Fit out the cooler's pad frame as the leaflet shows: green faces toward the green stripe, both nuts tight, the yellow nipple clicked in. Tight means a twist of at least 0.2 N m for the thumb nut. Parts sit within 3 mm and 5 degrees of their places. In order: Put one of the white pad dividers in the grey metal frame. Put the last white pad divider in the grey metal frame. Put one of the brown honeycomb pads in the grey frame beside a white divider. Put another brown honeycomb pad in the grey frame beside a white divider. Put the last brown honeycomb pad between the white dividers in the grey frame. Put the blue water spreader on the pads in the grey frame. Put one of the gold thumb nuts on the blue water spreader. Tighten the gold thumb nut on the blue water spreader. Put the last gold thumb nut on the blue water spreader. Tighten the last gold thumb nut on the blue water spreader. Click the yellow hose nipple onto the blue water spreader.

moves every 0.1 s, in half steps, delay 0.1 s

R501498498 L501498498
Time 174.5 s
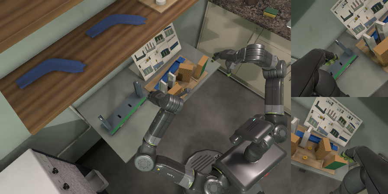C563 R583713396500600500443500582096t515488623i521606624m504606625r487607622l472604602e654717391 L501725350500600500557500418096t515512623i521394624m504394625r487393622l472396602e482728282

hold
R501500498 L501500498
Re504498501 Le499498494
hold
Re510492497 Le500492490
Re511492498 Le498494489
Re512486497 Le500488487
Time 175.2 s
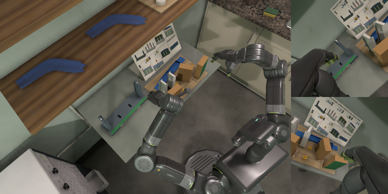C563 R584713396500600500443500582096t515488623i521606624m504606625r487607622l472604602e655716391 L501725350500600500557500418096t515512623i521394624m504394625r487393622l472396602e481728281

R500500497e514488498 L501500498e500488487
Re514488498 Le499490484
Re515484496 Le500486483
Re515484496 Le500484483
Re518482496 Le500482483
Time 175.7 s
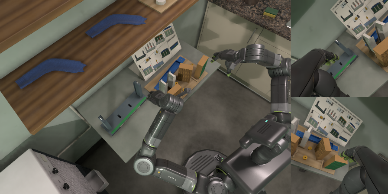C563 R583713396500600500443500582096t515488623i521606624m504606625r487607622l472604602e659712390 L501725350500600500557500418096t515512623i521394624m504394625r487393622l472396602e482724277

Re518480496 Le500482483
Re518478496 Le501480481
R501500498e518478496 Le500478480
Re516478495 Le501478481
Re516476495 Le500478483
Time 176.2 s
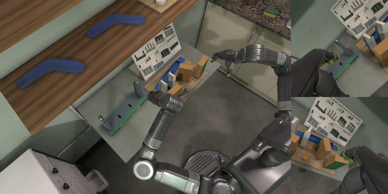C563 R583713396500600500443500582096t515488623i521606624m504606625r487607622l472604602e663706389 L501725350500600500557500418096t515512623i521394624m504394625r487393622l472396602e482718272

Re515480496 Le501480486
Re514480495 Le500480483
Re514478495 Le501478486
R502498497e512480497 Le501482488
Re512480497 Le501480488
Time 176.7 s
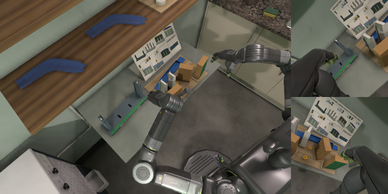C563 R583713396500600500443500582096t515488623i521606624m504606625r487607622l472604602e667700387 L501725350500600500557500418096t515512623i521394624m504394625r487393622l472396602e482712267

Re512478497 L501496498e501478488
Re510478497 Le501480488
Re510476497 Le501478488
Re511474498 Le500476487
R501496498e510478497 L502498497e500478490
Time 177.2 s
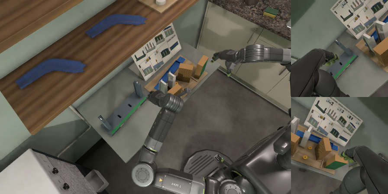C563 R583713396500600500443500582096t515488623i521606624m504606625r487607622l472604602e670694387 L501725350500600500557500418096t515512623i521394624m504394625r487393622l472396602e482707264

Re506484499 Le500484493
Re503488500 Le501488496
Re504488498 L501494498e501488496
Re503492500 Le500492497
hold
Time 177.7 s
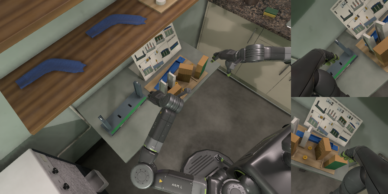C563 R583713396500600500443500582096t515488623i521606624m504606625r487607622l472604602e672689386 L501725350500600500557500418096t515512623i521394624m504394625r487393622l472396602e482702262

Re500496500 Le500498497
hold
hold
hold
hold
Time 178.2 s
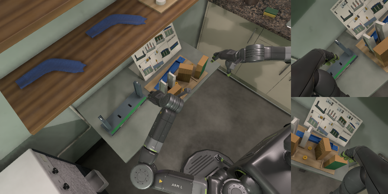C563 R583713396500600500443500582096t515488623i521606624m504606625r487607622l472604602e672688386 L501725350500600500557500418096t515512623i521394624m504394625r487393622l472396602e482701262

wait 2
R499500494498500503500
R491504488494500505500
R486510482487498508500
R478514476480498513500e500506500
R473516470475500517500e500508500
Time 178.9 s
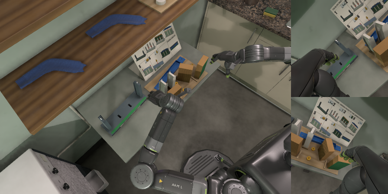C563 R582714394497600495442502582096t515488623i521606624m504606625r487607622l472604602e672689386 L501725350500600500557500418096t515512623i521394624m504394625r487393622l472396602e483701262

R469516462469502519500e497510500
R462516454461502523500e497514500
R457514448453504527500e502520501
R455508447446508529500e500524500
R453500445440512530500e503526500
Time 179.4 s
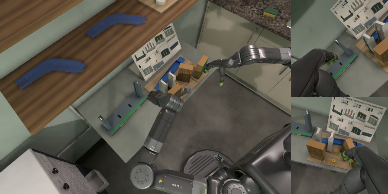C563 R571719382478590463442519579096t515488623i521606624m504606625r487607622l472604602e672693387 L501725350500600500557500418096t515512623i521394624m504394625r487393622l472396602e483701262

R451490446432516532500e503528500
R450480453426522532500e501528498
R452470464418526534500e502532497
R454460481412532532500e505530496
R458458503406536530500e504536495
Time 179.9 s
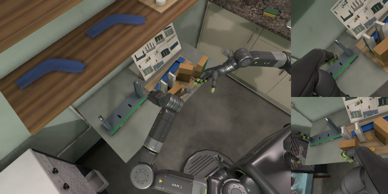C563 R556713367448540424444552565096t515488623i521606624m504606625r487607622l472604602e672700386 L501724350500600500557500418096t515512623i521394624m504394625r487393622l472396602e483701262

R461456526399540529500e505538494
R468456553393546527500e503538492
R474452575381548526500e502532494
R477436585371544526500
R481424586368538527500
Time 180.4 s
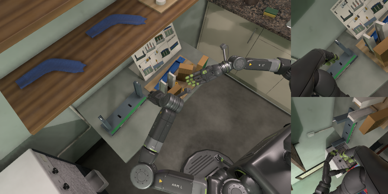C563 R545698378422456455444581517096t515488623i521606624m504606625r487607622l472604602e673709385 L501725350500600500557500418096t515512623i521394624m504394625r487393622l472396602e483701262

R488428580367530528500 L500496497
R493446580363524530500
R497472578364518529500
R499494572364516529500
R500514560366516530500e470508503
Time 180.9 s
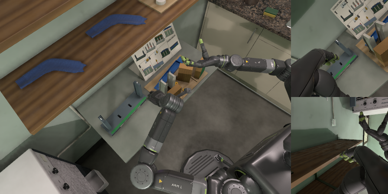C563 R542683406436445554424537447096t515488623i521606624m504606625r487607622l472604602e667712386 L501724350500600500557500418096t515512623i521394624m504394625r487393622l472396602e482701262

R500534547366516530500e473506503
R500546530370516528500e473504503
R499556514372518525500e473504503
R502564504377522521500e473500503
R506566499389530515500e472502501
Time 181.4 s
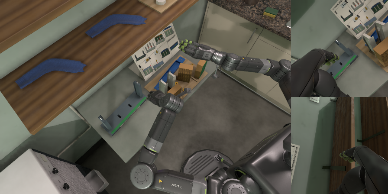C563 R542697419452529583417453469096t515488623i521606624m504606625r487607622l472604602e660713386 L501725350500600500557500418096t515512623i521394624m504394625r487393622l472396602e482701262

R511566496402534507500e472500501
R514562485413534503500e472500501
R517554478424534498500e474498501
R519548474433534493500e474496501
R524538478447532491500e474494501
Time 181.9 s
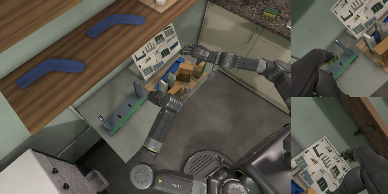C563 R545717415469586540423452542096t515488623i521606624m504606625r487607622l472604602e653714386 L501725350500600500557500418096t515512623i521394624m504394625r487393622l472396602e482701262

R528534483458530486500
R528528489469526482500
R526520492478520483500
R525516493482518484500
R523512492485516484500
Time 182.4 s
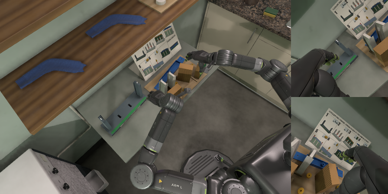C563 R552727410488599511434484574096t515488623i521606624m504606625r487607622l472604602e648712386 L501725350500600500557500418096t515512623i521394624m504394625r487393622l472396602e482701262

R522508491488514486500
R516506492492510491500
R512504494495506494500
R508500496495504496500
hold
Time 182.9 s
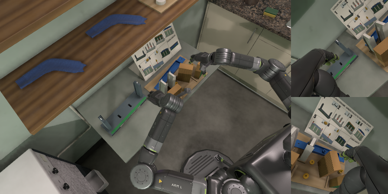C563 R557730408499600501442498582096t515488623i521606624m504606625r487607622l472604602e646711386 L501724350500600500557500418096t515512623i521394624m504394625r487393622l472396602e482701262

hold
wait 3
R504498498
R504496498
hold
hold
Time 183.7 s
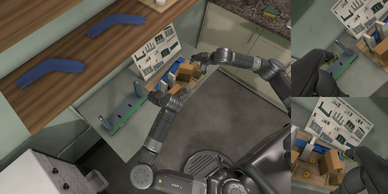C563 R558730408500600500443500582096t515488623i521606624m504606625r487607622l472604602e645711386 L501724350500600500557500418096t515512623i521394624m504394625r487393622l472396602e482701262

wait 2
Ri501500500r500495501
Rm501500500r500472499l501485506
Ri502500500m502500500r501440477l505454502
Rr502442452l507437477
Rr505468448l506454454
Rr503493469l504483458
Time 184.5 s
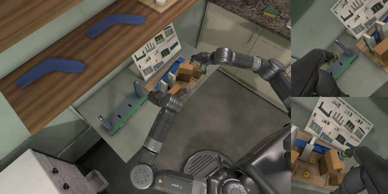C563 R558730408500600500443500582096t515488623i523605624m506606625r488547598l475556603e645711386 L501724350500600500557500418096t515512623i521394624m504394625r487393622l472396602e482701262

Rr500499493l500499480
Rr500500498l501500497
R493502500t500504501i501493501m500496500r499500498l501500498
R469514505500496500500t500510501i501487501m500490500
R441524509501492498500t500511501i500493501m500488500
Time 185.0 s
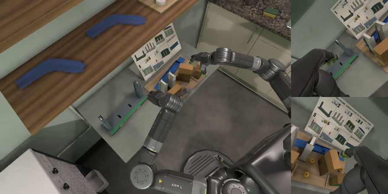C563 R557730408500600500443500582096t515489623i523603625m506605625r490540568l479538562e645711386 L501724350500600500557500418096t515512623i521394624m504394625r487393622l472396602e482701262

R419530515501488498500t500506500i500495500m500495500
R410528518502486501500t500505500i500497500m500495500
R405526517502486501500t500506501r500501499l500501499
R410522518502486501500t500502500i500500499m500499500
R419522515502488501500t500504500i500499500m500499500
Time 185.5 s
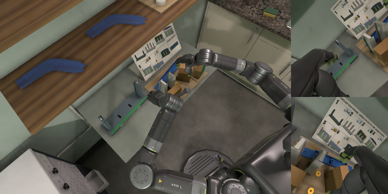C563 R536738412501600500434501575076t515501624i524592626m506593625r490540566l479539560e627711382 L501725350500600500557500418096t515512623i521394624m504394625r487393622l472396602e482701262

R439522512502492501500t500499500
R460524507500494503500
R482522504500496503500
R496512502
Ri500501500
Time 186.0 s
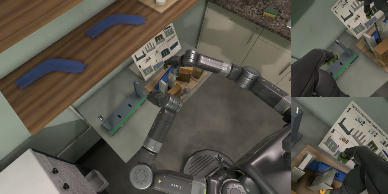C563 R520745415501600500429501570075t515502625i524591626m506592625r490541566l479540559e612710376 L500725350500600500557500418096t515512623i521394624m504394625r487393622l472396602e482701262

R503498500502500501500
hold
R504508498
R506532499
R507552500
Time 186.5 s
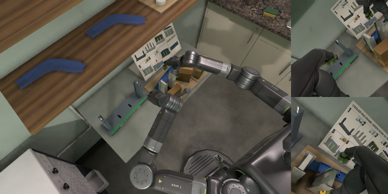C563 R520746415500600500428500570075t515502625i524592626m506592625r490541566l479540559e612711375 L501724350500600500557500418096t515512623i521394624m504394625r487393622l472396602e482701262

R507550498
R504532498502498501500
R504514498
hold
hold
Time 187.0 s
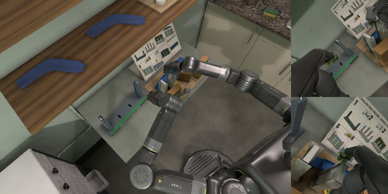C563 R520757415500600501428499569075t515502625i524592626m506592625r490541566l479540559e614716375 L501725350500600500557500418096t515512623i521394624m504394625r487393622l472396602e482701262

Ri500499500m501498500
Rt500505500i500493500m501493500
Rt500510500i500489500m500488500
Rt500510500i500489500m500488500
Rt500509500i500489500m500488500
Rt500509500i500489500m500489500
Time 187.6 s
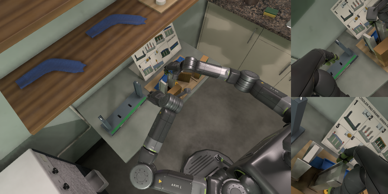C563 R521757415500600501428499569057t515510625i524582626m506581625r490541566l479540559e614716375 L501725350500600500557500418096t515512623i521394624m504394625r487393622l472396602e482701262

Rt500509500i500495500m500495500
Rt500499500i500499500m500499500
Rt500507499i499497499m500497499r500500499l500500499
Rt501514497i499492498m500493497r500500497l500500497
Rt501519497i499491498m499491497
Rr500500497
Rt501520497i499489499m500489498r500500497l501501498
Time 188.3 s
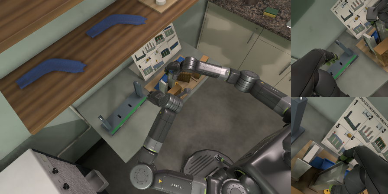C563 R521757415500600501428499569044t515514624i524574625m506574625r490540563l478540557e614716375 L501725350500600500557500418096t515512623i521394624m504394625r487393622l472396602e482701262

Rl501501498
Ri499490498r500500497l501501498
R503498500m499490497l500500498
Rr500501497l500500498
R504492498
R503478500r500501498l500501498
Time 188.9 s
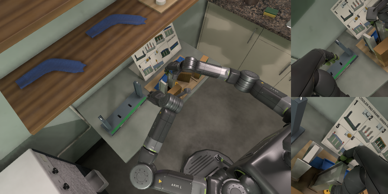C563 R520757415500600501428499569044t515514625i523573625m506573625r490541559l479541553e614716375 L501725350500600500557500418096t515512623i521394624m504394625r487393622l472396602e482701262

R507466500
R521464498
R540470490r499501499
R559476477e563506526
R573482462
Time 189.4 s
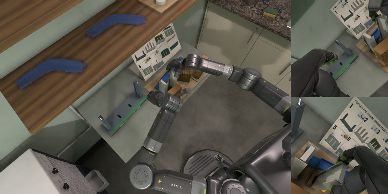C563 R524750414500600501428499569044t515514625i523573625m506573625r490542556l478542551e618715377 L500725350500600500557500418096t515512623i521394624m504394625r487393622l472396602e482701262

R581484445
R580488430
R574490420
R569492414e558512506
R564492410e549508504
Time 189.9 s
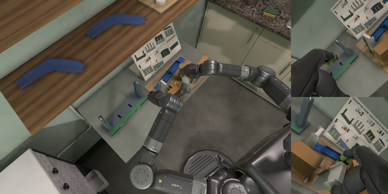C563 R545746399499600502428498569044t515514625i523573625m506573625r490542556l478542551e639720383 L501724350500600500557500418096t515512623i521394624m504394625r487393622l472396602e482701262

R558492411
R557490410
R556486412
R556486417
R552488427
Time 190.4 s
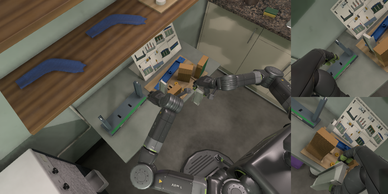C563 R561744375499600502428498569044t515514625i523573625m506573625r490542556l478542551e649723383 L501724350500600500557500418096t515512623i521394624m504394625r487393622l472396602e482701262

R544490441e509498502
R534494458
R517496480
R505498494498500499500
hold
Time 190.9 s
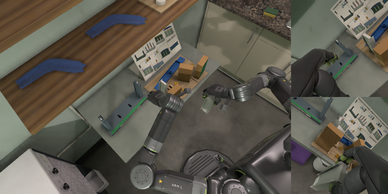C563 R571742362499600502428499569044t515514625i523573625m506573625r490542556l478542551e652723383 L501724350500600500557500418096t515512623i521394624m504394625r487393622l472396602e482701262

R501498498
B501501501
Rt500520497r500501500 B505507507
B512516515
B519526523
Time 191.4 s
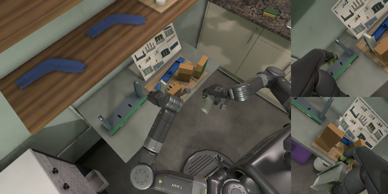C563 R570742362499600501427499569044t515514625i523573625m506573625r490542556l478542551e649723384 L500724349499600500558500418096t515512623i521394624m504394625r487393622l472396602e481701261

B524535531
B529542538
B532547542
B535551546
B536553548
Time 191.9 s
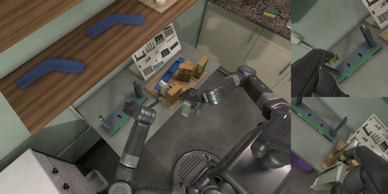C563 R534742356500600501419499559044t514514625i523573625m506573625r490543556l478542551e610723387 L466725334500600500567500426096t515512623i521394624m504394625r487393622l472396602e460701244

B536553548
B534551546
B533548543
B529543538
B524535531
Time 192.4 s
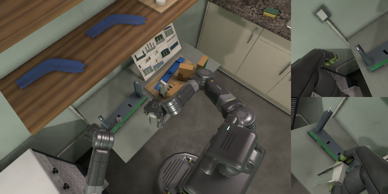C563 R486742339500600501410499544044t514514625i523573625m506573625r490543556l478542551e556723384 L423725306500600500579500439096t515512623i521394624m504394625r487393622l472396602e433701216

B519526524
B513517517
B505508507
hold
hold
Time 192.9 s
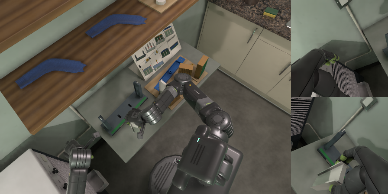C563 R465742328500600501407500537044t514514625i523573625m506573625r490543556l478542551e533723379 L405725290500600500584500446096t515512623i521394624m504394625r487393622l472396602e422701202

hold
hold
hold
hold
hold
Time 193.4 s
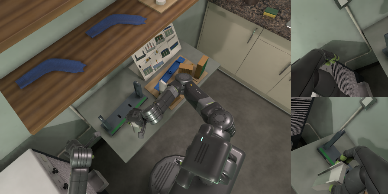C563 R466742329500600501407499537044t514514625i523573625m506573625r490543556l478542551e532723379 L406725291500600500584500446096t515512623i521394624m504394625r487393622l472396602e422701202

hold
hold
R484502519500504500500
R463508539500508500500
R446514554500512500500
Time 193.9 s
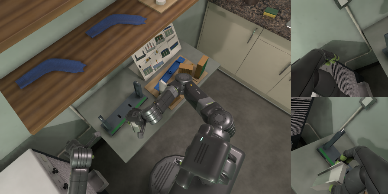C563 R465742330500600501407499538044t514514625i523573625m506573625r490543556l478542551e533723379 L406724291500600500584500446096t515512623i521394624m504394625r487393622l472396602e422701202

R439516562501518502500
R436518564501520502500
R436516564501522502500
R433510564501520502500e473492490
R435504563501518502500e472486492
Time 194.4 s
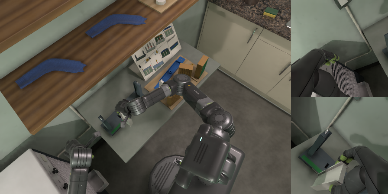C563 R447747347500600501415500552044t514514625i523573625m506573625r490543556l478542551e530724377 L406725291500600500584500446096t515512623i521394624m504394625r487393622l472396602e422701202

R444506557501516502500
R457510545501512502500
R469514530501508502500
R484516519501506502500
R495510508t502520497
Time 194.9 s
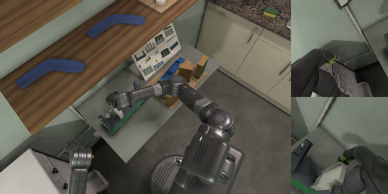C563 R433751360501600501422500563044t514514625i523573625m506573625r490543556l478542551e523722374 L406725291500600500584500446096t515512623i521394624m504394625r487393622l472396602e422701202

hold
hold
R500498500
R500500500501502502500
R498502501
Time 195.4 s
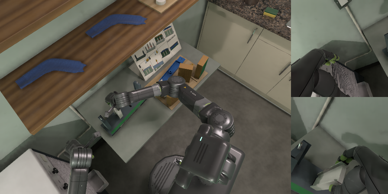C563 R432752361500600501423499564044t515514625i523573625m506573625r490543556l478542551e523723374 L406724291500600500584500446096t515512623i521394624m504394625r487393622l472396602e422701202

R498502501
R498502501
R500502500
R502502499
R503506498
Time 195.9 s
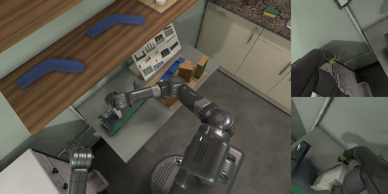C563 R431754361499600502424498565044t515514625i523573625m506573625r490543556l478542551e522723373 L406725291500600500584500446096t515512623i521394624m504394625r487393622l472396602e422701202

R503510498
R503510501
R501508502
R503508501
R502510499
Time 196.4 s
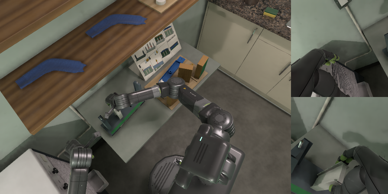C563 R431757361500600502424499565044t515514625i523573625m506573625r490543556l478542551e523724373 L406724291500600500584500446096t515512623i521394624m504394625r487393622l472396602e422701202

R502510499
R502508499
R503498501
hold
hold
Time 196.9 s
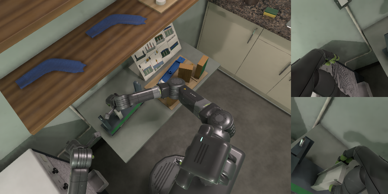C563 R431758361500600502424499565044t515514625i523573625m506573625r490543556l478542551e523725373 L406724291500600500584500446096t515512623i521394624m504394625r487393622l472396602e422701202

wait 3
R502496499t501518497i500492499m500491497
Rt500508500i500496500m500496499
Rt500499500i499500500m500501500
R503494501t500499500i499501500
R503490501t500499500i500502500m500502500
R502484499t500499500i500502500m500502500
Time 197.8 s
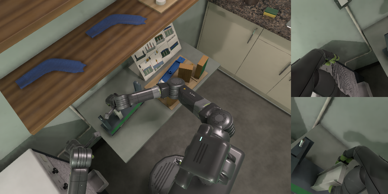C563 R431758361500600502424499565047t515512625i523574626m506574626r490543556l478542551e523725373 L406725291500600500584500446096t515512623i521394624m504394625r487393622l472396602e422701202

R502470499t500497500i500504500m500504500
R503454501t500493500i500511500m500511500r500499502l500499501
R510446505t500489500i500515500m500516500r500498506l501498505
R523446512498502501500t500492500r500499504l500499504
R549454524t500497500i500506500l500499503
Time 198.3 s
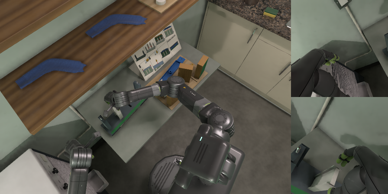C563 R431749362499600502424498565066t515505625i523585626m506585626r490542559l478540553e522721374 L406725291500600500584500446096t515512623i521394624m504394625r487393622l472396602e422701202

R573462535499502498500r500500502l500500502
R592474540
R600484538500502500500r500500502l501500502e591490538
R604490540r500500502
R606494544499502498500r500500502l500500502
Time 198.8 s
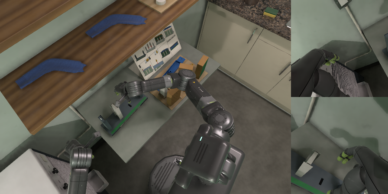C563 R451740371499600501425498566075t515501625i523591626m506592626r490541563l478540557e539719383 L406724291500600500584500446096t515512623i521394624m504394625r487393622l472396602e422701202

R602498546499504498500r500500502
R601500547l500500501
R602502548499502498500r500499501
R603502550497504499500
R602500548r500499501
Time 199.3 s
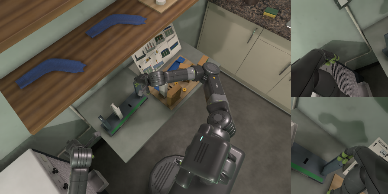C563 R478740384499600501427499568075t515502625i523591626m506592626r490541565l478539559e570714388 L406724291500600500584500446096t515512623i521394624m504394625r487393622l472396602e422701202

R599502548500502500500
R588504541
R576506536500502500500
R554512528
R535516519499502498500
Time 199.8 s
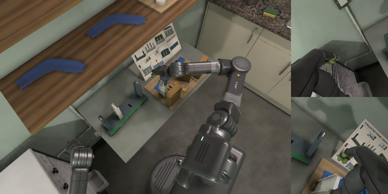C563 R503742397499600501428499569075t515502625i523591626m506592626r490540566l478539559e600698382 L406724291500600500584500446096t515512623i521394624m504394625r487393622l472396602e422701202

R518510510
hold
hold
hold
hold
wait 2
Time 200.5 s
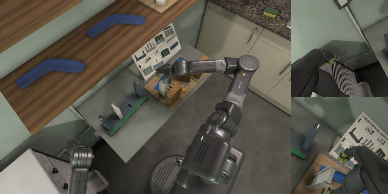C563 R508744400500600500429500570075t515502625i523591626m506592626r490540566l478539559e604694380 L406724291500600500584500446096t515512623i521394624m504394625r487393622l472396602e422701202

R498498497
hold
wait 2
R501516495
R501534495
R501542497500498500500
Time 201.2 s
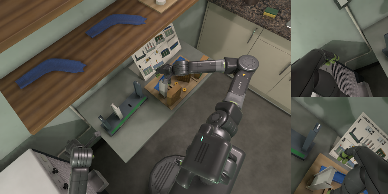C563 R507745400500600500429500570075t515502625i523591626m506592626r490540566l478539559e604694380 L406724291500600500584500446096t515512623i521394624m504394625r487393622l472396602e422701202

R499540498
R501534497
R500524496
R501510497
R501502497
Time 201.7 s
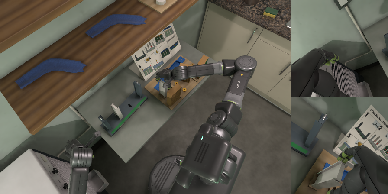C563 R507756400500600500428500570075t515502625i523591626m506592626r490540566l478539559e603696381 L406724291500600500584500446096t515512623i521394624m504394625r487393622l472396602e422701202

hold
hold
Ri500499500m500497500
Rt500506500i500494500m500492500
Rt500510500i500490500m500488500
Rt500509500i501490500m500488500
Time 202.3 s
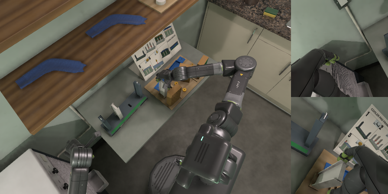C563 R507756400500600500428500570068t515505625i523588626m506587626r490540566l478539559e603696381 L406724291500600500584500446096t515512623i521394624m504394625r487393622l472396602e422701202

Rt500509500i501490500m500488500
Rt500509500i500489500m500494500
Rt500509500i500494500m500494500
Rt500498499i500499499m500498499
Rt501505499i499496499m500495498r500500499
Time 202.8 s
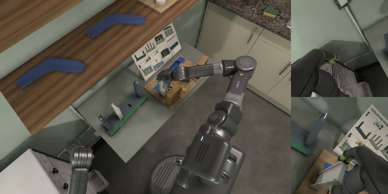C563 R507756400500600500428500570046t515514625i524575626m506575626r490540566l478539559e603696381 L406724291500600500584500446096t515512623i521394624m504394625r487393622l472396602e422701202

Rt501513498i499493499m500492498r500500497l501500498
Rt501520497i499492499m500491498
Rt501519497r500500497l501501497
Rt501520497i499489498m500489497r500500497
Rr500500497l501500498
Rr500500497l500500498
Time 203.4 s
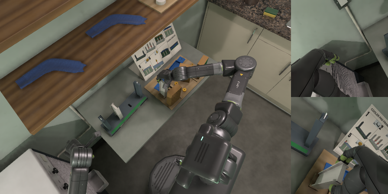C563 R507756400500600500428500570044t515514624i524574625m506573625r490540562l479540556e603696381 L406724291500600500584500446096t515512623i521394624m504394625r487393622l472396602e422701202

R501494497i499490498l500500498
R499482498r500501497l500500498
R496470498
R492464491r500501498l500501498
R483464484
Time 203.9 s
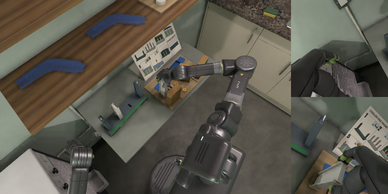C563 R507753400500600500428500569044t515514624i524573625m507573625r490541558l479540553e603696381 L406724291500600500584500446096t515512623i521394624m504394625r487393622l472396602e422701202

R462466476500498500500
R441470468r500501499l500501499
R422480460500498500500e417560529
R412486455499498498500
R409488450499496498500r499501499
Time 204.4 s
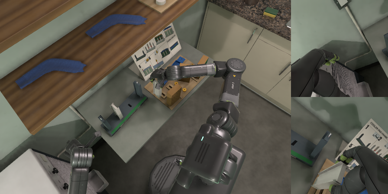C563 R495746393499600500427500569044t515514624i524573625m507573625r490542557l478542551e591706385 L406724291500600500584500446096t515512623i521394624m504394625r487393622l472396602e422701202

R415490448
R412494455502496499500
R407500465502496499500
R404510476500496500500
R407518489500496500500
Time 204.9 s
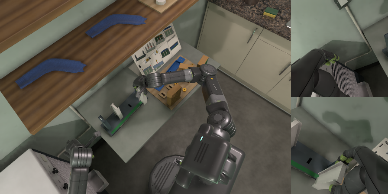C563 R470745381501600499425501566044t515514624i524573625m507573625r489542556l478542551e561718387 L406724291500600500584500446096t515512623i521394624m504394625r487393622l472396602e422701202

R419522497
R437524503
R456520505501498502500
R475516506
R491508505
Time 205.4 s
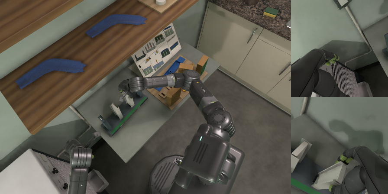C563 R450751380502600499423502564044t515514624i524573625m507573625r489542556l478542551e542723383 L406725291500600500584500446096t515512623i521394624m504394625r487393622l472396602e422701202

hold
hold
hold
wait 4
R504498500
R505502501
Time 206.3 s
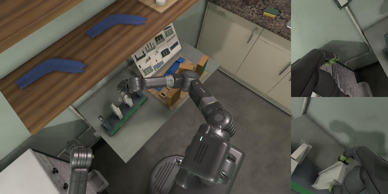C563 R448752381501600500423501564044t515514624i524573625m507573625r489542556l478542551e542723382 L406724291500600500584500446096t515512623i521394624m504394625r487393622l472396602e422701202

R504504502
R501504502
R502504499
R501508497
R502510499e501498502
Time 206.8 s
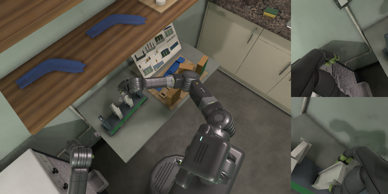C563 R449754381501600500423501564044t515514624i524573625m507573625r489542556l478542551e542724382 L406724291500600500584500446096t515512623i521394624m504394625r487393622l472396602e422701202

R502510499
R502498499500500500500
hold
R502498499
hold
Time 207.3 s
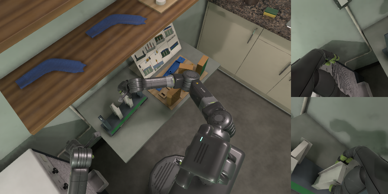C563 R448755381501600499423501564044t515514624i524573625m507573625r489542556l478542551e542723382 L406725291500600500584500446096t515512623i521394624m504394625r487393622l472396602e422701202

hold
hold
hold
R502492499
R502488499
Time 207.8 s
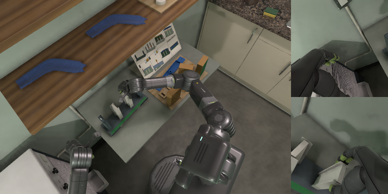C563 R449755381501600500423501564044t515514624i524573625m507573625r489542556l478542551e543723382 L406724291500600500584500446096t515512623i521394624m504394625r487393622l472396602e422701202

R502486499i500491498m499489497r500501500
R502486499
hold
hold
R502498499499500498500
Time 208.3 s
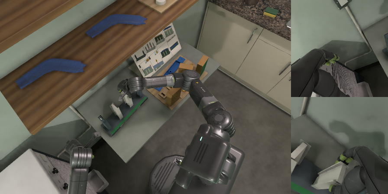C563 R448752381501600500423501564044t515514624i524573625m506573625r490543556l478542551e542722383 L406724291500600500584500446096t515512623i521394624m504394625r487393622l472396602e422701202

hold
hold
hold
R503500501
R503504501
R503504501
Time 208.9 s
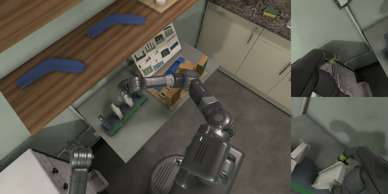C563 R449753381502600499423502564044t515514624i524573625m506573625r490543556l478542551e542722383 L406724291500600500584500446096t515512623i521394624m504394625r487393622l472396602e422701202

R503504501
R502506499
R502508499
R502508499
R502508499
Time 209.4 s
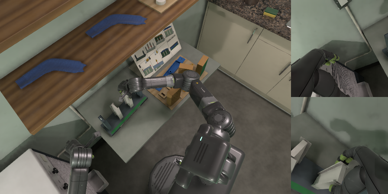C563 R449755382502600499423502564044t515514624i524573625m506573625r490543556l478542551e542723382 L406724291500600500584500446096t515512623i521394624m504394625r487393622l472396602e422701202

R502508499
R502508499
R502510499
R502510499
R502508499
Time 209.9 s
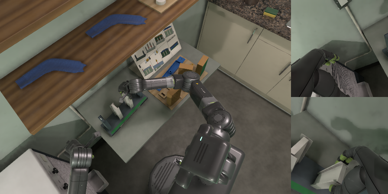C563 R448758382502600499423502564044t515514624i524573625m506573625r490543556l478542551e543725382 L406724291500600500584500446096t515512623i521394624m504394625r487393622l472396602e422701202

R502498499
hold
R503498501
hold
hold
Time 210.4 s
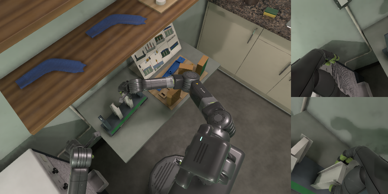C563 R448758382502600499423502564044t515514624i524573625m506573625r490543556l478542551e543725382 L406725291500600500584500446096t515512623i521394624m504394625r487393622l472396602e422701202

hold
Rt501512498i499495499m500494498 L505480478
R502496499t500502500i500499500m500499500 L506462456
Rt500499500i500501500m500501500 L507448438
R501494497t500499500i500502500m500502500 L510444428
R501490497t500499500i500502500m500502500 L510442428
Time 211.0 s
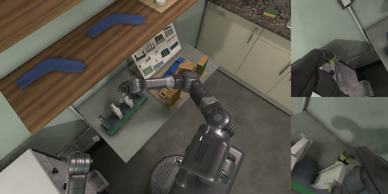C563 R449758382502600499423502564047t515512624i524574625m506573626r490543556l478542551e543725382 L407718283500600500584500446096t515512623i521394624m504394625r487393622l472396602e424699196

R501484497t500498500i500503500m500502500 L507446435
R502470499t500494500i500508500m500509500r500498502l500499502 L504454449
R504456502t500490500i500514500m500514500r500497504l500499503 L505466462
R509448506502494499500t500492500m500513500r500497504l501498505 L505480481
R517446509503488498500t500497500i499507500r500499506l501499503
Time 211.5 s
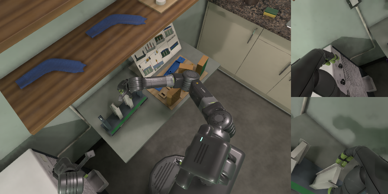C563 R449752382502600499423502564062t515506625i524583625m506583626r490541558l478541553e542723383 L409705267500600500584500446096t515512623i521394624m504394625r487393622l472396602e427694184

R533450515505478497500l501498503
R548456522507470496500l501499503
R560462529510466494500r500500502
R565472533511464496500r500500502l500500502
R569480533511464496500
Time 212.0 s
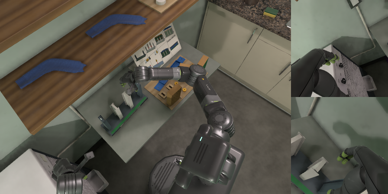C563 R458739387505600506411501546072t515503624i523590625m506591626r490540564l479539558e551716387 L409705267500600500584500446096t515512623i521394624m504394625r487393622l472396602e427694184

R573486533511464496500l500500501
R571490529511464498500
R567490530511464498500
R564492529512464497500
R561496524513464499500 L501498497
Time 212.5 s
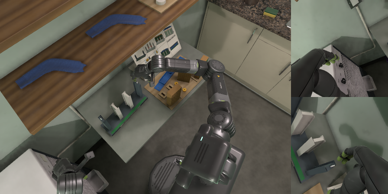C563 R477736397503598519401501513072t515503624i523590625m506591626r490540566l478539559e573710389 L409705267500600500584500446096t515512623i521394624m504394625r487393622l472396602e427694184

R560500522512464500500
R558502523513464502500
R557504524513464502500
R557504524513462502500
R557506524512462504500
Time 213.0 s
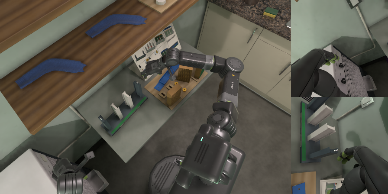C563 R492736405494595531402501479072t515503624i523590625m506591626r490540566l478539559e593702385 L409705267500600500584500446096t515512623i521394624m504394625r487393622l472396602e427694184

R556508522512464504500
R557508524512464504500
R557510524510464505500
R560510527511464507500
R563510527511462507500
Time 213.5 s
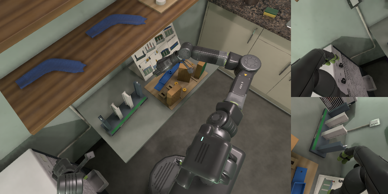C563 R507739412478591536415500447072t515503624i523590625m506591626r490540566l478539559e606691379 L409705267500600500584500446096t515512623i521394624m504394625r487393622l472396602e427694184

R567510530510462508500
R571512532511462510500
R573512533509464511500
R575510532509464511500
R576510533509464511500
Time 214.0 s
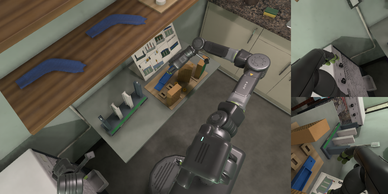C563 R525742421458584533438500422072t515503624i523590625m506591626r490540566l478539559e612685374 L409705267500600500584500446096t515512623i521394624m504394625r487393622l472396602e427694184

R575512534507464512500
R568514531506466510500
R558514526505470509500
R539514518503478505500
R523512512502484503500
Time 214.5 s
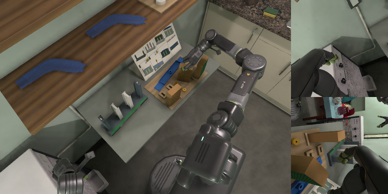C563 R544745430439576522465500406072t515503624i523590625m506591626r490540566l478539559e610689377 L409704267500600500584500446096t515512623i521394624m504394625r487393622l472396602e427694184

R509506504
hold
hold
hold
hold
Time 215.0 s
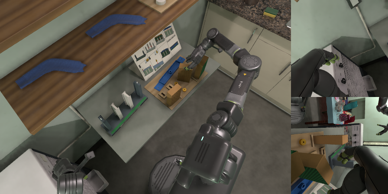C563 R547747432437575518472500404072t515503624i523590625m506591626r490540566l478539559e607692378 L409705267500600500584500446096t515512623i521394624m504394625r487393622l472396602e427694184

R498500497 L499498498
L498498497
hold
hold
hold
R497518499500498500500
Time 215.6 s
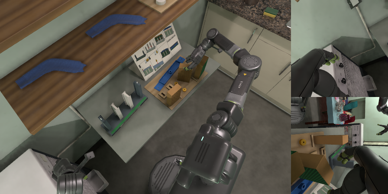C563 R547747432437575518472500404072t515503624i523590625m506591626r490540566l478539559e607692378 L409704267500600500584500446096t515512623i521394624m504394625r487393622l472396602e427694184

R496538500
R496546500500498500500
R497542499
R499534498
R501524497500498500500
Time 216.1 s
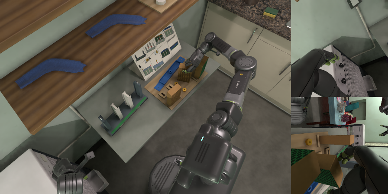C563 R546756432436575517473500404072t515503624i523590625m506591626r490540566l478539559e604696380 L409704267500600500584500446096t515512623i521394624m504394625r487393622l472396602e427694184

R501512497
hold
hold
Rt500502500i500498500m500497500
Rt500508500i500492500m500492500
Rt500511500i500488500m500488500
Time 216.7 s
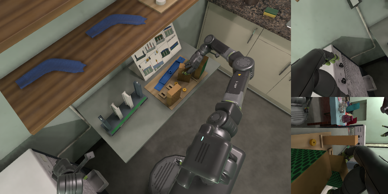C563 R546760432436575517474499403070t515504624i523589625m506589626r490540566l478539559e603697381 L409704267500600500584500446096t515512623i521394624m504394625r487393622l472396602e427694184

Rt500511500i500489500m500488500
Rt500510500i500488500m500487500
Rt500510500i500488500m500487500
Rt500510500i500495500m500494500
Rt500499500m500498499
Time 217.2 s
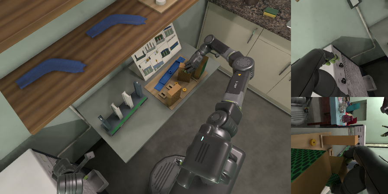C563 R546760432436575517474499403037t515518625i524571626m506570626r490540566l478539559e603697381 L409704267500600500584500446096t515512623i521394624m504394625r487393622l472396602e427694184

Rt501506499i500497499m500496498l500500499
Rt501513497i499492498m500492497r500500497l501500497
Rt502519496i499491498m499491497
Rm499491497r500500497l501501497
Rt501519496i499489498m499489497r500500497l501501497
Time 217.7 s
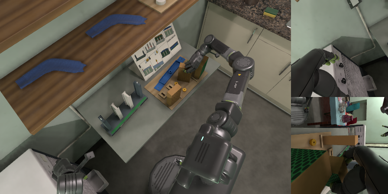C563 R546760432436575517474500403035t515520624i523570625m506570625r490540563l479539557e603697381 L409704267500600500584500446096t515512623i521394624m504394625r487393622l472396602e427694184

hold
Rr500500497l500500498
R499494498
R498482497500502500500r500501497l500500498
R494468494501504502500
R488452491501506502500
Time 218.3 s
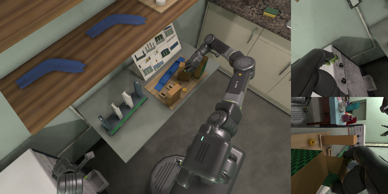C563 R546758432436575517473499404035t515519625i523569626m506569626r490540558l479540553e604697380 L409704267500600500584500446096t515512623i521394624m504394625r487393622l472396602e427694184

R477440486503510501500r500501499l500501499
R463430478503516501500
R449424470501520502500
R440426459501522502500r500501499l500501499e535466469
R435434450504524502500e536470467
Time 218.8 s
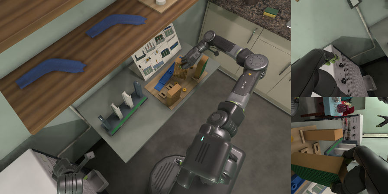C563 R536741427439574527460501408035t515519625i523569626m506569626r490541557l478541552e611687375 L409704267500600500584500446096t515512623i521394624m504394625r487393622l472396602e427694184

R431442448504526502500
R430448446501526502500r499501499
R436458452501522502500
R452472463501518502500
R473486479501510502500
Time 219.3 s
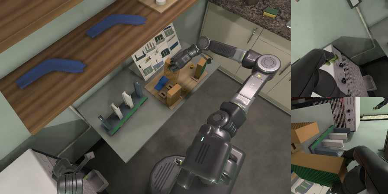C563 R520727414446573542441503420035t515519625i524569626m506569626r490543556l478542551e618680369 L409704267500600500584500446096t515512623i521394624m504394625r487393622l472396602e427694184

R490494492
hold
hold
hold
hold
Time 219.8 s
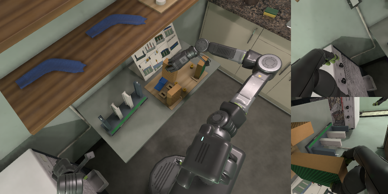C563 R518726412447573544438502421035t515519625i524569626m506569626r490543556l478542551e618679368 L409704267500600500584500446096t515512623i521394624m504394625r487393622l472396602e427694184

hold
Re504514500
Re505528501
Re504530502
Re502530503
Re504524500
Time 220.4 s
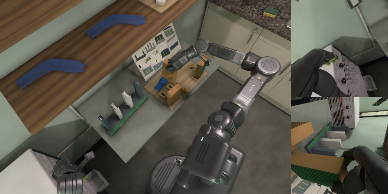C563 R518726412447572544438502421035t515519625i524569626m506569626r490543556l478542551e619684369 L409704267500600500584500446096t515512623i521394624m504394625r487393622l472396602e427694184

Re503522501
R499500498e501522502
Re503522501
Re501524502
Rt500519496m500490497e501522502
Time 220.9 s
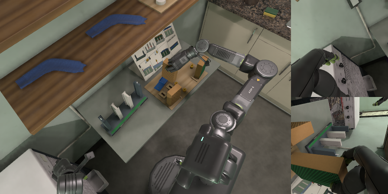C563 R518726413447572544438502421035t515519625i524569626m506569626r490543556l478542551e619690369 L409704267500600500584500446096t515512623i521394624m504394625r487393622l472396602e427694184

hold
hold
hold
hold
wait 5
R474488481502510499500
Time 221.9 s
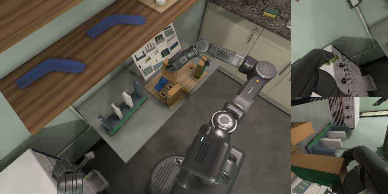C563 R518726413447573544438502421035t514519624i524569626m506569626r490543556l478542551e619693369 L409704267500600500584500446096t515512623i521394624m504394625r487393622l472396602e427694184

R448478461502520499500
R430472446502528499500
R423470442503532501500
R421468438503534501500
R420468441503536501500
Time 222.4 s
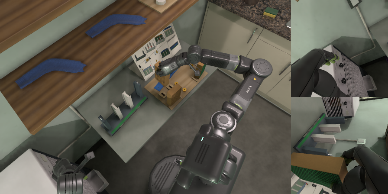C563 R503721401459572556422504437035t514519624i524569626m506569626r490543556l478542551e615692373 L409704267500600500584500446096t515512623i521394624m504394625r487393622l472396602e427694184

R424472448503538501500
R426472451503538501500
R430476454503538501500t502519496
R430478454503538501500e368500545 Le498500501
R433480454501538502500
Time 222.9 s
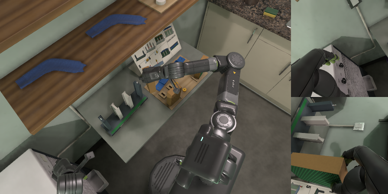C563 R483714387481571568406506467035t514519624i524569626m506569626r490543556l478542551e589695387 L409704267500600500584500446096t515512623i521394624m504394625r487393622l472396602e427694184

R434480453503538501500
R433486451503536501500
R429486452503536501500e347482487
R428488455502538499500
R428488455502536499500 L503496498
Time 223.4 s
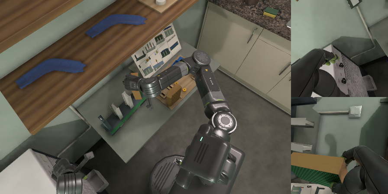C563 R465710375505570572400505501035t514519625i524569626m506569626r490543556l478542551e549693389 L409705267500600500584500446096t515512623i521394624m504394625r487393622l472396602e427694184

R422490452501536502500e371470449
R417496447500536500500e379448435
R414500447502536499500e387434421
R413504449503534501500e399436409
R409508450501534502500e405446396
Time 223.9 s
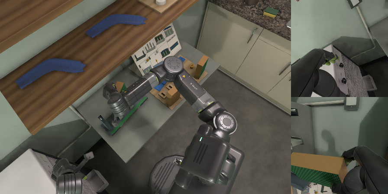C563 R444709361530569566407506536035t514519625i524569626m506569626r490543556l478542551e515681373 L409704266500600500584500446096t515512623i521394624m504394625r487393622l472396602e427694184

R414512454499534503500e409472389
R425516466500530504500e425500398
R439520476500524504500e437526412
R459518487499518503500e458530434
R478514495498510501500
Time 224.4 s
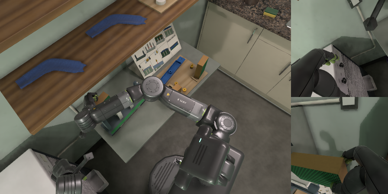C563 R423713350546569556421504561035t514519625i524569626m506569626r490543556l478542551e492676345 L408705266500600500584500446096t515512623i521394624m504394625r487393622l472396602e427694184

R494508501498504501500
R501502502
hold
Rt503519495
hold
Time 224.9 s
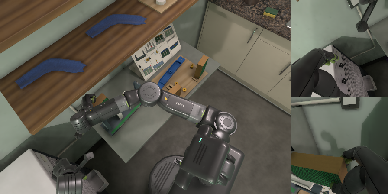C563 R421715349548570553423504564035t514519625i524569626m506569626r490543556l478542551e489679340 L409704266500600500584500446096t515512623i521394624m504394625r487393622l472396602e427694184

hold
R505498501
R507498503
R507498503
hold
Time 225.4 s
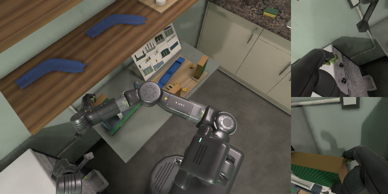C563 R421715350548570554423504564035t516519624i524569626m506569626r490543556l478542551e489679340 L409704266500600500584500446096t515512623i521394624m504394625r487393622l472396602e427694184

hold
R503502501504498502500t501520496
R502506499507498503500
R503510498
R503510498
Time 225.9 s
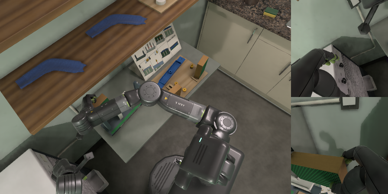C563 R421716349546569556422501563035t516519624i524569626m506569626r490543556l478542551e490680340 L409704266500600500584500446096t515512623i521394624m504394625r487393622l472396602e427694184

R501506497
hold
R502502499
R505506501498500501500
R507510503498500504500
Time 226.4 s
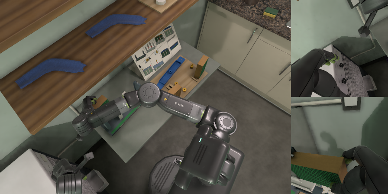C563 R421719349547569556422501563035t516519624i524569626m506569626r490543556l478542551e489681340 L409704266500600500584500446096t515512623i521394624m504394625r487393622l472396602e427694184

R509510506496500505500
R510514508495500503500
R511518507495500503500
R509520506496500505500t500520496
R509518506496500505500
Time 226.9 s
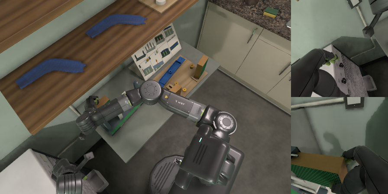C563 R422723350544572553422501563035t515519624i524569626m506569626r490543556l478542551e491683344 L409704266500600500584500446096t515512623i521394624m504394625r487393622l472396602e427694184

R508510505
R505502501498500501500
hold
hold
R503516501
R503534501
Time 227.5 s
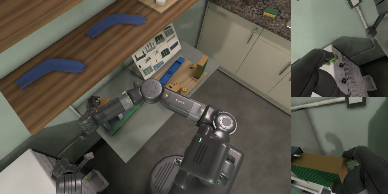C563 R423725351543574552422501563035t515519624i524569626m506569626r490543556l478542551e492684347 L409704266500600500584500446096t515512623i521394624m504394625r487393622l472396602e427694184

R503542501
R503540501
R503548501
R504558500
R504562500e502548499
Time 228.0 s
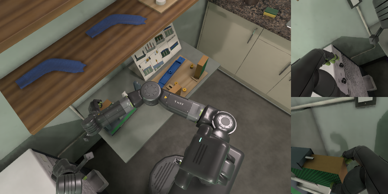C563 R422737351543574552422501563035t515519624i524569626m506569626r490543556l478542551e491691347 L409704266500600500584500446096t515512623i521394624m504394625r487393622l472396602e427694184

R505562501
R505560501
R504552500
R502536499e499534491
R502522499e500528493
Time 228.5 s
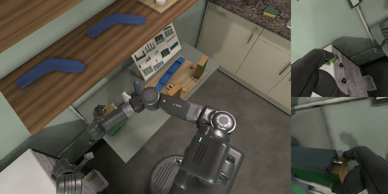C563 R423754351543574552422501563035t515519624i524569626m506569626r490543556l478542551e491702346 L409705266500600500584500446096t515512623i521394624m504394625r487393622l472396602e427694184

R503514501e502518496
R504510502
hold
hold
hold
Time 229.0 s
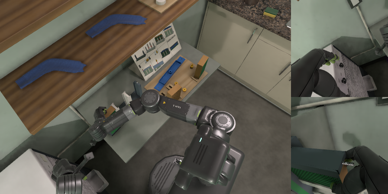C563 R423758351543574552422501563035t514519624i523569626m506569626r490543556l478542551e491707345 L409704266500600500584500446096t515512623i521394624m504394625r487393622l472396602e427694184

Rt501515497i499492498m500493497
R505500501t500505499i500497499m500497499
R504498500t500499500i500501500m500501500
Rt500499500i500502500m500501500
R504494500t500499500i500502500m500502500
R505486501t500498500i500502500m500502500
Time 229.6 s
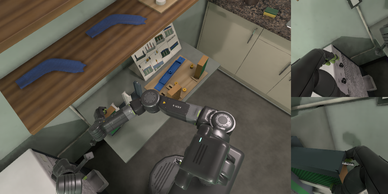C563 R423758351543574552422501563039t514517624i523571625m506570626r490543556l478542551e491707345 L408705266500600500584500446096t515512623i521394624m504394625r487393622l472396602e427694184

R503468501t500495500i500507500m500507500r500499501l500499501
R501454502t501491500i500512500m500512500r501497503
R509446506i500511500m500512500r500498506l501498505
R518446515t501497500l501499504
R541450529502498499500m500502499r500500503
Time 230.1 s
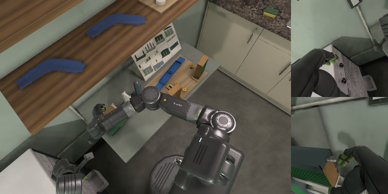C563 R424748352543574552422501563060t515509624i524583626m506583626r490540560l478540554e492702347 L408704266500600500584500446096t515512623i521394624m504394625r487393622l472396602e427694184

R564456543503498498500r500500502l500499504e538472563
R582466551503500498500r500500502l501499504e554472575
R593478554502500496500r500500502e562462575
R598488553502500496500r500500502e565444566
R597492552503500498500r500500502l500500501e570434558
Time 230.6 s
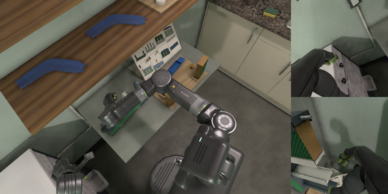C563 R442739364543572555421500562060t515509624i524584626m506584625r490540564l479539559e504694365 L409704267500600500584500446096t515512623i521394624m504394625r487393622l472396602e427694184

R601498551504500495500e571434548
R598502550r500500501e574438542
R601506551502500496500e581460542
R601506551502498496500e585482540
R599504552502498496500e591496539
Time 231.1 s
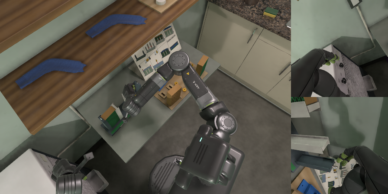C563 R469739379544569558420500560060t515509624i524584626m506584625r490540566l479539560e524679379 L409705266500600500584500446096t515512623i521394624m504394625r487393622l472396602e427694184

R597500552504500495500
R594502548504500495500
R593504546505498497500
R594502548505498497500
R595502550505500497500
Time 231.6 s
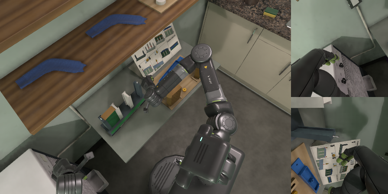C563 R494740393545565561419500559060t515509624i524584626m506584625r490540566l479539560e551679388 L409704267500600500584500446096t515512623i521394624m504394625r487393622l472396602e427694184

R598502550505500497500
R594502548502498496500
R594500551504498495500e631546477
R593500554505498497500e633558464
R593504554505500497500
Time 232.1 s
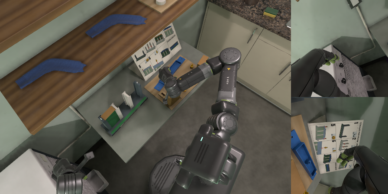C563 R520741408546561564418501558060t515509624i524584626m506584625r490540566l479539560e586688388 L409704267500600500584500446096t515512623i521394624m504394625r487393622l472396602e427694184

R597504552505500497500
R595504553505498497500
R594504555505498497500
R592506556505498497500
R591506555e568530424
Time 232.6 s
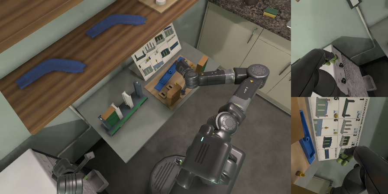C563 R545742423547557567418500557060t515509624i524584626m506584625r490540566l479539560e617700371 L409704267500600500584500446096t515512623i521394624m504394625r487393622l472396602e427694184

R590506553503498498500
R587506551506498499500
R579510546505498497500
R569512540503498498500
R552512532503498498500e517508471
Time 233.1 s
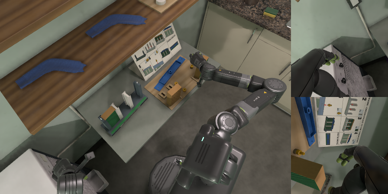C563 R569745438547554570417500556060t515509624i524584626m506584625r490540566l479539560e632705353 L409704267500600500584500446096t515512623i521394624m504394625r487393622l472396602e427694184

R534510522503500498500
R516504511
hold
R497498499
hold
hold
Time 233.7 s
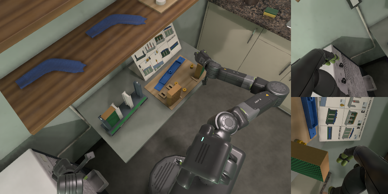C563 R575747442547552571417500556060t515509624i524584626m506584625r490540566l479539560e634706350 L409704267500600500584500446096t515512623i521394624m504394625r487393622l472396602e427694184

hold
R495498499
R492498498
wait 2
R497500499m500501500
R497518499t500494500i500506500m500506500
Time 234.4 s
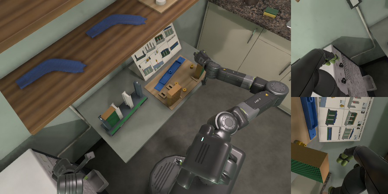C563 R575747442547552571417500556060t515509624i524584626m506584625r490540566l479539560e634706350 L409704267500600500584500446096t515512623i521394624m504394625r487393622l472396602e427694184

R500536500
R500544500
R498544501
R498536501
R499524498
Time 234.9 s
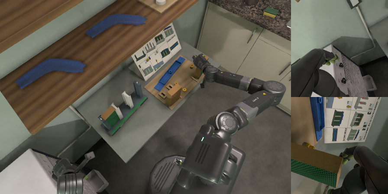C563 R575757442547552571417500556071t515504624i524590626m506590625r490540566l479539560e633707352 L409704267500600500584500446096t515512623i521394624m504394625r487393622l472396602e427694184

R499512498
hold
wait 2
Rt500507500i500495500m500494500
Rt500512500i500490500m500489500
Rt500513500i500489500m500488500
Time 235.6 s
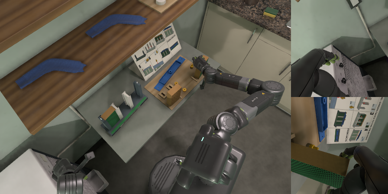C563 R575760442547552571417500556069t515505624i524589626m506589625r490540566l479539560e632708352 L409704267500600500584500446096t515512623i521394624m504394625r487393622l472396602e427694184

Rt500511500i500489500m500488500
Rt500510500i500488500m500488500
Rt500509500i500488500m500489500
Rt500501500i500494500m500501500
Rt500503499i500499499m500499499
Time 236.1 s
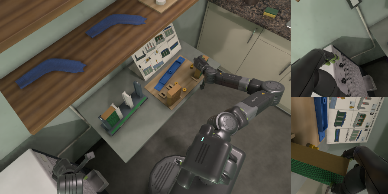C563 R575760442547552571417500556037t515520625i524571626m506571626r490540566l479539560e632708352 L409704267500600500584500446096t515512623i521394624m504394625r487393622l472396602e427694184

R499498498t501511497i499497498m500496498r500500498l500501498
Rt501518496i499493498m500491498r500500497l501500497
Rt501518496i499491498m499491497r500500497l501500497
Rt501518496i499490498m499490497r500500497l501501497
Rr500500497l501501497
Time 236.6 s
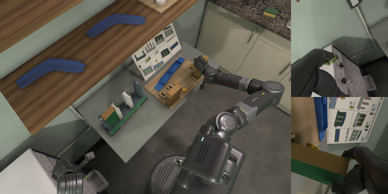C563 R575760442547552571417500556035t515521624i524571625m506571625r490540563l479539557e632708352 L409704267500600500584500446096t515512623i521394624m504394625r487393622l472396602e427694184

Rr500500497
Rr500501497l500500498
R496490498e501504497
R492476495497502502500r500501497l500500498e504500495
R479462489493502504500
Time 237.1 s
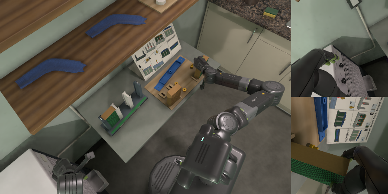C563 R575759442547552571417500555035t515521624i523571625m506571625r490541559l479540553e632708352 L409704267500600500584500446096t515512623i521394624m504394625r487393622l472396602e427694184

R458458481489502504500
R434456477485504507500r499501499l500501499
R415458472484504508500
R409462469487504506500
R403462467489504504500r500502499l500501499
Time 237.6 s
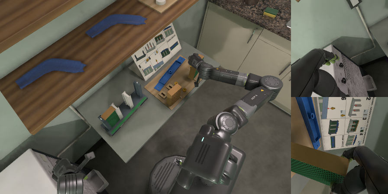C563 R562749437546562563418502558035t515521624i523571625m506570625r490542556l478541552e628704359 L409704266500600500584500446096t515512623i521394624m504394625r487393622l472396602e427694184

R401460464489502504500
R402460461490502503500
R404460457493504504500
R407460454495504503500
R412460451494502501500
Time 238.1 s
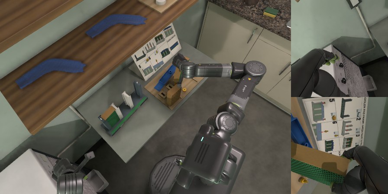C563 R535739426545570556420504560035t515521624i523571625m506570625r490543556l478542551e611697376 L409704267500600500584500446096t515512623i521394624m504394625r487393622l472396602e427694184

R411458446497502502500e412458544
R412456443498502501500
R415452444498502501500
R415454444500504500500
R414456447
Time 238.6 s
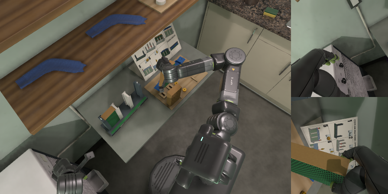C563 R512728411545572553421505561035t515521624i523571625m506570625r490543556l478542551e586686387 L409704267500600500584500446096t515512623i521394624m504394625r487393622l472396602e427694184

R414456447502502499500e389452506
R411454446503502498500e386452497
R412454448506502499500e387456487
R412460451506500499500e388460477
R410464456507500496500e392450465
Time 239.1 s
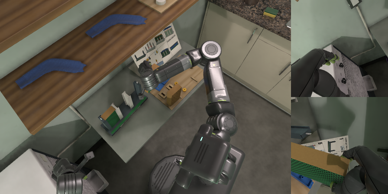C563 R488717396547570554423504563035t515521624i523571625m506570625r490543556l478542551e555674388 L409704267500600500584500446096t515512623i521394624m504394625r487393622l472396602e427694184

R406470461510500494500e389436448
R410484475513500494500e398458447
R419502493516500495500e413490457
R440518508513500494500
R465524516510498497500
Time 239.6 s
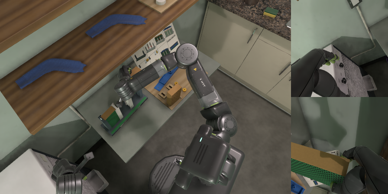C563 R463711388551561560423501564035t515521624i523571625m506570625r490543556l478542551e527664375 L408705266500600500584500446096t515512623i521394624m504394625r487393622l472396602e427694184

R486520515506498499500
hold
R504500502
hold
hold
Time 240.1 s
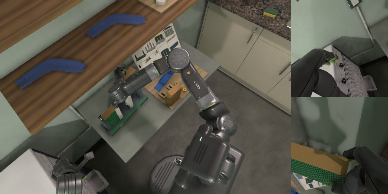C563 R458715391552557563423500564035t515521624i523571625m506570625r490543556l478542551e522666373 L409704267500600500584500446096t515512623i521394624m504394625r487393622l472396602e427694184

hold
hold
R508500502t500518496
hold
hold
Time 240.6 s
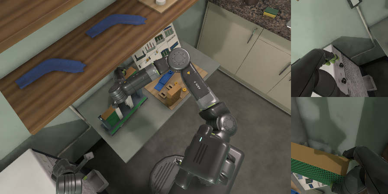C563 R458715391552557563423500564035t515521624i523571625m506570625r490543556l478542551e522666374 L408704266500600500584500446096t515512623i521394624m504394625r487393622l472396602e427694184

hold
hold
R502500503498502501500
R502504508
R504508507501502502500
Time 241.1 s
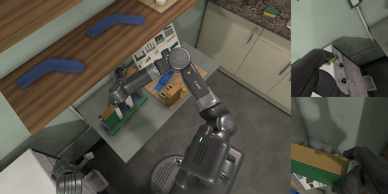C563 R458716391553558562423500564035t514521624i523570625m506571625r490543556l478542551e522666374 L409704266500600500584500446096t515512623i521394624m504394625r487393622l472396602e427694184

R505510504
R505506501
R507502503
R505504504
R503508501502500499500
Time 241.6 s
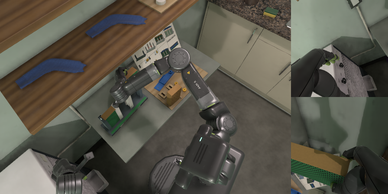C563 R459718393553558563424499565035t514521624i523570625m506571625r490543556l478542551e523668374 L409704266500600500584500446096t515512623i521394624m504394625r487393622l472396602e427694184

R502510499
R498512497502500496500
R497516495504500495500
R496518493505500497500
R496520493505500497500
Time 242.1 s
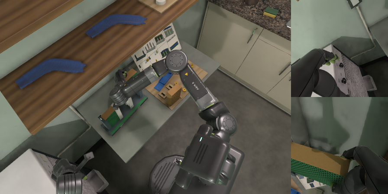C563 R458722392554554564424499565035t514521624i523570625m506571625r490543556l478542551e520670374 L409704266500600500584500446096t515512623i521394624m504394625r487393622l472396602e427694184

R499520494504500495500
R500512496503500498500
hold
R504498500
hold
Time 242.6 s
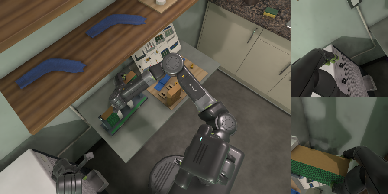C563 R457725391555551566424499565035t514521624i523570625m506571625r490543556l478542551e517672372 L409704266500600500584500446096t515512623i521394624m504394625r487393622l472396602e427694184

R503502501
R503516501e493504497
R504532502e492510498
R504540500
R503542498
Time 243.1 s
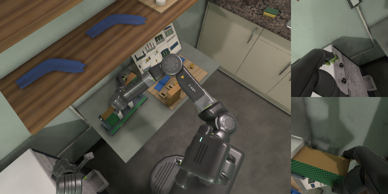C563 R457730391555551566424499565035t514521624i523570625m506571625r490543556l478542551e516673372 L409704266500600500584500446096t515512623i521394624m504394625r487393622l472396602e427694184

R503550501
R503558501t502518496m500491497
R504562500
R504560500
R505558501500500500500e488532496
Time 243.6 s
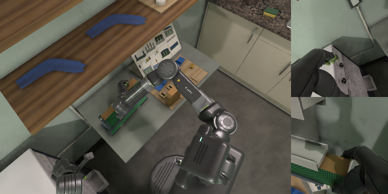C563 R457746390555551566424499565035t515521624i523570625m506571625r490543556l478542551e513682372 L409704266500600500584500446096t515512623i521394624m504394625r487393622l472396602e427694184

R505552501e486526492
R505538501
R504528502
R504516502
R503512501
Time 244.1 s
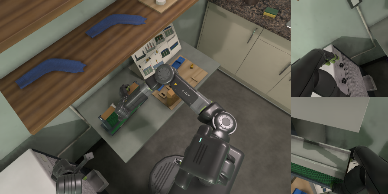C563 R457757390555551566424499565035t515521624i524570625m506570625r490543556l478542551e510689371 L409704266500600500584500446096t515512623i521394624m504394625r487393622l472396602e427695184

R503508501
hold
hold
hold
R504504502t501509499i500496500m500495499
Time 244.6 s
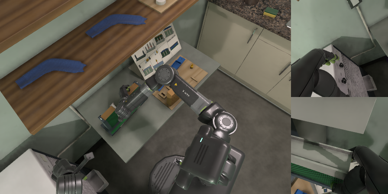C563 R457758390555552565424499565035t514521624i523570625m506571625r490543556l478542551e510690371 L409704266500600500584500446096t515512623i521394624m504394625r487393622l472396602e427695184

R504502502t501500500i500500501m500499500
R504500502t500499500i500501500m500501500
R504498502t500499500i500502500m500502500
R504494502t500499500i500502499m500502500
R503488501t500498500i500503500m500503500
R503470501t501492500i500509500m500509500r500498504l500499503
R504452502t501490500i500510500m500511500
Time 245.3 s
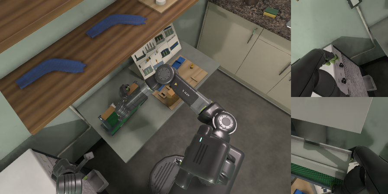C563 R457757391555552565424499565041t514518624i524573625m506574625r490543556l478542551e510689371 L409705266500600500584500446096t515512623i521394624m504394625r487393622l472396602e427695184

R509444506t501493500i500508500m500508500r500498507l501498506
R515446517r500500504l501499503
R532454537r500500504l500500503e536466520
R549464557r500500502l500500502e554470531
R561480570t500501500r500500502e567480537
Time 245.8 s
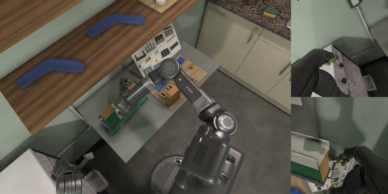C563 R460744395555551566424499565060t515509624i524584625m506584625r490541563l478540556e516681375 L409704266500600500584500446096t515512623i521394624m504394625r487393622l472396602e427694184

R570496577r500500502e575494539
R574510577l501500501e576504536
R576518571r500499501e580524536
R578522567e589538535
R578526563l500499501e587538527
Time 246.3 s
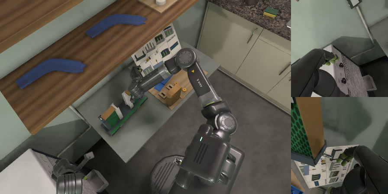C563 R478744415555551566424499565060t515509624i524584625m506584625r490541566l479540559e537681385 L409704267500600500584500446096t515512623i521394624m504394625r487393622l472396602e427694184

R577528561e582540520
R573528554e578534514
R560526545
R546522533
R525508518
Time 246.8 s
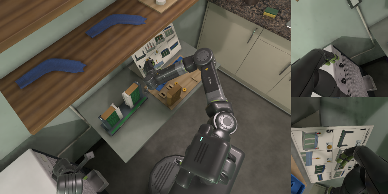C563 R497752431555552565424500565060t515509624i524584625m506584625r490540566l479539560e558690391 L409705267500600500584500446096t515512623i521394624m504394625r487393622l472396602e427695184

hold
hold
hold
hold
hold
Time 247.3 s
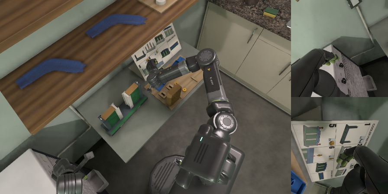C563 R499753434555551566424499565060t515509624i524584625m506584625r490540566l479539560e561691391 L409704267500600500584500446096t515512623i521394624m504394625r487393622l472396602e427694184

hold
R501496497
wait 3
B500498500
B500493498
B500485496
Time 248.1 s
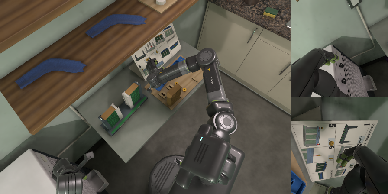C563 R500753434555551566424499565060t515509624i524584625m506584625r490540566l479539560e561691391 L409704267500600500584500446096t515512623i521394624m504394625r487393622l472396602e427694184

B500477494
B500469492
B499462490
R505500504 B499456489
B499450488
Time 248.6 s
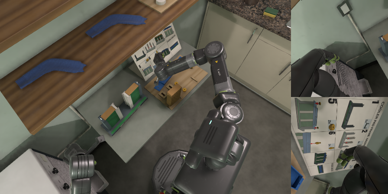C563 R514753448557551564426499567060t515509624i524584625m506584625r490540566l479539560e572691402 L418704284500600500582500443096t515512623i521394624m504394625r487393622l472396602e433694199

B499447487
B499443485
B499439484
B499438484
B499438484
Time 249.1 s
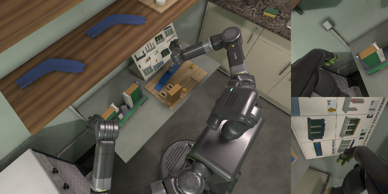C563 R542753475561551561430499571060t515509624i524584625m506584625r490540566l479539560e597690424 L437704316500600500579500439096t515512623i521394624m504394625r487393622l472396602e447694229

B499437484
B498438484
B498442485
B499446486
B500450487
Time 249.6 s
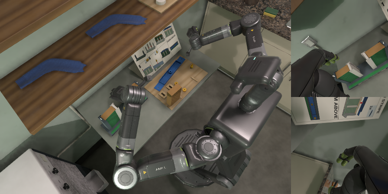C563 R574753502564552557434499575060t515509624i524584625m506584625r490540566l479539560e626690448 L461704350500600500575500434096t515512623i521394624m504394625r487393622l472396602e465694262

B499455489
B499460490
B500467492
B500475493
B500483495
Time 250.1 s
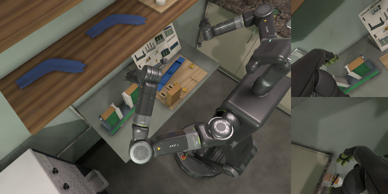C563 R596753518566552554437499578060t515509624i524584625m506584625r490540566l479539560e647690464 L477704371500600499573500431096t515512623i521394624m504394625r487393622l472396602e478695284

B500490498
hold
hold
hold
hold
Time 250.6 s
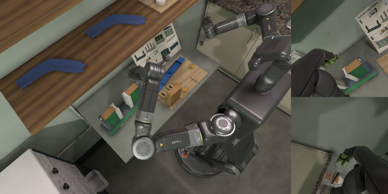C563 R599753520567551554437499578060t515509624i524584625m506584625r490540566l479539560e651690467 L478704373500600500572500431096t515512623i521394624m504394625r487393622l472396602e481695289

hold
hold
hold
hold
hold
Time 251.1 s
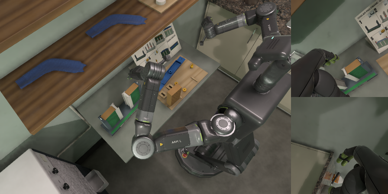C563 R599753521567551554437499578060t515509624i524584625m506584625r490540566l479539560e651690467 L479704374500600500572500431096t515512623i521394624m504394625r487393622l472396602e481694289

hold
Li501500500r500507501l500501500
Li502500500m501500500r500533498l502518507
Lm502500500r502561474l505549500
Li502500500r502554453l507562474
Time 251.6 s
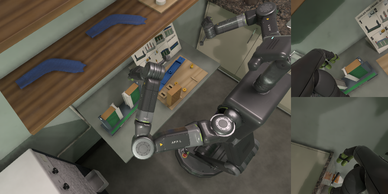C563 R599753520567551554437499578060t515509624i524584625m506584625r490540566l479539560e651690467 L479704373500600500572500431096t515512623i522395624m505394625r487417622l473407607e481694289

Lr504529452l505543454
Lr502507473l503514462
Lr500501492l501500481
Lr500500495l501499493
L506502500499504501500t500495501i500508501m500505500
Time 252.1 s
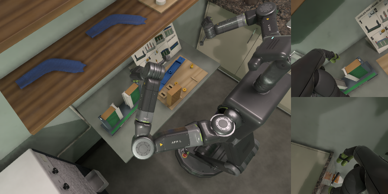C563 R599753520567551554437499578060t515509624i524584625m506584625r490540566l479539560e651690467 L479704373500600500572500431096t515512623i524395624m506394625r490460570l479461562e481694289

L513512502497516503500t500490501i500514501m500511500
L521520505498526504500t500489501i500513500m500512500
L527522506497532505500t500494500i500504500m500510500
L528522504495534507500t500495500i500502500
L527522503495536507500i500502500m500501500
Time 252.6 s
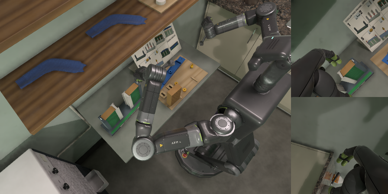C563 R599753520567551554437499578060t515509624i524584625m506584625r490540566l479539560e651690467 L483709375496600497557500418078t515501624i524408625m506408625r490460567l479461560e481696288

L524522503497538505500t500490501i499506500m500503500r500499498l500500499
L522520504498538507500t500497500i500501500m500501500r500500499l500501500
L522520504498536507500i500498500l500500501
L521518503498536507500t500503500r500500501l500500501
L520518501500538508500t500502500i500499500
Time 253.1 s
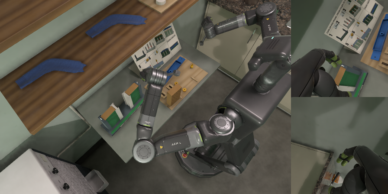C563 R599753520567551554437499578060t515509624i524584625m506584625r490540566l479539560e651690467 L489715377488599497525500403070t515495624i524410625m506410625r490460566l479461560e482700286

L518516502500538508500
L517516501500536508500
L518516502501536507500
L518514502502536509500
L518514502502538509500
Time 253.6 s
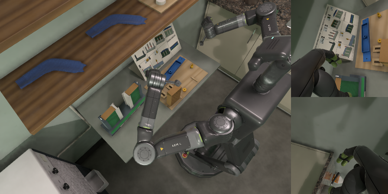C563 R599753520567551554437499578060t515509624i524584625m506584625r490540566l479539560e651691467 L493720378480598502490500401072t515497625i524410625m506410625r490460566l479461560e483703284

L517514501501538507500
L517514501501536507500
L517514501504536507500e503504495
L517514501504536507500e502504490
L517512501505536506500
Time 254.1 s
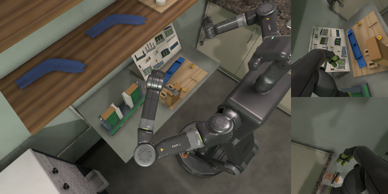C563 R599753521567551554437499578060t515509624i524584625m506584625r490540566l479539560e651690467 L497724380475596512456500410072t515497625i524410625m506410625r490460566l479461560e483705283

L517512501505538506500
L516512499505538506500
L516514499505536506500
L516514499505536506500
L517514501507536505500
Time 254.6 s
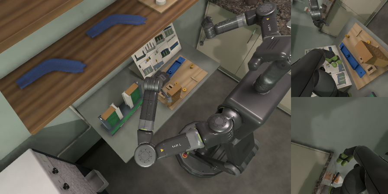C563 R599753520567551554437499578060t515509624i524584625m506584625r490540566l479539560e651690467 L502728381475593526428500431072t515497625i524410625m506410625r490460566l479461560e484708282

L516514499507536505500
L516514499507538505500
L516514499508538503500
L514514501508536503500
L514514501508536503500
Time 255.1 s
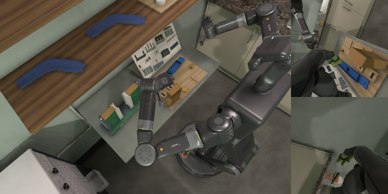C563 R599753521567551554437499578060t515509624i524584625m506584625r490540566l479539560e651690467 L506733382483590540408501460072t515497625i524410625m506410625r490460566l479461560e484712284

L517514501507536502500
L517516501507538502500
L517516501507538502500
L517514501508536500500e499510520
L518514502508536500500
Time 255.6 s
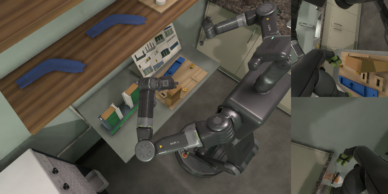C563 R599753521567551554437499578060t515509624i524584625m506584625r490540566l479539560e651690467 L510737384498587550400500495072t515497625i524410625m506410625r490460566l479461560e484717289

L518514502508536500500
L520516504509538498500
L518518505509538498500
L515520505507536499500
L515520505507536499500
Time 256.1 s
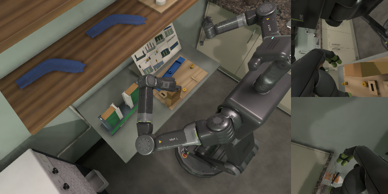C563 R599753521567551554437499578060t515509624i524584625m506584625r490540566l479539560e651691467 L516742385517582554404500529072t515497625i524410625m506410625r490460566l479461560e484721296

L518520505507538496500
L520520504507536496500
L518522502507536496500
L515524502506536495500
L511522503504532496500
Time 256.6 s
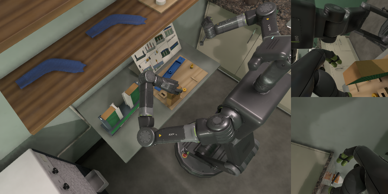C563 R599753521567551554437499578060t515509624i524584625m506584625r490540566l479539560e652691467 L521748387538577550420500561072t515497625i524410625m506410625r490460566l479461560e486726306

L507520505503526497500e504504529
L505516503503518497500
L504510499501512499500
L503504497
hold
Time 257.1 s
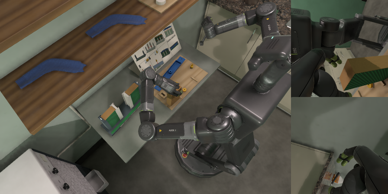C563 R599753521567551554437499578060t515509624i524584625m506584625r490540566l479539560e652691467 L523752388550575544433501575072t515497625i524410625m506410625r490460566l479461560e487728313

hold
L500526497
L499550496
L499552496
L499540496501498501500
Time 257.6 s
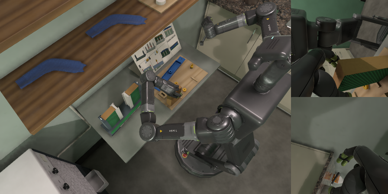C563 R599753521567551554437499578060t515509624i524584625m506584625r490540566l479539560e652691467 L523759388549575544433501574072t515497625i524410625m506410625r490460566l479461560e488731313

L500522497
hold
hold
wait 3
L502496496
hold
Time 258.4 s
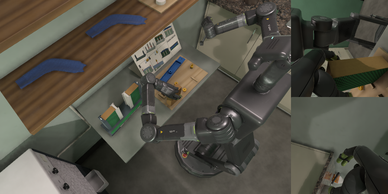C563 R599753521567551554437499578060t515509624i524584625m506584625r490540566l479539560e652691467 L523764388549575544433500574072t515497625i524410625m506410625r490460566l479461560e489733312

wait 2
Lt500495500i500506500m500506500
Lt500489500i500511500m500511500
Lt500489500i500512500m501512500
Lt500489500i500512500m501512500
Lt500490500i500512500m500512500
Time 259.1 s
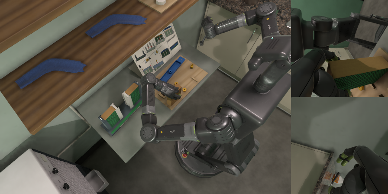C563 R599753521567551554437499578060t515509624i524584625m506584625r490540566l479539560e652691467 L523764388549575544433500574053t515488625i524420625m506420625r490460566l479461560e489733312

Lt500491500i500511500m500511500
Lt500490500i500505500m500505500
Lt500497499i500501499m500501499l500500499
Lt501489498i499504499m500504498r500500497l500500498
Lt502483496i499508498m499508497l501500497
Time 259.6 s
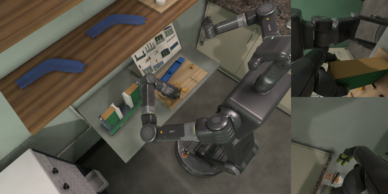C563 R599753521567551554437499578060t515509624i524584625m506584625r490540566l479539560e652691467 L523763388549575544433500574037t515481625i524429626m507429626r490460566l479461560e489733312

Lt502482496i499509498m499509497r500500497
Lt501480496i499512498m499511497r500500497l501499497
Lr500500497
Lr500500497l500500498
Li499511497r500500497l500500498
L499490499501498499500
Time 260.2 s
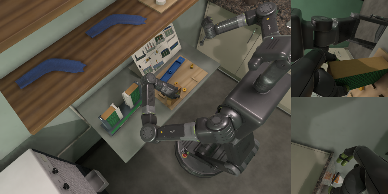C563 R599753521567551554437499578060t515509624i524584625m506584625r490540566l479539560e652691467 L523764388549575544433500574035t515480625i524431626m506430626r490460561l479460555e489733312

L497476497501496499500t502480495r500499497l500499498
L492468491501490499500
L488466487501482499500
L482466483500474497500r499499499l500499498
L475466482500466497500e490480444
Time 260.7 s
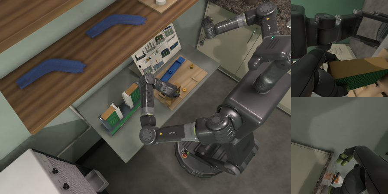C563 R599753521567551554437499578060t515509624i524584625m506584625r490540566l479539560e652691467 L522758387545574549427500568035t515481624i524431626m506431626r490459557l479459552e488731308

L468466480501464499500
L467466481503464497500r500498499
L467470481503462497500
L468472483502462496500
L468472486503462497500
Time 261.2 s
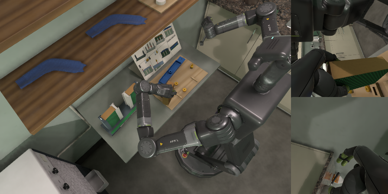C563 R599753520567551554437499578060t515509624i524584625m506584625r490540566l479539560e652691467 L513749383528573562408501540035t515481624i524431626m506431626r490457556l478458551e487726292

L470472487501464499500
L469472490501464499500
L471476491501462499500
L472476490503462500500
L472476490503464500500e508468452
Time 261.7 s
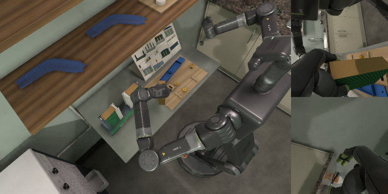C563 R599753520567551554437499578060t515509624i524584625m506584625r490540566l479539560e651691467 L503742380506572569400503505035t515481624i524431626m506431625r490457556l478458551e489721278

L475476490503464500500
L475472490503462500500
L478472490503462500500
L476474492503464500500
L476474492501464501500
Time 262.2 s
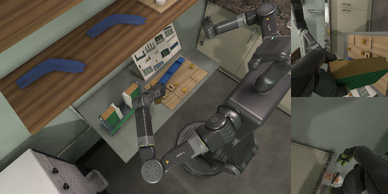C563 R599753520567551554437499578060t515509624i524584625m506584625r490540566l479539560e651691467 L495736378481571568405503470035t515481624i524431626m506431625r490457556l478458551e492712266

L479474492500462500500
L479474492503462500500
L481474493503462500500
L481474493501464501500
L479474495501464501500
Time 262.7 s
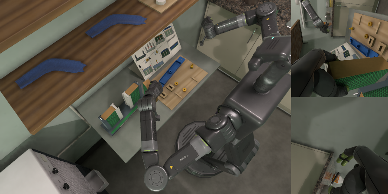C563 R599753520567551554437499578060t515509624i524584625m506584625r490540566l479539560e651691467 L488729375458570558421503439035t515481624i524431626m506431625r490457556l478458551e495705259

L478474496501462501500
L478476496500462500500
L478476496500462500500
L478478496500462500500
L476478497501462501500
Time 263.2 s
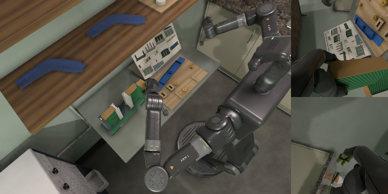C563 R599753520567551554437499578060t515509624i524584625m506584625r490540566l479539560e651691467 L481723373440569540447503415035t515481624i524431626m506431625r490457556l478458551e494703259

L473478500501462501500
L473478500500462500500
L472482498499462501500
L470482497499462501500
L470484497500462500500
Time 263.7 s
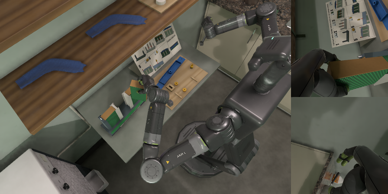C563 R599753520567551554437499578060t515509624i524584625m506584625r490540566l479539560e651691467 L473718372429569516480503402035t515481624i524431626m506431625r490457556l478458551e489708269

L469484498499462501500
L466486498499462501500e483504556
L466488498499462501500e485500552
L465490500499464501500
L463492501499464501500
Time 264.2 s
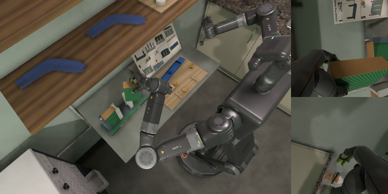C563 R599753520567551554437499578060t515509624i524584625m506584625r490540566l479539560e651690467 L463714371428569490516502401035t515481624i524431626m506431625r490457556l478458551e484710283

L460496501500462500500
L459498502500462500500
L457500503499462501500
L456502505499462501500
L456506505500464500500
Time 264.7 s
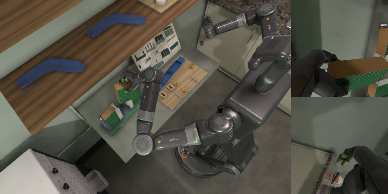C563 R599753520567551554437499578060t515509624i524584625m506584625r490540566l479539560e651690467 L452714371437569465549501413035t515481624i524431626m506431625r490457556l478458551e482711297

L460510506499466499500
L466516507499470499500
L478512506500480500500
L493504501
hold
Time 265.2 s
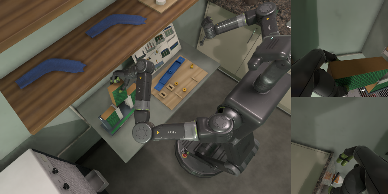C563 R599753521567551554437499578060t515509624i524584625m506584625r490540566l479539560e652690467 L443717372451569448572500431035t515481624i524431626m506431625r490457556l478458551e481711308

L502498496
L500498497500500500500
hold
hold
hold
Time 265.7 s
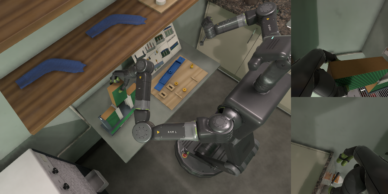C563 R599753520567551554437499578060t515509624i524584625m506584625r490540566l479539560e652690467 L442717372451569447573500431035t515481624i524431626m506431625r490457556l478458551e481711308

L496502501500494500500
L493506504500490500500
L494506503
hold
L500498497
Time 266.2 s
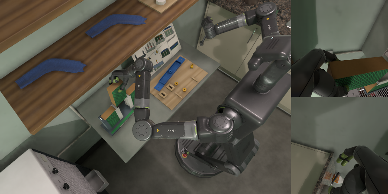C563 R599753521567551554437499578060t515509624i524584625m506584625r490540566l479539560e652690467 L441718373453569445576500435035t515481624i524431626m506431625r490457556l478458551e482712311

hold
hold
L503502497501498501500
L503508497501496501500
L501512499
L503510500
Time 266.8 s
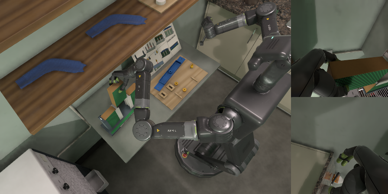C563 R599753521567551554437499578060t515509624i524584625m506584625r490540566l479539560e652690467 L441720373454569445577500436035t515481624i524431626m506431625r490457556l478458551e482712311

L504506502
L504502502
L504502499
L502506496501500499500
L499510493503500497500
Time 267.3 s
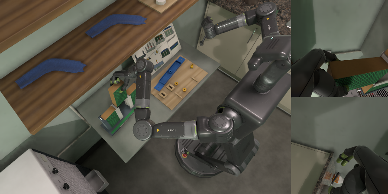C563 R599753521567551554437499578060t515509624i524584625m506584625r490540566l479539560e652690467 L442722374454569445577500436035t515481624i524431626m506431625r490457556l478458551e482713311

L496512493503500497500
L496514493506500497500
L495518491506500497500
L496518490504500496500t501480496i498511497m501509497
L496518490504500496500
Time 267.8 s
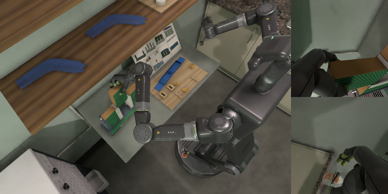C563 R599753520567551554437499578060t515509624i524584625m506584625r490540566l479539560e652690467 L441727372456573447577501436035t515481624i524431626m506431625r490457556l478458551e482716308

L497510494504500496500
hold
hold
hold
L500516497
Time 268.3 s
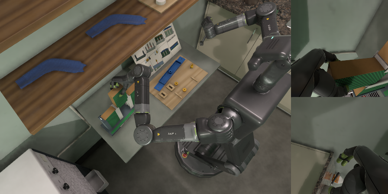C563 R599753521567551554437499578060t515509624i524584625m506584625r490540566l479539560e652690467 L440729372457575449577500436035t515481625i524431625m507431625r490457556l478458551e483717306

L502532496e502508490
L500540497
L499542499
L499552499
L500560497
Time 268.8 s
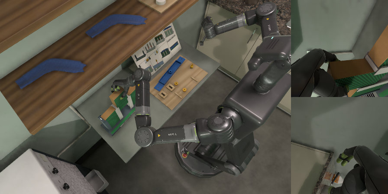C563 R599753520567551554437499578060t515509624i524584625m506584625r490540566l479539560e652690467 L440739372457575449577501436035t515481625i524431625m507431625r490457556l478458551e484720305

L502562496
L503564497
L503556497
L504550499
L501534499
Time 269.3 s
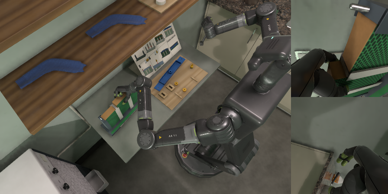C563 R599753520567551554437499578060t515509624i524584625m506584625r490540566l479539560e652690467 L440755371457575449577500436035t515481625i524431625m507431625r490457556l478458551e486727302

L501522499
L501516499
L501512499
L500506497
Lt503480496m499509497
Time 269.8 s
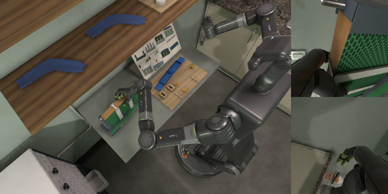C563 R599753520567551554437499578060t515509624i524584625m506584625r490540566l479539560e652690467 L440761372457575449577501436035t515481625i523431625m507431625r490457556l478458551e487729302

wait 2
L500498497t501490499i499505499m500505499
L501496499t499500500i501500500m501500500
Lt500501500i500499500m500499500
L500494497t500501500i500498500m500498500
L500492497t500501500i499498500m500498500
L500486497t500502500i500497500m500497500
L501472499t500507500i500491500m500491500r500502504l500501503e493484501
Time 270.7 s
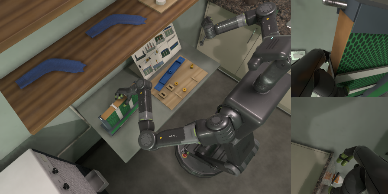C563 R599753520567551554437499578060t515509624i524584625m506584625r490540566l479539560e652690467 L440760371457575449577500436040t515483625i523429626m507428626r490457556l478458551e487729302

L501456499t500509500i500488500m499488500r500501503
L503448500t500506500r500502507l501502506
L507444505501500499500r500500504l500501503
L516440521506500495500t501500500r500500504
L529436538510500491500r500500502l500500502
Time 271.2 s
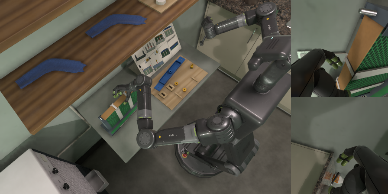C563 R599753520567551554437499578060t515509624i524584625m506584625r490540566l479539560e652690467 L441750372457575450577501436060t514491625i523417626m506416626r490459562l478461556e485725303

L547448555513498488500r500500502
L559466563515498487500
L567486572515498487500r500501501l501500502
L568500576516498488500r500501501e516508566
L570516572518498487500e521514562
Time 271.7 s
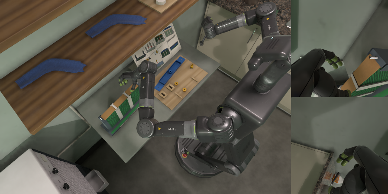C563 R599753521567551554437499578060t515509624i524584625m506584625r490540566l479539560e652690467 L454739388467585459578500437060t515491625i523416626m506416626r490459565l478461558e486724318

L569524567516498485500e525522555
L567532563516500485500e529526550
L569536562518500487500e532530544
L569540559518498487500e533530540
L568540555516498488500
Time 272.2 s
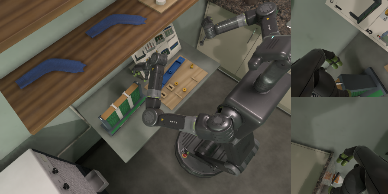C563 R599753521567551554437499578060t515509624i524584625m506584625r490540566l479539560e652690467 L473747409478594473578500438060t515491625i523416626m506416626r490460566l479461559e493729333

L571542552516500488500
L571548549513500488500
L570548548513498488500
L571546549513498491500
L571546552512498492500
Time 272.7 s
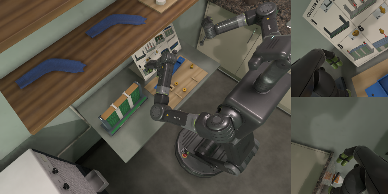C563 R599753521567551554437499578060t515509624i524584625m506584625r490540566l479539560e652690467 L492760425490598486579500439060t515491625i523416626m506416626r490460566l479461559e503738342

L574546552512500492500
L574546549510500493500e545518532
L573546545509500495500e544514531
L562542539507500493500
L552540531507500493500e530506521
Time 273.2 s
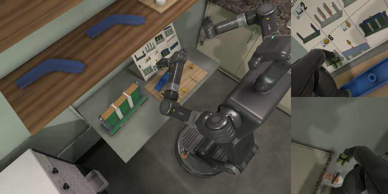C563 R599753521567552554437499578060t515509624i524584625m506584625r490540566l479539560e651690467 L512773440496600495580500440060t515491625i523416626m506416626r490460566l479461559e516744352

L538532522e511496515
L523522511504500499500e499490511
L511512503e498494504
Le500496503
L500498497501500499500
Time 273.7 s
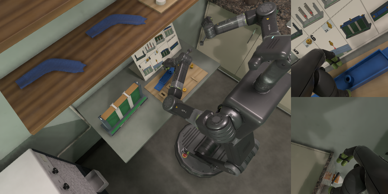C563 R599753521567551554437499578060t515509624i524584625m506584625r490540566l479539560e651690467 L522781446499600499580500440060t515491625i523416626m506416626r490460566l479461559e519744355

hold
L500502497t500503500i500496500m500496500
L503522497t500509500i500490500m500491500e501500501
L504542499m500491500e499496501
L501542499
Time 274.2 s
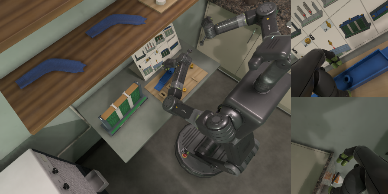C563 R599753521567551554437499578060t515509624i524584625m506584625r490540566l479539560e651690467 L522783446500600500580500440068t515494625i523412626m506412626r490460566l479461559e519744355

L501532499
L503518497
hold
hold
hold
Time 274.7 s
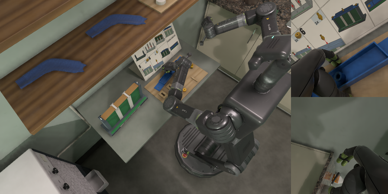C563 R599753521567551554437499578060t515509624i524584625m506584625r490540566l479539560e651690467 L522791446500600500580500440079t515500625i523406626m506406626r490460566l479461559e520745354

Lt500496500i500504500m500505500
Lt500491500i500510500m500510500
Lt500490500i500511500m500511500
Lt500490500i500511500m500512500
Lt500491500i500511500m500512500
Lt500491500i500511500m500511500
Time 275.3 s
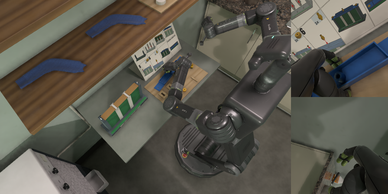C563 R599753521567551554437499578060t515509624i524584625m506584625r490540566l479539560e651690467 L522791446500600500580500440057t515490625i523418626m506418626r490460566l479461559e520745354

Lt500491500i500506500m500500499
Lt500498500i500501500m500502499
Lt500492499i500504499m500505498r500500498l500500498
Lt501486497i499508498m500510497r500500497
Lt501484497i499509498l501500497
Lt501481497i499510498m499510498r500500497
Lr500500497l501499498
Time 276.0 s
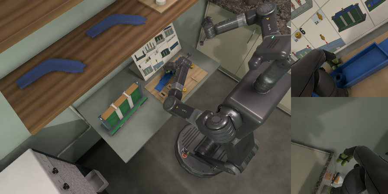C563 R599753521567551554437499578060t515509624i524584625m506584625r490540566l479539560e651690467 L522791446500600500580500440045t516486624i523426625m507426625r490460563l479461557e520745354

Ll500500498
Lr500500497l500500498
L499490496
L496474493r500499497l500499498
L491458484
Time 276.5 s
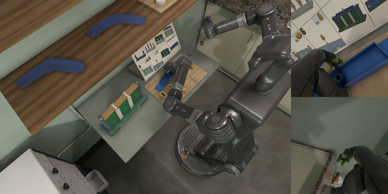C563 R599753521567551554437499578060t515509624i524584625m506584625r490540566l479539560e651690467 L522790446500600500580500440045t515486624i523426625m506426625r490460559l479460554e520745354

L484448474e470486487
L475442460r499499499l500499498e460484479
L467436449
L461434438
L454434431499502499500r500499499
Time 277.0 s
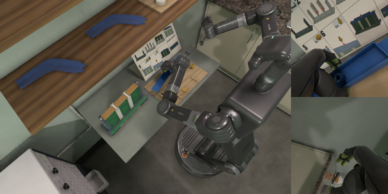C563 R599753521567551554437499578060t515509624i524584625m506584625r490540566l479539560e651690467 L516775437499600500580501440045t515486624i523426625m506426625r490458557l478459551e511742349

L453438427
L453440427e451480445
L450442427
L446444428499502501500
L443446428
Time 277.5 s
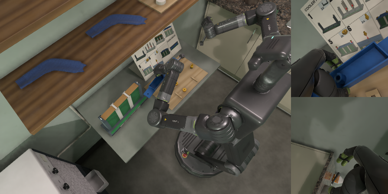C563 R599753521567551554437499578060t515509624i524584625m506584625r490540566l479539560e651690467 L504760417500600500579500439045t515486624i523426625m506426625r490458556l478458551e498738333

L442448426499502499500
L440450427
L438450432e470468433
L434452436500502500500e472464433
L427456439
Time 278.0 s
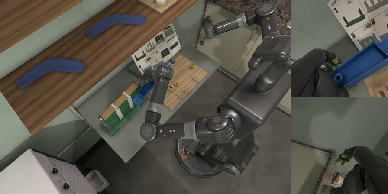C563 R599753521567551554437499578060t515509624i524584625m506584625r490540566l479539560e652690467 L488746398500600499578500438045t515486624i523426625m506426625r490458556l478458551e489731315

L421460439500502500500
L418464442499502499500
L416470446
L412474450499502501500
L410482454
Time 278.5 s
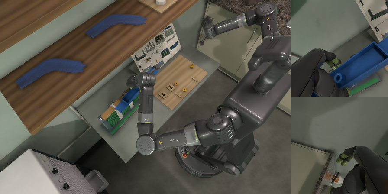C563 R599753520567551554437499578060t515509624i524584625m506584625r490540566l479539560e652691467 L466737383501600499577499436045t515486624i523426625m506426625r490458556l478458551e485723298

L406488455
L413496460
L425506468
L446516476501502501500
L470520484
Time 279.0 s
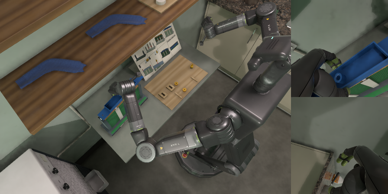C563 R599753520567551554437499578060t515509624i524584625m506584625r490540566l479539560e652691467 L443737372500600498576499436045t515486624i523426625m506426625r490458556l478458551e485719289

L488516492
hold
hold
L503496497
hold
L501500499499500501500t500481497m501509498r500499500
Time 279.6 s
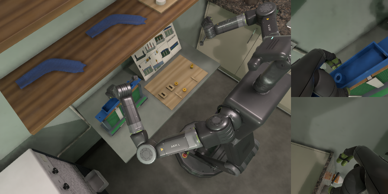C563 R599753520567551554437499578060t515509624i524584625m506584625r490540566l479539560e652691467 L440740371500600499576499435045t515486624i523426625m506426625r490458556l478458551e486720288

L504504502497502503500
L507506502497502503500
L506506500
L503504497
L501504499
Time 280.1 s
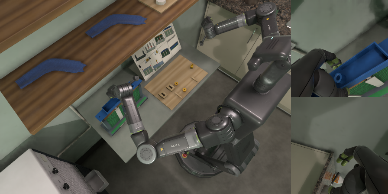C563 R599753520567551554437499578060t515509624i524584625m506584625r490540566l479539560e652691467 L440742371498600497575499434045t515486624i524426625m507426626r490457556l478458551e486721288

L501504499
L501506499
L500506497
L502510496
L501496499
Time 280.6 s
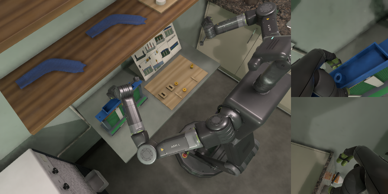C563 R599753520567551554437499578060t515509624i524584625m506584625r490540566l479539560e652691467 L440743371498600497575500434045t515486624i524426625m507426626r490457556l478458551e486721287

L501496499
Lt502482497m499510497
hold
hold
hold
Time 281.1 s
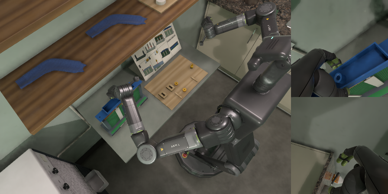C563 R599753520567551554437499578060t515509624i524584625m506584625r490540566l479539560e651691467 L440743371498600497575499434045t515486624i524426625m507426626r490457556l478458551e486721287

L500494497500498500500
L500490497
L501488499500496503500
L501490499
Lt503481497
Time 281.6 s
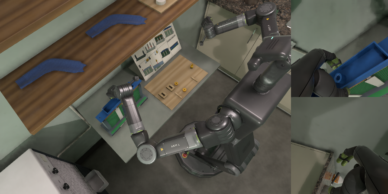C563 R599753520567551554437499578060t515509624i524584625m506584625r490540566l479539560e652691467 L440742371498600497577500436045t515486624i523426625m507426626r490457556l478458551e486721288

L501494499
hold
hold
hold
hold
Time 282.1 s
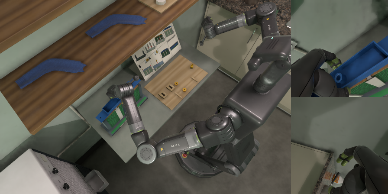C563 R599753520567551554437499578060t515509624i524584625m506584625r490540566l479539560e652691467 L440741371497600497577500436045t517486624i523426625m507427625r490457556l478458551e486721288

L504498499t500481497
hold
L503498500
hold
hold
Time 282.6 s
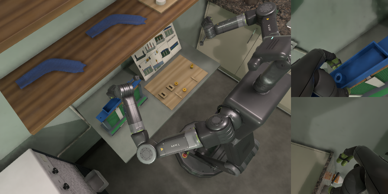C563 R599753520567551554437499578060t515509624i524584625m506584625r490540566l479539560e652691467 L440742371497600497577500436045t516486624i523426625m507427625r490457556l478458551e486721288

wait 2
L499498499500504500500
L497500497500506500500
L500502497
L501502499
L501502499
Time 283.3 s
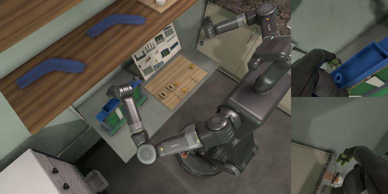C563 R599753520567551554437499578060t515509624i524584625m506584625r490540566l479539560e652691467 L440742371497600497575500434045t516486624i523426625m507427625r490457556l478458551e486721288

L501506499
L503508497
L503508497
L501508499
L501508499
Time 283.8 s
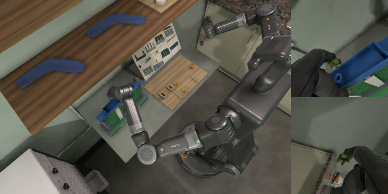C563 R599753520567551554437499578060t515509624i524584625m506584625r490540566l479539560e652691467 L440745371497600497575500434045t516486624i523426625m507427625r490457556l478458551e486722287

L503508500
L501508499
L501508499
L501508499t499481497m500509498
L503508497
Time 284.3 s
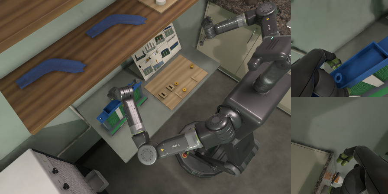C563 R599753520567551554437499578060t515509624i524584625m506584625r490540566l479539560e652691467 L440748371497600497575500434045t516486624i523426625m507427626r490457556l478458551e487723287

L503508497
L501508499
L501496499
hold
hold
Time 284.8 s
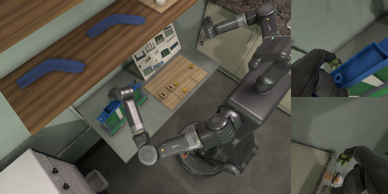C563 R599753520567551554437499578060t515509624i524584625m506584625r490540566l479539560e652691467 L440748371497600497575500434045t515486624i523426625m507426626r490457556l478458551e487723287

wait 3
Lt501488498i500506499m500506498
L501496499t500497500i500501500m500502500
Lt500501500i500499500m500499500
L503494497t500501500i500498500m500498500
L503490497t500501500i500498500m500498500
L500484497t500502500i500498500m500498500
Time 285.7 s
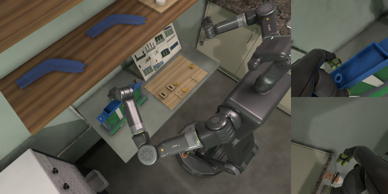C563 R599753520567551554437499578060t515509624i524584625m506584625r490540566l479539560e652691467 L440748371497600497575500434049t515488624i524425625m507425626r490457556l478458551e487723287

L501470499t500506500i500493500m500491500r500501502l500501501
L504454499t500508500i500488500m500487499r500500504l500502505
L514446501500502500500t500505500m499490499r500501504l501502505
L528450504500506500500l501502504
L552460515500510500500t500499500r500503504l501500504
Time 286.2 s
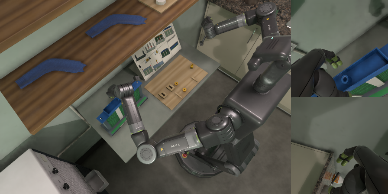C563 R599753520567551554437499578060t515509624i524584625m506584625r490540566l479539560e652691467 L441739371497600497575500434067t515495624i524413625m507412625r490457560l478461555e486720288

L575470527501514499500
L589486536500514497500r500502503l500500503
L596496540499514499500r500500502
L597508545500516500500l500500501
L597516548501518499500r500499501
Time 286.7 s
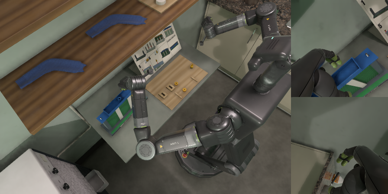C563 R599753520567551554437499578060t515509624i524584625m506584625r490540566l479539560e652691467 L461733380498600497567499425068t515495624i524412625m506411625r490461564l479461559e485721293

L598526549501518499500r500500501
L591530547501518499500r500500501
L590536546500518497500
L588542544501518499500e513526542
L584548546501516499500
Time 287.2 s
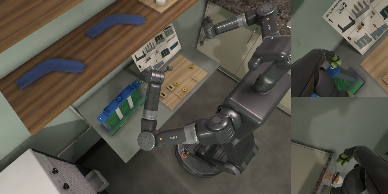C563 R599753521567551554437499578060t515509624i524584625m506584625r490540566l479539560e651691467 L486741394498600498553500415068t515494624i524412625m506411625r490460566l479461560e487728305

L581550545501516499500
L580552547501514499500
L577554547501514499500
L575558548501514499500
L573560545501512499500
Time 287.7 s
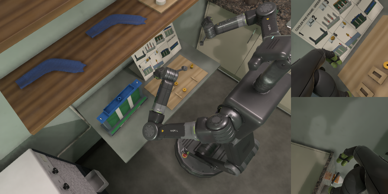C563 R599753521567551554437499578060t515509624i524584625m506584625r490540566l479539560e651690467 L508755408499600499540500408068t515494624i524412625m506411625r490460566l479461560e493737317

L569564540501510499500
L566566535501510499500
L558566526501510499500
L549562518501508499500
L533552510501506499500e518518505
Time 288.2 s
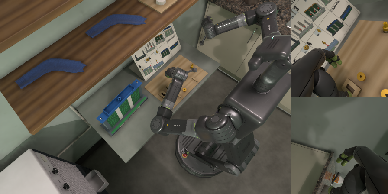C563 R599753521567552554437499578060t515509624i524584625m506584625r490540566l479539560e651690467 L526773419500600499530500405068t515494624i524412625m506411625r490460566l479461560e502747326

L520536504
L508518500501502501500
hold
hold
hold
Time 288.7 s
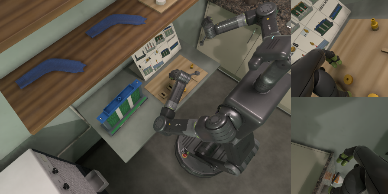C563 R599753521567551554437499578060t515509624i524584625m506584625r490540566l479539560e651690467 L532782421499600500527500404068t515494624i524412625m506411625r490460566l479461560e506750327

hold
hold
L496498496
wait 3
L501520499t500495500i500505500m500505500
L503540500501500499500
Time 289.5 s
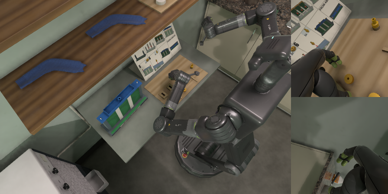C563 R599753521567551554437499578060t515509624i524584625m506584625r490540566l479539560e651690467 L531782421499600500527500404068t515494624i524412625m506411625r490460566l479461560e505750327

L503540497t500495500i500505500m500505500
L503530497t500496500i500504500m500505500
L500516497t500496500i500502500m500502500
Lt500499500i500502500m500502500
L500498497500500500500t500497500i500502500m500502500
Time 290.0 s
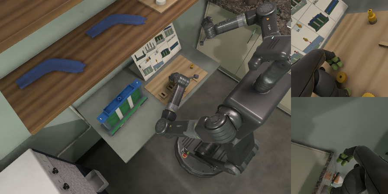C563 R599753521567551554437499578060t515509624i524584625m506584625r490540566l479539560e651690467 L532791421500600500527500404054t515488624i524419625m506419625r490460566l479461560e508753325

Lt500492499i500505499m500505499r500499498l500500498
Lt499500500i500501500m501500500r500499500l501500500
Li500499500m500499500r500500501
Lt500497500i500504500m500504500l500500501
Lt500489500i500511500m500511500
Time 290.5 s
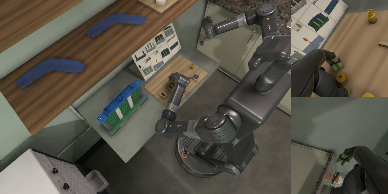C563 R599753521567551554437499578060t515509624i524584625m506584625r490540566l479539560e651690467 L532791421500600500527500404050t515486624i524421625m506420625r490460566l479461560e508753325

Lt500488500i500512500m500511500
Lt500489500i500511500m500511500
Lt500490500i500511500m500511500
Lt500499500i500501500m500501500
Lt500495498i499501499m500501499r500500498l500500498
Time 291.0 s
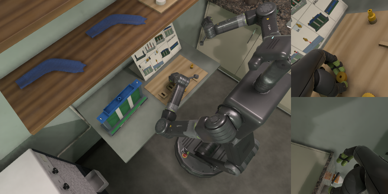C563 R599753521567551554437499578060t515509624i524584625m506584625r490540566l479539560e651690467 L532791421500600500527500404020t515472625i524437626m506435626r490460566l479461560e508753325

Lt501490496i499502498m500503497r500500497l501500497
Lt501489497i499504499m500505498
Lt501491498i500505499m500506498r500500497l501499497
Lt500494499i500504499m500505499r500500497
Lr500500497l500500498
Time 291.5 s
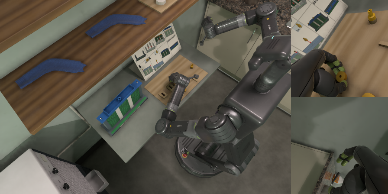C563 R599753521567551554437499578060t515509624i524584625m506584625r490540566l479539560e651690467 L532791421500600500527500404020t515470624i524436625m506435625r490460562l479460556e508753325

Lr500500497l500500498
L500490497l500500498
L500476497i499502500r500499497l500499498
L507460493
L516446488
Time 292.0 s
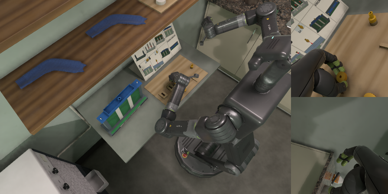C563 R599753521567551554437499578060t515509624i524584625m506584625r490540566l479539560e651690467 L532788421500600500527500404020t515471624i524437625m507435625r491459558l479460553e507753325

L524434481r499499498l500499498
L531426478
L531428478e493482525
L525438483t501491498i500504499m499505498r500498499e492480526
L516456488t501489497m499506498
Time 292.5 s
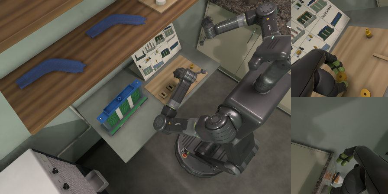C563 R599753521567551554437499578060t515509624i524584625m506584625r490540566l479539560e651691467 L539770417500600501527501404020t515471624i523436625m507435625r490458556l478459551e506750329

Li499505499
L500494497t501488497i499506499m500507498
Li499506498
hold
B500502500
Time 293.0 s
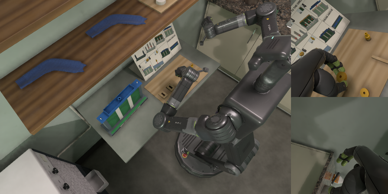C563 R599753521567551554437499578060t515509624i524584625m506584625r490540566l479539560e651691467 L540767416500600500527500404019t515471624i524437625m506436625r490457555l478458551e505748332

B501508500
Lt500492498i500503499m500505498 B502518500
B503527500
B504536500
B504544501
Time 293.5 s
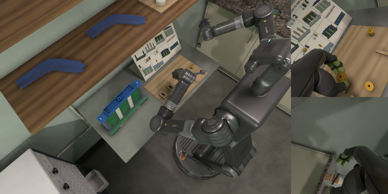C563 R593753515567552554437499578060t515509624i524584625m506584625r490540566l479539560e646690462 L534767410500600500527500404019t515471624i524437625m506436625r490457555l478458551e499748327

B505551501
B506556500
B506560500
B506564501
Lt500490498i499504499 B507567501
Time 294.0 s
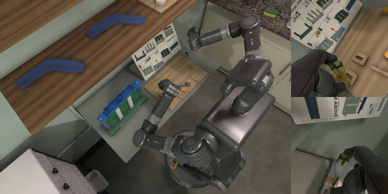C563 R569753495566552554437499578060t515509624i524584625m506584625r490540566l479539560e624690444 L510767390500600500527500404019t515471624i524437625m506436625r490457555l478458551e478748308

B507568500
B507568500
Lt500490497m500506497 B507566500
B507564500
Lt501489497 B506558501
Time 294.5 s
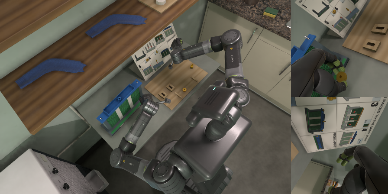C563 R540753471567551554437499578060t515509624i524584625m506584625r490540566l479539560e596691420 L482767366500600500528500404019t515471624i524437625m506436625r490457555l478458551e449748284

Li499505499 B505553501
B505548500
Lm500507498 B504540500
Lt501488497 B503532500
B502523500
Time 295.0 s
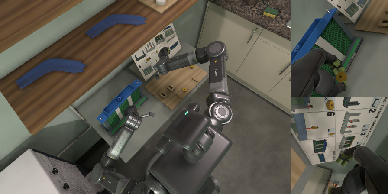C563 R520753453567551554437499578060t515509624i524584625m506584625r490540566l479539560e574691401 L461767348500600500528500404019t515471624i524437625m506436625r490457555l478458551e428748266

B502514500
hold
hold
hold
hold
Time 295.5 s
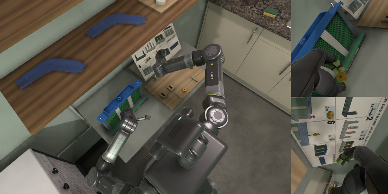C563 R516753451566551554437499578060t515509624i524584625m506584625r490540566l479539560e569691397 L458767346500600500528500404019t515471624i524437625m506436625r490457555l478458551e423748261

hold
hold
hold
hold
hold
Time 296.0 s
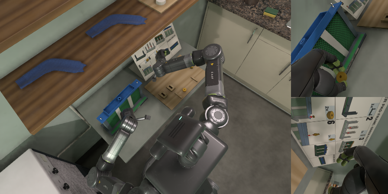C563 R516753450566551554437499578060t515509624i524584625m506584625r490540566l479539560e569691397 L458767346500600500528500404019t515471624i524437625m506436625r490457555l478458551e423748261

hold
L483480483500490500500
R499496496 L465462470500478500500
L458454468500470500500
L461452471500464500500
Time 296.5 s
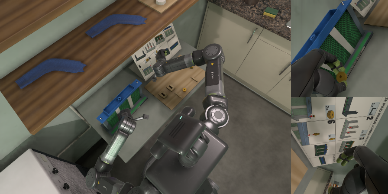C563 R516753451566551554437499578060t515509624i524584625m506584625r490540566l479539560e569691397 L453762342500600500538500407019t515471624i524437625m506436625r490457555l478458551e422747260

L465452475500464500500
L467456478500464500500
L467460481500462500500e490478519
L468464483500462500500e479460519
L470466484499464501500e454424514
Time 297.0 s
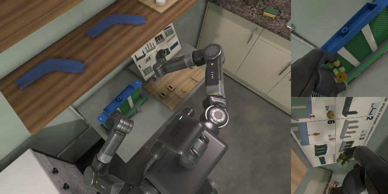C563 R516753451566552554437499578060t515509624i524584625m506584625r490540566l479539560e569691397 L444750336500600501568500426019t515471624i524437625m506436625r490457555l478458551e420743263

L470470487499464501500e440394511
L468472488500462500500e446388508
L468474491500462500500e461398508
L466474492500462500500e474408507
L465476497500462500500e483418507
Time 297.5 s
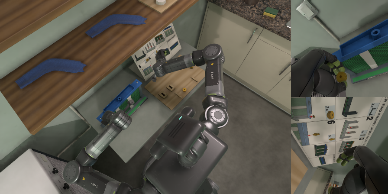C563 R516753451566551554437499578060t515509624i524584625m506584625r490540566l479539560e569691397 L435743334499600500589501454019t515471624i524437625m506436625r490457555l478458551e407718265

L462476502500462500500e490428509
L458476508500464500500e495440510
L457478514500464500500e502448517
L455484519501464501500e503454516
L458494519500468500500e506466516
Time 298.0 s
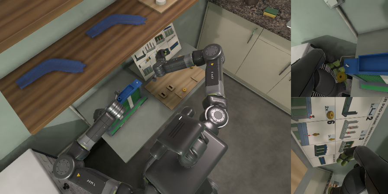C563 R516753451566551554437499578060t515509624i524584625m506584625r490540566l479539560e569691397 L424738336499600500599501488019t515471624i524437625m506436625r490457555l478458551e405700268

Re497492500 L462500518500474500500e508470515
L468514512500480500500e506478510
L478514509501486501500e505478509
L490506504
hold
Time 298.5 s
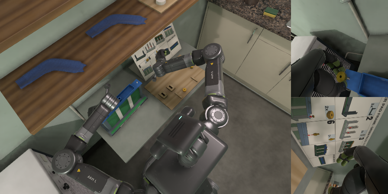C563 R516753451566551554437499578060t515509624i524584625m506584625r490540566l479539560e569690397 L415740341499600500600501508019t515471624i524437625m506436625r490457555l478458551e406692271

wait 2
L497500497
L496504498e501492501
L497508497e501490501
L500506497e501492501
L500506497e501490501
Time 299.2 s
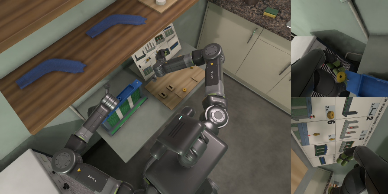C563 R516753451566551554437499578060t515509624i524584625m506584625r490540566l479539560e569690397 L415742341499600500600501508019t515471624i524437625m506436625r490457555l478458551e406690271

L500506497e503486503
L499506496e503488503
L499506496e503490503
L500508497e503490503
L500510497e503490503
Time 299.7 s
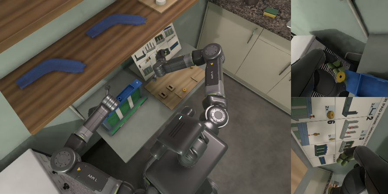C563 R516753451566551554437499578060t515509624i524584625m506584625r490540566l479539560e569690397 L415744341499600500600501508019t515471624i524437625m506436625r490457555l478458551e407687271

L500508497e503490503
L500506497e504488504
Le503492503
L500502497
L500498497
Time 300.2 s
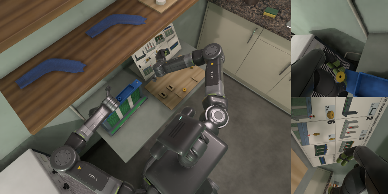C563 R516753451566551554437499578060t515509624i524584625m506584625r490540566l479539560e569690397 L415746341498600500600502508019t515471624i524437625m506436625r490457555l478458551e407685272

hold
hold
hold
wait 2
L500498497499512499500
L499498499499530499500
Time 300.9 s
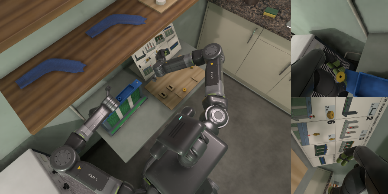C563 R516753451566551554437499578060t515509624i524584625m506584625r490540566l479539560e569690397 L415746341499600500600501507019t515471624i524437625m506436625r490457555l478458551e407685272

L499498499500564497500
L500498497500592497500
L499498496500604500500t501490498i499504499e468498410
L499498496501606501500t501489497m500507497
L500498497501604499500t500487496i499505498e482502420
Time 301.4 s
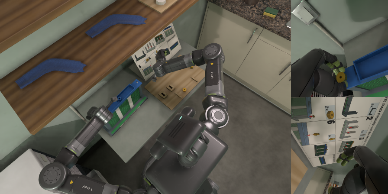C563 R516753450566551554437499578060t515509624i524584625m506584625r490540566l479539560e568690397 L415746341500600499579500438019t516471625i523438625m506436625r490457555l478458551e401684257

L500500497501598499500t499487496e490494434
L500500497501586499500
L499498499501576499500
L499498499501572499500
L499498499501572499500t498488497i500504499
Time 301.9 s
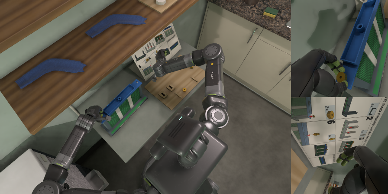C563 R516753450566551554437499578060t515509624i524584625m506584625r490540566l479539560e569690397 L415746341500600499507499400019t517471624i523438625m506437625r490457555l478458551e399684241

L499498499501572499500e497540505
L499498499501572499500e500566518
L497498500500580500500e505584541
L499498499500594500500
L499498499499594499500
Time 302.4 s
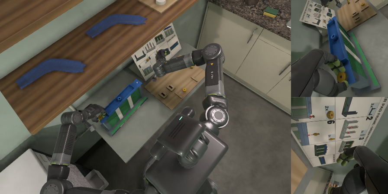C563 R516753450566551554437499578060t515509624i524584625m506584625r490540566l479539560e568690397 L414746340499600500440500420019t517471624i524437625m506437625r490457555l478458551e398698245

L500498500499588499500t496488497i499505499
L501498499500562500500
L501498499500528500500
hold
hold
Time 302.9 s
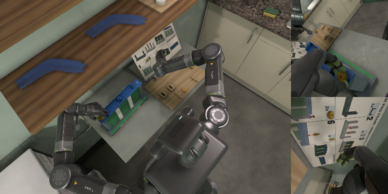C563 R516753451566551554437499578060t515509624i524584625m506584625r490540566l479539560e568690397 L414746340500600501407500463019t517471625i524437625m507436625r490457555l478458551e402702259

L500498497500500500500
hold
hold
hold
hold
L500498500497492500500t498493498i499503499m500503499
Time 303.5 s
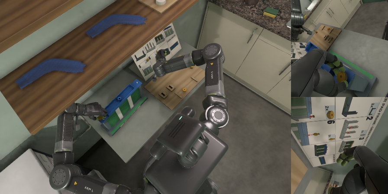C563 R516753451566551554437499578060t515509624i524584625m506584625r490540566l479539560e568690397 L414746340500600501407500463019t516471625i524437625m507436625r490457555l478458551e402702259

L501498501497478500500t500499500i500501500m500501500
L501498501500446500500t500501500i500499500m500499500
L500500500500416500500t500501500i500498500m500498500
L500498497500406500500t500501500i500498500m500497500e484482431
L502496496501408499500t500502500i500498500m500497500
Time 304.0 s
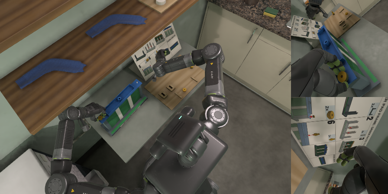C563 R516753451566551554437499578060t515509624i524584625m506584625r490540566l479539560e568690397 L414746341499600500434499425024t516474625i524435625m507435625r490457555l478458551e400703250

L504496496501412499500t500504499i500495500m500496500r500501502l500501501
L503500497501418499500r500502506l500502505
L501498499500420500500t499502500r500501504l500501504
L501498499500418500500t499500500m500499500r500503504l501502504
L501498499500416500500i499499500r500502504l501501504
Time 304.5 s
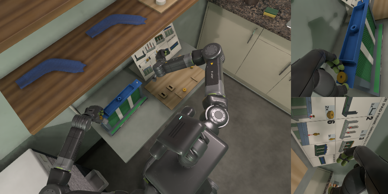C563 R516753451566551554437499578060t515509624i524584625m506584625r490540566l479539560e568689397 L414746341500600499507499400032t515478624i524430626m507430625r490459560l478460555e398696240

L500498497500410500500l501500504
L499498499500404500500
L500498500500400500500r500500502
L501498499500398500500l500500501
L500498497499400501500r500499501e527502591
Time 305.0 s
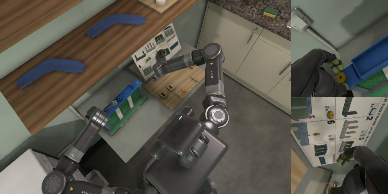C563 R516753451566551554437499578060t515509624i524584625m506584625r490540566l479539560e568689397 L415746341501600500581500441032t515477624i523429626m507430625r490461565l479461559e399696251

L500500497499402501500r500499501e533490591
L502498496497406500500e538464584
L502498496497418500500e536446570
L500496494499448501500
Le512484519
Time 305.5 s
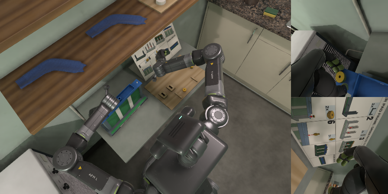C563 R516753451566552554437499578060t515509624i524584625m506584625r490540566l479539560e569690397 L415746341500600500598500519032t515477624i523429626m507430625r490460566l479461560e407690273

hold
hold
hold
L501498499
hold
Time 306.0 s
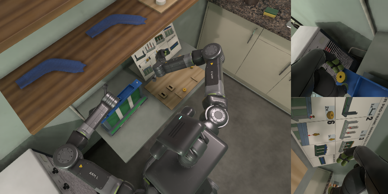C563 R516753451566551554437499578060t515509624i524584625m506584625r490540566l479539560e568690397 L415746341500600500597500523032t515477624i523429626m507430625r490460566l479461560e408688275

L501498499
hold
hold
L499498496500502500500t500498500i500503500m500502500
L499498496500506500500t500496500i500505500m500504500e499488496
L499498496500512500500t500496500i500505500m500504500e499482496
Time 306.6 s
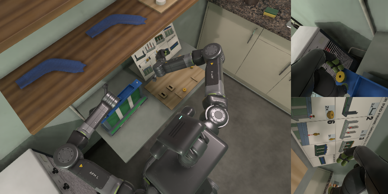C563 R516753451566551554437499578060t515509624i524584625m506584625r490540566l479539560e568690397 L415746341500600500598500522032t515477624i523430626m507430625r490460566l479461560e408688275

L502498496500518500500t500496500i500506500m500504500e496482490
L500498497500536500500t500496500m500504500
L499498496500558500500t500496500i500501500m499500500
L502496496501580499500t500499500i500502500m500501500
L502498496501596499500t500494499i500504499m500503499r500500499l500500499
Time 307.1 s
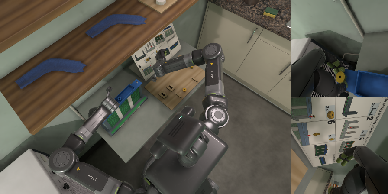C563 R516753451566551554437499578060t515509624i524584625m506584625r490540566l479539560e568690397 L415746341500600499600500493022t515472625i523436626m506435625r490460566l479461560e406684269

L499500496500604500500t500490497i499507498m500506498r500500497l500500497
L499500496500604500500t500488497m500506498l501500497
L499498496501600499500t500487496i499508498m500507498r500500497e483504421
L497498497501594499500r500500497l501499498
L497498497501584499500t499488497l500500498
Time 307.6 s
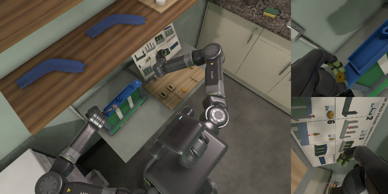C563 R516753451566551554437499578060t515509624i524584625m506584625r490540566l479539560e568690397 L415746341500600499553499415019t516470624i524438625m506436625r490460563l479461557e399685247

L497498497501578499500i499506498r500500497l500500498
L497498497501574499500r500500497l500500498
L496498498501572499500
L497498500501572499500t498489497i499505499m500505498r500499498l500499498e498544513
L497498500501572499500l500499498e502566523
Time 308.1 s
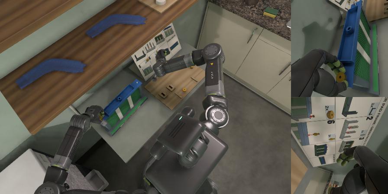C563 R516753451566551554437499578060t515509624i524584625m506584625r490540566l479539560e568690397 L415746340499600500483499401018t517471624i524439625m506436625r490460559l479460554e398689241

L497498500500584500500t497490497i499504499m500504499r499499498e507568544
L497500500499594499500r499499499l500499499
L499498501500594497500t496491498m500504499l500499499
L499498501500582497500r500498499
L501498501500552500500
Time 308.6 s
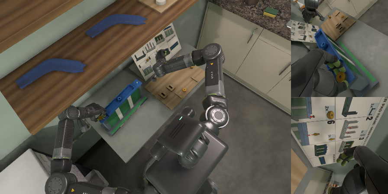C563 R516753450566551554437499578060t515509624i524584625m506584625r490540566l479539560e568689397 L415746340500600500418500443019t517471624i524438626m507436625r490459557l478458551e400702253

L501498501500520500500t496492498i499504499m499503499
hold
Lt496493498i499503499r500500501l500500501
L500498497500500500500
Ll501501501
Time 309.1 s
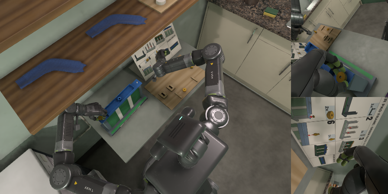C563 R516753450566551554437499578060t515509624i524584625m506584625r490540566l479539560e568689397 L414746340500600501407500464019t517471625i524438626m506436626r490457556l478458551e402703259

hold
hold
L501498501499490499500t497494498
L500498503499476499500t498497499i500501499m500501499
L500498503500446500500t501500500i500499500m500499500
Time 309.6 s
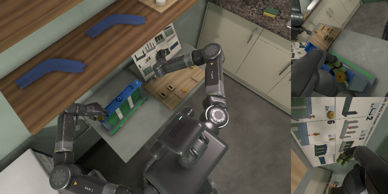C563 R516753450566551554437499578060t515509624i524584625m506584625r490540566l479539560e568689397 L415746340500600500408500462020t516472625i524438626m506436626r490457557l479459552e402703259

L500498503500416500500t500501500i500499500
L501498499500406500500t500501500i500499500m500498500e484482431
L502498496501408499500t500502500i500498500m500497500
L502496496501412499500t500503500i500496500m500495500
L503496497501418499500t500505500i499494500r500501502l500501502
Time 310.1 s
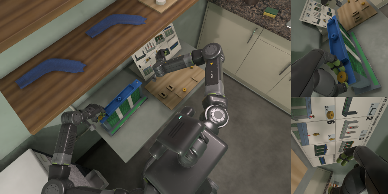C563 R516753451566551554437499578060t515509624i524584625m506584625r490540566l479539560e568689397 L414746341499600500455499411025t516474625i525435626m506434625r490457557l479459552e398700243

L503496497501420499500t499502500m500497500r500503504l500501505
L501498499500418500500r500503504l500501505
L499500499500416500500r500502504
L500498500500410500500r500500502l500500502
L501498499500404500500r500500502l500500502
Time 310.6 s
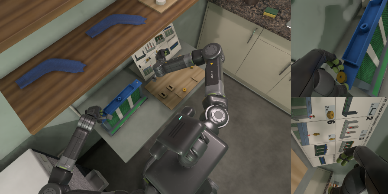C563 R516753451566551554437499578060t515509624i524584625m506584625r490540566l479539560e568689397 L415746341500600500530500404033t515477625i524429626m506429625r490460562l478460557e398696241

L501498499500400500500r500500502
L499500499499400501500r500500502
L499500499499400501500r500500502e526502589
L500498497497400500500e532490590
L502498496497408500500r500499501e535470584
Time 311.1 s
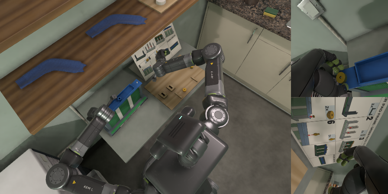C563 R516753451566551554437499578060t515509624i524584625m506584625r490540566l479539560e568689397 L415746341500600501594500466033t515477625i524429626m506429625r490460565l478460559e402697261

L502498496497418500500e534448569
L500498494499448501500l501501501
Le512484519
hold
hold
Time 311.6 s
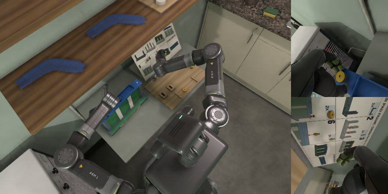C563 R516753451566552554437499578060t515509624i524584625m506584625r490540566l479539560e568689397 L415746341499600500597500523033t515477625i524429626m506429625r490460566l479461560e408689274

hold
L501498499
Lt500494500i500506500m500505500
L500498497500504500500e501492501
L500500497500508500500t500494500i500506500m500505500e499484496
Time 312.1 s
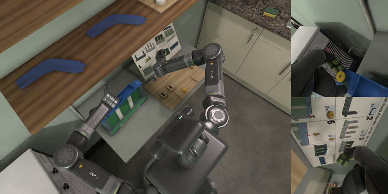C563 R516753451566551554437499578060t515509624i524584625m506584625r490540566l479539560e568690397 L415746341500600500597500522030t515476625i524431626m506430625r490460566l479461560e408689275

L500498497500512500500t500498500i500502500e499484496
L500498497500524500500t500495499i500503499m500502499r500500499l500500499
L500498497500546500500t501491497i499505498m500504498r500500497l500500498e485484468
L499498496501568499500t501488496i499506498m500506497l501500497
L499496496501588499500r500500497
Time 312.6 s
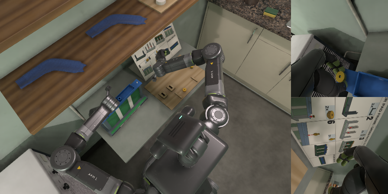C563 R516753451566551554437499578060t515509624i524584625m506584625r490540566l479539560e568689397 L415746341500600499600500501020t515471624i524436625m506434625r490460565l479461559e406685271

L499496496500598500500t500488497i499506499m500506498r500500497l501499497
L500496497500604500500r500500497
L499496499501602499500r500500497l500500498
L499498499501596499500r500500497l500500498
L500498497501590499500e492502446
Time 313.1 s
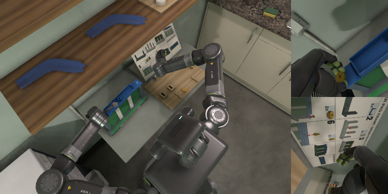C563 R516753450566551554437499578060t515509624i524584625m506584625r490540566l479539560e568689397 L415746341500600499562499422019t516471624i523437625m506436625r490460560l479460555e399686249

L500496497501584499500t499487496i500505498r500499497l500499498
L499496499501576499500
L500496500501572499500
L500496500501572499500r499499499l500499499
Re499500501 L500496500501572499500e499556514
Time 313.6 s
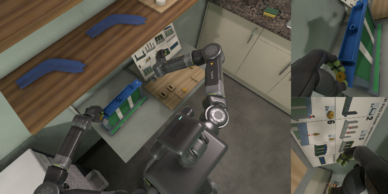C563 R516753451566551554437499578060t515509624i524584625m506584625r490540566l479539560e568689397 L415746340499600499491499400019t516471624i524438625m506436625r491459557l479460552e398688241

L500496500501578499500e504576534
L500496500501590499500i499504499m500504499r500498499l500499499
L501496501500596500500
L501496501499592499500
L501496501499574499500
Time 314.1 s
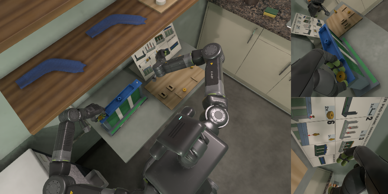C563 R516753450566551554437499578060t515509624i524584625m506584625r490540566l479539560e568689397 L414746340499600500424500435019t517470624i524437625m506436625r490457556l478458551e400701251

L503496500499538499500t497488496i499506498
L503496500500512500500
L503496500
hold
L500498497500500500500
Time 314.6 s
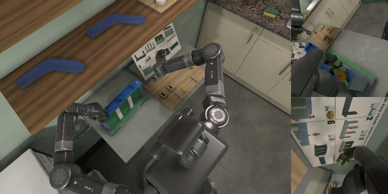C563 R516753450566551554437499578060t515509624i524584625m506584625r490540566l479539560e568689397 L414746340500600501407500464019t516470624i524437625m506436625r490457556l478458551e402702260

hold
hold
hold
L503496500497490500500t498492498i499504499m500504499
L504496502497476500500t500498500i500501500m500501500
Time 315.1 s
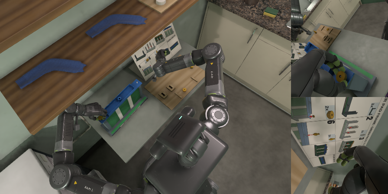C563 R516753451566551554437499578060t515509624i524584625m506584625r490540566l479539560e568689397 L414746340500600501407500464019t516470624i524437625m506436625r490457556l478458551e402702259

L503496500500446500500t500501500i500499500m500499500
L503496500500416500500i500498500m500498500e481490428
L503496497500406500500t500501500i500498500m500497500
L503496497500408500500t501501500i500498500m500497500
L504498496501412499500t501502499i500496500m500496500
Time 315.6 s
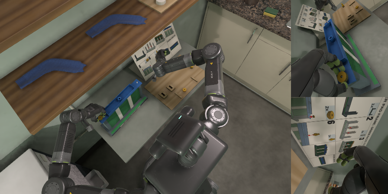C563 R516753451566551554437499578060t515509624i524584625m506584625r490540566l479539560e568689397 L414746341499600499447499415025t515474624i525435625m506434625r490457556l478458551e399700246

L503498497501418499500i500497500
L501498499500420500500
L501498499500420500500t500501500i500499500r500502504l500502503
L501498499500416500500t500501501i499499500r500501503l500501503
L500500497500410500500i499499500r500502507l501502506
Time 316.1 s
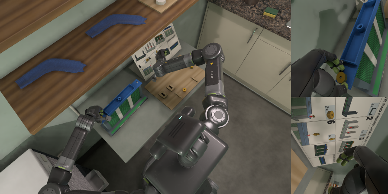C563 R516753451566551554437499578060t515509624i524584625m506584625r490540566l479539560e568689397 L415746341500600500522500402030t515476623i525431625m506430625r490458558l478459552e398695240

L499498499500404500500r500501504l500500504
L500498500500400500500i500499500r500500504l500500503
L500498500499400501500r500500502l500500502
L500498497499398501500r500500502
L502498496499400501500r500500502e533492591
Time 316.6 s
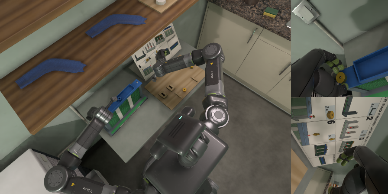C563 R516753451566551554437499578060t515509624i524584625m506584625r490540566l479539560e568689397 L415746341500600501590500457031t515476624i524430625m506430625r490459564l478460558e400696256

L502500496497408500500r500500502l501500501e536464583
L500498494497418500500r500501501e534448569
L499496496499448501500r500501501l500501501e524458542
L499498496499480501500l500501501
hold
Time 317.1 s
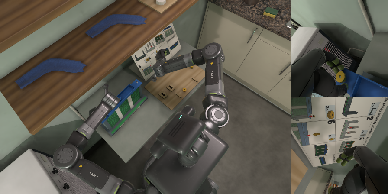C563 R516753451566552554437499578060t515509624i524584625m506584625r490540566l479539560e568689397 L415746341499600500597501522032t515476624i524430625m506430625r490460566l479461559e408688274

hold
hold
hold
L501498499500504500500t500495500i500505500m500505500
L500498497500508500500e499484496
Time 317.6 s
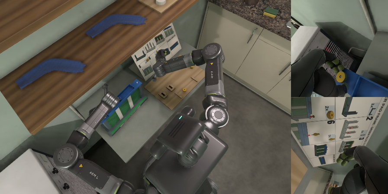C563 R516753451566551554437499578060t515509624i524584625m506584625r490540566l479539560e568689397 L415746341500600500597501523031t515476624i524430625m506430625r490460566l479461560e408688275

L499498496500512500500t500495500i500505500m500505500e499482496
L502498496501518499500t500496500i500505500m501500500e496482490
L502500496501536499500t500497499i500501499m500502499r500500499l500500499
L502498496500558500500t500493498i499503499m500505498r500500497l500499498
L499498496500580500500t500489496i499505498m500507497l501500497
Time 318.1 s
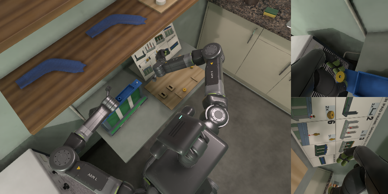C563 R516753451566551554437499578060t515509624i524584625m506584625r490540566l479539560e568689397 L415746341500600500600500499021t516471624i524435625m506434625r490460566l478461559e407684271

L499498496500596500500t499492498i499504499m500506498r500500497l501499497
L499498496500604500500t499491497r500500497
L497498497501604499500t499490497r500500497l501500498
L497498497501598499500r500500497l500500498e483506424
L497498497501592499500r500500497l500500498
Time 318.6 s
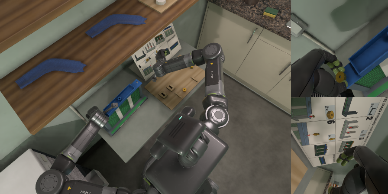C563 R516753450566551554437499578060t515509624i524584625m506584625r490540566l479539560e568689397 L415747341500600499561499421020t516471624i523437625m506435625r490460561l479460555e400685251

L497498497501586499500
L497498497501578499500r500499498l500499498
L497498500501572499500
L497498500501572499500
L497496500501572499500t498489497r499499498l500499499e499542514
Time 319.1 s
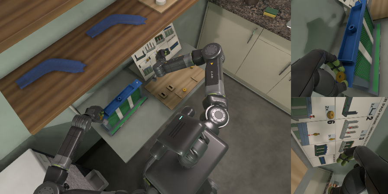C563 R516753450566551554437499578060t515509624i524584625m506584625r490540566l479539560e568689397 L415746340499600499490499401020t517471624i523437625m506436625r490459558l479459552e398687241

L499496501501574499500e502564520
L499498501501584499500e507566547
L499498501499594499500t497489497r500498499l500500499
L501498501499594499500
L503496500500584497500
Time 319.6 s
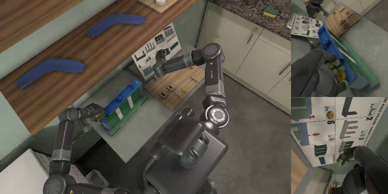C563 R516753450566551554437499578060t515509624i524584625m506584625r490540566l479539560e568689397 L414746340499600500423499437019t517470624i523435625m506436625r490458556l478458551e399700249

L504496499500552497500
hold
hold
L502498496500500500500
R501496499
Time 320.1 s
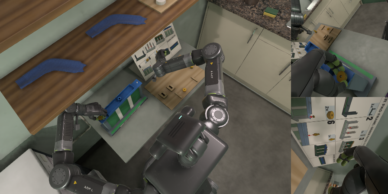C563 R516753450566551554437499578060t515509624i524584625m506584625r490540566l479539560e568689397 L414746340500600501407500463019t516470624i523435625m506436625r490457556l478458551e402702259

hold
hold
R500496497 L500498497
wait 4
L501496499500492500500t499495499i500502499m500502499
L503496500500478500500t501500500i500501500m500501500
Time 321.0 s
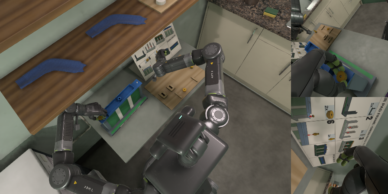C563 R516753451566551554437499578060t515509624i524584625m506584625r490540566l479539560e568689397 L414746340500600500407500463019t515470624i523435625m506436625r490457556l478458551e402702259

L503496500500446500500t500501500i500499500m500499500
L501496499500418500500t500501500i500498500m500498500
L502496496500406500500t500501500i500497500m500497500e484482425
L502496496501408501500t501501499i500496500m500496500
L502496496503414500500t501502499i500498500
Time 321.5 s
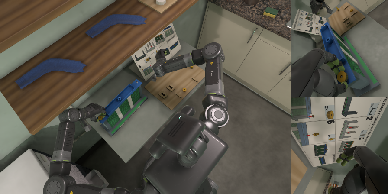C563 R516753451566551554437499578060t515509624i524584625m506584625r490540566l479539560e568689397 L414746341500600499441499420024t515473624i524434625m506434625r490457556l478458551e399700246

L503498497501420499500t500502500i500499500r500501502l500501501
L501500499501420499500i500499500m500498500r500502504l500501504
L501500499500418500500t500502501r500501503l500501503
L500498497500416500500r500501506l501501505
L500496500500410500500
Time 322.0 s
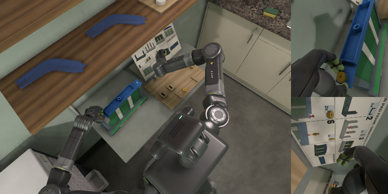C563 R516753451566551554437499578060t515509624i524584625m506584625r490540566l479539560e568688397 L415746340500600500514500401030t515476624i524431625m506430625r490458559l478460554e398695240

L500498500500402500500i500499500l500500503
L500498500500400500500r500500502l500500502
L500498497499400501500r500500502e521500586
L500498497499400501500l501500501
L502498496499402501500l501500501e533496588
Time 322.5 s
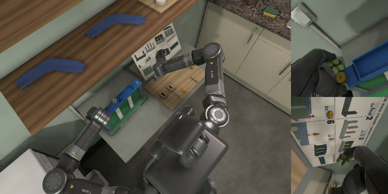C563 R516753451566551554437499578060t515509624i524584625m506584625r490540566l479539560e568689397 L415746341501600500586500449032t515477624i524430625m506430625r490459564l478460558e400696256

L502500496497408500500r500501501e535470581
L502498496497418500500l500501501e534446571
L502498496499448501500
Le512482519
hold
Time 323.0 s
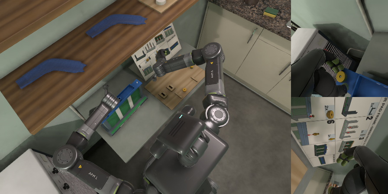C563 R516753451566552554437499578060t515509624i524584625m506584625r490540566l479539560e568688397 L415746341499600500598500521032t515477624i524430625m506430625r490460566l479461560e408689274

L499496496
hold
hold
hold
L500500497
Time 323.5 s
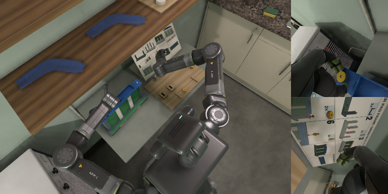C563 R516753451566551554437499578060t515509624i524584625m506584625r490540566l479539560e568689397 L415746341500600500597500522032t515477624i524430625m506430625r490460566l478461560e408688275

hold
hold
hold
L499498496500502500500t500495500i500503500m500504500
L499498496500506500500i500508500e499488496
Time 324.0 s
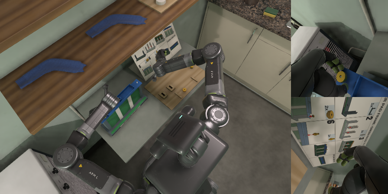C563 R516753451566551554437499578060t515509624i524584625m506584625r490540566l479539560e568689397 L415746341500600500598500522032t515477624i524430625m506430625r490460566l478461560e408688275

L500498497500510500500t500495500i500503500m500504500e500482497
L500498497500518500500t500496500i500504500m500504500e498478491
L500498497500538500500t500501500i500503500m500504500
L497498497501558499500t500498499i499500500m501500500
R499496496 L499498496501580499500t500492498i499501499m500501499r500500498l501499498
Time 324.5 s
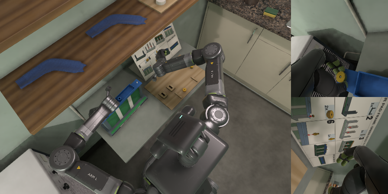C563 R516753451566552554437499578060t515509624i524584625m506584625r490540566l479539560e568689397 L415746341500600500600500499022t516473625i524436625m506435625r490460566l478461560e407684272

L500498497500596500500t500486496i499504498m500503498r500500497
L500498497500604500500m499504498r500500497l501500497
L497498497501604499500m500505498r500500497l500500497
L497498497501598499500t499489497r500500497e483508424
L499496499503592500500r500500497l500500498
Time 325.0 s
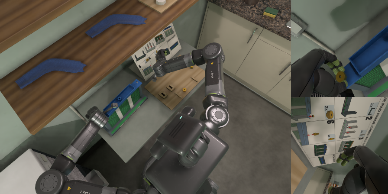C563 R516752450566551554437499578060t515509624i524584625m506584625r490540566l479539560e568689397 L415747340500600499561499421019t516470624i523436624m506435624r490460562l479461556e400685251

L499498499501586499500r500500497l501499498
L499498499501578499500l501499498
L497496500501572499500r500499497l500499498
L497496500501570499500
L499496501501572499500e499542514
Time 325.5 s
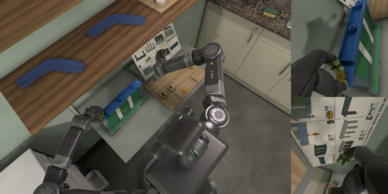C563 R516753450566551554437499578060t515509624i524584625m506584625r490540566l479539560e568689397 L415747340499600499490499401019t517470624i523436624m506435624r490460558l479459553e398687241

L499496501501574499500t498489497r499499499l500499499e503566524
L499496501501586499500e507568544
L500496500501596499500
L500496500500594497500m500504499r500498499l500500499
L501496501499582499500
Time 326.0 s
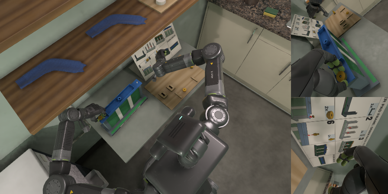C563 R516753450566551554437499578060t515509624i524584625m506584625r490540566l479539560e568689397 L414747340499600500423500436019t517470624i523436624m506435624r490459557l478458552e399700249

L503496500499552499500
L503496500500520500500
hold
Lt496490497
Lt497492498
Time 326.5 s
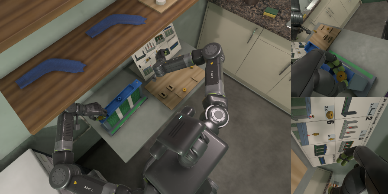C563 R516752450566551554437499578060t515509624i524584625m506584625r490540566l479539560e568689397 L414747340499600501407500464019t517470624i523436624m506435625r490457556l478458551e402702259

L503496500499492499500t499497500i500501500m500502500
L503496500499480499500t501500500i500499500m500499500
L500498500500450500500t501501500i500498500e487494455
L501498499500420500500t500501500i500498500m500497500
L502496496501406499500t500501499i500498500m500497500
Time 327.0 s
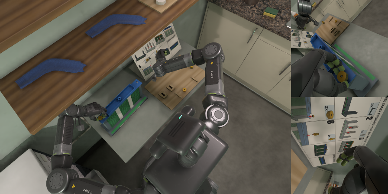C563 R516753451566551554437499578060t515509624i524584625m506584625r490540566l479539560e568689397 L414747341499600500420499440023t517473624i524434625m506434625r490457556l478458551e401701255

L503496495501408499500t500502499i500498500m500497500e488474436
L502496496501414499500i500499500
L501496499501420499500t500502500r500502502l500501502
L501500499500422500500t499502500i500499500m500499500r500501504l500501503
Re499500501 L501498499500420500500t499502501i500498501r500503505l501503504e501494501
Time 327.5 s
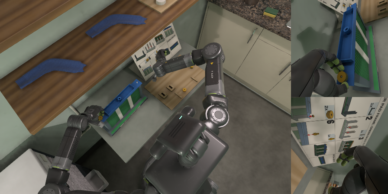C563 R516753450566551554437499578060t515509624i524584625m506584625r490540566l479539560e568689397 L414746340500600500488500401028t517475624i524432625m506431625r490458557l478459552e398695240

L500498497500420500500r500501506l501501505
L500498497500416500500r500500504
L500498497500408500500t499500500r500500504l500500503
L501498499500400500500r500500502e510494569
L501498499500398500500r500500502l500500502
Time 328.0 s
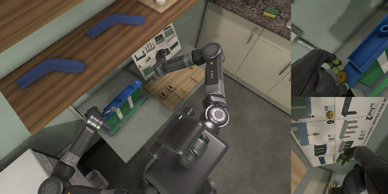C563 R516753450566551554437499578060t515509624i524584625m506584625r490540566l479539560e568689397 L414746340501600500564500423032t515477624i524430625m506430625r490460564l478461558e398694246

L499498499499400501500r500500501
L500498497499400501500m500499500l501500501e531502592
L502500496497406500500e533472583
L502498496497414500500e537450577
L500496494499440501500e528456550
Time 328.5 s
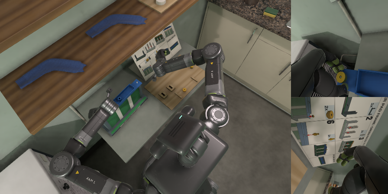C563 R516753451566552554437499578060t515509624i524584625m506584625r490540566l479539560e568689397 L415747341500600501600500503032t515477624i524430626m506429625r490460566l479461560e405692268

L502496496499472501500
hold
hold
Lt500499500i500501500
L500500497500504500500t500495500i500505500m500504500e501492501
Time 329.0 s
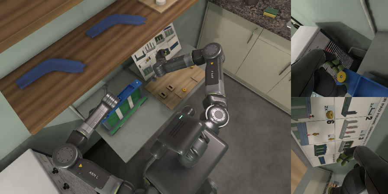C563 R516752450566551554437499578060t515509624i524584625m506584625r490540566l479539560e568689397 L415746340500600500597501523032t515477624i524430626m506429625r490460566l479461560e408686275

L500500500500508500500i500505500e500484497
L499498499500512500500t500495500i500506500m500504500e500484497
L500498497500518500500t500501500i500504500m500504500e496486490
L499498496501536499500t500501500m500504501
L499498496501558499500t500497499m500499500
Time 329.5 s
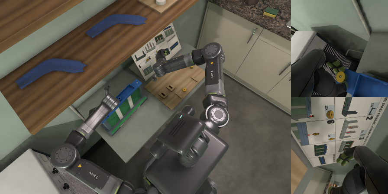C563 R516753451566552554437499578060t515509624i524584625m506584625r490540566l479539560e568689397 L415747341499600500599501510023t515473625i524436626m506435625r490460566l479461560e408683273

L500496497500580500500t500492498i499504499m500501499r500500499l500500499
L500498497500596500500r500500497l500500497
L500498497500602500500t500493499
L499498496501602499500t499492498i500504498m500502499r500500497l501500497e477502414
L499498496501598499500t499491498i500505498m500503499r500500497l501499498
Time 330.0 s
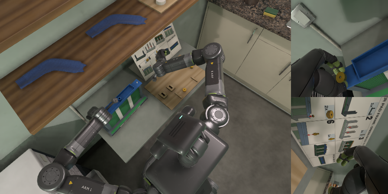C563 R516753451566551554437499578060t515509624i524584625m506584625r490540566l479539560e568689397 L415747341500600499575500434020t516471624i523437626m506435625r490460563l479461557e401683256

L499498496501594499500t499490497l501499498
L499498496501586499500t499489497i499506498m500504498r500500497l500500498
L497498497501576499500l500500498
L497498497501570499500r500499497l500500498
L497498497501570499500l500499498
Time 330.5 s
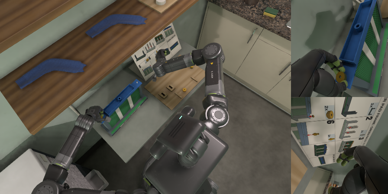C563 R516753451566551554437499578060t515509624i524584625m506584625r490540566l479539560e568689397 L415747340499600499504499400019t516470624i524438625m507435624r490460559l479460553e398684241

L497498500501570499500r500499498
Re500500500 L497498500501570499500e500562518
L496496498501580499500e504572534
L497498500499594499500t498489497m499504499r499499499l500499499
L497498500499596499500
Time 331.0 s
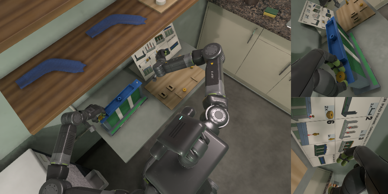C563 R516753450566551554437499578060t515509624i524584625m506584625r490540566l479539560e568689397 L414747340499600500438500422019t517470624i524437625m507435624r490459557l479459552e398696245

L500496500500586497500
L500496500501558499500
hold
hold
L500498497500500500500
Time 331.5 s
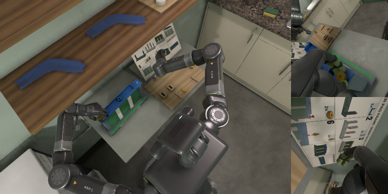C563 R516753451566551554437499578060t515509624i524584625m506584625r490540566l479539560e568689397 L414747340500600501407500464019t517470624i524437625m506435624r490458556l478458551e402701259

L500498497
Lt497490497r500499499
hold
hold
L500498497500500500500
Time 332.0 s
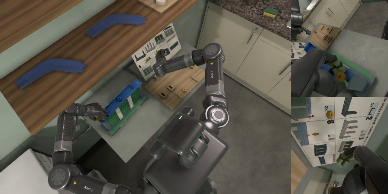C563 R516753451566551554437499578060t515509624i524584625m506584625r490540566l479539560e568689397 L414747340499600501407500464019t516470624i524437625m506435624r490457556l478458551e402701259

hold
hold
hold
L501498501499490499500t498494498i499504499m500503499
L500498503499476499500t500499500i500501500m500501500
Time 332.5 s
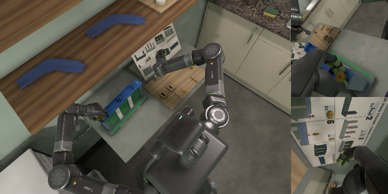C563 R516753451566551554437499578060t515509624i524584625m506584625r490540566l479539560e568689397 L414747340499600501407500463019t515470624i524437625m506435624r490457556l478458551e401701259

L500498503499444499500t500501500i500499500m500499500
L500498500499412499500t500501500i500498500m500498500e483488430
L500498497500406500500t500501500i500498500m500497500
L502498496501412499500t500502500i500498500m500497500
L503498497501418499500t500503500i500497500
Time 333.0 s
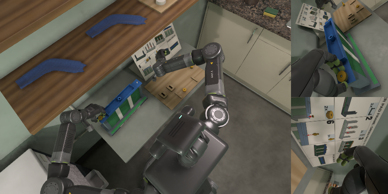C563 R516753451566551554437499578060t515509624i524584625m506584625r490540566l479539560e568688397 L414747341499600499448499415025t515473624i524434625m506433625r490457556l478458551e399698246

L503496497501422499500r500500501
L503498497501424499500i500497500m500499500r500501502l500501501
L501498499500422500500t500501500r500502506l501502505
L500496500500420500500t500501500i499499500m500499501r500501504l500502504
L500498500500416500500i499499500r500501507
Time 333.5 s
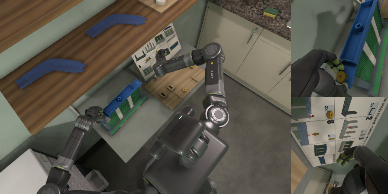C563 R516753451566551554437499578060t515509624i524584625m506584625r490540566l479539560e568689397 L415747340500600500518500402030t515476624i524430625m506431625r490459560l478460554e398693240

L501498499500406500500l501501503
L500498497500398500500l501501503e514498573
L500498497499394501500r500500502
L499498499499392501500l500500502
L501498499499392501500e534504598
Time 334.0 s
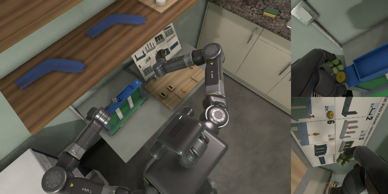C563 R516753451566551554437499578060t515509624i524584625m506584625r490540566l479539560e568689397 L415747341500600501589500454031t515476624i523429625m506430626r490460566l479462558e400693255

L500500497497396500500e540482593
L500498497497406500500e541454579
L502496496497424500500e539442562
L500496494497456500500
hold
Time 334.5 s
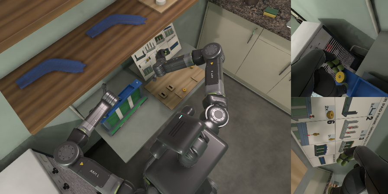C563 R516753451566551554437499578060t515509624i524584625m506584625r490540566l479539560e568689397 L415747341500600500594500534031t515476624i523429625m506430626r490460566l479461559e409686276

L500498494500498500500
hold
hold
L501500499500504500500t500497500i500503500m500504500e503492503
L501500499500506500500t500496500i500505500m500505500e501484499
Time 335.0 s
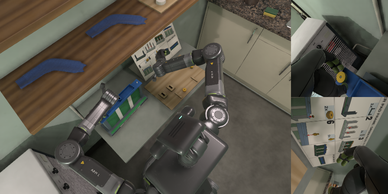C563 R516753451566551554437499578060t515509624i524584625m506584625r490540566l479539560e568689397 L415747341500600500593500536031t515476624i523430625m506430626r490460566l479461559e410685278

L500498497500510500500t500496500m501505500e501482499
L500498497500518500500t500496500i500505500m501505500e499480493
L499498496500538500500t500497500i500504500m500500499
L500498497500558500500t500499500i500501500m500502499
L500498497501576499500t500494498i500501499m500504498r500500499
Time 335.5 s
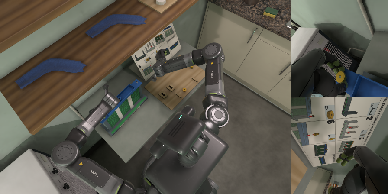C563 R516753451566551554437499578060t515509624i524584625m506584625r490540566l479539560e568689397 L415747341500600499599500514022t516472624i524436626m506435625r490460566l479461559e409680275

L499498496501588499500t500489497i499504498m500507498r500500497l501499498
L499498496500594500500t500490497m500506498
L499498496500596500500t499492498i500502500m500504499r500500497l501499497
L500498497501594499500t499491498i500502500m500505499r500500497e476504419
L500498497501592499500t499490497i500503499m500505498l500500498
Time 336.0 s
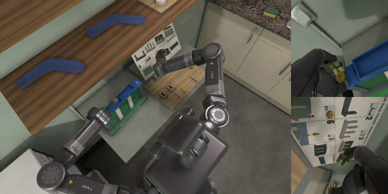C563 R516753451566551554437499578060t515509624i524584625m506584625r490540566l479539560e568689397 L415747341500600499576500435020t516471624i523437625m506436625r490460563l479460556e402680256

L499498496501588499500t499489497i499504499r500500497l500500498
L499498499501584499500m500506498l500500498
L499498499501578499500t498490497r500499497l500499498
L499498499501570499500r500499497l500499498
L499498499501568499500
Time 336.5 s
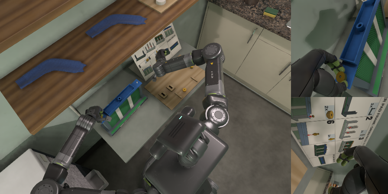C563 R516753451566551554437499578060t515509624i524584625m506584625r490540566l479539560e568689397 L415747340499600500508500400019t516471624i523437625m507436625r490459559l479460553e399682242

L499498499501570499500e496544501
Re500498500 L499496499500572500500t498489497i500503499r500499499l500499499e498572515
L499498499499576499500
L499498499499584499500
L500496500499590499500r499499499
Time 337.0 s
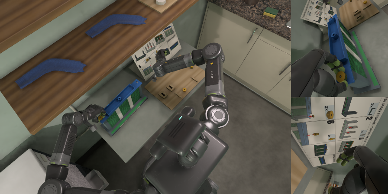C563 R516753450566551554437499578060t515509624i524584625m506584625r490540566l479539560e568689397 L414747340499600500443499418019t516471624i524437625m507436625r490458557l478458551e398694244

L500498500500588497500
L500498500500574497500
L500496500499540499500
hold
L501496499499502499500
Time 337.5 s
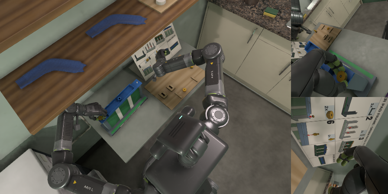C563 R516753451566551554437499578060t515509624i524584625m506584625r490540566l479539560e568689397 L414747341500600501407500464019t516470624i524436625m507436625r490457556l478458551e402699259

hold
Lt497490497i499505498
L501496499499496499500t498494498i499503499m500503499
L501496499499488499500t499499500i500501500m500501500
L501496499500472500500t500501500i500499500m500499500
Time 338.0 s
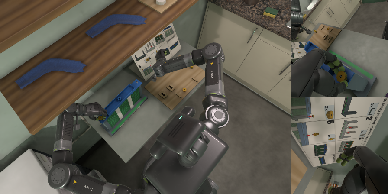C563 R516753451566551554437499578060t515509624i524584625m506584625r490540566l479539560e568689397 L414747341500600500407500462020t516471624i524436625m507436626r490457556l478458551e402699259

L501498499500440500500t500501500i500498500m500499500e485488450
L502498496500416500500t500501500i500498500m500498500
L503496495500410500500t500502500i500498500m500497500
L503496495501410499500t501503500i500497500m500496500
L503498497501418499500
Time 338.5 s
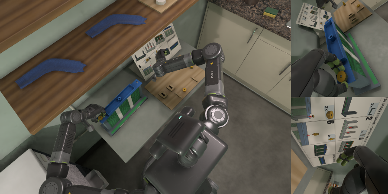C563 R516752450566551554437499578060t515509624i524584625m506584625r490540566l479539560e568689397 L414747341499600500449499414026t516474624i524433625m507433626r490457556l478458551e398696246

L501498499501422499500t500502500i500498500m500497500r500502503l500500502
L501498499501424499500t499501500r500502506l500501503
L501498499500424500500i500499500r501502506l500501503
L501498499500422500500r500500503l501502505
L501498499500414500500r500500502
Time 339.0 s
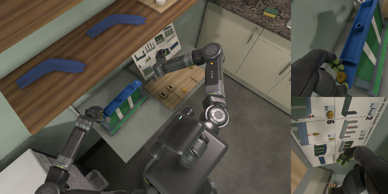C563 R516753451566551554437499578060t515509624i524584625m506584625r490540566l479539560e568689397 L415747340500600500519500402031t516476624i524430625m507430626r490460562l478459554e398689240

L499498499500406500500r500500502l501501504
L500498500500402500500r500500502
L501498499500400500500r500500502
L501498499499400501500r500500502l500500501e525496588
L500498497499402501500
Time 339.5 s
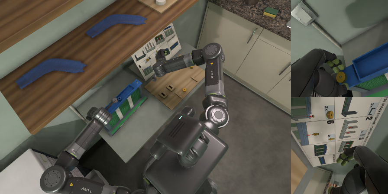C563 R516753451566551554437499578060t515509624i524584625m506584625r490540566l479539560e568689397 L415747341500600501588500452032t516476624i524430625m507429626r490460565l479461559e400690255

L500498497497404500500e536494586
L502502496499404499500e543470585
L502498496497408500500e547446574
L502496496497420500500e547444562
L500496497500448500500
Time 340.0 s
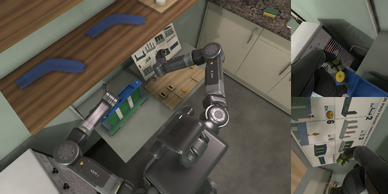C563 R516753451566551554437499578060t515509624i524584625m506584625r490540566l479539560e568689397 L415747341500600500593500536032t516476624i524430625m507429626r490460566l479461560e410683276

Le513486515
hold
hold
hold
hold
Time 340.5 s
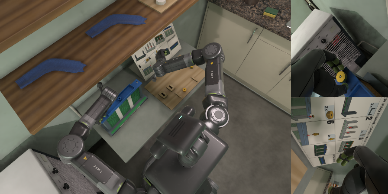C563 R516753450566551554437499578060t515509624i524584625m506584625r490540566l479539560e568689397 L415747341500600500587500550032t516476624i524430625m507429626r490460566l479461560e414679281

L501498499500502500500t499496500i500504500m500506499
L500500497500506500500
L500500494500512500500t500496500i500504500m500505500
L500498494500518500500t500497500i500504500m499499500
L500496497500536500500t500497500i500504500
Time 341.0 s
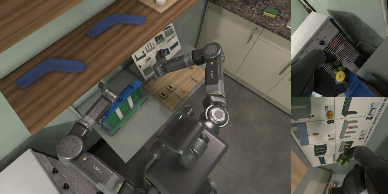C563 R516753451566551554437499578060t515509624i524584625m506584625r490540566l479539560e568689397 L415747341500600500590500544023t515472624i524434625m507434625r490460566l479461560e413679280

L500498497500558500500t500501500i499499500m500501500
L499498496500580500500t500497499i499501499m500504499r500500499l500500499
L500498494500594500500t500492498i499503499m500506499r500500497l501500497e467480430
L500498494501600499500t500492498
L500498497501600499500t500492498r500500497l501499497
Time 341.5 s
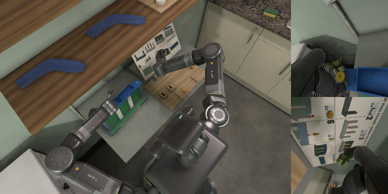C563 R516753451566551554437499578060t515509624i524584625m506584625r490540566l479539560e568689397 L415747341500600499598500479020t516471624i523436625m506436625r490460564l479461558e407675269

L500498497501602499500t500491498i499504499r500500497l501500498e470502412
L500498497501600499500t500490497m500505498l500500498
L500498497501590499500i499505499r500500497l500500498
L500498497501584499500t500489497i500506499m500506498l500500498e493494453
L500498497501578499500r500499497l500499498
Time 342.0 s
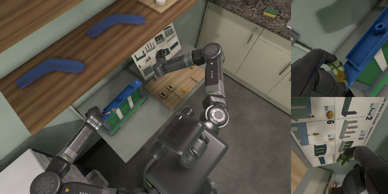C563 R516753451566551554437499578060t515509624i524584625m506584625r490540566l479539560e568689397 L415747340500600499543499410019t516470624i523436625m506436625r490460560l479460554e401676248

L501496499501570499500t499489497l500499498
L500496500503564500500
L500496500503564500500r500499499l500499498e491546492
L500496500500566500500e489576499
L500498500500568500500e492588512
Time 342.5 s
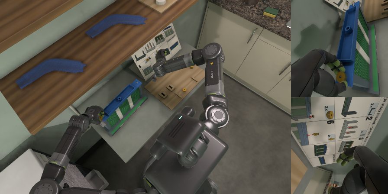C563 R516753450566551554437499578060t515509624i524584625m506584625r490540566l479539560e568689397 L415747340500600500481500402019t515471624i524437625m506437625r490459557l478459551e399680242

L499498499500576500500r499499499e500582527
L500498500500586500500
L500498500500592500500
L501498499500588500500
L501498499500570500500e519504566
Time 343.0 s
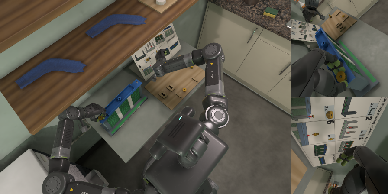C563 R516752450566551554437499578060t515509624i524584625m506584625r490540566l479539560e568689397 L414747340500600500418500442019t516471624i524437625m506437625r490458556l478459551e399697251

L501498499500538500500
hold
hold
L501496499499502501500
L501498499
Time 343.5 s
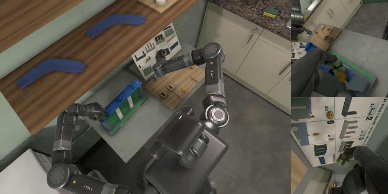C563 R516753450566551554437499578060t515509624i524584625m506584625r490540566l479539560e568688397 L414747341501600501407501464019t516471624i524437625m506437625r490458556l478459551e402698259

hold
L501498499499496501500t498493498i499503499m500502499
L501498499499488501500t500499500i500501500m500501500
L501498499499470501500t500501500i500499500m500499500
L501498499499438501500t500501500i500498500m500498500
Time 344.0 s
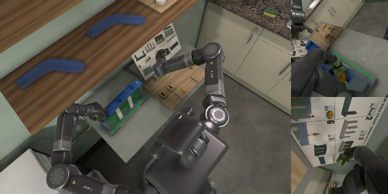C563 R516753451566551554437499578060t515509624i524584625m506584625r490540566l479539560e568688397 L414747341501600500409501458021t516473624i524437625m506437625r490458556l478459551e401698259

L500498497499414501500t500501500i500498500m500497500e481482428
L500498494500408500500t500501500i500497500m500497500
L503498495500410500500t500503500i500495500m500495500r500501502l500501502e492456443
L502494496501420501500i500495500r500501504l500501503
L500498497501426501500t499502500m500497500l501502506
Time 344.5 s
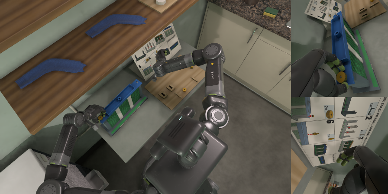C563 R516752450566551554437499578060t515509624i524584625m506584625r490540566l479539560e569689397 L415746340500600500465499406029t516476624i524432625m506432625r490458557l478459552e398692243

L500504497500428500500r500501506l500500504
L501498499501428499500l500500502e500498500
L501496499501426499500i499500500r500501505l500500502
L500498497500418500500r500500502
L500498497499408501500r500500502
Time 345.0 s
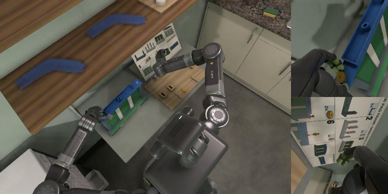C563 R516753451566551554437499578060t515509624i524584625m506584625r490540566l479539560e568689397 L415747340500600500532500405032t515477624i524430625m506430625r490460565l478460557e398687242

L500498500500402500500l501500501e514494573
L500496500501400501500l501500501
L500496500499402501500e526498589
L500498497499404501500l500501501
L502498496499402501500e536504588
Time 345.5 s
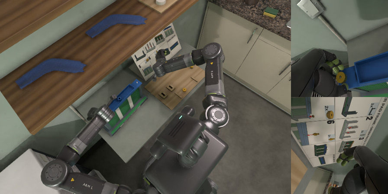C563 R516753451566551554437499578060t515509624i524584625m506584625r490540566l479539560e568689397 L415747341500600501594500466032t515477624i523430625m506430625r490460566l479460559e402686259

L503500495497402500500e543478585
L503500495497406500500e548452575
L502498496497418500500e547454562
L500494497500446500500
hold
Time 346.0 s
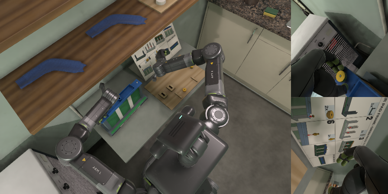C563 R516753451566552554437499578060t515509624i524584625m506584625r490540566l479539560e568689397 L415747341500600500589500546032t515477624i523430625m506430625r490460566l478461559e412679279

hold
L499500496499500499500
hold
hold
L501498499500504500500t500498500i500501500m500501500
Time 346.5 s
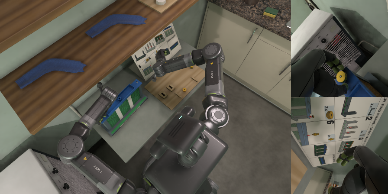C563 R516753451566551554437499578060t515509624i524584625m506584625r490540566l479539560e568689397 L415747341500600500586500550032t515477624i523430625m506430625r490460566l478461559e413679281

L500498497500508500500t500495500i500505500m500504500
L499498496500512500500t500495500
L499498496501518501500t500495500i500505500m500504500e496492493
L500498497501536501500t500496500i500504500m500504500
L500498497500558500500t500498500i500501500m500501500
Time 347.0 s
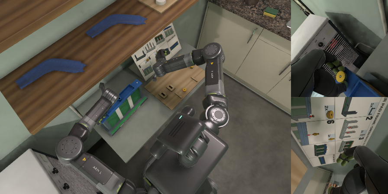C563 R516753451566551554437499578060t515509624i524584625m506584625r490540566l479539560e568689397 L415747341500600500592501539022t515472624i523435625m506434625r490460566l478461559e413679280

L500498497500578500500t500494498i500503499m500502499r500500498l501499499e475480450
L500498497501592499500t500489497i499504499m500504498r500500497l501499497
L500498497501600499500t500488497i499505499m500505498e466490423
L499498496500602500500t500488497i499506498m500507498r500500497l501500497
L499496496500602500500m500506498r500500497e470500412
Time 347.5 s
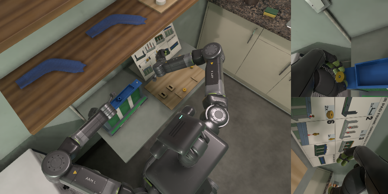C563 R516753451566551554437499578060t515509624i524584625m506584625r490540566l479539560e568689397 L415747341500600500592500461019t516470624i523436625m506435625r490460564l479460557e406675265

L499498496501600499500t499488496l500500498
L497498497501590499500r500500497l500500498
L497496497501582499500e491498451
L499496499501574499500t498488497r500499497l500499498e498486467
L499496499501568499500
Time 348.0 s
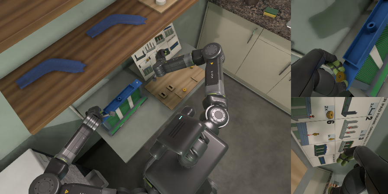C563 R516753451566551554437499578060t515509624i524584625m506584625r490540566l479539560e568689397 L415747340500600499530499405019t517470624i523437625m506436625r490460560l479460554e401675246

L497496500501562499500
L497496500503562500500r500499498l500499498e491542490
L497496500501564499500e488572495
L497496500501568499500e490592506
Re500500500 L497496500501572499500i500504499r500498499e497586521
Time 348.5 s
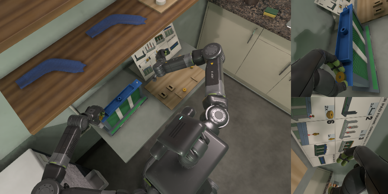C563 R516752450566551554437499578060t515509624i524584625m506584625r490540566l479539560e568689397 L415747340499600499471499404019t516471624i523437625m506436625r490459557l478459551e399683242

L497498500500582497500
L497496500500592497500
L499496501501590499500
L501496501500574500500
L501496501499542499500t496488496i499505499
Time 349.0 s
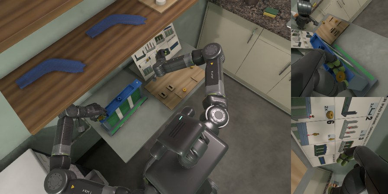C563 R516753451566551554437499578060t515509624i524584625m506584625r490540566l479539560e568689397 L414747340500600500412500453019t517470624i524436625m506436625r490457556l478459551e400698254

hold
L503496500500502500500
hold
hold
L501498499500500500500
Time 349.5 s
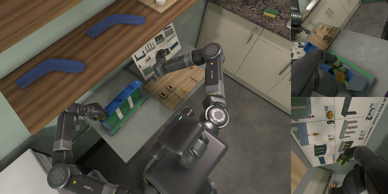C563 R516752450566551554437499578060t515509624i524584625m506584625r490540566l479539560e568689397 L414747340500600500407500464019t516470624i524437625m506436625r490457556l478459551e402699259

hold
hold
hold
L501496501500490497500t498490497i499503499m500504499
L501496504500476497500t499496499i500501499m500502499
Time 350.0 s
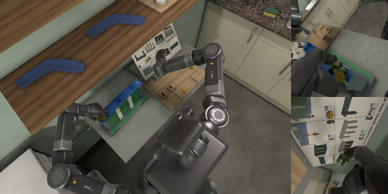C563 R516753451566551554437499578060t515509624i524584625m506584625r490540566l479539560e568689397 L414747340499600500407500463019t515471624i524437625m506436625r490457556l478459551e401699259

L500496503500446500500t500501500i500499500m500499500
L501498501500420500500t500501500i500499500m500499500e484486434
L501498499500408500500t500501500i500498500m500498500
L503496497501410499500t500502500i500498500m500497500
L504498496501416499500t501503500i500496500m500496500
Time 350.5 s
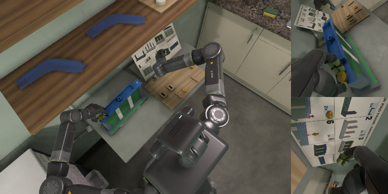C563 R516753451566551554437499578060t515509624i524584625m506584625r490540566l479539560e568688397 L414747341499600499446499416024t515474624i524435625m506434625r490457556l478459551e399696247

L503496497501424499500t501503499e498462477
L503496497500426500500t500502500i500497500r500501502l500501501
L502498496500426500500m500499500r500503503l501502505e500488497
L500496500500424500500r500502506l500501504
L499500499500416500500i500499500r500501504l500501503
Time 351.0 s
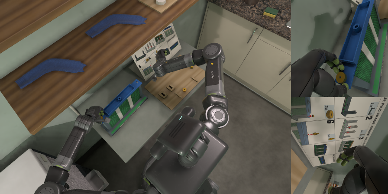C563 R516752451566552554437499578060t515509624i524584625m506584625r490540566l479539560e569689397 L415747340500600500514500401031t515477624i524430625m506430625r490459558l478460554e398689240

L499500499500408500500l500500503
L500498500501402501500r500500502
L501498499500402500500l500499503e518494580
L501498499499404501500r500500502l500500502
L499498499499402501500r500500502
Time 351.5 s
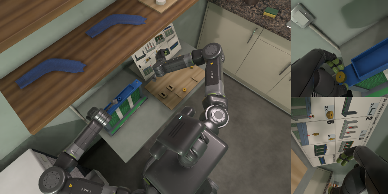C563 R516753451566551554437499578060t515509624i524584625m506584625r490540566l479539560e568689397 L415747341501600501585500447032t515477624i524430625m506430625r490459563l478460558e400688254

L499498496499402501500r500500502e535500587
L500500494497402500500r500500502l501500501e541470582
L502498496497406500500e548448578
L500496497499412499500l501501501e547456568
L500496497500438500500
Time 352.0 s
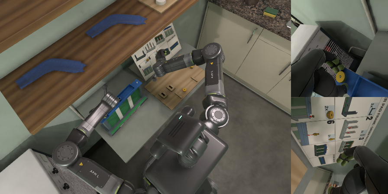C563 R516753451566551554437499578060t515509624i524584625m506584625r490540566l479539560e568689397 L415747341500600500595500532032t515477624i524430625m506430625r490460566l479460559e409683276

L500498497500474500500
hold
L500498494
Lt500499500
L500498497500502500500t500495500i500504500m500504500
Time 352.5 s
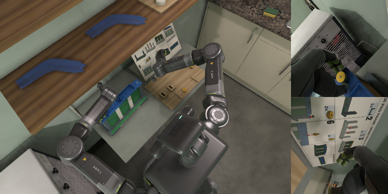C563 R516753450566551554437499578060t515509624i524584625m506584625r490540566l479539560e568689397 L415747341500600500586500550032t515477624i524430625m506430625r490460566l479461560e413681281

L501498499500506500500t500495500
L502498496500510500500t500495500i500504500m500504500e500490497
L502498496500514500500t500496500i499504500m500504500e503484500
L500498497500528500500t500496500i500504500m500499500e499472490
L500498497500548500500t500496499i499501500m500501500l500500499
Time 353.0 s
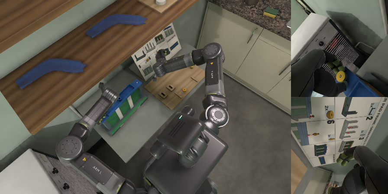C563 R516753451566551554437499578060t515509624i524584625m506584625r490540566l479539560e568689397 L415747341500600500591500542022t515471625i524435625m506434625r490460566l479461560e413679280

L500498497500570500500t500492497i499503499m500504498r500500497l500500498
L499500496500588500500t500490497m500506498l501500497
L498498494500600500500t500489497i499505498r500500497
L498496494501600499500t499489497r500500497l501500497
L499498496501602499500t499488497i500505499m500506499e468502413
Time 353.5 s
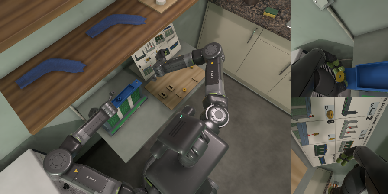C563 R516753451566551554437499578060t515509624i524584625m506584625r490540566l479539560e568689397 L415747341500600499594500467020t517470624i523436625m506435625r491460563l480461557e406675267

L499498496500600500500t498488497m500506498r499500497l500500497
L500498497501596501500r499500497
L499498499501588499500e486508440
L497498497501582499500i499503499r500499498l500499498
L497498497501574499500
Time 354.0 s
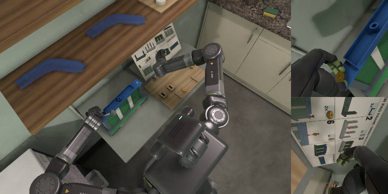C563 R516753450566551554437499578060t515509624i524584625m506584625r490540566l479539560e568689397 L415747340500600499535499406019t516470624i524437625m506435625r490460559l479461553e400676247

L497498500501564499500
L497496500501562499500r500499499l500499499
L497496500501566499500e492550497
L499498501501568499500e491578505
Re500498500 L499498501501572499500t498488496r500499499l500499499e496590520
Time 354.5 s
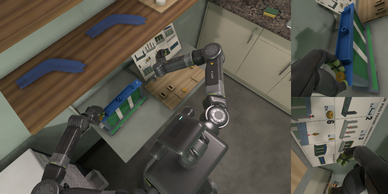C563 R516753450566551554437499578060t515509624i524584625m506584625r490540566l479539560e568689397 L415747340499600499473499404019t516470624i524437625m506435625r490459557l478459552e399683242

L499498501500584497500
L499498501500592497500
L501498501501592499500
L504498499500580500500
L504496499499550499500t496489497i500505499m500503499r499499499
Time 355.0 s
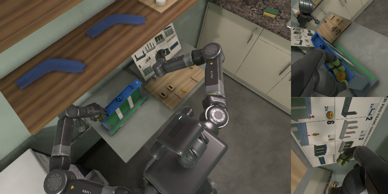C563 R516753451566551554437499578060t515509624i524584625m506584625r490540566l479539560e568689397 L414747341499600501413500451019t517470624i524435625m506436624r490458556l478459551e400698253

hold
hold
L502498496500500500500
hold
hold
hold
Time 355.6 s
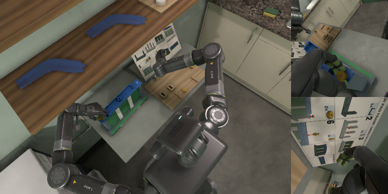C563 R516753451566551554437499578060t515509624i524584625m506584625r490540566l479539560e568689397 L414747341500600500407500463019t517470624i524436625m506436624r490457556l478458551e402699259

Lt495489497
L503496497500498500500t497493498i499503499m500502499
L503494497501490499500t499498500i500501500m500501500
L504494499501474499500t500501500i500499500m500499500
L503494497500442500500t500501500i500498500m500498500
L502496496500416500500t500501499i500497500m500497500e483486430
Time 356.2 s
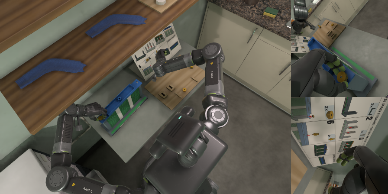C563 R516753451566551554437499578060t515509624i524584625m506584625r490540566l479539560e568689397 L414747341500600500414500449022t516473625i524435625m506436625r490457556l478458551e401699256

L502496496500410500500t501501499i500497500m500497500
L500498497503412500500t501502499i500496500m500497500
L499498499503418500500t501502500e495464459
L500498497501422499500t500502500m500498500r500502504l500501503
L501498499500424500500t499501500e499482490
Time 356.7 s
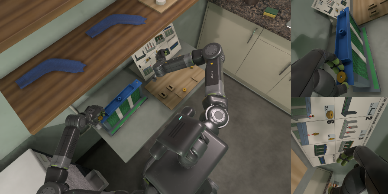C563 R516752450566551554437499578060t515509624i524584625m506584625r490540566l479539560e568689397 L414747340499600500477500403029t517475624i524430625m506431625r490457556l478458551e398693241

L503500497500424500500r500502507l501502506e498520504
L501498499500422500500m500499500l501501503e502546514
L499498499500414500500r500500504
L499496499500406500500t499501501m500499501l500500502
L499496499500410500500r500500502
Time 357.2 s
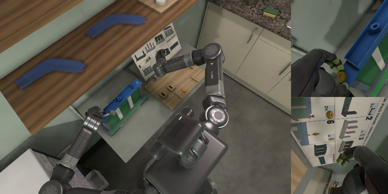C563 R516752450566551554437499578060t515509624i524584625m506584625r490540566l479539560e568689397 L415747340500600500550500413031t516476624i524430625m506430625r490460563l478460556e398696243

L501498499499420501500r500500502
L501498499499448501500l501500502
hold
hold
L499500493
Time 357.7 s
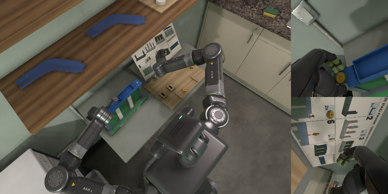C563 R516753451566552554437499578060t515509624i524584625m506584625r490540566l479539560e568689397 L415746341500600500584500446032t515477625i524430625m506429626r490459566l479461559e400697256

Lt500496500i499502500m500503500
Lt500494500i499507500m500508500
L500498497t500494500i500510500
Lt500494500i500505500m500506500
Lt500495499m500503499
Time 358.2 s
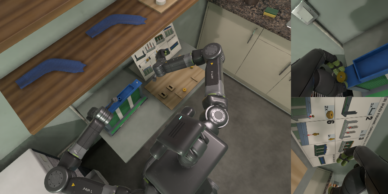C563 R516753451566551554437499578060t515509624i524584625m506584625r490540566l479539560e568689397 L415747341500600500584500446022t515472625i524436626m506436626r490459566l479461559e400697255

Lt502482494i498507497m500508496r500500498l500500498
Lt503471488i498513495m500514493r500500497
Lt503470488i498514495m499515493l501500497
Lt504470487i498515495m499515493r500500497
Lt504470487r500500497l501499498
Ll500500498
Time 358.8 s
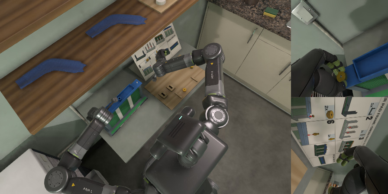C563 R516753451566551554437499578060t515509624i524584625m506584625r490540566l479539560e568689397 L415747340500600500584500446017t515469624i524437625m506437625r490460563l479461556e400697255

Lt504471488r500500497l500500498
Lt504472488i497514495l500500498
Lt504474490i497513496m500514494r500499497l500499498
L499496496500512500500m500513494l500499498
L499496496500526500500t504474490i497512496r500499498l500499498
L500496497500532500500t503475490r500499498
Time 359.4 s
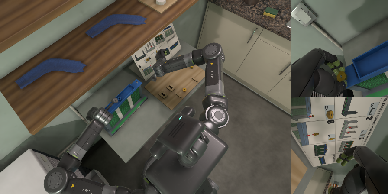C563 R516753451566552554437499578060t515509624i524584625m506584625r490540566l479539560e568689397 L415747340499600499581500441018t516470624i524437625m506437625r490459558l478459552e400697254

L500496497501534501500t501475491m499512495l500499499
L501496499503536500500
L501496499501536499500
L501496499500534500500
L501496499500534500500t496476490i499514495m500510495r500499500e497496479
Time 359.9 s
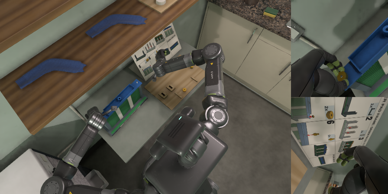C563 R516753450566551554437499578060t515509624i524584625m506584625r490540566l479539560e568689397 L414747340499600500558500418017t520469624i523436625m505439625r490458556l478458551e399698247

L501498499501534499500
L503498497501536499500t494476490m501509496
L503496497500536500500t494474490m501509496
L504496499500534500500t494473489i498515495m501511495
L504496499500526500500
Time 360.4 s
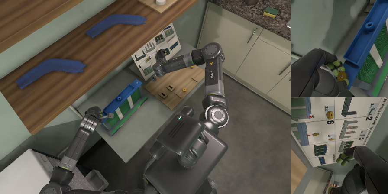C563 R516753450566551554437499578060t515509624i524584625m506584625r490540566l479539560e568689397 L414747340499600500529500404016t520469624i524436625m505439625r490457556l478458551e398697241

L504496499501518499500t493473489
L504498499501514499500e500494500
L504498499500512500500t492474490i497514495m500510496
L504496499500512500500
L504496499500514500500t491475490m500509496
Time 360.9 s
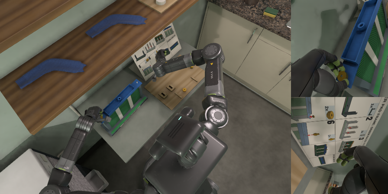C563 R516753450566551554437499578060t515509624i524584625m506584625r490540566l479539560e568689397 L414747340499600501515501401016t520469624i524436625m505439625r490457556l478458551e398697239

L504498499500514500500
L504498499500512500500t490475490i498514495
L504496499500512500500
L504496499500514500500
L501498499500498500500t489475490
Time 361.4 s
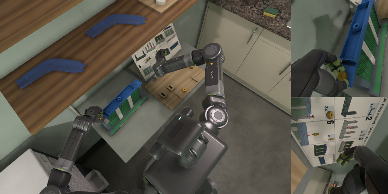C563 R516752450566551554437499578060t515509624i524584625m506584625r490540566l479539560e568689397 L414747340499600501504501400017t519469624i524436625m505439625r490457556l478458551e398697239

hold
hold
hold
hold
Rt500503500i500497500m500497500 L501496499500488500500t496482494i499510497m501507497
Rt500504500i500499500m500499500 L501496499500476500500t497493498i500503499m500502499
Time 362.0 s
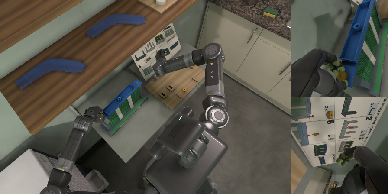C563 R516753450566551554437499578060t515509624i524584625m506584625r490540566l479539560e568689397 L414747340499600501507501400017t517470624i524436625m505439625r490457556l478458551e398697239

Rt500510500i500496500m500496500r500500498l500501499 L501496499501476501500t500501500i500499500m500499500
R503500495499500501500t500502500i500499500m500499500r500500501l501500500 L501492499501480501500t500501500i499498500
R514510477495494507500t500507499i500495499m500495499r500500499l500500499e533518495 L501480499500488500500t501501500i499498500m500498500
R526522460491488514500t500497500i500499500m500499500r500500501l500500501e566526487 L502466496t500501500i500497500m500498500
R538528453485484519500e584516476 L502460496t500505500i500495500m500494500r500501501l500501501
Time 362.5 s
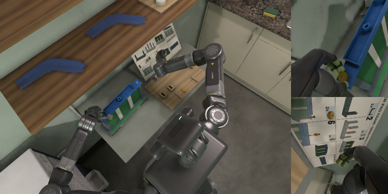C563 R517754449564554554436499577049t515516624i524580625m506580625r490540566l479539559e571691397 L414745340499600501525501403022t517473625i524434625m505437625r490457556l478458551e398696240

R538526453480482520500i500502500 L493464495t499510500i500490500m500489500r500501504
R535526452476482521500i500501500m500501500 L472474493t498509500i500492500m501489500l501502505
R531524459476482521500 L450492489r500501507l501501503
R529522461476480521500 L426508486l501501506
R528522462478480520500 L415516482r500501505e499506474
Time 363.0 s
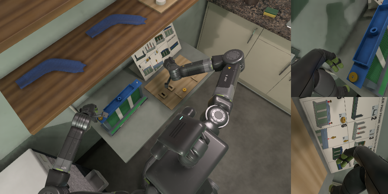C563 R526763437544574551424500565052t515514624i524580625m506580625r490540566l478539560e595694388 L409738339499600500525501403042t516482625i524424625m506425625r490459561l478460555e398694238

R528520462476482518500 L416512481r500500502l500501504e498502477
R531520459473482518500 L422506481r500500501
R529520461472480517500 L437504484l500500501
R529518461474480515500 L454504487
R531520459474480515500 L472502493
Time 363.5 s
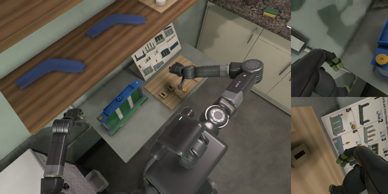C563 R533770426522590537413500550052t515514624i524580625m506580625r490540566l478539560e614697375 L388741335499600500525501403044t515483625i524424625m506424625r490459566l478461560e398695233

R534520457472482514500
R537520454471482512500
R535522452471480512500
R531526456472482511500e516502475
R523528466477486507500e509506486
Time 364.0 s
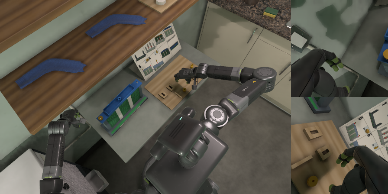C563 R542776414505599515406500534052t515514624i524580625m506580625r490540566l478539560e623697364 L384741334499600501525501403044t515483625i524424625m506424625r490459566l479461560e398696233

R513528475483488505500e500504500
R507524483487492504500e495502507
R502514493e495502507
R500504497497498500500e497498505
hold
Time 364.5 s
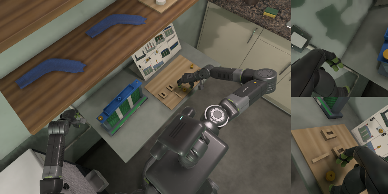C563 R545783408500600501403500525052t515514624i524580625m506580625r490540566l478539560e624698363 L384741334499600500525501403044t515483625i524424625m506424625r490459566l479461560e398696233

hold
hold
hold
R497498497
hold
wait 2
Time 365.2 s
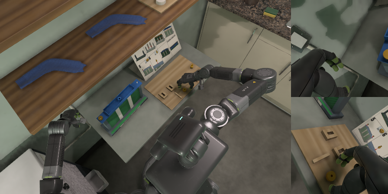C563 R545783408500600500403500525052t515514624i524580625m506580625r490540566l478539560e623698364 L384741334499600501525501403044t515483625i524424625m506424625r490459566l479461560e398696233

R499516499
R499534499
R499536499
R500526500 L499500499
R501514499
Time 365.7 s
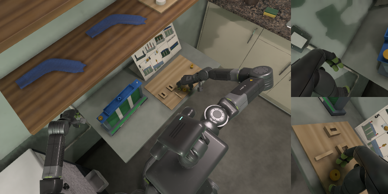C563 R545790408500600500403500525052t515514624i524580625m506580625r490540566l478539560e621698367 L384741334499600501525501403044t515483625i524424625m506424625r490459566l479461560e398696233

R500502497
hold
hold
Rt500503500i500497500m500497500
Rt500509500i500492500m500492500
Rt500512500i500488500m500488500
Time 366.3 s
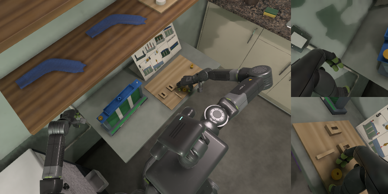C563 R545791408500600500403500525051t515514624i524580625m506580625r490540566l478539560e620698368 L384741334499600501525501403044t515483625i524424625m506424625r490459566l479461560e398696233

Rt500511500i500488500m500488500
Rt500510500i500488500m500488500
Rt500510500m500493500
Rt500503500i500494500m500495500
Rt500502499i500498499m500498499
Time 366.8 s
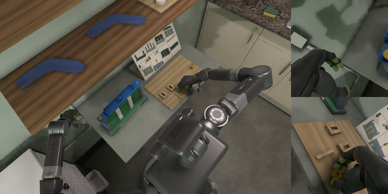C563 R545791408500600500403500525021t515528625i524564626m506564626r490540566l478539560e620698368 L384741334499600501525501403044t515483625i524424625m506424625r490459566l479461560e398696233

Rt501507497i499496498m500496498r500500498l501500498
Rt501513496i499495498m500495497r500500497
Rl501500497
Rt501513497i499494499m500494498r500500497
Ri499493498r500500497l501500497
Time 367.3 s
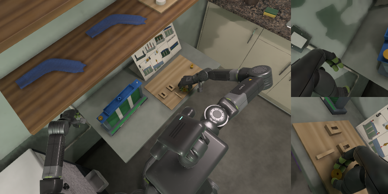C563 R545791408500600500403500525019t515529624i524563625m506563625r490540564l479539558e620698368 L384741334499600501525501403044t515483625i524424625m506424625r490459566l479461560e398696233

Rr500500497
hold
R499496499r500501497l500500498
R495484497500498500500
R490470495500492500500
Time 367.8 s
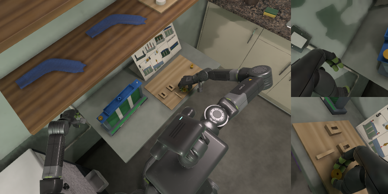C563 R545791408500600500403500525019t515529624i524562625m507563625r490540560l479539554e620698368 L384741334499600501525501403044t515483625i524424625m506424625r490459566l479461560e398696233

R476460492500484500500r500501498l500501498
R458456489500478500500
R441448488500472500500
R430442487500466500500r499501499l500501499
R421440487500464500500
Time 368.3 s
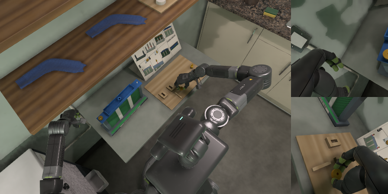C563 R537780406500600500400500508019t515529624i524562625m507563625r491541557l479540552e619698369 L384741334499600501525501403044t515483625i524424625m506424625r490459566l479461560e398696233

R421442487500464500500
R420440488500462500500
R420440488500462500500
R420440488499464501500
R421442487499464501500
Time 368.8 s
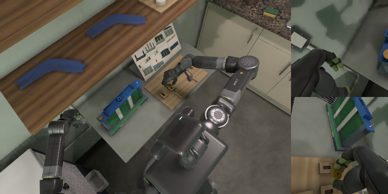C563 R515765403500600500404500474019t515529624i524562625m507563625r490542556l478541551e605695382 L384741334499600500525501403044t515483625i524424625m506424625r490459566l479461560e398696233

R424446487500464500500
R426446489500464500500e420472539
R424446490500464500500e414472536
R424446490500464500500e412474530
R425450491500464500500e408482526
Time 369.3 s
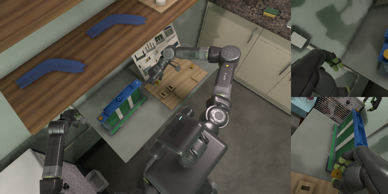C563 R494750400500600500418500442019t515529624i524562625m507563625r490542556l478541551e584689393 L384742334499600500525501403044t515483625i524424625m506424625r490459566l479461560e398696233

R425450494500464500500e403480520
R427460496500464500500
R431468497501464499500
R439480501500468500500
R452494503501474501500
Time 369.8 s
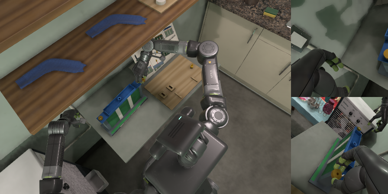C563 R474739399500600499443500418019t515529624i524562625m507563625r490542556l478541551e557685397 L384742334499600500525501403044t515483625i524424625m506424625r490459566l479461560e398696232

R469504504501480501500t502513496r500501499l500501500
R481508503500486500500
R493506501
hold
R501498499
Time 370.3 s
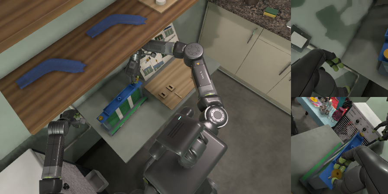C563 R465740400500600499457499410019t516529624i524562625m507563625r490543556l478542551e543686397 L384742334499600501525501403044t515483625i524424625m506424625r490459566l479461560e398696232

hold
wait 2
R503498500
R504498499
R504498499
hold
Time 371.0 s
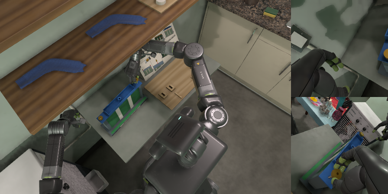C563 R465740400500600499457500410019t516529624i524562625m507563625r490543556l478542551e544687397 L384741334499600501525501403044t515483625i524424625m506424625r490459566l479461560e398696232

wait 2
R501500499
R503504500
R503506500
R503508500
R503510497
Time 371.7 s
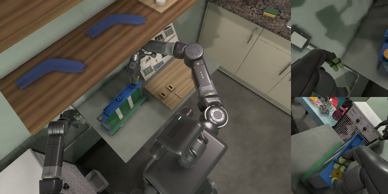C563 R465741400500600499457500410019t516529624i524562625m507563625r490543556l478542551e544687397 L384741334499600501525501403044t515483625i524424625m506424625r490459566l479461560e398696232

R503508497
R501506499
R501506499
R503508497
R501508499
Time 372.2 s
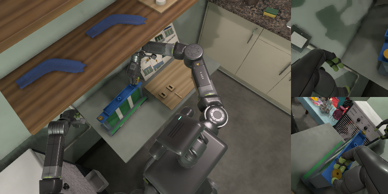C563 R466744400500600499457500410019t516529624i524562625m507563625r490543556l478542551e544689397 L384741334499600501525501403044t515483625i524424625m506424625r490459566l479461560e398696232

R501508499
R503506497
R503504497
hold
R501498499
hold
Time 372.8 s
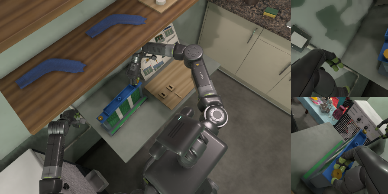C563 R465746400500600499457499410019t516529624i524562625m507563625r490543556l478542551e544690397 L384741334499600501525501403044t515483625i524424625m506424625r490459566l479461560e398696232

hold
R503498497
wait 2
R503498497500512500500
R504498499501530501500
R503498500501562501500
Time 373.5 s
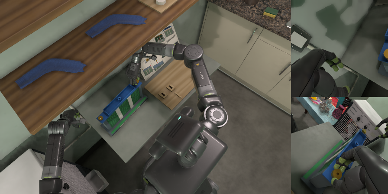C563 R465746400500600499454500411019t515529624i524562625m507563625r490543556l478542551e545690397 L384742334499600501525501403044t515483625i524424625m506424625r490459566l479461560e398696232

R501498499500592500500e581478500
R501498499500598500500
R501498499501594501500e560460492
R501500499501584501500t503512497i498494498m499493497e537454491
R501500499499572501500
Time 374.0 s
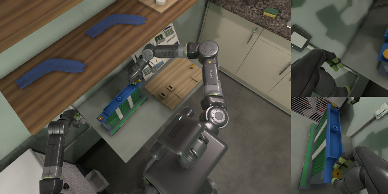C563 R466746400500600500406500467019t515529624i524562625m507563625r490543556l478542551e562683397 L384741334499600501525501403044t515483625i524424625m506424625r490459566l479461560e398696232

R503498497499564501500
R503500497500562500500e502470493
R503500497501562499500e497498500
R503498497501566499500e494520505
R503498497500570500500e487536509
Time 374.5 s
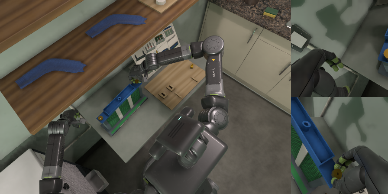C563 R466746400500600500404500528019t516529624i524563625m506563625r490543556l478542551e565676395 L384742334499600501525501403044t515483625i524424625m506424625r490459566l479461560e398696232

R501498499500584500500
R501500499500598500500
R501500499501608499500t500512497
R501498499501608499500
R501498499500610497500e396498488
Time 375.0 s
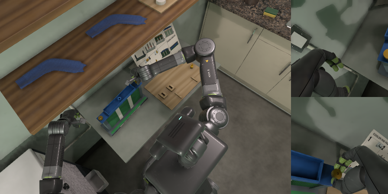C563 R466746400499600500455500589019t516529624i524563625m506562625r490543556l478542551e553679397 L384741334499600501525501403044t515483625i524424625m506424625r490459566l479461560e398696232

R501498499500610497500e396490480
R503498497500610497500
R503498497500606497500e410494471
R503500497499608499500e414482464
R503500497500606500500e424482463
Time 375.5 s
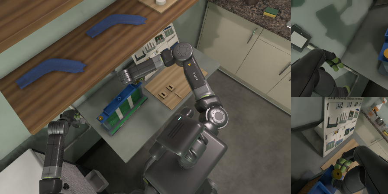C563 R465746400500600500552500585019t515529624i524562625m506562625r490543556l478542551e528678391 L384742334499600501525501403044t515483625i524424625m506424625r490459566l479461560e398696232

R503500497500598500500e440494468
R503498497499584499500
R503498497499550499500e474514489
R503500497500518500500
hold
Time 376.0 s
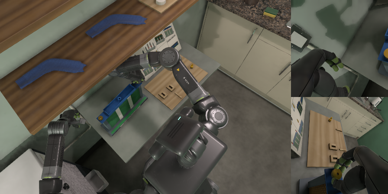C563 R465746400501600500597499523019t515529624i524563625m506562625r490543556l478542551e514677384 L384742334499600501525501403044t515483625i524424625m506424625r490459566l479461560e398696232

hold
R501500499500490500500t501510498i499495499m500495499
R503500500500474500500t500504499i500498499m500498499
R504500499499440501500t500499500i500501500m500501500
R503500500499410501500t499499500e536468511
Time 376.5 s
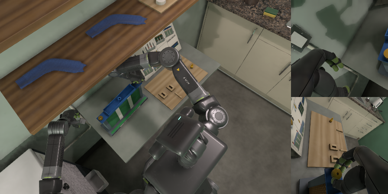C563 R465746400501600500595499530019t516529624i524563625m506562625r490543556l478542551e515676384 L384741334499600501525501403044t515483625i524424625m506424625r490459566l479461560e398696232

R503498500500396500500t499498500i500501500m500502500
R503498500500392500500t499498500i500502500m500502500
R501498499500392500500t499496500i500505500m500505500r500500501l500500501e571474520
R503498500501392501500i500505500m500505500r500498504l501498503
R503496500500394500500t500498500m501504500r500497505l501497504
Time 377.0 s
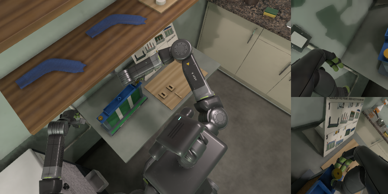C563 R466746400501600500532500595026t515525624i524567625m505566625r490543556l478542551e530668389 L384741334499600501525501403044t515483625i524424625m506424625r490459566l479461560e398696232

R504498499500392500500r500498506l500499503
R503498500499392501500l500500502e606532523
R503498500499394501500l500500502
R504498502500406503500r500500502
R504498502500418503500r500500502l500500502e554512500
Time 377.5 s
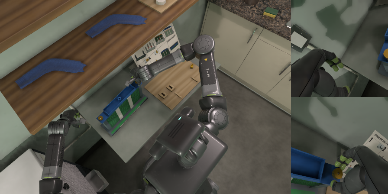C563 R466746400501600500436500577032t515523624i524571625m506570625r490540563l478540556e556673395 L384741334499600501525501403044t515483625i524424625m506424625r490459566l479461560e398696232

R501498501499426501500r500500502
R499496501499432501500r500500502l501500502
R501498501500436500500
R501498501500436500500e512546508
R501498499499434501500l500499501e505570512
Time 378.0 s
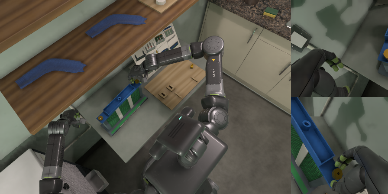C563 R466746400500600500402500517032t515523624i524571625m506570625r490540566l479540559e565676395 L384741334499600501525501403044t515483625i524424625m506424625r490459566l479461560e398696232

R503498500499430501500e491574511
R503496500501426501500e478568509
R501500499500414500500e453560507 Le501500499
R500498497500402500500
R499498496500404500500
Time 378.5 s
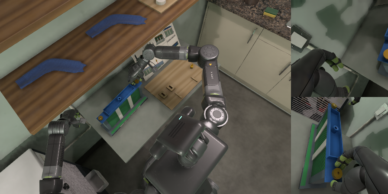C563 R466746401500600500413500451032t515523624i524571625m506570625r490540566l478539560e560694398 L384741334499600501525501403044t515483625i524424625m506424625r490459566l479461560e398695232

R499498496501414501500
R500498497500446500500
R503498497501478499500
Rm500501501
hold
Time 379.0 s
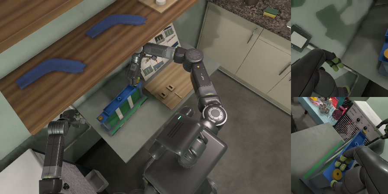C563 R466746400499600499457499410032t515523624i524571625m506569625r490540566l478539560e545697397 L384742334499600501525501403044t515483625i524424625m506424625r490459566l479461560e398695232

Rt500502500i500498500m500499500
R500498500500504500500t500505500i500495500m500494500
R499498501500506500500i500495500
R500498500500510500500t500504500i500495500m500495500
R501498499500516500500t500504500i500496500m500496500
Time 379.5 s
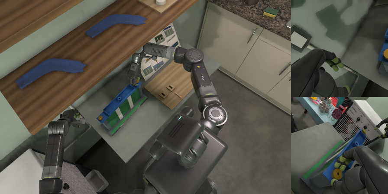C563 R466746400499600499456499410024t515527624i524566625m506566626r490540566l478539560e545697397 L384741334499600501525501403044t515483625i524424625m506424625r490459566l479461560e398695232

R504498499500532500500t500502499i499499499m500498499e532492503
R503500497501554499500t501507498i499498499m500497498r500500498l501501499
R503498500501576499500t502511497i499495499m500495498r500500497l501500497
R503498500501592501500t502512497i499495499m500494498l501500497
R503498500500592503500i499494498m499493498r500500497l501500497e565472495 Le500502503
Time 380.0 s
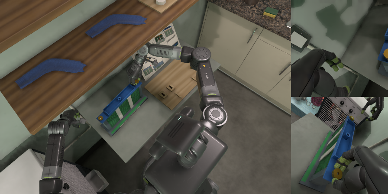C563 R466746401501600500424501435020t515529624i524564625m507564625r490540564l479539558e556696398 L384741334499600501525501403044t515483625i524424625m506424625r490459566l479461560e398696232

R503498500500582503500t501511497i499493498r500500497
R501498499500578500500l500500498
R500498500500576500500r500500497l500500498
R500498500501574501500e503468497
R501498499501574501500r500501497l500501498
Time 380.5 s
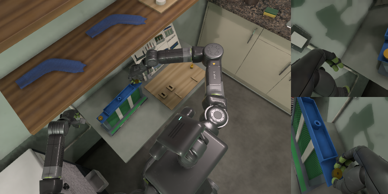C563 R466746400500600500400500507019t515529624i524564625m506563625r490540560l479539554e567689397 L384741334499600501525501403044t515483625i524424625m506424625r490459566l479461560e398696232

R501498499500576500500
R501498499499582499500e460486503
R501498499500590500500r500501499l500501499
R501498499500598500500
R500498500500600500500e408490496
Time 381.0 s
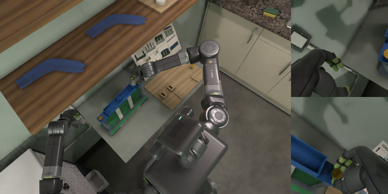C563 R466746400500600500432500574019t515529624i524564625m506563625r490541558l479541552e560684397 L384741334499600501525501403044t515483625i524424625m506424625r490459566l479461560e398695232

R500498500501602499500r499501499l500501499
R501496499501602499500
R500496500500600500500e410504483
R501498499499592499500e419490478
R501498499499580499500e428470473
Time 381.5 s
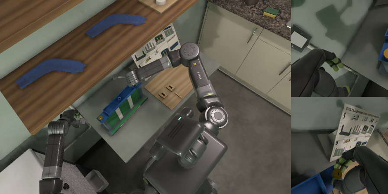C563 R466746400500600501520499598019t514528624i524563625m506562625r490542556l478542551e536684395 L384741334499600501525501403044t515483625i524424625m506424625r490459566l479461560e398696232

R501498499500552500500e456474480
hold
hold
hold
R503498500499492501500t502510498i499496499m500496498r500501499
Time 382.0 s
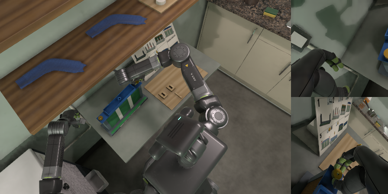C563 R465746400500600501556499583019t514529624i524563625m506562625r490542556l478542551e527679391 L384742334499600501525501403044t515483625i524424625m506424625r490459566l479461560e398696232

R503498500500478500500t501504499i500499499m500498499r500501500
R503498500500448500500t500499500i500501500m500501500r500499500e535486509
R503498500500420500500t499499500i500501500m500502500r500499500
R503498500500406500500t499498500i500502500m500502500
R504498499500404500500t499498500i500503500m500502500e584498516
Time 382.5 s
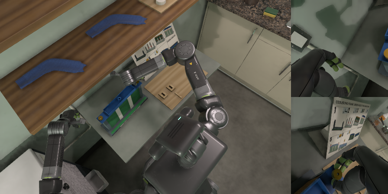C563 R466746400500600501522499598022t515527624i524564625m505564625r490542556l478542551e534677393 L384741334499600501525501403044t515483625i524424625m506424625r490459566l479461560e398696232

R504498499499402501500t499496500i500505500m500505500r500500501l500500501
R503498500499404501500t500497500m500505500r500499502l500498504e587508508
R501498499500404500500m501504500r500499506l500499503
R501498499500404500500t501500500i500501500r500499504l501498505
R501498499499414501500i500501500l500500503e554504497
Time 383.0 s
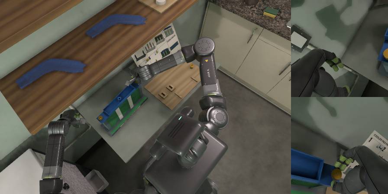C563 R466746400501600501436500577032t514523624i524569625m506570625r490540559l478541554e557678396 L384742334499600501525501403044t515483625i524424625m506424625r490459566l479461560e398696232

R501496499497424503500r500501504l500500502
R500496500499428501500l500500502e523502498
R501498501499432501500
R500498500499434501500r500500502
R501498499500430503500l501500501e494554508
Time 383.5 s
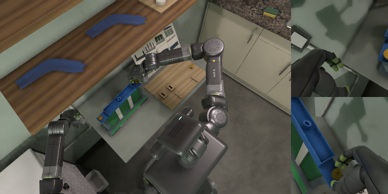C563 R466746400500600500401500515032t515523624i524570625m506570625r490541565l478540558e566680396 L384741334499600501525501403044t515483625i524424625m506424625r490459566l479461560e398696232

R501498499501424501500r500499501e482578510
R503500500500420500500
R501500499500412500500l500499501
R501498499500406500500
R500498497500410500500
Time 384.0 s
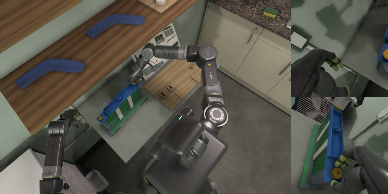C563 R466746401500600500416500446032t515523624i524570625m506570625r490540566l479540559e559694398 L384741334499600501525501403044t515483625i524424625m506424625r490459566l479461560e398696232

R500496497500422500500
R502498496500452500500
hold
R504498499503496500500
hold
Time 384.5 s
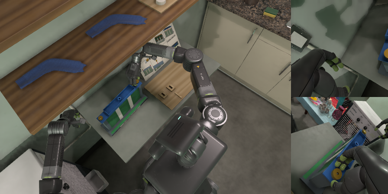C563 R465746401499600499457498410032t515523624i524570625m506570625r490540566l478539560e545697397 L384742334499600501525501403044t515483625i524424625m506424625r490459566l479461560e398696232

R501498499501500499500
hold
hold
R500500500500504500500t500502500i500498500m500497500
R499500499500508500500t500505500i500496500m500495500
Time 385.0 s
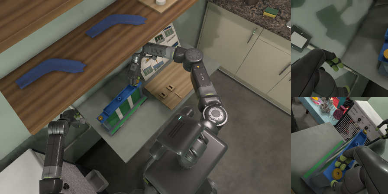C563 R466746401500600500458499409032t515523624i524570625m506570625r490540566l478539560e544697397 L384741334499600501525501403044t515483625i524424625m506424625r490459566l479461560e398696232

R501500499500512500500m500495500
R501498499500518500500t500504500i500496500m500495500
R503496497500536500500t500504500i500496500
R503496497501558501500t500499500i500496500e559494503
R504498499501580501500t501503499i499500500
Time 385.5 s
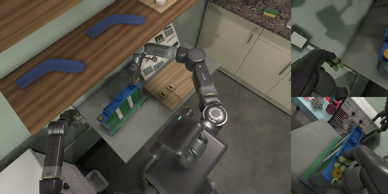C563 R465746401500600499443500418022t514528624i524565625m506564625r490540566l478539560e549697398 L384742334499600501525501403044t515483625i524424625m506424625r490459566l479461560e398696232

R504498499500594500500t503509498i499499499m500496498r500500498l501500498e574476499 Le500502503
R503498497500592500500t503514496i499497498m499494497r500500497
R501496499501580501500t502512497i499495498r500500497l501501497e539468495
R500496497500574503500i499494499m500493497r500500497
R500496497500572503500m500493498r500500497l501501497
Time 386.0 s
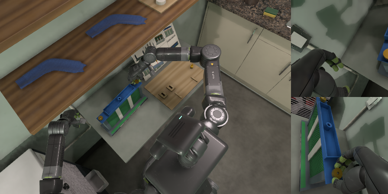C563 R466746401500600500402500483019t515530624i524565625m506564625r490540564l479539557e565691397 L384742334499600501525501403044t515483625i524424625m506424625r490459566l479461560e398696232

R499496499500574500500r500500497e497466497
R499498499500574500500r500500497l500500498
R499496499500580500500m500494498r500501497l500500498
R500496500500584500500
R500498500501592499500t501512497r500501498l500501498
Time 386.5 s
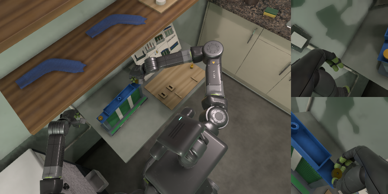C563 R466746400500600500413500550019t515529624i523564625m506563625r490540559l479540554e565685397 L384741334499600501525501403044t515483625i524424625m506424625r490459566l479461560e398696232

R499496499501600499500e418486501
R499496499500608500500
R500498500500608500500i500496499m500495498r500501499l500501499e397494490
R500498500500610497500
R501498499500608497500e401500479
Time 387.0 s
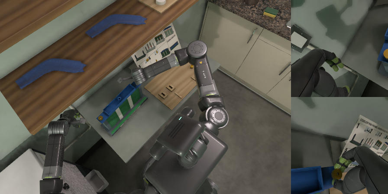C563 R466746400499600500488500599019t513529624i523563625m506562625r490541557l478541552e544683396 L384741334499600501525501403044t515483625i524424625m506424625r490459566l479461560e398696233

R501498499500600497500t504513497i499497499r499501499e411482472
R501498499500588497500e421460466
R501498499499562499500e446468473
R503496500499530499500
hold
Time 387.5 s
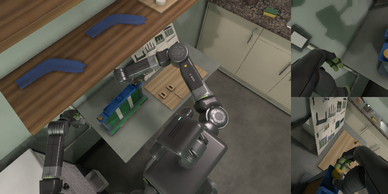C563 R465746400500600501565499576019t513529624i524564625m506563625r490542556l478542551e524677389 L384742334499600501525501403044t515483625i524424625m506424625r490459566l479461560e398696232

R503498500
R503498500500500500500
hold
hold
Rt505512497m500493497
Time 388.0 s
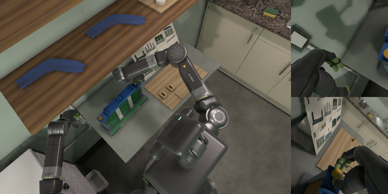C563 R465746400500600501568499573019t513529624i524564625m506563625r490542556l478542551e523677389 L384741334499600501525501403044t515483625i524424625m506424625r490459566l479461560e398696232

hold
R503498500497496500500t503507498i500498499m500496498
R503498500497488500500t500501500i500499500m500499500
R501498501497466500500t499499500i500501500m500501500
R501498501499432499500t499499500i500502500m500502500
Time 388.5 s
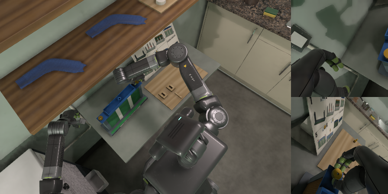C563 R465746400500600501562499578021t514528624i524564625m506563625r490542556l478542551e524677389 L384741334499600501525501403044t515483625i524424625m506424625r490459566l479461560e398696232

R503498500500408500500t499498500i500503500m500503500e564484518
R504498496500398500500t500498500i500503500m500503500
R506498498500398500500t500496499i500504500m500505500r500498502l500499501e585494518
R504500499497396500500t501497500r500498506l501498505
R504500499497398500500r500500505l500499503e593508511
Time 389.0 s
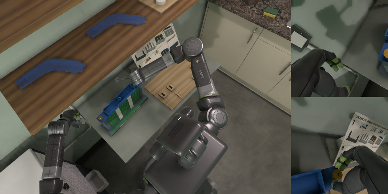C563 R465746400500600501481499598030t513524624i524569625m506569626r490541557l478541552e541674394 L384741334499600501525501403044t515483625i524424625m506424625r490459566l479461560e398696232

R504500499500398500500t501500500r500500503l501499505
R501498499501404501500r500500502l501499504
R503498500499414501500r500500502l501499504e552504499
R503498500497424500500t501500500r500500502l500500502
R501498499499430501500r500500502l500500501
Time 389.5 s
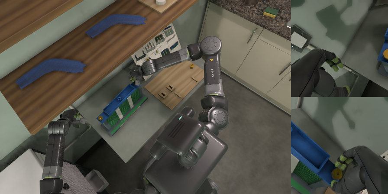C563 R466746400501600501412500548032t514523624i524570625m506570625r490541563l479539559e562676396 L384741334499600501525501403044t515483625i524424625m506424625r490459566l479461560e398696232

R500500500500432503500r500500502
R500496500500434503500e508540506
R501496499500432500500r500499501e498562510
R503498500500426500500e485576510
R503498500500422500500e471572510
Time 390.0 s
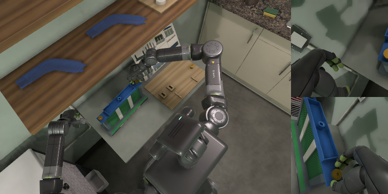C563 R466746401500600500401500485032t515523624i524570625m506570625r490540566l479539559e565684397 L384741334499600501525501403044t515483625i524424625m506424625r490459566l479461560e398696232

R503500497500412500500
R501498499500404500500
R500498497500408500500
R499498496500418500500
R500498497500448500500
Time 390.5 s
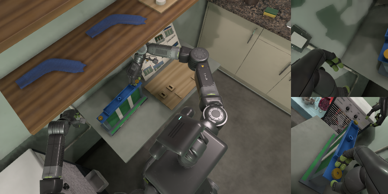C563 R466746401499600499444499417032t515523624i524570625m506570625r490540566l479539559e551697398 L384741334499600501525501403044t515483625i524424625m506424625r490459566l479461560e398696232

hold
R503500497501496499500
Rm500502500
hold
Rt500502500i500499500m500499500
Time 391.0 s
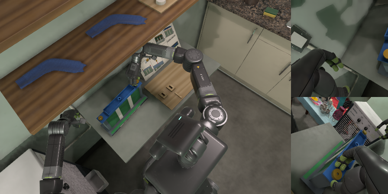C563 R466746400499600499458499409032t515523624i524570625m506569625r490540566l479539559e544698397 L384741334499600501525501403044t515483625i524424625m506424625r490459566l479461560e398696232

R501500499501504499500t500504500i500496500m500496500
R501500499501508499500t500504500
R503498500503512500500t500504500i500496500m500496500
R503496500501516501500t500504500i500496500m500496500e515494502
R501496499500534500500t500504500
R501498499500556500500t500501500i499500500m500499500
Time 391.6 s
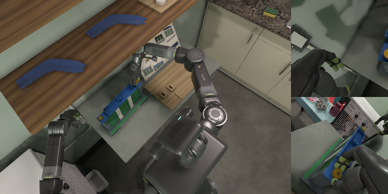C563 R466746401500600500450500413022t515528624i524565625m506565625r490540566l479539559e547697397 L384741334499600501525501403044t515483625i524424625m506424625r490459566l479461560e398696232

R503500500500578500500t501506498i499499499m500499499r500501499l500500499e569488503
R503498500501594501500t502510497i499496499m500497499r500500497l501500497
R503496497501590501500t502510497m500496498e563470495
R502496496500582503500t502510497i499494498m500495498r500500497l501501497
R499496496499576501500i499493498r500500497l501500498
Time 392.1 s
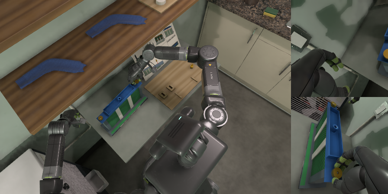C563 R466746401500600500406500467020t515530624i524566625m506564625r490540563l479539557e563693398 L384741334499600501525501403044t515483625i524424625m506424625r490459566l479461560e398696232

R499496496500574500500t502511497i499493498m500494498l500500498
R499496496501572499500r500500497l500500498e500464497
R499496496501574499500
R500494497501578501500r500501497l500501498
R500494497501584501500
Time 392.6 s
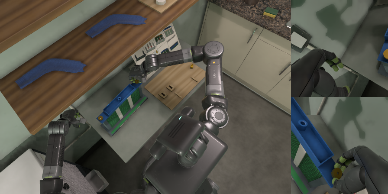C563 R466747401500600500406501535019t514529624i524564625m506563625r490540559l479540554e566685397 L384742334499600500525501403044t515483625i524424625m506424625r490459566l479461560e398696232

R497496497501592499500t504512497l500501498e436486503
R497496497501598499500
R499496499501604499500r500501499l500501499
R499496499501608499500e394490490
R497496500503608497500
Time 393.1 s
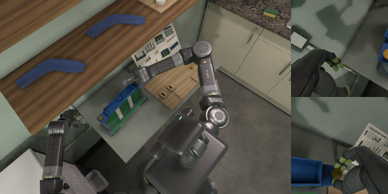C563 R466747400499600499467500594019t514529624i523564625m506563625r490541557l478541551e550684397 L384741334499600501525501403044t515483625i524424625m506424625r490459566l479461560e398696232

R497496500502606496500t504512497r499502499
R497496500500600497500e409490474
R499496501501592499500e418458466
R499494501501566499500e441458470
R499494501501532499500
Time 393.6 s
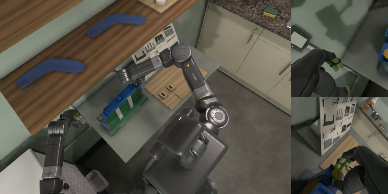C563 R466747400500600500557500582019t514529624i523564625m506563625r490543556l478542551e526680391 L384741334499600501525501403044t515483625i524424625m506424625r490459566l479461560e398696233

hold
Rt506512497
hold
R503498500
hold
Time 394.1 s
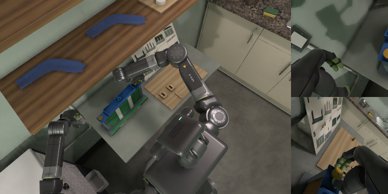C563 R466747400501600500568499573020t514529624i523564625m506563625r489543556l478542551e523677389 L384741334499600501525501403044t515483625i524424625m506424625r490459566l479461560e398696232

hold
hold
R500496503500490500500t502508498i500497499m500497499
R500496503500476500500t500501500i500499500m500499500
R500496503500446500500t500499500i500501500m500501500
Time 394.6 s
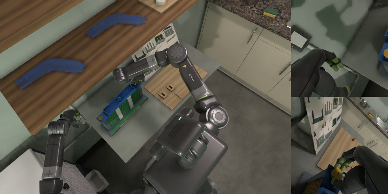C563 R466747400500600500566499575020t515529624i523564625m506563625r489543556l478542551e524677389 L384742334499600501525501403044t515483625i524424625m506424625r490459566l479461560e398696232

R501496501500414500500t500499500i500501500m500502500e557482516
R503496500500400500500t500498500i500502500m500502500
R504498499500398500500t500498500i500503500m500502500e583490518
R503498500500400500500t500497500i500503500m500503500
R503496500500400500500m500503500
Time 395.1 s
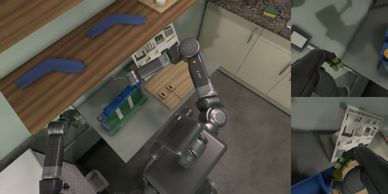C563 R465746400500600500497500600026t515526624i524567625m506566625r489543556l478542551e540674394 L384742334499600501525501403044t515483625i524424625m506424625r490459566l479461560e398696232

R503498500500398500500i500502500m500503500r500499502l500500503e592512510
R503498500500400500500r500498506l501498505
R503496500500410503500r500499504l500499503e561508499
R503498500499422501500i500501500m500501500r500499506l501498505e540498497
R500498500500428500500r500499505
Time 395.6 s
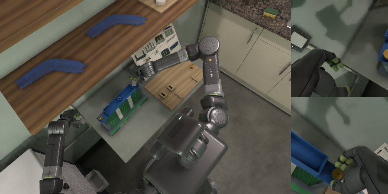C563 R466746400500600500419500558031t515524624i524570625m506570625r490541561l478540555e561676396 L384741334499600501525501403044t515483625i524424625m506424625r490459566l479461560e398696232

R500496500499430501500
R501496501499434501500l500500502e512532505
R501496501500434503500r500500501e505556509
R503500500501430501500e491572511
R503500500500424500500e477576510
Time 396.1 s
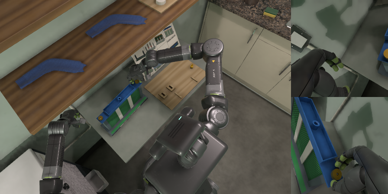C563 R465746400500600500400500497032t515523624i524570625m506570625r490540566l478539560e566683397 L384742334499600501525501403044t515483625i524424625m506424625r490459566l479461560e398696232

R501498499500414500500
R501498499500406500500
R500496497500404500500
R500498497500412500500
R500498497501436501500
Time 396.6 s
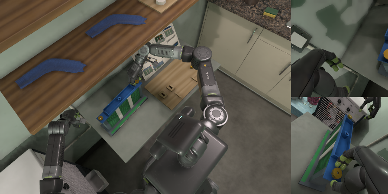C563 R466746401500600499433499426032t515523624i524570625m506570625r490540566l478539560e552696398 L384741334499600501525501403044t515483625i524424625m506424625r490459566l479461560e398696232

R502498496500470500500
R503498497501492499500
Rm500502501
hold
R500498500501502499500t500505500i500496500m500496500
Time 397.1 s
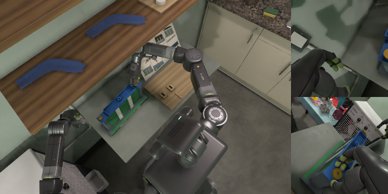C563 R466746401499600499457499410032t515523624i524570625m506569625r490540566l478539560e544697397 L384741334499600501525501403044t515483625i524424625m506424625r490459566l479461560e398696232

R500500500501504499500m500495500
R500500497500508500500m500495500
R501500499500514500500t500504500i500496500m500496500
R501498499500528500500t500499500m500497500
R503498497501548501500t499500500i500501500m500499500
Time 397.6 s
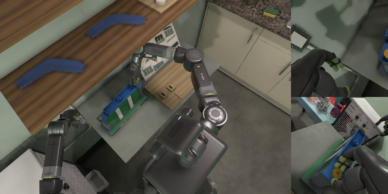C563 R465746401500600499452499412022t515528624i524566625m506564625r490540566l478539560e546697397 L384742334499600501525501403044t515483625i524424625m506424625r490459566l479461560e398696232

R503498497501568501500t500505499i499499500m500498499l501500499e565488504
R503498500500588500500t501511497i499498499m500496498r500500497l501500497
R503496500500594500500t502514496i499495498m500494497e567474497
R502496496500586503500t503512497r500500497l501500497
R500496494500576503500i499493499m500494498r500500497l501501497e533466495
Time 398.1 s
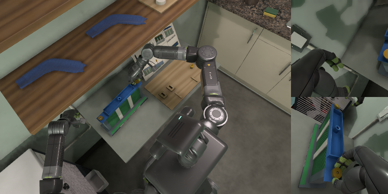C563 R466747401501600500408501461020t514530624i523566625m506563625r490540564l479539557e562693398 L384741334499600501525501403044t515483625i524424625m506424625r490459566l479461560e398696232

R500496494500574500500
R500496494500574500500t504512497r500500497l500500498
R499498496500574500500r500501497l500500498e492478500
R499498496500576500500
R499496496501582499500r500501497l500501498
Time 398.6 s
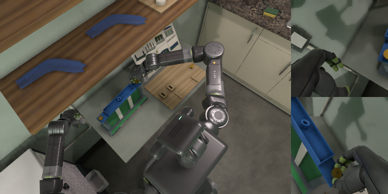C563 R466747401500600500405500530019t514530624i523565625m506562625r490540559l479540554e567686397 L384741334499600501525501403044t515483625i524424625m506424625r490459566l479461560e398696232

R499496496501588499500e446486503
R497496497501596499500
R497496497501602499500t505512497r500501499l500501499
R496496498501606499500e401492494
R496496498501608499500
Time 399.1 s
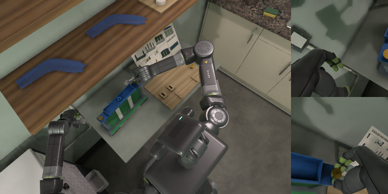C563 R466747400500600499459501591019t514529624i523564625m506562625r490541557l478541552e552684397 L384741334499600501525501403044t515483625i524424625m506424625r490459566l479461560e398696232

R496496498503606497500e398500481
R497498500503606497500e399494474
R497496500501596499500e414474470
R496496501501578499500e431462468
R497496503501546499500
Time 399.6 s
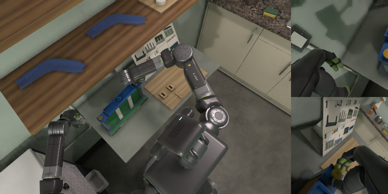C563 R466747400500600500552500585019t514529624i523564625m506562625r490542556l478542551e528681392 L384741334499600501525501403044t515483625i524424625m506424625r490459566l479461560e398696233

hold
hold
R500496503t506513496r500501499
R503498500
hold
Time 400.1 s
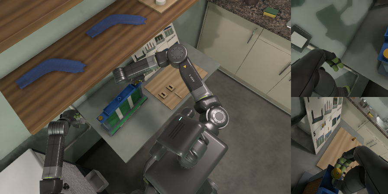C563 R466747400501600500568499573019t514529624i523564625m506562625r490542556l478542551e523678389 L384741334499600501525501403044t515483625i524424625m506424625r490459566l479461560e398696233

hold
R500498503
Rt504510497i500495498m500497499
R498496504500492500500t501504499i500498499m500499499
R498494504500480500500t500499500i500501500m500501500
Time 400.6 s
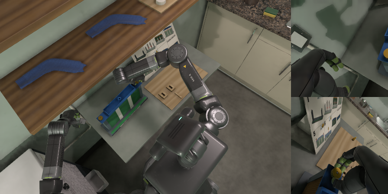C563 R466747399501600500567499574019t515529624i524565625m506562625r490543556l478542551e523678389 L384741334499600501525501403044t515483625i524424625m506424625r490459566l479461560e398696232

R498494504500450500500t500499500m500501500
R498496504500416500500t500499500i500502500m500501500e557480516
R503496500500400500500t501498500i500503500m500501500
R504496499500400500500t500496500i500504500m500505500r500500501l500500501
R504498499500398500500t500496500m500506500r500498504l500499504e590498517
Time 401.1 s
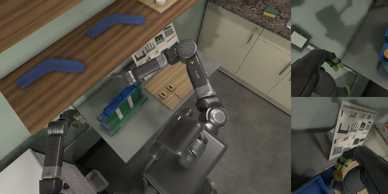C563 R465746400501600500508500600026t515526624i523568625m506565625r490543556l478542551e534675393 L384742334499600501525501403044t515483625i524424625m506424625r490459566l479461560e398696232

R504498499499398501500i500502500r500499504l500499503
R504498499499398501500t500499500m500502500r500498506l501498505e593510508
R503498500501402501500l500500503
R501498501501410501500r500500504l500500503e561506499
R501498501499422501500r500500502l500500502
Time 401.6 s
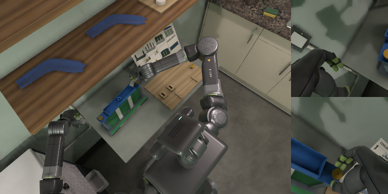C563 R466746400500600501424500565033t515523624i523570625m506571625r490540563l478540557e558677396 L384741334499600501525501403044t515483625i524424625m506424625r490459566l479461560e398696232

R501498501499428501500r500500502e530500497
R503500500499430501500r500500502
R501496501499434501500l501500501e510530505
R500496500500434500500r500500501e505556509
R501498499500430500500l500499501e495570510
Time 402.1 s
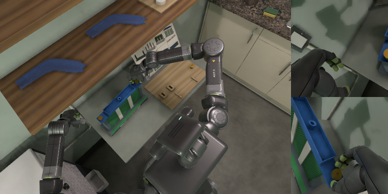C563 R466746400500600500400500505033t515523624i523570625m506571625r490541566l479540559e566680396 L384741334499600501525501403044t515483625i524424625m506424625r490459566l479461560e398696232

R503500500500424500500l500499501e481574509
R500498500500416500500e457564506 Le501500499
R501500499500408500500
R500498497500404500500
R499498496501412501500
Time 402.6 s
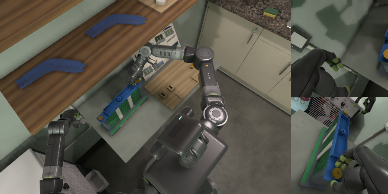C563 R466746401500600500425500433033t515523624i523571625m506571625r490540566l479539560e557696398 L384741334499600501525501403044t515483625i524424625m506424625r490459566l479461560e398696232

R499496496500432500500
R502498496500464500500
R503500497501490499500e487492498
Rm501502501
Rm501503501
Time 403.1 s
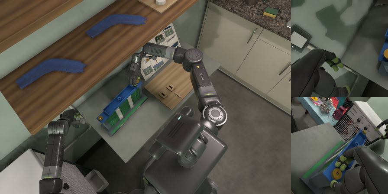C563 R466746401499600499458499409032t515523624i523571625m506569625r490540566l479539560e544698397 L384741334499600501525501403044t515483625i524424625m506424625r490459566l479461560e398696232

hold
R500500497501502499500t500504500i500495500m500496500
R500500497501504499500
R500500500501508499500t500504500i500495500m500495500
R501500499501514501500t500504500i500495500m500496500
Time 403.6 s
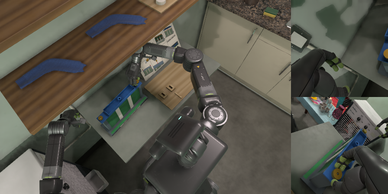C563 R465746401500600499456499410025t515526624i523566625m507566625r490540566l479539560e544697397 L384742334499600501525501403044t515483625i524424625m506424625r490459566l479461560e398696232

R501498499501526501500i500499500
R503498500500544500500t500501500m499500500
R503498500500566500500t501505499i500498499m499498499r500500499l500500499
R504498499500586500500t502510497i499495498m500496498r500500497l501500497e578484500
R503496497501594501500t502512497i499494498m500494498
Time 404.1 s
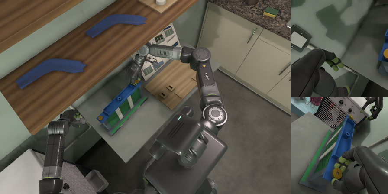C563 R465747401500600500423500436021t514528624i524565625m506564625r490540566l479539559e554697398 L384742334499600501525501403044t515483625i524424625m506424625r490459566l479461560e398696232

R501496499501586501500i499493498m500494498r500500497l501501497e553466496 Le500502503
R500496497500578503500r500500497l501500497
R499496499500574503500m500494498l500500498
R500496497500574500500i499494499r500500497l500500498
R500496497500574500500t502511497l500500498e496470498
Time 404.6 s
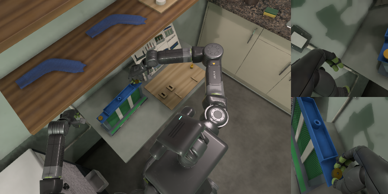C563 R466747401500600500400500508019t515529624i524563625m506562625r491540561l479539555e567690397 L384741334499600501525501403044t515483625i524424625m506424625r490459566l479461560e398696232

R500496497500576500500r499500497l500501498
R500496497500582500500
R499496499500586500500
R499498499500594500500t503511497r500501498l500501499e426488501
R499498499501604499500
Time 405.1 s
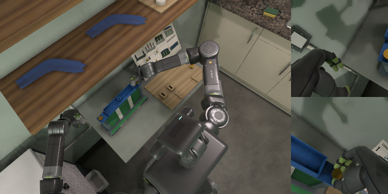C563 R466747400499600500433500574019t514529624i524563625m506562625r490540558l479540553e561686397 L384741334499600501525501403044t515483625i524424625m506424625r490459566l479461560e398696232

R500496500501608499500
R499496499500608497500r500502499l500501499e396498488
R500498500500608497500
R500498500500608497500e404494476
R500498500499596499500t505513497e418472471
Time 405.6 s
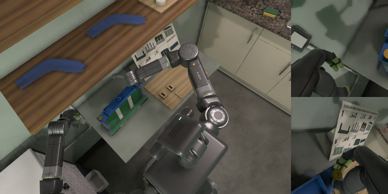C563 R466747400500600500526500597019t513528624i524562625m506562625r490543556l478542551e537685395 L384741334499600501525501403044t515483625i524424625m506424625r490459566l479461560e398696233

R500496500499580499500e432460469
R500496500501548499500
R500496500
R501496501499504499500e493494495
hold
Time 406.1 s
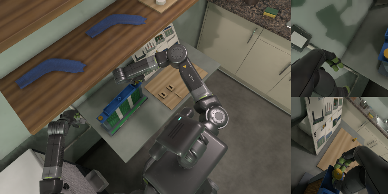C563 R465747400500600501568499574019t514529624i524562625m506563625r490543556l478542551e524679389 L384742334499600501525501403044t515483625i524424625m506424625r490459566l479461560e398696232

hold
R503498500500500500500
hold
hold
hold
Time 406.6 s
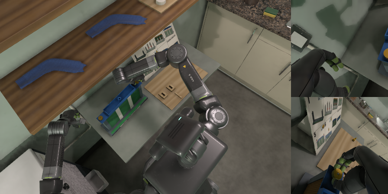C563 R465747400501600501568499574019t514529624i524562625m506563625r490543556l478542551e523678389 L384741334499600501525501403044t515483625i524424625m506424625r490459566l479461560e398696232

R501496499497492500500t504510498i499496499m500495498
R501496499497478500500t502504499i499498499m500498499
R500496500499446501500t499500500i500500499m500501500
R500496500500414500500t499499500i500501500
R500496500500400500500t500498500i500502500m500502500e573482518
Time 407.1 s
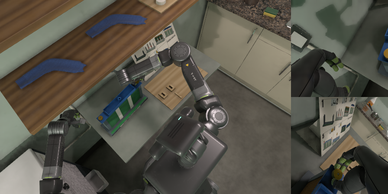C563 R465747400500600501544499590022t515527624i524563625m506564625r490543556l478542551e527677391 L384742334499600501525501403044t515483625i524424625m506424625r490459566l479461560e398696232

R503498500499398499500t500498500i500503501m500502500
R504498499499398499500t499496500i500505500m500505500
R506500498500398500500t500496500i500505500m500505500r500497503l500499501e591506512
R506500498499396501500t500498500r500498506l501498505
R504498499499398501500r500499505l500498504
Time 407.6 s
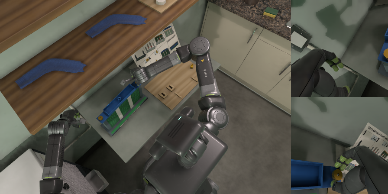C563 R465747400500600501452499588032t515523624i524569625m506570625r490541558l478541552e549676395 L384742334499600501525501403044t515483625i524424625m506424625r490459566l479461560e398696232

R503498500499408501500r500500503l501499506e564506499
R503498500500420500500r500500502
R503498500500428500500r500500502l501500504e527500497
R500498500499432501500r500500502l500500502
R500496500500434503500r500500502e510532505
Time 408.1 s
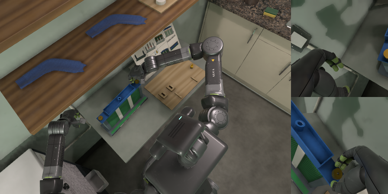C563 R466747400501600501404500527033t515523624i524570625m506571625r490540563l479539559e564677396 L384742334499600501525501403044t515483625i524424625m506424625r490459566l479461560e398696232

R500498500499434501500r500500502e505556509
R503500500500428500500r500500502e492570509
R503498500500422500500e477576510
R501498499500416500500
R501498499500406500500
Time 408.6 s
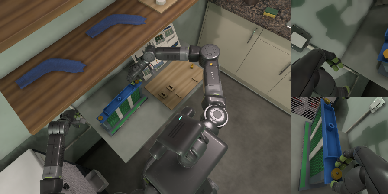C563 R466747401500600500408500461033t515523624i524570625m506571625r490540566l479539560e563692398 L384741334499600501525501403044t515483625i524424625m506424625r490459566l479461560e398697232

R500498497500406500500
R499496496500412500500
R499496496500436500500
R500498497500468500500
R503500497m501503501
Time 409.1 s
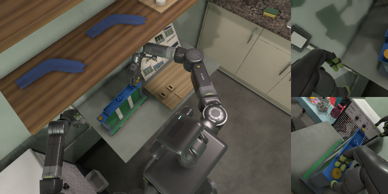C563 R465746401499600499456498410032t515523624i524570625m506568625r490540566l479539560e545697397 L384742334499600501525501403044t515483625i524424625m506424625r490459566l479461560e398696232

hold
Rm501504501
Rt500505500i500496500m500496500
R500500497503504500500
R500500497503510500500t500505500i500496500m500495500
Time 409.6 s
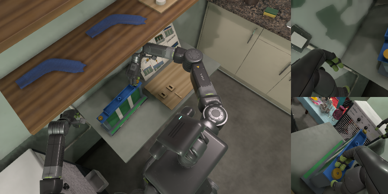C563 R465746401500600499457499410028t515525624i524568625m507567625r490540566l479539560e544698397 L384741334499600501525501403044t515483625i524424625m506424625r490459566l479461560e398696232

R501498499500514500500t500504500i500496500m500496500
R503498500500526500500t500501500i500501500m499500500
R504498499500546500500t501505499i500499500m499498499r500500499l500500499
R504498499500570500500t501510497i499496499m500496498r500500497l500500497e565488504
R503498500500588500500t501512497i499494498m500495498l501500497
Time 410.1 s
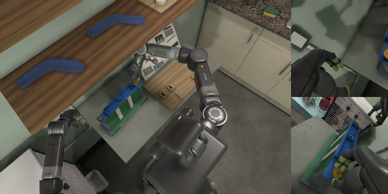C563 R465747401500600500433500426021t515528624i524566625m506564625r490540565l478539559e551698398 L384742334499600501525501403044t515483625i524424625m506424625r490459566l479461560e398696232

R503496497501594501500t502510497r500500497
R502496496501586501500t502511497i499493498m500493498r500500497l501501498e551468494
R500496497501578501500l501500498
R500496497501576501500r500500497l500500498
R500496497500574500500r500500497l500500498e509474498
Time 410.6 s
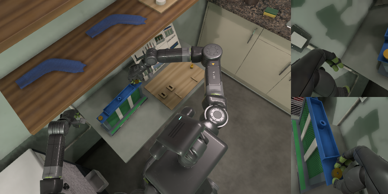C563 R466747401500600500400500496019t514530624i524565625m507563625r490540561l479540555e566691397 L384741334499600501525501403044t515483625i524424625m506424625r490459566l479461560e398697232

R501496499500574500500
R500496497500576500500t504511498r500501498l500501498e480482502
R500496497501580501500
R500496497503586500500e446486503
R499496499501594499500t503512497r499501498l500501499
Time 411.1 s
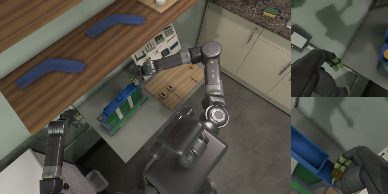C563 R466747400499600499423500564019t514529624i524564625m507563625r491541558l479541552e564686397 L384741334499600501525501403044t515483625i524424625m506424625r490459566l479461560e398696232

R499496499501600499500
R499496499501600499500e404492494
R500496500501602499500m499495498r500502499l500500499
R500496500500602497500e402498483
R500496500500596497500e412496479
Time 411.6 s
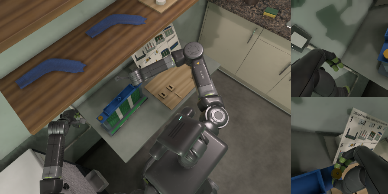C563 R466747400499600500504500600019t514529624i524564625m506562625r490543556l478542551e543684396 L384741334499600501525501403044t515483625i524424625m506424625r490459566l479461560e398696232

R500496500502588496500e421478474
R499496501501562499500e442472477
R499496501501528499500
R501496501
R501496501t505512497i499495499
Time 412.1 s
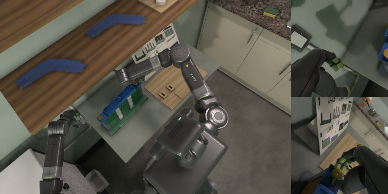C563 R466747400500600500556500583019t513529624i523564625m506563625r490543555l478542551e527681391 L384741334499600501525501403044t515483625i524424625m506424625r490459566l479461560e398697232

hold
R501496501500494500500t502506498i500498499m500498499
R501496501500486500500t499500500i500500499m500501500
R500496503500462500500t499499500i500501500
R501496501500428500500t500498500i500501500m500502500e549484513
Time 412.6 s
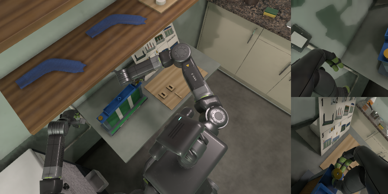C563 R465747400500600500549500587021t513528624i523565625m506564625r490543555l478542551e528680391 L384741334499600501525501403044t515483625i524424625m506424625r490459566l479461560e398697232

R503496500500408500500t500498500i500502500m500502500
R504496499501404501500t500497500i500504500m500503500
R504498499500404500500t501496500m500505500r500499502l500499501e584500513
R504498499500404500500t501497500r500498506l501498505
R501498499500404500500t501499500r500498504l500499504e586510506
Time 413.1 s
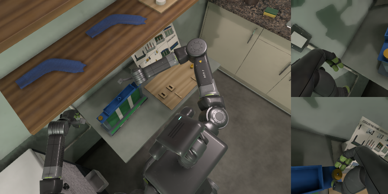C563 R465747400501600500466500594031t514523625i523569625m506569625r490543557l478541551e546678396 L384742334499600501525501403044t515483625i524424625m506424625r490459566l479461560e398697232

R503498500500402500500t501500500i500501501m501501500r500498507l501499506
R503498500500410503500e562508498
R503498500500422503500r500499505l501499504e541496495
R500496500499428501500r500500502l500500502
R500496500499430501500l500500501
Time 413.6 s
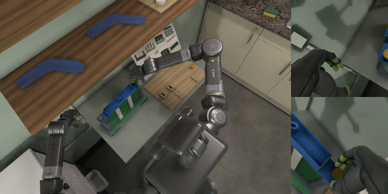C563 R466747400500600501408500539033t515523624i523570626m507570625r490540565l479539559e564680396 L384742334499600501525501403044t515483625i524424625m506424625r490459566l479461560e398697232

R500496500499432501500
R501496501501432501500e502542506
R503498500501428501500e487566509
R503500500500422500500e471570510
R501500499500414500500
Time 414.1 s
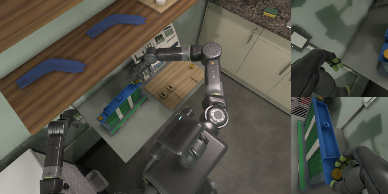C563 R466746401500600500404500474033t515523624i523570626m507571625r490540566l479539559e565689397 L384741334499600501525501403044t515483625i524424625m506424625r490459566l479461560e398697232

R500498497500408500500
R499496496500408500500
R500498497500414500500
R502498496500438500500
R502500496501472499500
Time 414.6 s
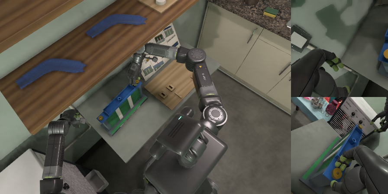C563 R465746401499600499452498412032t515523624i523570626m506568625r490540566l479539559e548697397 L384742334499600501525501403044t515483625i524424625m506424625r490459566l479461560e398697232

Rm500503501
R503500497
Rt500501500i500498500m500502501
R500500497501502499500t500506500i500493500m500496501
R500500497501506499500
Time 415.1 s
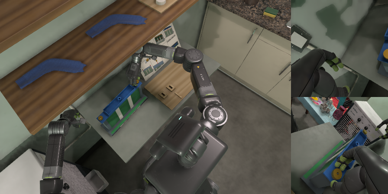C563 R466746401499600499457499410031t515523624i523569626m506569625r490540566l479539559e544698397 L384741334499600501525501403044t515483625i524424625m506424625r490459566l479461560e398697232

R501502499501510499500t500505500i500494500m500495500
R503498500500514500500t500501499i500498499m500499499
R503498500501528501500t501506499i500496499m500498499r500500499l500500499e530492503
R503498500501550501500t501510497i499494498m500496498r500500497l501500497
R503496500500572500500t502511497m500495498
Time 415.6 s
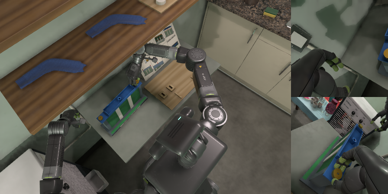C563 R465747401500600500442500419021t514528624i524564626m506564625r490540565l479539559e548697397 L384742334499600501525501403044t515483625i524424625m506424625r490459566l479461560e398697232

R503498500500588500500t502511497i499493498r500500497l501501497
R501498499501592501500t502509498r500500497l501500498e565474498
R501496499501584501500t502510498l500500498
R501498499501576501500t502511497i498492497r500500497l500500498e533464495
R501498499500576500500l500500498
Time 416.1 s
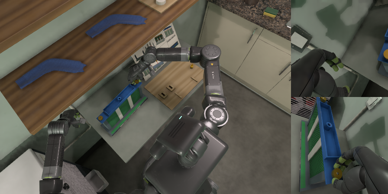C563 R466747401500600500401500483020t514529624i524564626m506564625r490540561l479539555e565692398 L384741334499600501525501403044t515483625i524424625m506424625r490459566l479461560e398696232

R501496499500574500500i498493498r500501497l500501498
R501496499500574500500t503511497l500501498e496474498
R501498499500576500500
R500498497500580500500i499492498r499501499l500501499
R500498497501586501500
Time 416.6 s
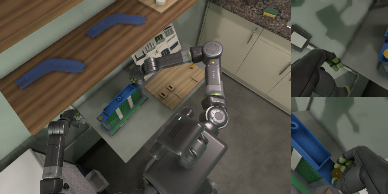C563 R466747400500600500414500551020t515529624i524564626m506564625r490541557l479541552e565685397 L384742334499600501525501403044t515483625i524424625m506424625r490459566l479461560e398697232

R501498499501594501500
R501498499500600500500r500501499l500501499e414490499
R499498499499602499500
R500498500499602499500e401494489
R501496499501602499500
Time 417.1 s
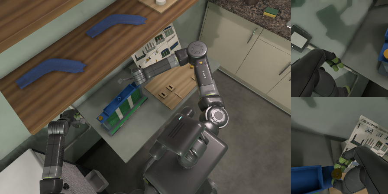C563 R466747400499600500486500599020t515529624i524563625m506563624r490542556l478542551e547684397 L384741334499600501525501403044t515483625i524424625m506424625r490459566l479461560e398696232

R501496499500596497500e409500479
R501498499499586499500e424476474
R501496499500562500500e445470477
R501496499500528500500
hold
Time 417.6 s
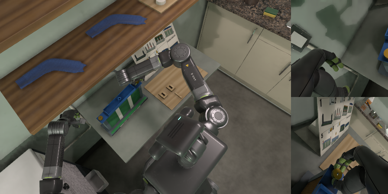C563 R466747400500600501555499583020t514529624i524563626m506563625r490542556l478542551e528680391 L384742334499600501525501403044t515483625i524424625m506424625r490459566l479461560e398697232

hold
R503496500499492499500t503508498i499495499m500497499r500501500
R501496501499478499500t501502500i500499500m500499500r500501500
R501498501500448500500t500499500i500501500m500501500r500499500
R503498500499420501500t499499500m500502500r500499500e559484515
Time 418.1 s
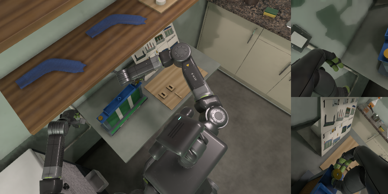C563 R465747400501600500545499589021t515527624i524563626m506563625r490543556l478542551e528680391 L384741334499600501525501403044t515483625i524424625m506424625r490459566l479461560e398696232

R504498499499406501500t499499500i500503500m500502500
R504498499500402500500t499498500i500503500m500502500
R504498499500402500500t500496500i500505500m500504500e586502512
R504498499499402501500
R503500497499404501500t500499500i500504500m500503500r500500503l500498503
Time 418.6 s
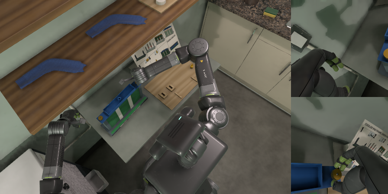C563 R466747400501600501459500591029t514524624i524568626m506568625r490542556l478542551e548678396 L384741334499600501525501403044t515483625i524424625m506424625r490459566l479461560e398696232

R503500497499406501500i500502500r500499503l500499503e572512500
R501498499499414501500r500499507l501498506
R500496500500424503500t501500500l501499503e534498496
R500498500500430503500l501498503
R500498500499432501500r500500502l500499503
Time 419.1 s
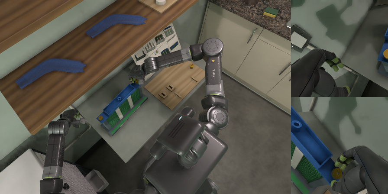C563 R466747400500600501406500533032t515523624i524571626m506570625r490540563l479540556e565680396 L384741334499600501525501403044t515483625i524424625m506424625r490459566l479461560e398697232

R501498499499434501500r500500502
R501498499500430500500r500500502e498552507
R501498499500424500500e480574510
R501500499500418500500e466570507 Le500498500
R501498499500412500500
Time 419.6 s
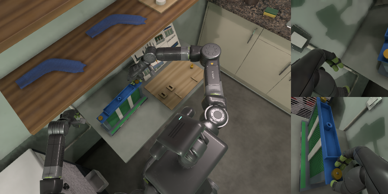C563 R466747401500600500405500467032t515523624i524571626m506570625r490540566l478539559e564690397 L384741334499600501525501403044t515483625i524424625m506424625r490459566l479461560e398696232

R501498499500408500500
R500496497500410500500
R500498497500422500500e420506494
R502498496500452500500m500502501 Le500500503
Re477496499
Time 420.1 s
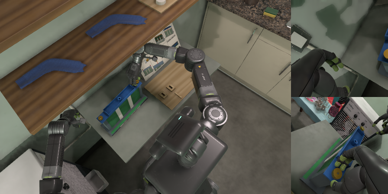C563 R465746401499600499454498411032t515523624i524571626m506569625r490540566l478539559e547698397 L384741334499600501525501403044t515483625i524424625m506424625r490459566l479461560e398696232

hold
R501500499m500504501
Rt500503500i500496500m500498501
R499500499501502499500t500505500i500494500m500496500
R499500499501506499500t500505500i500494500m500495500
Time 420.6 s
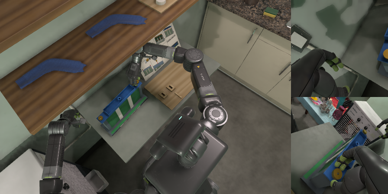C563 R466746401499600499457499410029t515525624i524569626m506568626r490540566l478539559e544697397 L384741334499600501525501403044t515483625i524424625m506424625r490459566l479461560e398696232

R500498497503512500500t500505500i500495500m500495500
R501498499501518501500t499500500i499498500m500499500
R503498500500536500500t500505499i499497499m500499499
R503498500500558500500t501509497i499496498m500497498r500500497l501501498
R503498500500580500500t502512497i499494498m500495498e569484503
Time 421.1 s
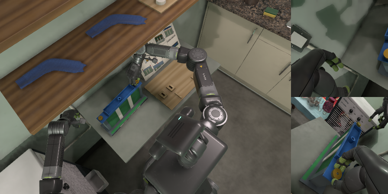C563 R465747401500600500438500422021t514528624i524564626m506564625r490540566l478539559e549697398 L384741334499600501525501403044t515483625i524424625m506424625r490459566l479461560e398696232

R504498499500594500500t503512497r500500497l501501497
R503496497501588501500i499493498m500494498r500500497e560468495
R503496497501580501500i499492498l500500498
R500498497500576500500r500500497l500500498
R500498497500574500500l500500498
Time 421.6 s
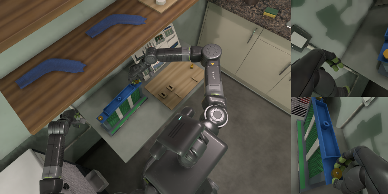C563 R466747401500600500401500489019t514530624i524564625m507564625r490540561l479540555e566691397 L384741334499600501525501403044t515483625i524424625m506424625r490459566l479461560e398696232

R503498497500574500500t503512497m499495498r500501497l500501498e500468497
R503498497500576500500
R500498497501580499500r500501498l500501498
R500498497501584499500
R501498499501590499500t505512497r499501498
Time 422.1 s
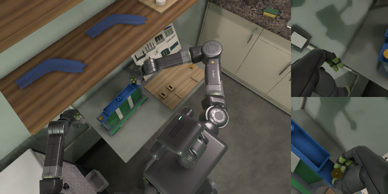C563 R466747400500600499418500557019t513529624i524564625m506563625r490541557l478541552e565685397 L384741334499600501525501403044t515483625i524424625m506424625r490459566l479461560e398696232

R500498500501600499500e418486501
R499496499501606499500
R500496500503608497500
R503496500503590497500e411500488
R503496500502560496500
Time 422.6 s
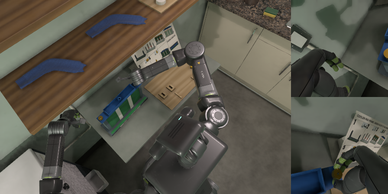C563 R465747400499600500496500600019t513529624i524563625m506564625r490542556l478541551e544684396 L384742334499600501525501403044t515483625i524424625m506424625r490459566l479461560e398696232

R504498499500492500500t508512496r500501500l500501499
hold
hold
hold
R499498499500500500500
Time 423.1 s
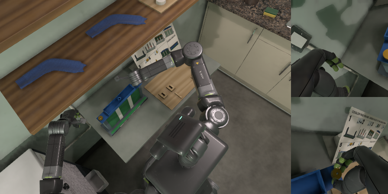C563 R466747400499600500499500600019t515529624i524564625m506563624r490543556l478542551e542684396 L384741334499600501525501403044t515483625i524424625m506424625r490459566l479461560e398696232

Rt504510498i499494498m500497499
R497496500500492500500t502504500i499498500m500499500
R493496501500482497500t500499500i500501500m500501500
R494496500501464499500
R497496500500448500500t501499500i500502500m500502500
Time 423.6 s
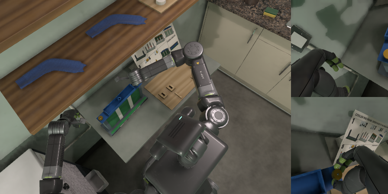C563 R465747400500600500489500599022t514527624i524564625m506564625r490543556l478542551e543684396 L384741334499600501525501403044t515483625i524424625m506424625r490459566l479461560e398696232

R501498499500440500500t501499500i500503500m500502500e552498504
R503498500500436500500t501497500i500504500m500504500
R504498499499432501500t500497499m500503500
R504498499499430501500t500498499
R503498500501452501500i500501500
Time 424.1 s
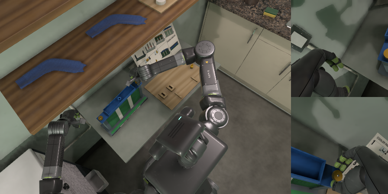C563 R465747400500600500435500576030t515523624i524568625m506568625r490543556l478542551e556684397 L384741334499600501525501403044t515483625i524424625m506424625r490459566l479461560e398696232

Rt500501500i500502500m500501500r500500503l500499501
R500500497499496501500t500501501m500502500r500499504l501498505
Rl500498504
Rl500499502
R504498499t500502500i500498500m501498500r500498506l501499505
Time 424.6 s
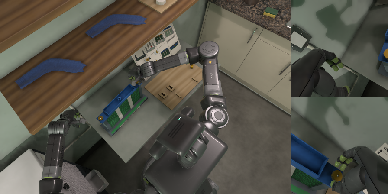C563 R465747400500600500424500565032t515523624i524570625m506570625r490542560l478540554e561686397 L384741334499600501525501403044t515483625i524424625m506424625r490459566l479461560e398696232

R507496499t500507500i500492500m501493500l501499505
R510496496t500506500i500494500m500495500
Rt501508498i499497499m500498499r500500501l500500501
Rt502518494i498494497m499495497r500501498l500501498
Rt503528489i498487495m499488495r500500497l501500497
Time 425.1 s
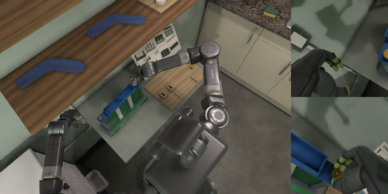C563 R466747400499600500424500565021t515529624i524565625m506565624r490540566l478539559e563686397 L384741334499600501525501403044t515483625i524424625m506424625r490459566l479461560e398696232

Ri498486495m499489495r500500497l501501497
Rt503526489m500489495r500500497l501501498
Rt503527488i498486495m500489495r500500497l501501498
Rl500500498
Rr500500497l500500498
hold
Rr500501497l500501498
R500496500500502500500
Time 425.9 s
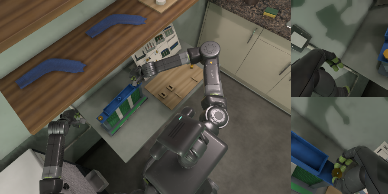C563 R466747400500600500424500565018t515531623i524564624m506564624r490540559l479540553e563686397 L384741334499600501525501403044t515483625i524424625m506424625r490459566l479461560e398696232

R500496500500514500500e489488499
R501496499500528500500r500501499l500501499
R503496500500534500500
R501496501500534500500
R501496501501536499500t506527489m500488495r499501499
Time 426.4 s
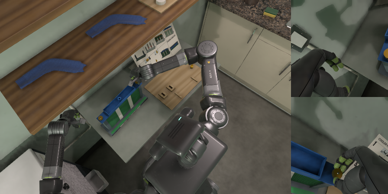C563 R466747400499600500438500578017t512532623i525564624m506564624r490542557l478542551e559684397 L384741334499600501525501403044t515483625i524424625m506424625r490459566l479461560e398696232

R503496503501536499500
R504496502500536500500t509527489
R504496502500536500500
R501496501500536500500t511527489
R500496500500534500500
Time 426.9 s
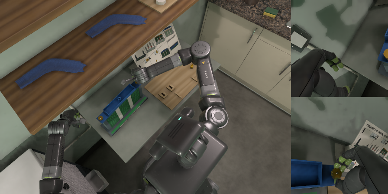C563 R466747400500600500467500594016t510532622i525563624m506562623r489543556l478542551e551684397 L384741334499600501525501403044t515483625i524424625m506424625r490459566l479461560e398696232

R501496499500534500500
R501496499500534500500t513528489i496486495m499491496e463494495
R500496500500526500500
R500496500500518500500t515528488
R503496500500514500500
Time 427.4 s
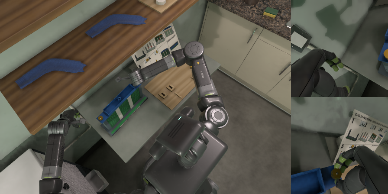C563 R466747400500600500493500600016t508532622i524563624m506562623r489543556l478542551e544684396 L384741334499600501525501403044t515483625i524424625m506424625r490459566l479461560e398696232

R503496500500514500500
R500496500500512500500
R500496500500512500500t517528488
R497496500500512500500i498484494m500495498
R496498498500512500500i497482493m500499500
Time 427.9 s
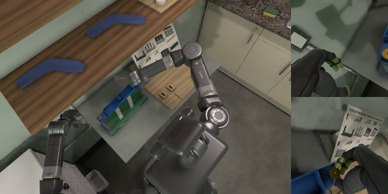C563 R467747400500600500505500600012t512533622i523565625m505556621r489543556l478542551e541684396 L384741334499600501525501403044t515483625i524424625m506424625r490459566l479461560e398696232

R494498500500512500500
R494498500500512500500
R496498498499512501500
R497498497499512501500
hold
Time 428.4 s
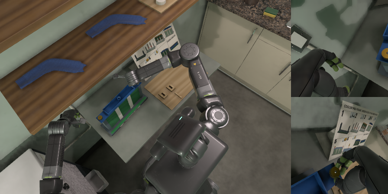C563 R467747400500600500516500599012t511534622i522566625m505556621r489543556l478542551e538685395 L384741334499600501525501403044t515483625i524424625m506424625r490459566l479461560e398696233

hold
Rt515526488i498481493m500501500
hold
Rt514527488i499477492m500493497
Rt508519492i499476492
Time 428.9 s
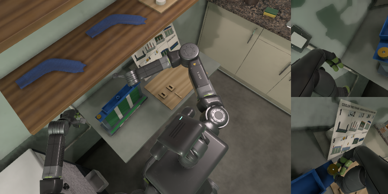C563 R467747400500600500518500598006t517541620i522566625m505557621r489543556l478542551e537685395 L384741334499600501525501403044t515483625i524424625m506424625r490459566l479461560e398696233

hold
Rt507516493i496475491m500497500
Rt507514495i496480493m500500501
Rt507511496i497482494m500502502
Rt508509497i498484495m500503502
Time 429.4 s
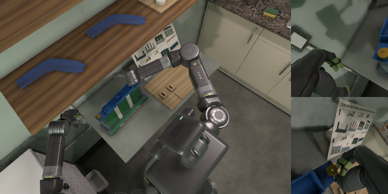C563 R467746401500600500519500598001t516541621i523564625m505550619r489543556l478542551e537685395 L385741334499600501525501403044t515483625i524424625m506424625r490459566l479461560e398696233

R490500495t508506498i499486495m500504502
Rt505504499i499490497
R490500495500490500500t502502499i500497499m500499499
R492500497500474500500t500501499i500501500
R493500495499442501500t501500500i500501500m500499499e546490507
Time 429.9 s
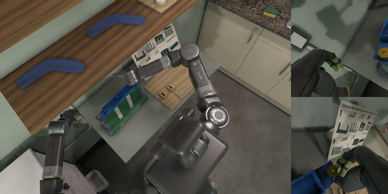C563 R467746401501600501514499599005t514539622i523565626m505553621r489543556l478542551e538685395 L384741334499600501525501403044t515483625i524424625m506424625r490459566l479461560e398696233

R496500496499412501500t503500500i500501500m500501500e579492510
R498498494499398501500t503499499i500500499m500503500
R500498494499396501500t503494500i500501499m500509502r500499501l500499501
R499498493500406503500t502488501i500502499m501517504r501497503l500500503e578508500
R499498493500420503500t501488502m501522506r500498506l500499504
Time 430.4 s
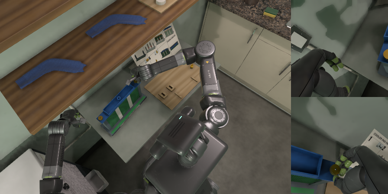C563 R467747401501600500437500578015t515533622i523575626m505553619r490542557l478542552e557685397 L384741334499600501525501403044t515483625i524424625m506424625r490459566l479461560e398696232

R496498493500452503500t500492502i501498499m502525507l501498506
Rt499497501m502525507r500500503l501498504
R498502491500496500500i501495499m501514503r500500502l500500502
Ri500496499m500497500r500500502l500500502
R504498499t500503500i500499500m499496499r500500503l501499502
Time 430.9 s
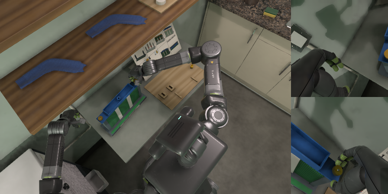C563 R466747400499600501417499556040t515523624i524574625m507582627r490540563l478540558e564686397 L384742334499600501525501403044t515483625i524424625m506424625r490459566l479461560e398696232

R496498504t500509500i499500500m499489499r500500503
R488500508t500510500i499501500m500488499
R491500505499500499500t500503500m500487499
Rt500502500m500489500
Rt500506498i500497500m500499499
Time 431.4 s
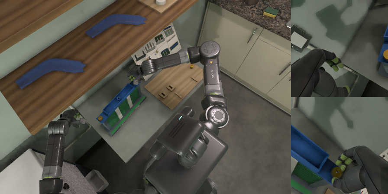C563 R464747402500600500417500556026t515530625i523576625m506566625r490540566l479539560e563686397 L384741334499600501525501403044t515483625i524424625m506424625r490459566l479461560e398696232

Rt502520493i499490499m500495497r500500498l500500498
Rt504532486i499484497m499490494r500500497
Rt504532486i499486497m499487494r500500497l501500497
Rt504531486i499487496m499485493r500500497
Rt506529487i498486496m500486494r500500497l501501497
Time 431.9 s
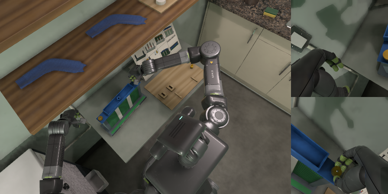C563 R465747402500600500417500556016t513536623i524569625m506564624r490540563l479539557e563686397 L384741334499600501525501403044t515483625i524424625m506424625r490459566l479461560e398696232

Rm500487495r500500497
Rt508529486i498486496r500500497l500500498
R496496496501502501500t508530486m500489495r500501497l500500498
R496496496501514501500
R496496496500528500500r500501498l500501498
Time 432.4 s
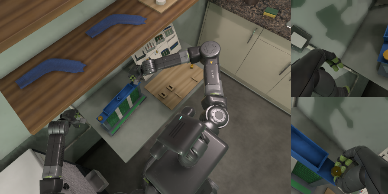C563 R465747402500600500419500558015t512536623i524568624m506562624r490540559l479540553e563686397 L384741334499600501525501403044t515483625i524424625m506424625r490459566l479461560e398696233

R496496496500534500500
R496496496501536501500t511530486m499488495r500501499e473490500
R497494497501536501500
R497494497500536500500t514530486i497487496r500501499l500501499
R492494497500534500500i497485496m500495498r499501499
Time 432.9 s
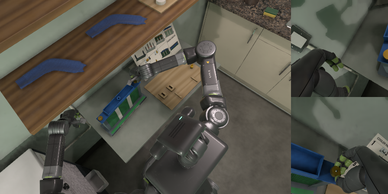C563 R465747402500600500441500580010t510538622i524568624m505557622r490541557l479541552e557685397 L384741334499600500525501403044t515483625i524424625m506424625r490459566l479461560e398696233

R490494495500534500500t513526487m501497499r499501499l500501499
R490492495501534501500
R490494495501532501500t514524489m501499500r500501499
R489492494501520501500t513518492i498485495m500498498
R491492492t507520491i499486496m500495498r500501500
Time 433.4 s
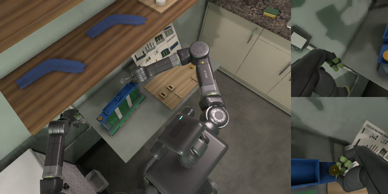C563 R465747402500600500467500594004t511543621i523568625m506555622r490543556l478542551e550684397 L384741335499600500525501403044t515483625i524424625m506424625r490459566l479461560e398696233

Rt507519493i499487497
Rt507518493m500496500
R499498496500500500500t507517493i499487497
Rt508518492i499486496m499495498
hold
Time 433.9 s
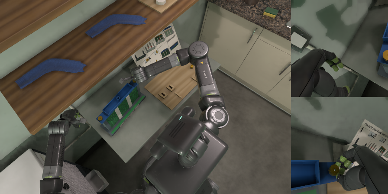C563 R465747402500600501469500595002t510544621i523568625m506555622r490543556l478542551e549684397 L384741334499600501525501403044t515483625i524424625m506424625r490459566l479461560e398696232

hold
R495496494499490501500
R491494492499476501500t506511495i499489497m500499499r500499501l500499501
R492494491500450500500t505495501i499495499m500507502r500498504l501499504
R492494491500426500500t505482503i500501500m501514503r500499506l501498507
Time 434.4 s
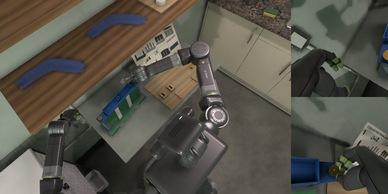C563 R465747403501600500458500591004t510543621i523569625m506555622r490542557l478541551e551685397 L384741334499600500525501403044t515483625i524424625m506424625r490459566l479461560e398696232

R492494488499416501500t505480503i501501500m501515503r500498508l501499504e558502499
R496496487500422503500t504482502e548500497
R500496492500452503500t501492501l500500502e528506499
Rt500499500m500501500r500500502
R501498499
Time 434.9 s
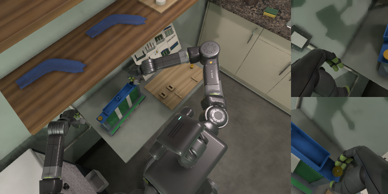C563 R464746401500600500415500553036t516521625i524572625m506572626r490540565l479540558e562686397 L384741334499600501525501403044t515483625i524424625m506424625r490459566l479461560e398696232

Ri499498500l500500501
Rt499504500i499499500
R497496503t499509500i499500500l501499501
R494498505t500504499i500497499m500498499
R496498504t501513496i499491498m500491497r500500498l501500499
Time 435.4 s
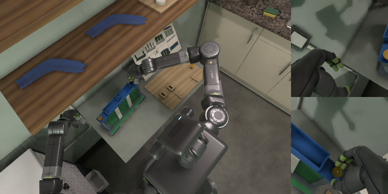C563 R463746402500600500415500553028t515528625i523571625m506572625r490540566l479539559e562686397 L384741334499600501525501403044t515483625i524424625m506424625r490459566l479461560e398696232

Rt503523491i499485496m499485495r500500497l500500497
Rt503530487i498483495m499484494r500500497l501500497
Rm499488496r500500497l501500497
R499496499t503527489i498486496m500490497r500500497
Rt502521492i498488497m500493498r500500497l500500498
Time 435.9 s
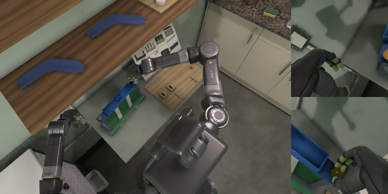C563 R463747403500600500415500553018t515532623i524566624m505564623r490540563l479539556e562686397 L384741334499600501525501403044t515483625i524424625m506424625r490459566l479461560e398696232

Rt503525490i498487496m500492497r500500497l500500498
R499496499500498500500t503528488i498485495m500490496r500500497l500500498
Rt503530487i498484495r500501497l500501498
hold
R499496499500502500500l500501499
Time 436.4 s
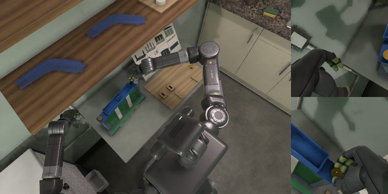C563 R463747403500600500415500552018t515532623i524566625m505564624r490540558l479540553e562686397 L384741334499600501525501403044t515483625i524424625m506424625r490459566l479461560e398696232

R499496499500514500500r500501499l500501499
R499496499501528501500
R499496499501534501500
R500496500500534500500t505530487r499501499l500501499
R501496501500534500500e472488498
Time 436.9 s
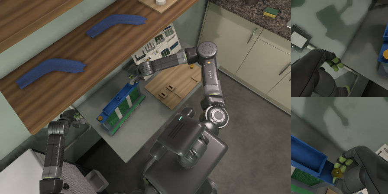C563 R463747402499600500427499568017t513532623i524564625m505564624r490541557l478541551e559686398 L384741334499600501525501403044t515483625i524424625m506424625r490459566l479461560e398696232

R501498501501536499500
R503496503501536499500t509530486m500489495r500502499
R503496503500536500500
R504498504500538500500t512529487
R504498504500536500500
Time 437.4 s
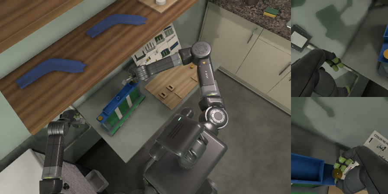C563 R462747402499600500451500587016t508533622i525563624m506565624r490543556l478542551e552685397 L384741334499600501525501403044t515483625i524424625m506424625r490459566l479461560e398696232

R504498504501522499500t515529487m500487495
hold
Ri497485495m500490496
R500498500500502500500
Rt513530486i496484494m500493497
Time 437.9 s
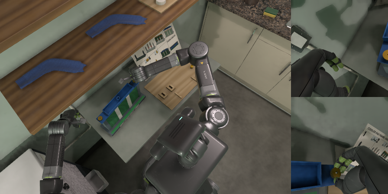C563 R463747402500600501463499593015t511533623i525565625m506561623r490543556l478542551e549685397 L384741334499600501525501403044t515483625i524424625m506424625r490459566l479461560e398696233

R499498499500500500500
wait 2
R499498499
R499498499500500500500t512526489i498485495m500494498
R497498500500490500500t505511497i499494498m500498499
R496498498499478501500t500499500i500501500m500501500
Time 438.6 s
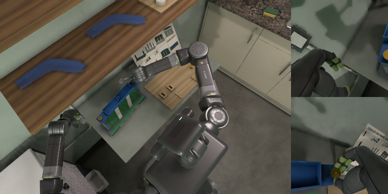C563 R463747402500600501463499593015t512533623i523565625m506561623r490543556l478542551e549685397 L384741334499600501525501403044t515483625i524424625m506424625r490459566l479461560e398696233

R496496498499476501500t500499500
R497494497500478500500t500499499i500502500m500502500
R500480497500484500500t501500499i500503500m500502500
R502464496t501497500i500505500m500505500
R510458502500496500500t502489501i500510500m500512501r500499502l500499501
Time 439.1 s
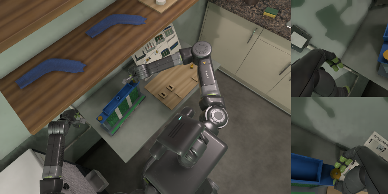C563 R462745403500600500446500584022t511529623i523568625m506564623r490543556l478542551e553685397 L384742334499600500525501403044t515483625i524424625m506424625r490459566l479461560e398696232

R522464513500496500500t502488502i500509501m500512502r500498506l501498505 L504498499
R544484528500492500500t502491501i500505500r500498504l501497505e551494497 L520494517500498500500
R566506538500486500500i500501500r500498506l501499506 L543488539500496500500
R582522544500482500500t501498500r500499505 L565482558500494500500
R589534549500482500500m500501500l500500503 L578480567499492501500
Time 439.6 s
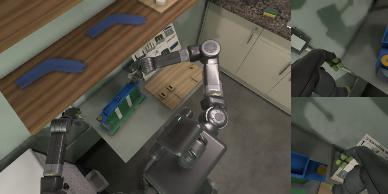C563 R471739408500600500440500580045t514517624i524577625m506576625r490541561l479539556e565683397 L388741338499600501527501404044t515483625i524424625m506424625r490459566l479461560e398696236

R591540548500482500500r500500502 L584480570499492501500e511482576
R591538545500482500500r500500501l500500501 L584484570500490500500e515484580
R590536543500480500500r500500501 L582486569500488500500e521484581
R585534542500480500500 L581486564500488500500e526488584
R588534542500480500500 L581488564501488501500e533486586
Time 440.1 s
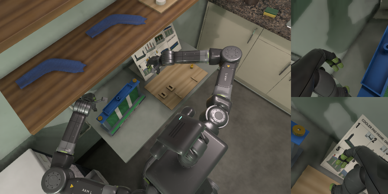C563 R495750422500600500427500568046t514516624i524577625m506577625r490540566l478539559e590691391 L409737358499600500535500406044t515483625i524424625m506424625r490459566l479461560e401692257

R590534543500482500500 L581490564503488500500
R592536546500482500500 L581498564500488500500
R591528548501480501500 L583496566500488500500
R592532549500478500500 L583500566500488500500
R592532546501480499500 L584500564501488499500e569490580
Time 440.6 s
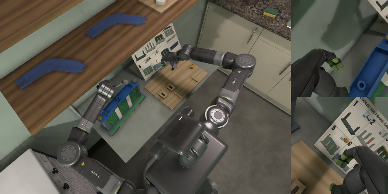C563 R519760435500600500416500554046t514516624i524577625m506577625r490540566l478539559e605696382 L432735377499600500546500411044t515483625i524424625m506424625r490459566l479461560e412690281

R591532545501480499500 L584502564501488499500
R592534544500480500500 L581502561501488501500
R591534542500482500500e493498507 L575508557501490501500
R590534541501482499500e484498512 L566512551501492501500
R581532537501482499500e475502520 L550514538500494500500
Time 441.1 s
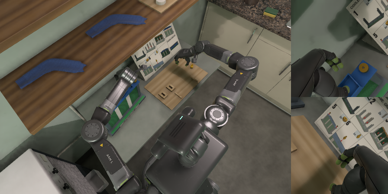C563 R544770449500600499408500538046t514516624i524577625m506577625r490540566l478539559e607697381 L454737395499600499555500417044t515483625i524424625m506424625r490459566l479461560e433689302

R570532531500484500500e467510524 L534518523501496499500
R551522521503488500500e470514521 L518510511503496500500
R535516512503490500500e475512517
R520508504
hold
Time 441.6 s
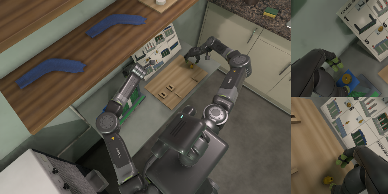C563 R562778458499600500403500526046t514516624i524577625m506577625r490540566l478539559e600699385 L462740402499600500559500419044t515483625i524424625m506424625r490459566l479461560e443691308

hold
hold
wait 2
R500496494
R499496493
hold
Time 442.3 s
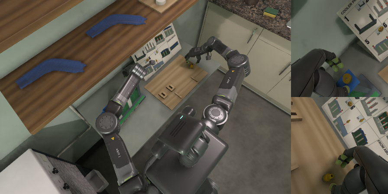C563 R562779458500600500403500525046t514516624i524577625m506577625r490540566l478539559e600699386 L462740402499600500559500419044t515483625i524424625m506424625r490459566l479461560e443691308

hold
hold
L502514496t500497500i500503500m500503500
L502530496t500493499l500500499
L500532497t500498500i500502500m500501500l501500500
L499522499t500495499i499503500m500502500
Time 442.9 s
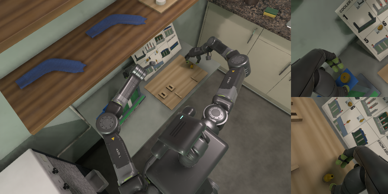C563 R562779458500600500403500525046t514516624i524577625m506577625r490540566l478539559e600699385 L462743402499600500559500419039t515480624i524426625m506426625r490459566l479461560e443693308

L500510497t499501500i500501500m500501500
hold
Li500499500
hold
Lt500498500i500503500m500502500
L499496499t500492500i500509500m500508500
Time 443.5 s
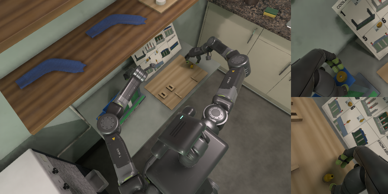C563 R562779458500600500403500525046t514516624i524577625m506577625r490540566l478539559e600699385 L462747402499600500559500419037t515479624i523427625m506427625r490459566l479461560e443695309

Lt500489500i500512500m500511500
Lt500489500i500507500m500510500
Lt500502500i500505500m500505500
Lt501494498i499504499m500502499
Lt502481494i498510497m500508496r500500498l500500498
Lt503468488i498515494m500513493r500500497l500500497
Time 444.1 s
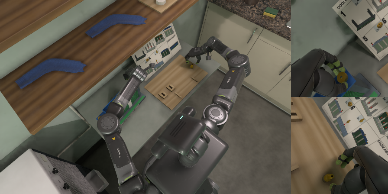C563 R562779458500600500403500525046t514516624i524577625m506577625r490540566l478539559e600699385 L462747403499600500559500419021t515473624i524437626m506437626r490459566l479461560e444695309

Lt504466486i498516494m499514493
Lt504466486i497517493m499516493r500500497l501500497
Lt503467486r500500497
Lt503469487m500514494l500500498
Lt502470488i497516494m501513494r500500497l500500498
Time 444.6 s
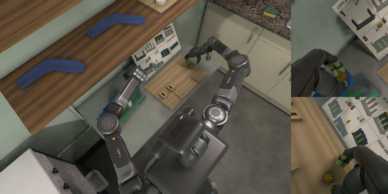C563 R562779458500600500403500525046t514516624i524577625m506577625r490540566l478539559e600699385 L462747402499600500559500419017t515470624i524438625m505438625r491460561l480461555e444695309

Lt502472489i498515495m501512495l500500498
Lt502473490i498514495m500511495r499499497l500499498
Lt501474490
Lt501476491i498513495m500510495l500499499
Lt501477492i498513496m500510496r500499499l500499499
Li498512496m500509496
L500496497500504500500r500499499l500499499
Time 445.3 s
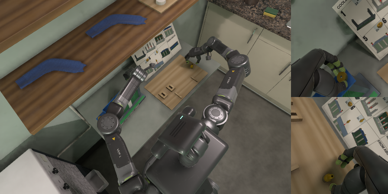C563 R562779458500600500403500525046t514516624i524577625m506577625r490540566l478539559e600699385 L462747402499600500559500419018t515471624i525438626m505438625r490459557l478459552e444695309

L500496497500516500500r500499499
L500496497500528500500
L500496497500534500500
L500496497501536499500t499476491i497513495m501510496
L502496496501536499500
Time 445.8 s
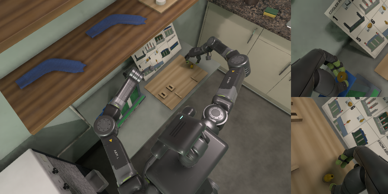C563 R562779458500600500403500525046t514516624i524577625m506577625r490540566l478539559e600699385 L462747402499600500541500409018t519471624i524438626m505439625r490458556l478458551e440696307

L502496496500534500500t496474491i498514495r500499500
L503496497500534500500t495473490i498516494e492504494
L500496497500536500500t494473490
L499498496500536500500i498514495m499511495
R499496496 L500498497501536499500t493474490
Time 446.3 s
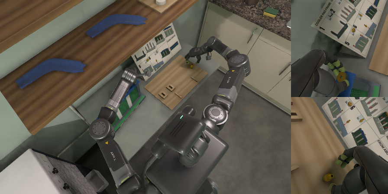C563 R562779458500600500403500525046t514516624i524577625m506577625r490540566l478539559e600699386 L462747402499600500510500400017t518471624i524438625m506439625r490457556l478458551e436698304

L500498497501534499500
L500498497500534500500i497513495m501509496
L503498497500536500500
L503496497500536500500t494475491m501508497
L502496496500526500500e508500503
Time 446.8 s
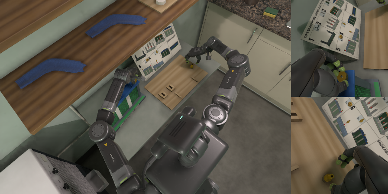C563 R562779458500600500403500525046t514516624i524577625m506577625r490540566l478539559e600699386 L461747402500600500478500402017t518471624i524438625m506440624r490457556l478458551e435701303

L503498495500518500500
L504498496500514500500
L504498496500514500500t491475491m500507497e511496506
L506498495500514500500t500477492i497515495m500505498
L506496495500512500500t502479493
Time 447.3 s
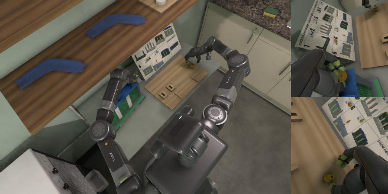C563 R562779458500600500403500525046t514516624i524577625m506577625r490540566l478539559e600699385 L461747403499600501464500407012t507467623i524437625m506442624r490457556l478458551e436701304

Lt510485496i497518495m500506498
L506496492500504500500t511486496i498516495m500504498
Lt511487497i498514496m500503499
L505498493t511489497i498512496m501500500
Lt511491498i497511496m501498501
Lt511493499i497510497m500497501
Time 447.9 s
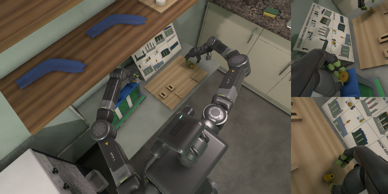C563 R562779458500600500403500525046t514516624i524577625m506577625r490540566l478539559e600699385 L461747403499600501459501409010t507466623i525438626m506444624r490457556l478458551e436701304

L502498496500500500500t511494499
Lt511494499m500501499
L500498494m500502499
Lt510493499
Lt508494499i499508498
L503498495499492499500t503497500i499503499
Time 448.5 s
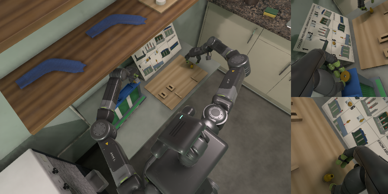C563 R562779458500600500403500525046t514516624i524577625m506577625r490540566l478539559e600699385 L461746403499600501459501409012t511468624i524438626m506443623r490457556l478458551e436701304

L505498493499480499500t499500500i500499500m500499500
L505500493497458500500t499501500m500498500
L505500493499438501500t501502500i500498500m500497501
L503498495500424500500t502502500i500498500m500496501e505488503
L502498496500414500500t503504500i500495500m500494501
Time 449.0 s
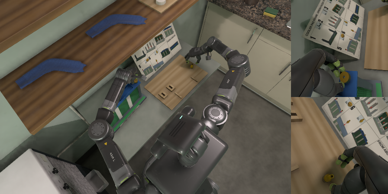C563 R562779458500600500403500525046t514516624i524577625m506577625r490540566l478539559e600699385 L462747402500600500493500400017t507471624i524436626m506441624r490457556l478458551e434698303

L501498499500410500500t506510500i500490499m500488500r500500503l501502503
L501496499501418501500t508511500m500489501r500502506l501502506
L500496497501436501500t509509500m500492501r500504505
L497496497501464501500t504504500r500502505l500500502
Lt500498500m500498500r500501504l500500502
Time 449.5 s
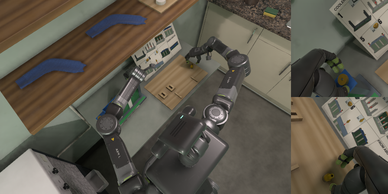C563 R563779458500600500403500525046t514516624i524577625m506577625r490540566l478539559e600699386 L463747403500600500557500418041t516484624i524426625m506428625r490460562l479461556e443696308

hold
Lt498497500i500501500l500501502
Lr500500501l500500502
hold
L503498495500494500500t500499500
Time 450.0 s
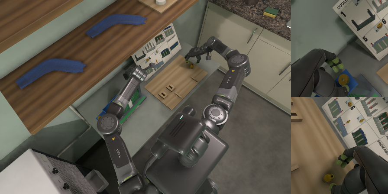C563 R562779458500600500403500525046t514516624i524577625m506577625r490540566l478539559e600699386 L462747403500600500559500419039t515481624i524427625m506426625r490460566l478461559e444696309

L505498490500486500500
L508498491500484500500
L509498492500484500500
L506498492501488501500
hold
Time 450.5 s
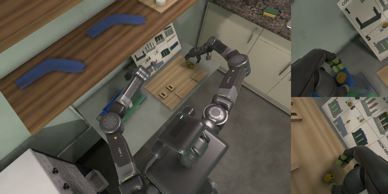C563 R562779458500600500403500525046t514516624i524577625m506577625r490540566l478539559e600699386 L464747401500600500568500427039t515480624i524427625m506426625r490460566l478461560e446696310

L499498496
hold
Lm500501500
Lt500494500i500506500m500506500
Lt500489500i500511500m500512500
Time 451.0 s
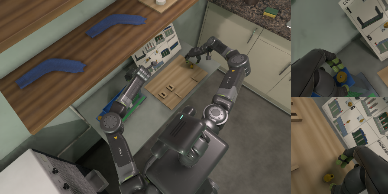C563 R562779458500600500403500525046t514516624i524577625m506577625r490540566l478539559e600699386 L464747401499600500569501428038t515480624i524427625m506427625r490460566l478461560e446696310

L500498497t500489500i500512500m500512500
Lt500490500i500511500m500511500e508496503
Lt501500500i499501500m500501500
Lt502486495i498505497m500507496r500499499l501500499
L502500496499500499500t503473489i497511495m499512493r500500497l501500497
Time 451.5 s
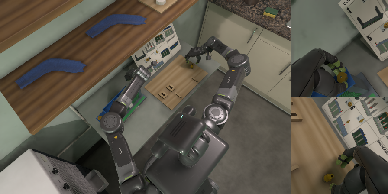C563 R562779458500600500403500525046t514516624i524577625m506577625r490540566l478539559e600698386 L464747401499600500569501428021t515473625i524437626m506437626r490460566l478461560e447695310

Lt504466486i497516494m499516492
Lt504468486r500500497l501500497
Lt504468486i498517494m499517492r500500497l500500498
Lr500500497l500500498
Lr500500497l500500498
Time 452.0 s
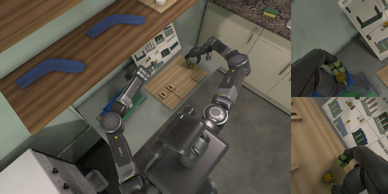C563 R562779458500600500403500525046t514516624i524577625m506577625r490540566l478539559e600698386 L464747401500600500569500427017t514470624i524439625m505437625r491460561l479461555e447695310

hold
Li496515494m501517492r500499497l500499498
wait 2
Lt505468486r499499499l500499498
hold
L499496496
L498496494r500498499
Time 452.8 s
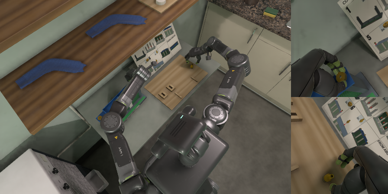C563 R562779458500600500403500525046t514516624i524577625m506577625r490540566l478539559e600698386 L464747401500600500569500428017t514470624i524439625m506437625r490459557l478459551e447695310

Lt504472489i497513495m499515493l500499500
Lt504475491i497512496m499514494
Lt504472489i497514495m499515493
Lt505468486i497516494m500517492
L498498494500510500500
L498498494501524501500
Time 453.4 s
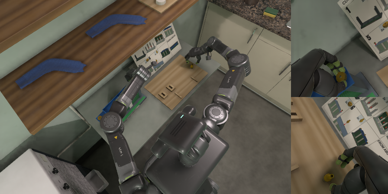C563 R562779458500600500403500525046t514516624i524577625m506577625r490540566l478539559e600698386 L464747401500600500568500427017t514470624i524438625m505437625r490457556l478458551e446695310

L498496494500532500500
L499496496500534500500
L499496496500534500500
L499496496500534500500t499468486m500515493e483498493
L502496496500536500500
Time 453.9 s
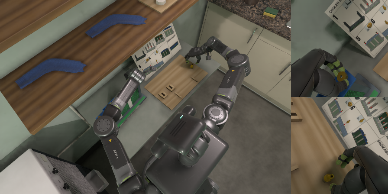C563 R562779458500600500403500525046t514516624i524577625m506577625r490540566l478539559e600698386 L463747401500600500544500410016t520470624i523437625m505439625r490457556l478458551e440696307

L502496496500536500500
L503496497501524499500t494469487i498519493m500513494
L503496497501510499500
Lt490469486
hold
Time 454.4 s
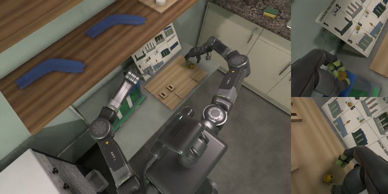C563 R562779458500600500403500525046t514516624i524577625m506577625r490540566l478539559e600699385 L463747401500600500525500403015t523469624i525437625m505441624r490457556l478458551e436697304

L502498496500500500500
Lt489469486
hold
Lt488469486i496518493
hold
L500496497500496500500t492482494i498510497m501507497
L500496497500484500500t500498500i501501500m500501500
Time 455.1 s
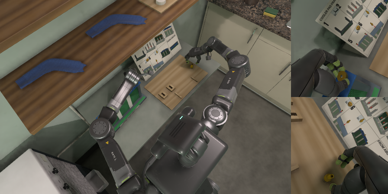C563 R562779458500600500403500525046t514516624i524577625m506577625r490540566l478539559e600700385 L463747401500600500526500404015t522469624i524437626m505441625r490457556l478458551e436697304

L500496497500476500500t501501500i501499500m500499500
L500496497500476500500t501501500i500498500
R500506497 L501488499501482501500t500501499m500498499
R502530496 L501472499t500501500i500497500m500498500
R502544496 L503460495500498500500t497507500i500493500m500491500r500501502l500501501
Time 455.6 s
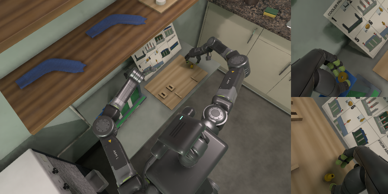C563 R562780458500600500403500525046t514516624i524577625m506577625r490540566l478539559e600700385 L463745401499600500543501410021t523472624i525435626m505437625r490457556l478458551e439696306

R503538495e484524506 L506456489501500499500t495511500i500489499m501486500r500500504l501502505
R502524493e493522501 L513462475506500500500t494509500i499492500m501489500r500501504l501503505
R502510493 L525478453513500502500m501494500r500502506l501502505
L535496431518500505500t497501500r500502505l500500503e460488474
Re494504505 L536522414525500507500r500501504l500500503e454516469
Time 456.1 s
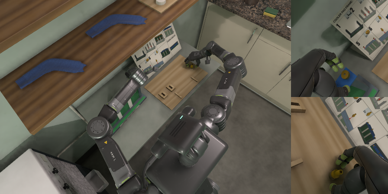C563 R563789458500600500403500525046t514516624i524577625m506577625r490540566l478539559e597704387 L468737395498600507543507410043t517483624i524424626m506424625r490459562l479461557e435691304

L529542407528500507500e455554468
L519554410531500507500r500500502
L503566417531500507500
L490570420528500507500
L482568422524500506500e470556460
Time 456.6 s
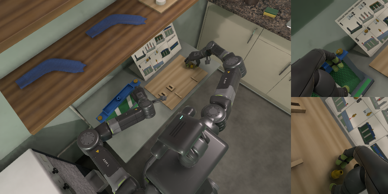C563 R563789457500600500403500525046t514516624i524577625m506577625r490540566l478539559e596704387 L473750373490593534542535416043t515483624i524424626m506424625r490460566l478461559e422702293

L480566429517500504500m501500500e474548462
L484560437513500502500e481544466
L489546451507500502500
L495532467503500500500
L497514484
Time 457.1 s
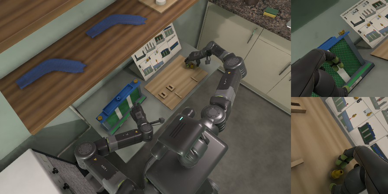C563 R563788457500600500403500525046t514516624i524577625m506577625r490540566l478539559e597704387 L469766357487588546540547422043t515483624i524424626m507424625r490460566l478461559e415715282

hold
hold
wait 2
R499496499
R496496498 L499500499
hold
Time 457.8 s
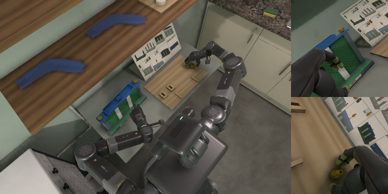C563 R563788458500600500403500525046t514516624i524577625m506577625r490540566l478539559e597704387 L469767357488588546540547422043t515482624i524424626m507424625r490460566l478461559e415716281

hold
R500496497
hold
Rt501505500i500496500m500495500
hold
Rt500505500i500495500m500495500
Rt500504500i500496500m500495500
Rt500504500i500496500m500495500
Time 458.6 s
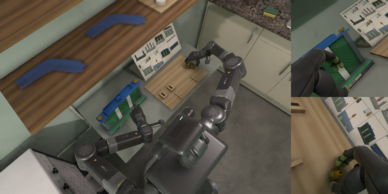C563 R563788458500600500403500525037t515521624i523573625m506573625r490540566l478539559e597704387 L469767357488588546540547422043t515482624i524424626m507424625r490460566l478461559e415716281

Rt500504500i500496500m500495500
Rt500504500i500496500m500495500
Rt500504500i500496500m500495500
Rt500504500i500496500m500495500
Rt500504500i500496500m500495500
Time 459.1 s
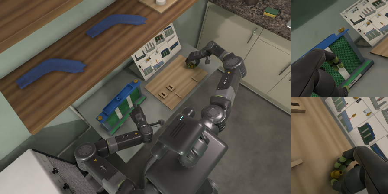C563 R563788458500600500403500525024t515526624i523567625m506565625r490540566l478539559e597704387 L469767357488588546540547422043t515482624i524424626m507424625r490460566l478461559e415716281

Rt500505500i500496500m500495500
Rt500504500i500496500m500495500
Rt500499500i500496500m500496500
Rt500499500i500495500m500499500
Rt500508498i500498499m500498499
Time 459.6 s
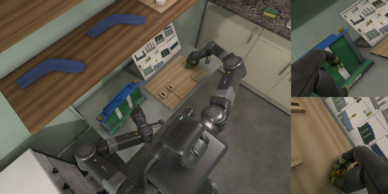C563 R563788458500600500403500525015t515530625i524561625m506558626r490540566l478539559e597704387 L469767357488588546540547422043t515482624i524424626m507424625r490460566l478461559e415716281

Rt501516495i499497498m500495497r500500497l500500498
Rl501500497
Rt501512497i499495499r500500497
Rt501511497i499494498r500500497l501501498
R497490497m500494497r500500497l501500498e494492500 L499498499
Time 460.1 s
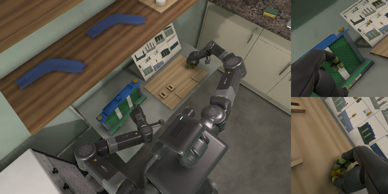C563 R563788458500600500403500525012t515533624i524561625m506558625r490540563l479539557e597704387 L469767357488588546540547422043t515482624i524424626m507424625r490460566l478461559e415716281

R496474496t501512496r500500497l500500498
R489462491t502513496r500500497l500500498
R478460482i499494498l500500498
R464452468501502501500m499494497r500501497l500501498
R446450454t501514496i499493498l500501498
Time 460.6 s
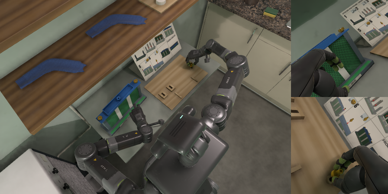C563 R560782456500600500403500525012t516532624i524561625m507557625r490540559l479540553e600700385 L468767357488588546540547422043t515482624i524424626m507424625r490460566l478461559e415715281

R431450446500502500500
R424454442500504500500t501516495i499492497m500493497r499501499l500501499
R420458440500504503500i498491497
R417460437500504503500r500502499
R416462436
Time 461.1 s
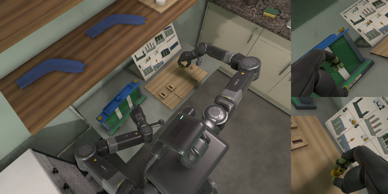C563 R542770442499600501404499528011t516533624i524561625m506557624r490541556l478542551e609696379 L468767357488588546540547422043t515482624i524424626m507424625r490460566l478461559e415715281

R416464436499504501500
R415464434500504503500
R416462433501504501500
R417458434
R419458436500504503500
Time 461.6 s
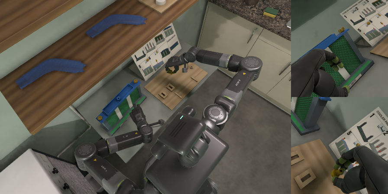C563 R520760424498600502405497531011t516533624i524561625m506557624r490543556l478542551e609695379 L468767357488588546540547422043t515482624i524424626m507424625r490460566l478461559e415715281

R420458434500504503500
R423454435499504501500
R422454433500504500500
R419456433501506501500e444492536
R416458433e435488539
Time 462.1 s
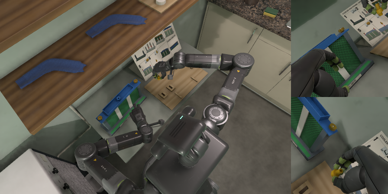C563 R499749407497600502406496534011t516533624i524561625m506557624r490543556l478542551e600696386 L469767357488588546540547422043t515482624i524424626m507424625r490460566l478461559e415715281

R416458436501504501500e424488538
R414460437500504500500e412488536 L500498497
R413460441500504500500e406486533
R408464442501504501500e395482527
R407468446501504501500
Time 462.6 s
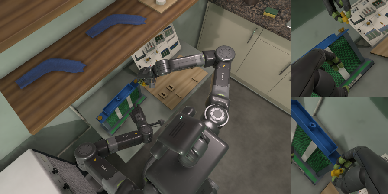C563 R476738390496600503408495538011t516533624i524561625m506557624r490543556l478542551e577692395 L468767357488588546540547422043t515482624i524424626m507424625r490460566l478461559e415715281

R408474448501504501500
R407480449 L500496497501500501500
R409490452501502501500
R417500458501504501500
R433508466
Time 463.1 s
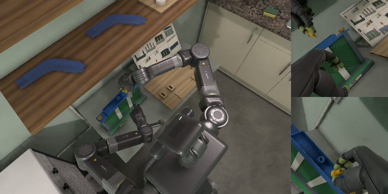C563 R450733376496600504409494541011t516533624i524561625m506556624r490543556l478542551e547689397 L468767357487588546540547422043t515482624i524424626m507424625r490460566l478461559e415716282

R455514476e448504490
R474512486e473498494
R490506495500502503500e489498497
Re500506500
hold
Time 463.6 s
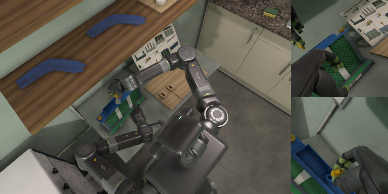C563 R439736371495600504410494543011t516533624i524561625m506556624r490543556l478542551e534689395 L468768357487588546540547422043t515482624i524424626m507424625r490460566l478461559e416716282

hold
hold
hold
R500500497
hold
hold
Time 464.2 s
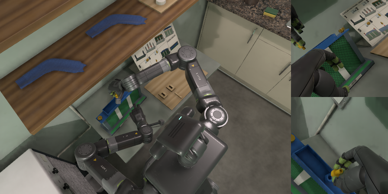C563 R439736371494600504410493543011t516533624i524561625m506556624r490543556l478542551e534689395 L468767357487588546540547422043t515482624i524424626m507424625r490460566l478461559e416716282

hold
R503500497
R506502500
R506506500
R504508499
R501510499
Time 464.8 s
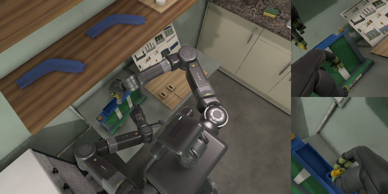C563 R440737371494600504410493543011t516533624i524561625m506556624r490543556l478542551e535690395 L468767357487588546540547422043t515482624i524424626m507424625r490460566l478461559e416716282

R499508499
R499506499i498490497m500495498
R500506497
R500506497
R500506497
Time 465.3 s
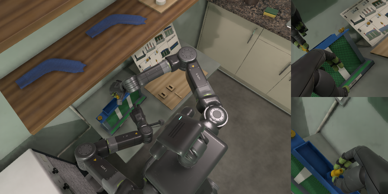C563 R440740372494600504410493543011t516533624i524561625m506557625r490543556l478542551e535691395 L468767357487588546540547422043t515482624i524424626m507424625r490460566l478461559e416716282

R500506497
R500506497
R500508497
R500508497
R500498497
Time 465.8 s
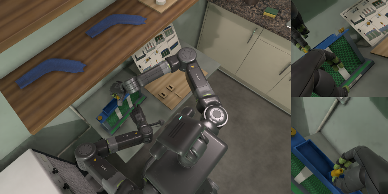C563 R439742372494600504410493543011t515533624i524561625m506557625r490543556l478542551e535693395 L468767357487588546540547422043t515482624i524424626m507424625r490460566l478461559e416716282

hold
hold
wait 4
R500500497
R500504497
R500508497
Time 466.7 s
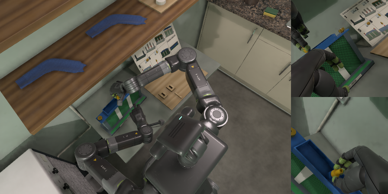C563 R439742372494600504410493543011t515533624i524561625m506557625r490543556l478542551e535693395 L468767357487588546540547422043t515482624i524424626m507424625r490460566l478461559e416716282

R500512497
R500516497
R500518497
R499498499
R500498497
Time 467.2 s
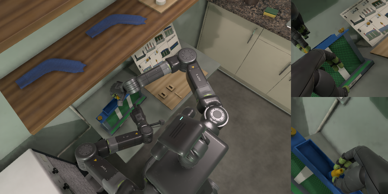C563 R439743372493600505410492543011t515533624i524561625m506556624r490543556l478542551e535694395 L469767357487588547540548422043t515482624i524424626m507424625r490460566l478461559e416716282

hold
R500500497
hold
hold
R500498497t501511497i499492498m500496499 L504480472
Rt500504499i500497499m500499499 L509462447
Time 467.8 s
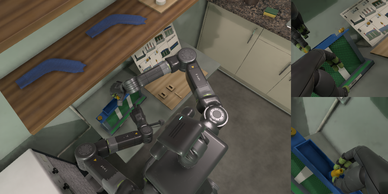C563 R439742372494600504410493543011t515533624i524561625m506556625r490543556l478542551e535693395 L468767357487588546540547422043t515482624i524424626m507424625r490460566l478461559e416716281

R500496497t500499500i500501500m500501500 L512454433e487484488
Rt500499500 L514454434e491484492
R500492497t500498500i499502500m500502500 L512460444e493488495
R500486497t500498500i499502500m500503500 L510470457e495492497
R502470496t500494500i500506500m500508500r500499501l500499501 L504482475
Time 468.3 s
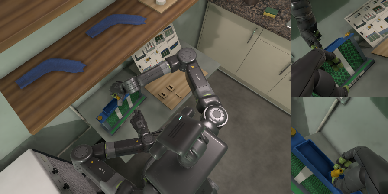C563 R439742372494600504410493543015t515531624i524563626m506558625r490543556l478542551e535693395 L472757342487587547540548422043t515482624i524424626m507424625r490460566l478461559e413713279

R502458496t500490500i500510500m500514500r500499502l500500503
R503452495t500489500i500511500m500515500r500498506l500499503
R509450492r500499504l501497504
R527454479r500497504l501498505
R546458467r500498503
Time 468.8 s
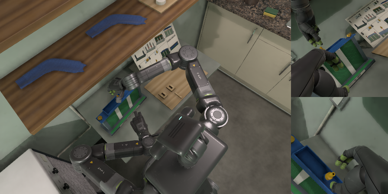C563 R440732371494600504410493543041t515519624i524575626m506575625r490541561l478540555e536688395 L472755339487588546540547422043t515482624i524424626m507424625r490460566l478461559e412712278

R562460453t500499500r500499503l500501503e528472502
R568458444l500500502e531468502
R565458447e527472500
R559460452r500501501e523472498
R549466462
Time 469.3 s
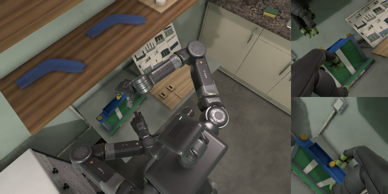C563 R456721360494600505410492543044t515517624i524576626m506576625r490539564l479539560e543681396 L472755339487588547540548422043t515482624i524424626m507424625r490460566l478461559e412712278

R539474471r500501501
R522486483
R506494492
hold
hold
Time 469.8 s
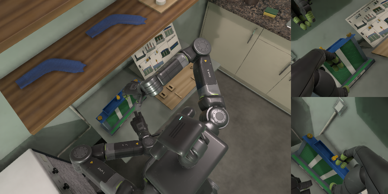C563 R465715354494600504410493543044t515517624i524576626m506576625r491540566l479539560e547677396 L472755339487588546540547422043t515482624i524424626m507424625r490460566l478461559e412712278

hold
hold
L503498497
hold
L503498497
hold
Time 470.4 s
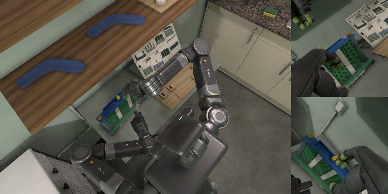C563 R465715354494600504410493543044t515517624i524576626m506576625r491540566l479539560e547677396 L472755339487588546540547422043t515482624i524424626m507424625r490460566l478461559e413712279

hold
hold
hold
hold
hold
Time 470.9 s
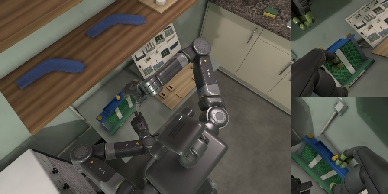C563 R465715354494600504410493543044t515517624i524576626m506576625r491540566l479539560e547677396 L473755339487588546540547422043t515482624i524424626m507424625r490460566l478461559e413712279

hold
hold
hold
hold
hold
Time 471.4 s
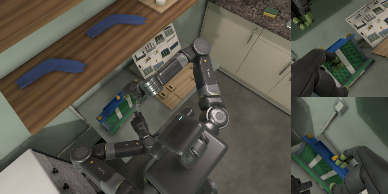C563 R465715354494600504410493543044t515517624i524576626m506576625r491540566l479539560e547677396 L473755339487588546540547422043t515482624i524424626m507424625r490460566l478461559e413712279

done
